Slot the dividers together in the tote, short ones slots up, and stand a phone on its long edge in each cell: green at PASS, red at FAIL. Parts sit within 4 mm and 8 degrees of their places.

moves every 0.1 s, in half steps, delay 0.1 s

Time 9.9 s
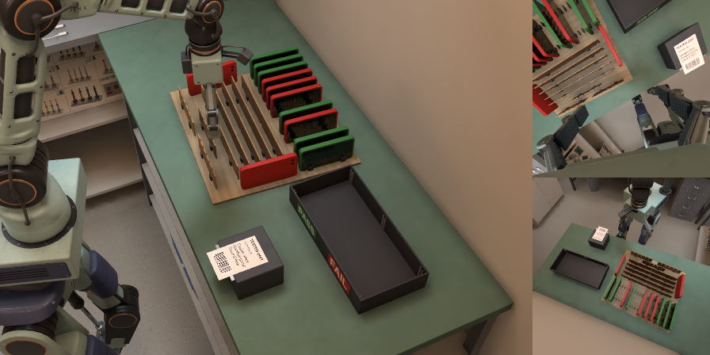C549 R473747504500600500510500401138e411640453

hold
B501501505
B505503519
B510505537
B514508552
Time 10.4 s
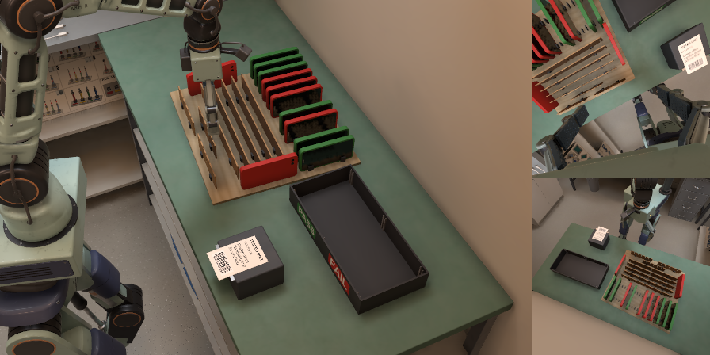C549 R472747509500600501514500401138e412640455

B516509561
B517510563
B515509557
B512507546
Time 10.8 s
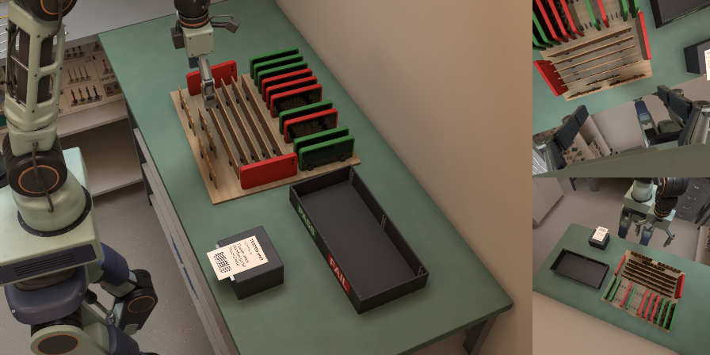C549 R465747530500600500532500405138e416640465

B508504531
B504502513
hold
hold
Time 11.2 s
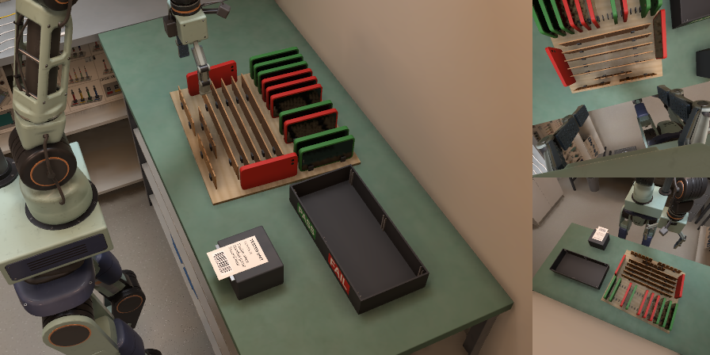C549 R461747538500600500539500408138e417640471

hold
hold
hold
R509492508500498500500
R519484518500494500500
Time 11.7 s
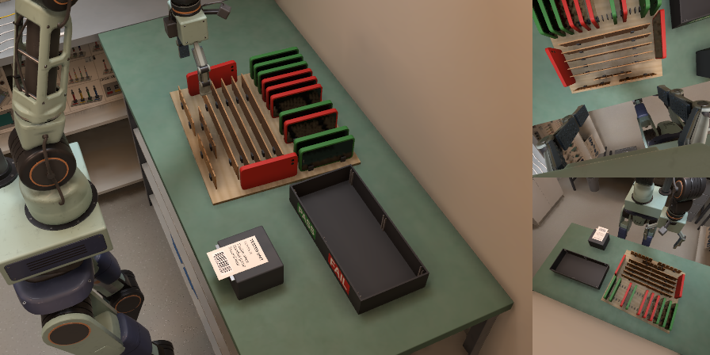C549 R461747538500600500539500408138e417640471

R537470532500490500500
R552458544500488500500
R564450555500486500500
R567448559500484500500
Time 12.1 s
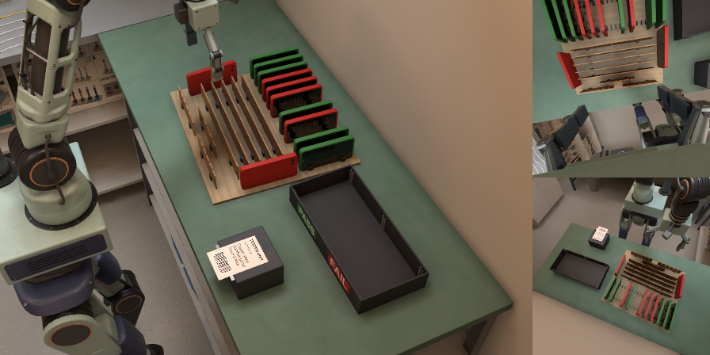C549 R469740544500600500545500411138e423643475

R567444562500482500500
R568444560500482500500
R565448558500484500500
R559454552500486500500
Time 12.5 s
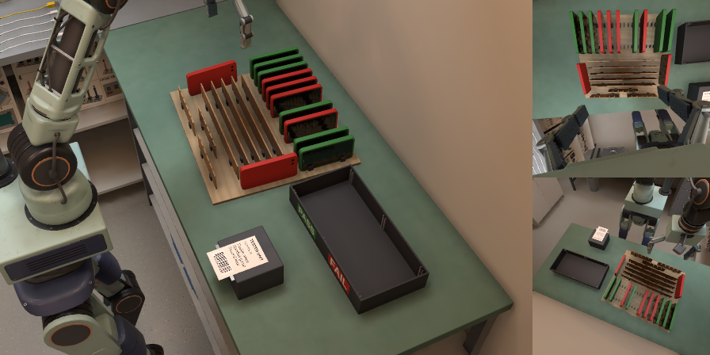C549 R483728557500600500556500417138e435651484

R542466538501488498500
R525480524
R512490511501498498500
hold
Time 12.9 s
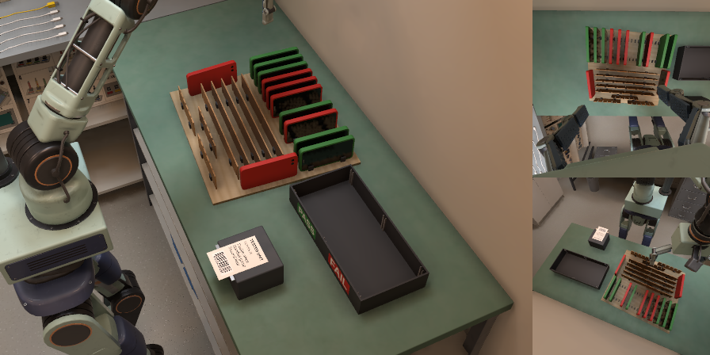C549 R493720566500600500563500422138e443661494

hold
hold
R495512489500492500500
R489528476500484500460
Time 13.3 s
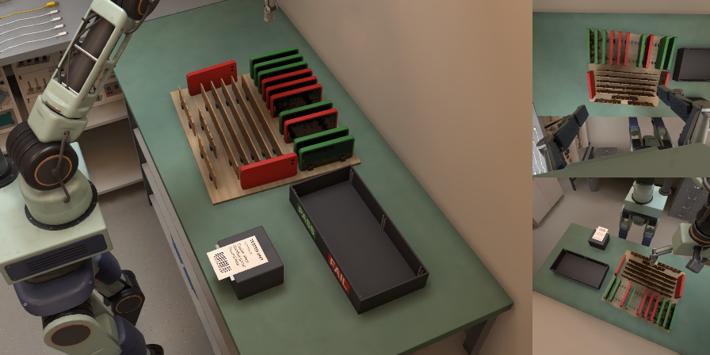C549 R494720566500600500563500422138e443661495

R479550455500472500460
R471568440500460500460
R465580426500454500460
R464582423502452501460
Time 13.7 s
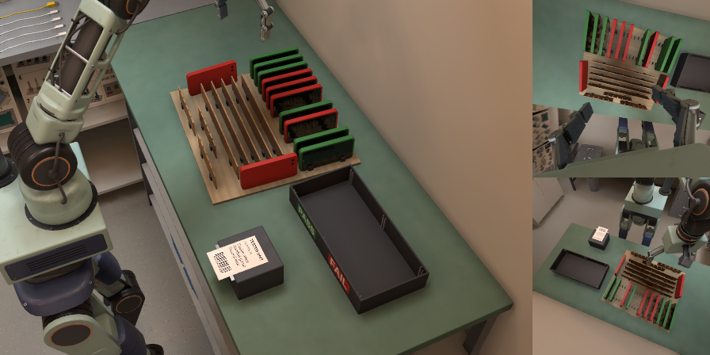C549 R489731557500600500578500437116e440654485

R464584423500450500460
R462586424500450500460
R462586424500450500460e490484457
R464584423499452502460e496490463
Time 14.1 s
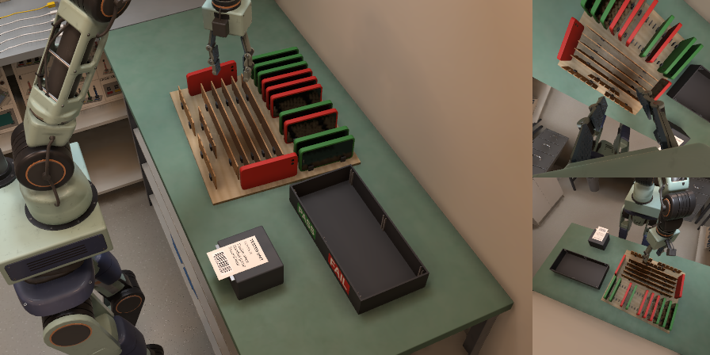C549 R481750540501600501596500470058e434647473

R464586423499452502471e496494471
R463584425500452500500e501498474
R464582428500452500500e506500477
R468576433500456500500
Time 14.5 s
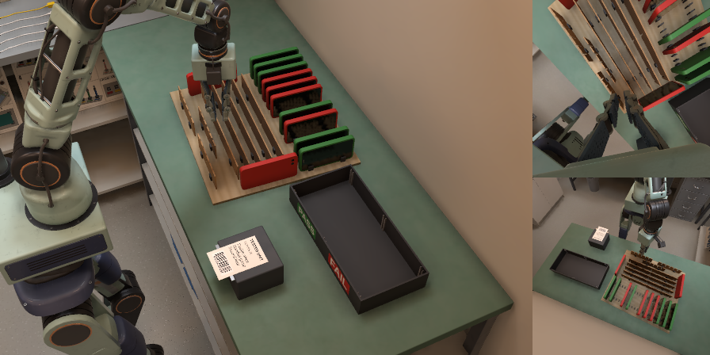C549 R474769524500600501600499507015e433646466

R476556450500468500500
R483534467499480502500
R492516483497490501500
hold
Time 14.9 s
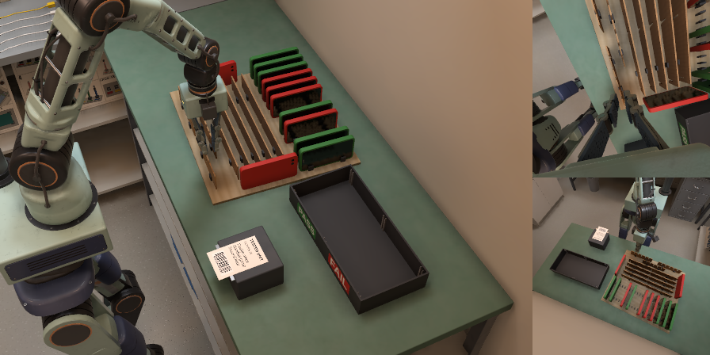C549 R468781513500600501595500532015e435646463

R500500500500500500500
hold
hold
R499512504498502499500
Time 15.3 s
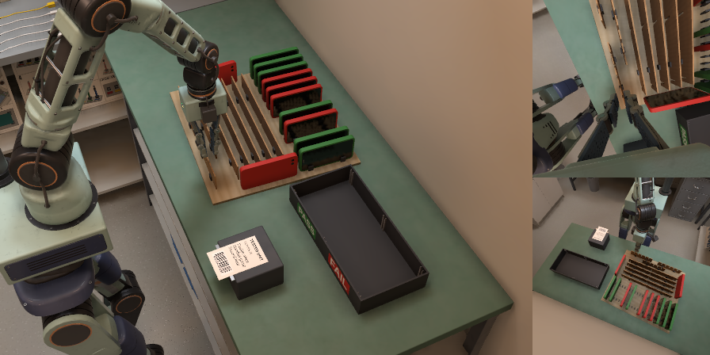C549 R468782512500600501594500533015e435646463

R497524508
R498534506
R499538502
R498538499
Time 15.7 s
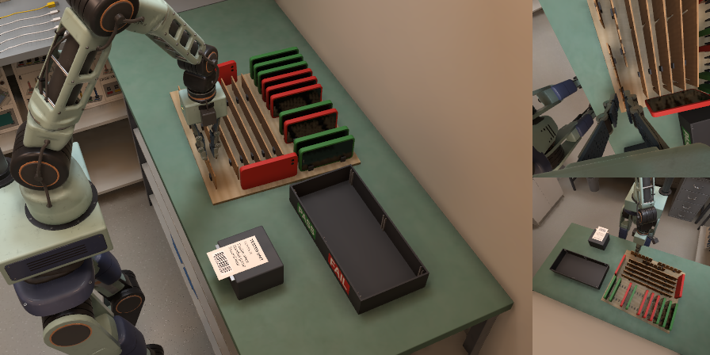C549 R468787513500600500595500533015e439648466

R500534500
R500526500
R500516500
R500508500
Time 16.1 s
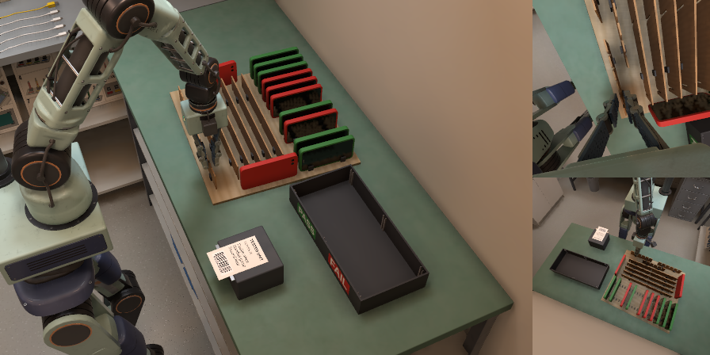C549 R467794513500600500595500533015e444652469

hold
hold
R500500500500500500485
hold
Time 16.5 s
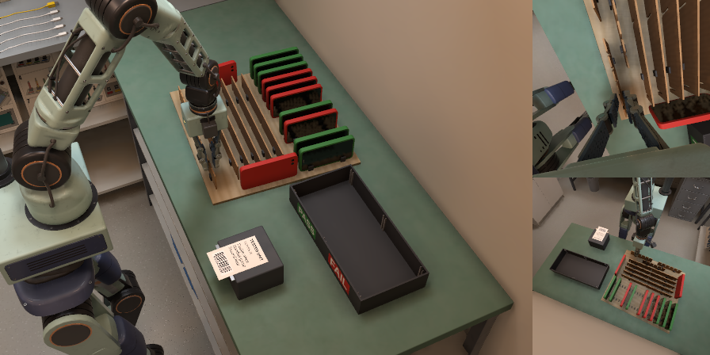C549 R467795513500600500595499533015e444652470

hold
hold
hold
hold
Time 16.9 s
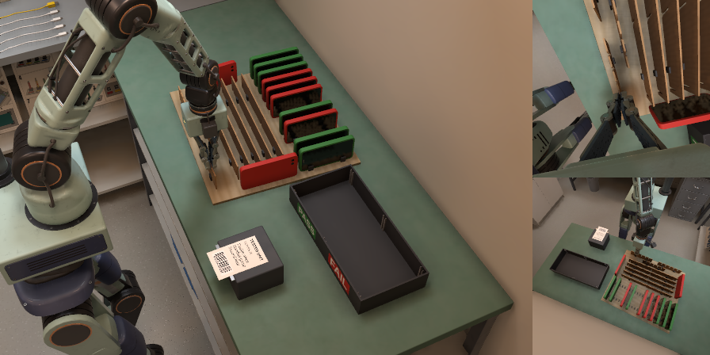C549 R467795513500600500595500533002e444652470

hold
hold
R500484500
R500464500
R500438500
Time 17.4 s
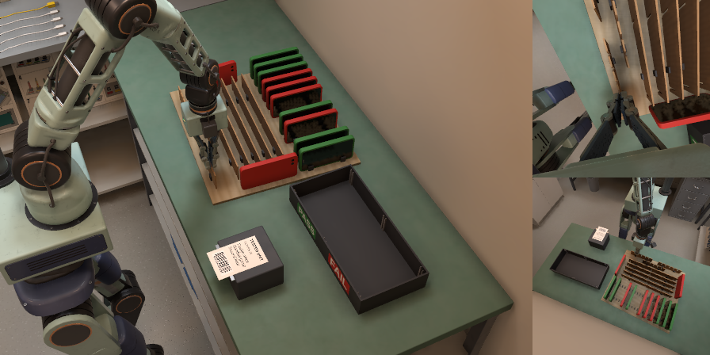C549 R468794513500600500595499533002e443652469

R500418500
R502416497
R508428491500504500500
R525454476500512500500
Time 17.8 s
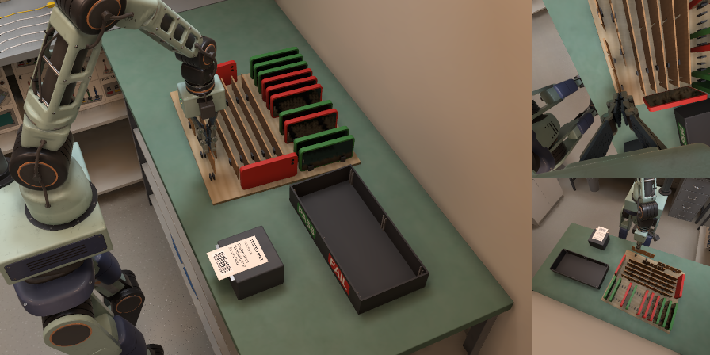C549 R468778513501600501595499533002e432645463

R545480458502522501500
R565496438502530501500
R579500425503536499500
R584498421504540498500
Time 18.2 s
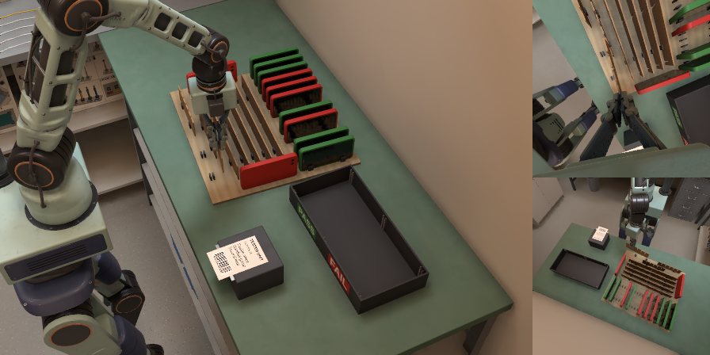C549 R477772504501600501598499518002e429643458

R583498423502540497500
R583500423501538498500
R585500420501540498500
R583500418501540498500e534520467
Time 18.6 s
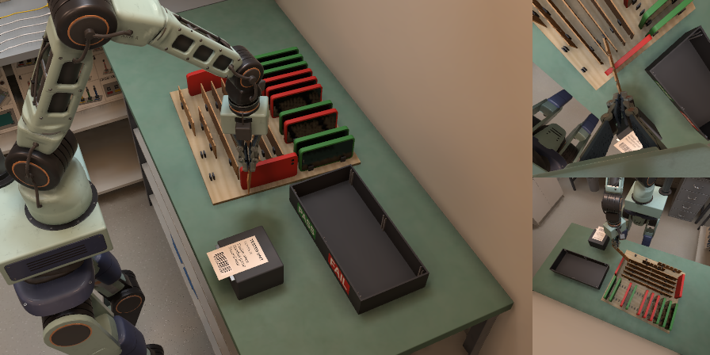C549 R495771487502600503599498488002e434645452

R585500420502540497500
R586500418502538497500
R585500420502538497500
R585500420502540497500
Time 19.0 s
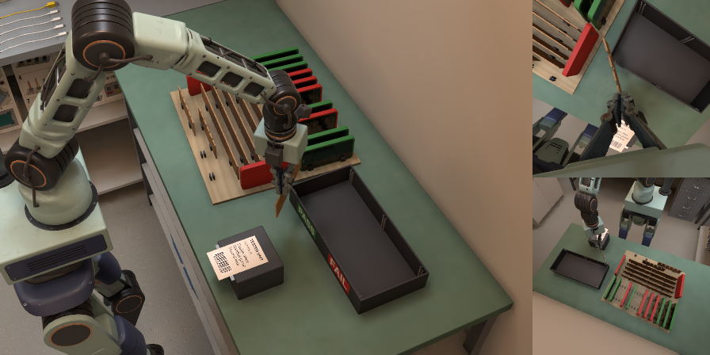C549 R514771468504600505591498459002e442651445

R587500416502540497500
R586498413502540497500
R585500415502538497500
R585500415502538497500
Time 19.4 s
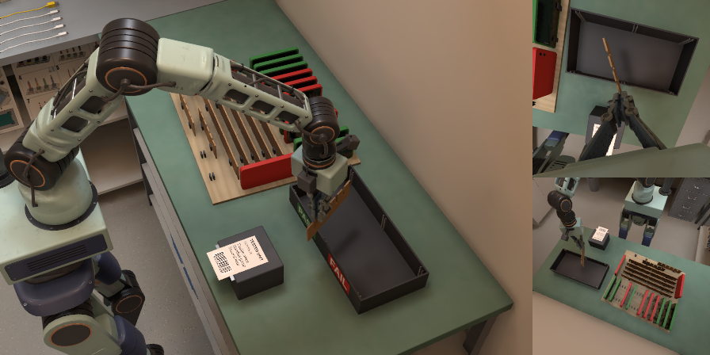C549 R532771450507600505575499433002e452658439

R585500415501538498500
R584500417501538498500
R575504423502536497500
R558516442502526497500
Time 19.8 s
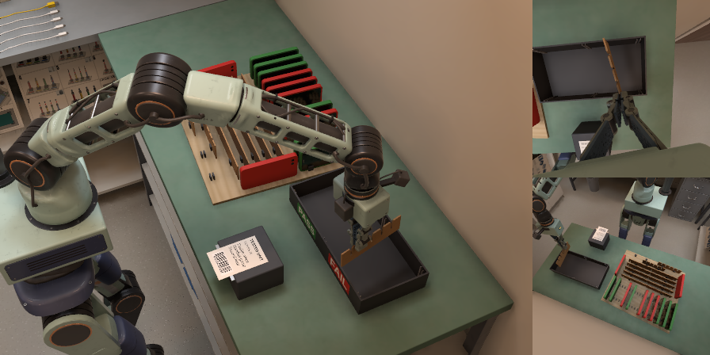C549 R551771431508600505552500415002e463672434

R536528464499516497500
R518536483
R505534496499502497500
R500520500
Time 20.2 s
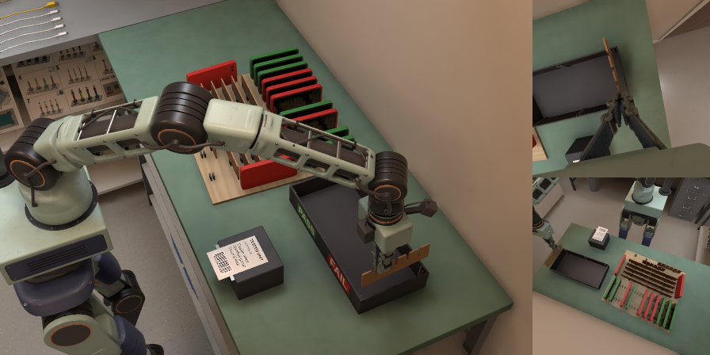C549 R560776422510599505540500408002e470682431

R499506502
hold
hold
R497504501499500502500
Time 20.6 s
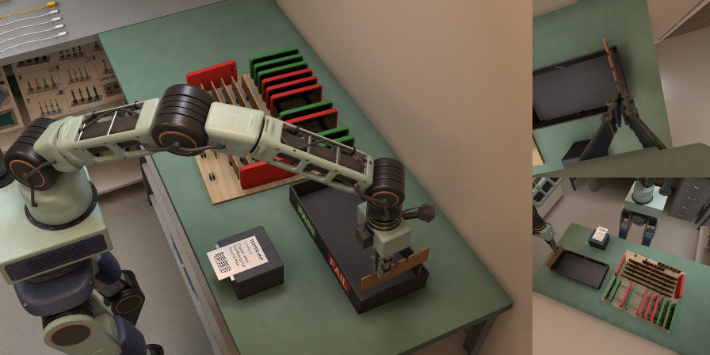C549 R560779422511599505540500408002e470683431

R496510499497502501500
R497514501
R497514501
R498512499
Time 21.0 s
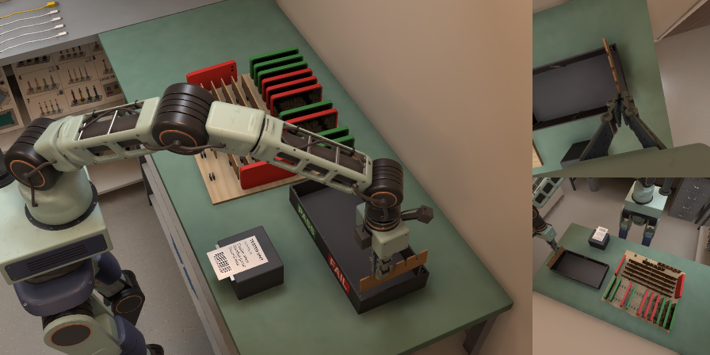C549 R559781422511599503539499408002e470683432

R497506498
R494502498
R494502498
R497506498499500502500
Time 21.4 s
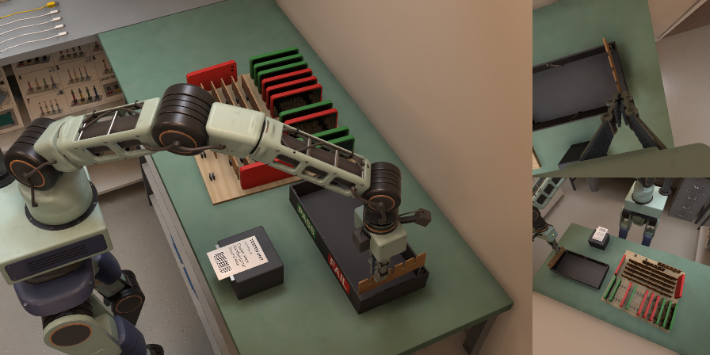C549 R559782422511599503539499408002e470682431

R500508500499500504500
R500512500498500506500
R502512501497500508500
R504514501496500509500
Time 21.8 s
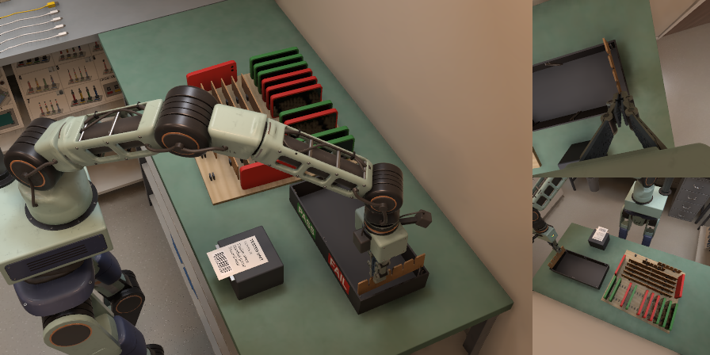C549 R559784422509600503539499408002e471684432

R504518501496500509500
R503520502496500507500
R505520503497500505500
R503524502497500501500
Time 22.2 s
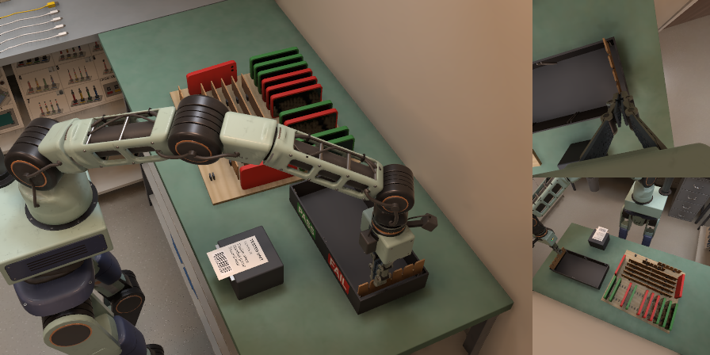C549 R559787422502600500539499408002e475691434

R502528501497500498500
R499522502
R501516503
R502514501
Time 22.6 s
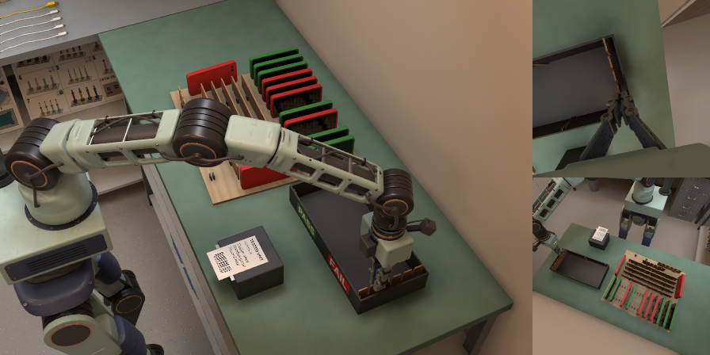C549 R560792423502600498539497408002e476694435

R500510500
R500506500
hold
hold
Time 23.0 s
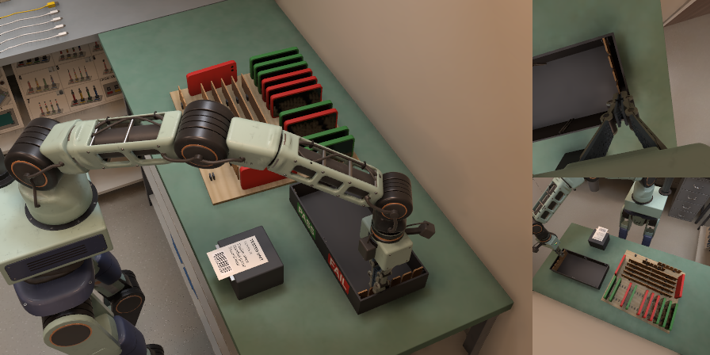C549 R560795423502600498539497408002e477695435

hold
R500500500500500500514
hold
R500500500500500500503
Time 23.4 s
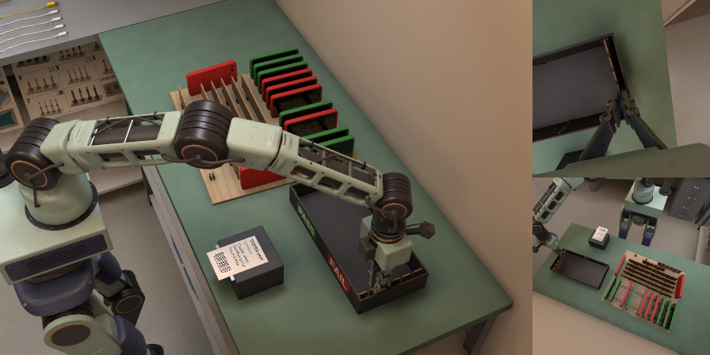C549 R560795423502600498539498408010e477695435

hold
hold
hold
hold
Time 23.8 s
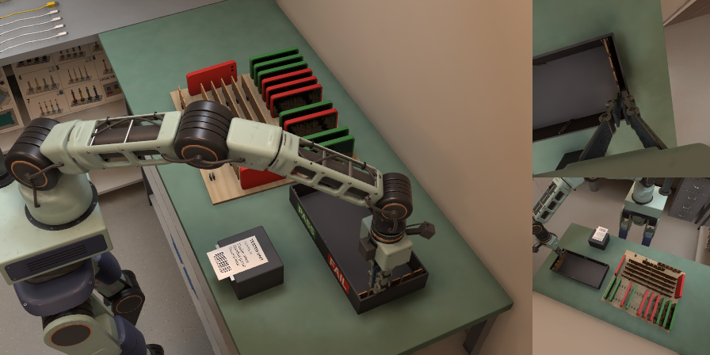C549 R560795423502600498539498408006e477695435

hold
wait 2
R501500498
hold
hold
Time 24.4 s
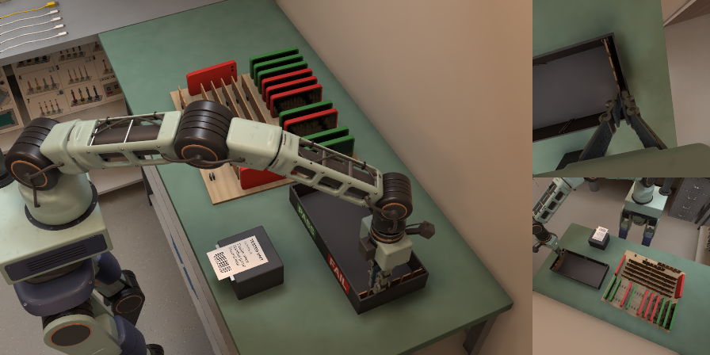C549 R560795423502600498539498408006e477695435

hold
R501484498
R500466500
R499444502
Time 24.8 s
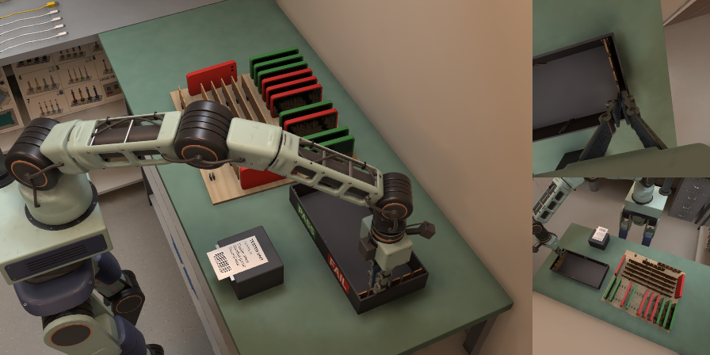C549 R560794422502600498539498408006e477695435

R492440509500498500500
R479456527500490500500
R461478548499482502509
R445492572499474502500e466434516
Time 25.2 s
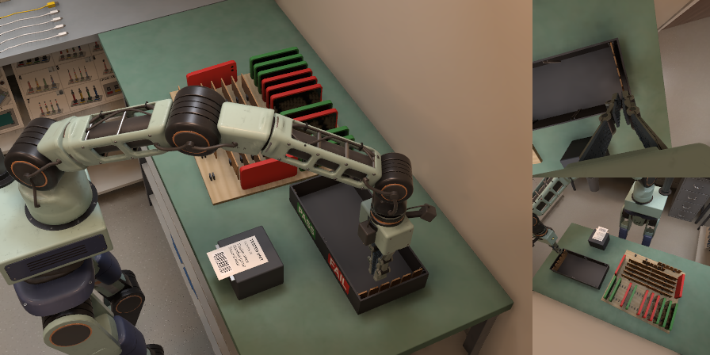C549 R558783425502600498542497409006e473686436

R434498585502470501500
R427498591502468501500
R426498590499466502500
R427500591501466503500
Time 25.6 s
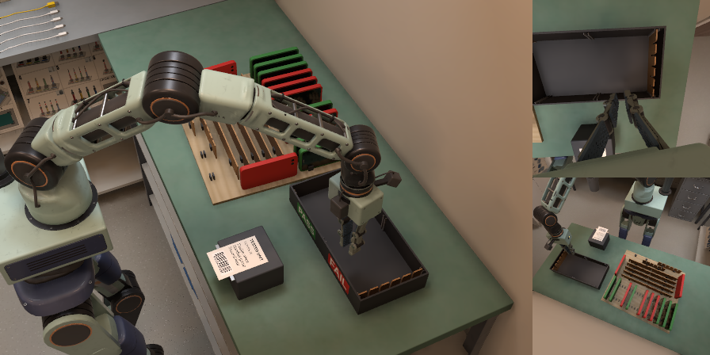C549 R544782442503600498560497420015e465671441

R426500593501468503500
R427498591501468503500
R429498592501468503500
R429502592501466503500
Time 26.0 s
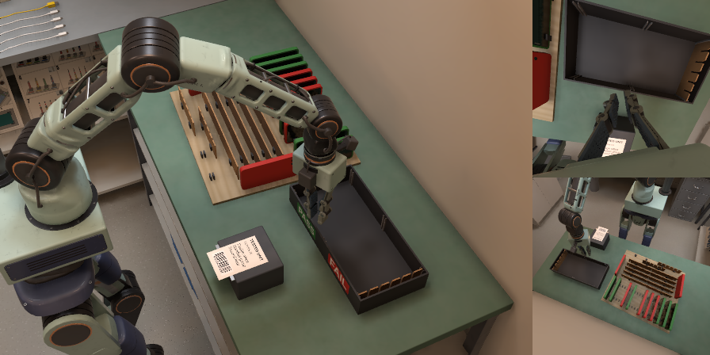C549 R528781463502600498578497438015e457661448

R428502594502466501500
R428500594502468501500
R429500592501468503500
R429500592501466503500
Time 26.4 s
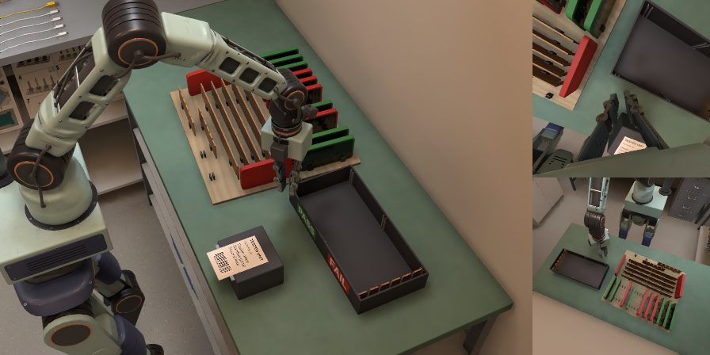C549 R512782483502600499591497460015e450655455

R429500589501468503500
R425500592502468501500
R426500593502466501500
R427500591501466503500e492498531
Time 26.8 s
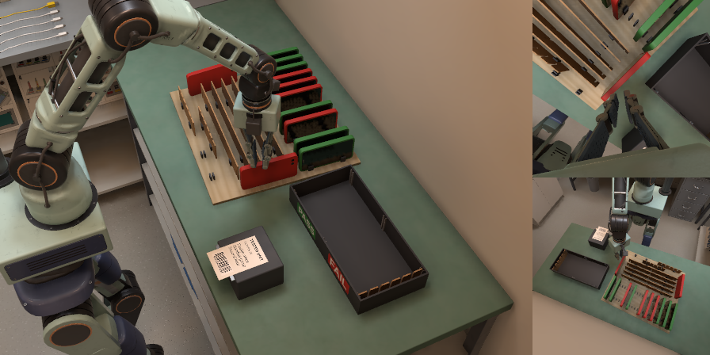C549 R496782504502600500599498484015e446652463

R427500588501468503500e493502532
R427500588500468500500e493502536
R429500589500468500500
R431500586502470501500
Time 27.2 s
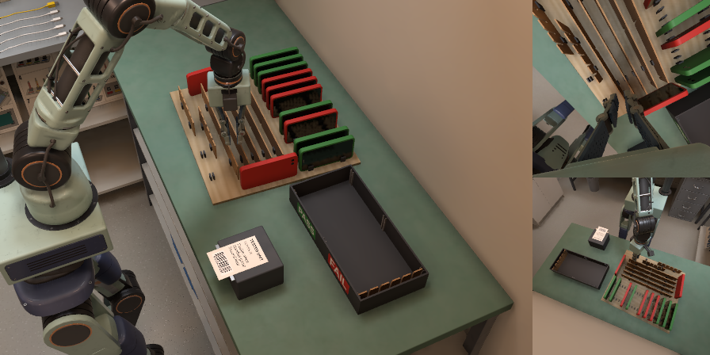C549 R480782524501600500600499509015e443652471

R435500579502472501500
R452500557502478501500
R471500536501486503500
R487500516
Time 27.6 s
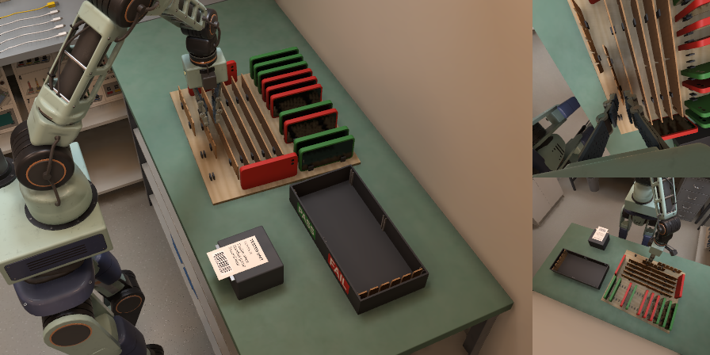C549 R467782540501600500595499530015e442654479

hold
hold
hold
R500538500501500498500
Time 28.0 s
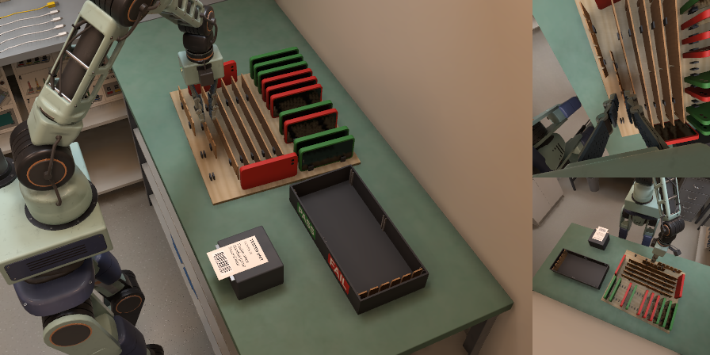C549 R465782542500600500595500532015e443654480

R500572500
R500568500
R500542500
R498526499
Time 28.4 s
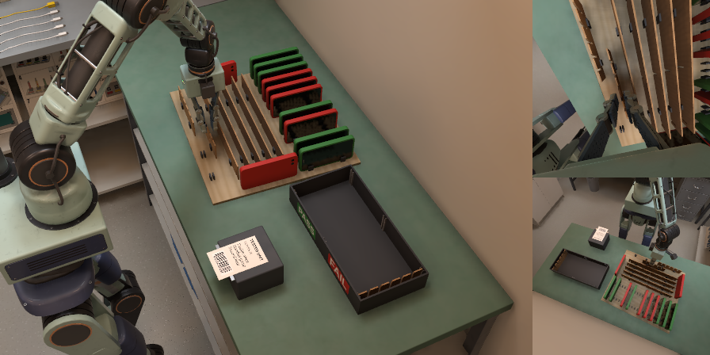C549 R465793543501600500595499532015e447659485

R500518500
R500510500
hold
hold
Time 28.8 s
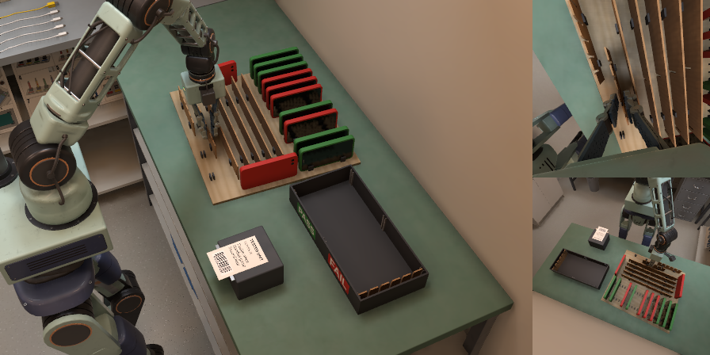C549 R465797543501600500595499532015e448661487

R500500500500500500485
hold
hold
hold
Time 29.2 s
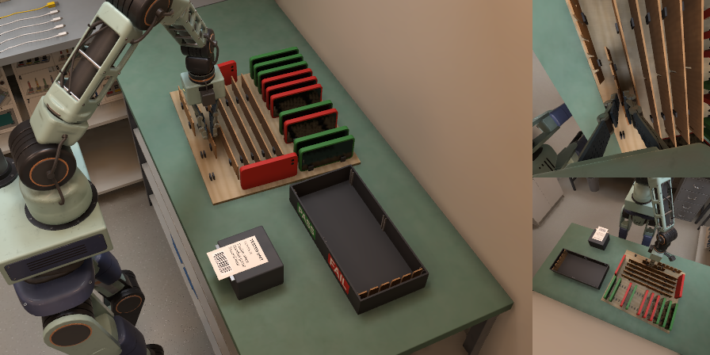C549 R465797542501600500595499532008e448661487

hold
hold
hold
hold
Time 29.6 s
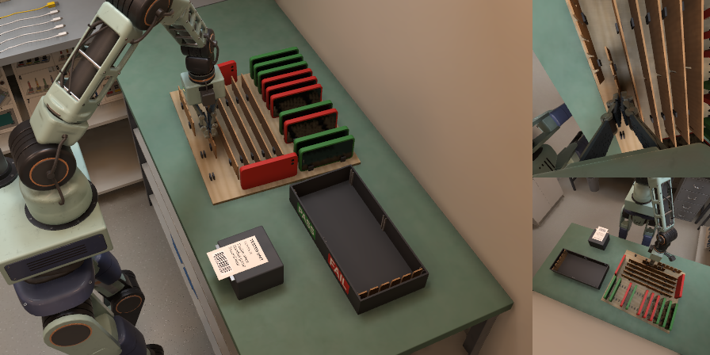C549 R465797542501600500595499532002e448661487

R500484500
R500464500
R500436500
R501418498
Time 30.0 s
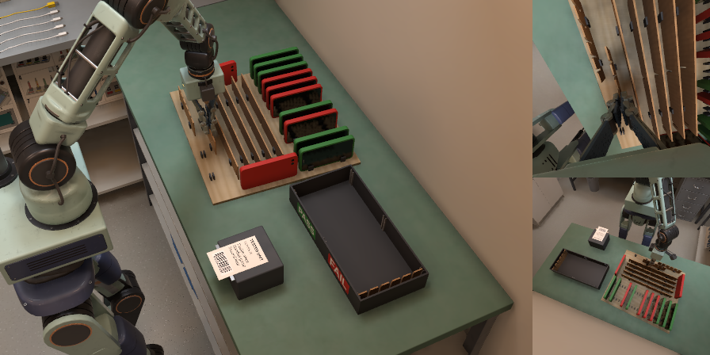C549 R465792542501600501595499532002e447659485

R502416497500502500500
R508428491500504500500
R527454474500514500500
R546478456502524501500
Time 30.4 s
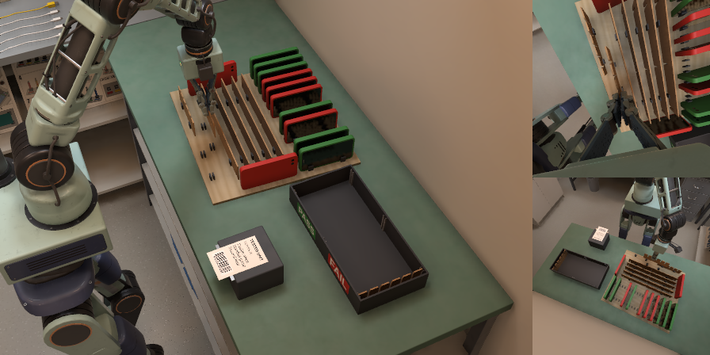C549 R467775541502600501596498530002e439651478

R565496438502534501500
R578500427503540499500
R582498420504544498500
R582498420504544498500
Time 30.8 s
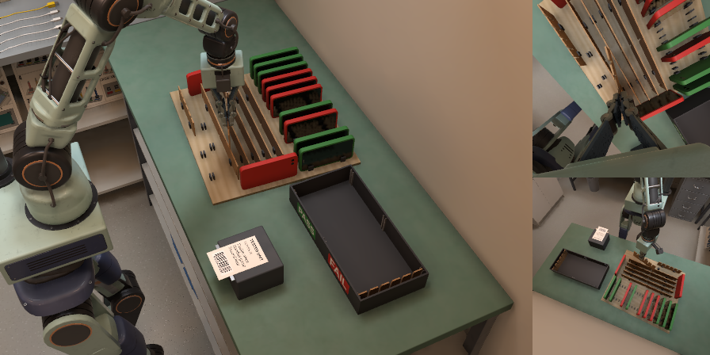C549 R481773527502600503600498503002e439649470

R583500418501544498500
R583500418501542498500
R583500418504542498500
R586498418504544498500
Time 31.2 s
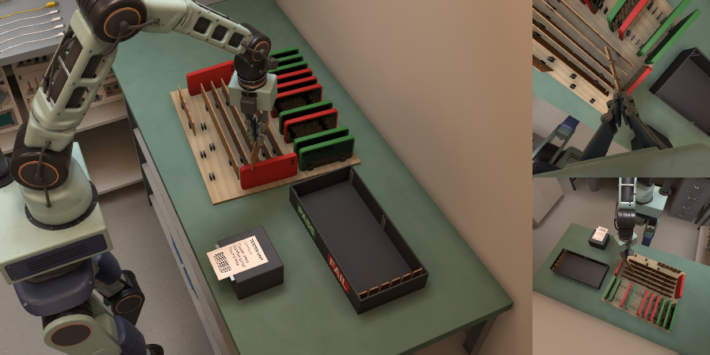C549 R500773508504600504595498470002e442650464

R584498417501544498500e527516470
R584500417501544498500
R584498414502542497500
R583496411502542497500
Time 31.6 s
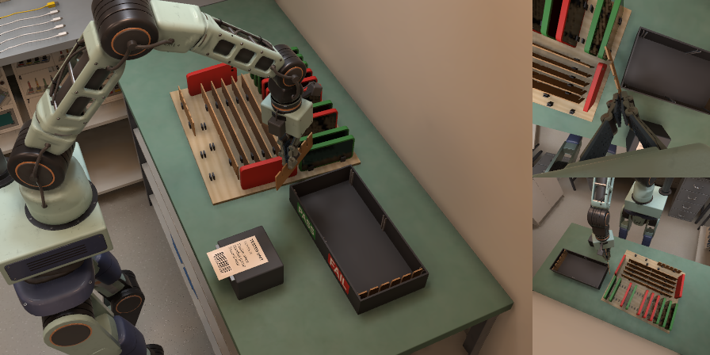C549 R518773490506600505580498440002e447653457

R582498413502544497500
R583498416502544497500
R581498415501542498500
R574502422502538497500
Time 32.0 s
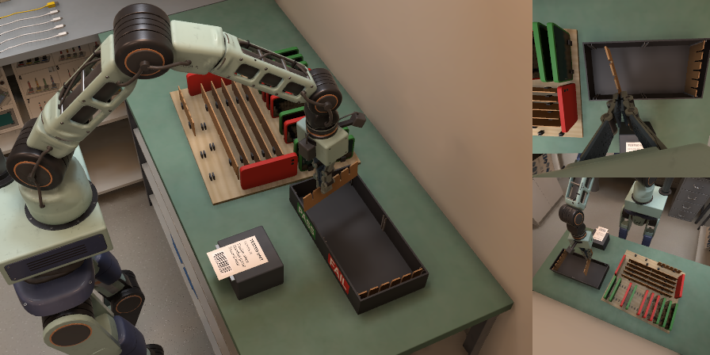C549 R536772471509600504556499417002e454659452

R556516441502528497500
R534528463501518498500
R517534485
R505536496
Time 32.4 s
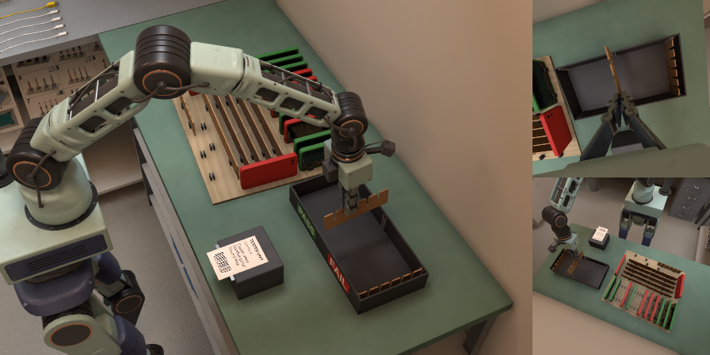C549 R547776459510599504539500408002e462666448

R499522502
hold
hold
hold
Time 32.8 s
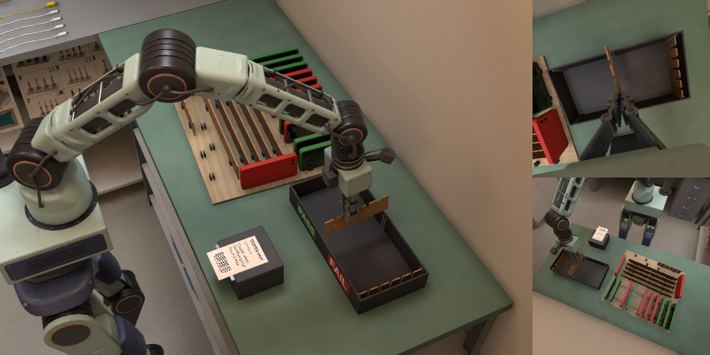C549 R547780459510599504540499408002e463668448

R500500500500502500500
hold
R500504500
R502510501
R501514503
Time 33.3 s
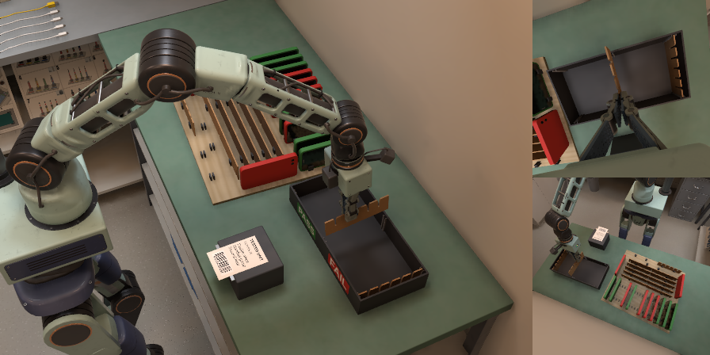C549 R547780459511599504539499408002e463668448

R502516501
R498514499
R497508498
R495504497
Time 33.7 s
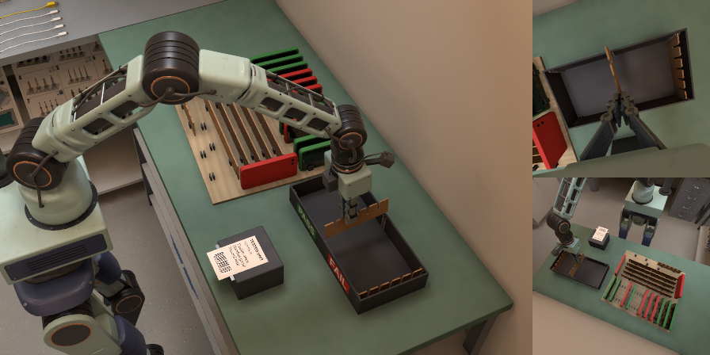C549 R547783459510599504539500408002e465670448

R495502497
R496504499
R497506501499500502500
R500510500497500505500
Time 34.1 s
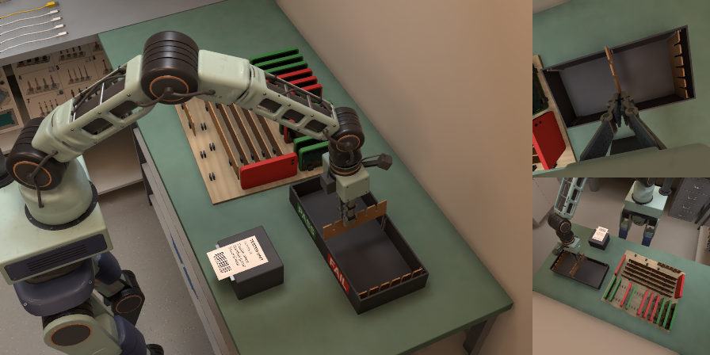C549 R546784459511599504539499408002e464669448

R500514500497500508500
R503516499496500509500
R503516499496500509500
R502520501497500508500
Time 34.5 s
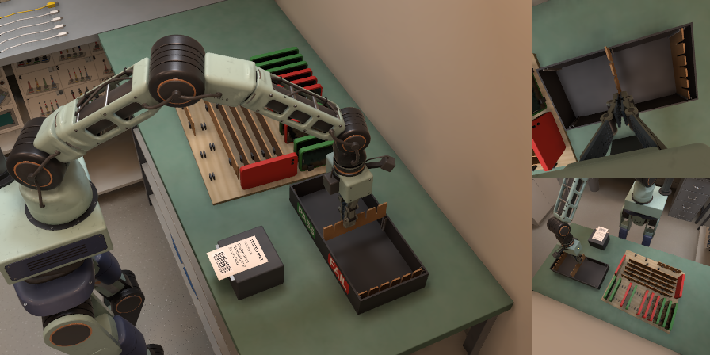C549 R547786459506600502539499408002e467673449

R502522501497500505500
R503524499498500503500
R502526501
R502528501
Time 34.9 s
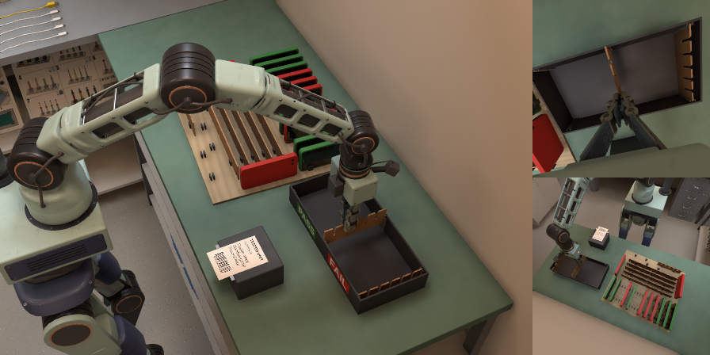C549 R548791459501600500539499408002e471678451

R500524500
R500520500
R500516500
R500510500
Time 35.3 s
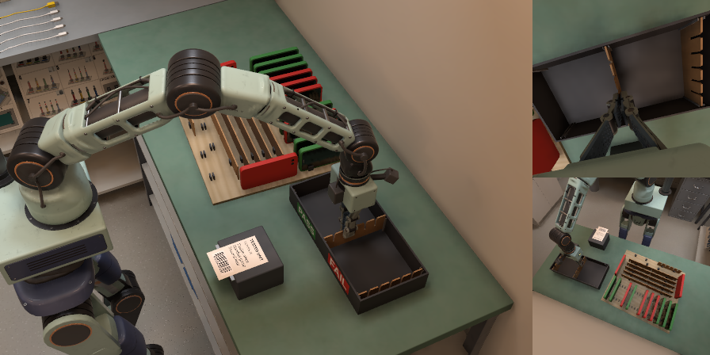C549 R548796459501600500539499408002e473681451

R500504500
hold
hold
R500500500500500500514
R501500498500500500505
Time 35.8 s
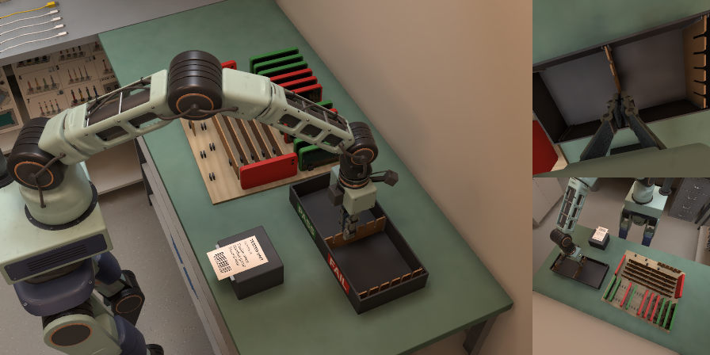C549 R548798459501600500539499408002e473682451

hold
hold
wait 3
R500482500
R500462500
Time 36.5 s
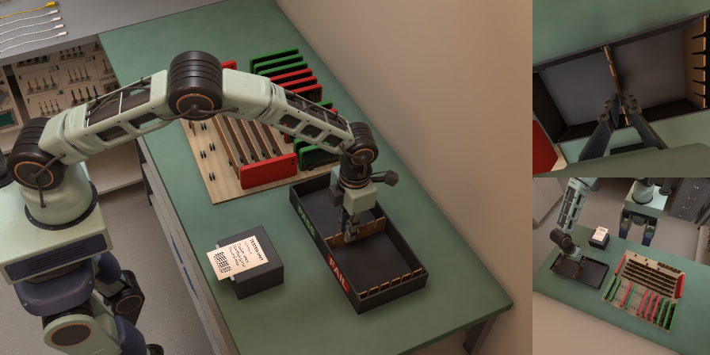C549 R548798459501600500539499408011e473682451

R500440500
R496428502500498500500
R483442518500492500500
R466466537500486500504
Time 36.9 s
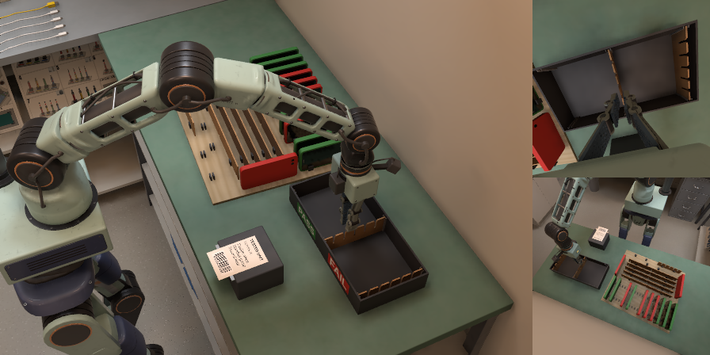C549 R548786459501600500539499408011e469676451

R445486562499476502500
R426496578499468502500
R416500586499464502500e462458521
R415500588500462500500
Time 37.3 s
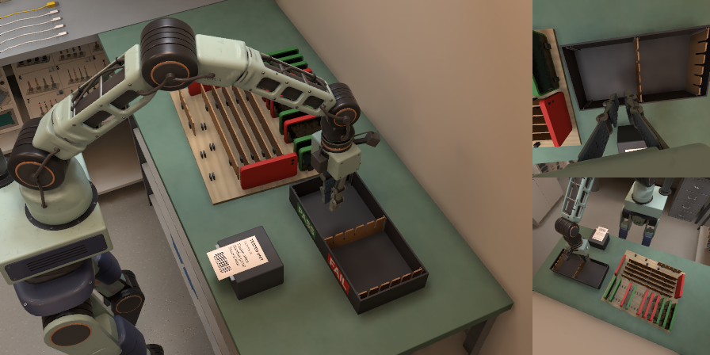C549 R536781472501600500554499416015e462666455

R418500587502464501500
R416500590501464503500
R417500589499464502500
R419502590502462501500
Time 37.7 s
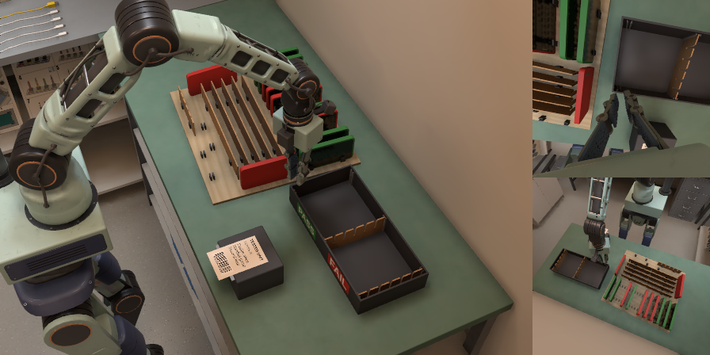C549 R518782491502600500576499435015e454659461

R420502588502462501500
R418500587501464503500
R417500589501464503500
R417500589500464500500
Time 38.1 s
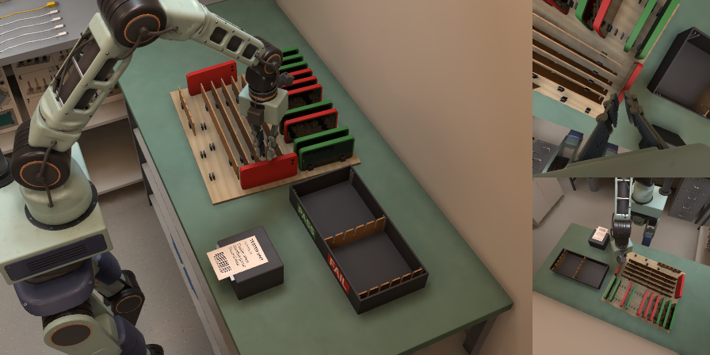C549 R500782511501600500591499459015e448655468

R415500588500464500500
R416500586501464503500
R419500585501464503500
R417500589500464500500
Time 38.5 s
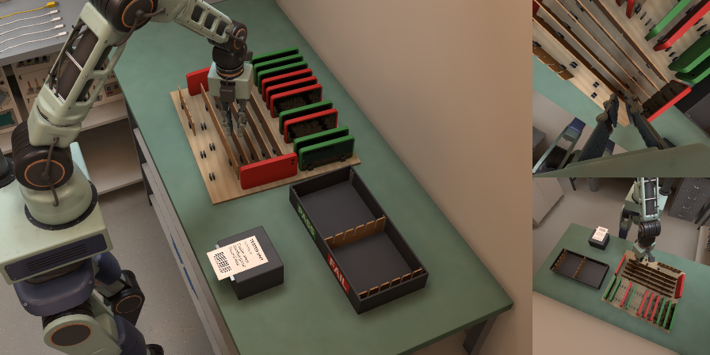C549 R481782530501600500599499485015e444653476

R418500587500464500500
R417500589502464501500e496514543
R420500584502464501500e496516543
R425500577500468500500e494518544
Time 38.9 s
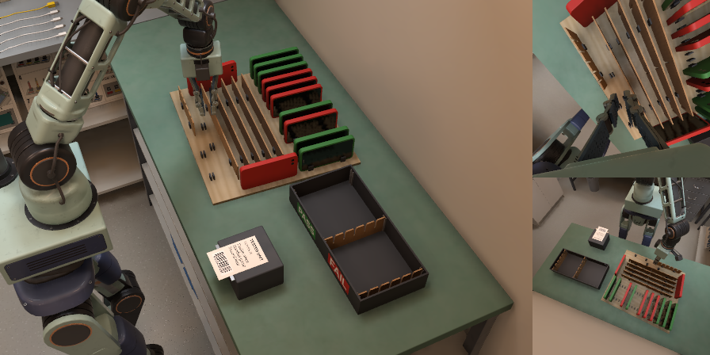C549 R463782550501600500599499513015e441655486

R444500559500476500500e494514534
R467500536502484501500
R486500517
hold
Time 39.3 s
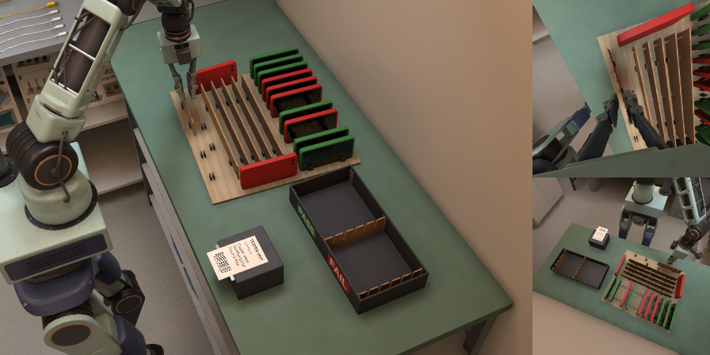C549 R450782563501600500595499532015e440659494

hold
hold
R498530499
R498558499
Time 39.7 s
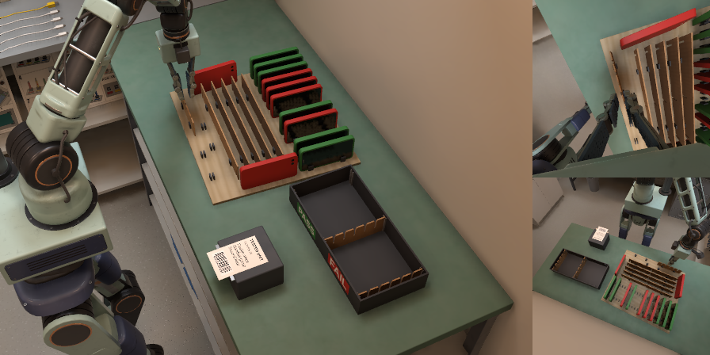C549 R450782564501600501595499533015e440659494

R500558500
R500540500
R500526500
R500516500
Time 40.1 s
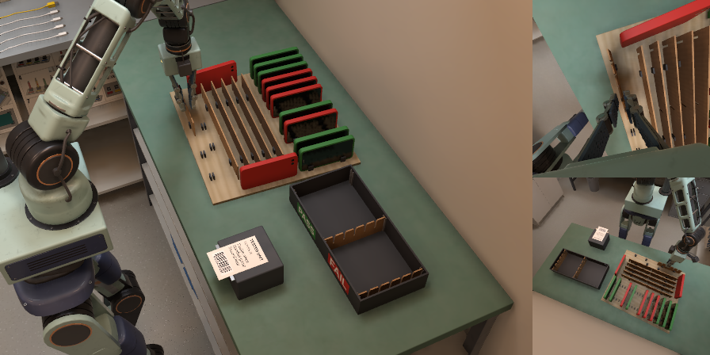C549 R450793564500600500595500532015e442664499

R500508500
hold
R500500500
R500500500500500500485
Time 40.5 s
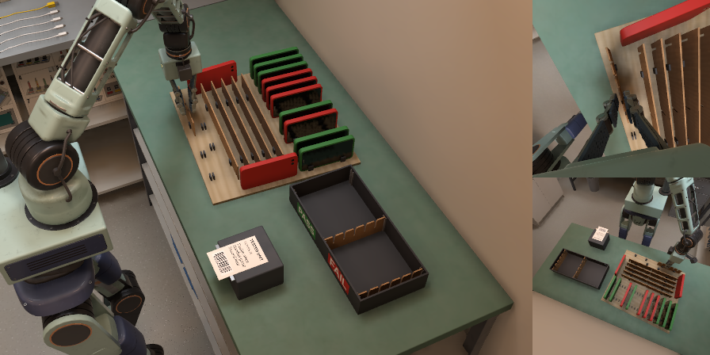C549 R450795564501600501595499533015e443665500

hold
R500500500
hold
hold
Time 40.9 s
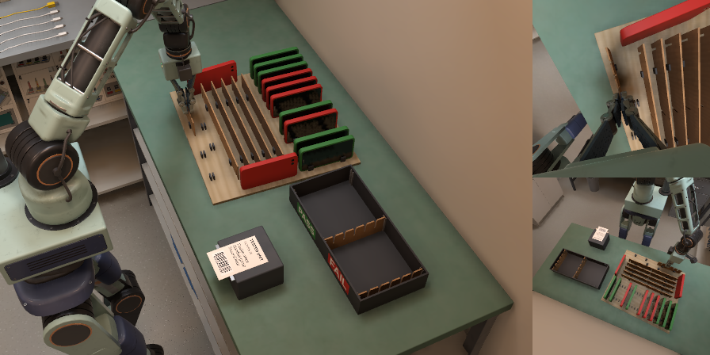C549 R450795564501600501595499533003e443665500

hold
hold
hold
R500484500
R500462500
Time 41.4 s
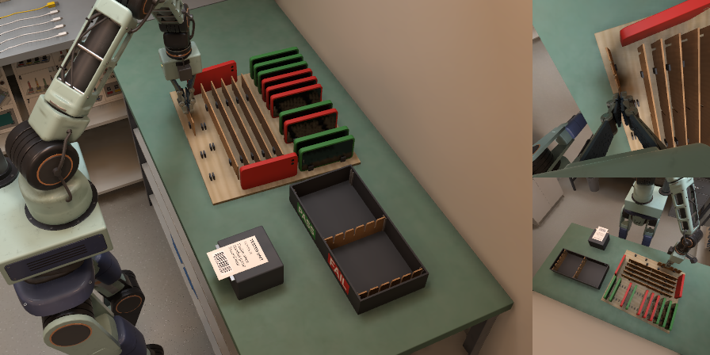C549 R450795564501600501595499533002e443665500

R501436498
R501416498
R504416498500502500500
R510430492500506500500
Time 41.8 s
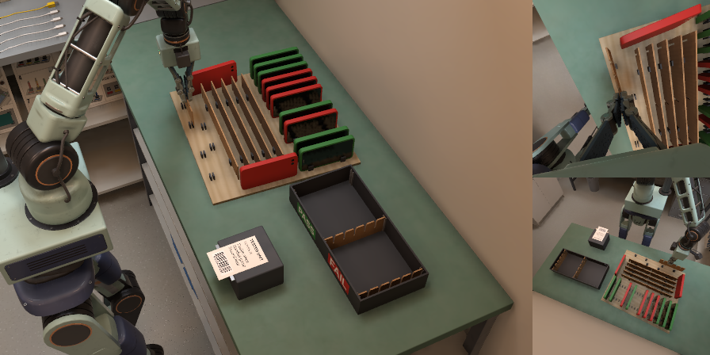C549 R450782563501600501595499532002e439658494

R531456475500516500500
R555480457502528501500
R575496442502540501500
R586500432503546499500
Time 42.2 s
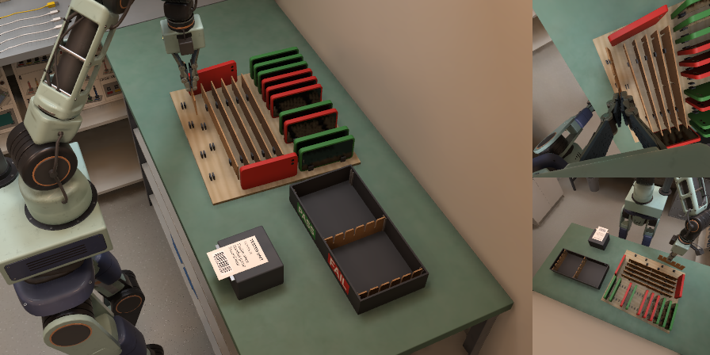C549 R457772558501600502598498521002e437653487

R591500428504548498500
R590500426502548497500
R593498425501548498500
R593498425503548499500
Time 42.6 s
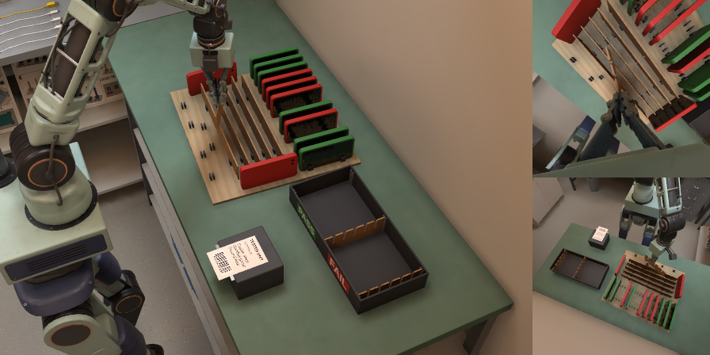C549 R476771543503600504599498485002e438651478

R594500423504548498500
R594500423502548497500
R594498423502548497500
R594498423502548497500e526512472
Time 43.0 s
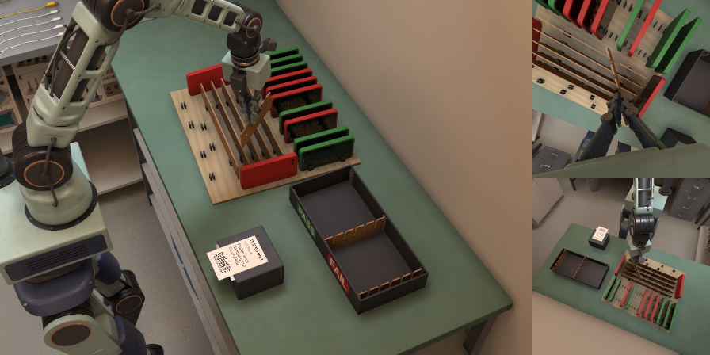C549 R497771526505600505586498450002e442651472

R592498419502548497500e529514471
R592498420502548497500e529516478
R588496422502548497500e528518483
R582500427502544497500e529520486
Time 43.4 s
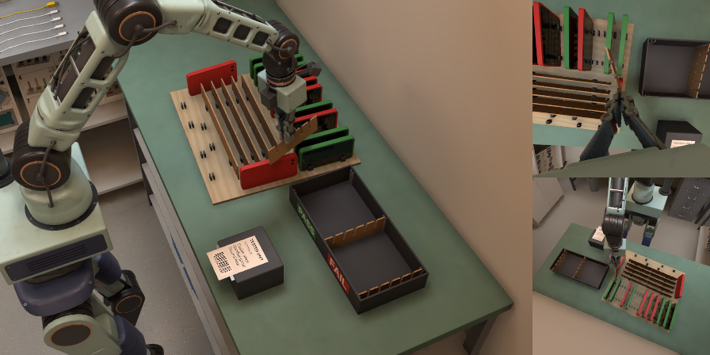C549 R517771508508600505562498422002e448654466

R563512446502532497500e527520492
R539528463501520498500
R518536483501510498500
R507534497
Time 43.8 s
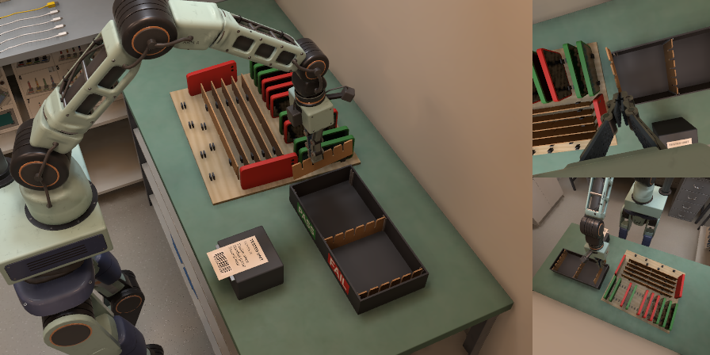C549 R531773495510599504540499409002e454659464

R500522500498500499500
hold
hold
hold
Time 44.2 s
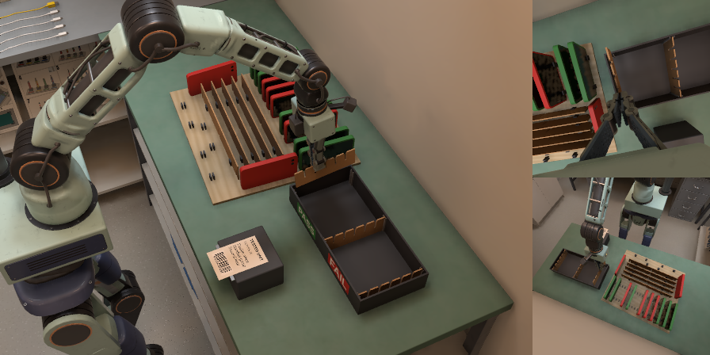C549 R532778495511599504539499408002e456661464

R499506502
R499514502
R500516500
R500516500502502501500
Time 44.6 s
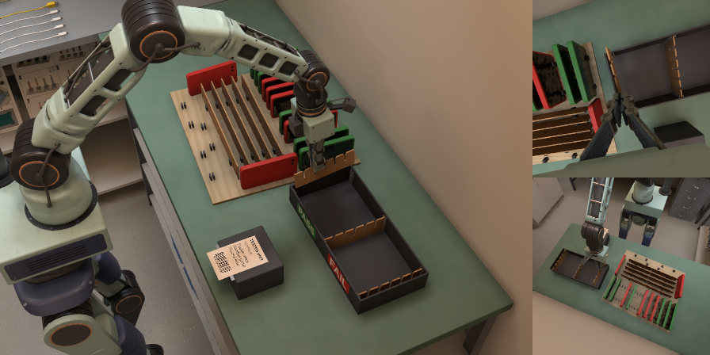C549 R532780495511599503539499408002e457662465

R498510499
R497506498500500500500
R494502498
R494502498
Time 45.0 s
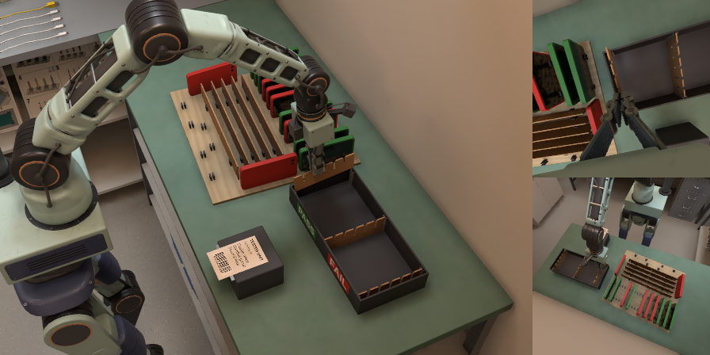C549 R531782495510599504539500408002e458662465

R497504501499500502500
R498510499498500506500
R500514500497500508500
R502514501497500508500
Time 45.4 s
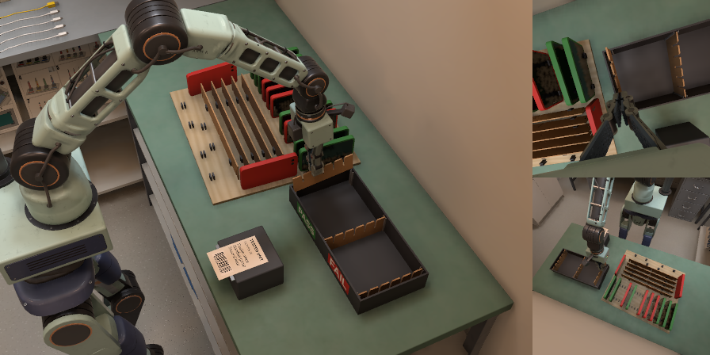C549 R531783495510599503539499408002e458663465

R503514502497500508500
R504516501497500508500
R506520502496500507500
R506522502497500505500
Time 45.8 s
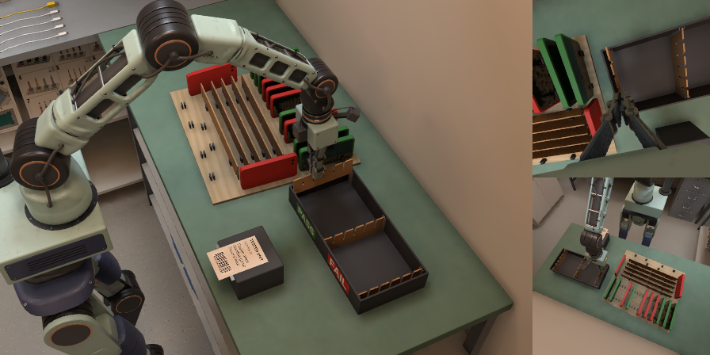C549 R532786495503600501539500408002e462667466

R504526501501500503500
R501526498503500502500
R501522498
R500518500
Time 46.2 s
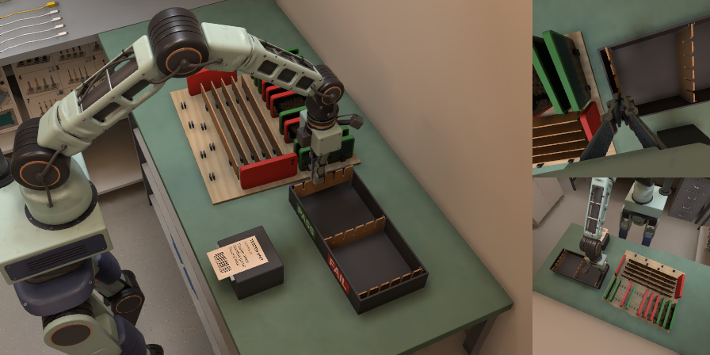C549 R533791495500600501539501408002e466672467

R500514500
R500508500
R500504500
hold
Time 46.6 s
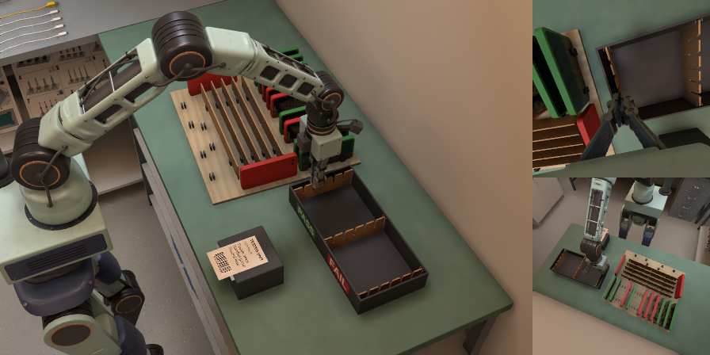C549 R533795495500600501539501408002e467673467

hold
hold
R500500500500500500514
hold
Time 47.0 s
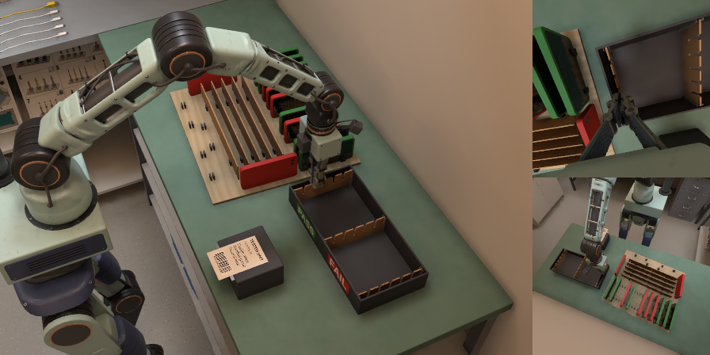C549 R533795495500600501539501408003e467673467

R500500500500500500503
hold
hold
hold
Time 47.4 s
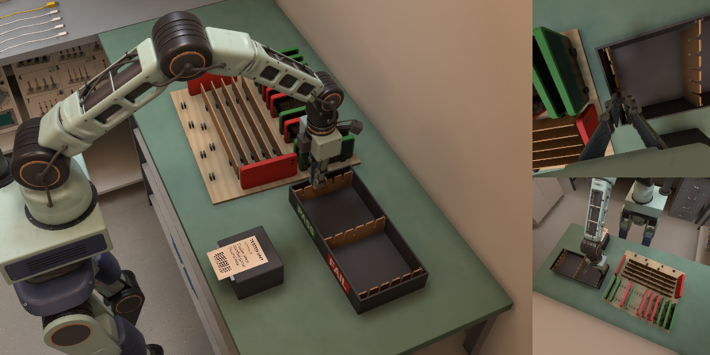C549 R533795495500600501539501408007e467673467

hold
hold
hold
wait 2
R501500503
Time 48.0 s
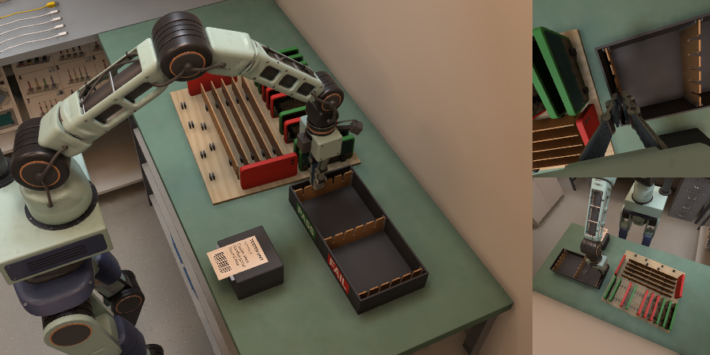C549 R533795495500600501539501408007e467673467

hold
hold
hold
R500482500
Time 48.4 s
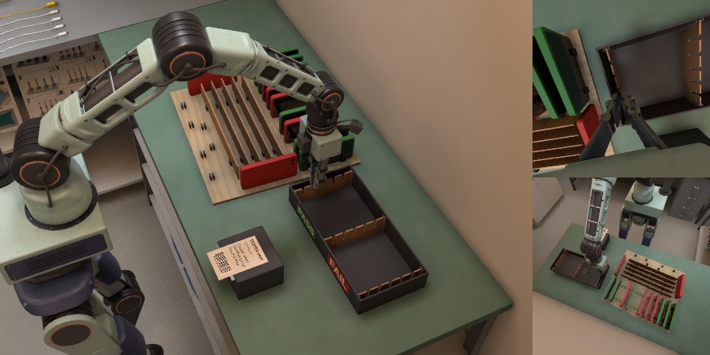C549 R533795495500600501539501408007e467674467

R499464502
R498444503500498500500
R495440511500492500506
R484456535500478500500
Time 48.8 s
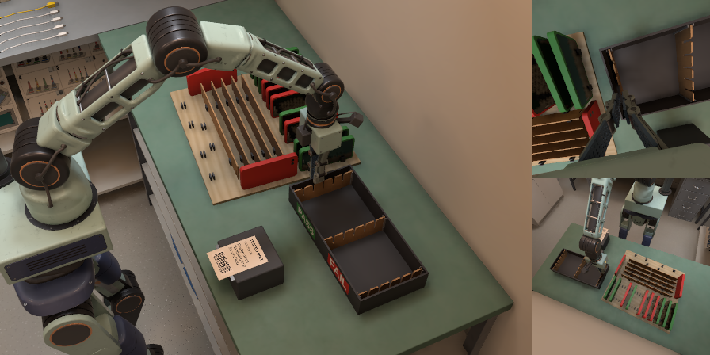C549 R532788496500600501540501408008e464670467

R468480563500464500500
R455496585500450500500
R447500602500438500500
R446500606498434499500
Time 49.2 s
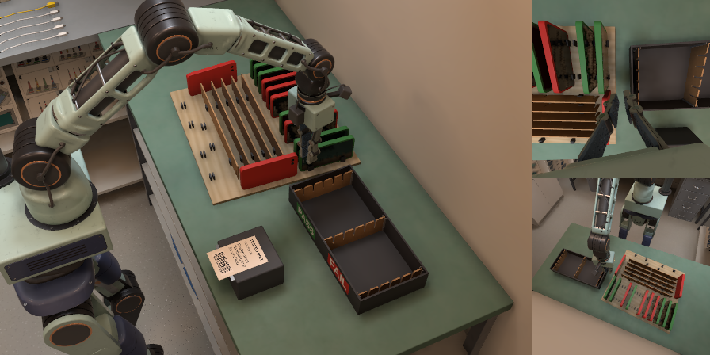C549 R526782508500600501562501422014e461666470

R445500608498436499500
R446500606500436500500
R447500609500434500500
R448502607500434500500
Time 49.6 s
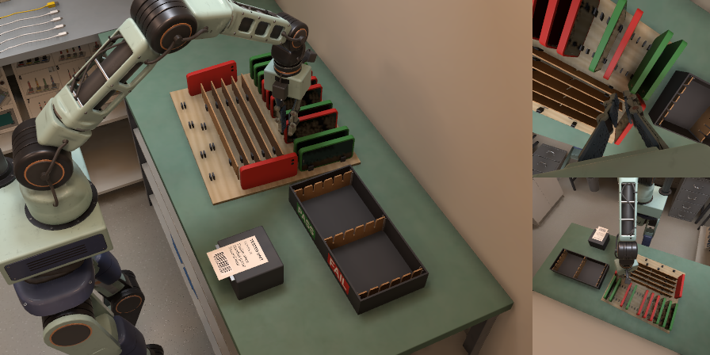C549 R514781532501600500592500461014e459668479

R448502607500436500500
R450502601500438500500
R454502594502442501500
R464502572503456499500e503526531
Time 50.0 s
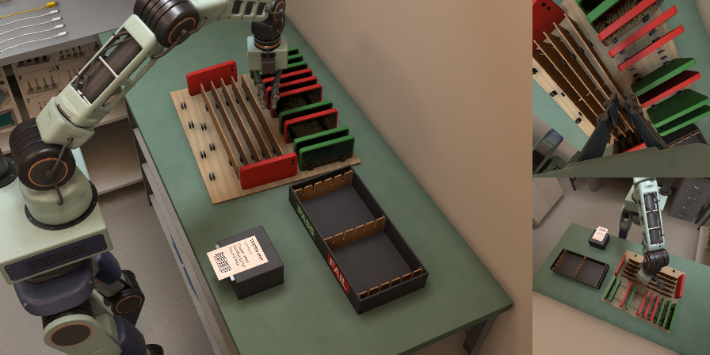C549 R503782555500600500600500509014e459673490

R478500543501474498500
R489498519500488500500
hold
hold
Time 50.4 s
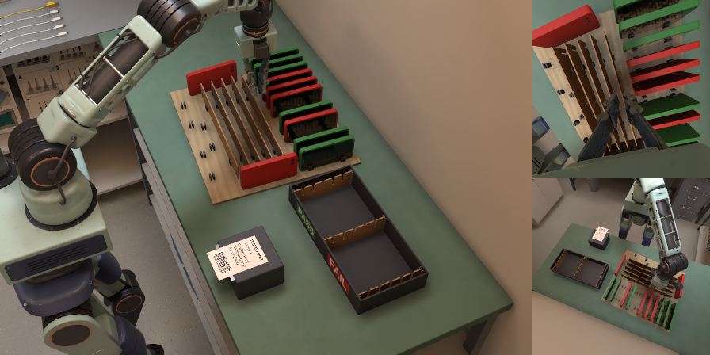C549 R497782566501600500595500532014e459677496

hold
hold
hold
R499512502501500498500
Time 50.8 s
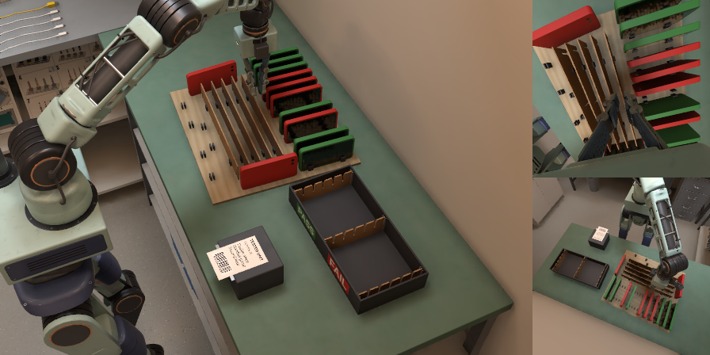C549 R497782566500600500595500532014e459677496

R496524502
R497540501
R500548500
R500548500
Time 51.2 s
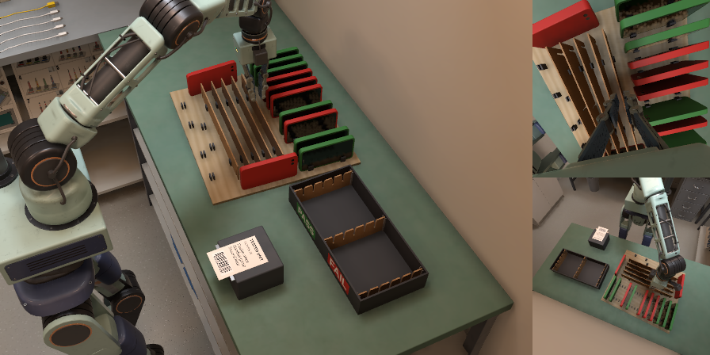C549 R497788567501600500595499532014e459679497

R500536500
R498526499
R500518500
hold
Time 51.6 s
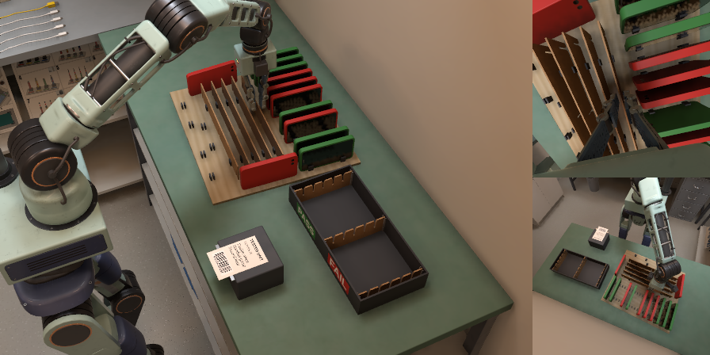C549 R497796567501600500595499532014e461683498

R500502500
R500500500500500500486
hold
hold
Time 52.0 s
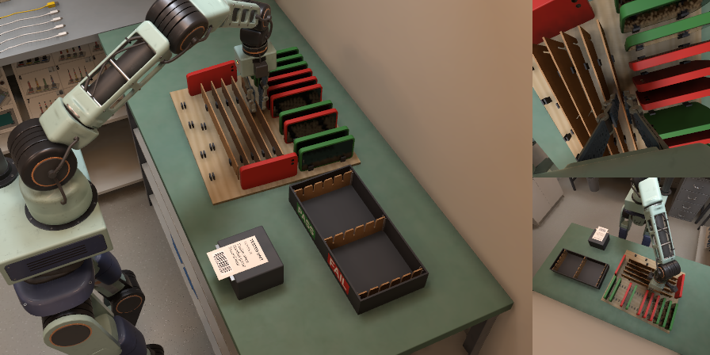C549 R497796567501600500595499532011e461683499

hold
hold
hold
hold
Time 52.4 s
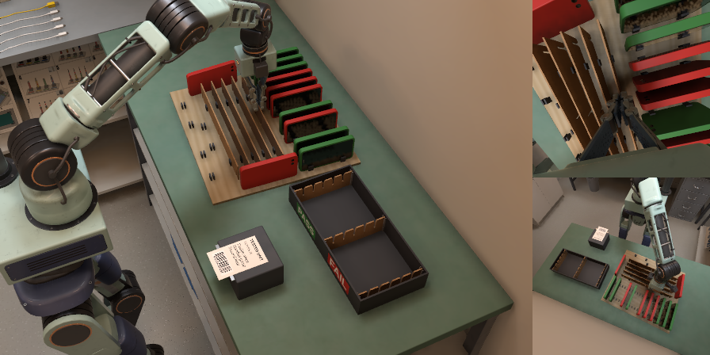C549 R497796567501600500595499532002e461683499

hold
R500484500
R499466502
R500438500
R502420501
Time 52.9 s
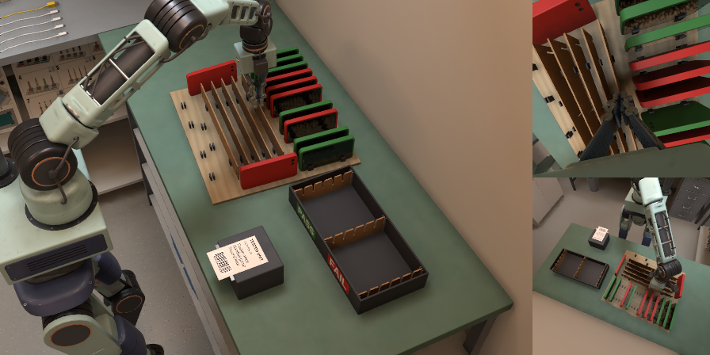C549 R497793567501600500595499532002e460681498

R502416497
R504428491
R518452473
R533476450
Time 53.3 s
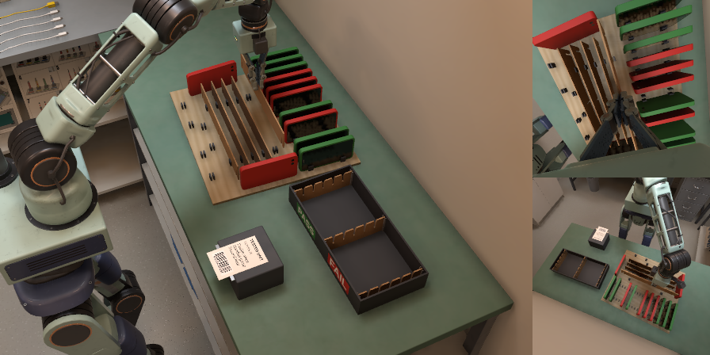C549 R497776566501600501595498532002e457674494

R547492426499498502500
R554498411497498501500
R560498403497498501500
R560498403497498501500e517492442
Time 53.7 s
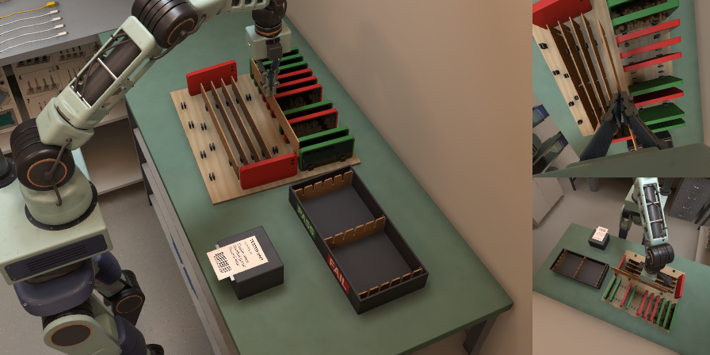C549 R507773551501600500594499533002e459670485

R561498401497498498500e516496443
R560500403
R560498403497498501500
R561496401497498501500
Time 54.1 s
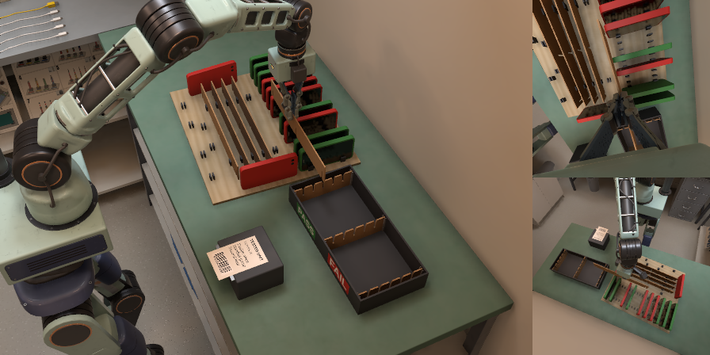C549 R520772529502600499594499535002e462669473

R561498401496498499500
R562498404497498498500
R561500404498498499500
R561500401498498499500
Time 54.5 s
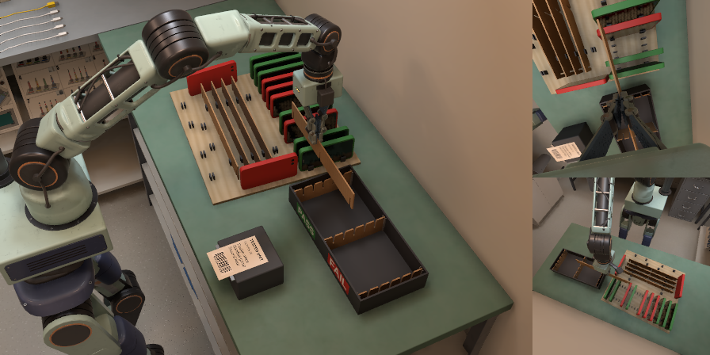C549 R533772508502600497593500536002e465671463

R561500401498498499500
R560498403498498499500
R557498408498498499500
R554502416
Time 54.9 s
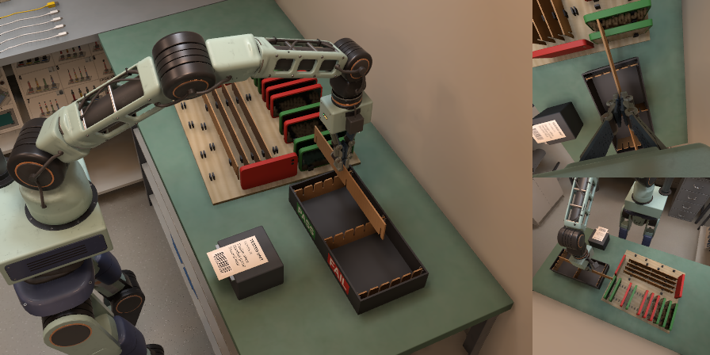C549 R547771486502600496593500538002e469676454

R539516437498498499500
R523530462
R511534483
R503532495
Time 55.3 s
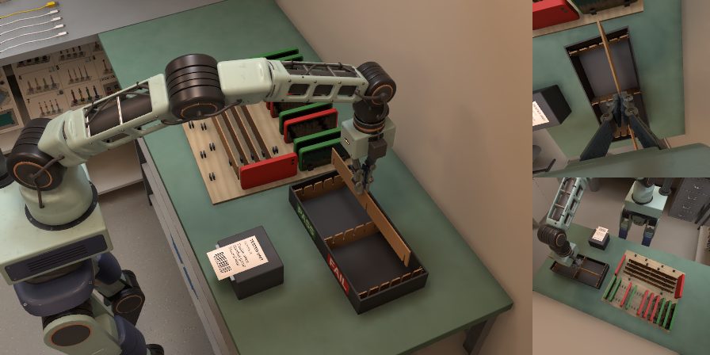C549 R555775472502600495592500539002e473682450

R500520500
hold
hold
R497506501501500498500
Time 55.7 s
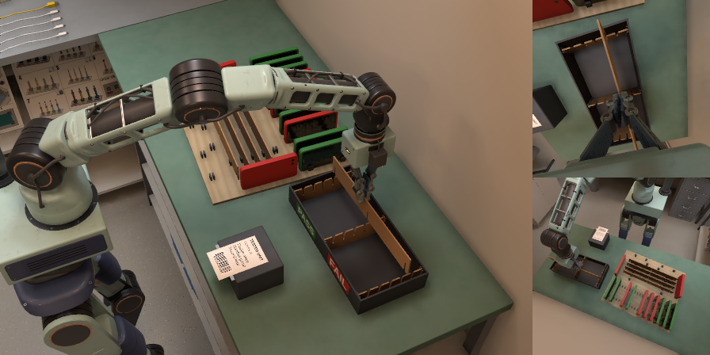C549 R556779471502600495592500539002e474684450

R497514501
R497518501
R499516502500498500500
R499512504
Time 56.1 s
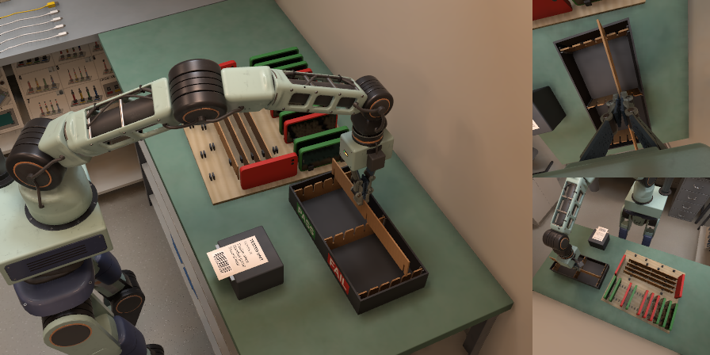C549 R555782471503600496592499539002e474684449

R498506506
R497502505
R497502505
R498506503502500501500
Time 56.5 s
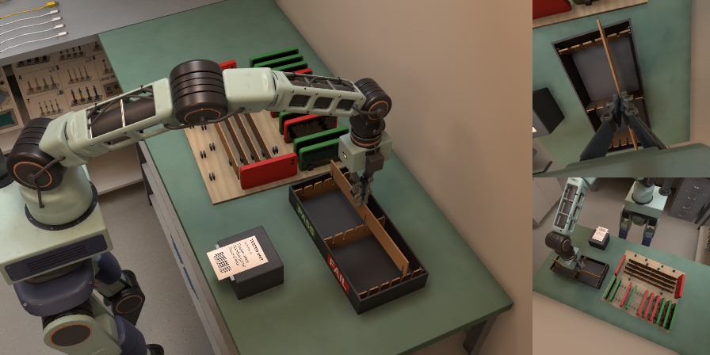C549 R555783472503600495592499540002e474684449

R499512502503500502500
R500516500503500502500
R500518500504500501500
R501522498504500501500
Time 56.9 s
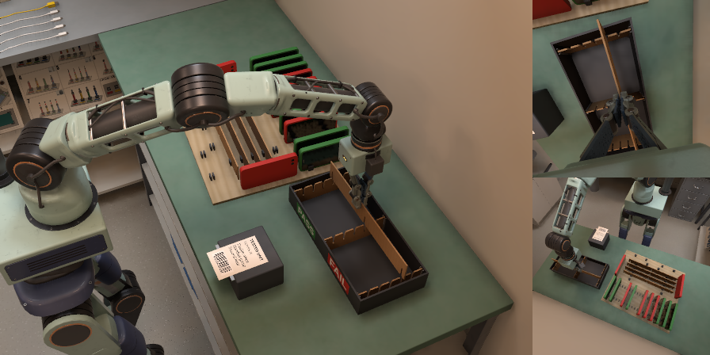C549 R555785472502600497592499540002e475686449

R501526498503500502500
R501526498
R501524498
R501526498
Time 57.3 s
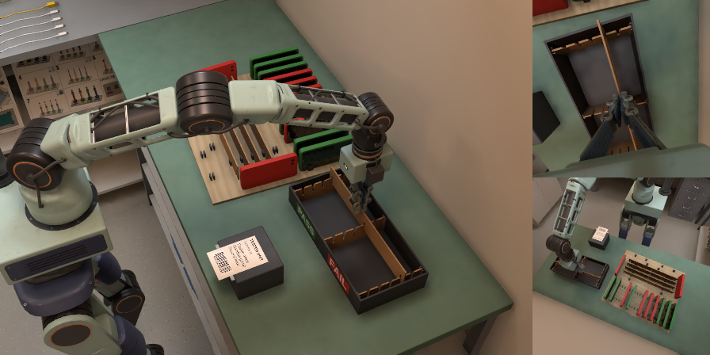C549 R555791472501600499592499540002e476689448

R500526500e507516490
R499522502e506514492
R500518500e504510498
R500510500e503504499
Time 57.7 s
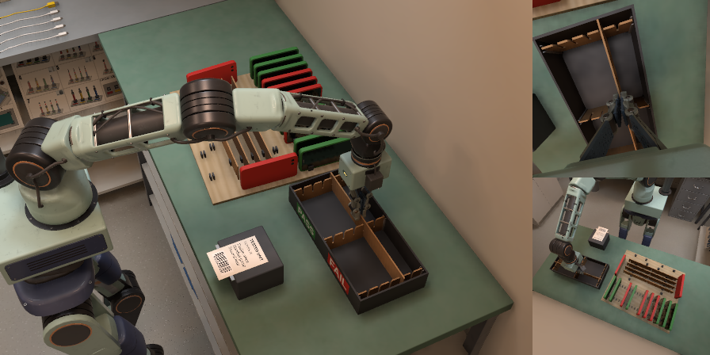C549 R555796471501600499592499540002e478692447

hold
R500502500
R500502500500500500500
R500500500500500500514
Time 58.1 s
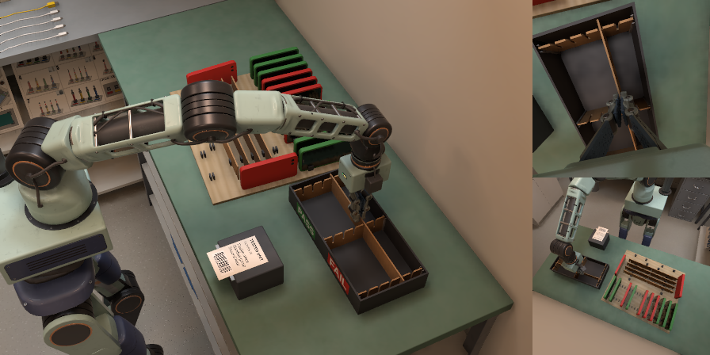C549 R555797471501600500592499540002e478692446

R500500500500500500503
R499500502
hold
hold
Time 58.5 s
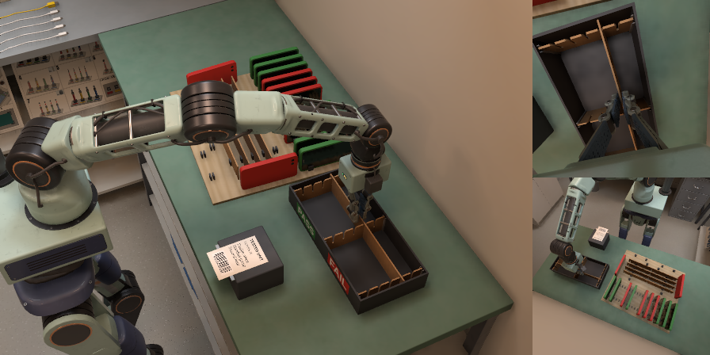C549 R555797472501600500592499540008e478692446

hold
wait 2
R500482500
R500464500
R499442502
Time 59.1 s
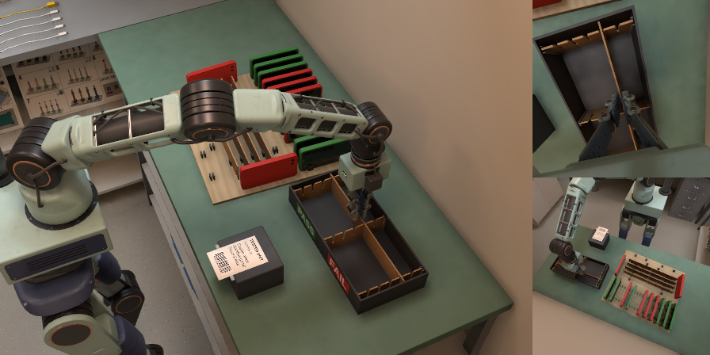C549 R555795472501600500592499540008e478692446

R496432507
R484444521
R466468540500502500506
R448488564
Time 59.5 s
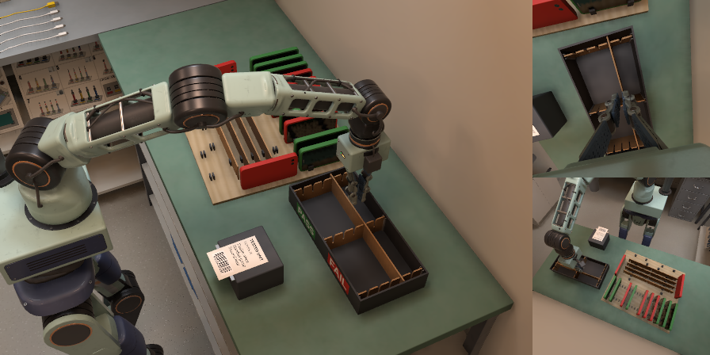C549 R552782475501600500592499539008e474684447

R433496583499502502500
R427500591
R426500593501502503500
R425500592502504501500
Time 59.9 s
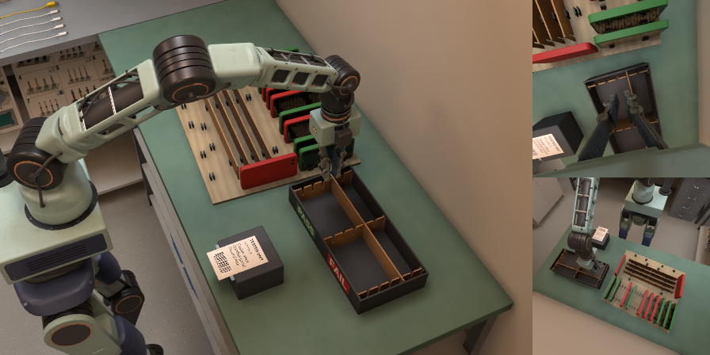C549 R538782493501600500592499538014e469675453

R424500593
R424498593
R425500594499502502500
R426500593
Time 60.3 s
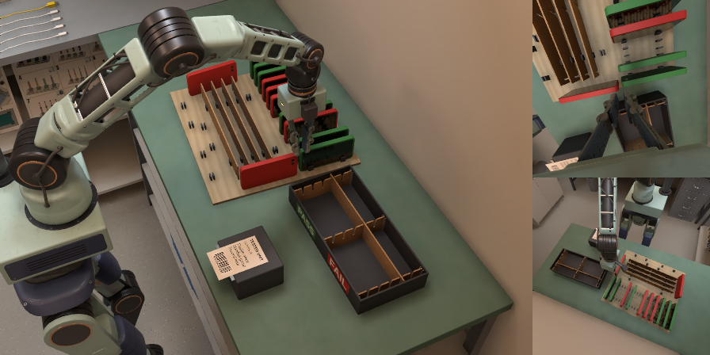C549 R521781514501600500593499536014e463668463

R426500593502502501500
R424502593e484496542
R425502592502502501500
R425500594
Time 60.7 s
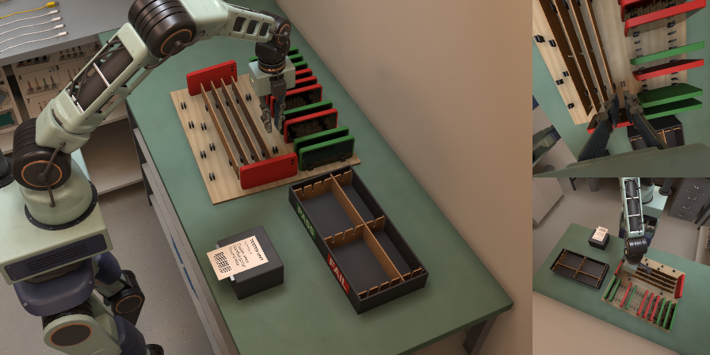C549 R505782534501600500594499535014e459666474

R426500593500502500500
R429500589500504500500
R433500583
R449500562
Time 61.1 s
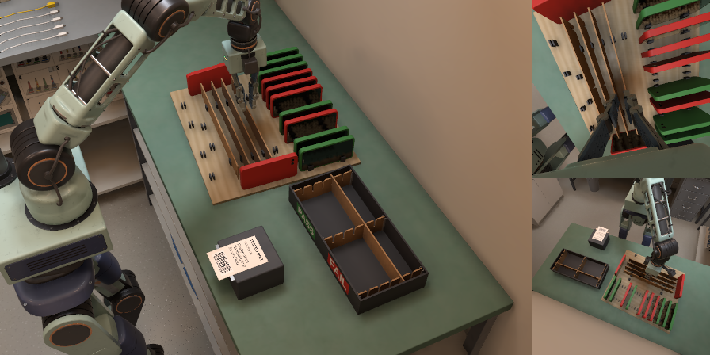C549 R489782554501600500595499532014e455666486

R467500538502500501500
R486500517
hold
hold
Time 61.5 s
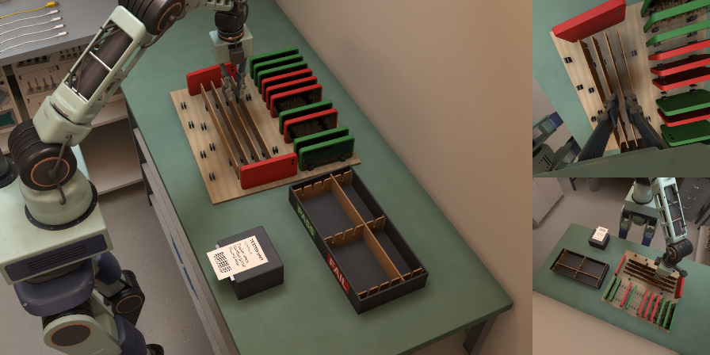C549 R483782562501600500595499532014e452667492

hold
hold
hold
R500536500
R499568502
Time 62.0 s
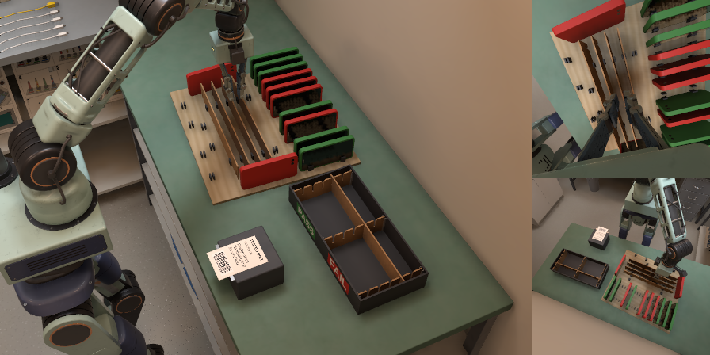C549 R483782562501600501595499532014e452667492

R499566502
R500542500
R499526497501500498500
R500518500
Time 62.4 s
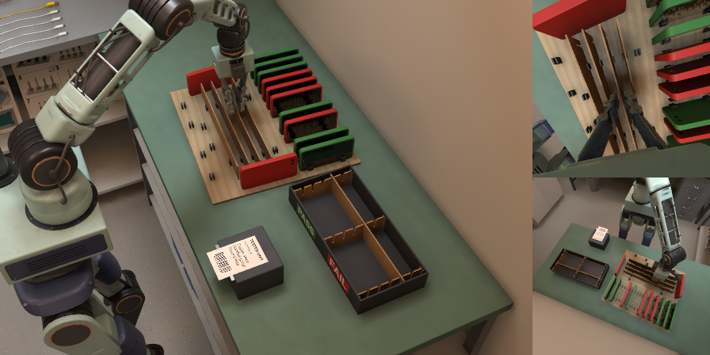C549 R483794562500600500595500532014e455673496

hold
R500502500
R500500500500500500486
hold
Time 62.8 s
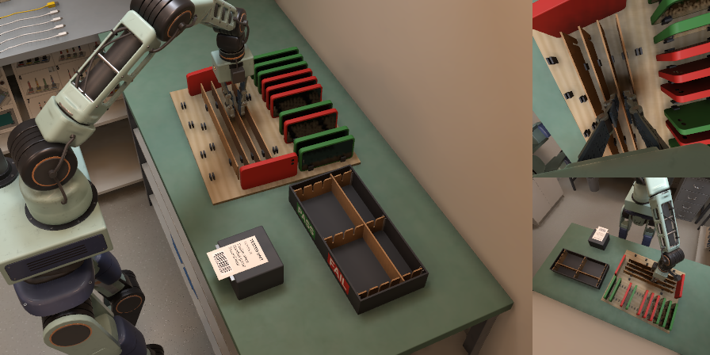C549 R483797562501600501595499532014e456674496

R500500500
hold
hold
hold
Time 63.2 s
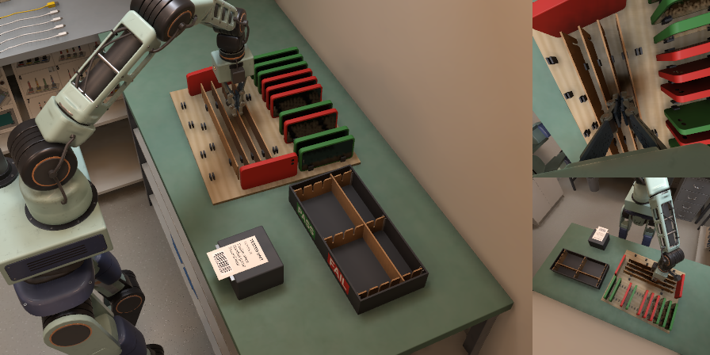C549 R483797562501600501595499532002e456674496

hold
hold
R500484500
R500464500
R500438500
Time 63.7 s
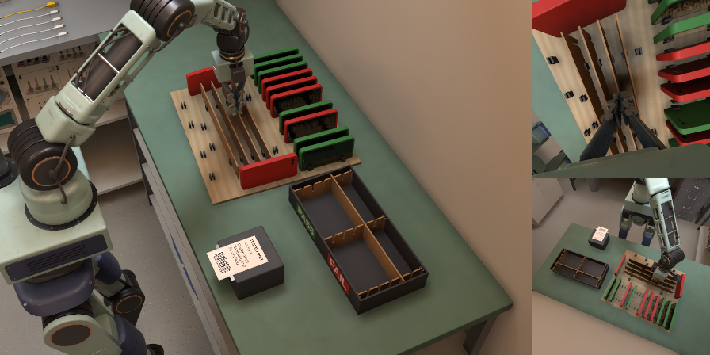C549 R483795562501600501595499532002e455673496

R502420501
R502416497
R507426490
R522454471
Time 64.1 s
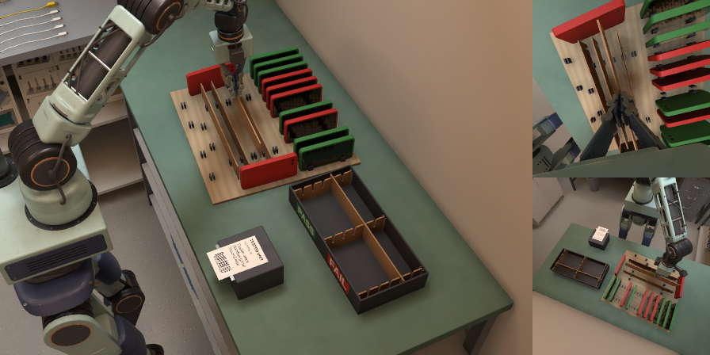C549 R483779562501600501595498532002e451666491

R538478451
R553494427500498500500e517492453
R564498411497498501500e519492446
R568500406497498501500e515494448
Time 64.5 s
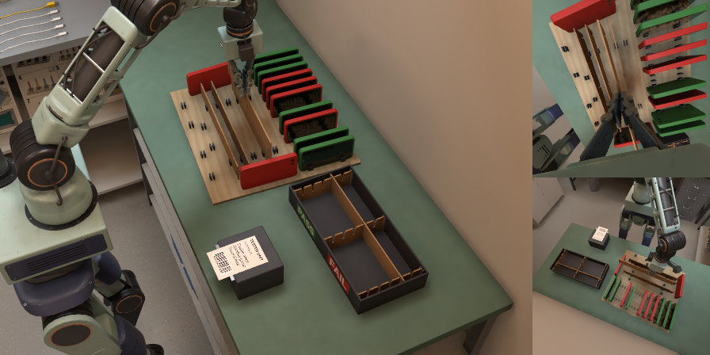C549 R491773551501600501594499533002e452662483

R568500406e514496450
R568498406497498498500e513498451
R569496404497496498500e512500453
R569498404
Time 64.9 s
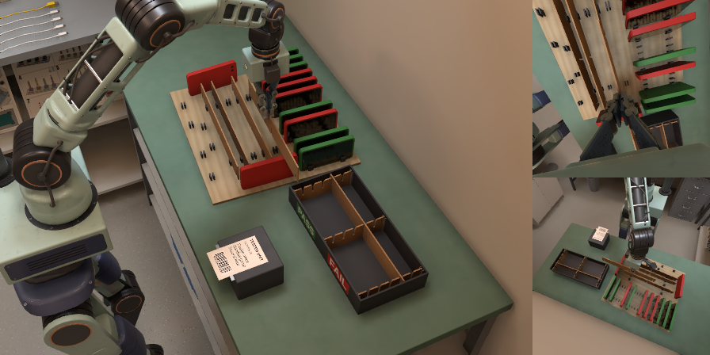C549 R505773530501600499594499534002e455661471

R568498406497498501500
R567498407
R568498406497498498500
R569498404
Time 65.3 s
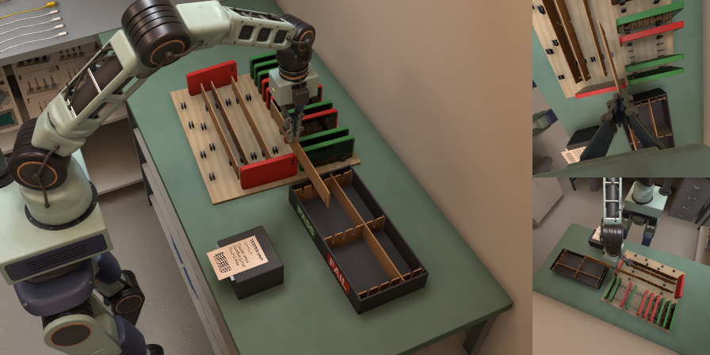C549 R520772510501600498593500536002e458663462

R568498406498498499500
R568500406498498499500
R568500406498498499500
R565498409498498499500
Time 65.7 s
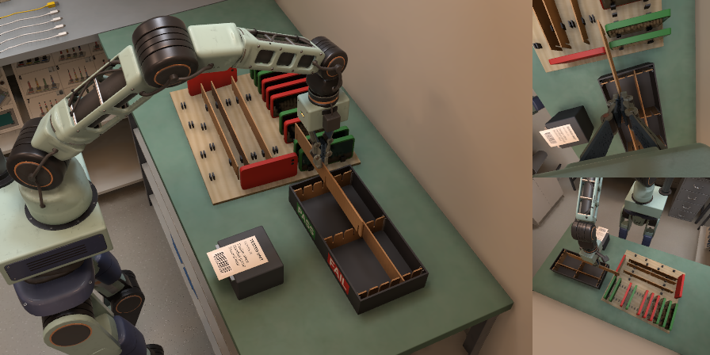C549 R535772488502600497593500538002e463667453

R560502417
R545516439
R527530463
R514536483497498498500
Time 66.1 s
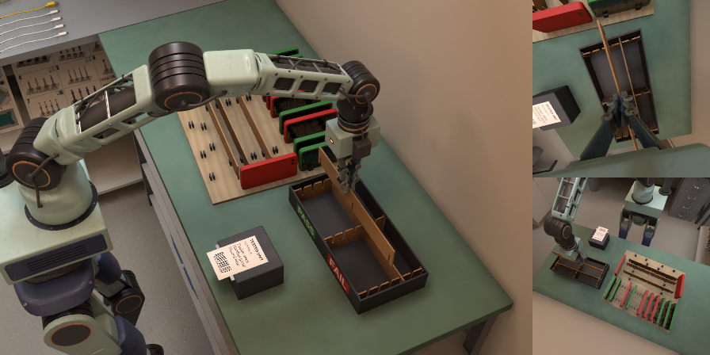C549 R548773471502600497592500539002e468674447

R505532496
R500520500
R499506502
hold
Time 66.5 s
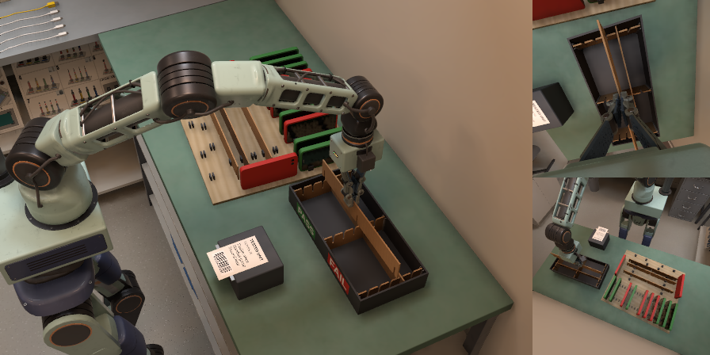C549 R549779468502600495592500540002e470678446

hold
R499506502
R496514502499500497500
R497518501
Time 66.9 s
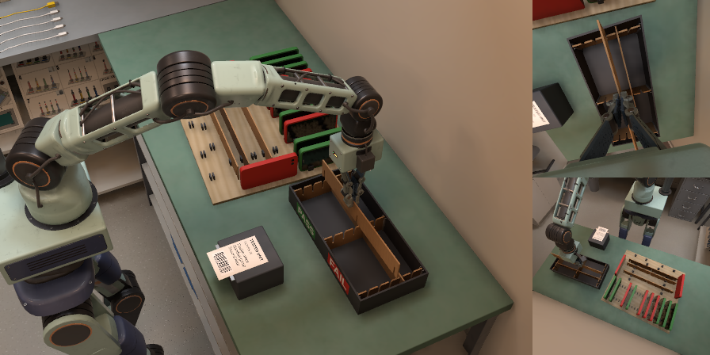C549 R549780469503600495592500540002e470678447

R499514502
R499510502
R499506504
R498504506
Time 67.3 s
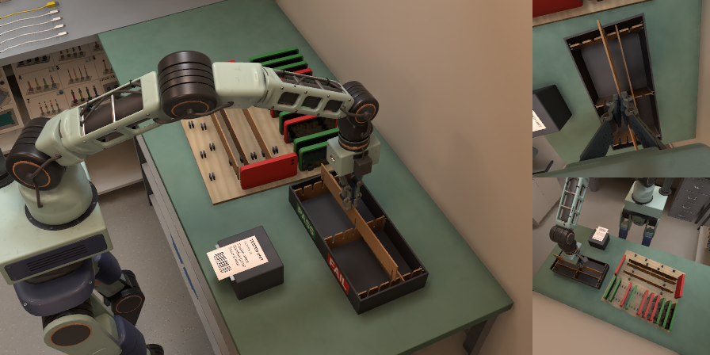C549 R549783469504600495592499540002e470678447

R497504508
R498506503
R499510502503500502500
R500518500505500503500
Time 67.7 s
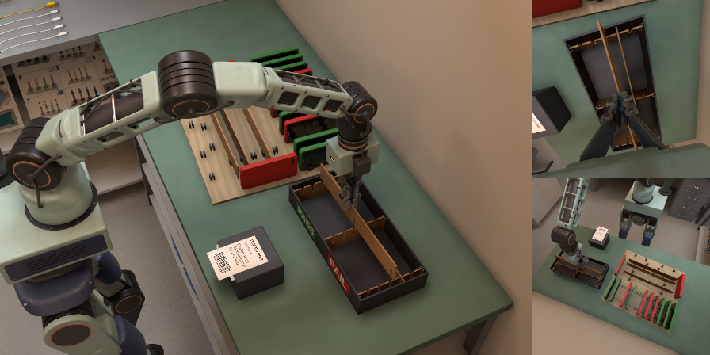C549 R548784470504600495592498540002e470678447

R501522498505500503500
R501522498
R501522498503500499500
R499524497503500499500
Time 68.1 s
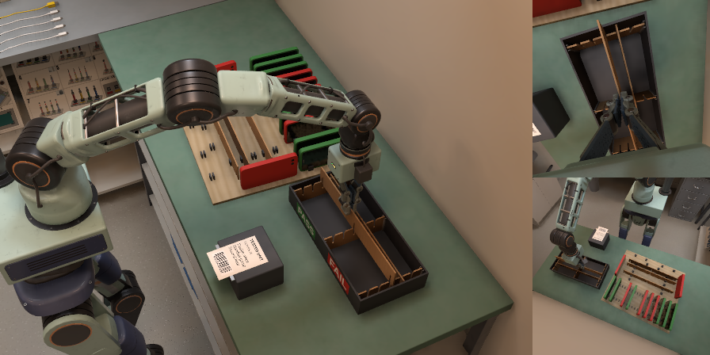C549 R549788469502600498592499540002e472681446

R498526499e508516491
R500526500
R500526500
R500524500
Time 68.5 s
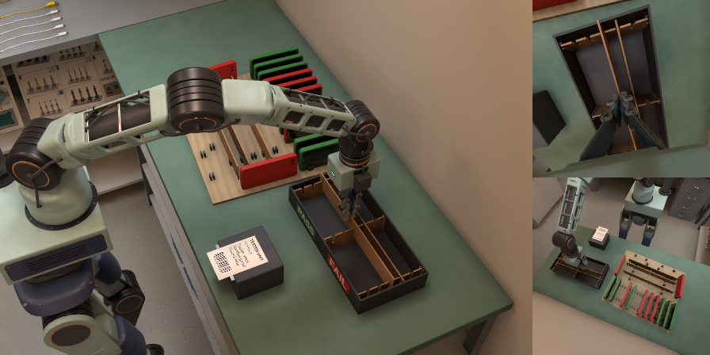C549 R549793469502600499592499540002e473684444

R500518500
hold
hold
hold
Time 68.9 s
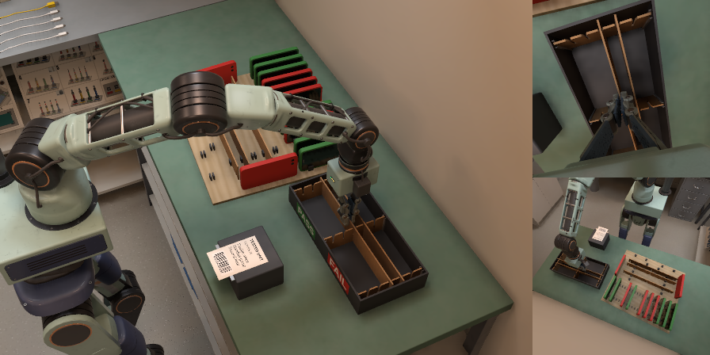C549 R549797469502600500592499540002e474686444

R500502500500500500514
R500500500500500500503
hold
hold
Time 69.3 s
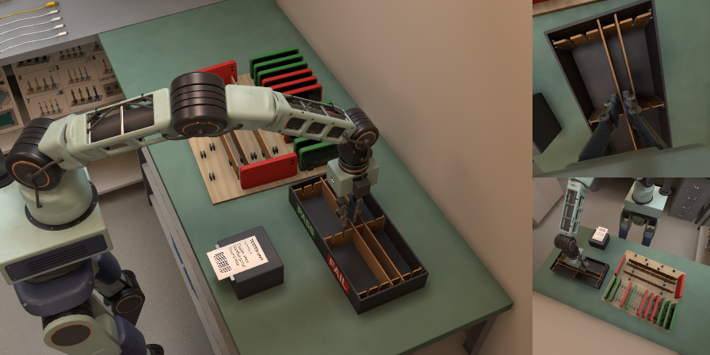C549 R549797469502600500592498539008e474686444

hold
hold
hold
R500484500
R500466500
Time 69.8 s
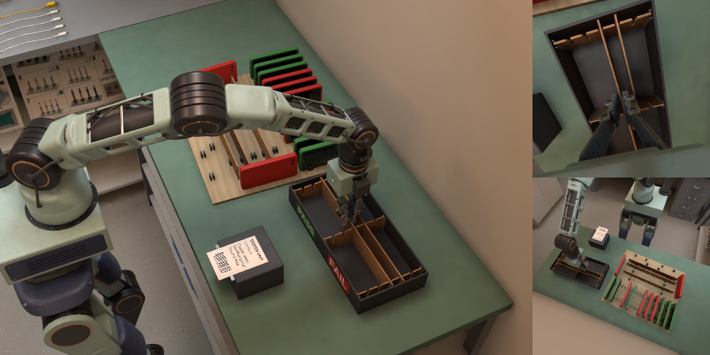C549 R549797469502600500592498540008e474686444

R499442502
R498430503
R488444518
R473468540500502500507
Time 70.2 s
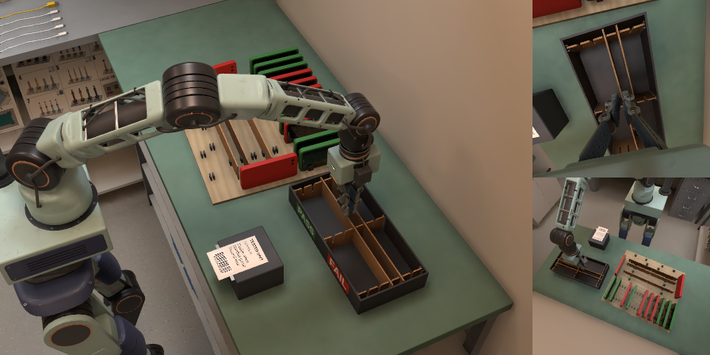C549 R548786469502600500592498540008e471680444

R459488569
R447496587
R440500597499502502500
R439500599
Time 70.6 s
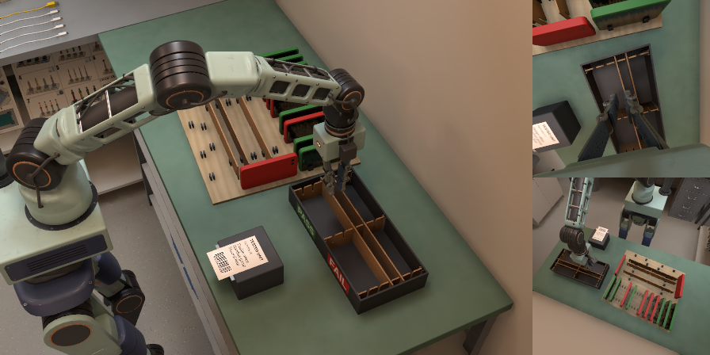C549 R540782483502600500592498539015e467673450

R437500598501502503500
R436498599502502501500
R438500600502502501500e488488543
R439500599502504501500e490494544
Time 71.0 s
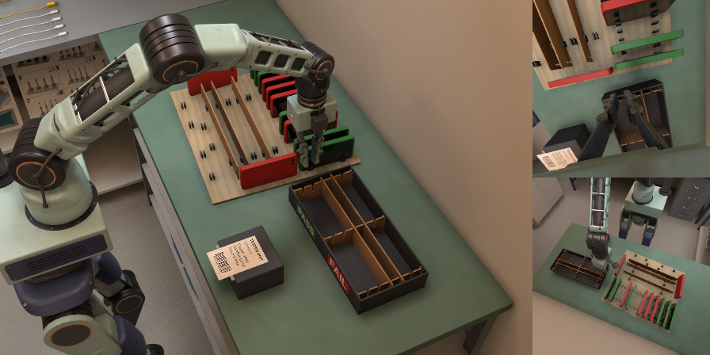C549 R526782505502600500593498537015e463668460

R439500599e489496548
R440500597
R439502599502502501500
R438502600
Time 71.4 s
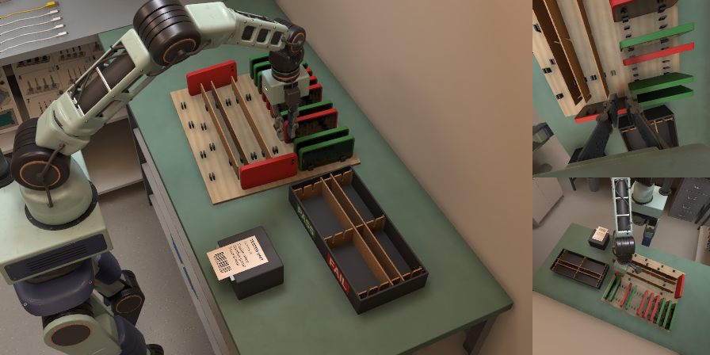C549 R513781527502600500594498535015e461667471

R439500599500502500500
R439500599500502500500
R441502595502502501500
R445500586502502501500
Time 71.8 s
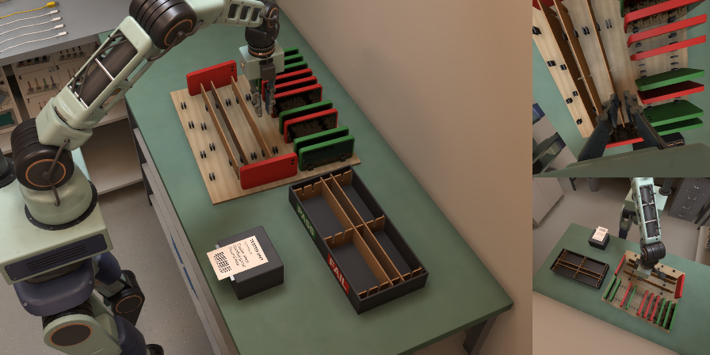C549 R499782549501600500594499534015e458669485

R458500563
R475500541
R489500519
hold
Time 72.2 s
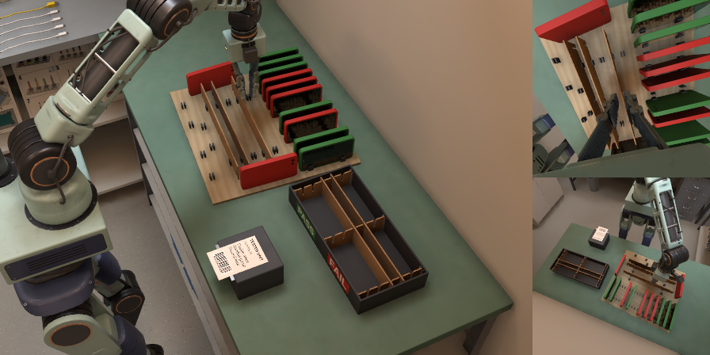C549 R490782563501600500594499533015e455671494

hold
hold
hold
hold
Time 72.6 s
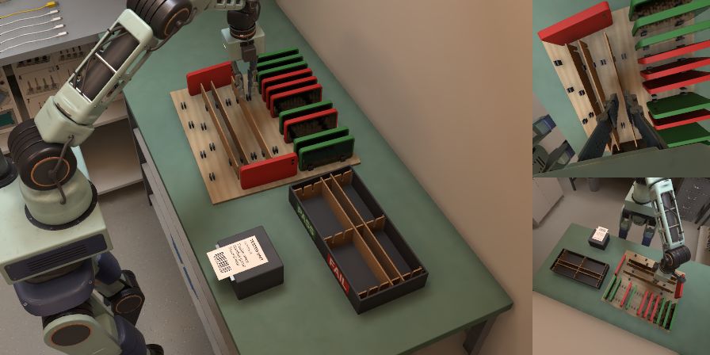C549 R490782564501600501594499533015e455671494

R500536500
R500568500
R500566500
R500542500
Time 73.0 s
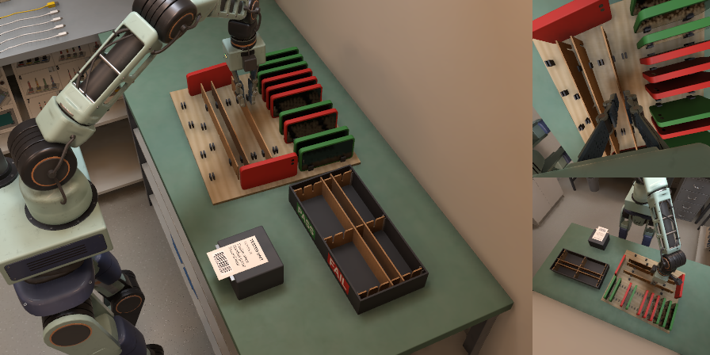C549 R490791564501600500594499533015e457675496

R498524499
R500516500
R500510500
hold
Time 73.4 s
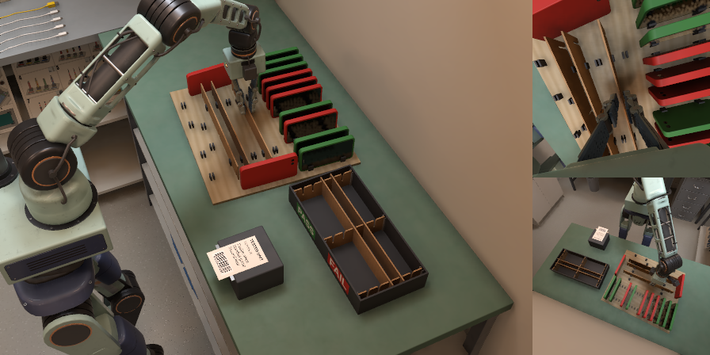C549 R490796564501600500594499533015e458678498

R500500500
R502498501500502500485
hold
R500500500
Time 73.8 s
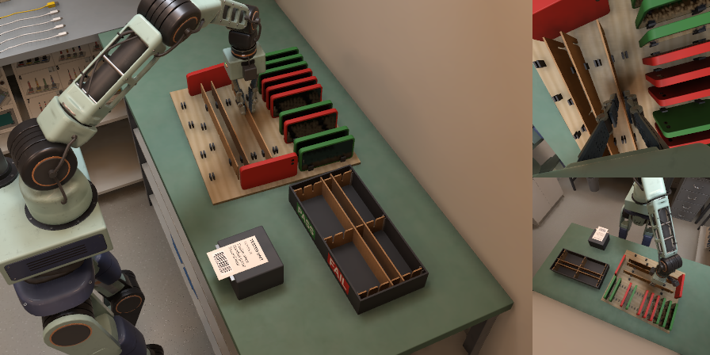C549 R490796564501600501595499532012e458678498

hold
hold
hold
hold
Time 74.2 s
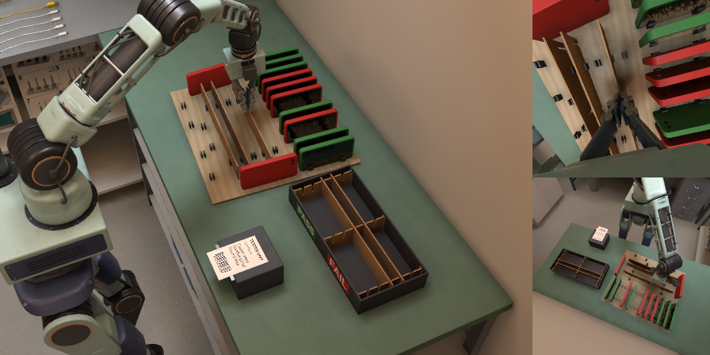C549 R490796564501600500595499532002e458678498

hold
R500484500
R500464500
R500436500
R500418500
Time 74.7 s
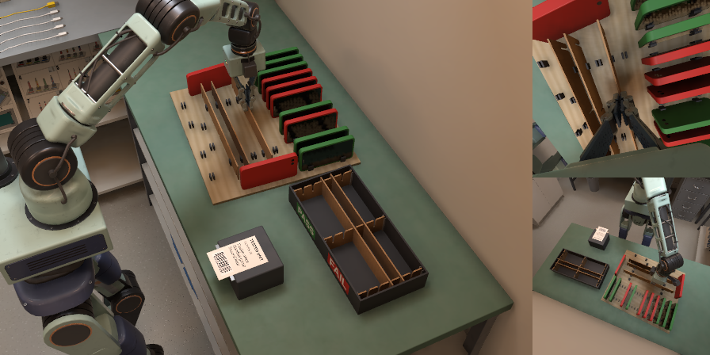C549 R490793564501600500595499532002e457676497

R502416497
R508426491
R523454472
R540480450e513492463
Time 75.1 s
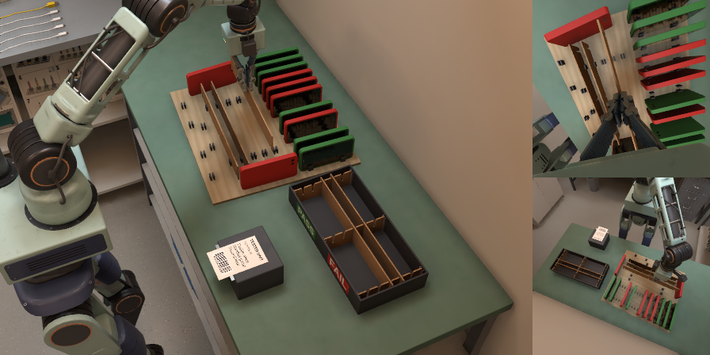C549 R491775563501600501595499532002e453668492

R559494429500498500500
R569498414498496499500
R573500409
R575500408497498501500
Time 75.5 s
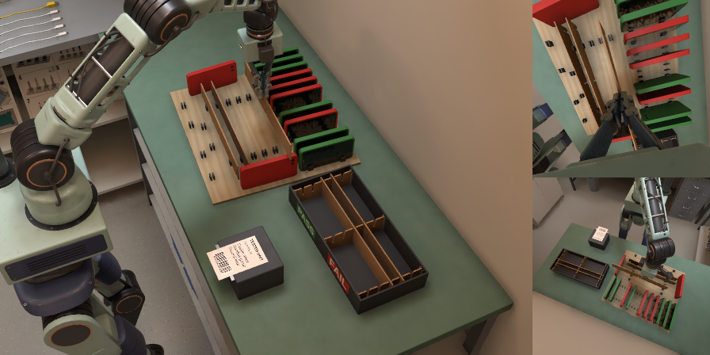C549 R502773549501600500594499533002e456666483

R574498410497498501500
R573498409497498498500
R571498408497498498500
R571498408
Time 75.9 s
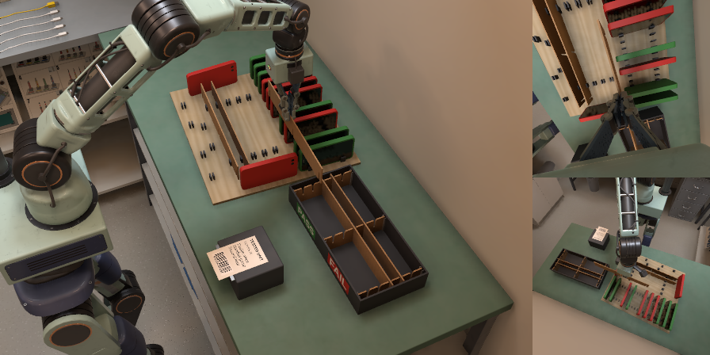C549 R519772528501600499594499535002e461667473

R573498409498498499500
R573498409497498498500
R573498409497498498500
R574498410498498499500
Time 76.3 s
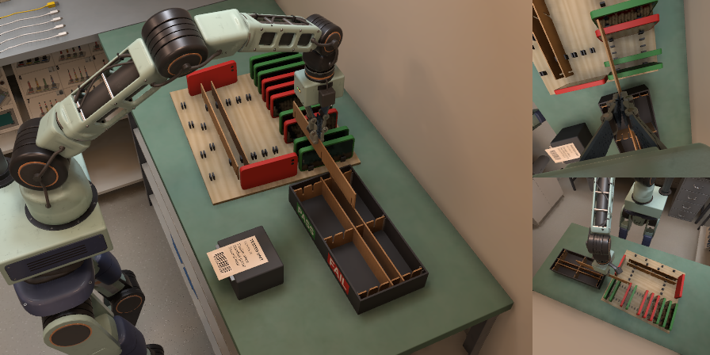C549 R534772508502600497593499536002e465671464

R573500409498498499500
R573500409498498499500
R570500412498498499500
R566502419499498497500
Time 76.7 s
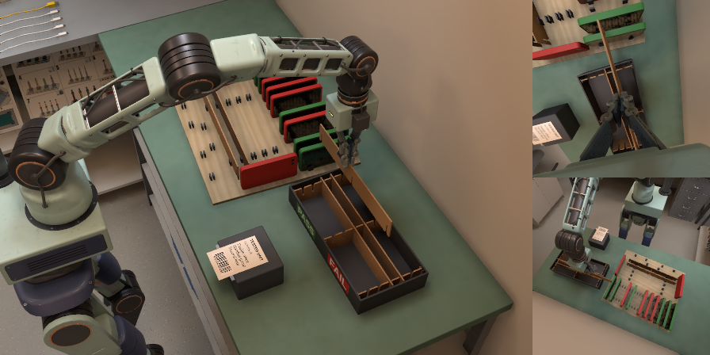C549 R550771488502600496592500538002e471679457

R549514441
R532528463
R516536484497500498500
R505534496e507516493
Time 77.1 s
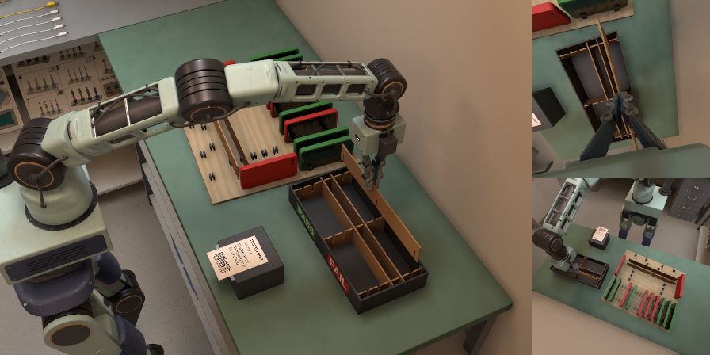C549 R561774474503600497592499539002e476688454

R499522502e504508493
hold
hold
hold
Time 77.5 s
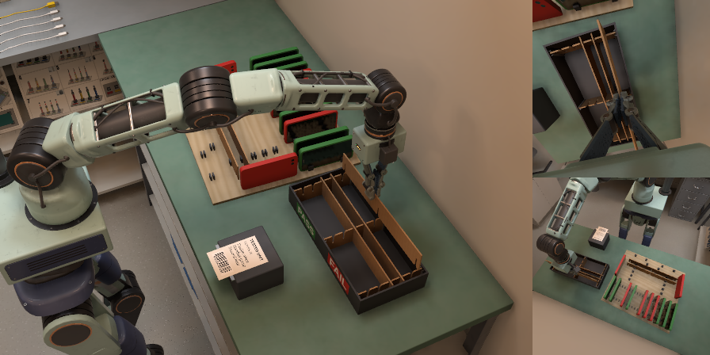C549 R562779474503600495592499539002e477690453

R497506501
R497512501500498500500
R499516502
R500516500
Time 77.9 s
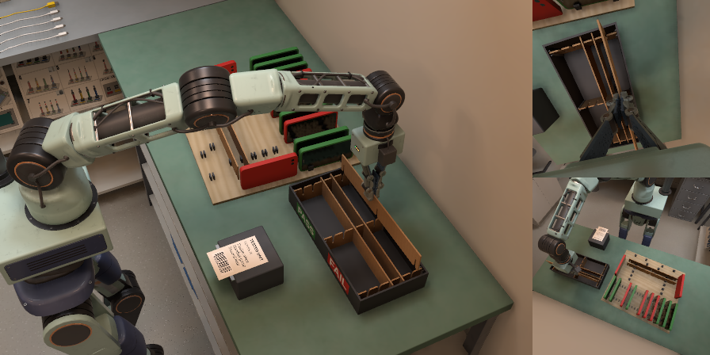C549 R561781474503600495592499540002e477690453

R499512502
R497506505
R497504508
R497502508
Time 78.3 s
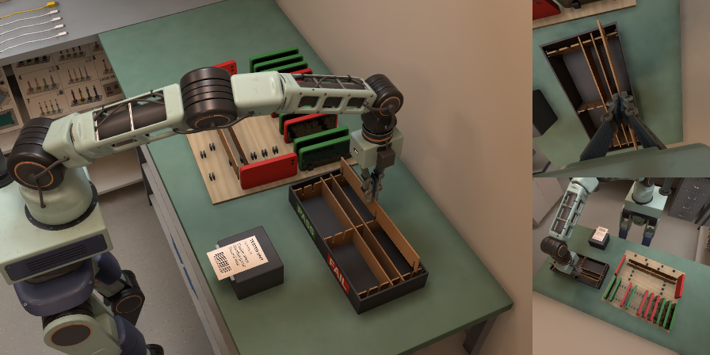C549 R561783475503600495592499540002e478691453

R498506503502500501500
R499512502503500502500
R500518500505500503500
R501520498506500502500
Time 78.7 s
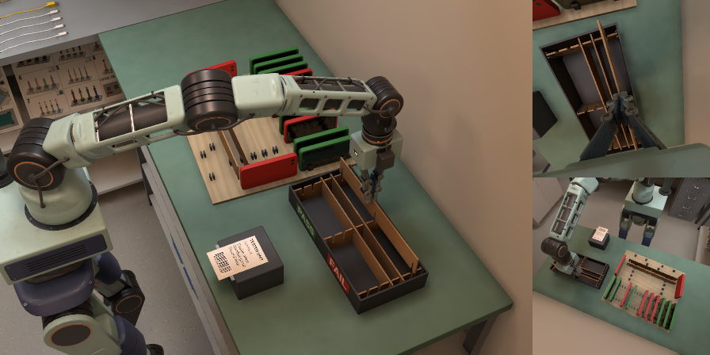C549 R561785475502600497592499540002e478692453

R501520498504500501500
R502524497503500502500
R501526498
R501526498
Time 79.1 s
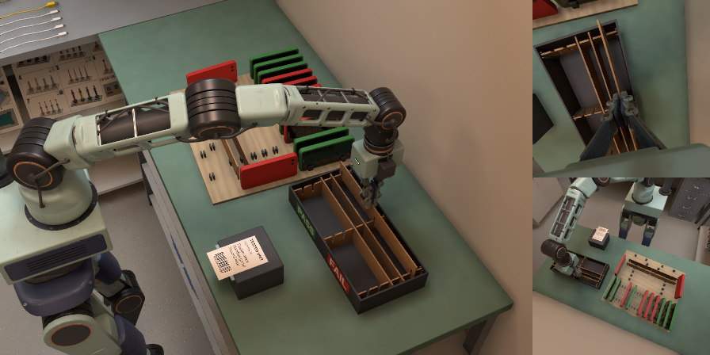C549 R561790474501600500592499540002e479695451

R501524498
R500526500
R500524500
R500516500
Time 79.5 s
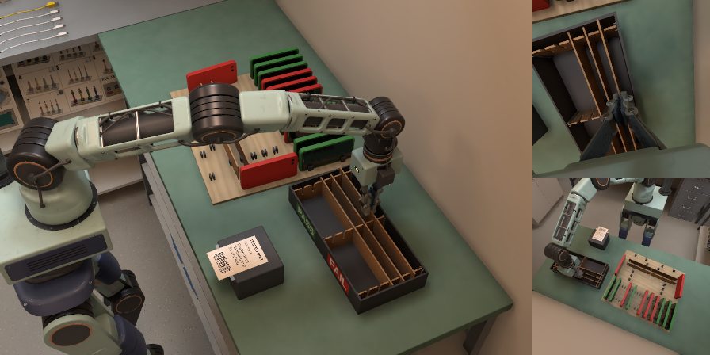C549 R561796474501600500592499539002e480698451

R500508500
hold
hold
R500500500500500500514
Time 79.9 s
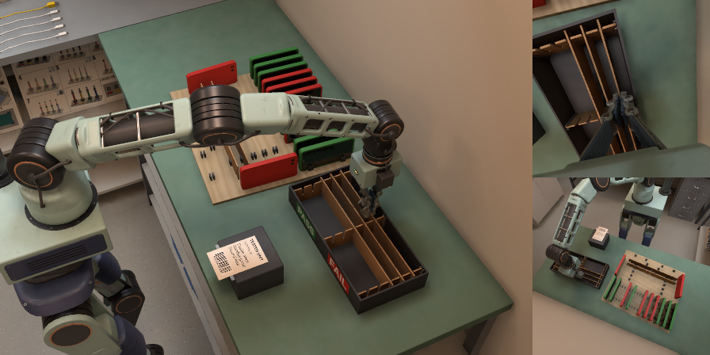C549 R561797474501600500592499540002e481699451

R500500500500500500503
hold
hold
hold
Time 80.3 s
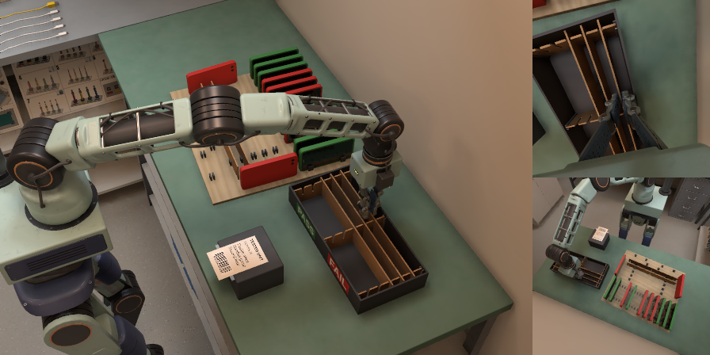C549 R561797474501600500592499540008e481699451

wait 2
R500484500
R500466500
R500444500
R498432503
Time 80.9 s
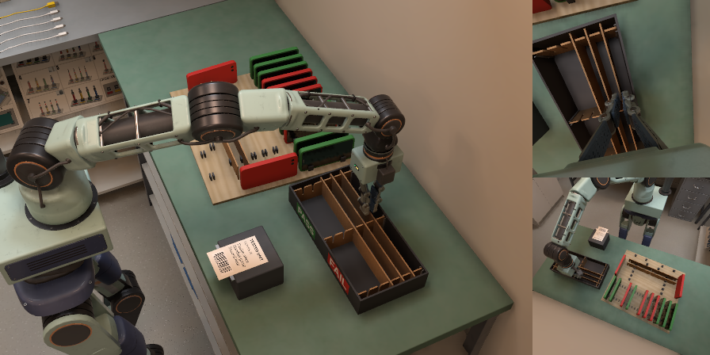C549 R561792474501600500592499540008e480697451

R486444514
R468466529500502500506
R447486551
R430494569
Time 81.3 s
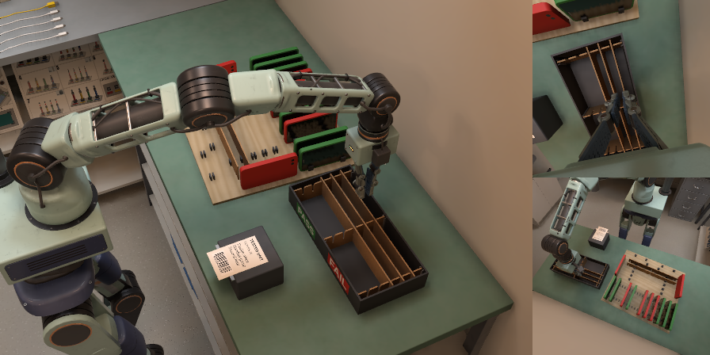C549 R557782479501600500592499539013e477689452

R422498578
R418500580499502502500
R418500580501504503500
R418498580
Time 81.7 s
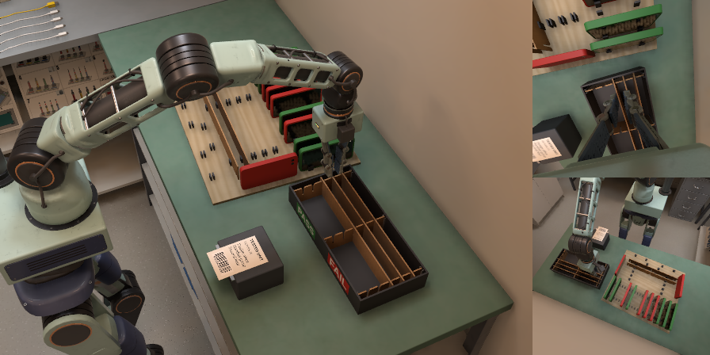C549 R539782496501600500593499538014e470676456

R419498578502502501500e475468527
R420500581e476474529
R420500581500502500500e476478537
R418502580e476480539
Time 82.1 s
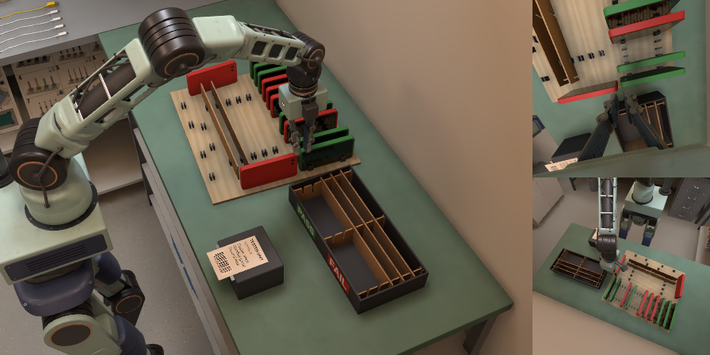C549 R522782514501600500593499536014e463669463

R421500579502502501500e478482541
R421500579
R418502580501502503500
R417502582
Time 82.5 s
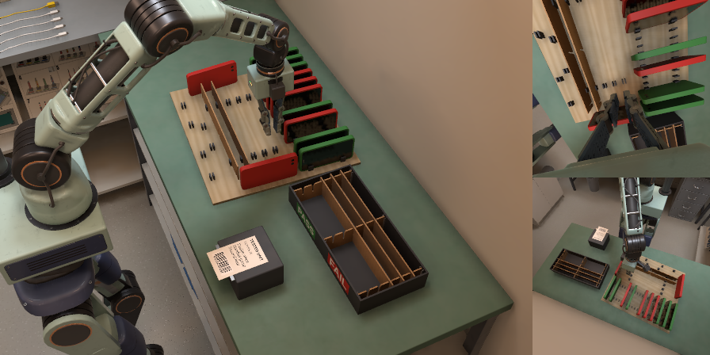C549 R504782531501600501594499535014e458664472

R420500581500502500500
R419500578
R421500575502502501500
R430500569
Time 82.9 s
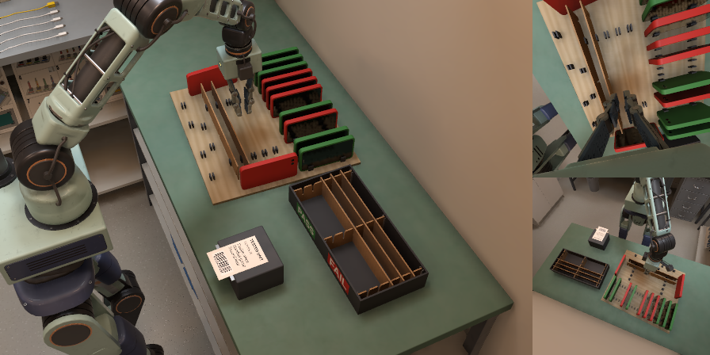C549 R486782549501600500594499534014e452663483

R448500552500502500500
R467500531
R486500514
R497500505502500501500
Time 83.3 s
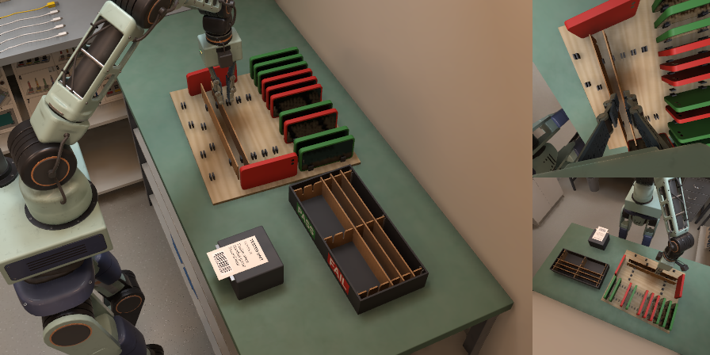C549 R476782559502600500595498532014e448663491

R500500500
hold
hold
hold
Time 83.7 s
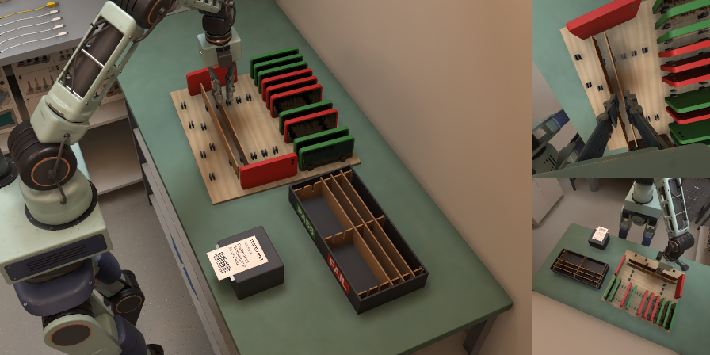C549 R476782559501600501595499532014e448663491

R500536500
R500568500
R499566502
R500540500
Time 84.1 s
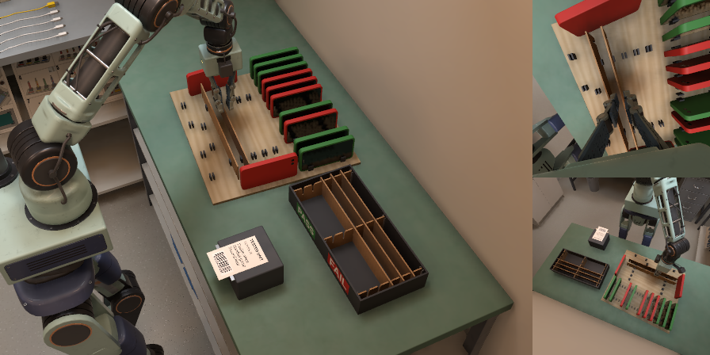C549 R476791559501600500595499532014e450666493

R501524498
R500516500
R500510500
hold
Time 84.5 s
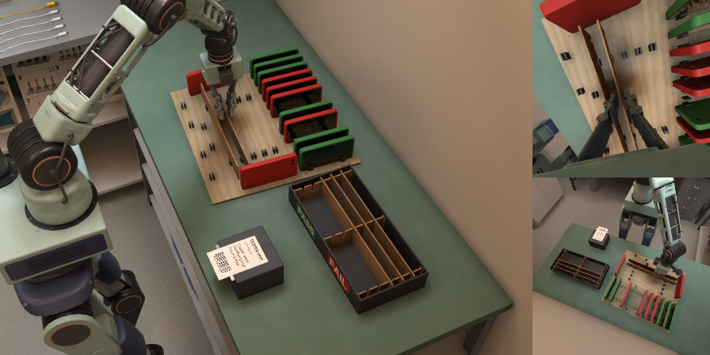C549 R476796559501600501595499532014e452670496

R500500500
R500500500500500500486
hold
hold
hold
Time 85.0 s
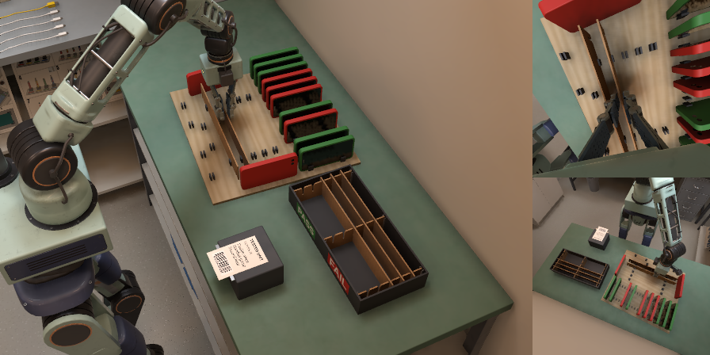C549 R476797559501600501595499532007e452670496

hold
hold
hold
hold
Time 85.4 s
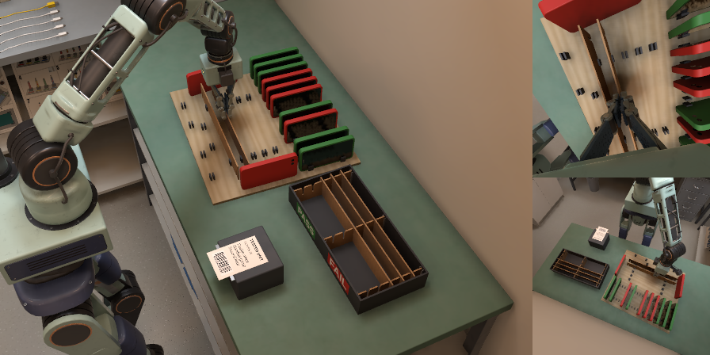C549 R476797559501600501595499532002e452670496

R500484500
R500464500
R500438500
R502418501
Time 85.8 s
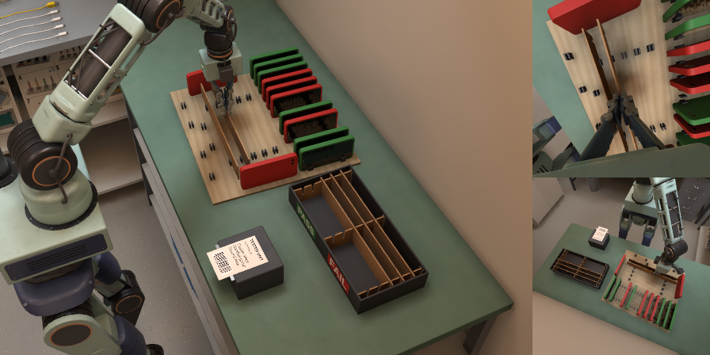C549 R476791559501600501595499532002e451668495

R502416497
R507426490
R522454471
R539480449
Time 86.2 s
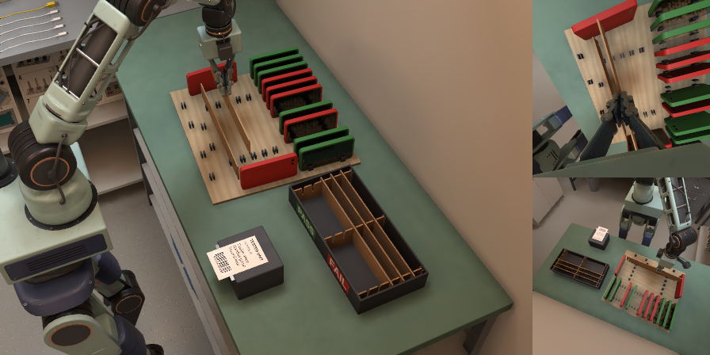C549 R477774558502600501595498532002e446660488

R554494426499498502500e515492452
R564498411498498499500e517492446
R569500404498498499500
R570498405497498501500
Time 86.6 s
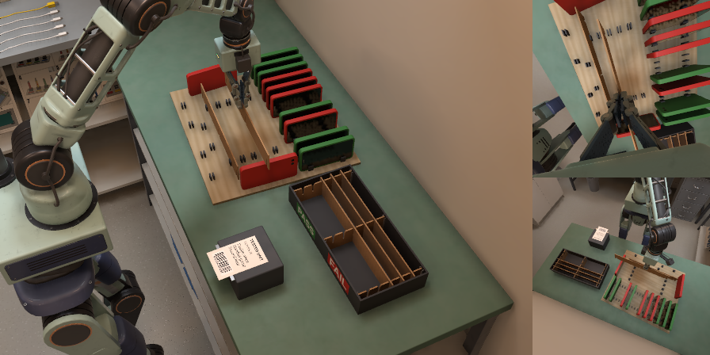C549 R489773541501600500594498533002e448657478

R569498407496498499500
R569498407
R568498406498498499500
R567498403498496499500
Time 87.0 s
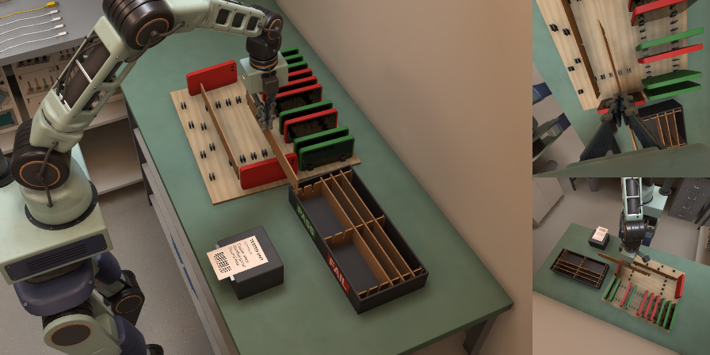C549 R504772520502600499594499535002e451657468

R568498406
R568498406497498498500
R569498407497498498500
R569498407
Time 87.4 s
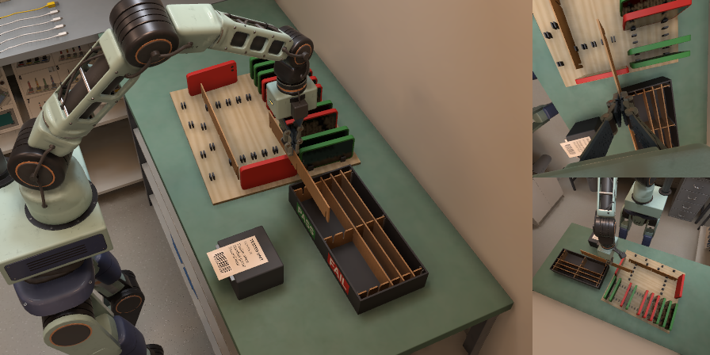C549 R519772499502600498593499537002e454658458

R569500404498498499500
R568500406
R566500412498498499500
R562502418497498498500
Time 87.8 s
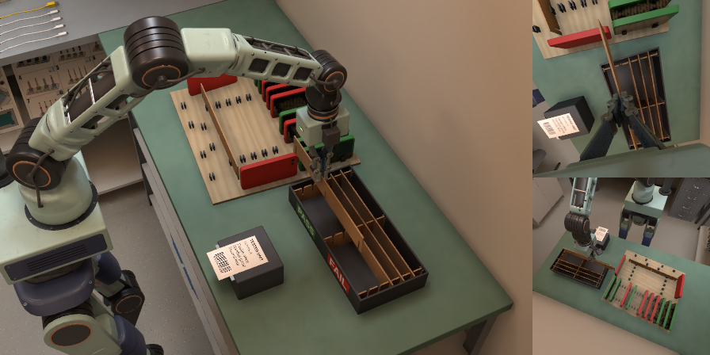C549 R534771478502600497592499538002e459663450

R545514439
R529528459
R514536483
R503534495
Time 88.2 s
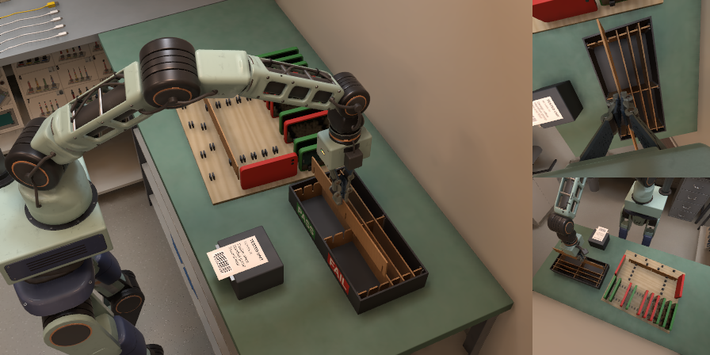C549 R543776466503600496592499539002e464670445

R500520500
hold
hold
R499508502
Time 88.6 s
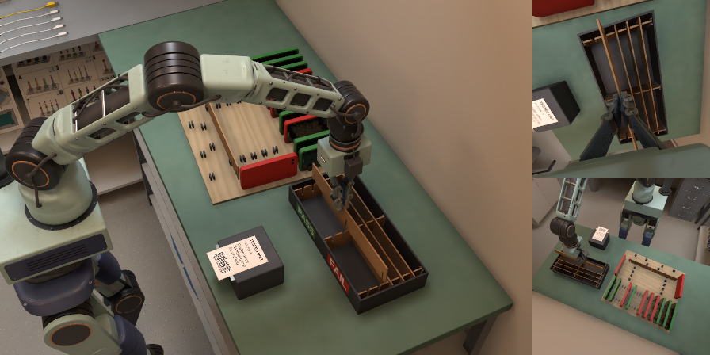C549 R543779466503600496592499539002e466672445

R497514501500498500500
R497518501e506508492
R499516502
R499510502
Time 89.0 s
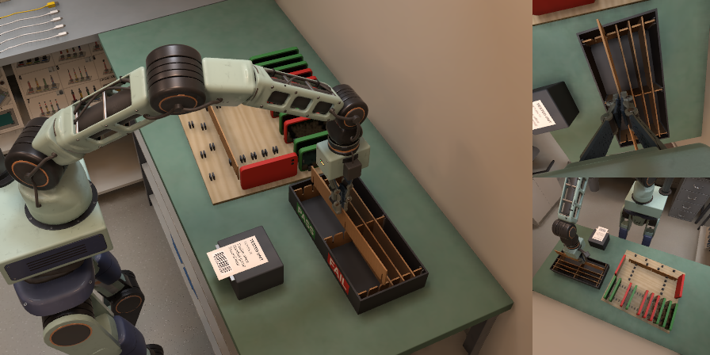C549 R543782466503600495592499540002e466673444

R498504506
R498502506
R498504506
R498508503502500501500
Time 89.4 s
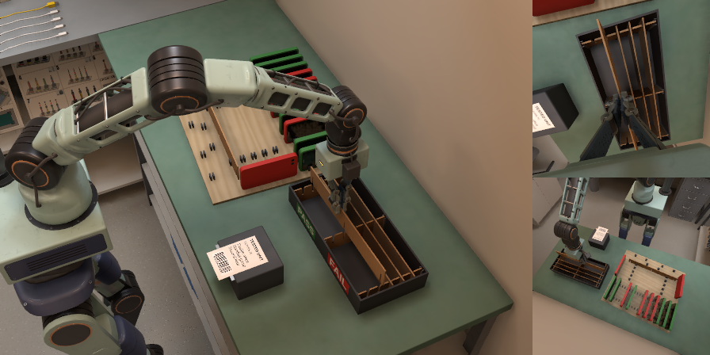C549 R543783467503600495592499540002e467673444

R499512502503500502500
R500516500504500501500
R501518498506500502500
R501522498
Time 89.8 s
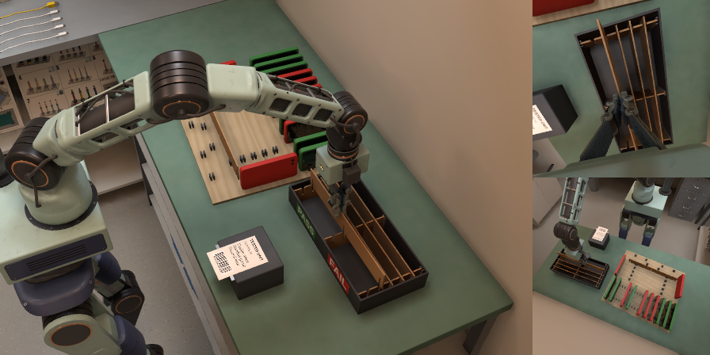C549 R543786466502600498592499540002e468674443

R502524497502500501500
R501524498502500501500
R501524498
R500526500
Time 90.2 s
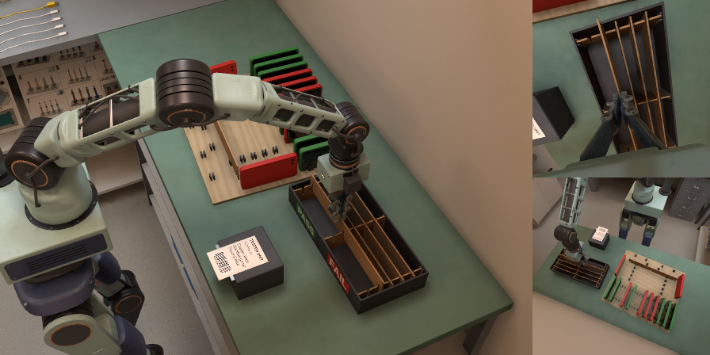C549 R543791466501600500592499540002e470678442

R500526500
R500522500
R500516500
R500510500
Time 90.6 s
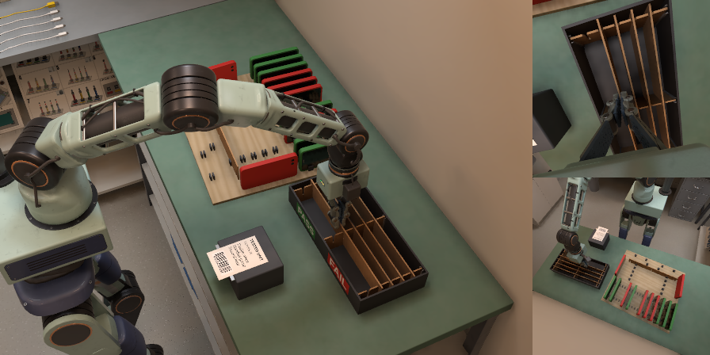C549 R543797466501600500592499540002e471680442

hold
hold
hold
R500500500500500500514
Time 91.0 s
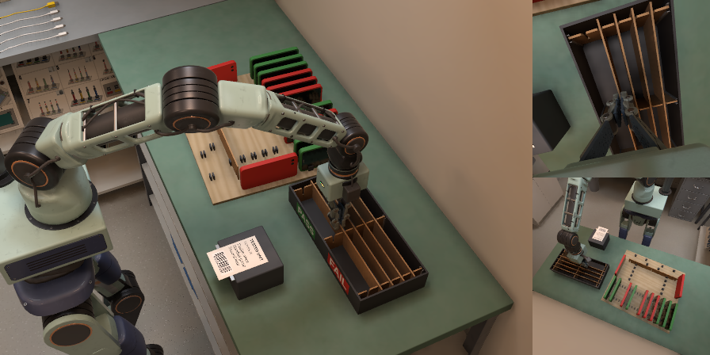C549 R543797466501600500592499540002e472681442

R500500500500500500503
hold
hold
hold
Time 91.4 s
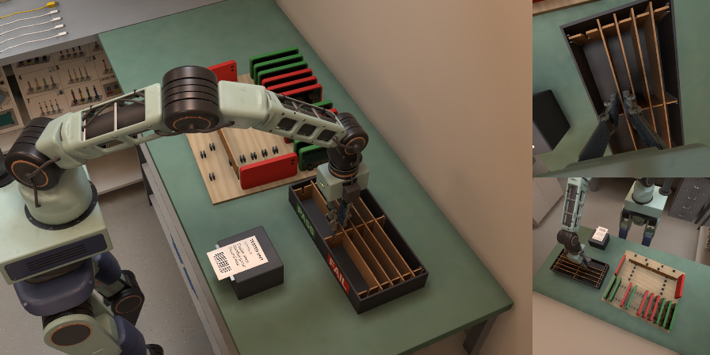C549 R543797466501600500592499540008e472681442

hold
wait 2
R500482500
R500462500
R499440502
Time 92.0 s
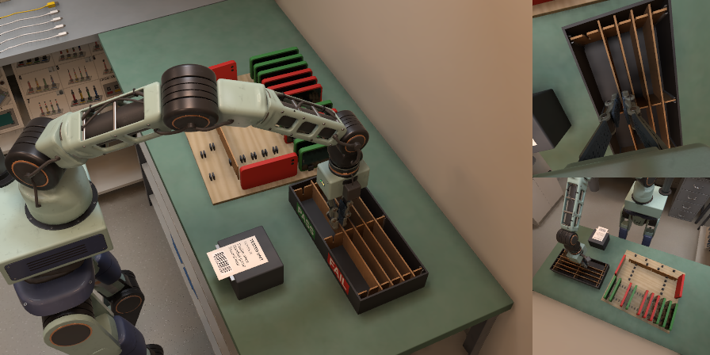C549 R543795466501600500592499540008e471680442

R497430505
R483446522
R465472542500502500507
R444488566
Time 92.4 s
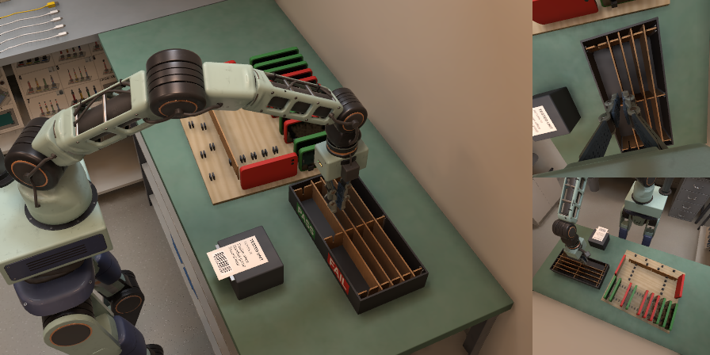C549 R540782469502600501592498539008e467673442

R430496583
R424498593499502502500
R422500595
R424500593502502501500
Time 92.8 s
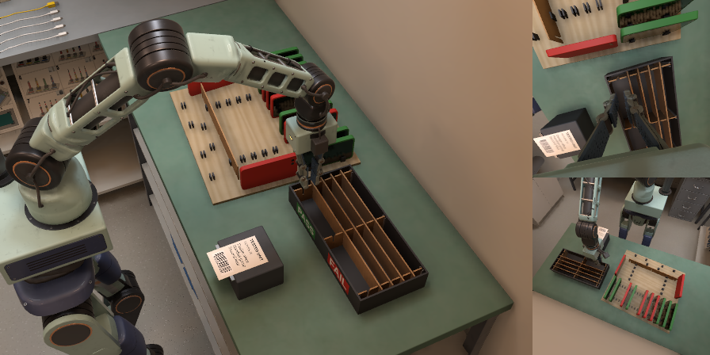C549 R525781488502600500593498538015e461665450

R422500592502502501500
R425500592
R422500595499502502500
R422500595502504501500
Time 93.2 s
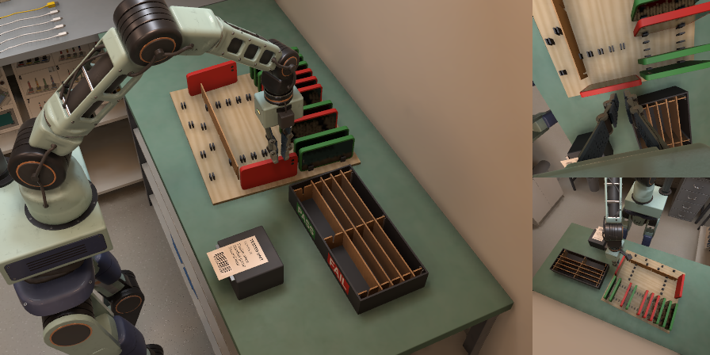C549 R508782508502600500593499537015e455660460

R425500592
R424500593502502501500e484498545
R422502595e487502549
R424502593500502500500e485504552
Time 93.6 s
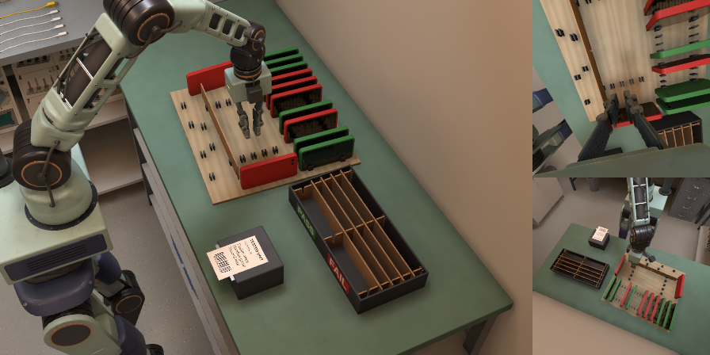C549 R491782529501600501594498535015e451657471

R425500592500502500500e483504554
R426498590502502501500
R430500583502502501500
R449500562
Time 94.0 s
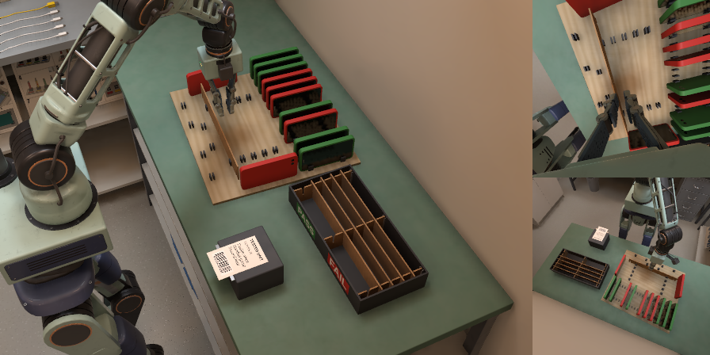C549 R475782550501600501594498533015e447658484

R467500538
R486500517
R497500505502502501500
hold
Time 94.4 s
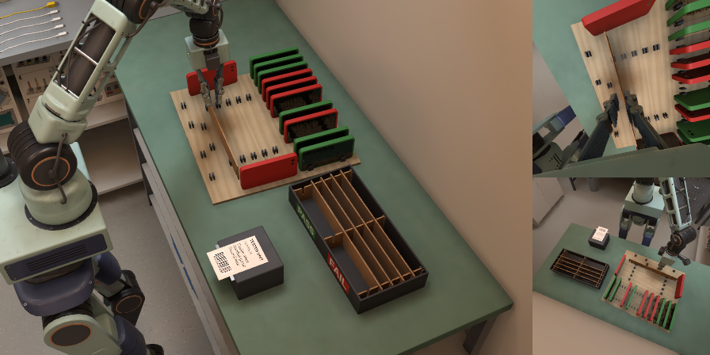C549 R469782557501600501594498533015e445660490

hold
hold
hold
R500536500
R500568500
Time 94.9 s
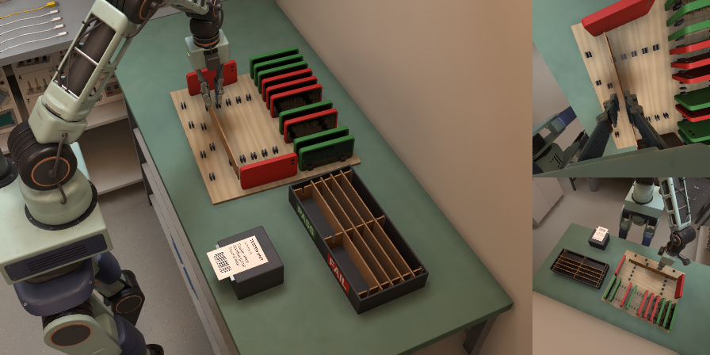C549 R469782557501600501595499532015e445660490

R500566500
R500542500
R500526500
R500518500
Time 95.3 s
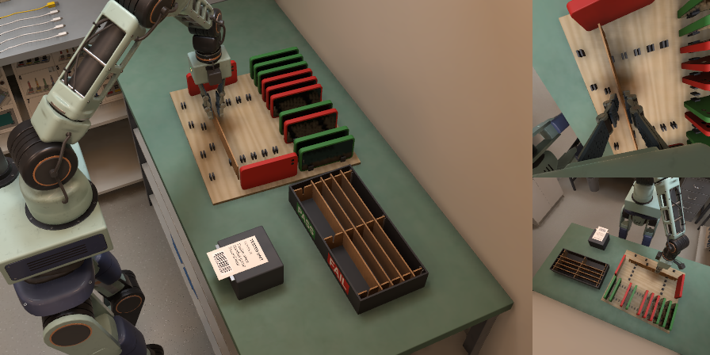C549 R469794557501600501595499532015e449665494

R500508500
hold
R501500498
R503500499500500500485
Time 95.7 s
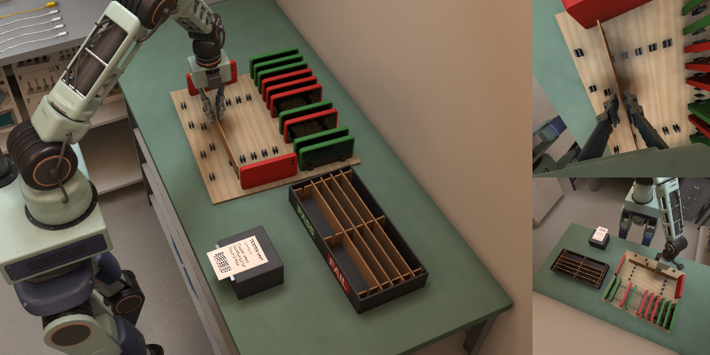C549 R468797557501600501595499532015e449666495

R500500500
hold
hold
hold
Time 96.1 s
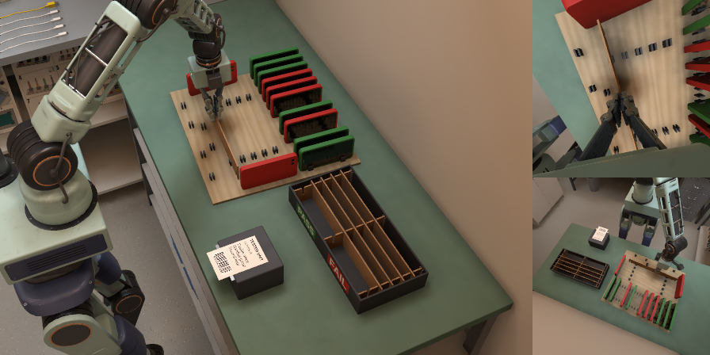C549 R469797557501600501595499532002e449666495

hold
hold
hold
R500484500
R500464500
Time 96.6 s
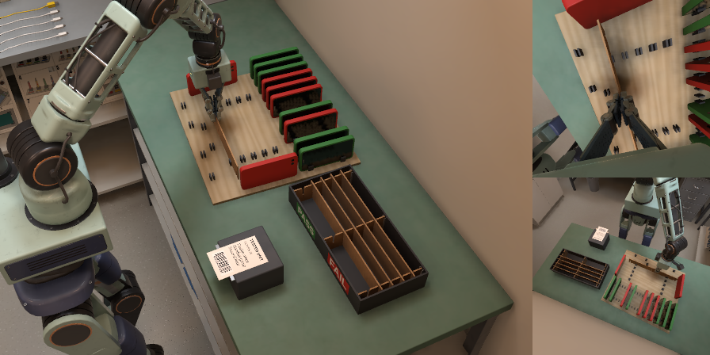C549 R469797557501600501595499532002e449666495

R500438500
R500418500
R502414497
R508428491
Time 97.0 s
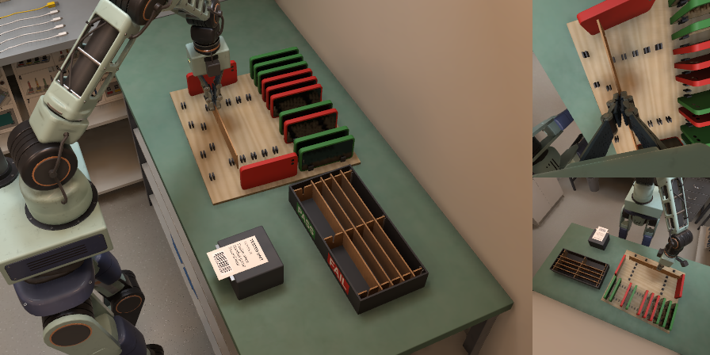C549 R469784557501600501595498532002e445660490

R523456472
R539480449
R554494426500498500500
R567498410497496501500
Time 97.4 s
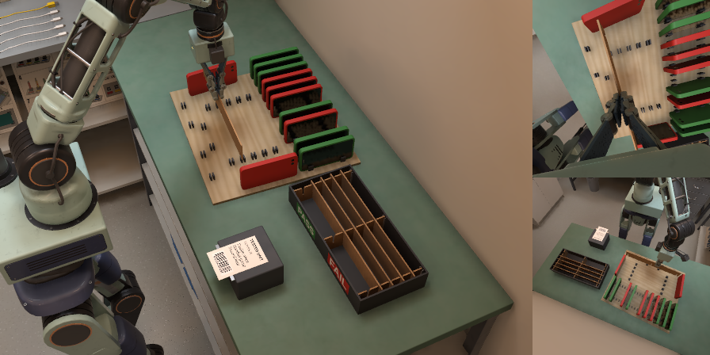C549 R473773551501600501595498532002e442655483

R571498403
R570500405
R568500406497498498500
R569498407
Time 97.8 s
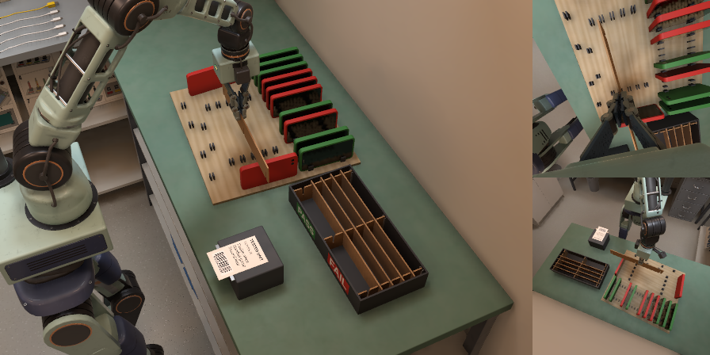C549 R488773530501600501594499534002e445653472

R569496407497498498500
R569496404
R568498406497498501500
R568498408497498501500e521514454
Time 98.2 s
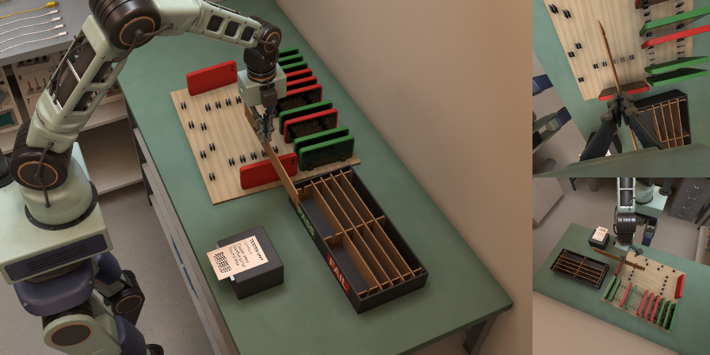C549 R503772509502600499593499536002e447653462

R568500408498498499500
R570498405497498498500
R570498405497498498500
R569500407498498499500
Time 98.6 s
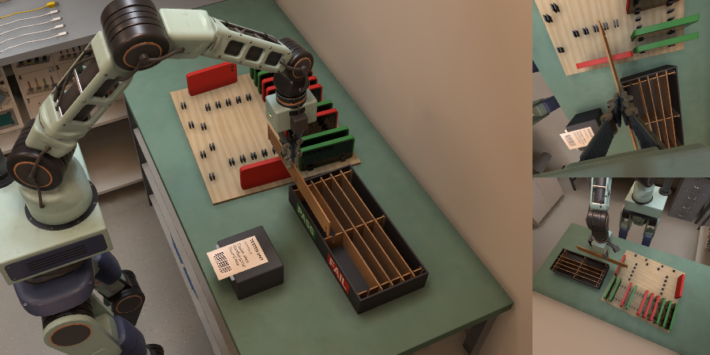C549 R518771488502600498593499537002e452657453

R568500408498498499500
R561502416498498499500
R547514437
R530528462499498497500
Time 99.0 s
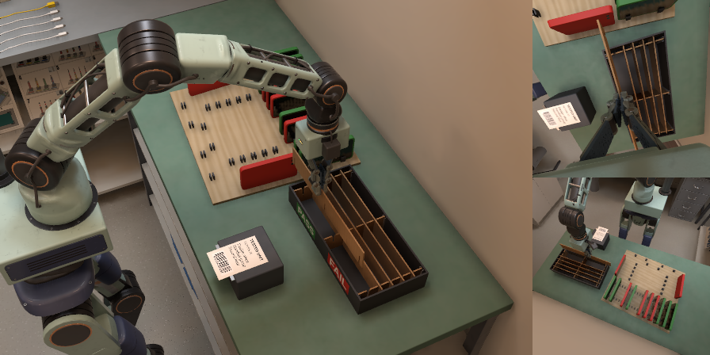C549 R533771469502600497592500539002e458663445

R514534483
R503534495
R500522500
hold
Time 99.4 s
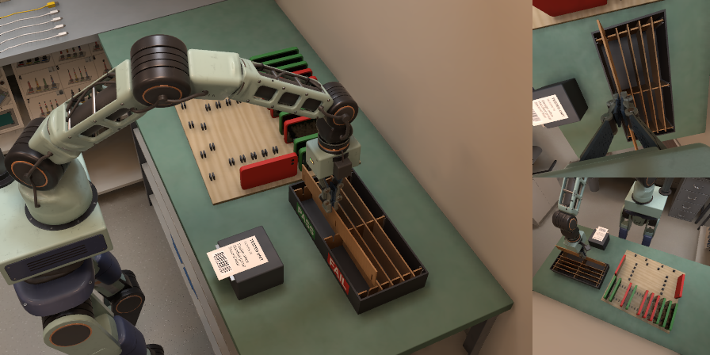C549 R537778463503600496592499540002e461667443

hold
hold
R497506501
R497514501
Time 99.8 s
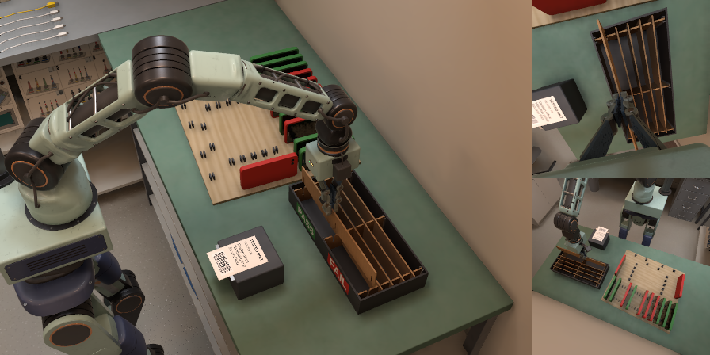C549 R537779463503600496592499540002e462667443

R498518499
R500516500
R498510503
R497504505
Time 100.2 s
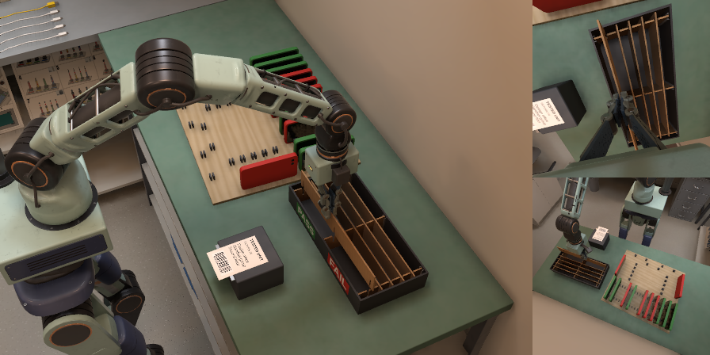C549 R537783463503600496592499540002e463668443

R497502508
R497502508
R499506504502500501500
R499512502
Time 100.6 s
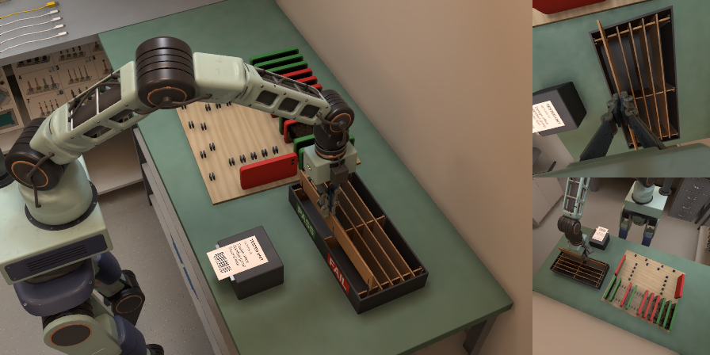C549 R536783464503600496592499540002e463668443

R500518500503500502500
R501520498505500503500
R501522498506500502500
R501524498
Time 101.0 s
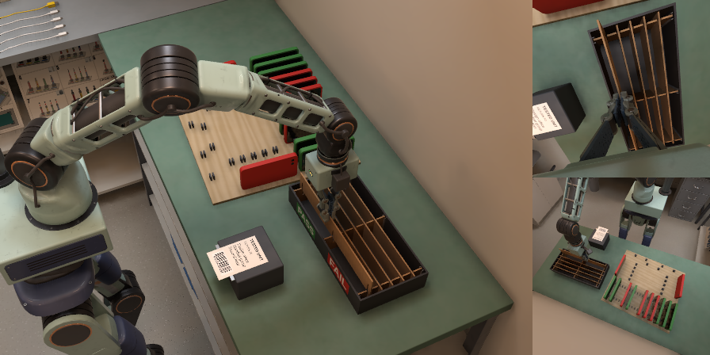C549 R536787464501600499592499540002e464671442

R501524498
R501526498500500500500
R501526498
R500526500
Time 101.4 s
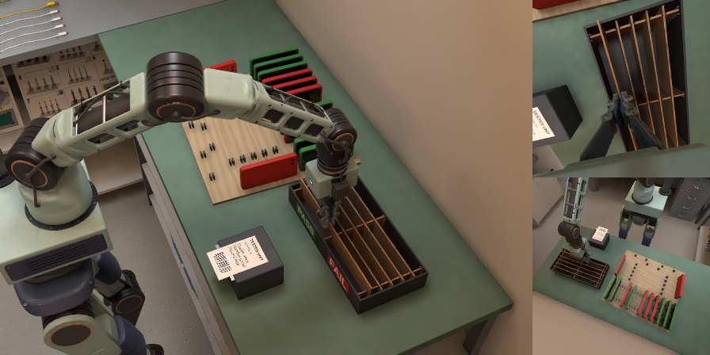C549 R537793464501600501592499540002e466674441

R499522502
R500516500
R500510500
hold
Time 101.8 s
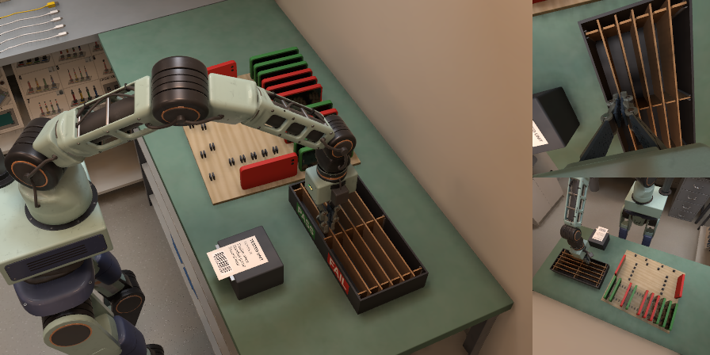C549 R537797464501600500592499540002e468676441

hold
hold
R500500500500500500514
R500500500500500500503
hold
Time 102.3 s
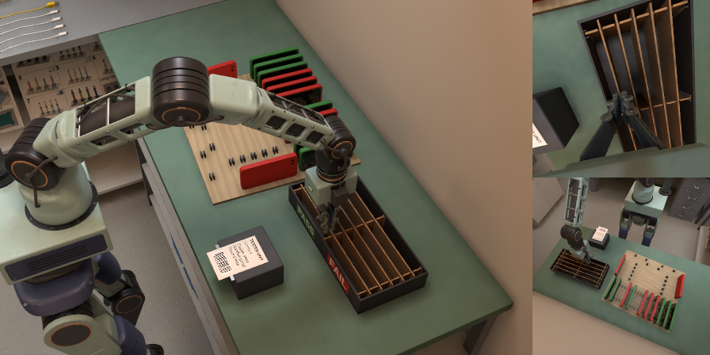C549 R537797464501600501592499540007e468676441

hold
hold
hold
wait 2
R500484500
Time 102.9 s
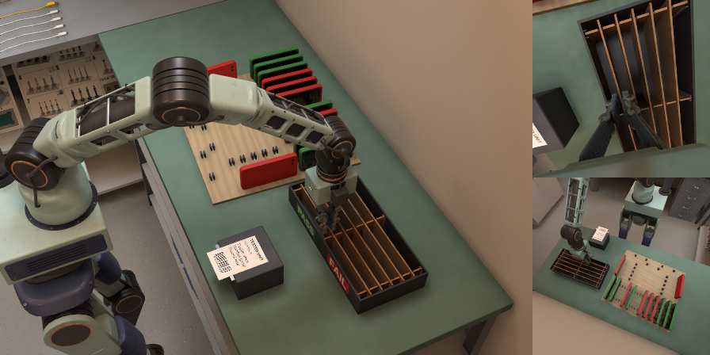C549 R537797464501600501592499540008e468676441

R500466500
R500444500
R499432504500502500500
R497442522500510500500
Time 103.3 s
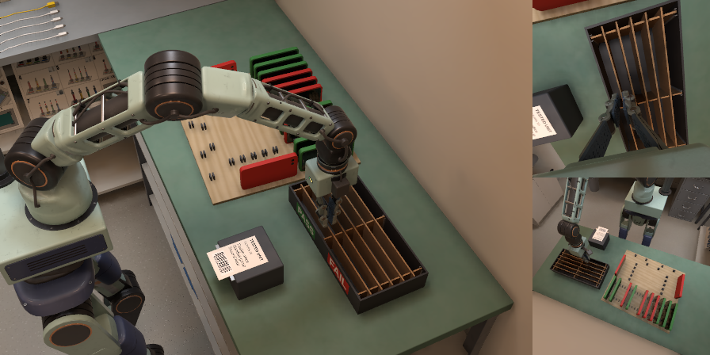C549 R537788464501600501592499539008e466673441

R493466543500518500510
R487488573499530502500
R482496596499542502500
R480498609500548500500
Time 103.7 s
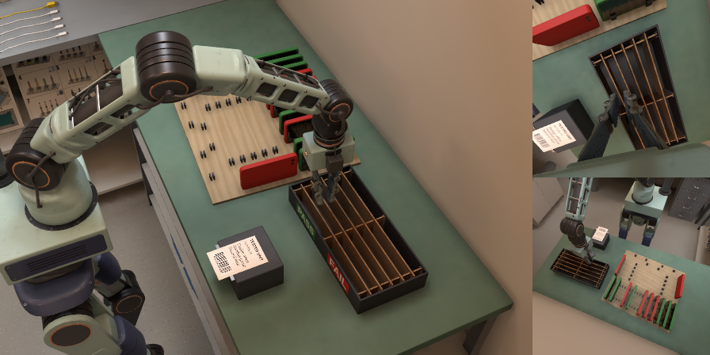C549 R534782476501600500598499522018e463668447

R478500613500550500500
R478500613502550501500
R481500612502550501500e501508563
R481500612500552500500e500512565
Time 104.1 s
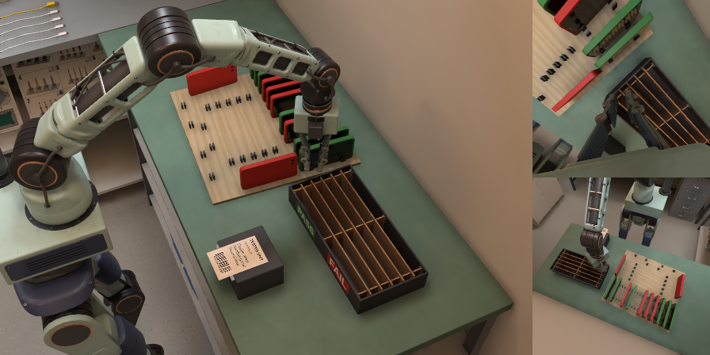C549 R530781500501600500599499484018e463667462

R481502612500550500500
R481500612501550498500
R481500612503550499500
R481502612502550501500
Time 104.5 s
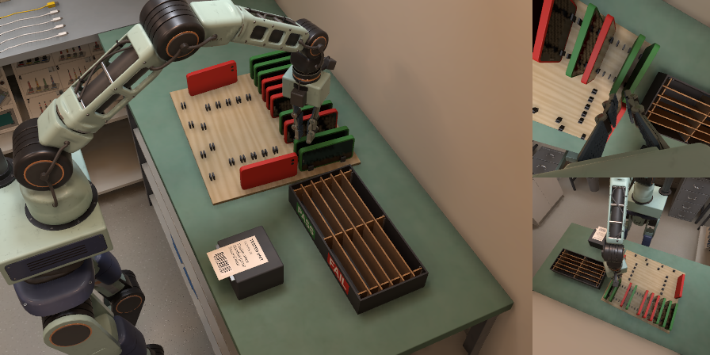C549 R526781525501600500586499448018e462671477

R482502613500550500500
R481502615501550498500
R480500614501550498500
R480500607502548501500
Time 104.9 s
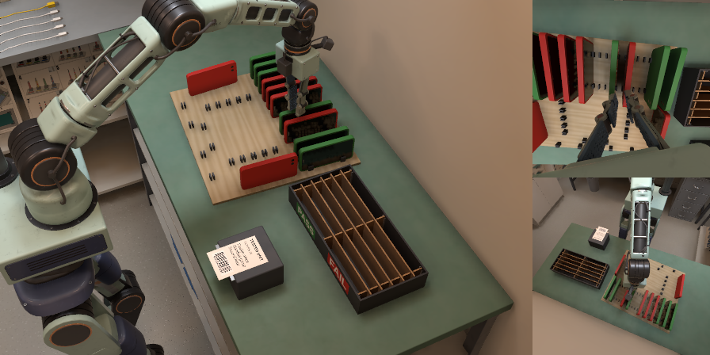C549 R521782550501600500560500420018e460678494

R482502596502544501500
R488502572501532498500
R492500545501520498500
R496498521
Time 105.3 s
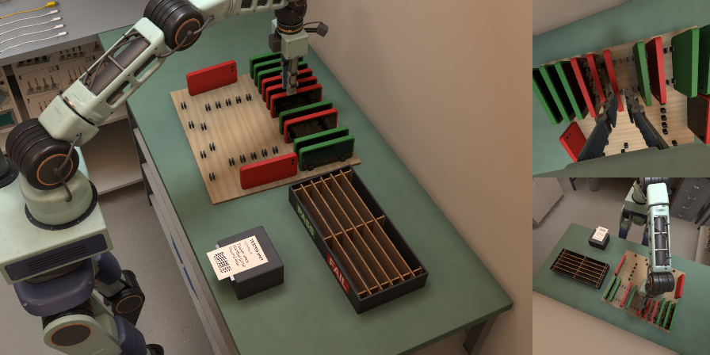C549 R518782569501600500535500406018e458689508

hold
R503500499
hold
hold
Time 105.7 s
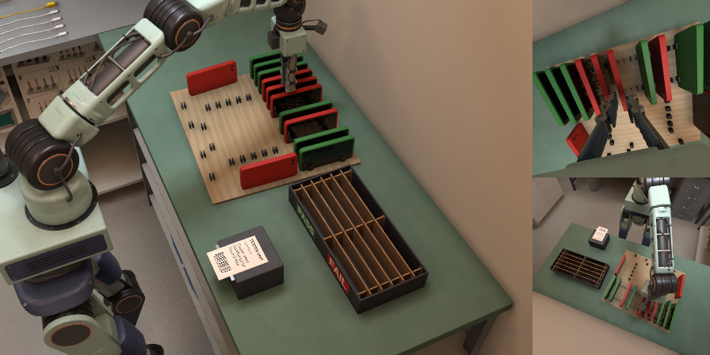C549 R518782571501600501533500406018e458690509

R500500500500502500500
hold
R501506498500500500500
R501518496
R501526496
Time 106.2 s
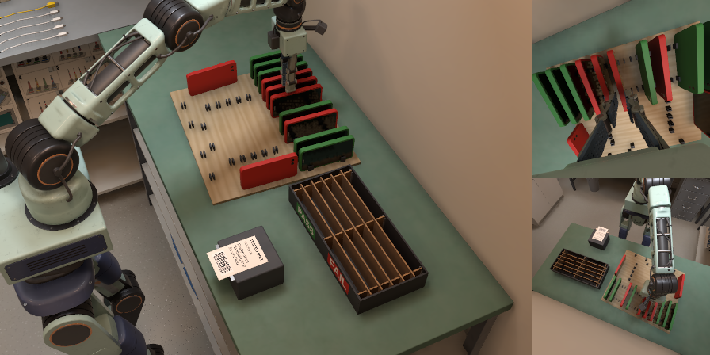C549 R518782571501600501532500405018e458691509

R500528500
R500526500
R500522500
R500514500
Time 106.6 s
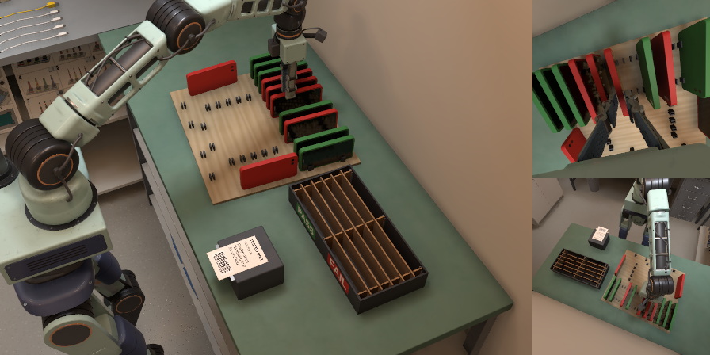C549 R518788570501600501532500405018e458693510

hold
hold
R500500500500498500482
hold
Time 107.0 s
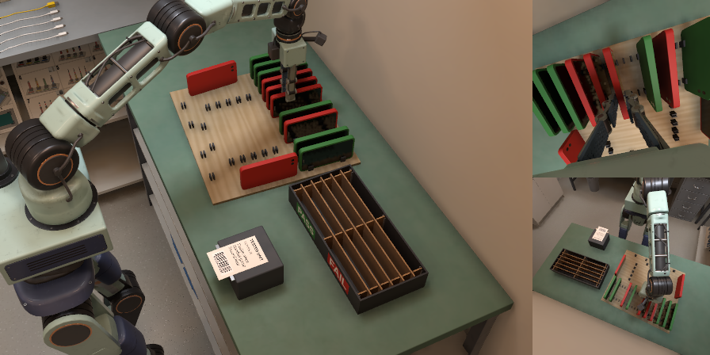C549 R518790570501600501532500405018e459693510

hold
hold
hold
hold
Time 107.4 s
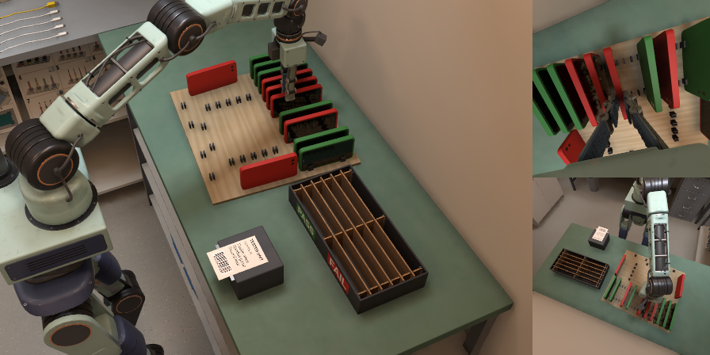C549 R518790570501600501533500406012e459693510

hold
hold
R500484500
R500464500
R502434501
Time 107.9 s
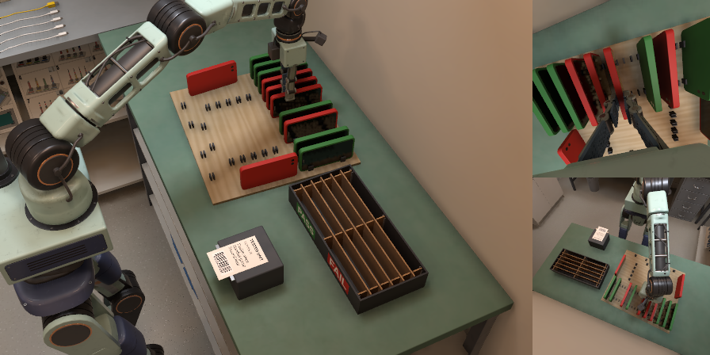C549 R518789570501600500533500406012e458693510

R500416500
R501414498500502500500
R504426491500504500500
R516452469500512500500
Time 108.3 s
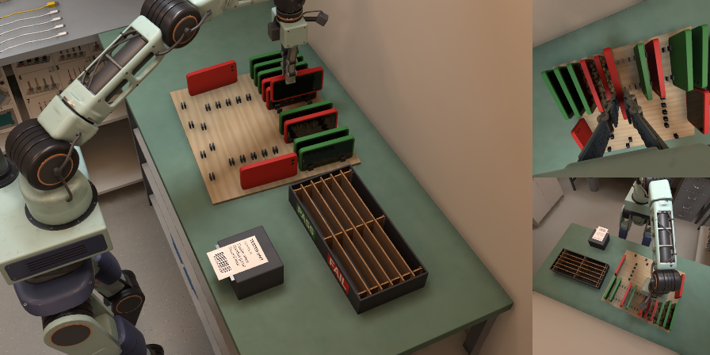C549 R518773570501600501533500405012e456687508

R525478445500524500500
R536494421503534499500
R544496405503540499500
R548498395501544498500
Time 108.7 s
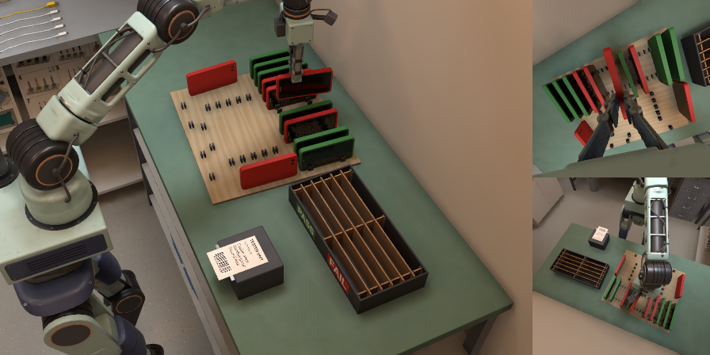C549 R523766559501600501517501401012e457680502

R550498396500544500500
R547498397500544500500
R547498397501544498500
R546498398501544498500
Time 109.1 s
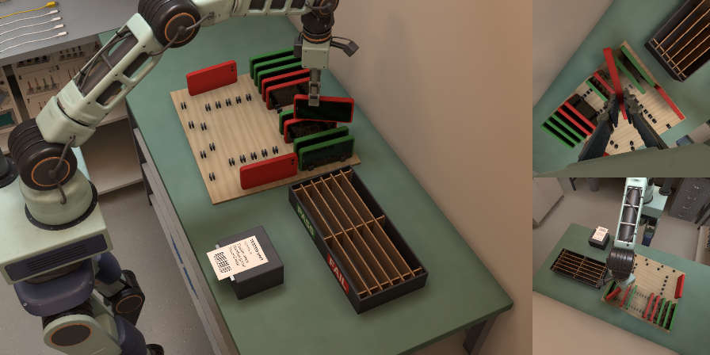C549 R534766536502600502483502402012e459674491

R547498397501544498500
R548500395501544498500
R548500392499544497500
R548498395501544498500
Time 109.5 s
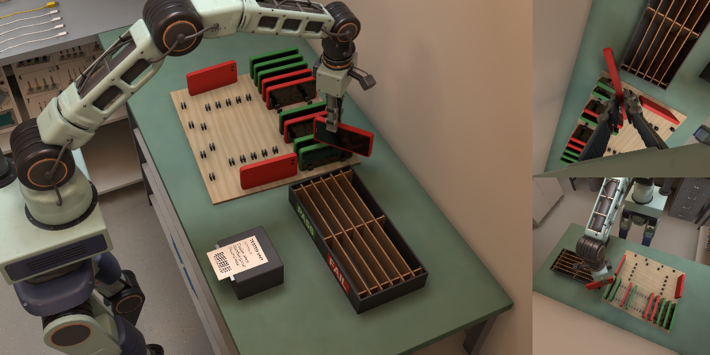C549 R544766513503600503451504413012e462673482

R548498395500542500500e527516456
R549500393500544500500
R549500393501544498500
R546498398502542497500
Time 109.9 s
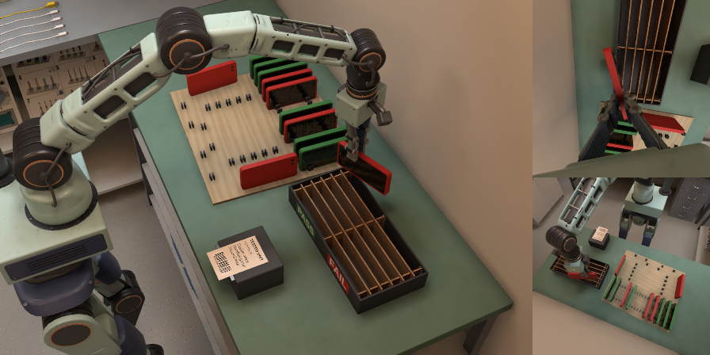C549 R555766490504600502425504434012e468676473

R542498408501538498500
R532500430498528499500
R520500458498516499500
R509498482499508497500
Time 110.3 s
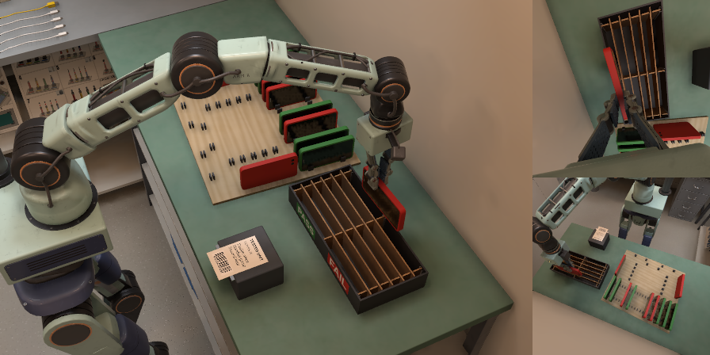C549 R563766470505600502410505457012e473683465

hold
hold
hold
B500498500
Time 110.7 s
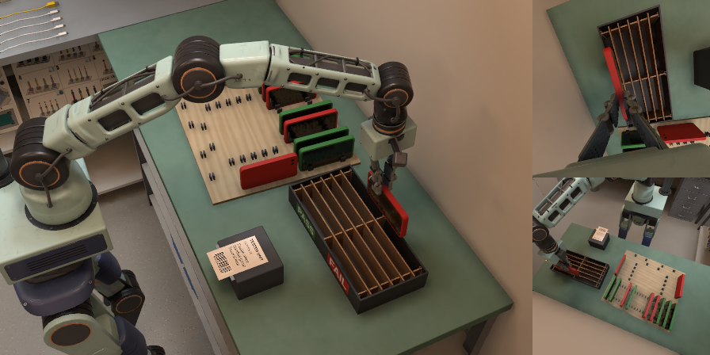C549 R565766467506600502408506461012e474683464

B501491500
B502482500
B503476500
B504475499
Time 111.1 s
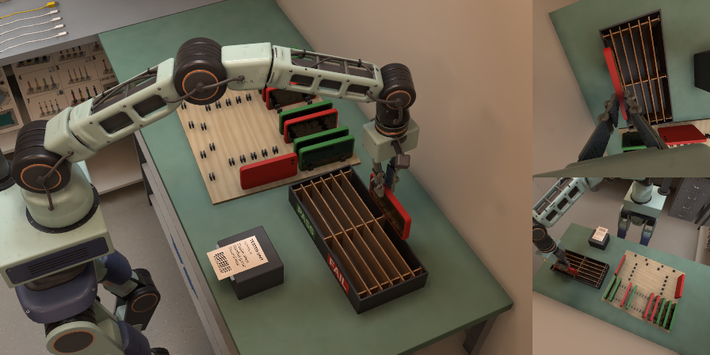C549 R566766464506600501408506460012e475683461

B503478499
B502485500
hold
R499498502
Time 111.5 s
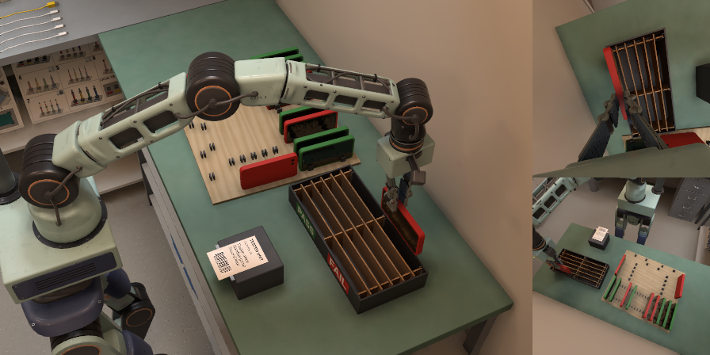C549 R572766455506600502408506461012e480683452

hold
hold
hold
hold
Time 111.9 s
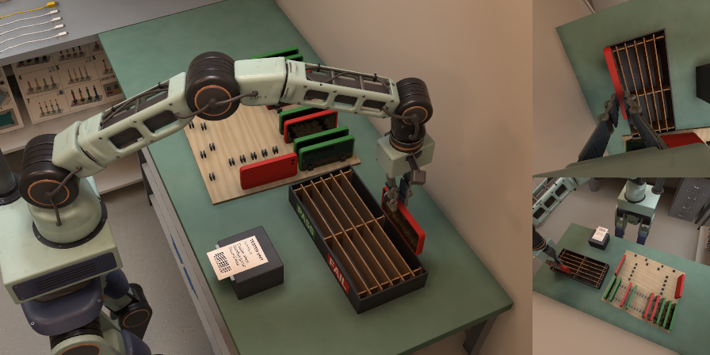C549 R571766456506600502408506460012e480683453

R500500500
R500514500
R499528502499500502500
R499538502
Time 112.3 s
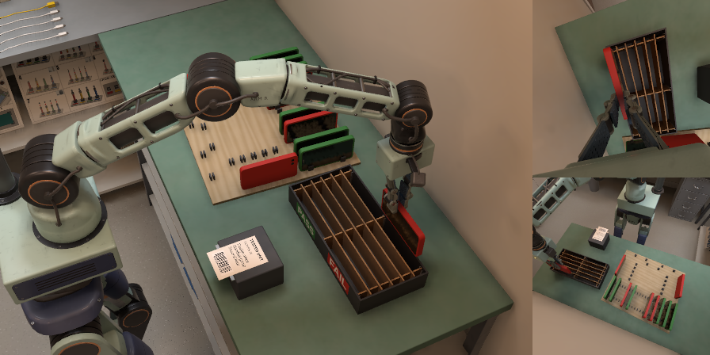C549 R571768456506600502408506460012e481684453

R500540500
R500538500
R500536500
R500536500
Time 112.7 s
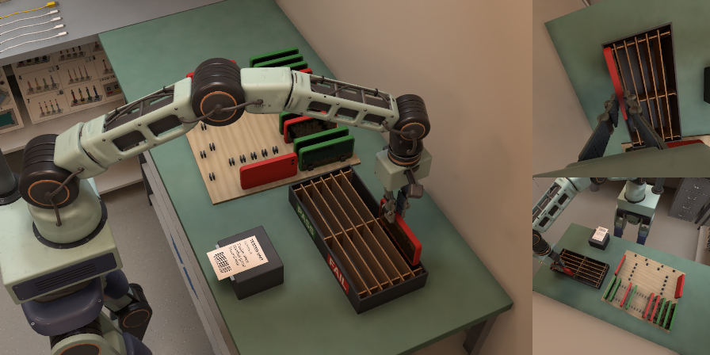C549 R572777456505600501408505460012e482687453

R500534500
R502532501
R502530501
R502526501
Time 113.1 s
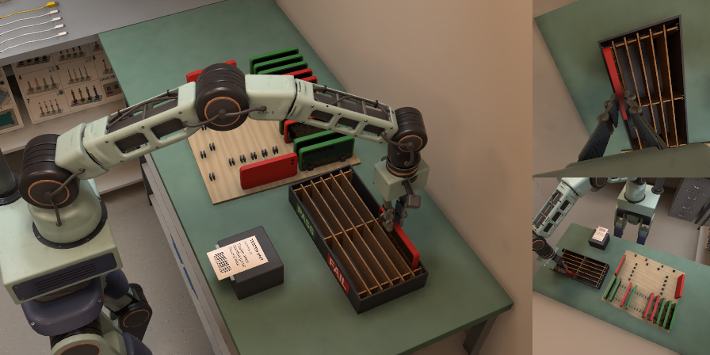C549 R572785456505600501408505460012e484690453

R500520500
R500516500
R500512500
hold
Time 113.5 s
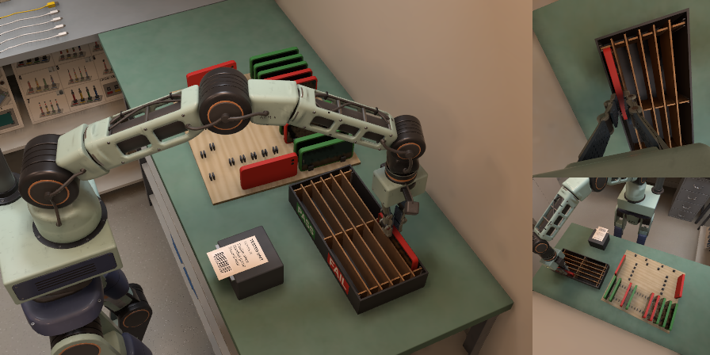C549 R572790456505600501408505460012e485693453

hold
hold
hold
R500500500500500500515
R498500499500500500505
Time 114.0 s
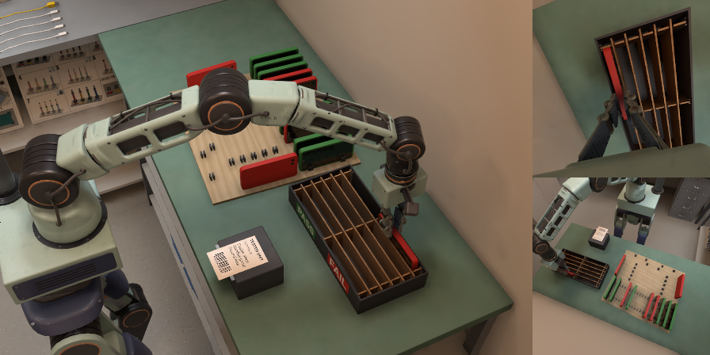C549 R572790456505600501408505460012e485693454

hold
hold
hold
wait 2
R500484500
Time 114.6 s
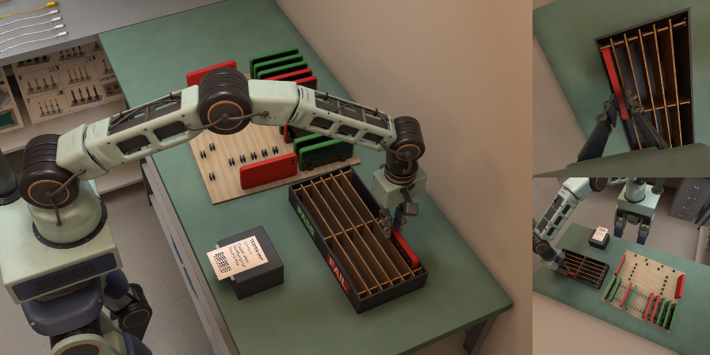C549 R572790456505600501408505460017e485693453

R499468502
R494458513501494498500
R486462529500486500504
R473476559499476502500
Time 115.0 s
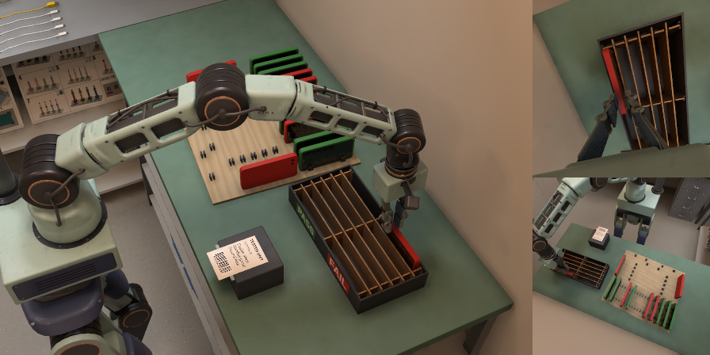C549 R571784457506600502409506459017e483689454

R462492585499464502500
R453500603497458501497
R450498608497454501500
R450498608499454502500
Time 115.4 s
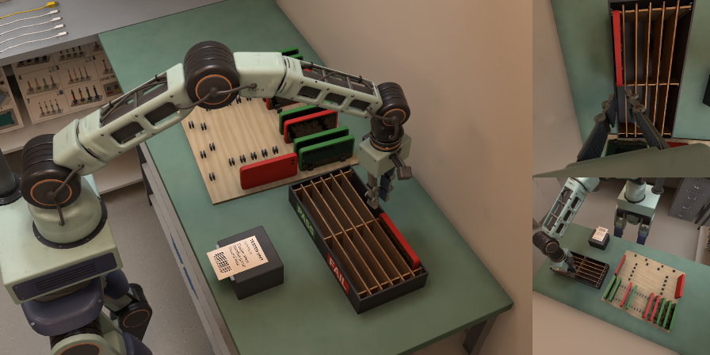C549 R564781474505600502422505438019e478682461

R450500608499454502500
R450500608499454502500
R451500607499454502500
R451500607500454500500
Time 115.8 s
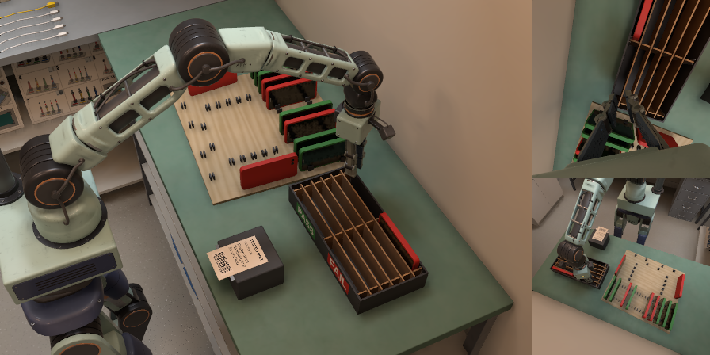C549 R552781498504600502449503414019e473678470

R452500605497454501500
R451500607497454501500
R453502603499454502500
R453500603499454502500
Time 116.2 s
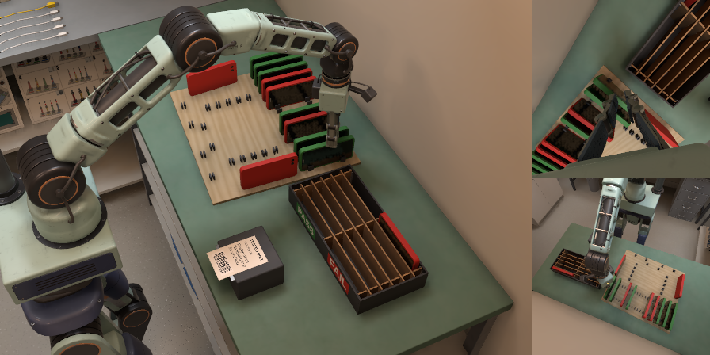C549 R542781522503600501482502402019e469679480

R454500602499454502500
R455500600499456502500
R459502590499460502500
R469500568500470500500
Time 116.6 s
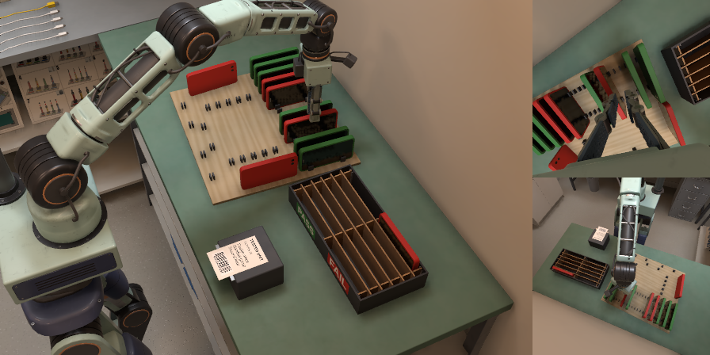C549 R531781544501600500517500401019e466684490

R481500543500482500500
R492500519502492501500
hold
R500500500
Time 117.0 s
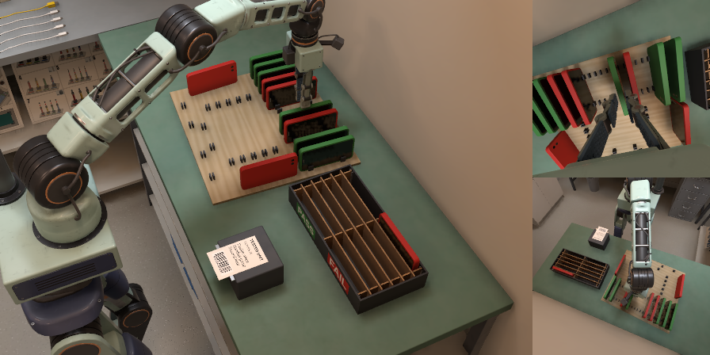C549 R527781555501600500532500405019e465689496

hold
R500502500
R503512499
R504522501
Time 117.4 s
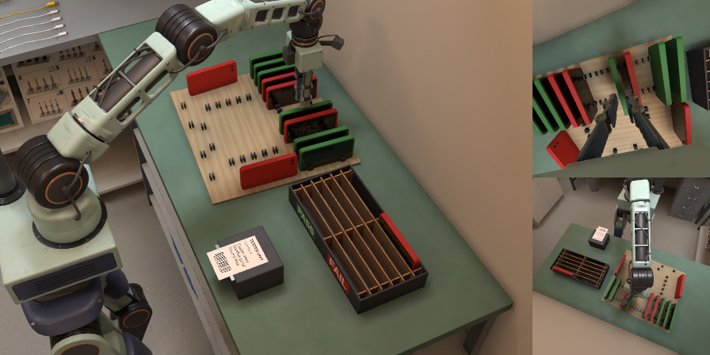C549 R527781555501600501532500405019e465688496

R503530502
R500532500
R500526500
R500518500
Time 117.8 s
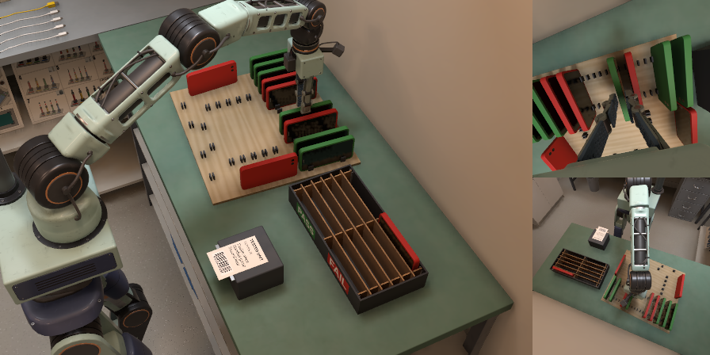C549 R527787555501600500532500405019e466692496

hold
hold
R500500500
R500500500500500500481
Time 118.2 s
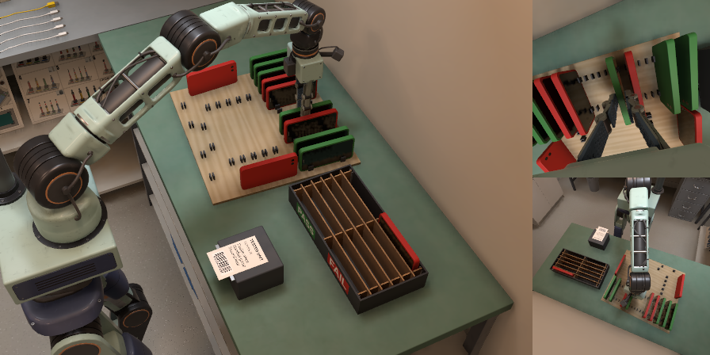C549 R527790555501600501532500405019e466693497

hold
R500500500
hold
hold
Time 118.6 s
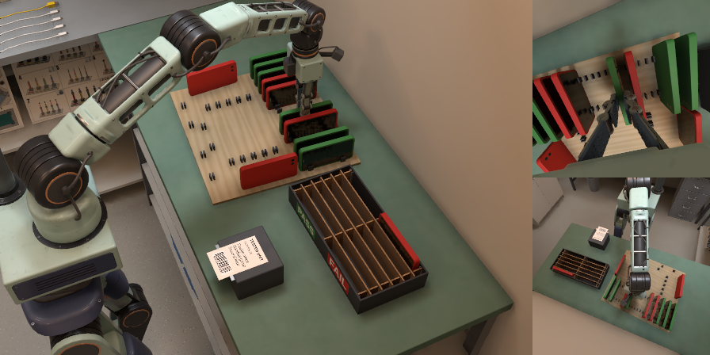C549 R527790555501600501532500405013e466693497

hold
hold
hold
R500484500
R500464500
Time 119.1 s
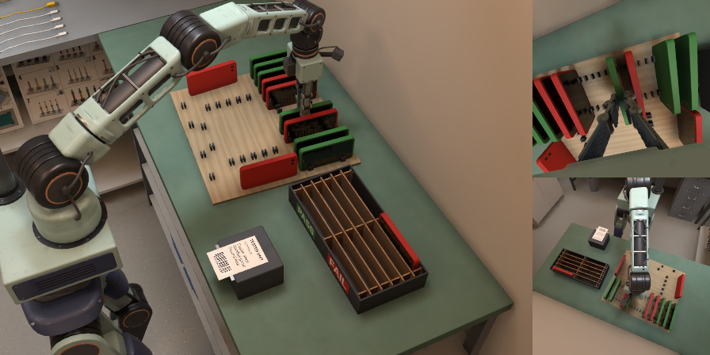C549 R527790555501600500532500405012e466693497

R500436500
R500418500
R501414498500502500500
R503426492500506500500
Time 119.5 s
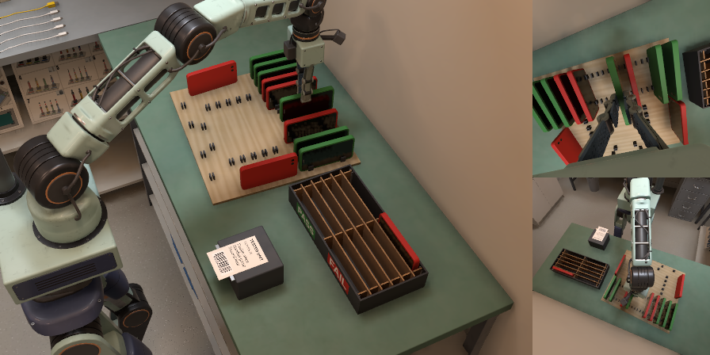C549 R527775555501600501532500405012e465687495

R514450471500518500500
R527476446500534500500
R539494420500550500500
R546498406500560500500
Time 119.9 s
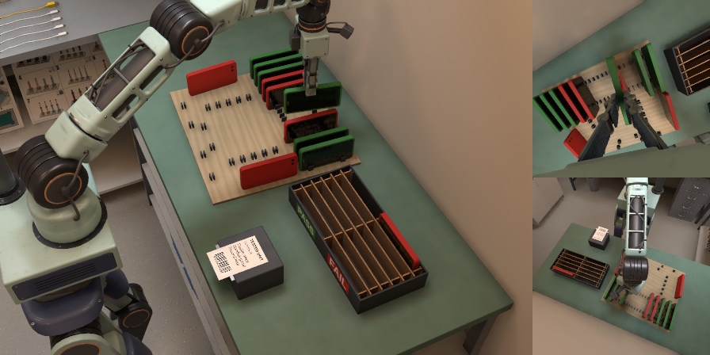C549 R531766547501600501513501401012e464682491

R547498397500566500500e516476451
R548498395500566500500
R548498395500566500500
R546498398500566500500
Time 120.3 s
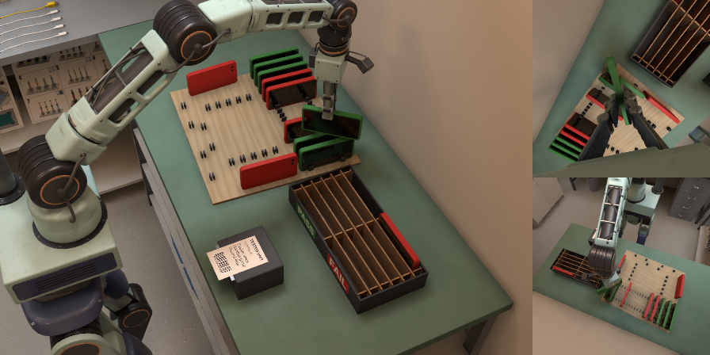C549 R542766524501600501464501407012e467676481

R546496398498566499500
R548496400498566499500
R546498401498564499500
R544500409500558500500
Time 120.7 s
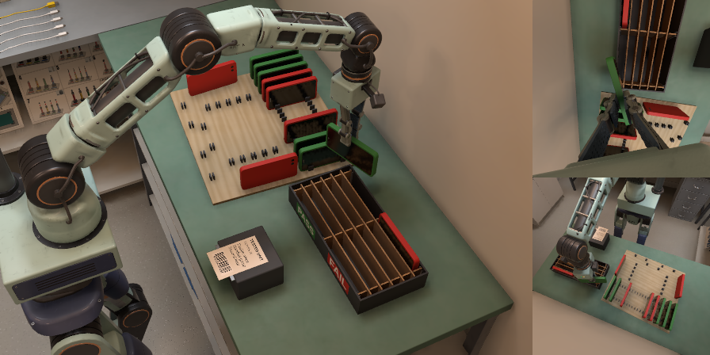C549 R552766502501600500423501436012e470676474

R532500434500542500500
R519500457498526499500
R508498484498512499500
R502498497
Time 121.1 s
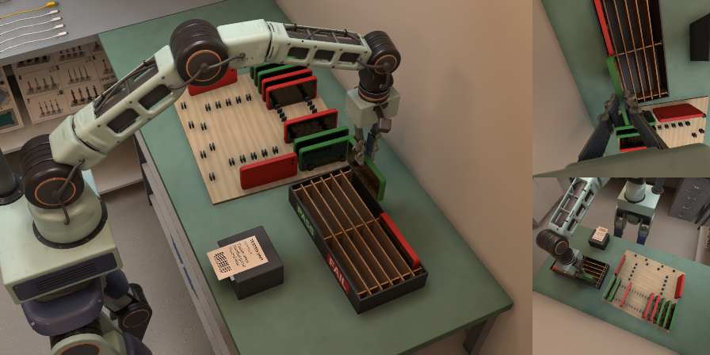C549 R558766489501600500408501460012e474678469

hold
hold
R500516500
R501532498501500503500
R500542500
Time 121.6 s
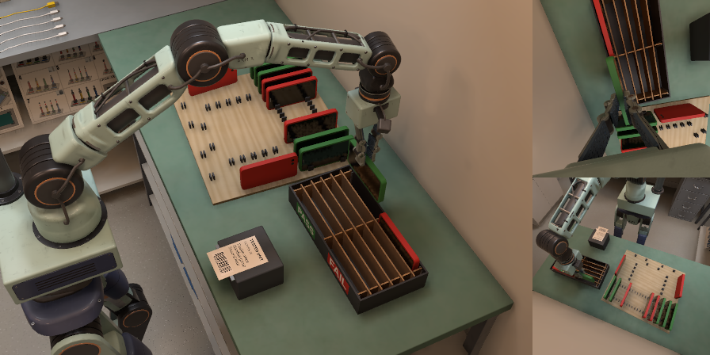C549 R558767489501600500408501460012e474679469

R500540500
R500536500
R500538500
R500538500
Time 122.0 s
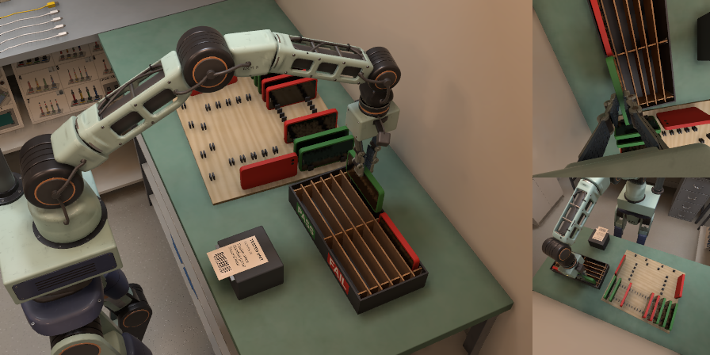C549 R558776488500600500408500461012e476682469

R500534500
R502530501
R502530501
R503526502
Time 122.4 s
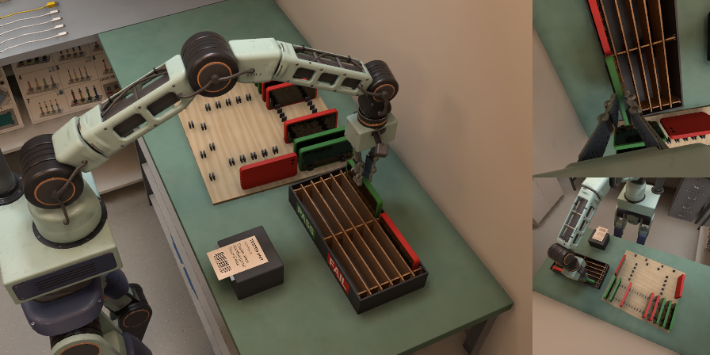C549 R559784488500600500408500460012e478686470

R502522501
R500516500
R498510499
R500504500
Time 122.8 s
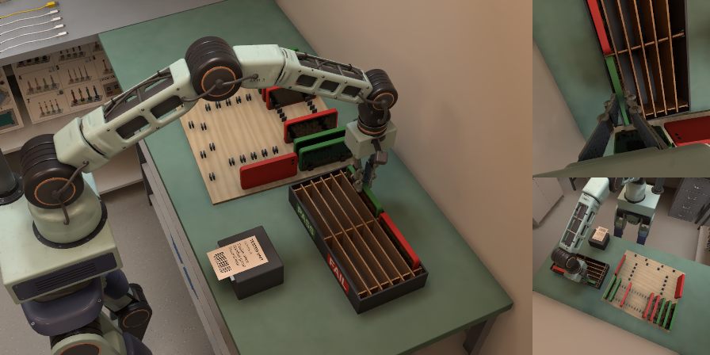C549 R559790489500600500408500460012e479688470

hold
R500500500
hold
R498500499500500500514
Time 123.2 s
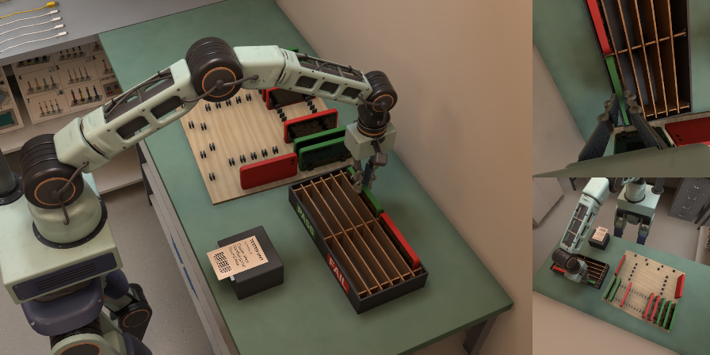C549 R559790489500600500408500460012e479689470

R500500500500500500508
hold
R500500500
hold
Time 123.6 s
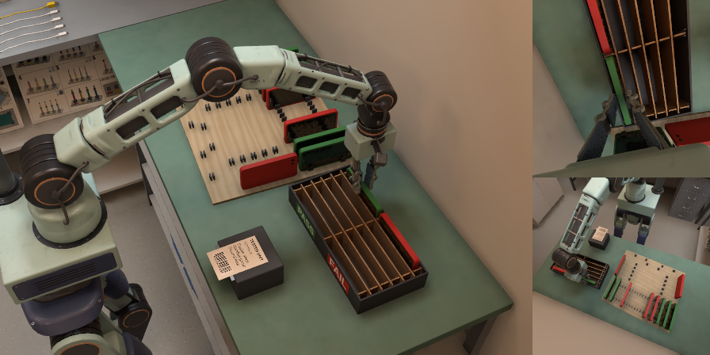C549 R559790489500600500408500460020e479689470

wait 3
R500484500
R499468502
R493458510500492500500
R487458523500482500505
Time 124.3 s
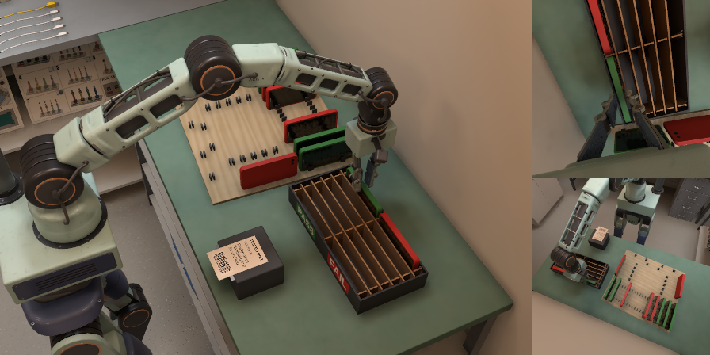C549 R559787489500600500408500460020e478687470

R477474549500464500500
R465492575500446500500
R455500593500434500500
R452498598500428500500
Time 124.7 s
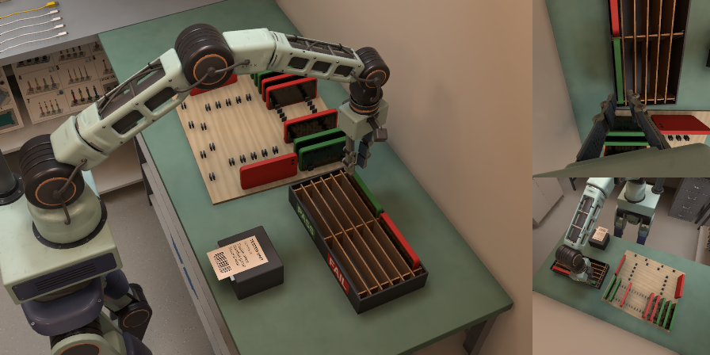C549 R554781499500600500422500438025e475683473

R452500598500426500500
R451502599500426500500
R452502600500426500500
R454500599500428500500
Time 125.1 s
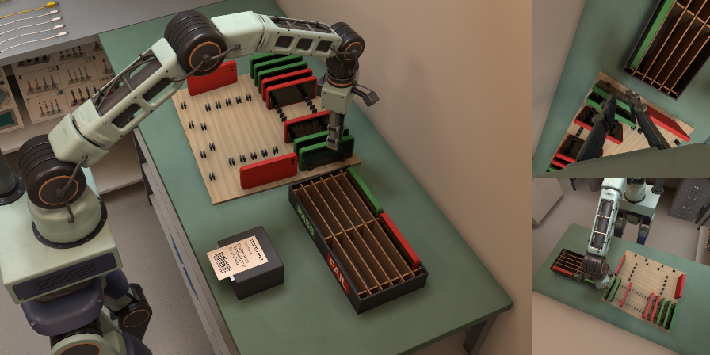C549 R543781521501600500467500406025e471681481

R454500594500430500500
R459500588502436501500
R470500564502452501500
R481500540500470500500
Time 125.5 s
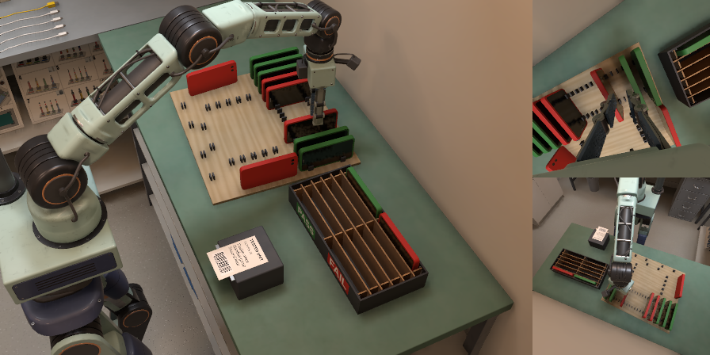C549 R534781542501600500519500402025e468685489

R492498519501486498500
hold
hold
R500500500
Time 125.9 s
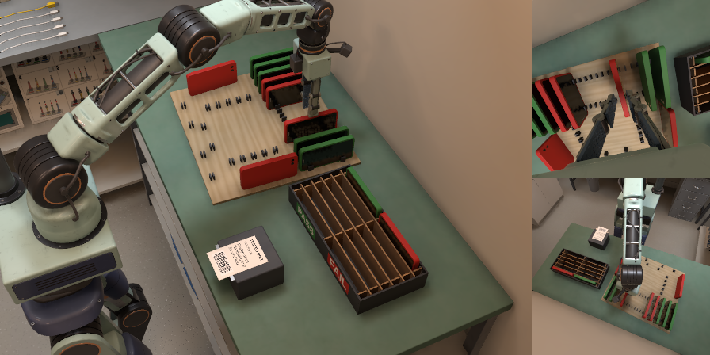C549 R531781547501600500533500406025e467686491

R500502500
R500512500
R503522499
R503532499
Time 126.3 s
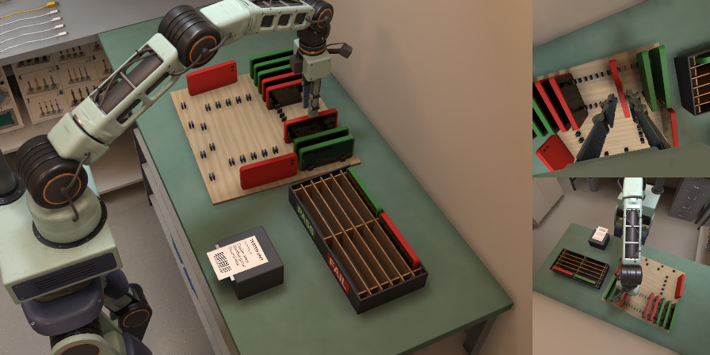C549 R531782547501600501533500406025e467686491

R500534500
R500528500
R500518500
R500510500
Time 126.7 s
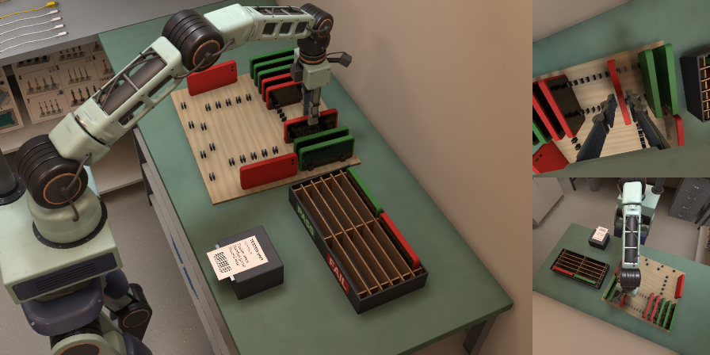C549 R531789547501600500533500406025e468689492

hold
hold
R500498500500500500475
hold
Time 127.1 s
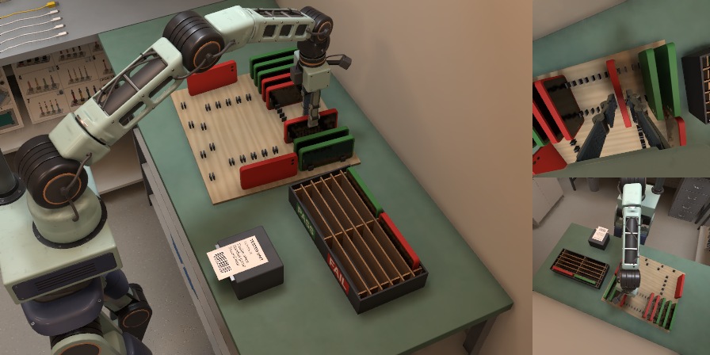C549 R531790547501600500533500406025e469690492

R500500500
hold
hold
hold
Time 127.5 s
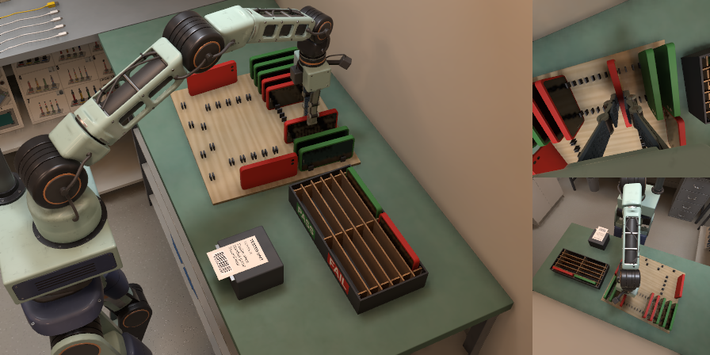C549 R531790547501600500533500406012e469690492

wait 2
R500484500
R500462500
R500432500
R501414498
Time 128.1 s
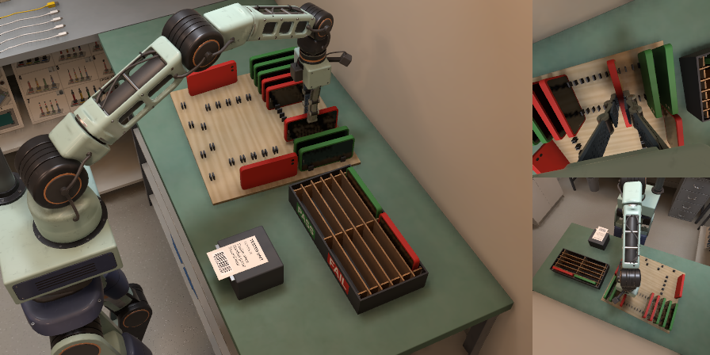C549 R531786547501600500533500406012e468688492

R502412497500502500500
R504426486500506500500
R514456461500516500500
R524480435502528501500
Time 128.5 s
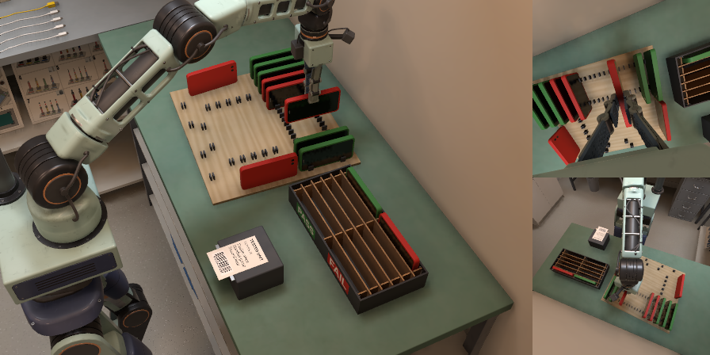C549 R532769546502600501531500405012e465681489

R534494412503540499500e508468448
R537498397503546499500
R536498392502548501500
R540496390500550500500
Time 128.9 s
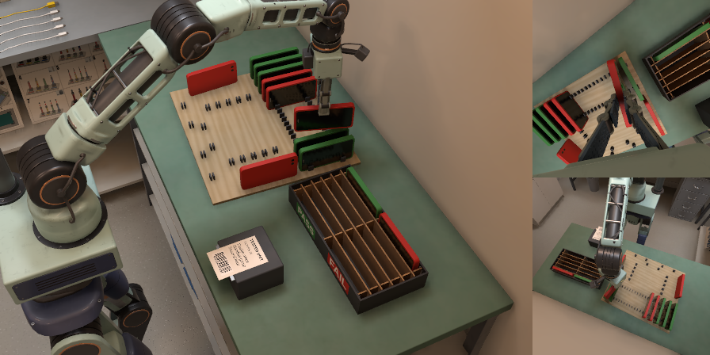C549 R538766528502600502504502400012e466674479

R540498390501548498500
R539498391501548498500
R540498390501548498500
R540498390500548500500
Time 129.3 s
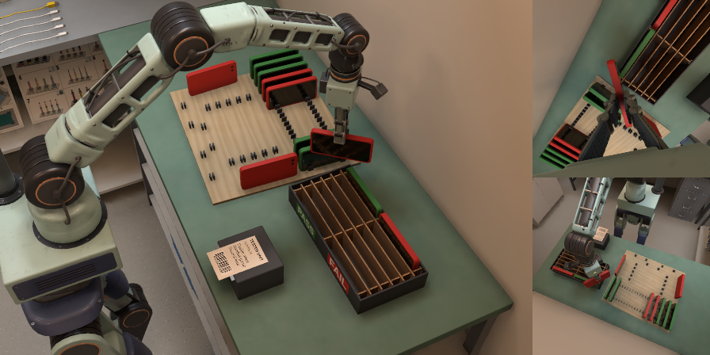C549 R547766503503600503467504406012e467670469

R543500389500548500500
R544500387501548498500
R542500386501548498500
R542498386501548498500
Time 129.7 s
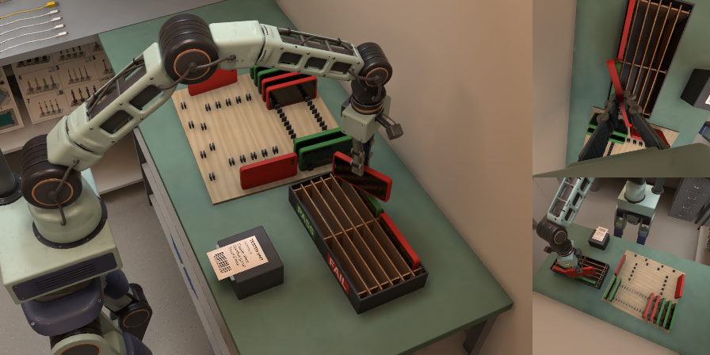C549 R556766479504600502435505424012e471671461

R541498391501548498500
R539500398501544498500
R528498425501532498500
R517498453499520497500
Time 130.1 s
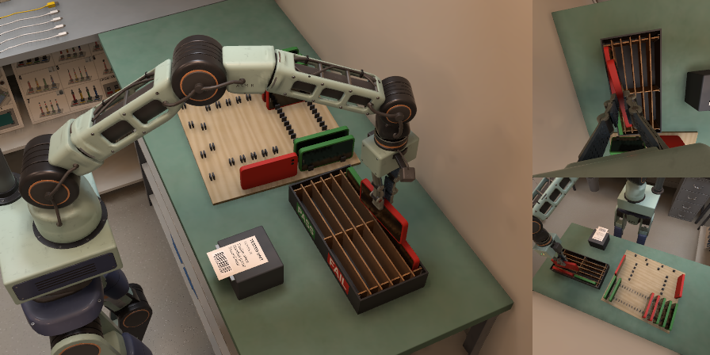C549 R565766455505600502412506452012e476676452

R506498480
hold
R500498500500500500500
hold
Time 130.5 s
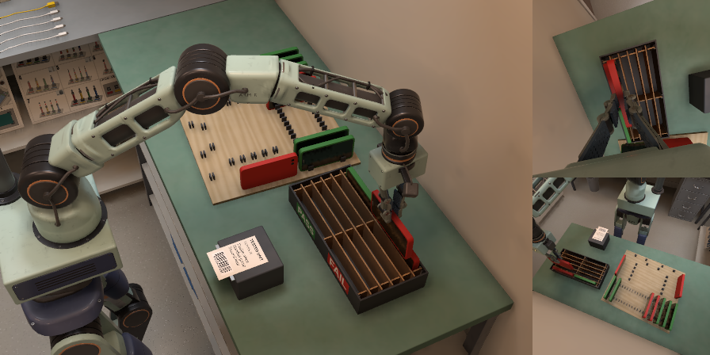C549 R567766448507600502408507460012e477677450

R500502500
R500516500
R502530501
R502538501
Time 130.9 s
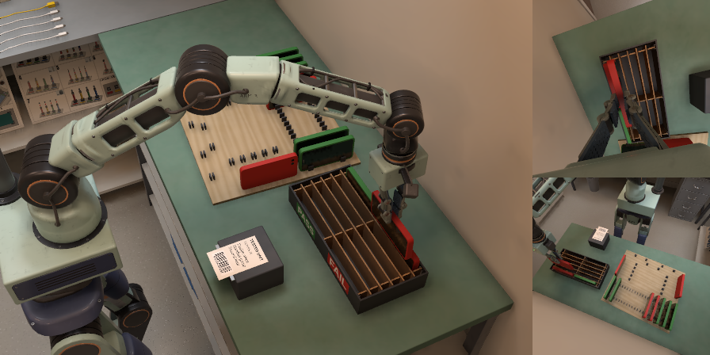C549 R567767448507600502408507460012e477678450

R500538500
R500538500
R500536500
R500536500
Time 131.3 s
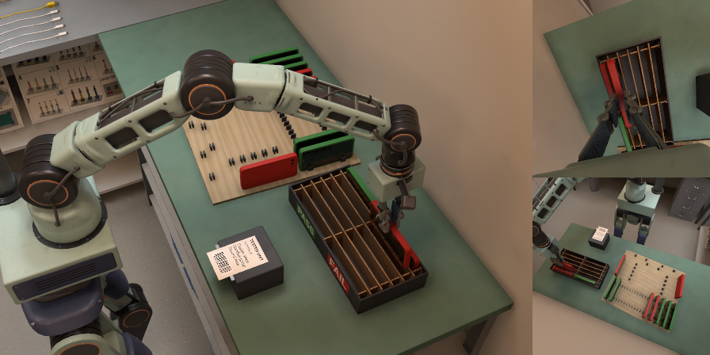C549 R567776449506600502408507460012e479681450

R497536501
R500534500
R500528500
R500524500500500500500
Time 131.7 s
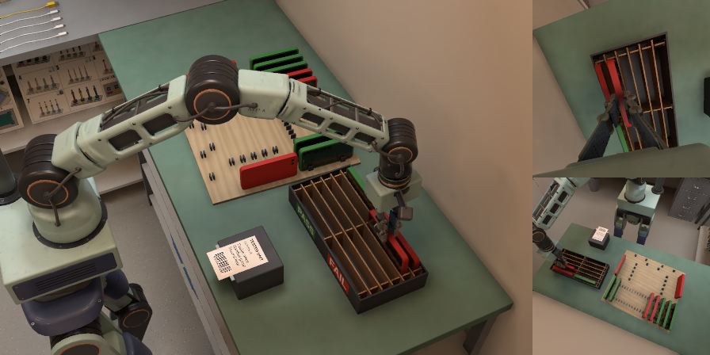C549 R567784449506600502408507460012e481684450

R498522499
R500516500
R500510500
R500504500
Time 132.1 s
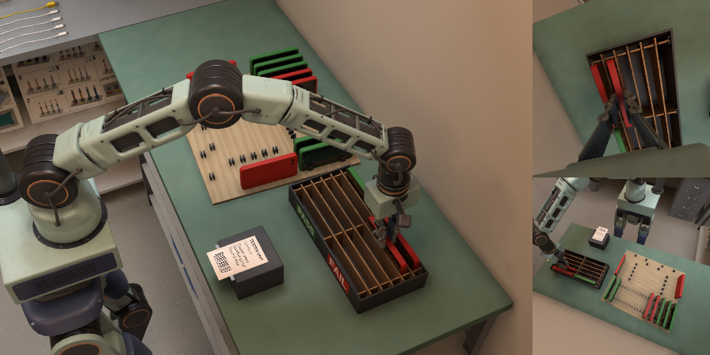C549 R567789448506600502408507460012e482686450

hold
hold
R498500499500500500514
R498502499500500500505
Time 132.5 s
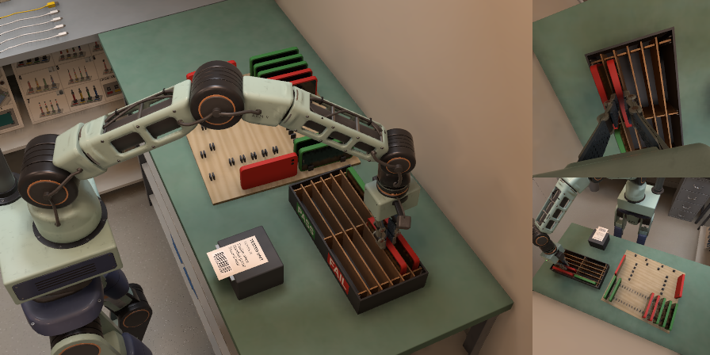C549 R567790448506600502408507460012e482686450

hold
hold
hold
R500500500
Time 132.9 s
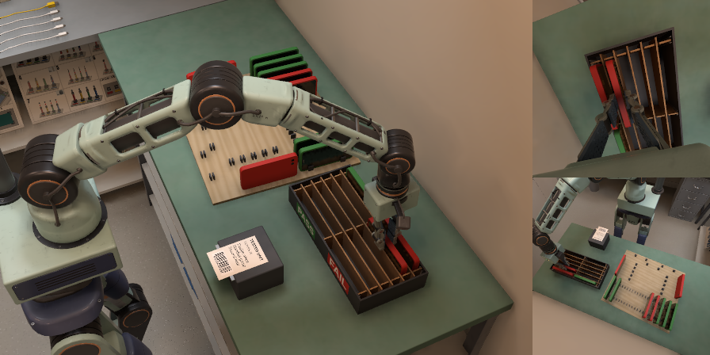C549 R567790448507600502408507460017e482686450

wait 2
R500482500
R499466502
R492456512500496500500
R480460527500492500508
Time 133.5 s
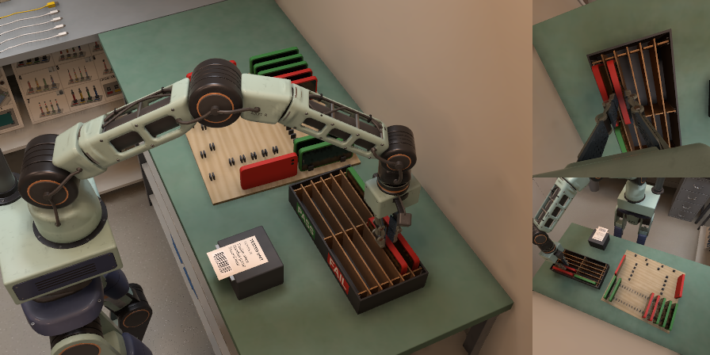C549 R567787448507600502408507460017e481684450

R462476557500484500500
R446492582499476502500
R436500597497472501500
R433500602497470501500
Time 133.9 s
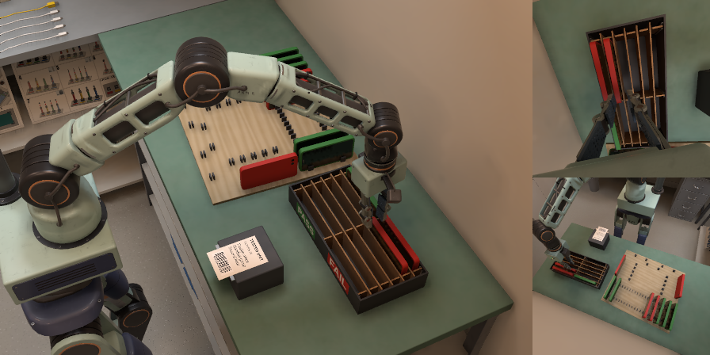C549 R559781460506600503414507450025e475675455

R430498602499468502500e465466532
R430500602499468502500
R431500601499470502500
R430500605499470502500
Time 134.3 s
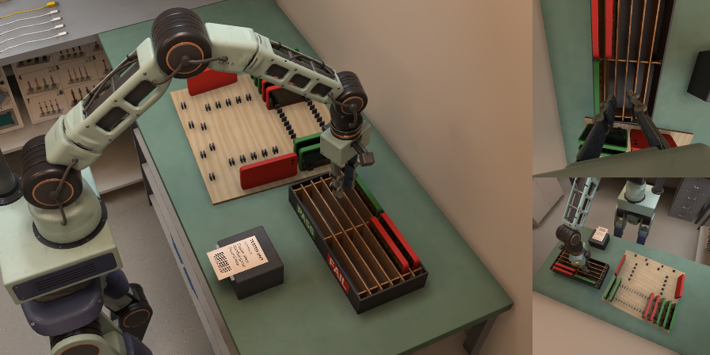C549 R544781482506600502428506431025e467667463

R431500603499470502500
R434500600499470502500
R434500600499470502500
R433500602501468503500
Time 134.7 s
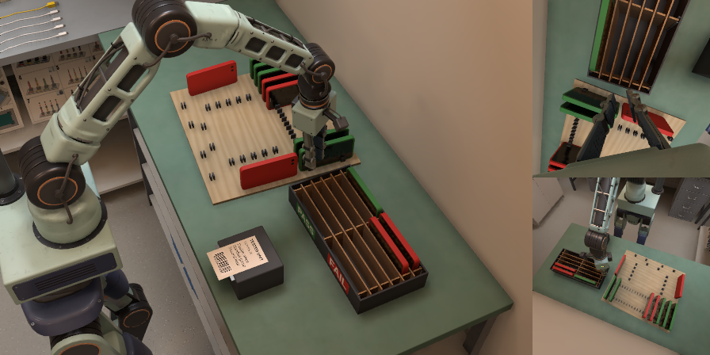C549 R529781505505600502446505416025e459663472

R433500602499468502500
R432500599499470502500
R431500601499470502500
R433500602499470502500
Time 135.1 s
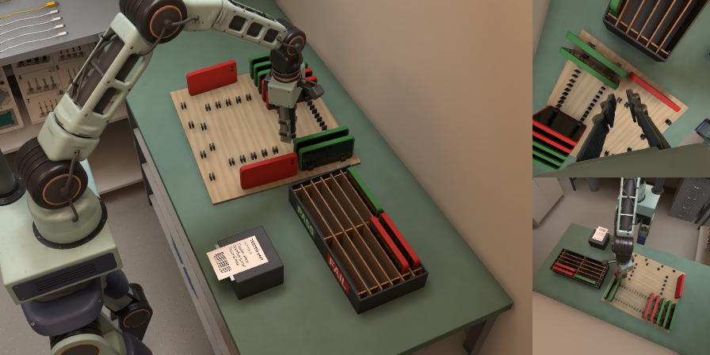C549 R514781527503600502467503406025e454663481

R433500602500470500500
R431500601500470500500
R432500599500470500500
R430500602499468502500
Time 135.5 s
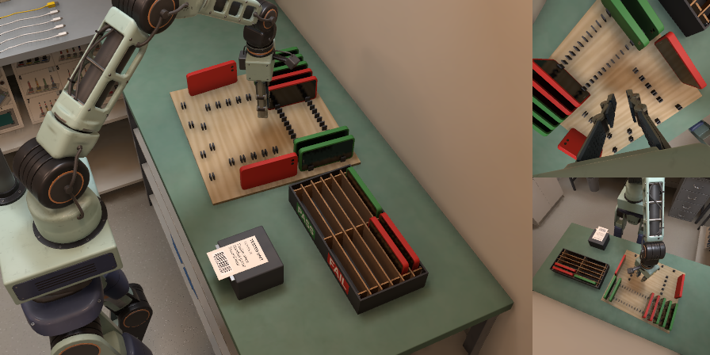C549 R499781550503600502490502401025e449666491

R431500601499468502500
R431500601500470500500e488534547
R432500599500470500500e484540549
R432502599500470500500e479548553
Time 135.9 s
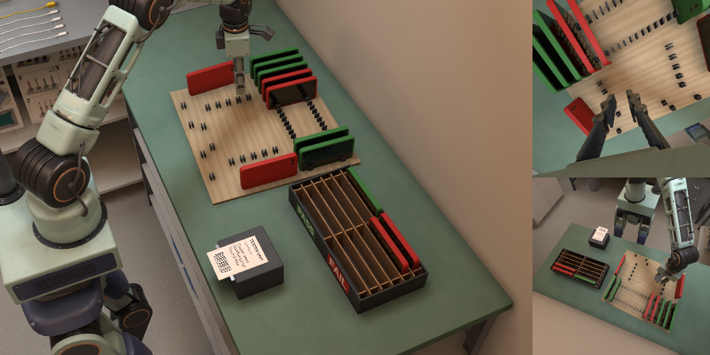C549 R484781572502600501514501401025e446673502

R433502597500470500500e475554556
R440500590500474500500
R456500567502480501500
R470502542502486501500
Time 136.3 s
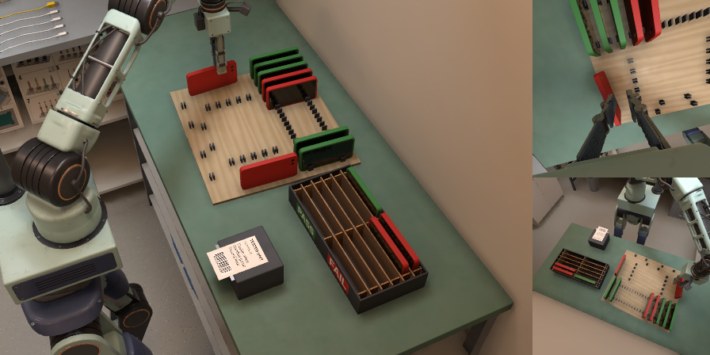C549 R470781593501600500535500406025e440685514

R487500520
hold
hold
hold
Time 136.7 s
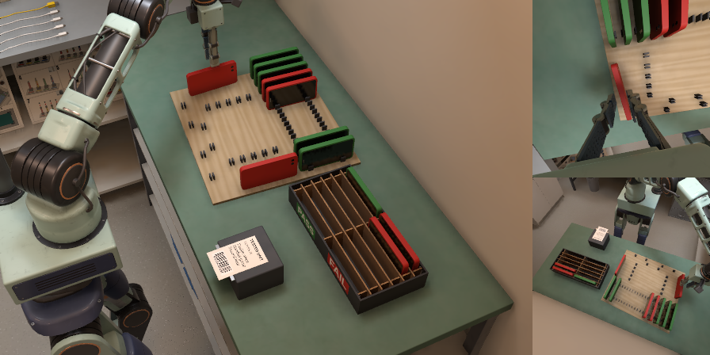C549 R466781599501600501541500409025e438690518

R501512498500498500500
R502524497
R501532498
R502530501
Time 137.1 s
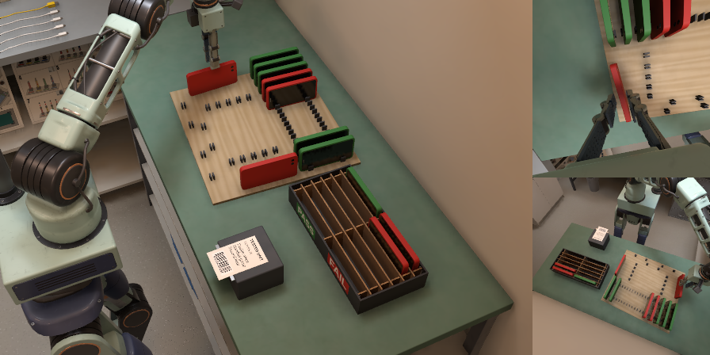C549 R466784599501600501542500409025e439690518

R500524500
R500518500
R500510500
hold
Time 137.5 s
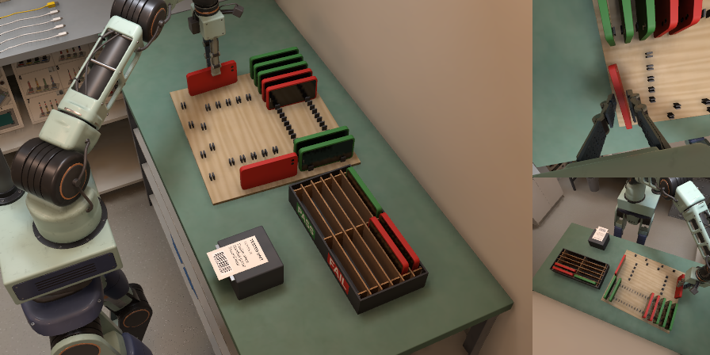C549 R466789599501600501541500409025e439693519

hold
R500498500500500500475
hold
R500500500
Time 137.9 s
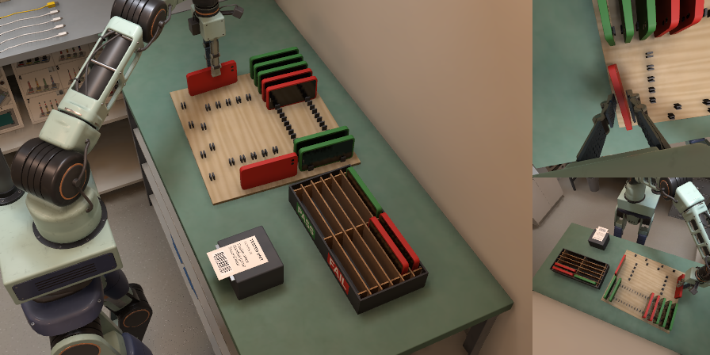C549 R466790599501600501541500409021e439693519

hold
hold
hold
hold
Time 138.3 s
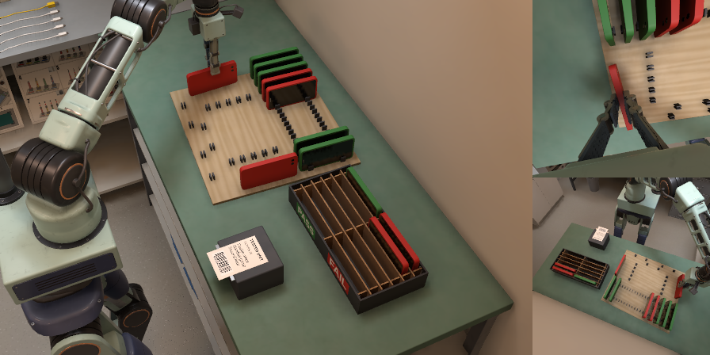C549 R466790599501600501541500409012e439693519

hold
R500484500
R500464500
R500434500
R501416498
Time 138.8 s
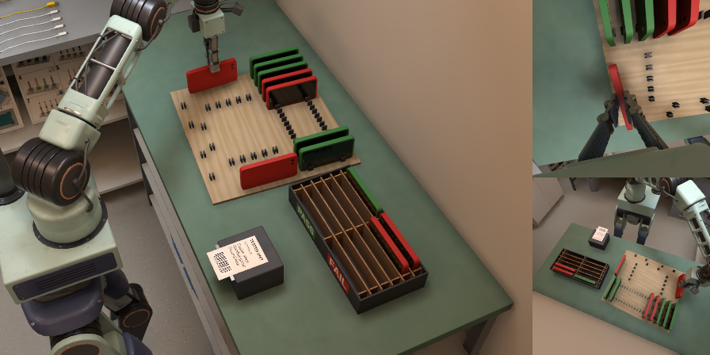C549 R466786599501600501541500409012e439691518

R502414497
R507426490500498500500
R521454468500490500500
R535478444498484499500
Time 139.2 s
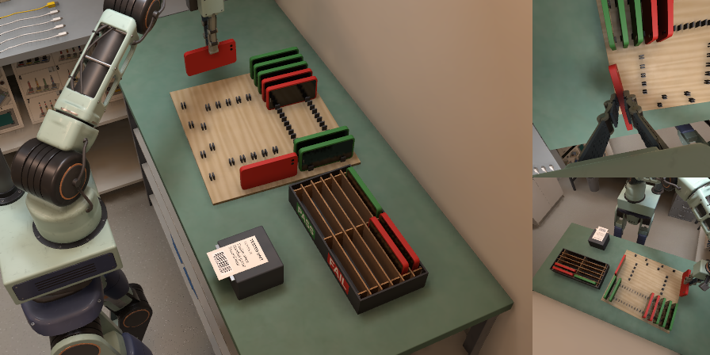C549 R467769598501600501542500409012e438684515

R551492419498478499500
R559496404498472499500
R561498397500470500500
R562498399498472499500
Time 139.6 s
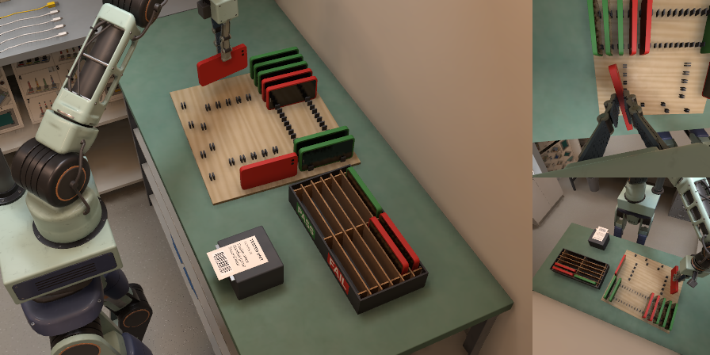C549 R477766581502600501557499418012e442672503

R563500398498472499500
R562500399498472499500
R562498399498472499500
R564498401497470498500e525480437
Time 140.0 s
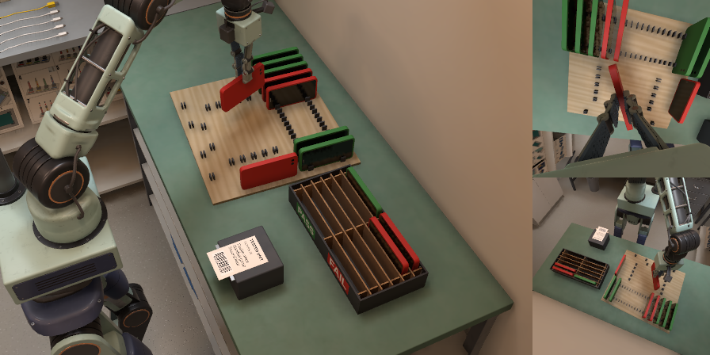C549 R490766559503600502573499432012e447662488

R562500399497470498500
R565498399498472499500
R562498399498472499500
R562498399498472499500
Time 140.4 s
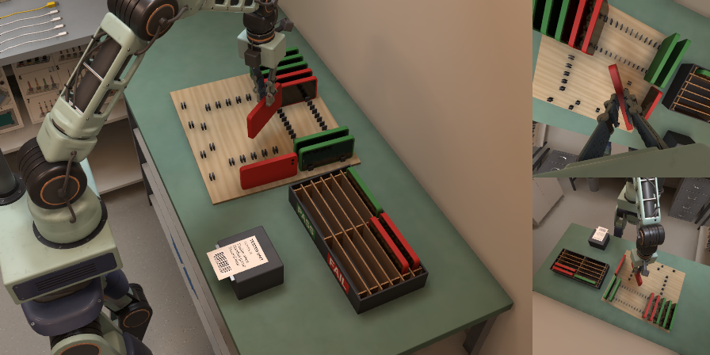C549 R504766537504600501586497450012e452658474

R561500401498472499500
R561498401498470499500
R561498404497470498500
R560498403497472498500
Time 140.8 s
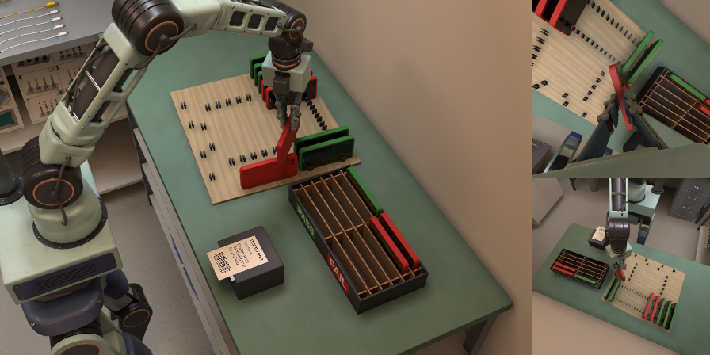C549 R518766515505600502595496470012e456657462

R561498401498472499500
R561498401499472497500
R561500401499472497500
R563500402498470499500
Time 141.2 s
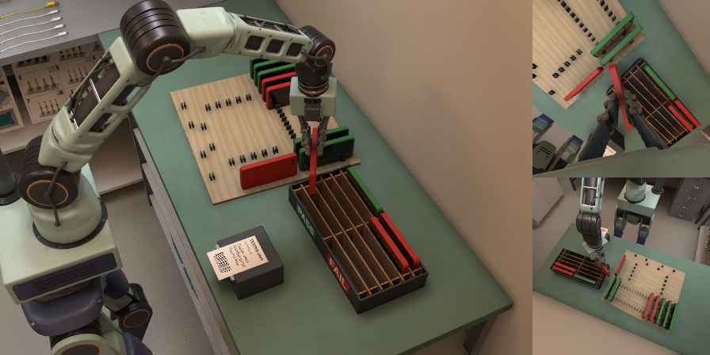C549 R531766493506600502599494491012e460658451

R563498402498470499500
R561500404498472496500
R560498403498472496500
R561498404499472497500
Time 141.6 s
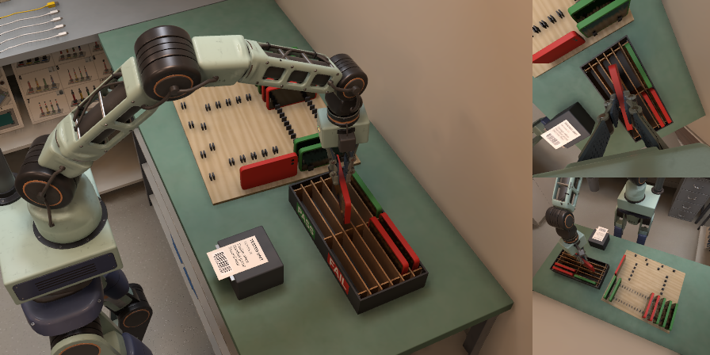C549 R545766472506600503599494514012e465663440

R559500407499472497500
R555500414499474497500
R539498437499482497500
R525500459498488499500
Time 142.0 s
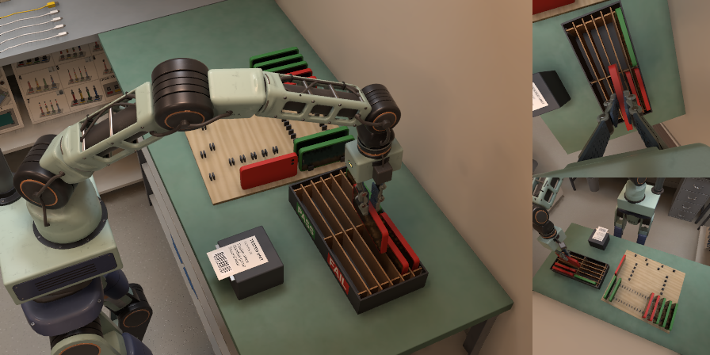C549 R558766451507600504594492534012e471671430

R511498483
R503498495
hold
hold
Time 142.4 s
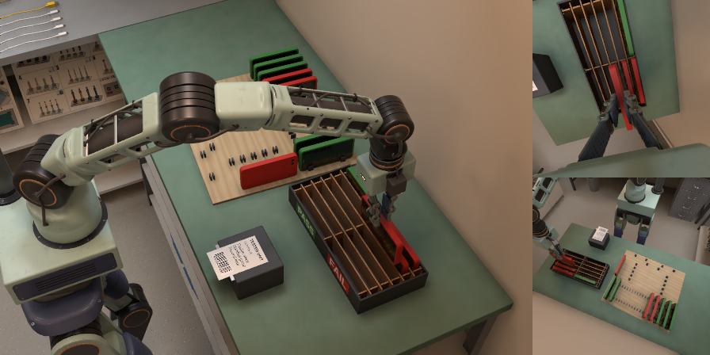C549 R561766446507600503592492539012e473673428

R502516501
R503532502
R501542503
R500540500
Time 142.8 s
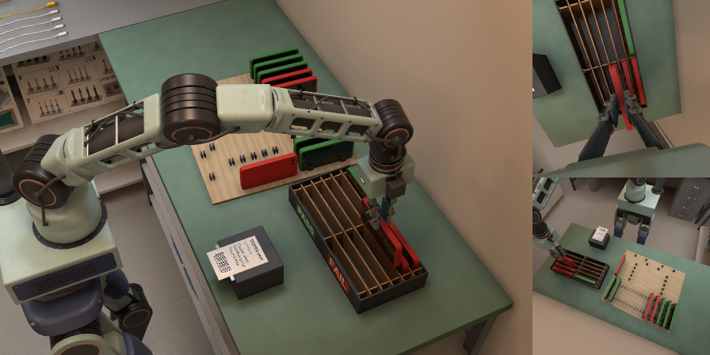C549 R561770446507600503592492539012e474675428

R500538500e508516491
R500538500
R498536499
R497534501
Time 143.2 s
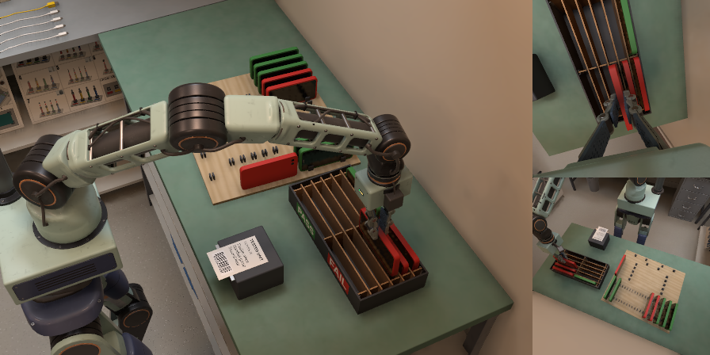C549 R561779446507600503592492539012e476678427

R500532500
R500530500
R500526500
R497522501
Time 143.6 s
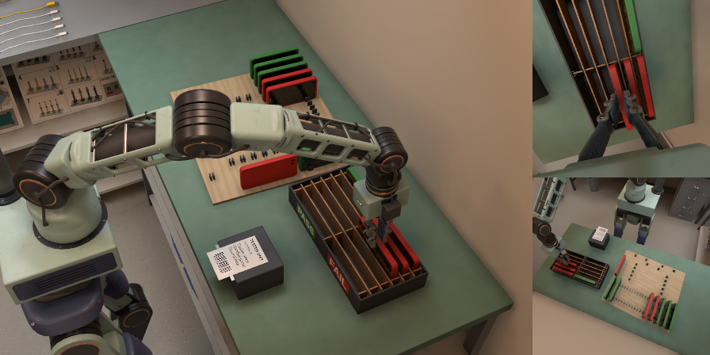C549 R561786446507600503592492539012e478681427

R500516500
R500510500
R500504500
hold
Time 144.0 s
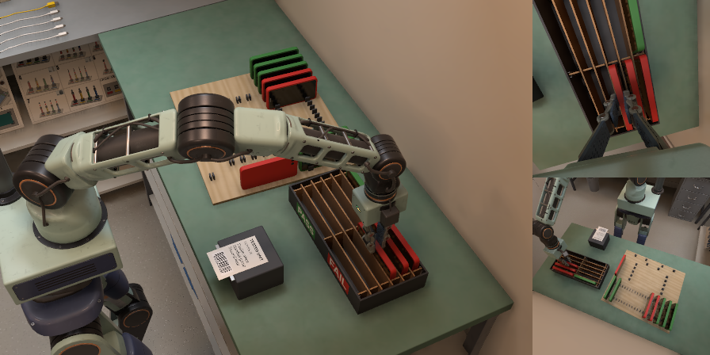C549 R561790446507600503592492539012e479683427

hold
R500502500500500500514
R498502499500500500505
hold
hold
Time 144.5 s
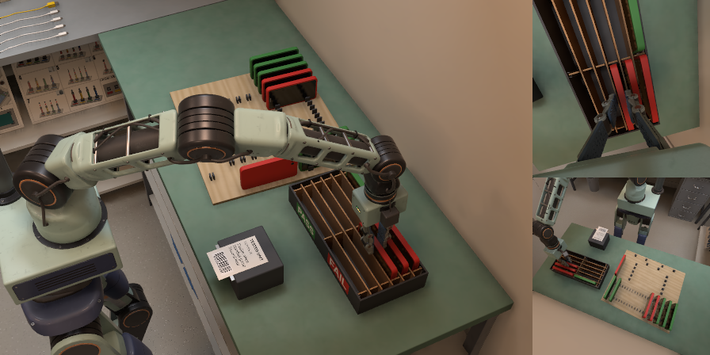C549 R561791446507600504592492539018e479683427

hold
R500484500
R498468503500502500500
R491458511500508500500
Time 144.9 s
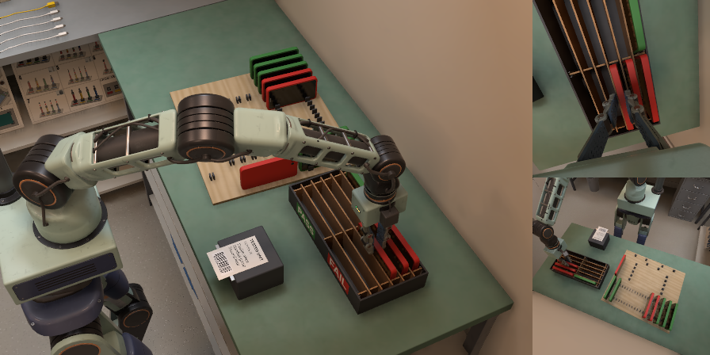C549 R561790446507600504592492539017e478683427

R481458521502516501508
R462472542501534503500
R442490565501550503500
R429498582501560503500
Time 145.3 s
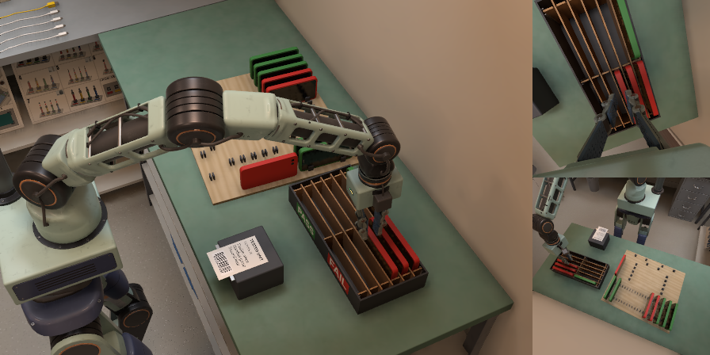C549 R556782451507600503596493525025e474675430

R424500586501564506500
R421500587501568506500
R420500588501568506500
R419498590502568504500
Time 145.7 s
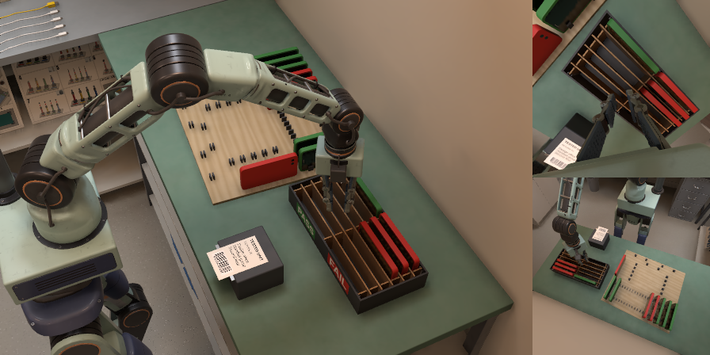C549 R540781469506600501597495478025e467664443

R420498588502568504500
R420500588501568506500
R421500589501566506500
R424500589501564506500
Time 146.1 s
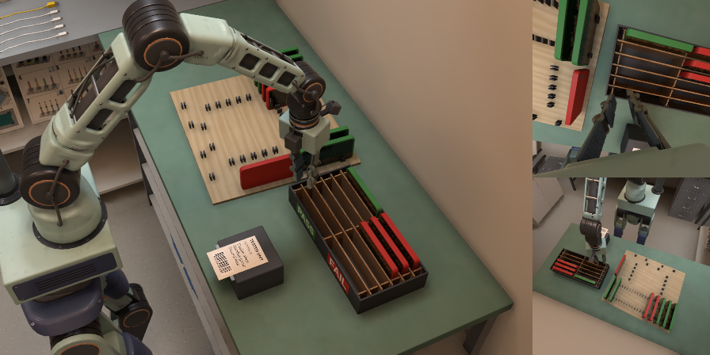C549 R522781489504600501573498432025e458658457

R431500582501560503500
R447502561501546503500
R467500538501528503500
R486498517501514503500
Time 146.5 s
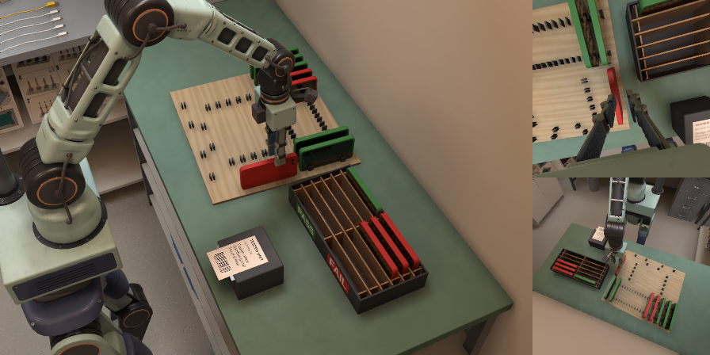C549 R508781507502600500538499408025e451655468

R497500505502504501500
hold
hold
R502512501
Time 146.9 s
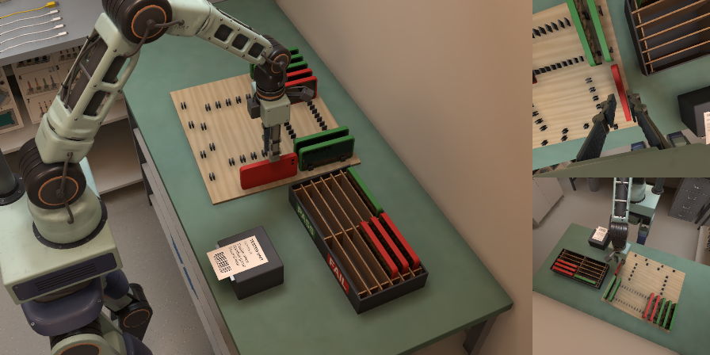C549 R506781509501600500532500405025e450655469

R504524501
R504532501
R503534499
R500528500
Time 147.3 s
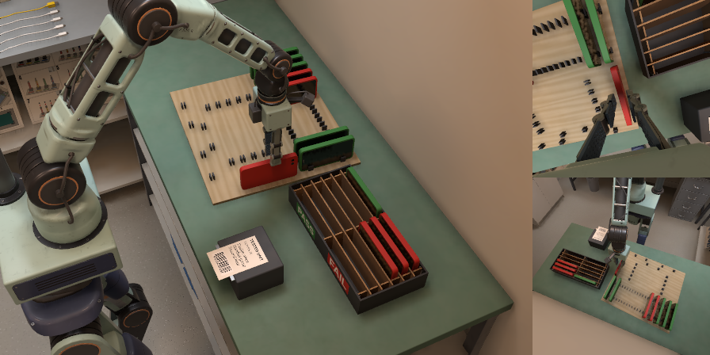C549 R506786509501600501533500405025e453657471

R500520500
hold
R500502500
R500500500500500500475
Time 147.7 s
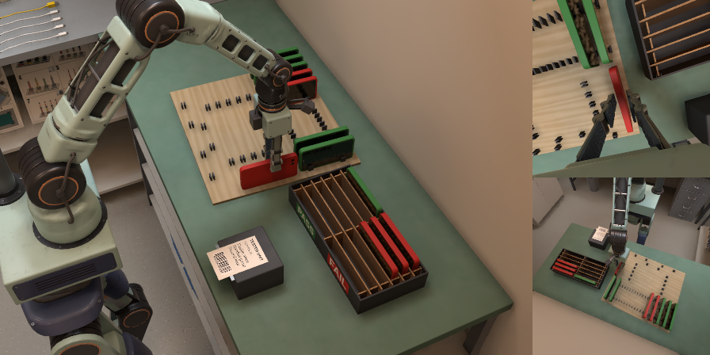C549 R507790509501600501533500405025e455659472

hold
hold
hold
hold
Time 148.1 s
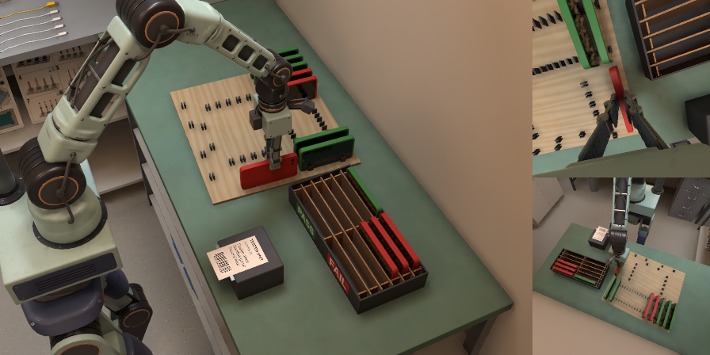C549 R507790509501600501533500405013e455659472

hold
hold
hold
R500482500
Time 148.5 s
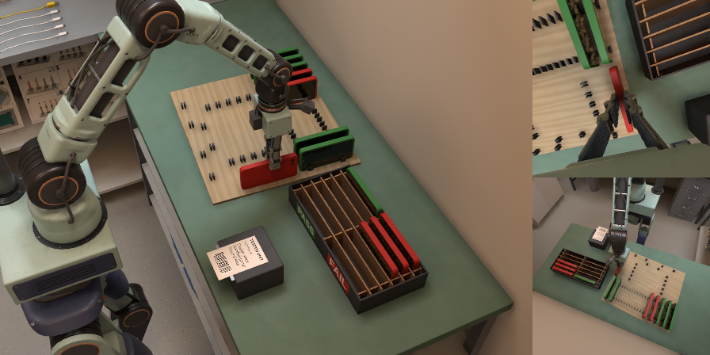C549 R507790509501600501533500405012e455659472

R500462500
R500434500
R500414500
R503414495500498500500
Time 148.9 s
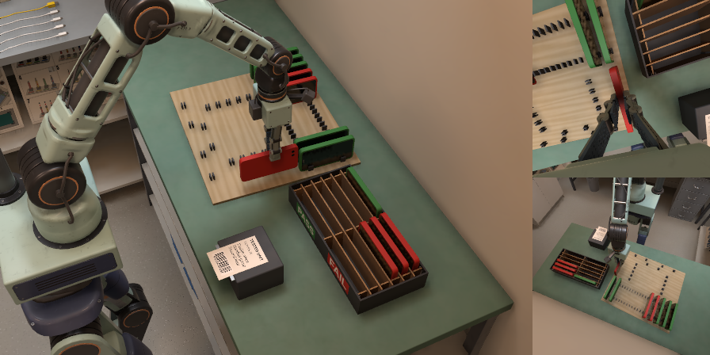C549 R507780509501600501533500405012e451656470

R509430487500490500500
R526456464500474500500
R545482439498458499500
R561496418498444499500
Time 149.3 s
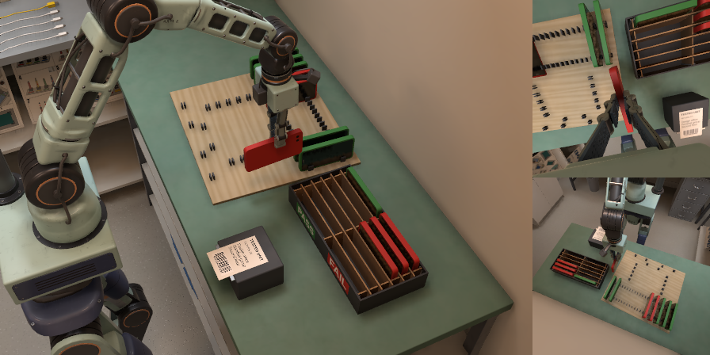C549 R510767503501600501546500411012e446651464

R570498405498432499500
R571498401499430497500e537512441
R571498403499430497500
R571498403498430496500
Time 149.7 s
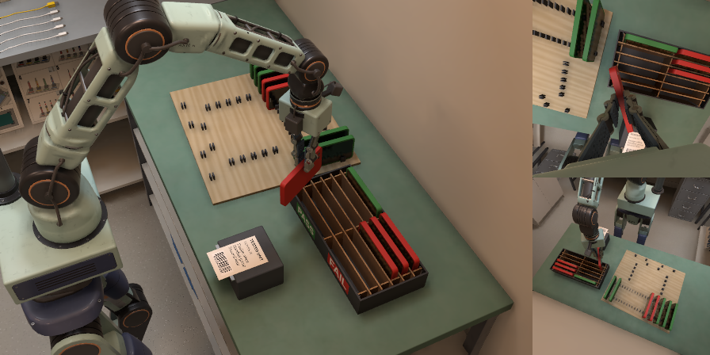C549 R526767483502600501583498444012e453653453

R570498405498428496500
R573496404499428494500
R571498408498430496500
R570500409498432496500
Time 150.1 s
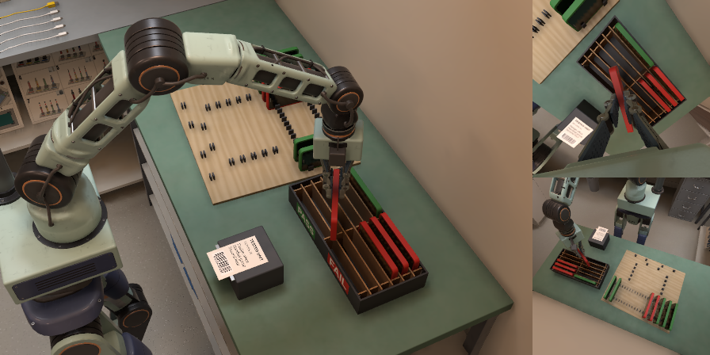C549 R541766461504600501600496495012e461658441

R564500418498436496500
R546500437499452497500
R528498461499470497500
R514498483499486497500
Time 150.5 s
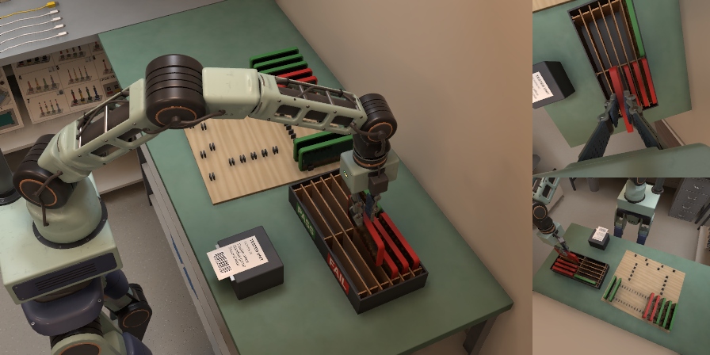C549 R553767445505600503593495535012e468667430

hold
hold
hold
R500514500
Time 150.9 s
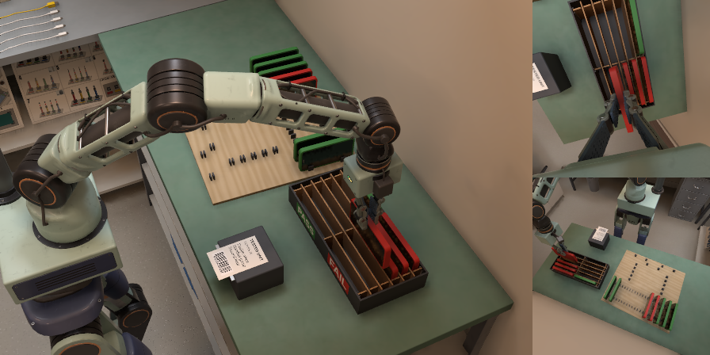C549 R554766444506600503592494539012e469668429

R502532501
R501540503
R499540502
R500538500
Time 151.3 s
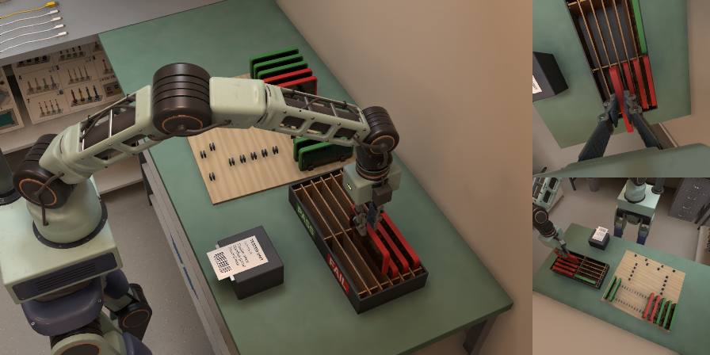C549 R555773445506600503592494539012e470670429

R500536500
R498536499
R498536499
R500532500
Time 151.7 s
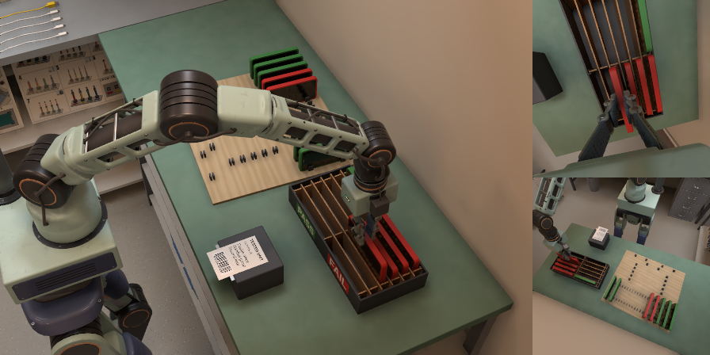C549 R554782444506600503592494539012e473673429

R499530502
R499526502
R500522500
R500516500
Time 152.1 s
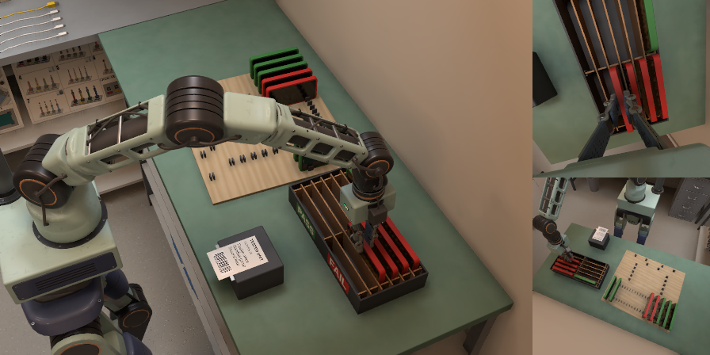C549 R554788445506600503592494539012e475676429

R498512499
hold
hold
hold
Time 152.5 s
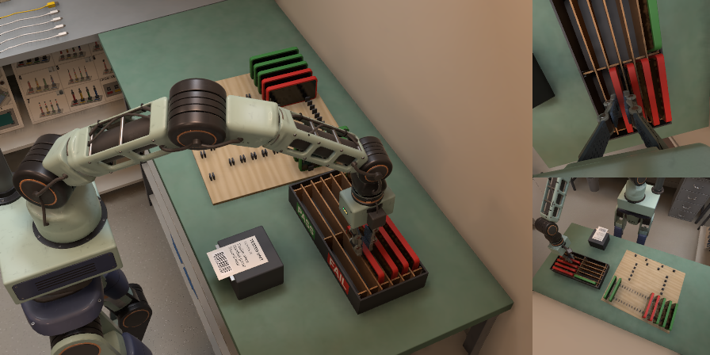C549 R554791444506600503592494539012e476677428

hold
R500500500500500500515
R498502499500500500505
hold
hold
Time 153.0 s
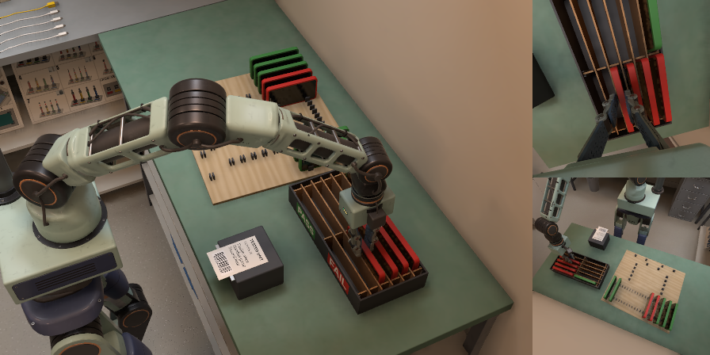C549 R554791444506600503592494539017e476677428

R500500500
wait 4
R500484500
R500468500
R497458508500506500500
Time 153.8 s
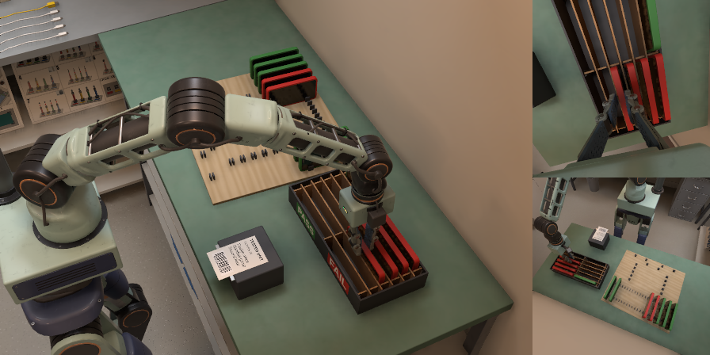C549 R554789444506600503592494539017e475677428

R494458523502514501505
R492472552501532503500
R486490579501548503500
R481498600501560503497
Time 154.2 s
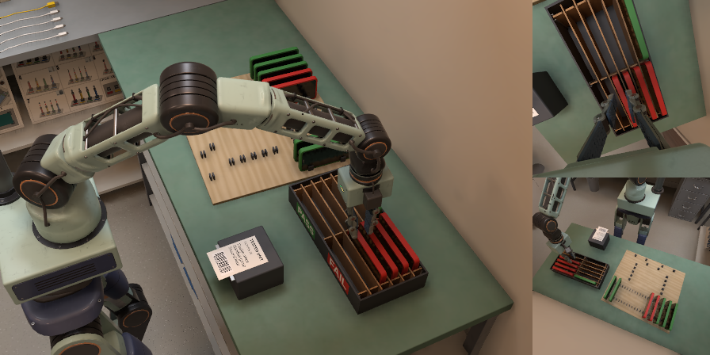C549 R553781452505600502597494522022e473672432

R479500608501568503500
R479500611501570503500
R479500611501568503500
R477500614501568503500
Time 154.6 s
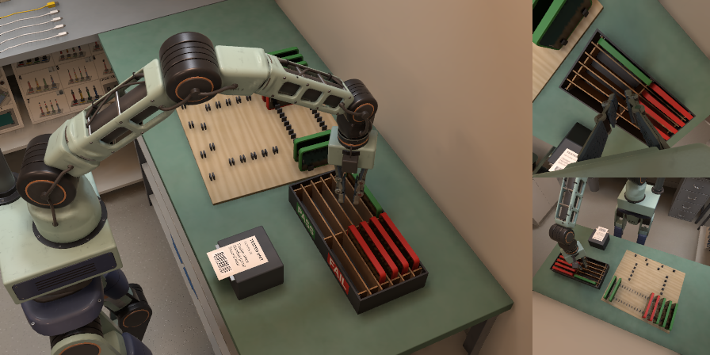C549 R548781476504600501596496472020e472670448

R477500614501570503500
R477500614501570503500
R478502613502568501500
R480502609502566501500
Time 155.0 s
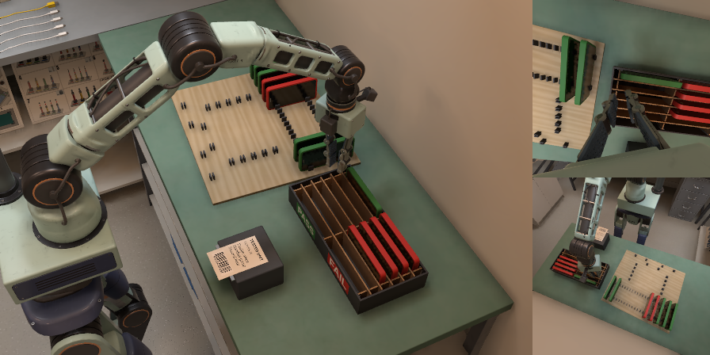C549 R543781501502600500569498428020e471672466

R483500602503562502500
R486502575502546501500
R492502545502528501500
R497500519502512501500
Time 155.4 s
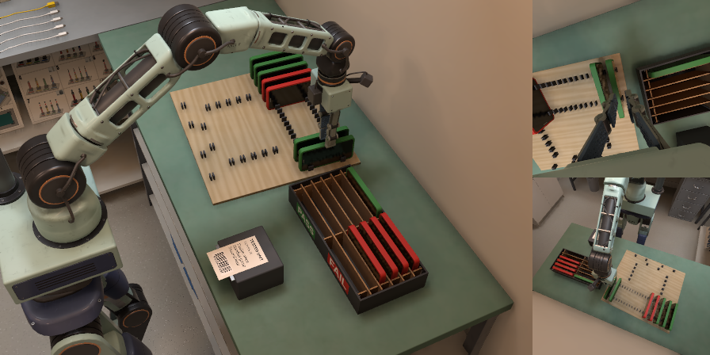C549 R540782521501600500536499407020e469678479

hold
hold
R500512500
R502524501
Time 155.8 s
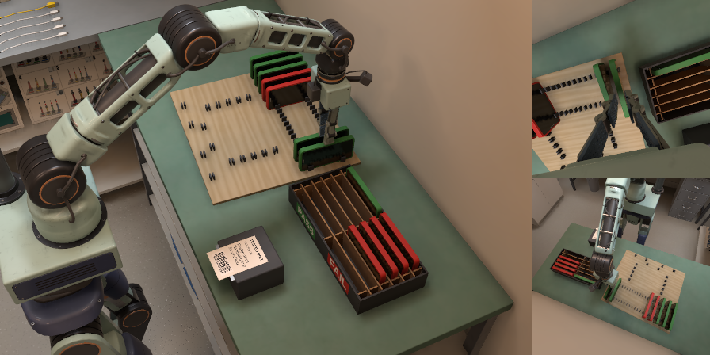C549 R540782522501600500533500405020e469679481

R502532501
R502532501
R500526500
R500518500
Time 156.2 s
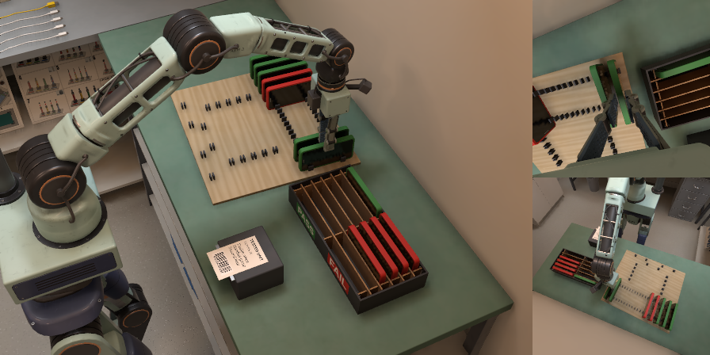C549 R540788522500600500533500406020e470682482

R500508500
hold
R500500500500500500480
hold
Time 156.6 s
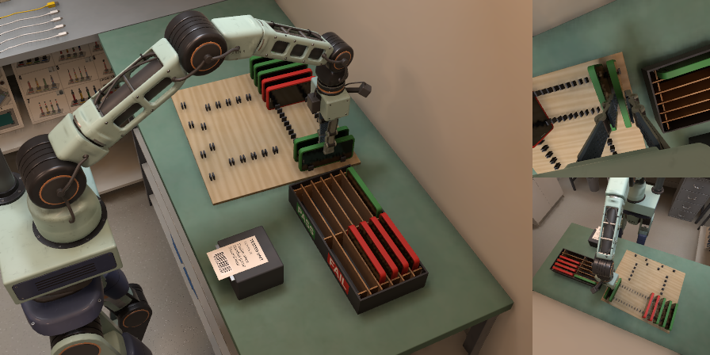C549 R540790522501600500533500406020e471683482

hold
hold
hold
hold
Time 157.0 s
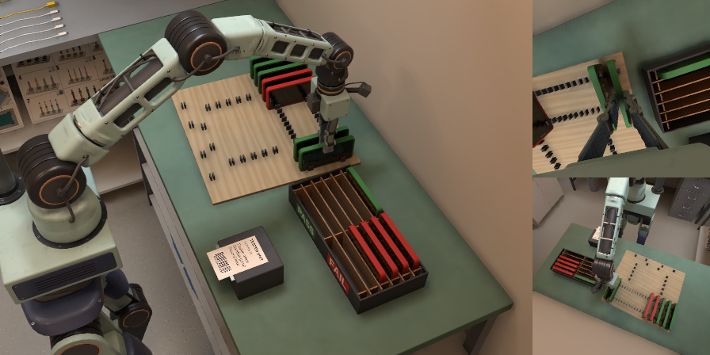C549 R540790522501600500533500406012e471683482

hold
hold
R500482500
R500462500
R500432500
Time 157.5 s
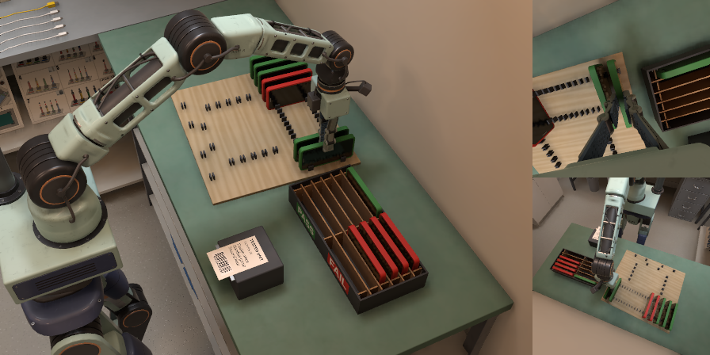C549 R540788522500600500533500406012e471682482

R500412500
R502410497500504500500
R503428492500510500500
R508460477502528501500
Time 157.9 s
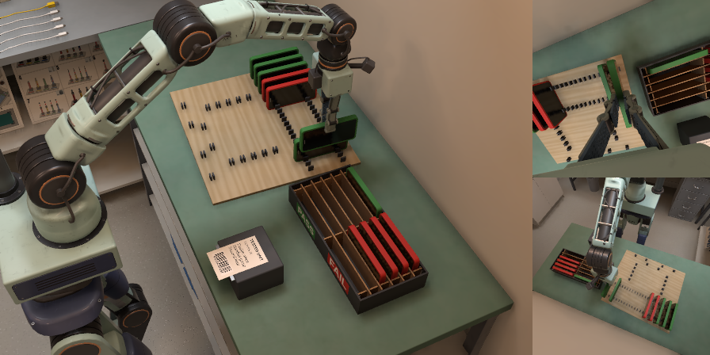C549 R540770522501600501531500405012e467676480

R514484461503548499500
R518496444503562499500
R519496438504572498500
R523498433504578498500
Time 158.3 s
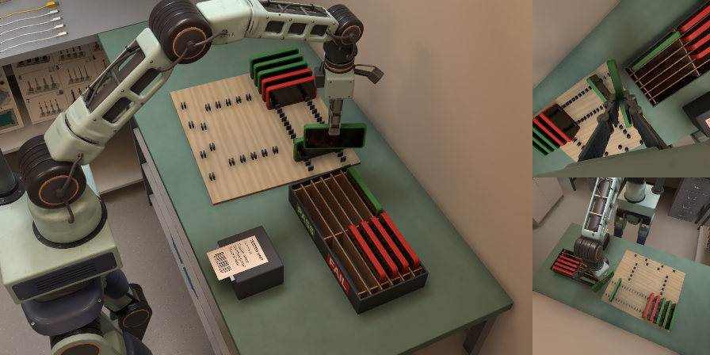C549 R543767512502600502492502400012e466672477

R523498433503576499500
R523500433503576499500
R522500431502576497500
R522498431502574497500
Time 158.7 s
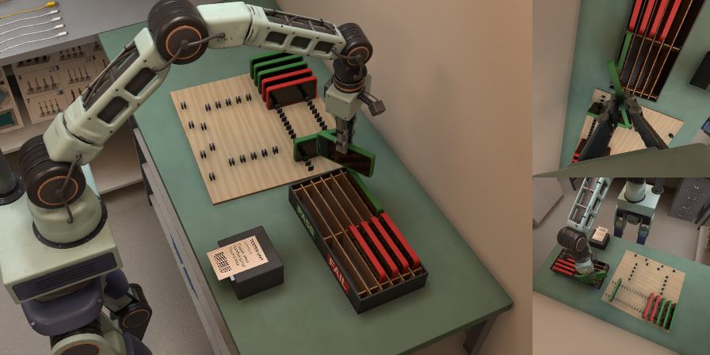C549 R548767497504600504438506422012e465669473

R520496437503568499500
R516498451501552498500
R508498469501530498500
R503498488500514500500
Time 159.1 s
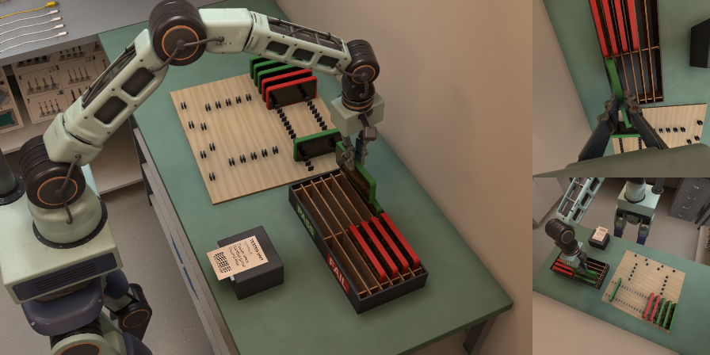C549 R552767485507600503410508457012e465668470

hold
R500500500
hold
hold
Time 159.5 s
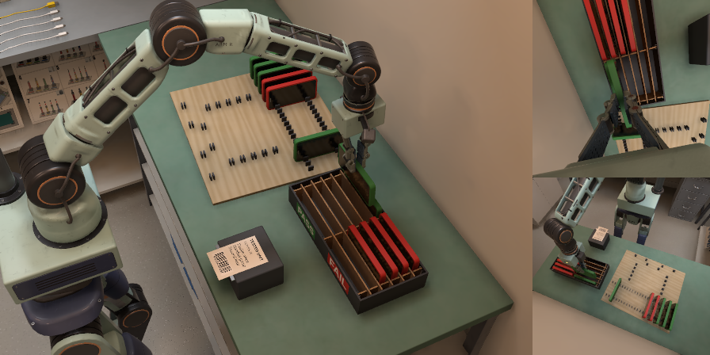C549 R552767484507600503409508460012e465668470

hold
R500514500
R497530501
R497540501
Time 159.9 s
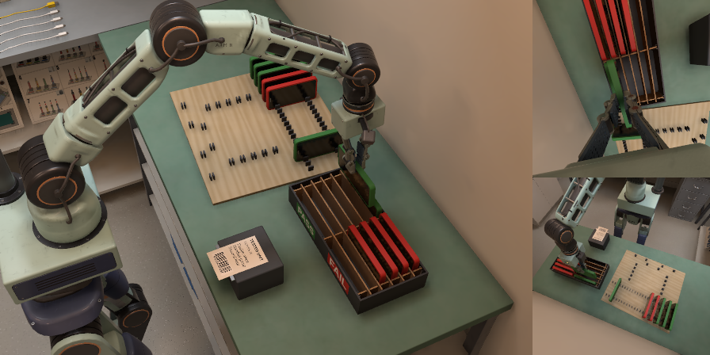C549 R552769484507600503409507460012e466668470

R500538500
R500538500
R500538500
R500536500
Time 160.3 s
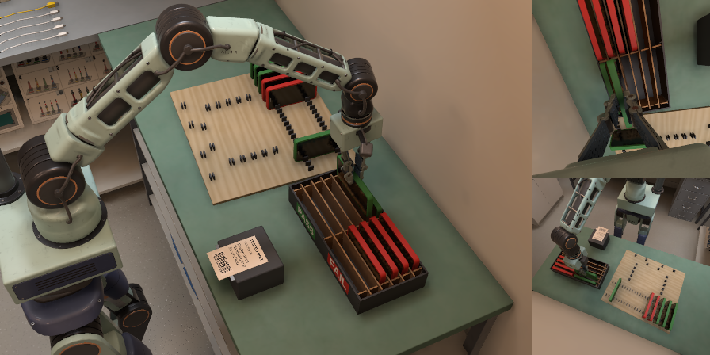C549 R552778484507600503409507460012e468671471

R498534499
R498532499
R498530499
R498526499500502500500
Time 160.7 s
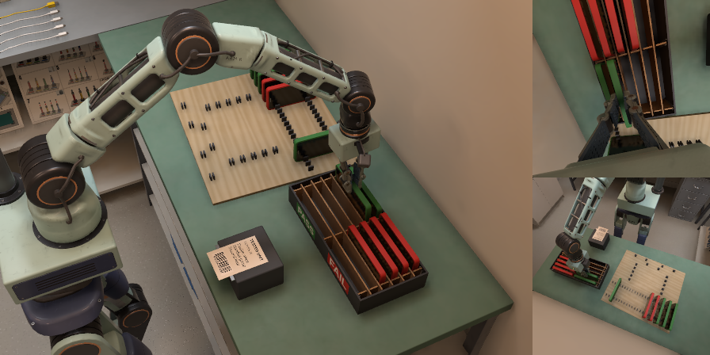C549 R552785484507600503409507460012e470674472

R500522500
R500516500
R500510500
R500504500
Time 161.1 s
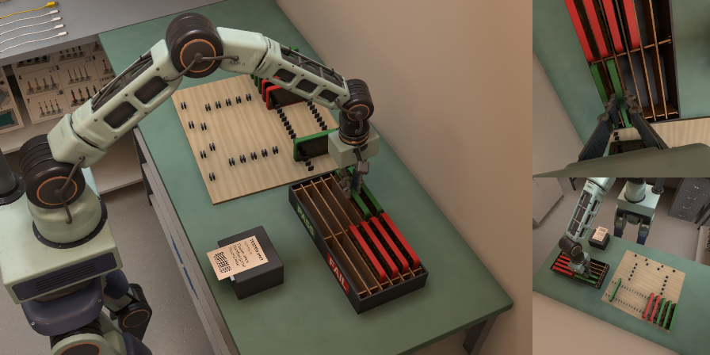C549 R552790484507600503408507461012e471677472

hold
R500500500
hold
R500500500500500500514
R498500499500500500505
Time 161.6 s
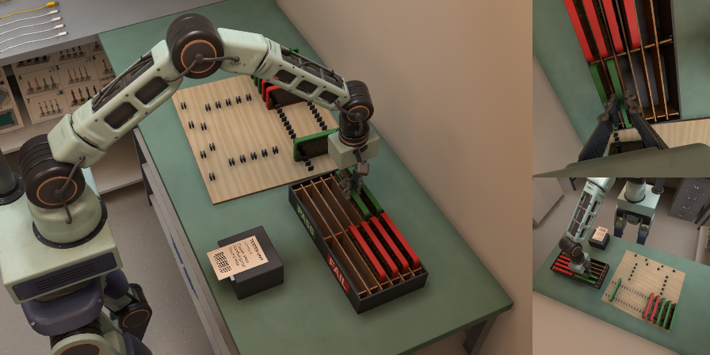C549 R552791484507600503408507461013e472677472

hold
hold
hold
hold
R500484500
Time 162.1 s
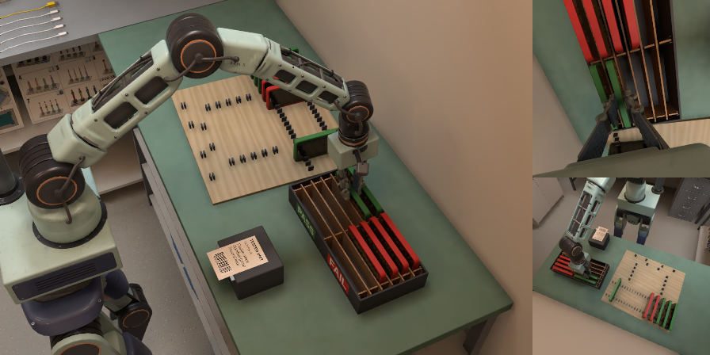C549 R552791484507600503408508461017e472677472

R499468502
R498456511500492500500
R492458523500482500500
R483474551499464502500
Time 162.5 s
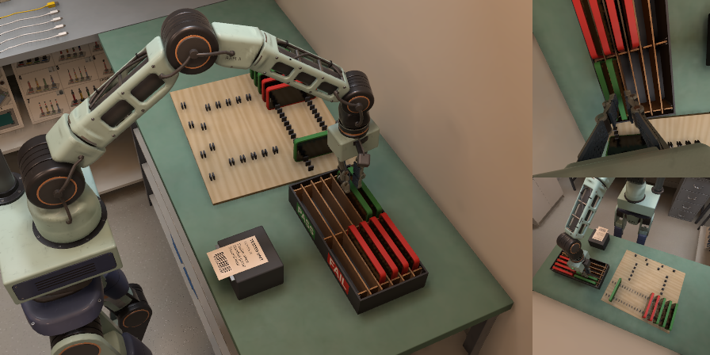C549 R551783486507600503410508457017e470674472

R474492576496446502500
R470500593494434501500
R468500599497430501500
R465500599497428501500
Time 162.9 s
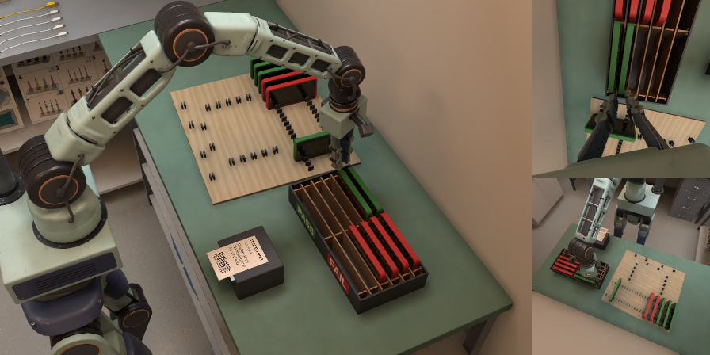C549 R546781503505600503436505423017e467673476

R468502599497426501500
R469502597496426502500
R469502594496428502500
R471502591498430503500
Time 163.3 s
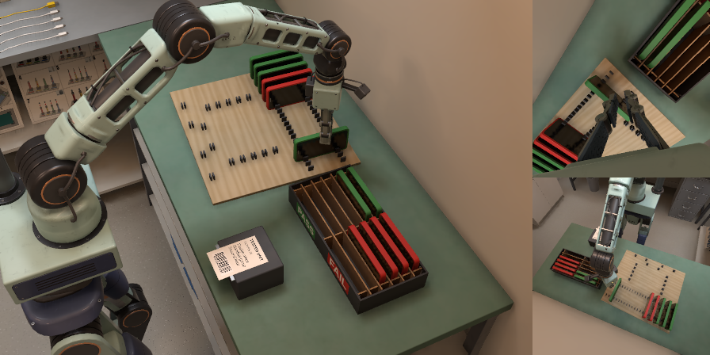C549 R539781524502600502487502401017e466677483

R474500583499436502500
R481500562500452500500
R487500537500472500500
R493500517500486500500
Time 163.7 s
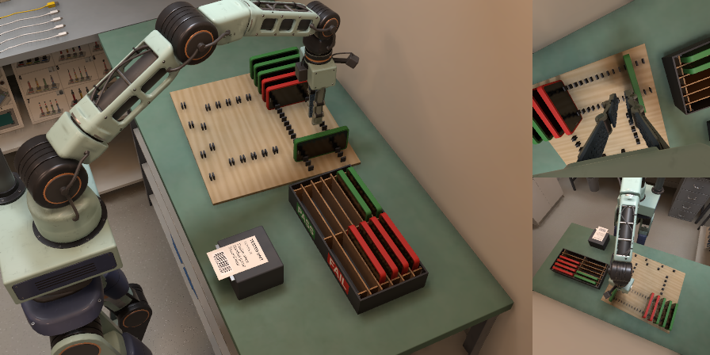C549 R533782540501600501529500404017e466683490

hold
hold
hold
B500502500
B500505500
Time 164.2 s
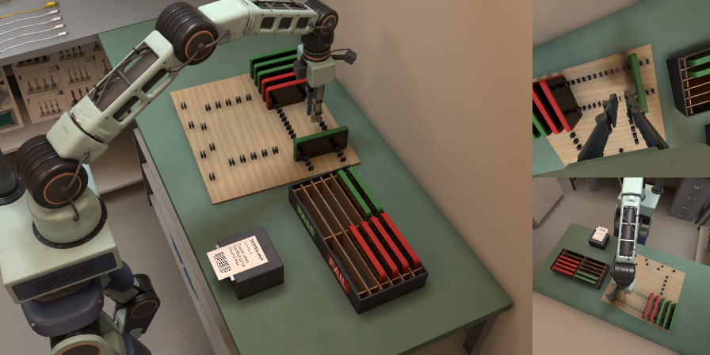C549 R533782541501600501532500405017e466684490

B500510500
B500516500
B500521500
B500526500
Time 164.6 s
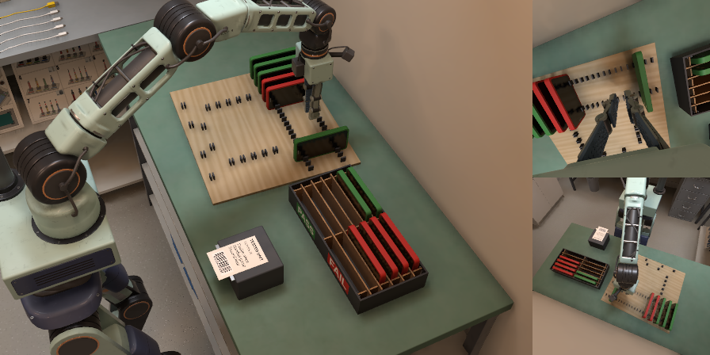C549 R531782545501600501532501405017e465684494

B500529500
B500532500
B500534500
B499536500
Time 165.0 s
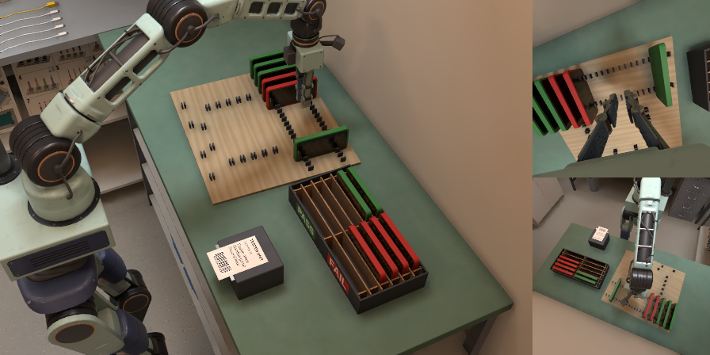C549 R526782557501600501532500405017e460684506

B499536500
B500535500
B500534500
B500532500
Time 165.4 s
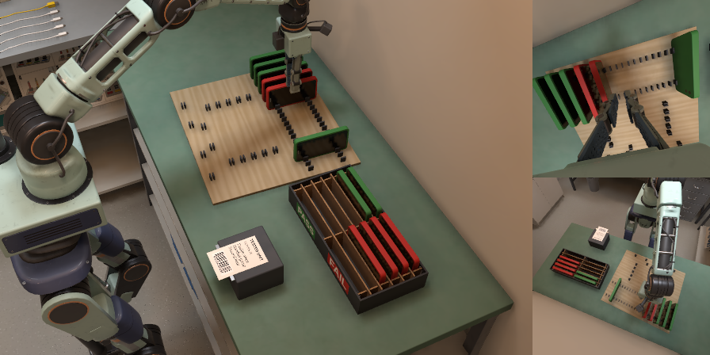C549 R520782571501600501532500405017e453684520

B500528500
B500525500
B500521500
B500516500
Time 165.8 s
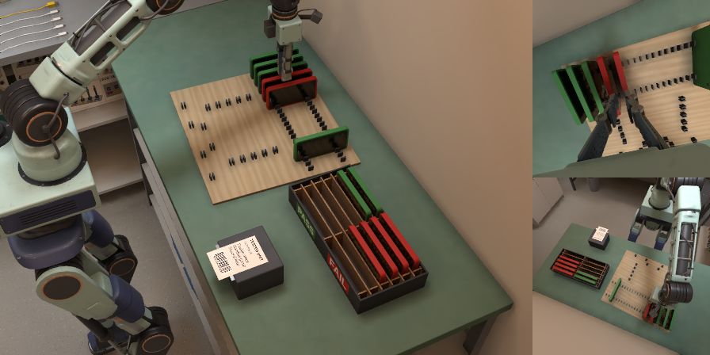C549 R515782583501600501532500405017e448684532

B500510500
B500505500
hold
hold
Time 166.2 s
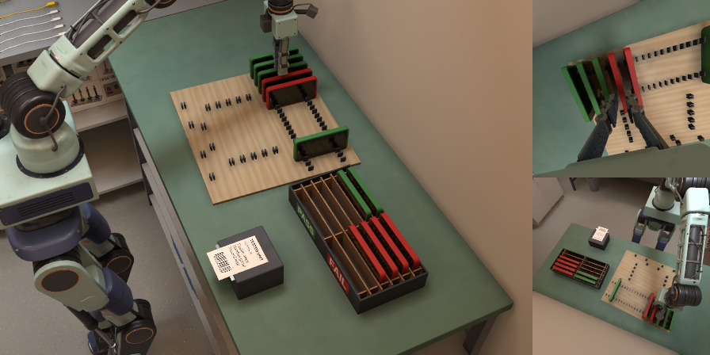C549 R513782588501600501532500405017e446684537

R499512497
R501524496500498500500
R501530498
R500528500
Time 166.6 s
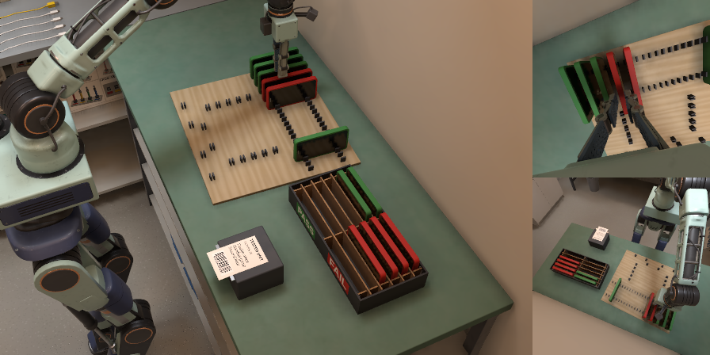C549 R513784587501600501533500405017e447685537

R500522500
R500518500
hold
hold
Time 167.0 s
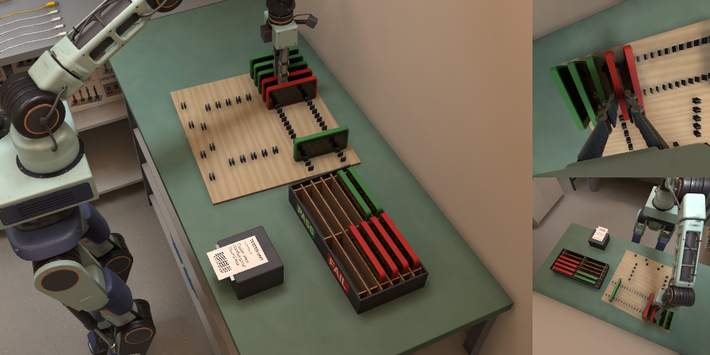C549 R513789587501600501533500406017e448687537

R500500500500500500483
hold
hold
hold
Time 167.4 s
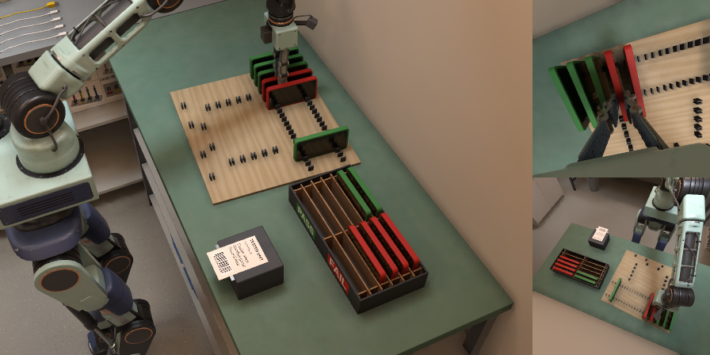C549 R513790587501600500533500406013e448687538

hold
hold
hold
hold
R500482500
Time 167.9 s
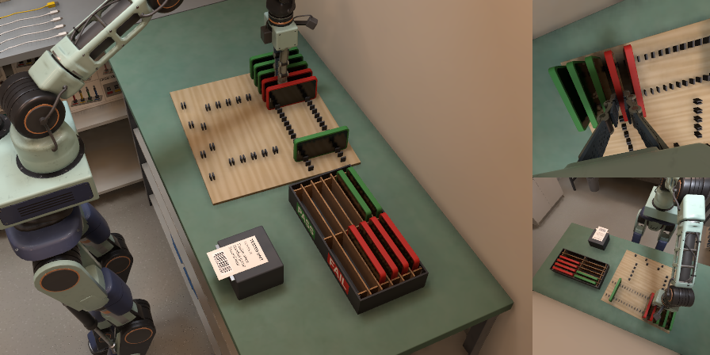C549 R513790587501600500533500406012e448687538

R500462500
R500432500
R500412500
R501410496
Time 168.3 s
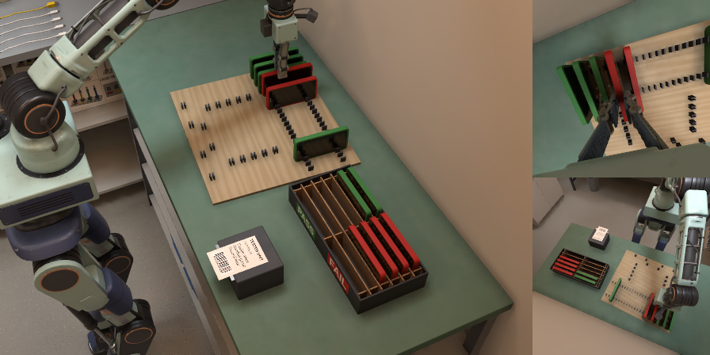C549 R513782587501600501533500406012e447684536

R503428485500504500500
R510458459500512500500
R516482429502522501500
R524496403503530499500
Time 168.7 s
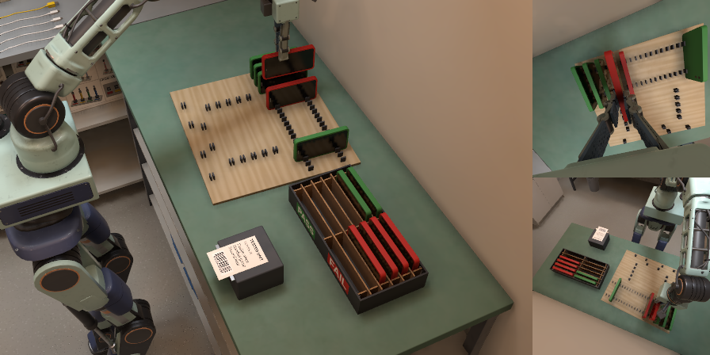C549 R514767583501600500529500404012e444677533

R527498391503534499500
R527498383501534498500
R529498385501534498500
R529500385502536501500
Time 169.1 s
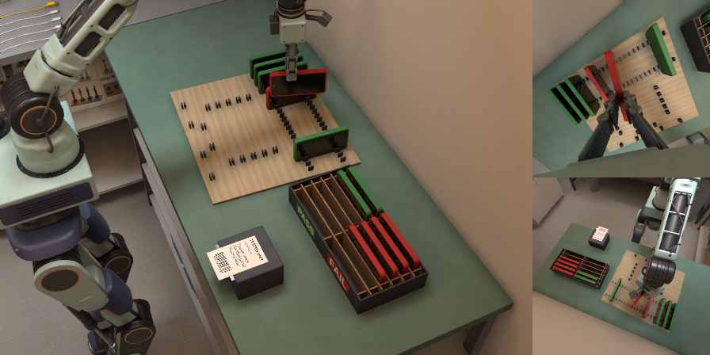C549 R520766560502600503505502400012e444668522

R529500385502536501500
R529500385501534498500
R527498383501536498500
R527498383501536498500
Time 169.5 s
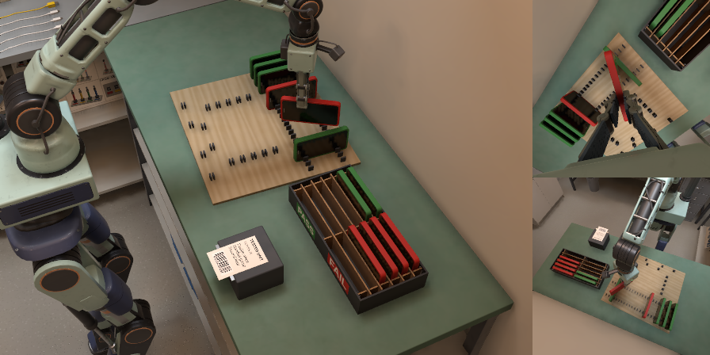C549 R526767534503600504478504403012e445665511

R528498382501536498500
R528498382501534498500
R527498383501534498500
R526498381500536500500
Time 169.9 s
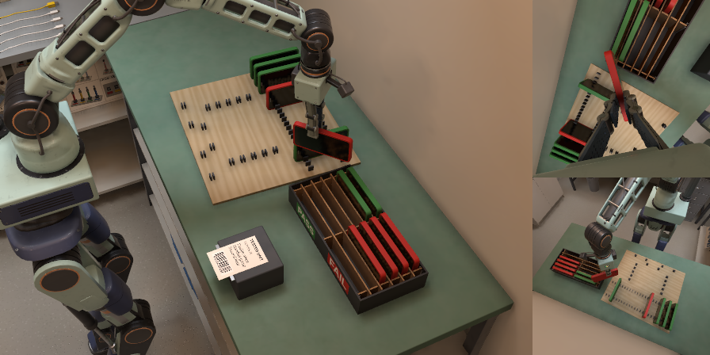C549 R532766508505600504453506412012e447665502

R528498382501536498500
R529500380501534498500
R529500380501536498500
R529500380501536498500
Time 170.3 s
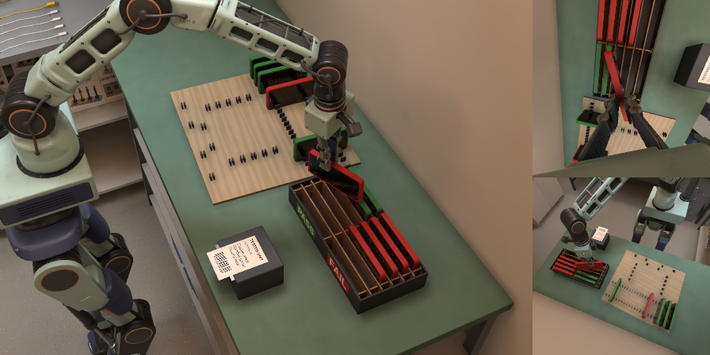C549 R538766482506600504431507428012e451669492

R529498380501534498500
R527498383501534498500
R525500394502532497500
R520500420499524497500
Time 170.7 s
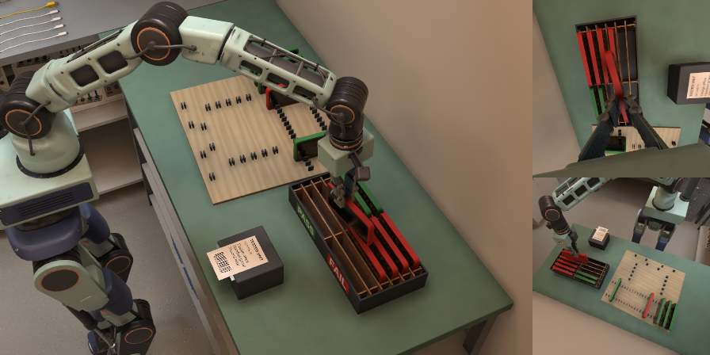C549 R544766456507600504414508449012e457678480

R513500451499514497500
R507498478498506499500
hold
hold
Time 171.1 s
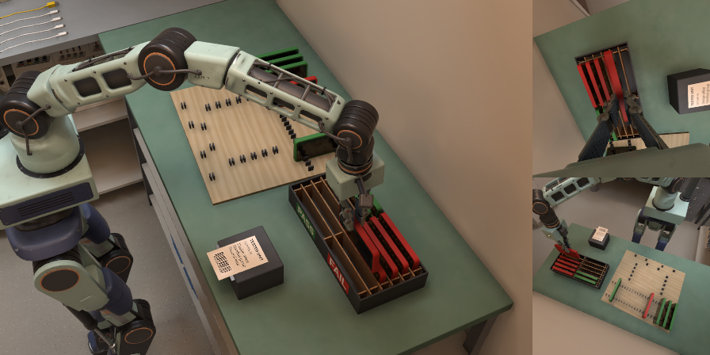C549 R547766444509600504409510460012e460685473

hold
hold
R497516501
R496532502499500502500
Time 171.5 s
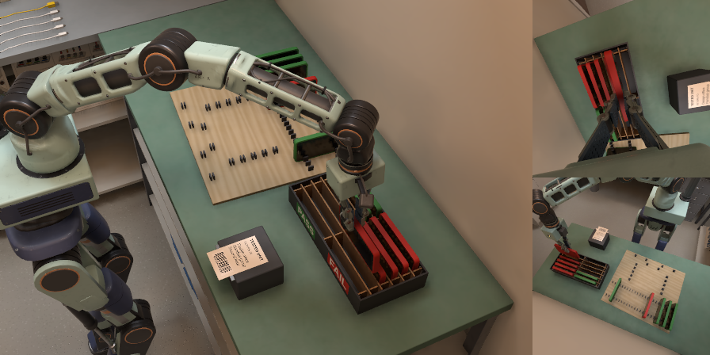C549 R547766444509600503409509460012e460685473

R498540503
R499538502
R498538499
R500538500
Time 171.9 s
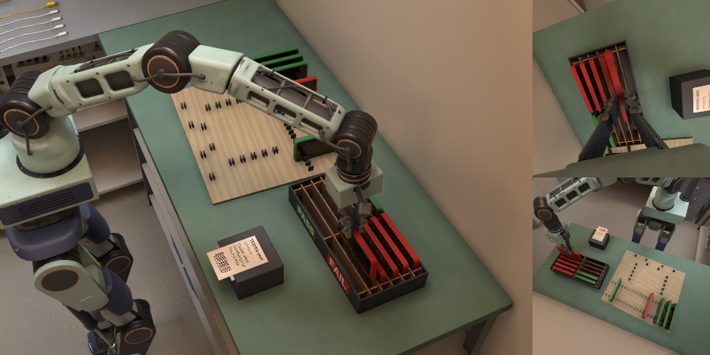C549 R547774444508600503409508460012e461687474

R500536500
R500534500
R498532499
R498530499
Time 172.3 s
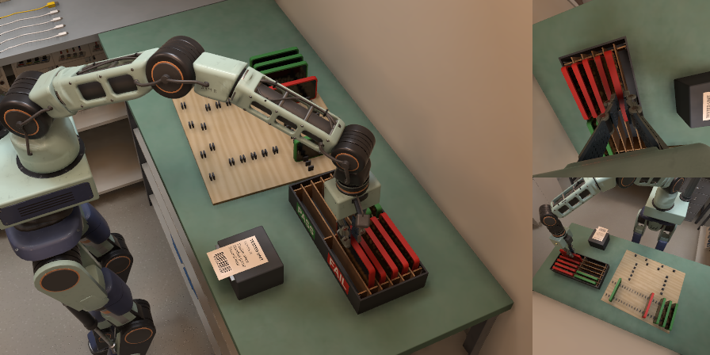C549 R547783444508600503409508460012e463690473

R498526499
R497522501
R500516500
R500510500
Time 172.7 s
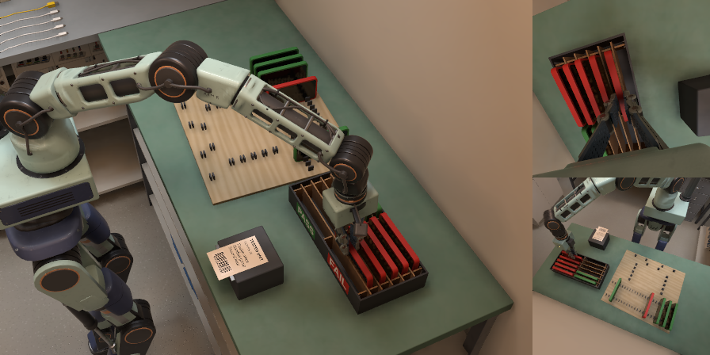C549 R546789444508600503409509460012e463692473

R500504500
hold
R500500500
hold
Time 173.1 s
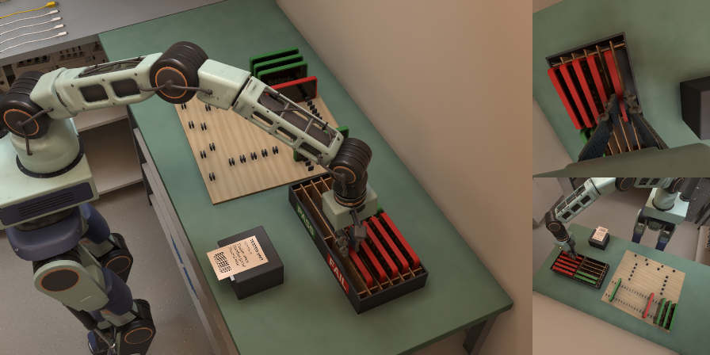C549 R546790444508600503409509460012e464693473

R500502500500500500514
R500502500500500500505
hold
hold
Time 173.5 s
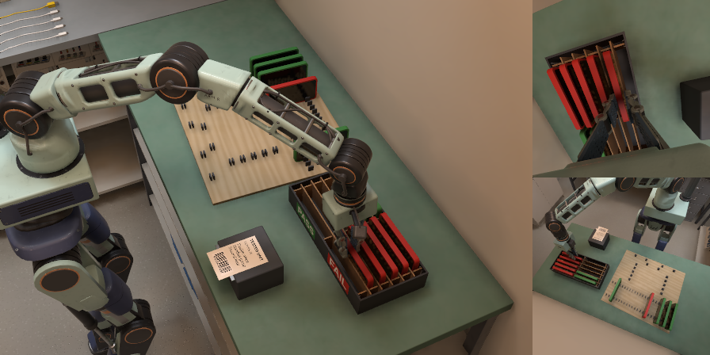C549 R546791444508600503409508460017e464693473

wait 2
R500484500
R499466502
R497456512500496500500
R493460532500490500508
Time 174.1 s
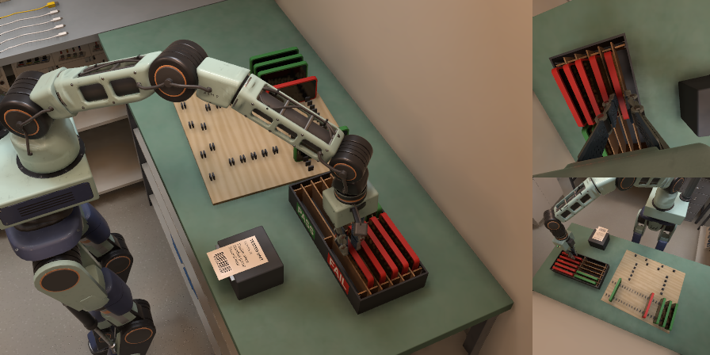C549 R546787444508600503409509460017e463691473

R487474566500480500500
R480490595499472502500
R475498610496466502500
R474498619497462501500
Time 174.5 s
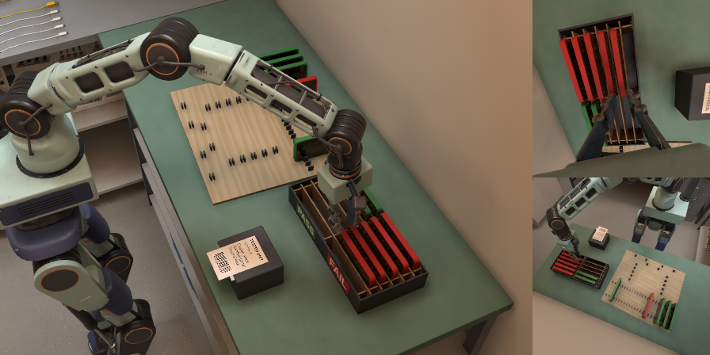C549 R544781457508600503415509448025e460682480

R472498621499462502500
R475500620499464502500
R476502619498464503500
R474500619498462503500
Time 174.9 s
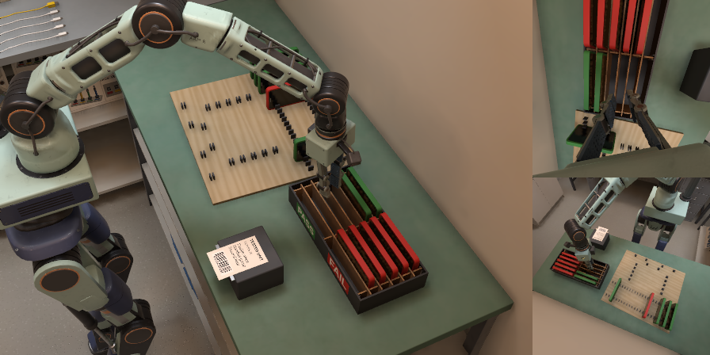C549 R538781483507600503433507426025e455674492

R474500619499462502500
R476500616499464502500
R476500619499462502500
R477500617499462502500
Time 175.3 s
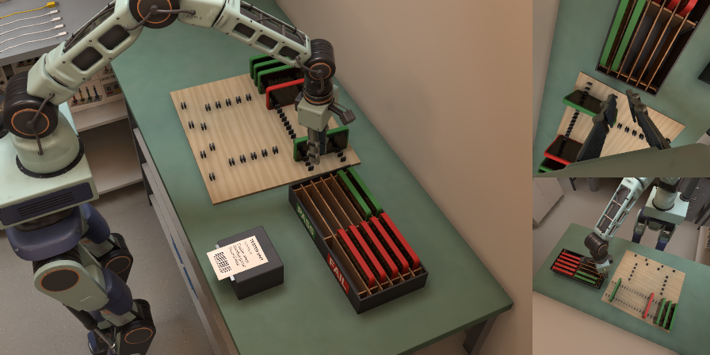C549 R533781510504600503457505410025e452671503

R476500619499462502500
R476500619499462502500
R475500618499464502500
R476500616497464501500
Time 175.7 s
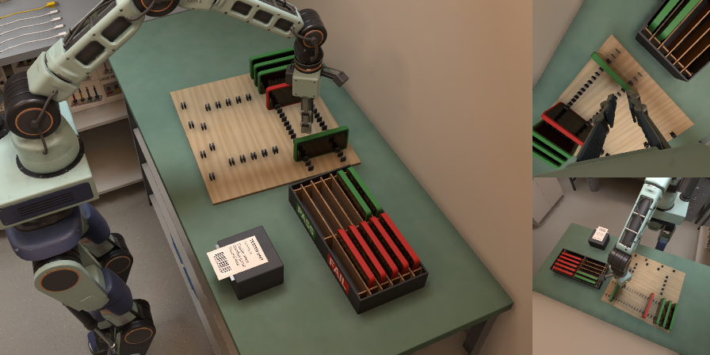C549 R527781536502600503484503401025e450672514

R475500618497462501500
R476500616500462500500
R476500612500464500500
R479500601497468501500
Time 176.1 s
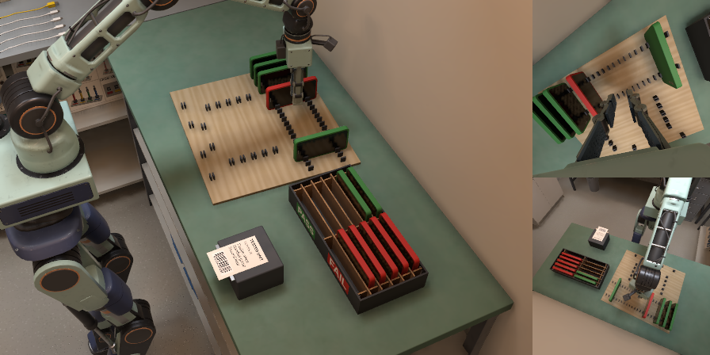C549 R522781562501600501513501401025e449677525

R484500578499476502500
R491500547500484500500
R497500519
R500500507
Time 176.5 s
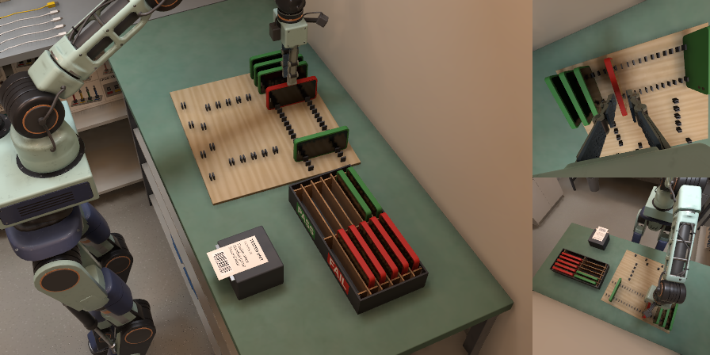C549 R518781579501600500532499405025e449683533

hold
hold
R500526500
R500548500
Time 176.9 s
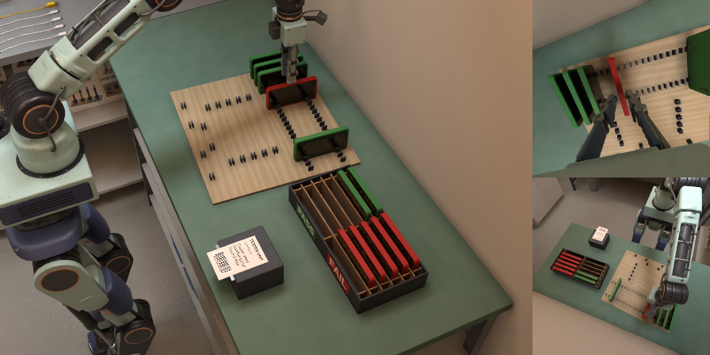C549 R518781580501600500532500405025e449683533

R500546500500498500500
R500522500
R498508499
hold
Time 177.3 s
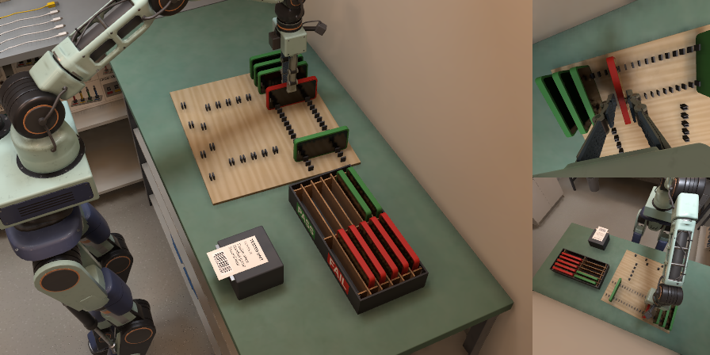C549 R518789580501600500533500406025e450687534

hold
R500500500500500500475
hold
hold
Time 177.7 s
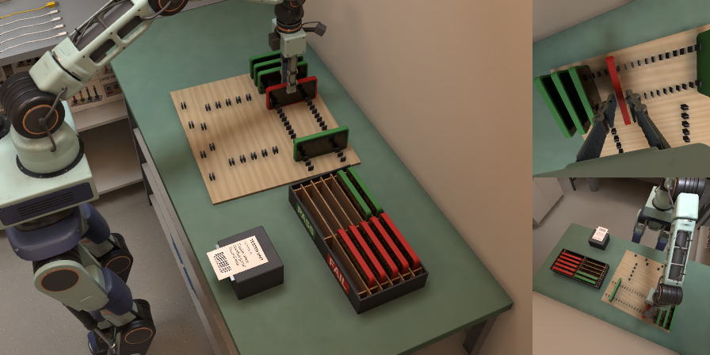C549 R518790580501600500533500406024e450687534

hold
hold
hold
hold
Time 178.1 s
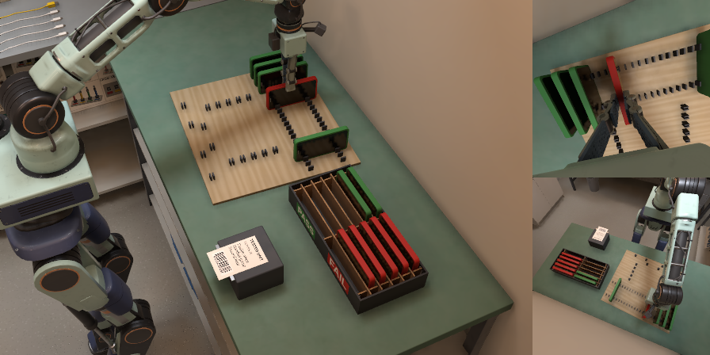C549 R518790580501600500533500406012e450687534

hold
R500484500
R500462500
R500434500
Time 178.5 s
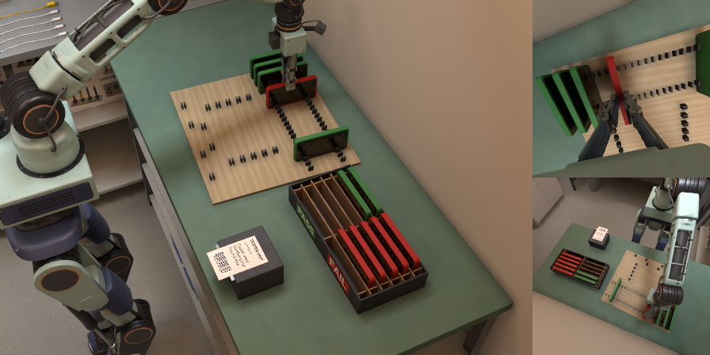C549 R518788580501600500533500406012e450686534

R500414500
R501412496
R502426487500504500500
R505454463500512500500
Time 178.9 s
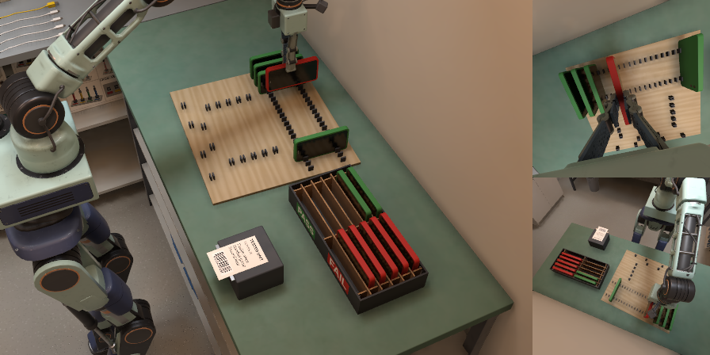C549 R518770579501600500533500406012e447680532

R512478436500520500500
R516494407502528501500
R520498391502534501500
R520498383502536501500
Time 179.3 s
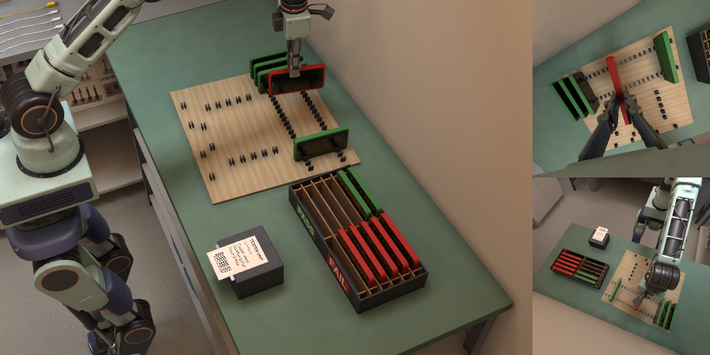C549 R521766563501600501516501401012e445673525

R521498385500536500500
R520500386500536500500
R520500386500536500500
R521500385500536500500
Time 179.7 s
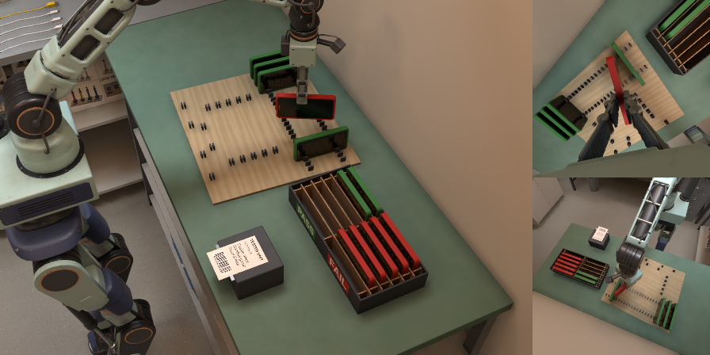C549 R526766538501600502488502401012e445667514

R520498383500534500500
R520498383500534500500
R520498383499536497500
R519498385499536497500
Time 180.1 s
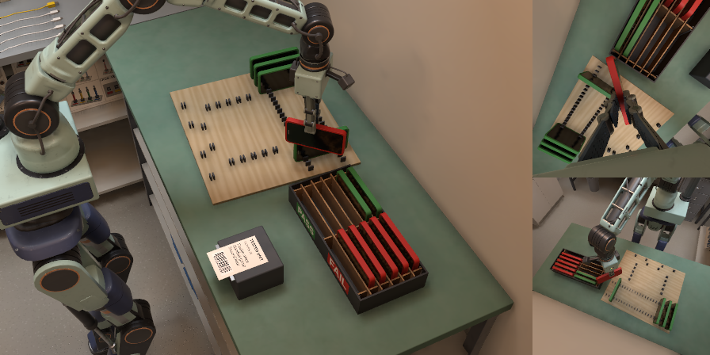C549 R530766512502600502462503408012e447665505

R519498385500536500500
R520498383500536500500
R520500383501536498500
R521498385499534497500
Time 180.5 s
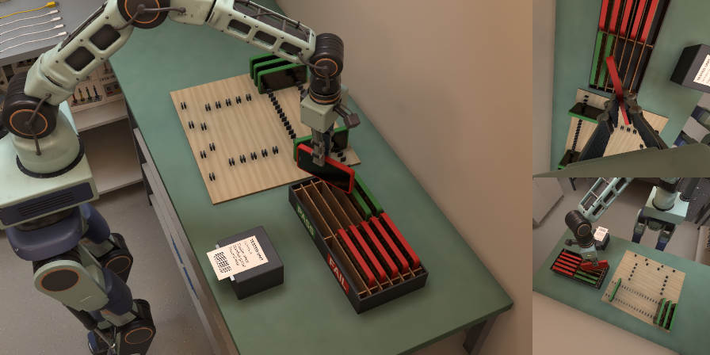C549 R534766486503600502438504421012e449667496

R521498385501534498500
R521500385500536500500
R521500382500536500500
R519500388499534497500
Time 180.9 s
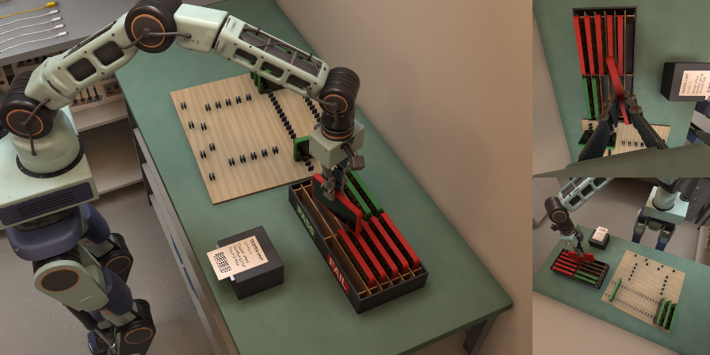C549 R539766461504600502419504441012e454673485

R518500397499532497500
R513498422499524497500
R509500451498514499500
R504498479498506499500
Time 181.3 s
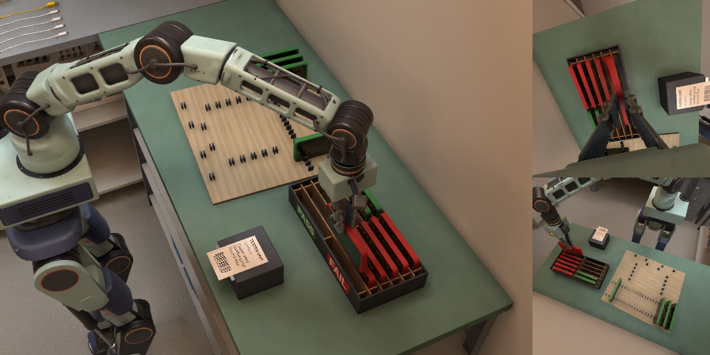C549 R542766441505600502409505459012e458682474

hold
hold
hold
R502516501501500503500
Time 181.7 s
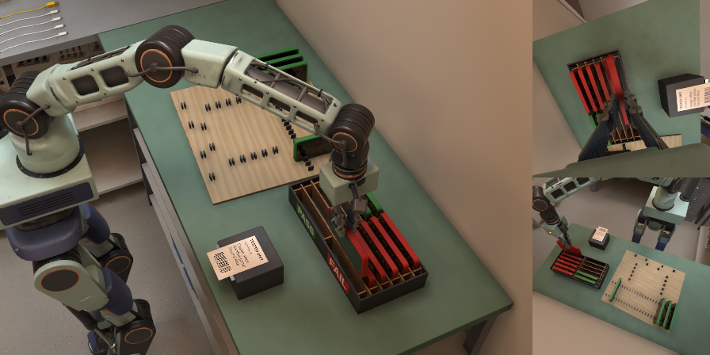C549 R542766439505600501408505460012e459683473

R502532501499500504500
R502542501
R502540501
R499538502
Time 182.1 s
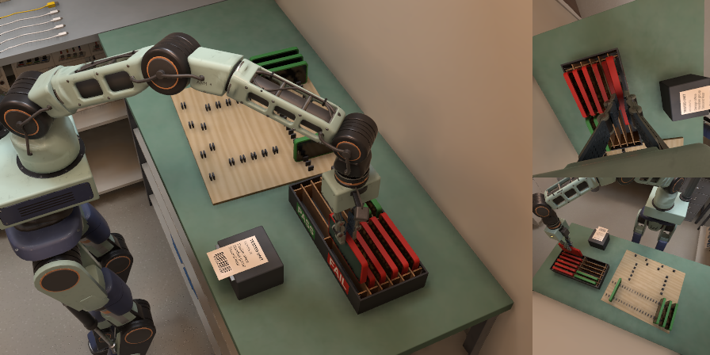C549 R543773439503600501408503460012e461687473

R500538500
R500536500
R498534499
R497532498
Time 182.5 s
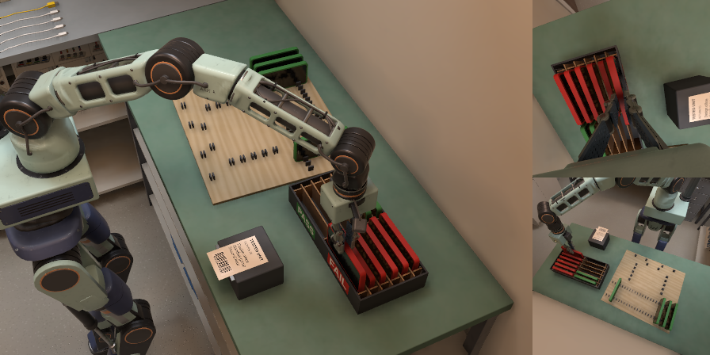C549 R543782439503600501408503460012e462690473

R497530498
R498526499
R500522500
R499516502
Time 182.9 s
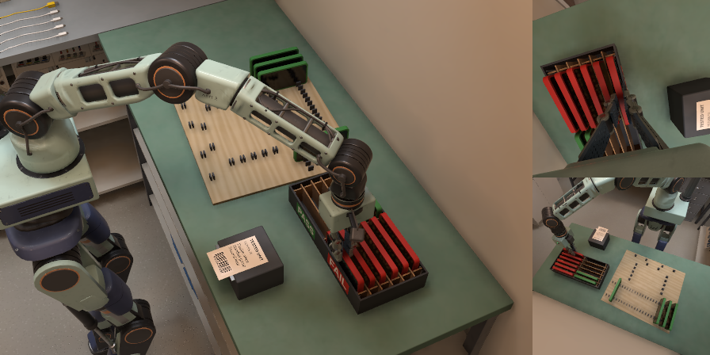C549 R542788439503600501408503460012e463692472

R500510500
R500504500
hold
hold
R498502499500500500515
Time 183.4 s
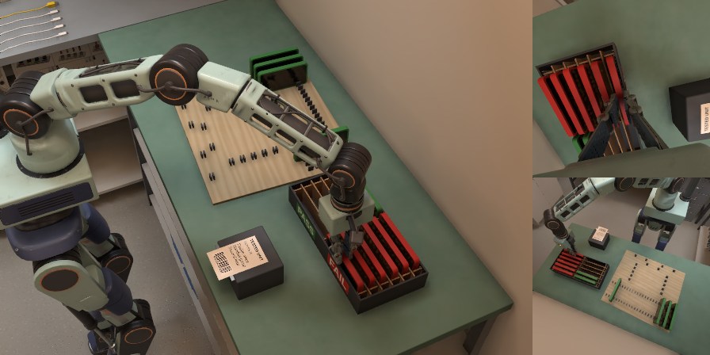C549 R543790439504600501408503460012e464693472

R498502499500500500505
hold
R500500500
hold
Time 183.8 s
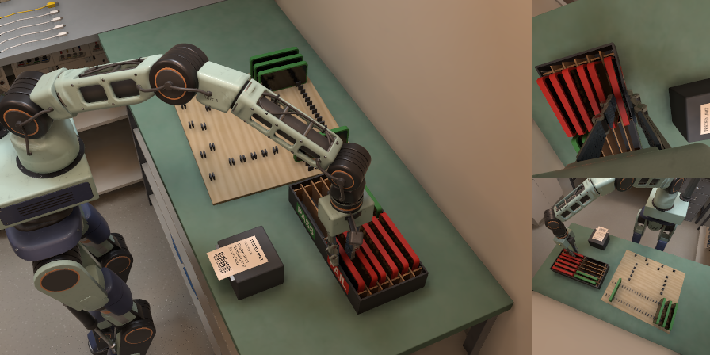C549 R542791439504600500408503460027e464693472

hold
hold
hold
hold
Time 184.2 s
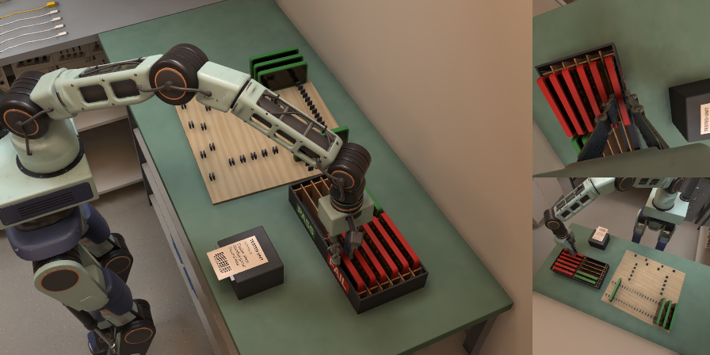C549 R542791439504600500408503460017e464693472

R500484500
R499470502
R499458509500494500500
R498460525500488500508
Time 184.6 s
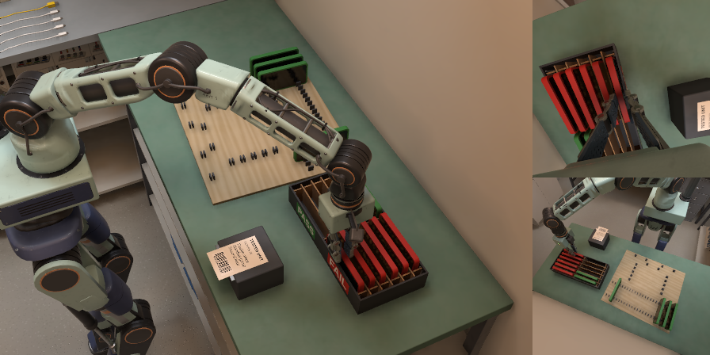C549 R542787439504600501408504460017e463691473

R497472555500474500500
R493490587499462502500
R492498605499452502500
R492498613499448502500
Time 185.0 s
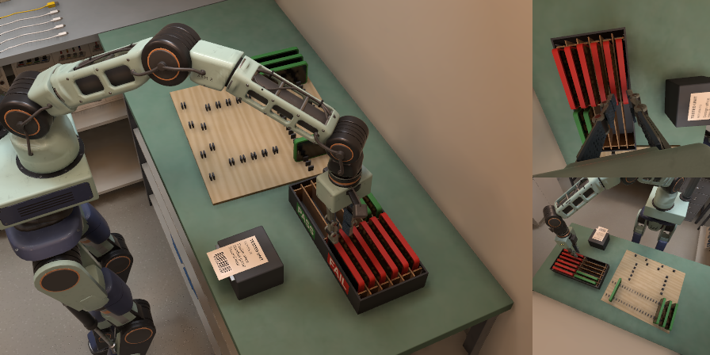C549 R541781450504600501417503444025e461684478

R491498614499446502500
R491500614499446502500
R491500614500446500500
R491500614500446500500
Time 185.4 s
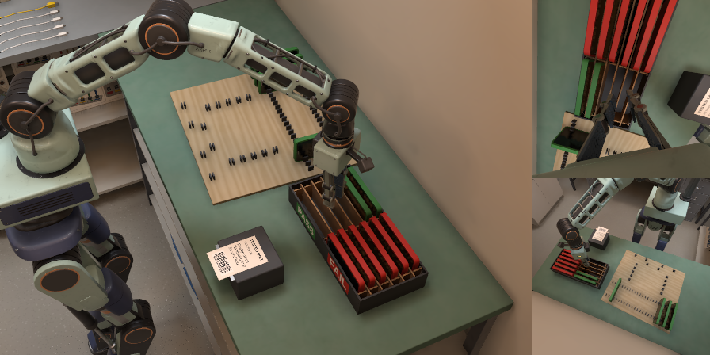C549 R540781476502600501446502416025e458678489

R491500614499446502500
R492502613501448503500
R494500614502446501500
R494500611500446500500
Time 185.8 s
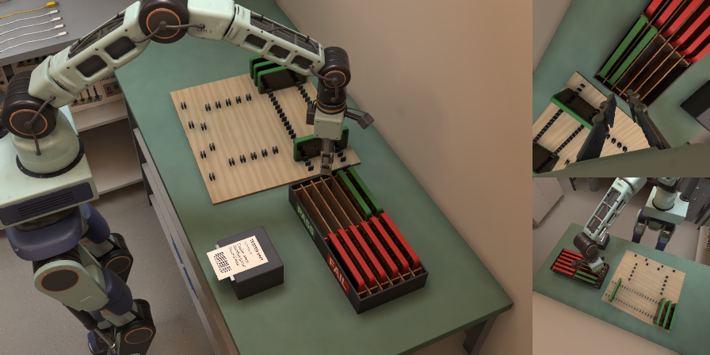C549 R538781501501600501484501401025e456676498

R494500607499450502500
R495502598499454502500
R497502570500466500500
R497500544501478498500
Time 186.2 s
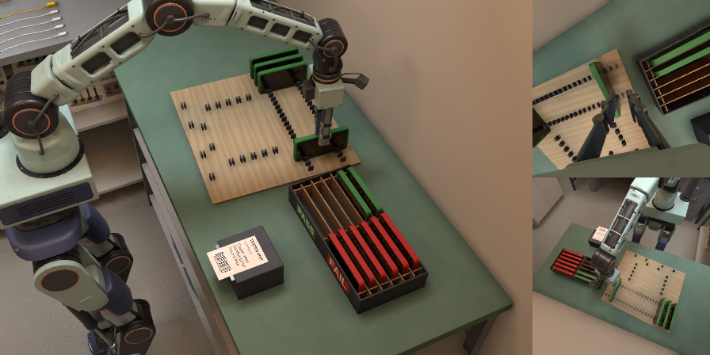C549 R537781524500600500523500403025e457679507

R498498521
R500500507500498500500
hold
hold
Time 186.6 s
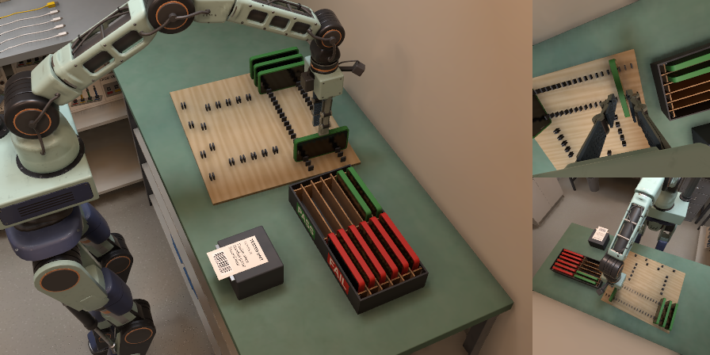C549 R536781530501600500533500406025e457680510

R501510498
R503524499
R503534499502500501500
R500534500
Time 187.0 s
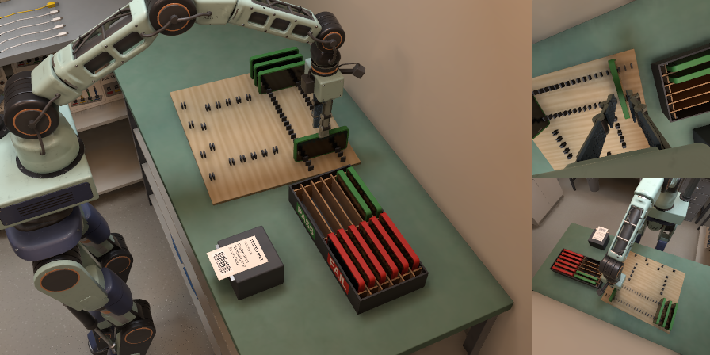C549 R537784530501600500533500406025e457681510

R500528500
R499520502
hold
hold
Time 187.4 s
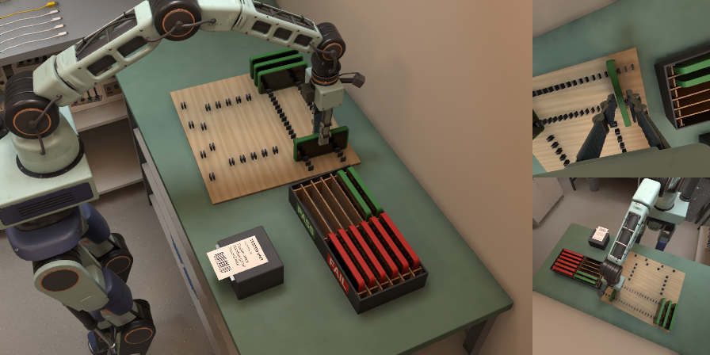C549 R537790530500600501533501406025e459684510

hold
R500500500500500500475
hold
hold
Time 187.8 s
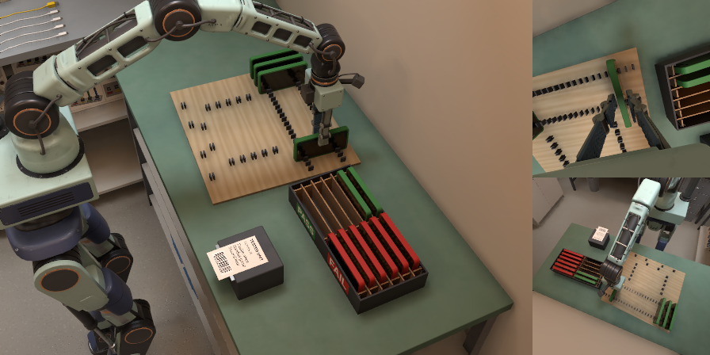C549 R537790530500600501533501406022e459684510

hold
hold
hold
hold
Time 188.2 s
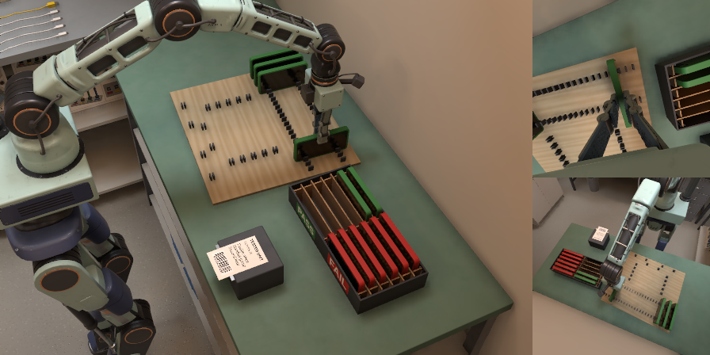C549 R537790530500600501533501406012e459684510

hold
R500482500
R500462500
R500432500
R501410498
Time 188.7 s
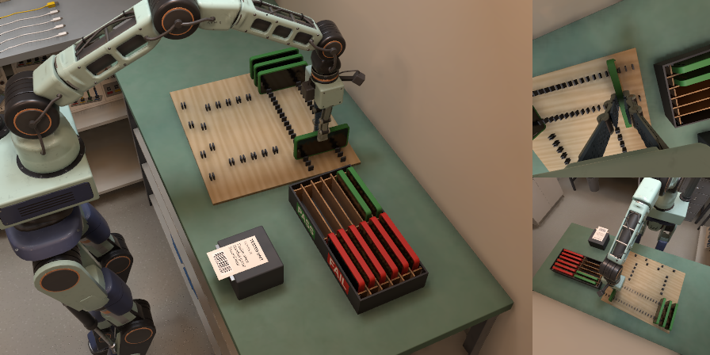C549 R537787530500600501533501406012e458682510

R501410496500504500500
R501430488500510500500
R505458470502528501500
R510482449503548499500
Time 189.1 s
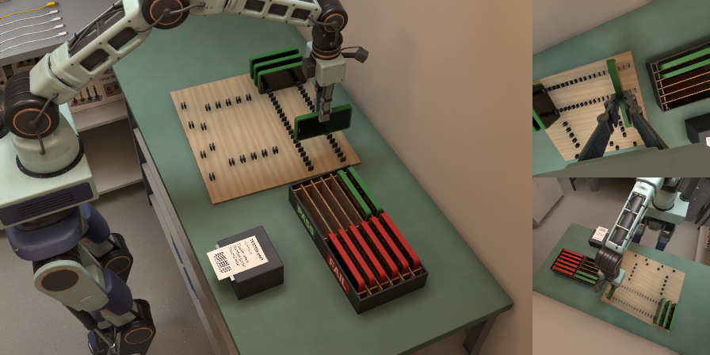C549 R537769529501600501529501404012e454676508

R513496430503564499500
R515498419504572498500
R516498415504574498500
R517498413503576499500
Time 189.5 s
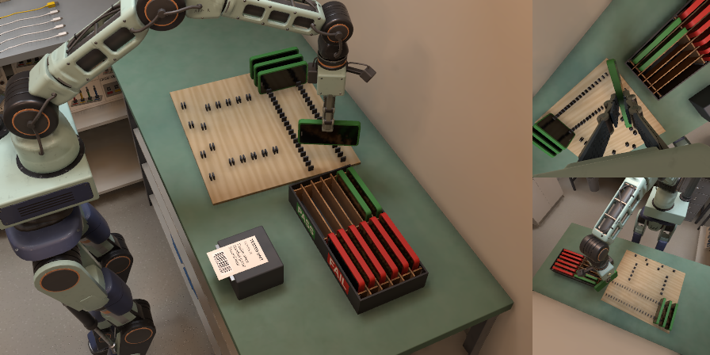C549 R539767515502600503485503401012e454674503

R517498413503578499500
R515498412503578499500
R514496413502574497500
R515496419502566497500
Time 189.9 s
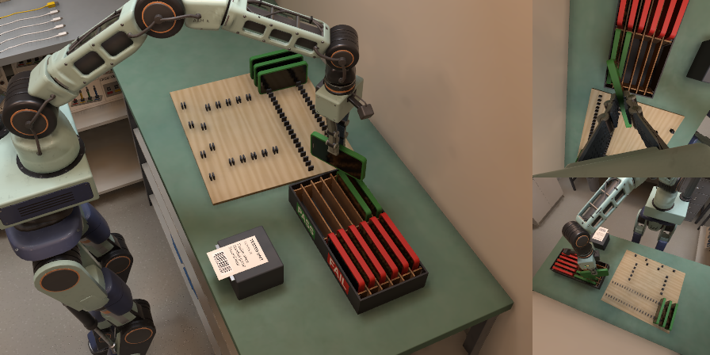C549 R543767496504600504432506427012e455674497

R511498440501550498500
R507500461500532500500
R504498483500516500500
hold
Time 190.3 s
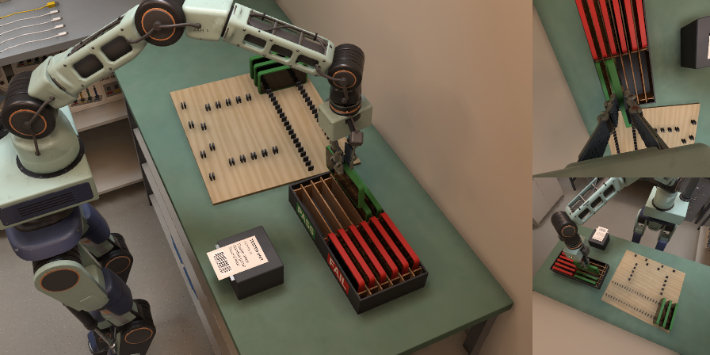C549 R545766482507600503409508458012e456676494

R500498500
hold
R500502500
R500514500
R499530502
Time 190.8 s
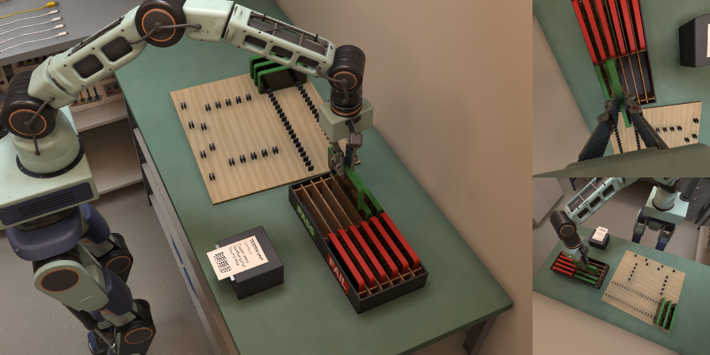C549 R546766481507600503409508460012e457676493

R499538502
R499540502
R500538500
R500538500
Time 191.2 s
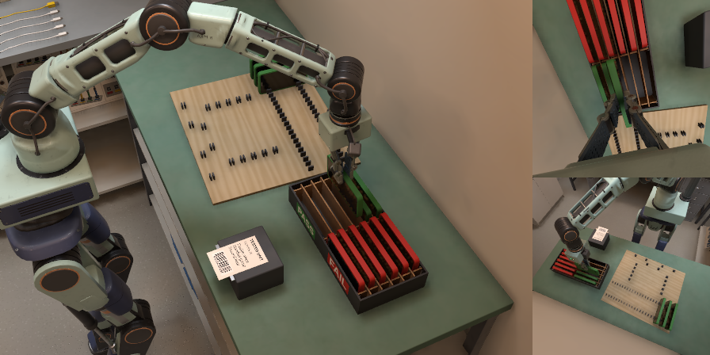C549 R546774482507600503409508460012e458678494

R498536499
R498534499
R498532499
R500530500
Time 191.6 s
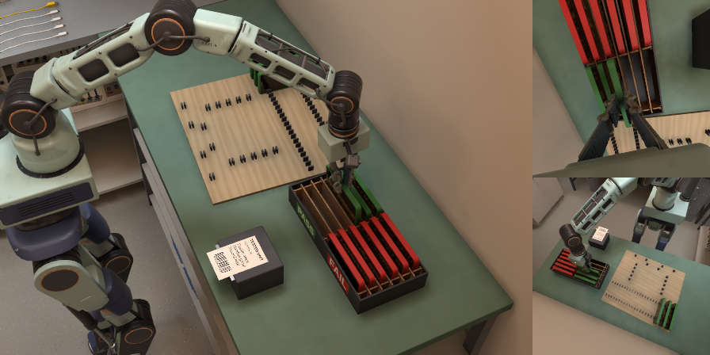C549 R546782481507600503409508460012e460681494

R500526500
R498520499
R498516499
R500512500
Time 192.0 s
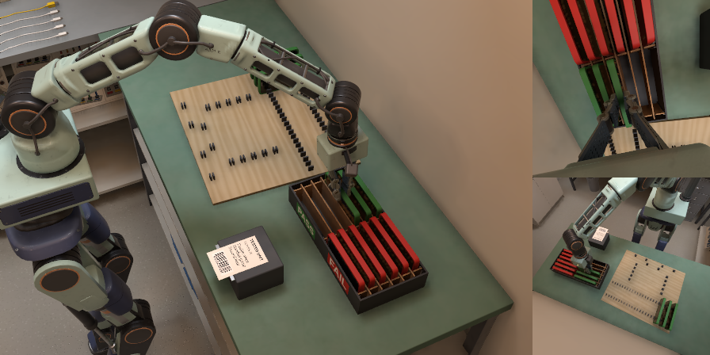C549 R545789481507600503409508460012e461684494

hold
R500500500
hold
hold
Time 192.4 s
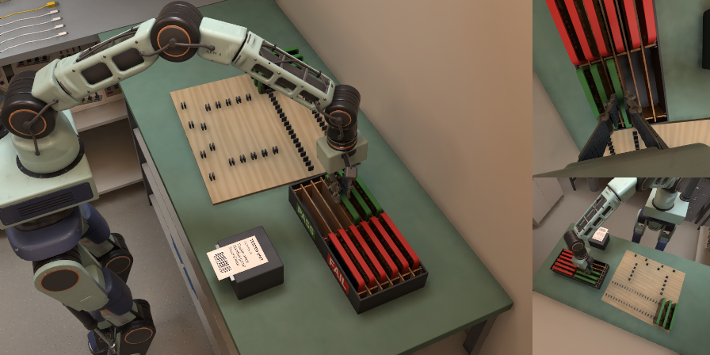C549 R545790481507600503409508460012e462685493

R500500500500500500515
R498500499500500500505
hold
hold
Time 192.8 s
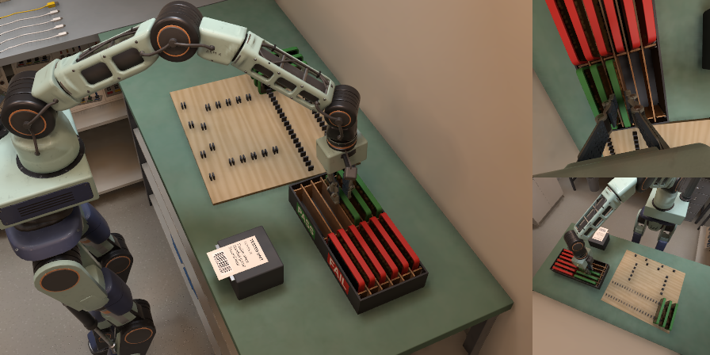C549 R545790481507600503409508460017e462685493

hold
R500484500
R499466502
R494456516500494500500
R490460534500488500500
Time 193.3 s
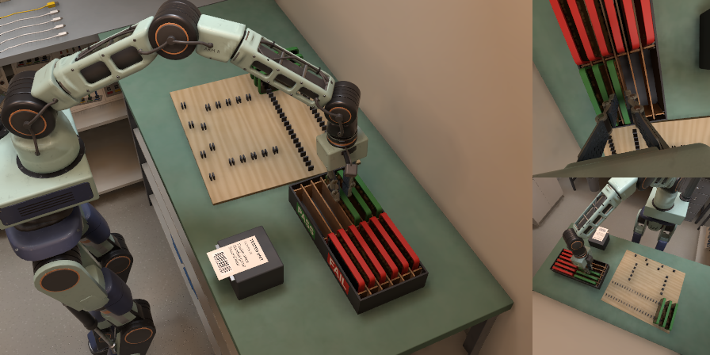C549 R545787481507600503409508460017e461683494

R480476566499478502500
R470492595497468501500
R464500615497462501500
R462500619499460502500
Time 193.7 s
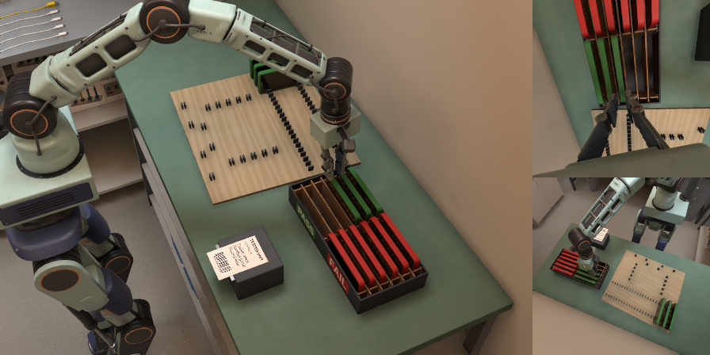C549 R541781495507600504416508446017e456676500

R466500617499458502500
R465502618499458502500
R463502617497460501500
R463502617497460501500
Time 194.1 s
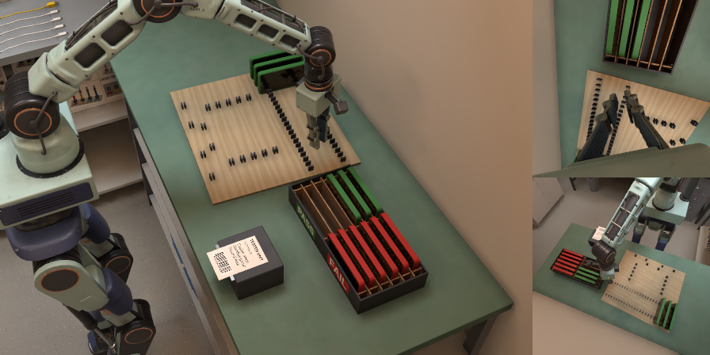C549 R533781521505600504437506422017e452673510

R464500615499458502500
R464500615499458502500
R463500617497460501500
R462500619497460501500
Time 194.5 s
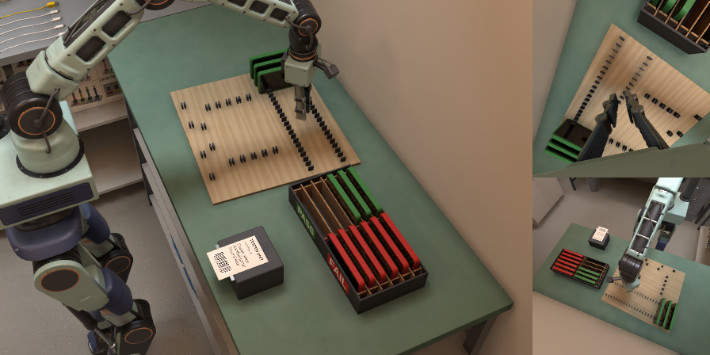C549 R525782547503600503465504407017e448673520

R463498617499460502500
R462498614499458502500
R464500615499458502500
R464500615497460501500
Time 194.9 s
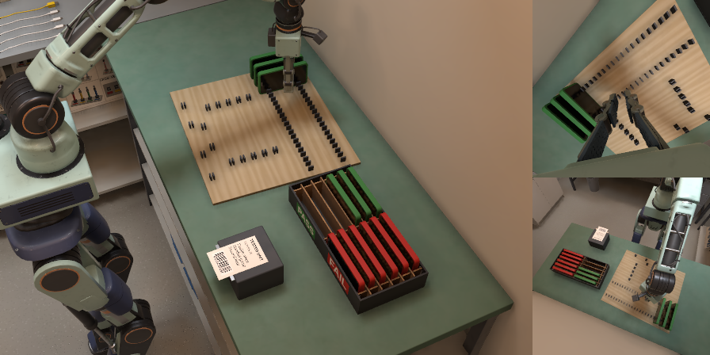C549 R517781573502600502495502400017e446677531

R466500612498462499500
R469500602500464500500
R476500575500472500500
R488500547500484500500
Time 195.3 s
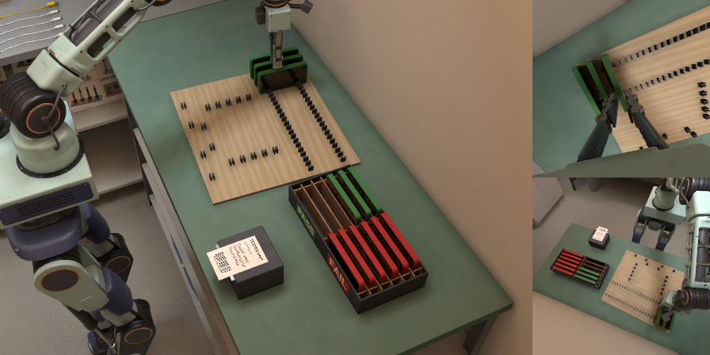C549 R509781597501600500525500403017e444687542

R494500523502492501500
hold
hold
R500524500
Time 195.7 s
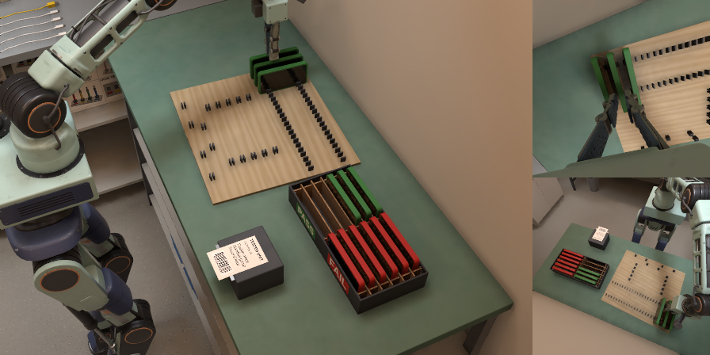C549 R507781604500600500533500405017e444691546

R500548500
R500544500
R502522501
R500508500
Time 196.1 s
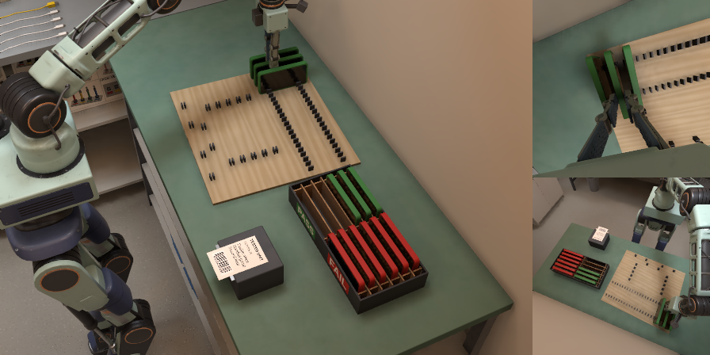C549 R508789604500600500533500405017e445694546

hold
hold
R500498500500500500483
hold
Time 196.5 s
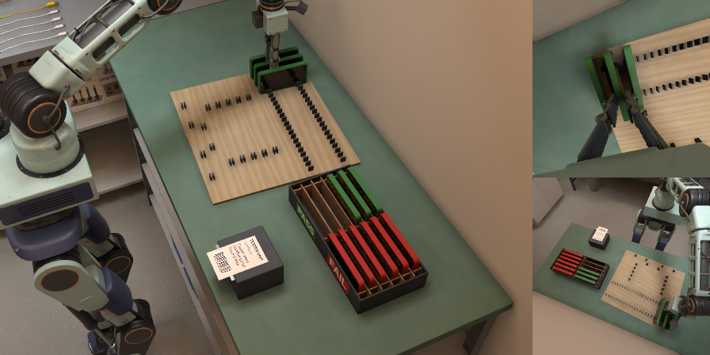C549 R508790604500600501532500405017e445695546

R500500500
hold
hold
hold
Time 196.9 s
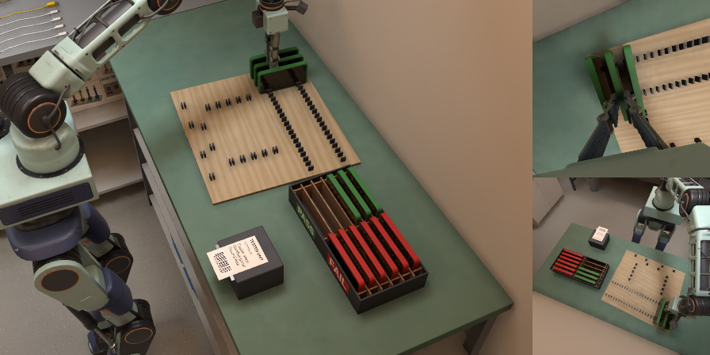C549 R508789604500600501532500405012e445695546

hold
hold
R500484500
R500464500
R500436500
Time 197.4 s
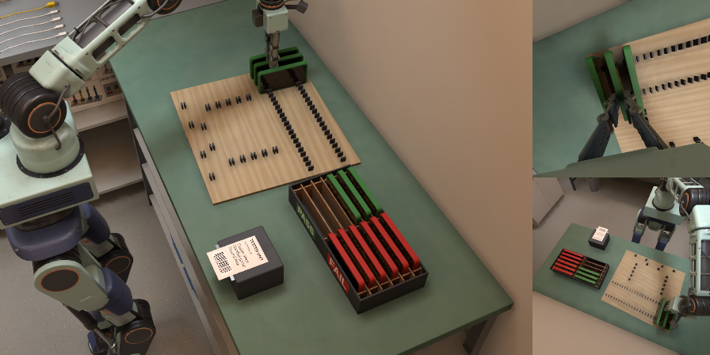C549 R508787604500600500532500405012e445694546

R500416500
R502412497
R502426489500504500500
R508454469500512500500
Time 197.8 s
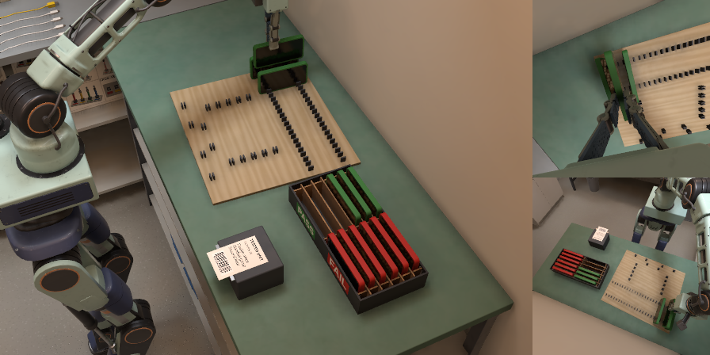C549 R508770603501600501532501405012e443688545

R513478444500520500500
R522492416503530499500
R525496397503536499500
R527496391503538499500
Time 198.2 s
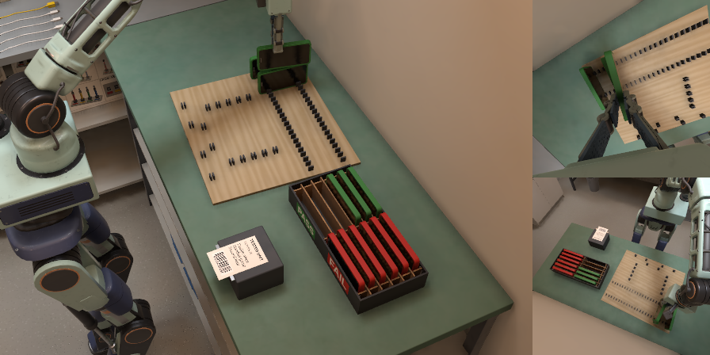C549 R511766589501600502514502401012e442679538

R527498391500540500500
R527500391500540500500
R527500391501538498500
R528500389501538498500
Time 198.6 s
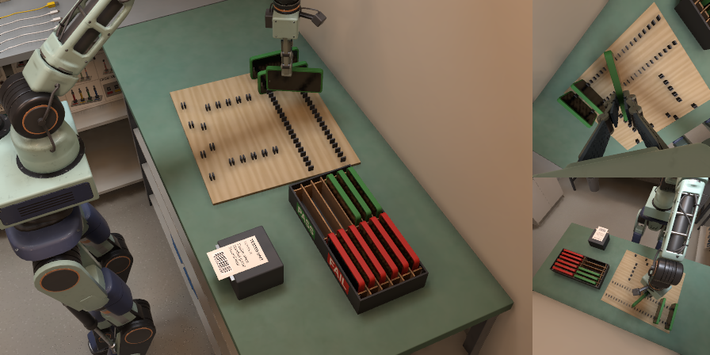C549 R517766564502600503484503401012e442669526

R529500387500540500500
R531500388500540500500
R529500387501540498500
R528498386501540498500
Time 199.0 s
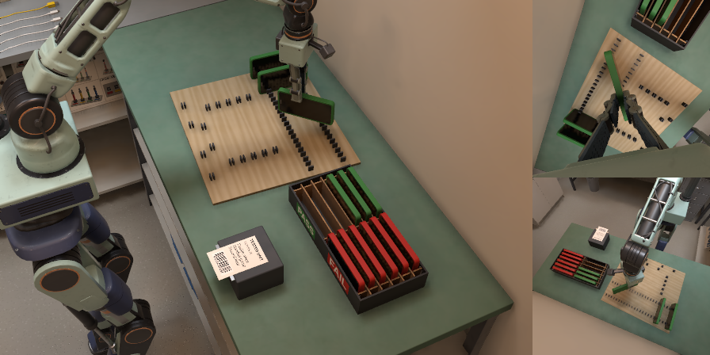C549 R524767540504600503455505411012e442665517

R528498389501538498500
R528498389501538498500
R525498390501538498500
R526498385500540500500
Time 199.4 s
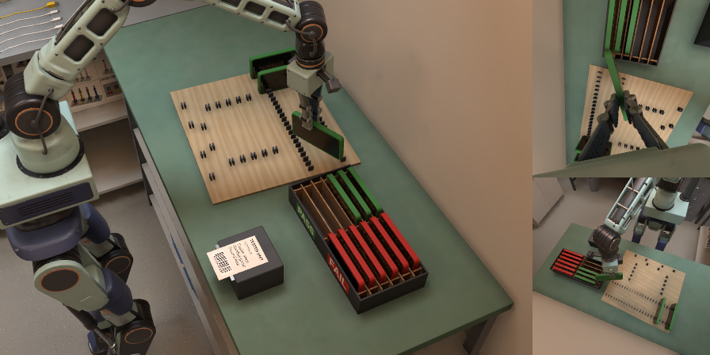C549 R530766515506600504431507428012e444664508

R526498388501540498500
R529498392501538498500
R525498401501534498500
R518500426500526500500
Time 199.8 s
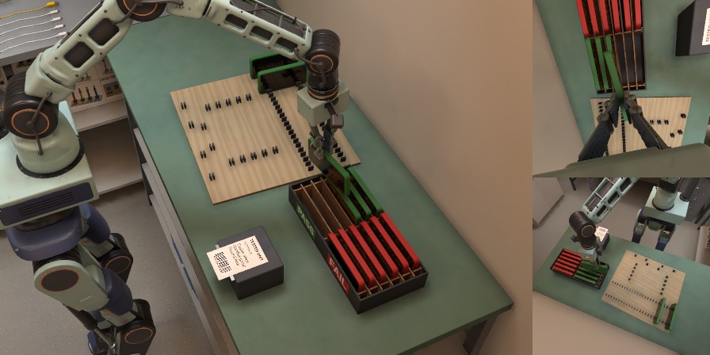C549 R535766491507600504413508451012e448666500

R512498453498516499500
R504498479
hold
hold
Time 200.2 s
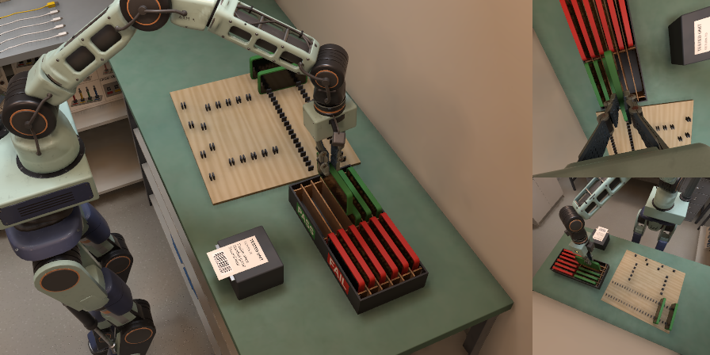C549 R538766482507600503409508460012e451668495

R501498503500500500500
R502502501
R502516501
R501530503499500502500
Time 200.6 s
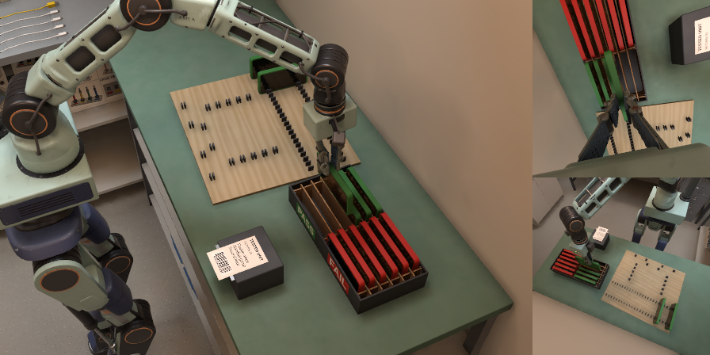C549 R538767482507600503409508460012e451668496

R499538502
R500540500
R500538500
R498538499
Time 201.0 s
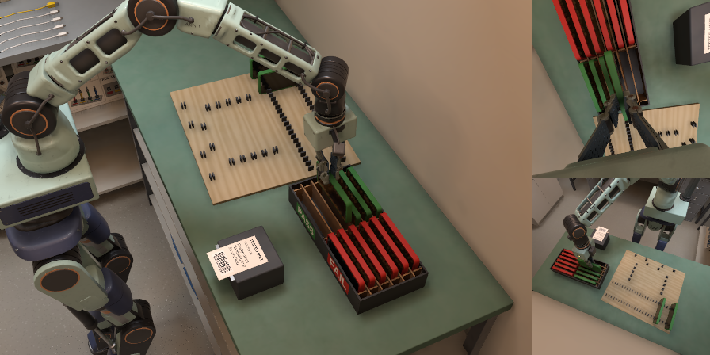C549 R538775482507600502409507460012e453672496

R498536499
R500534500
R500532500
R498532499
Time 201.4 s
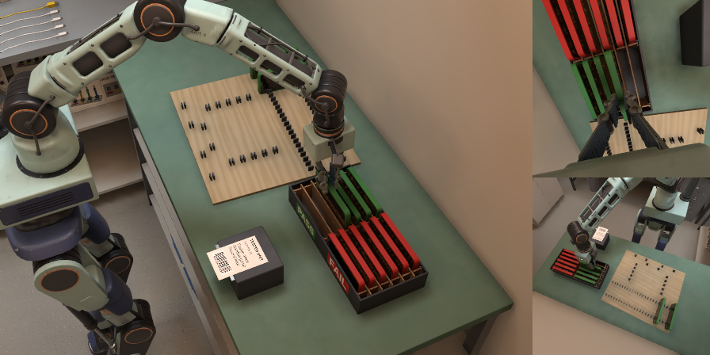C549 R538783482506600502409507460012e456675496

R498526499
R497522501
R499516502
R500510500
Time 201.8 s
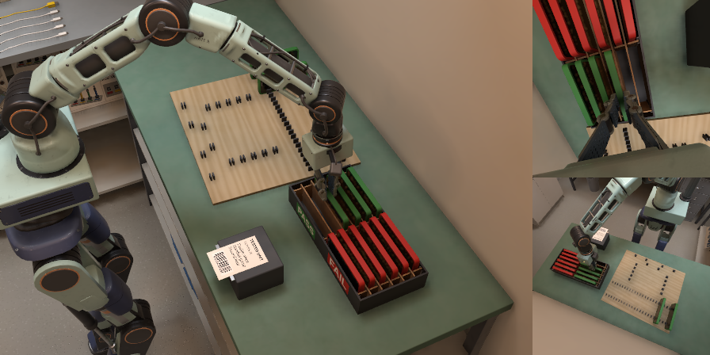C549 R537789482506600502409507460012e457677496

R500504500
hold
hold
R500502500500500500514
R498502499500500500505
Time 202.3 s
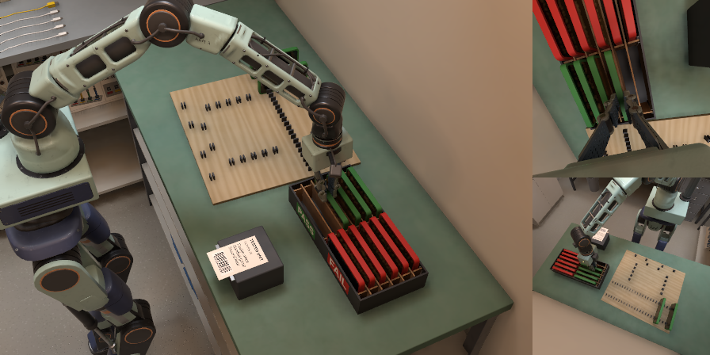C549 R538790482507600502409507460012e458678496

hold
hold
hold
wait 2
R500486500
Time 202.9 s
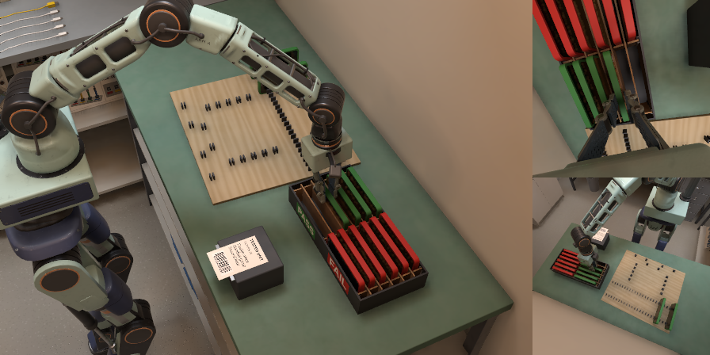C549 R537790482507600503409507460017e458678496

R499470502
R498458511500496500500
R495460526500490500508
R487474556499480502500
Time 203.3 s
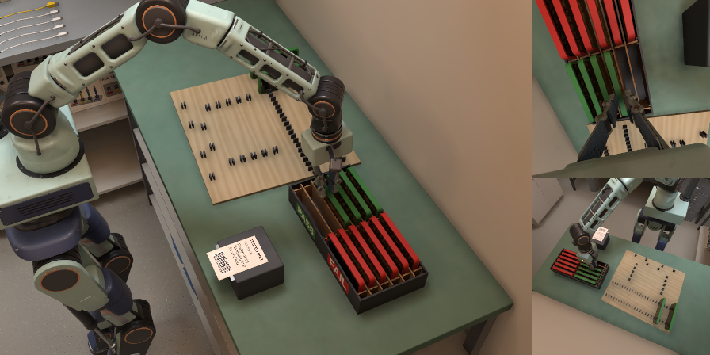C549 R537785483507600503409507459017e456675496

R481492583499470502500
R477498603497462501500
R476500609497458501500
R474500615499458502500
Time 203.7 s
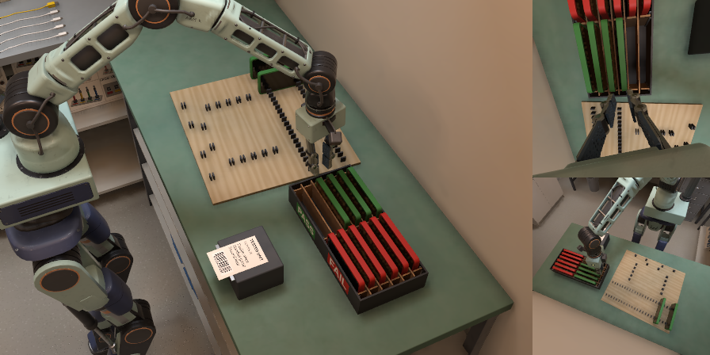C549 R534781499506600503420506441025e452671503

R476502612499460502500
R475502613499458502500
R476502612499458502500
R476500612499458502500
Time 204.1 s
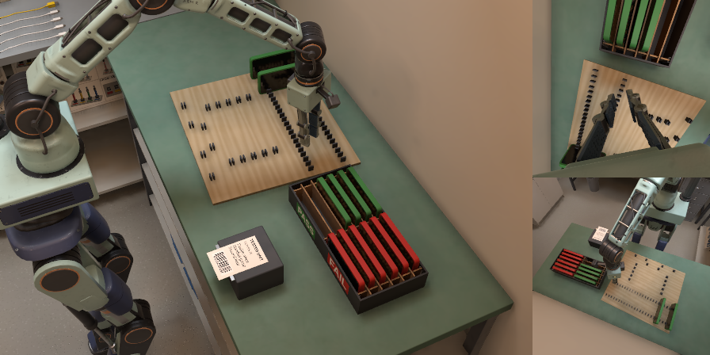C549 R528782524504600503442505418025e449670512

R477500610497458501500
R476500612498458499500
R475498613500458500500
R476498609499458502500
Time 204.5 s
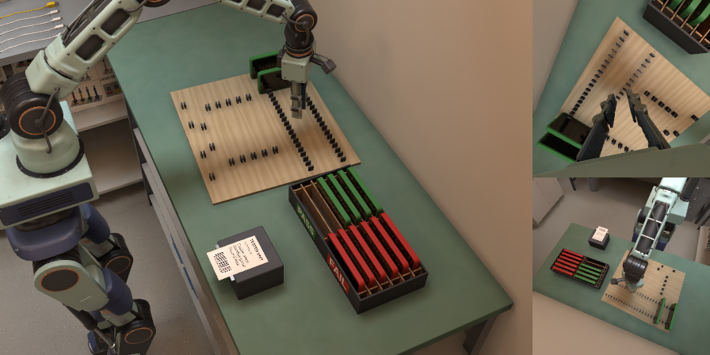C549 R523782549503600502471503404025e447672521

R476500609499458502500
R475500610499458502500
R476498609500460500500
R478500605500460500500
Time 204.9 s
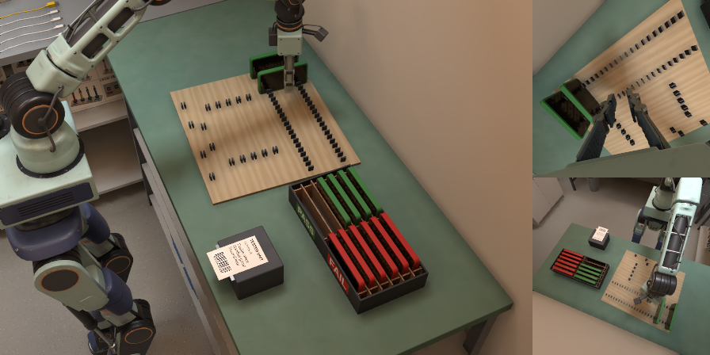C549 R517781573501600501503501400025e447679531

R480500595500464500500
R485500569500474500500
R491500542500484500500
R497500519500492500500
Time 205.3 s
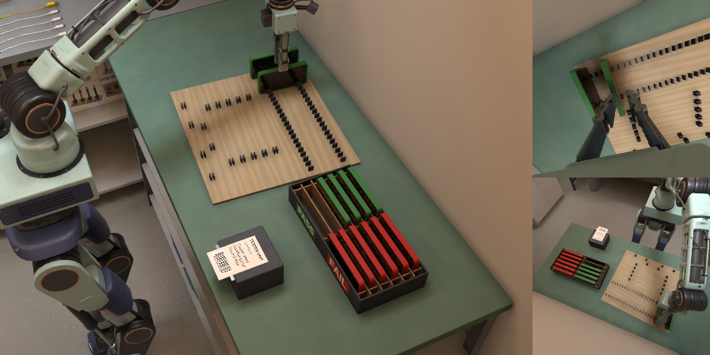C549 R513781594501600500529500404025e446688541

hold
hold
R500526500
R502550501
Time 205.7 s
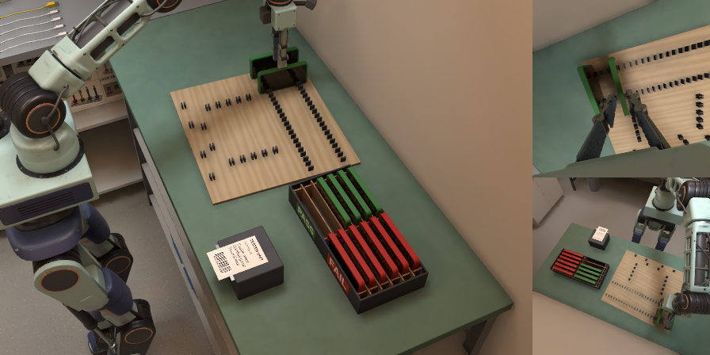C549 R513781596501600500533500405025e446690542

R502546501
R500522500
R498508499
hold
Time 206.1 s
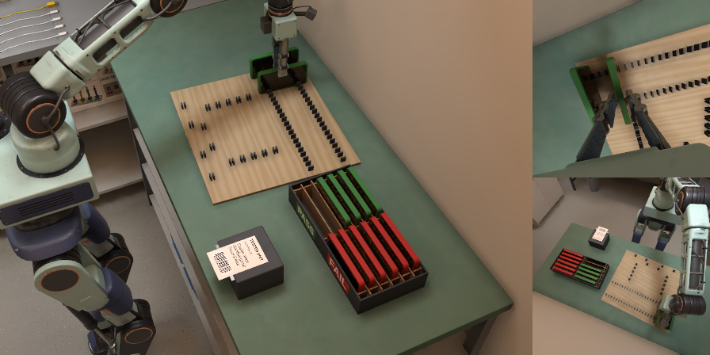C549 R513789596500600500533500405025e447694543

hold
R500498500500500500475
hold
hold
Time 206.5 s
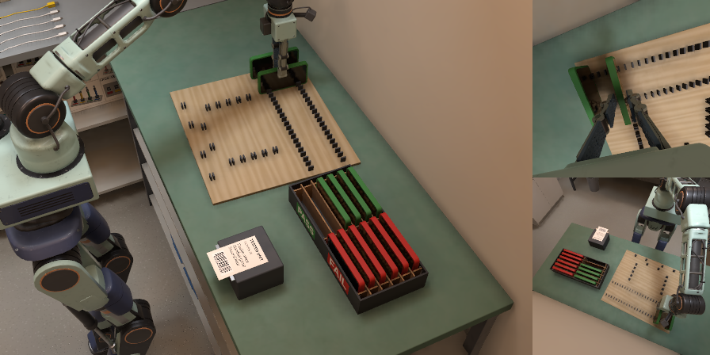C549 R513790596500600500533500405024e447694543

hold
hold
hold
hold
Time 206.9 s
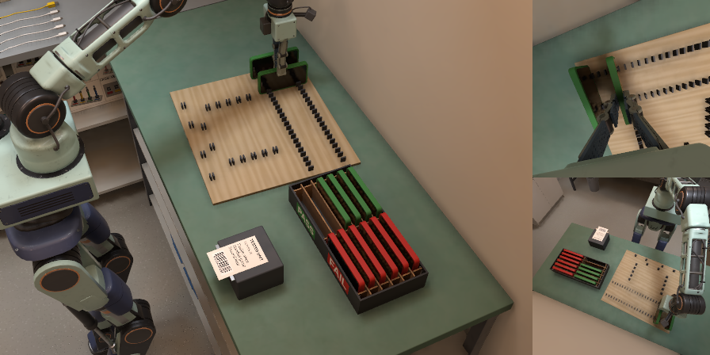C549 R513790596500600500533500405012e447694543

hold
R500484500
R500462500
R502432501
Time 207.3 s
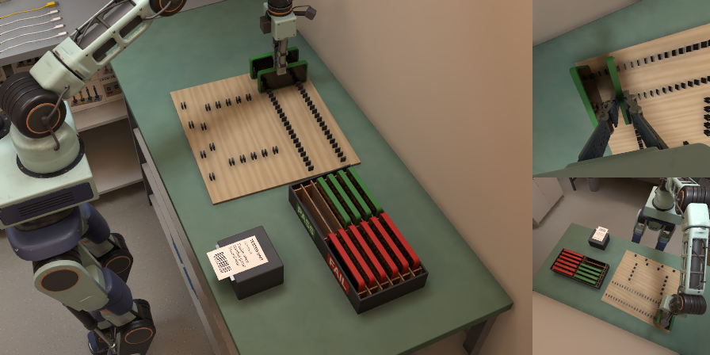C549 R513788596500600500533500405012e447693543

R501412498
R502412494500502500500
R501426484500506500500
R506456458500516500500
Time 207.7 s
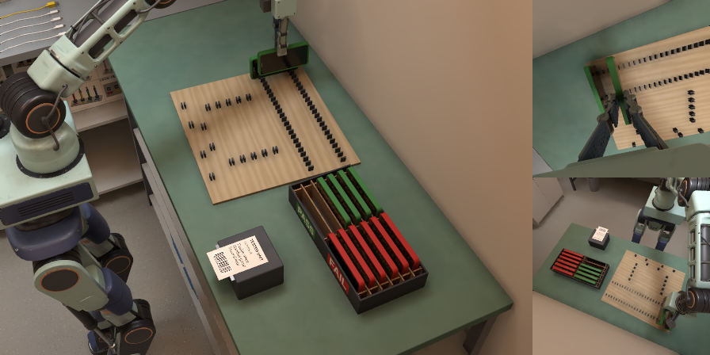C549 R513770595501600501531500405012e445687541

R512482428502526501500
R516496403503534499500
R519498388503540499500
R518498382502542501500
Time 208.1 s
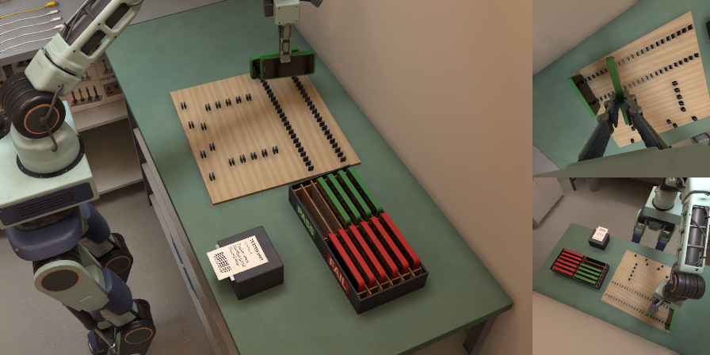C549 R516766578501600502510502401012e443676533

R518498382500542500500
R520500383501542498500
R520500383501544498500
R521500382500544500500
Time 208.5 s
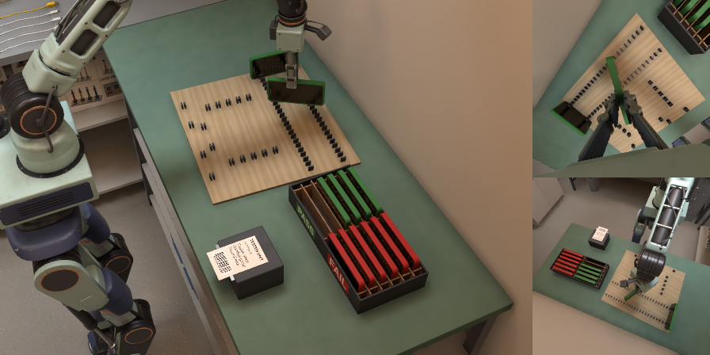C549 R520766552503600503478504403012e442666521

R521500382502544501500
R520498379501542498500
R519498381501542498500e505488453
R519496381500542500500
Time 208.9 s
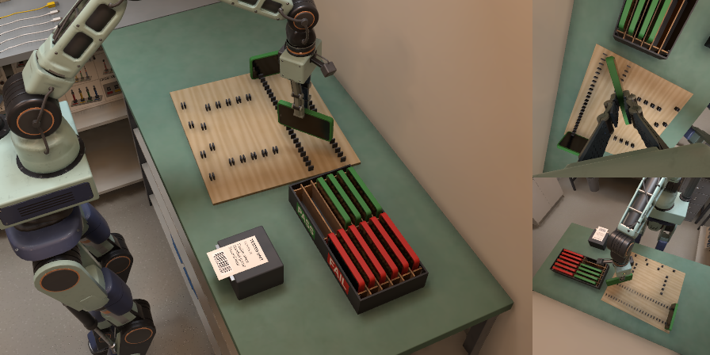C549 R524767526504600504447505415012e442662511

R520498379500542500500
R519500381501542498500
R519498381501542498500
R520498383501542498500
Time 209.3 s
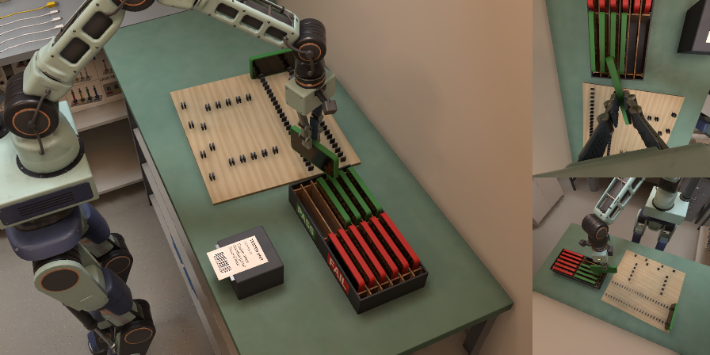C549 R529766500506600504423507437012e444662502

R520498391501538498500
R514498418501528498500
R508498448500518500500
R504498479498508499500
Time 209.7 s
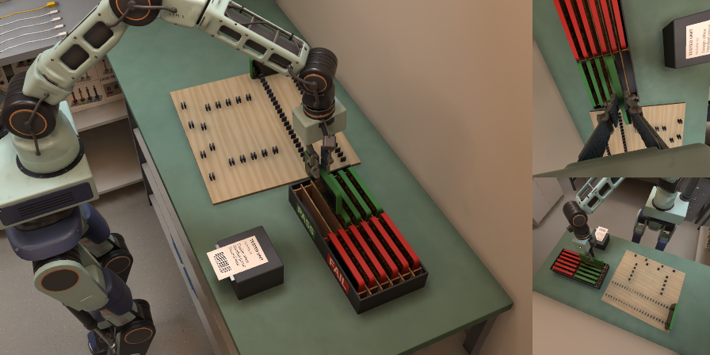C549 R532766479507600504409508458012e447664494

R501500496498502499500
hold
R500498500
R500500500
R499512502
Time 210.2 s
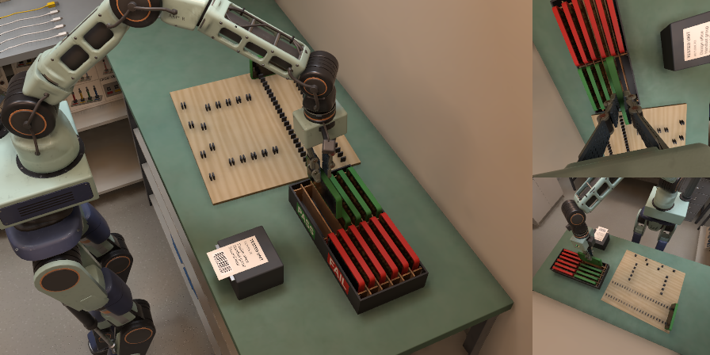C549 R533766477508600503409508460012e447664493

R499526502499500502500
R500536500
R500540500
R498538499
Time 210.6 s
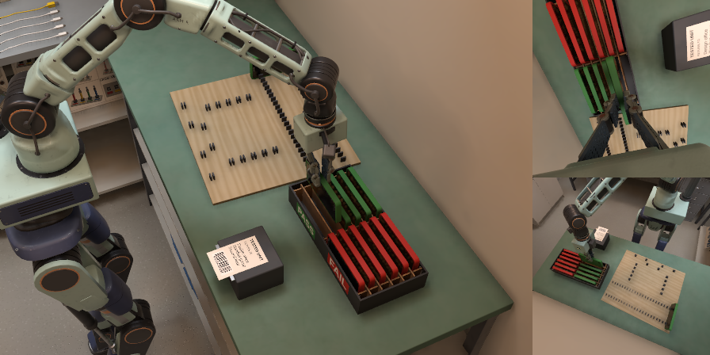C549 R533771477507600502409507460012e449667493

R498536499
R500536500
R501534503
R499532502
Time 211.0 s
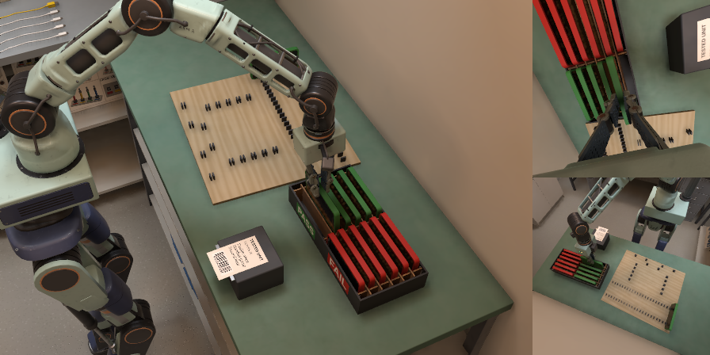C549 R533780477507600502409507460012e452670493

R500530500
R500526500
R500522500
R500516500
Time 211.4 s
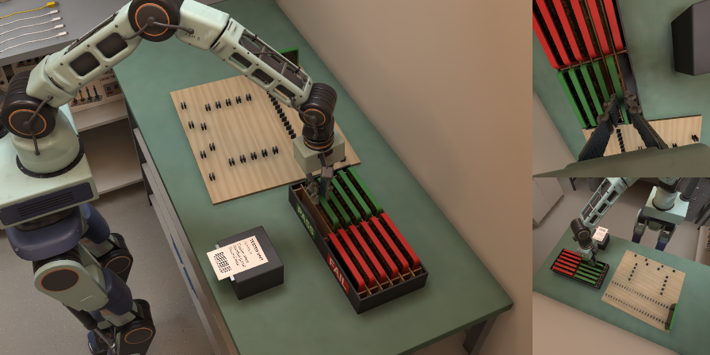C549 R533787477507600502409507460012e454673493

R498510499
R498506499
hold
hold
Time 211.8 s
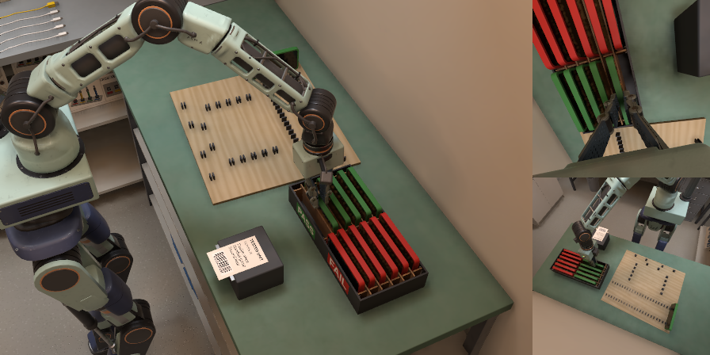C549 R532790477507600502409507460012e455674493

hold
R500500500500500500514
R500502500500500500505
hold
hold
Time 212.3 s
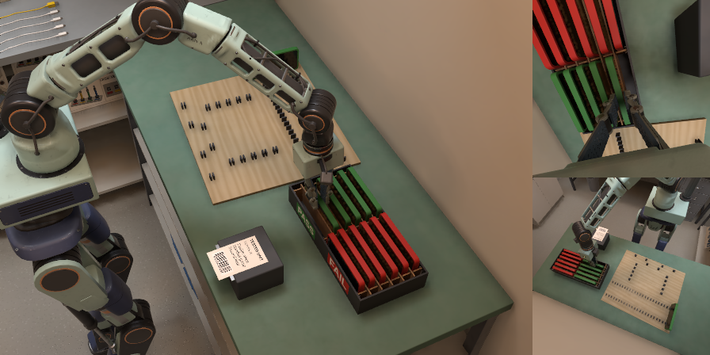C549 R532790477507600502409507460018e455674493

R498500499
hold
hold
hold
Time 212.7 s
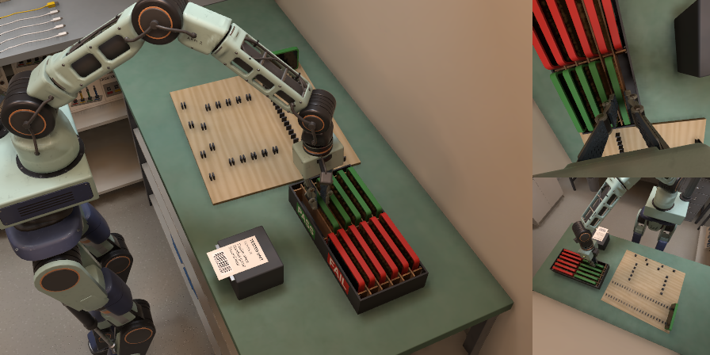C549 R532790477507600502409507460017e455674493

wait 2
R500484500
R499468502
R497458515500496500500
R492462533500490500508
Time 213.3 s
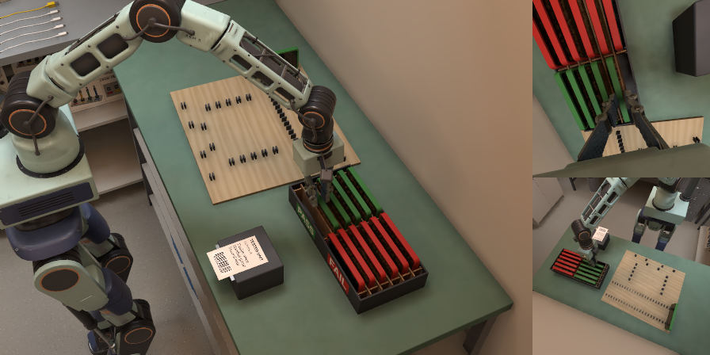C549 R532787477507600502409507460017e454672493

R486476565499480502500
R479492594499470502500
R475500610497464501500
R474500619497464501500
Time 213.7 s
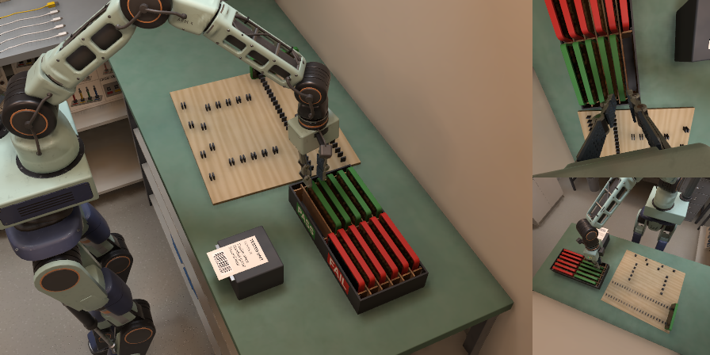C549 R529781490506600503415507447025e450667498

R474500619499462502500
R474500619499462502500
R473500617499462502500
R473500617499464502500
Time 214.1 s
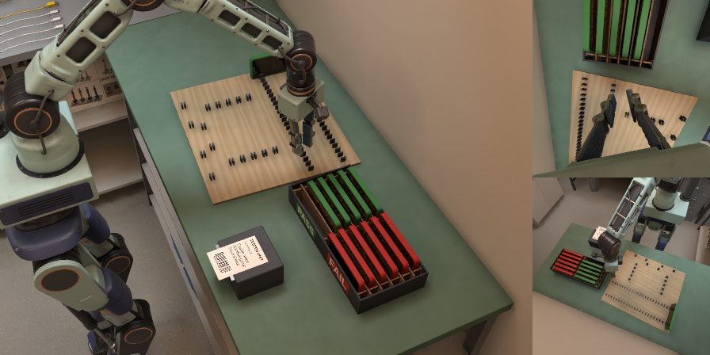C549 R524781517505600503434505425025e446665509

R474502615499464502500
R475502618500462500500
R474500615500462500500
R473498617499462502500
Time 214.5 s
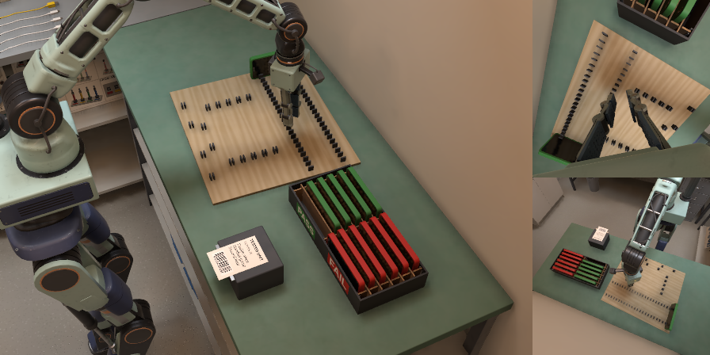C549 R518782542503600503457504410025e444667518

R473498617499464502500
R473500617500462500500
R473500617500462500500
R473500617499462502500
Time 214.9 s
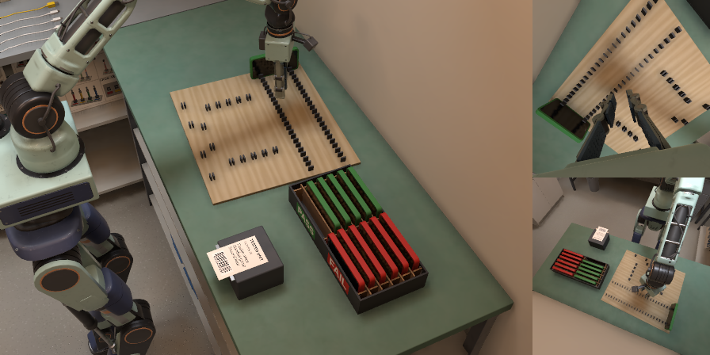C549 R512781568502600502485502401025e442671528

R474500615497464501500
R474500615498464499500
R476500609500464500500
R479500601500466500500
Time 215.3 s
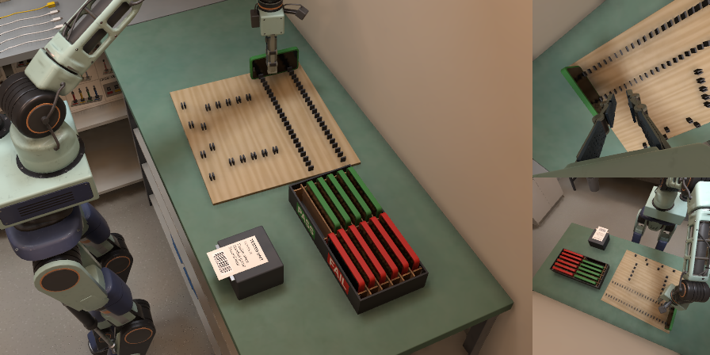C549 R506781593501600500513500401025e442681540

R485500577500476500500
R491500547500486500500
R496500521
R498500506503498499500
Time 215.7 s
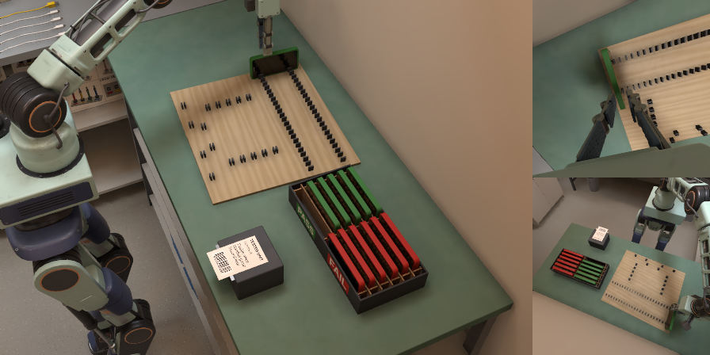C549 R503781610501600499532499405025e442693549

R500500500
hold
hold
hold
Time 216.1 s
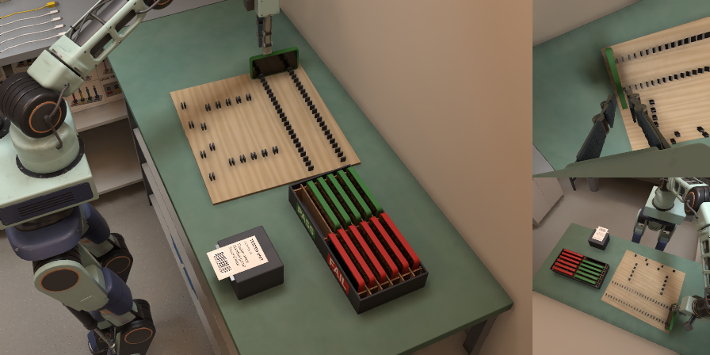C549 R502781611501600501533500405025e442693549

R500512500
R500524500
R500532500499500502500
R500532500
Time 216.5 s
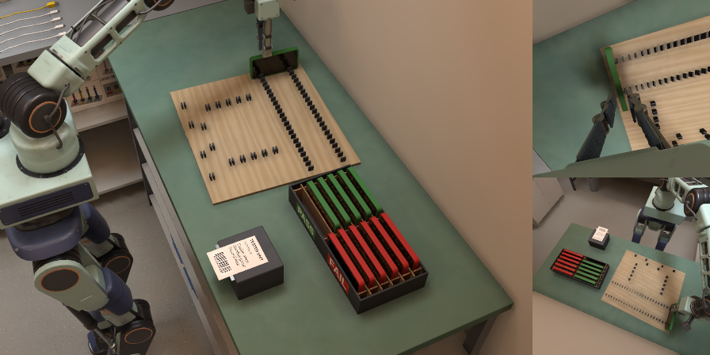C549 R502784611501600501533500405025e442694549

R500528500
R500518500
hold
R500502500
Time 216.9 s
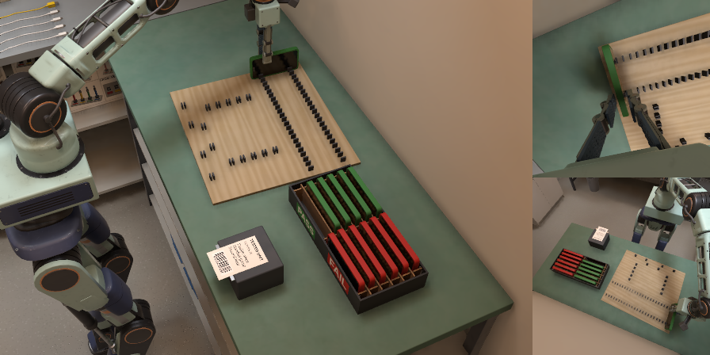C549 R502789611500600500533500405025e443697550

hold
R500500500500500500475
hold
hold
hold
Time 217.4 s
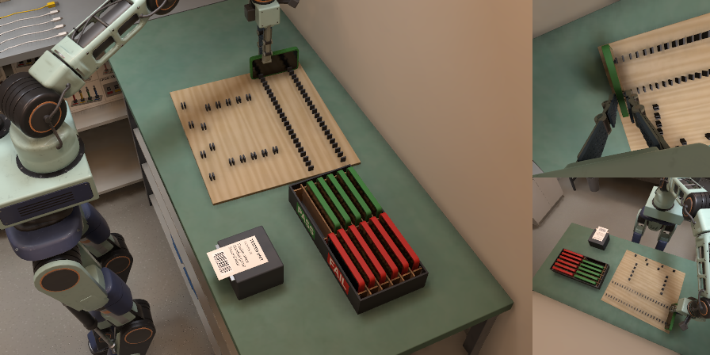C549 R502789611500600500532500405014e443697550

hold
hold
hold
hold
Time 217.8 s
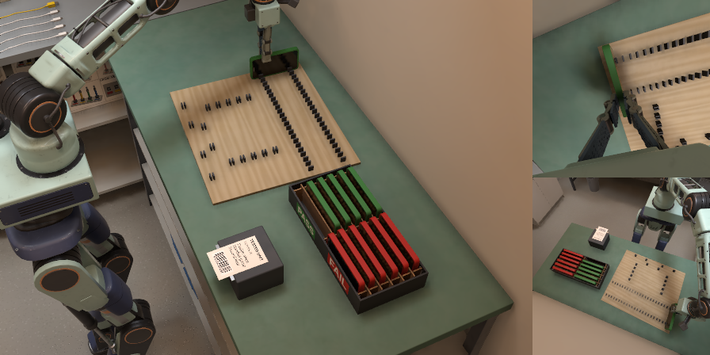C549 R502789611500600500533500405012e443697550

R500484500
R500462500
R500430500
R500410500
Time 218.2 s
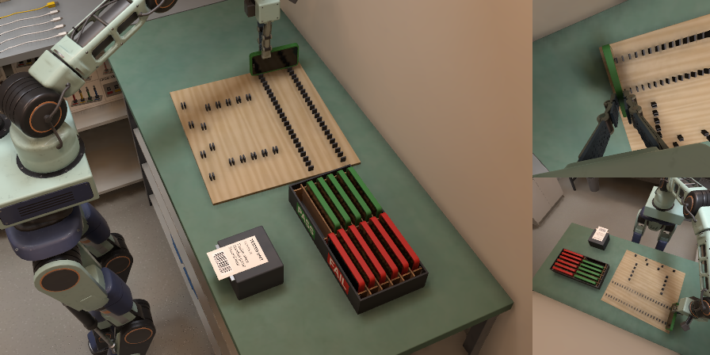C549 R502784611500600500532500405012e442696550

R501410496500502500500
R503428485500504500500
R509458458500514500500
R514482428500524500500
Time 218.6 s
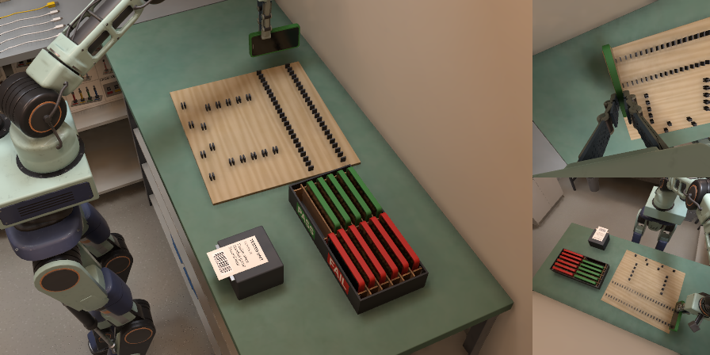C549 R503767609500600501530500405012e441689547

R518494401502532501500
R518496390503536499500
R520498383501538498500
R521498382500538500500
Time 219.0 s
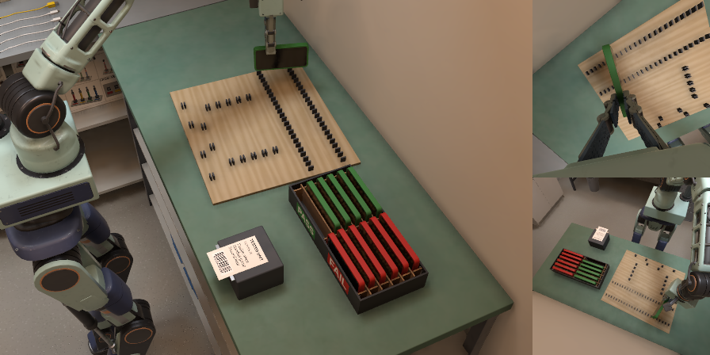C549 R507766587501600502505502400012e439673536

R522498380499538502500
R521498382500538500500
R523498383498538499500
R523500383500540500500
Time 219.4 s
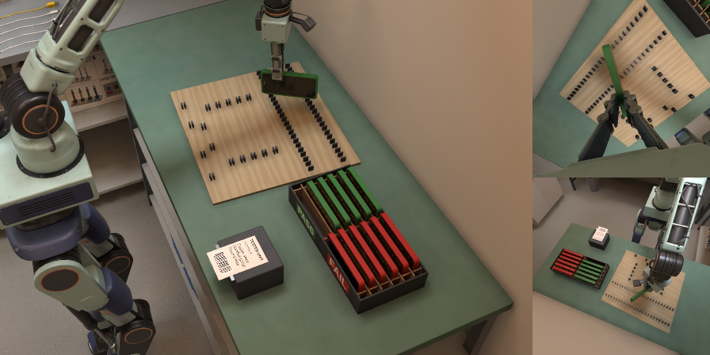C549 R511766561502600503476503403012e437664524

R522500380500540500500
R522500380500538500500
R520498383500538500500
R520498383498538499500
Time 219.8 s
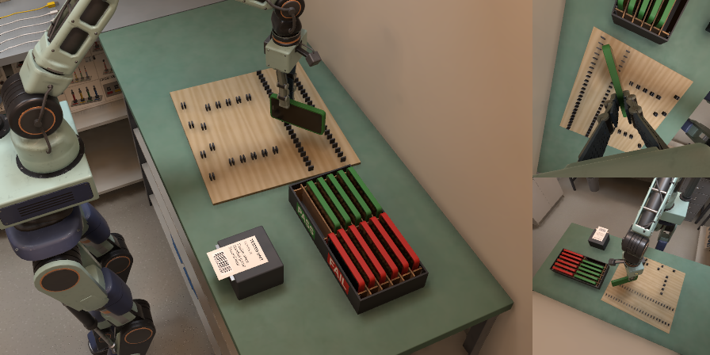C549 R516766534502600503448503414012e437659514

R519498381498538499500
R521498382500538500500
R522498380500540500500
R522498380498538499500
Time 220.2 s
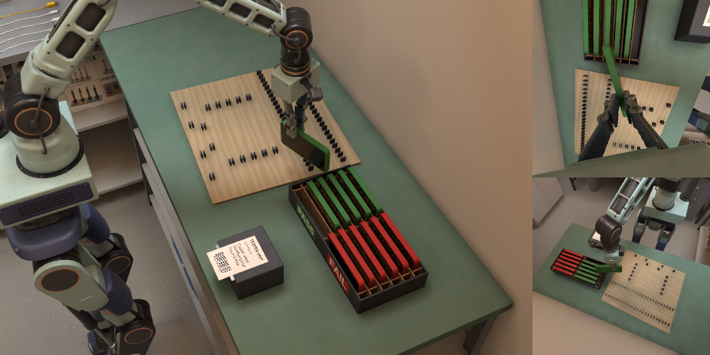C549 R520766508503600502425504433012e439658506

R519498385499536497500
R518500394499534497500
R514500421500526500500
R509500451500516500500
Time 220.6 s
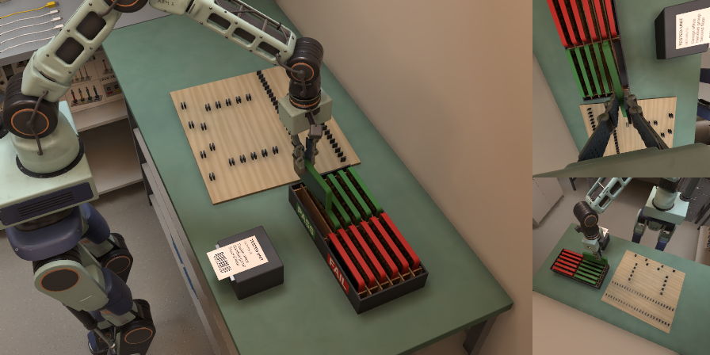C549 R524766484504600502410504456012e442660498

R504498479498508499500
hold
R500498500
hold
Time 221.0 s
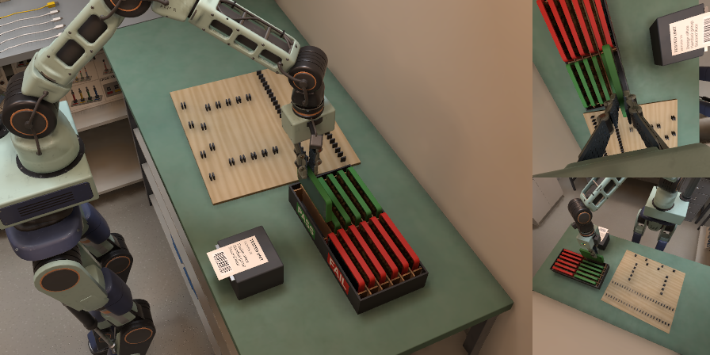C549 R525766480504600502408504461012e444661496

R500502500
R500516500
R502532501499500502500
R502540501
R500540500
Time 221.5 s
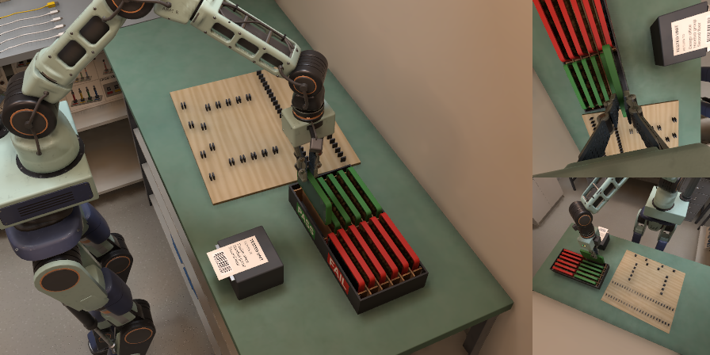C549 R525770480503600501408504460012e445663496

R497538501
R500536500
R500536500
R498536499
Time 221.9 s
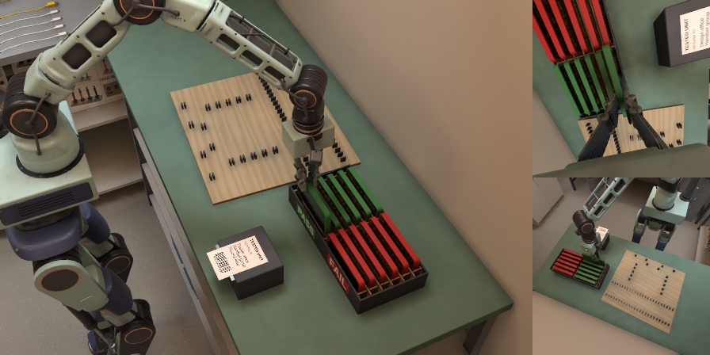C549 R526779480503600501408504460012e449666496

R497532501
R497530501
R498526499
R498522499
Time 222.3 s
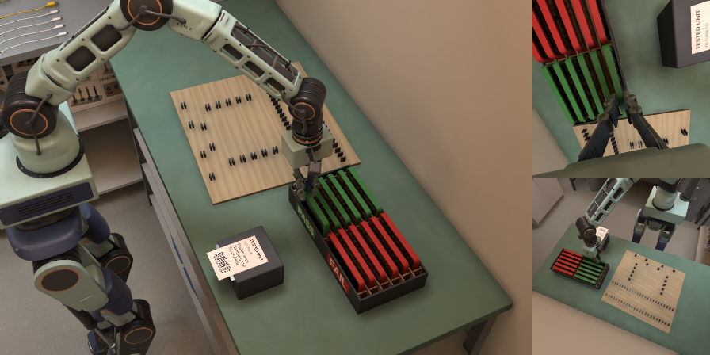C549 R525786480503600501408503460012e451669496

R500516500
R500510500
R500504500
hold
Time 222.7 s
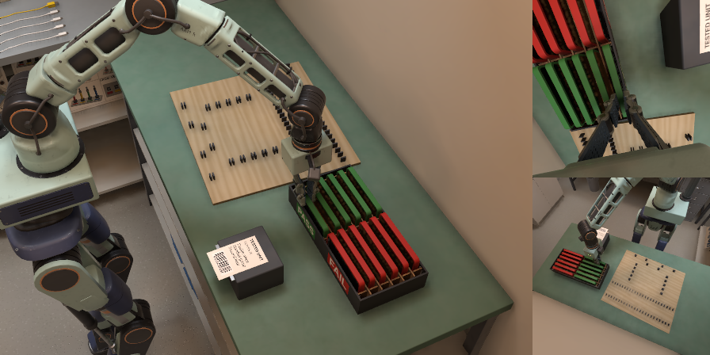C549 R525790480503600501408504461012e453671496

hold
R498502499500500500514
R498502499500500500505
hold
hold
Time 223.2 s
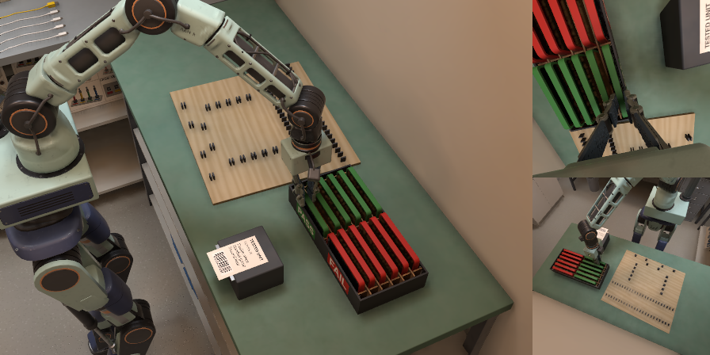C549 R525790479503600501408504461018e453671496

hold
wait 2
R500486500
R500470500
R499450497
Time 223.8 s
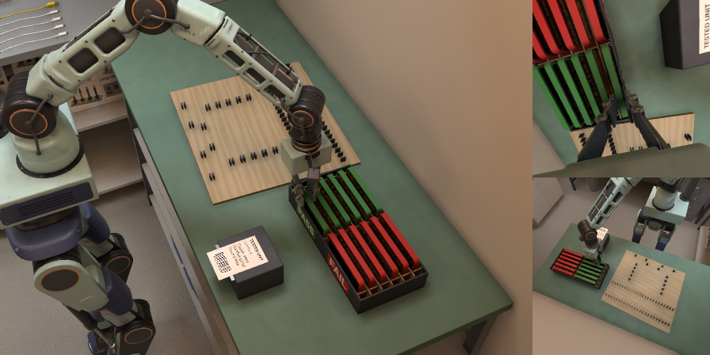C549 R525789479503600501408504460017e452670496

R504438493500500500540
R511432483500500500540
R518432473499500502540
R524424461501500503540
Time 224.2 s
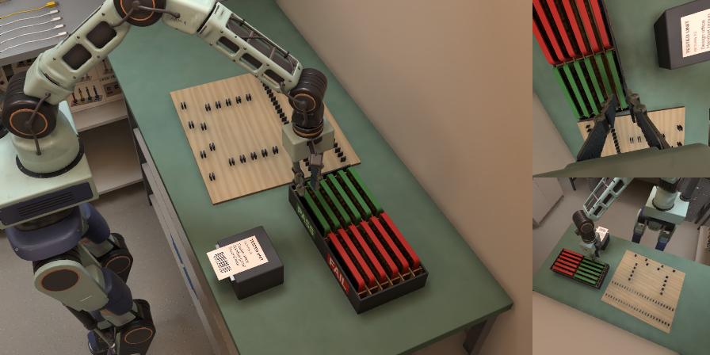C549 R526777478504600501408504460029e448665495

R528414454501500503540
R530408451499500502540
R530410451499500502540
R528416454
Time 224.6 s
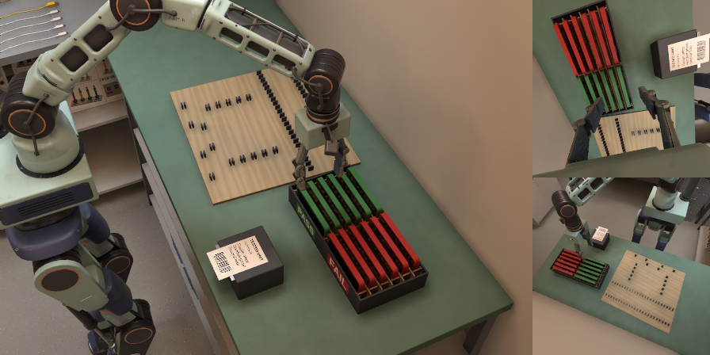C549 R532758468502600501408503460084e448665490

R526424457499500502500
R520442470499500502500
R514466483
R507486493
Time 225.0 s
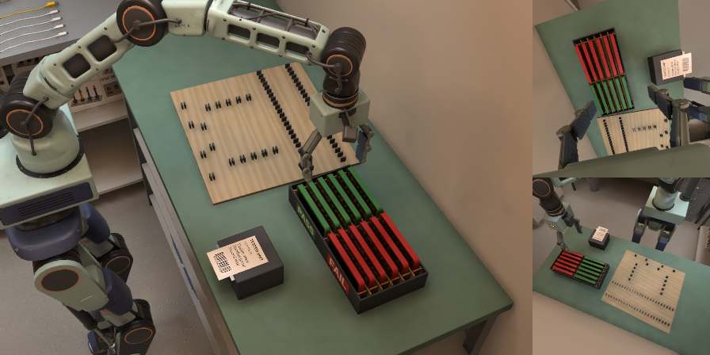C549 R537741459501600500408501460110e452670485

hold
hold
R500502500
hold
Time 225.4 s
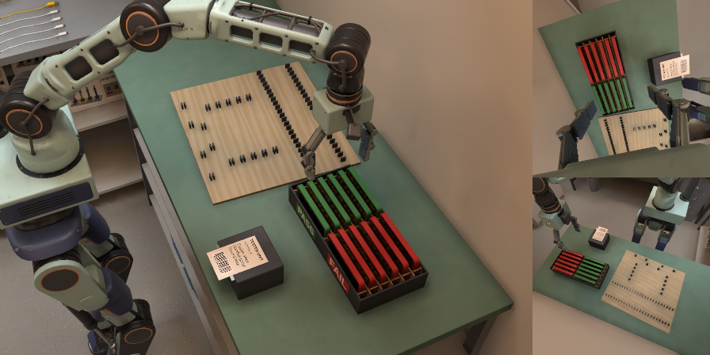C549 R538739458501600500408501460110e453671484

hold
hold
hold
hold
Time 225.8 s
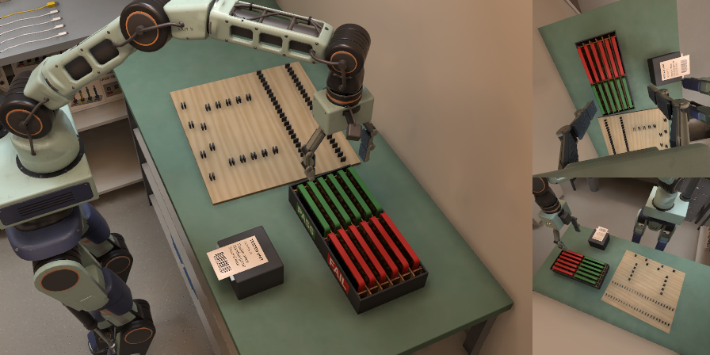C549 R538740458501600500408501460110e453671484

hold
hold
hold
hold
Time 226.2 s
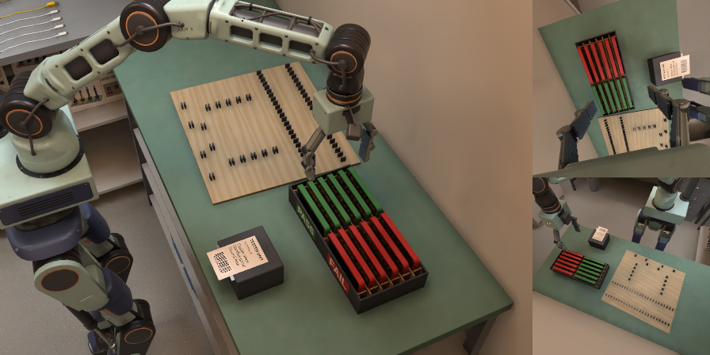C549 R538740458501600500408501460110e453671484

done
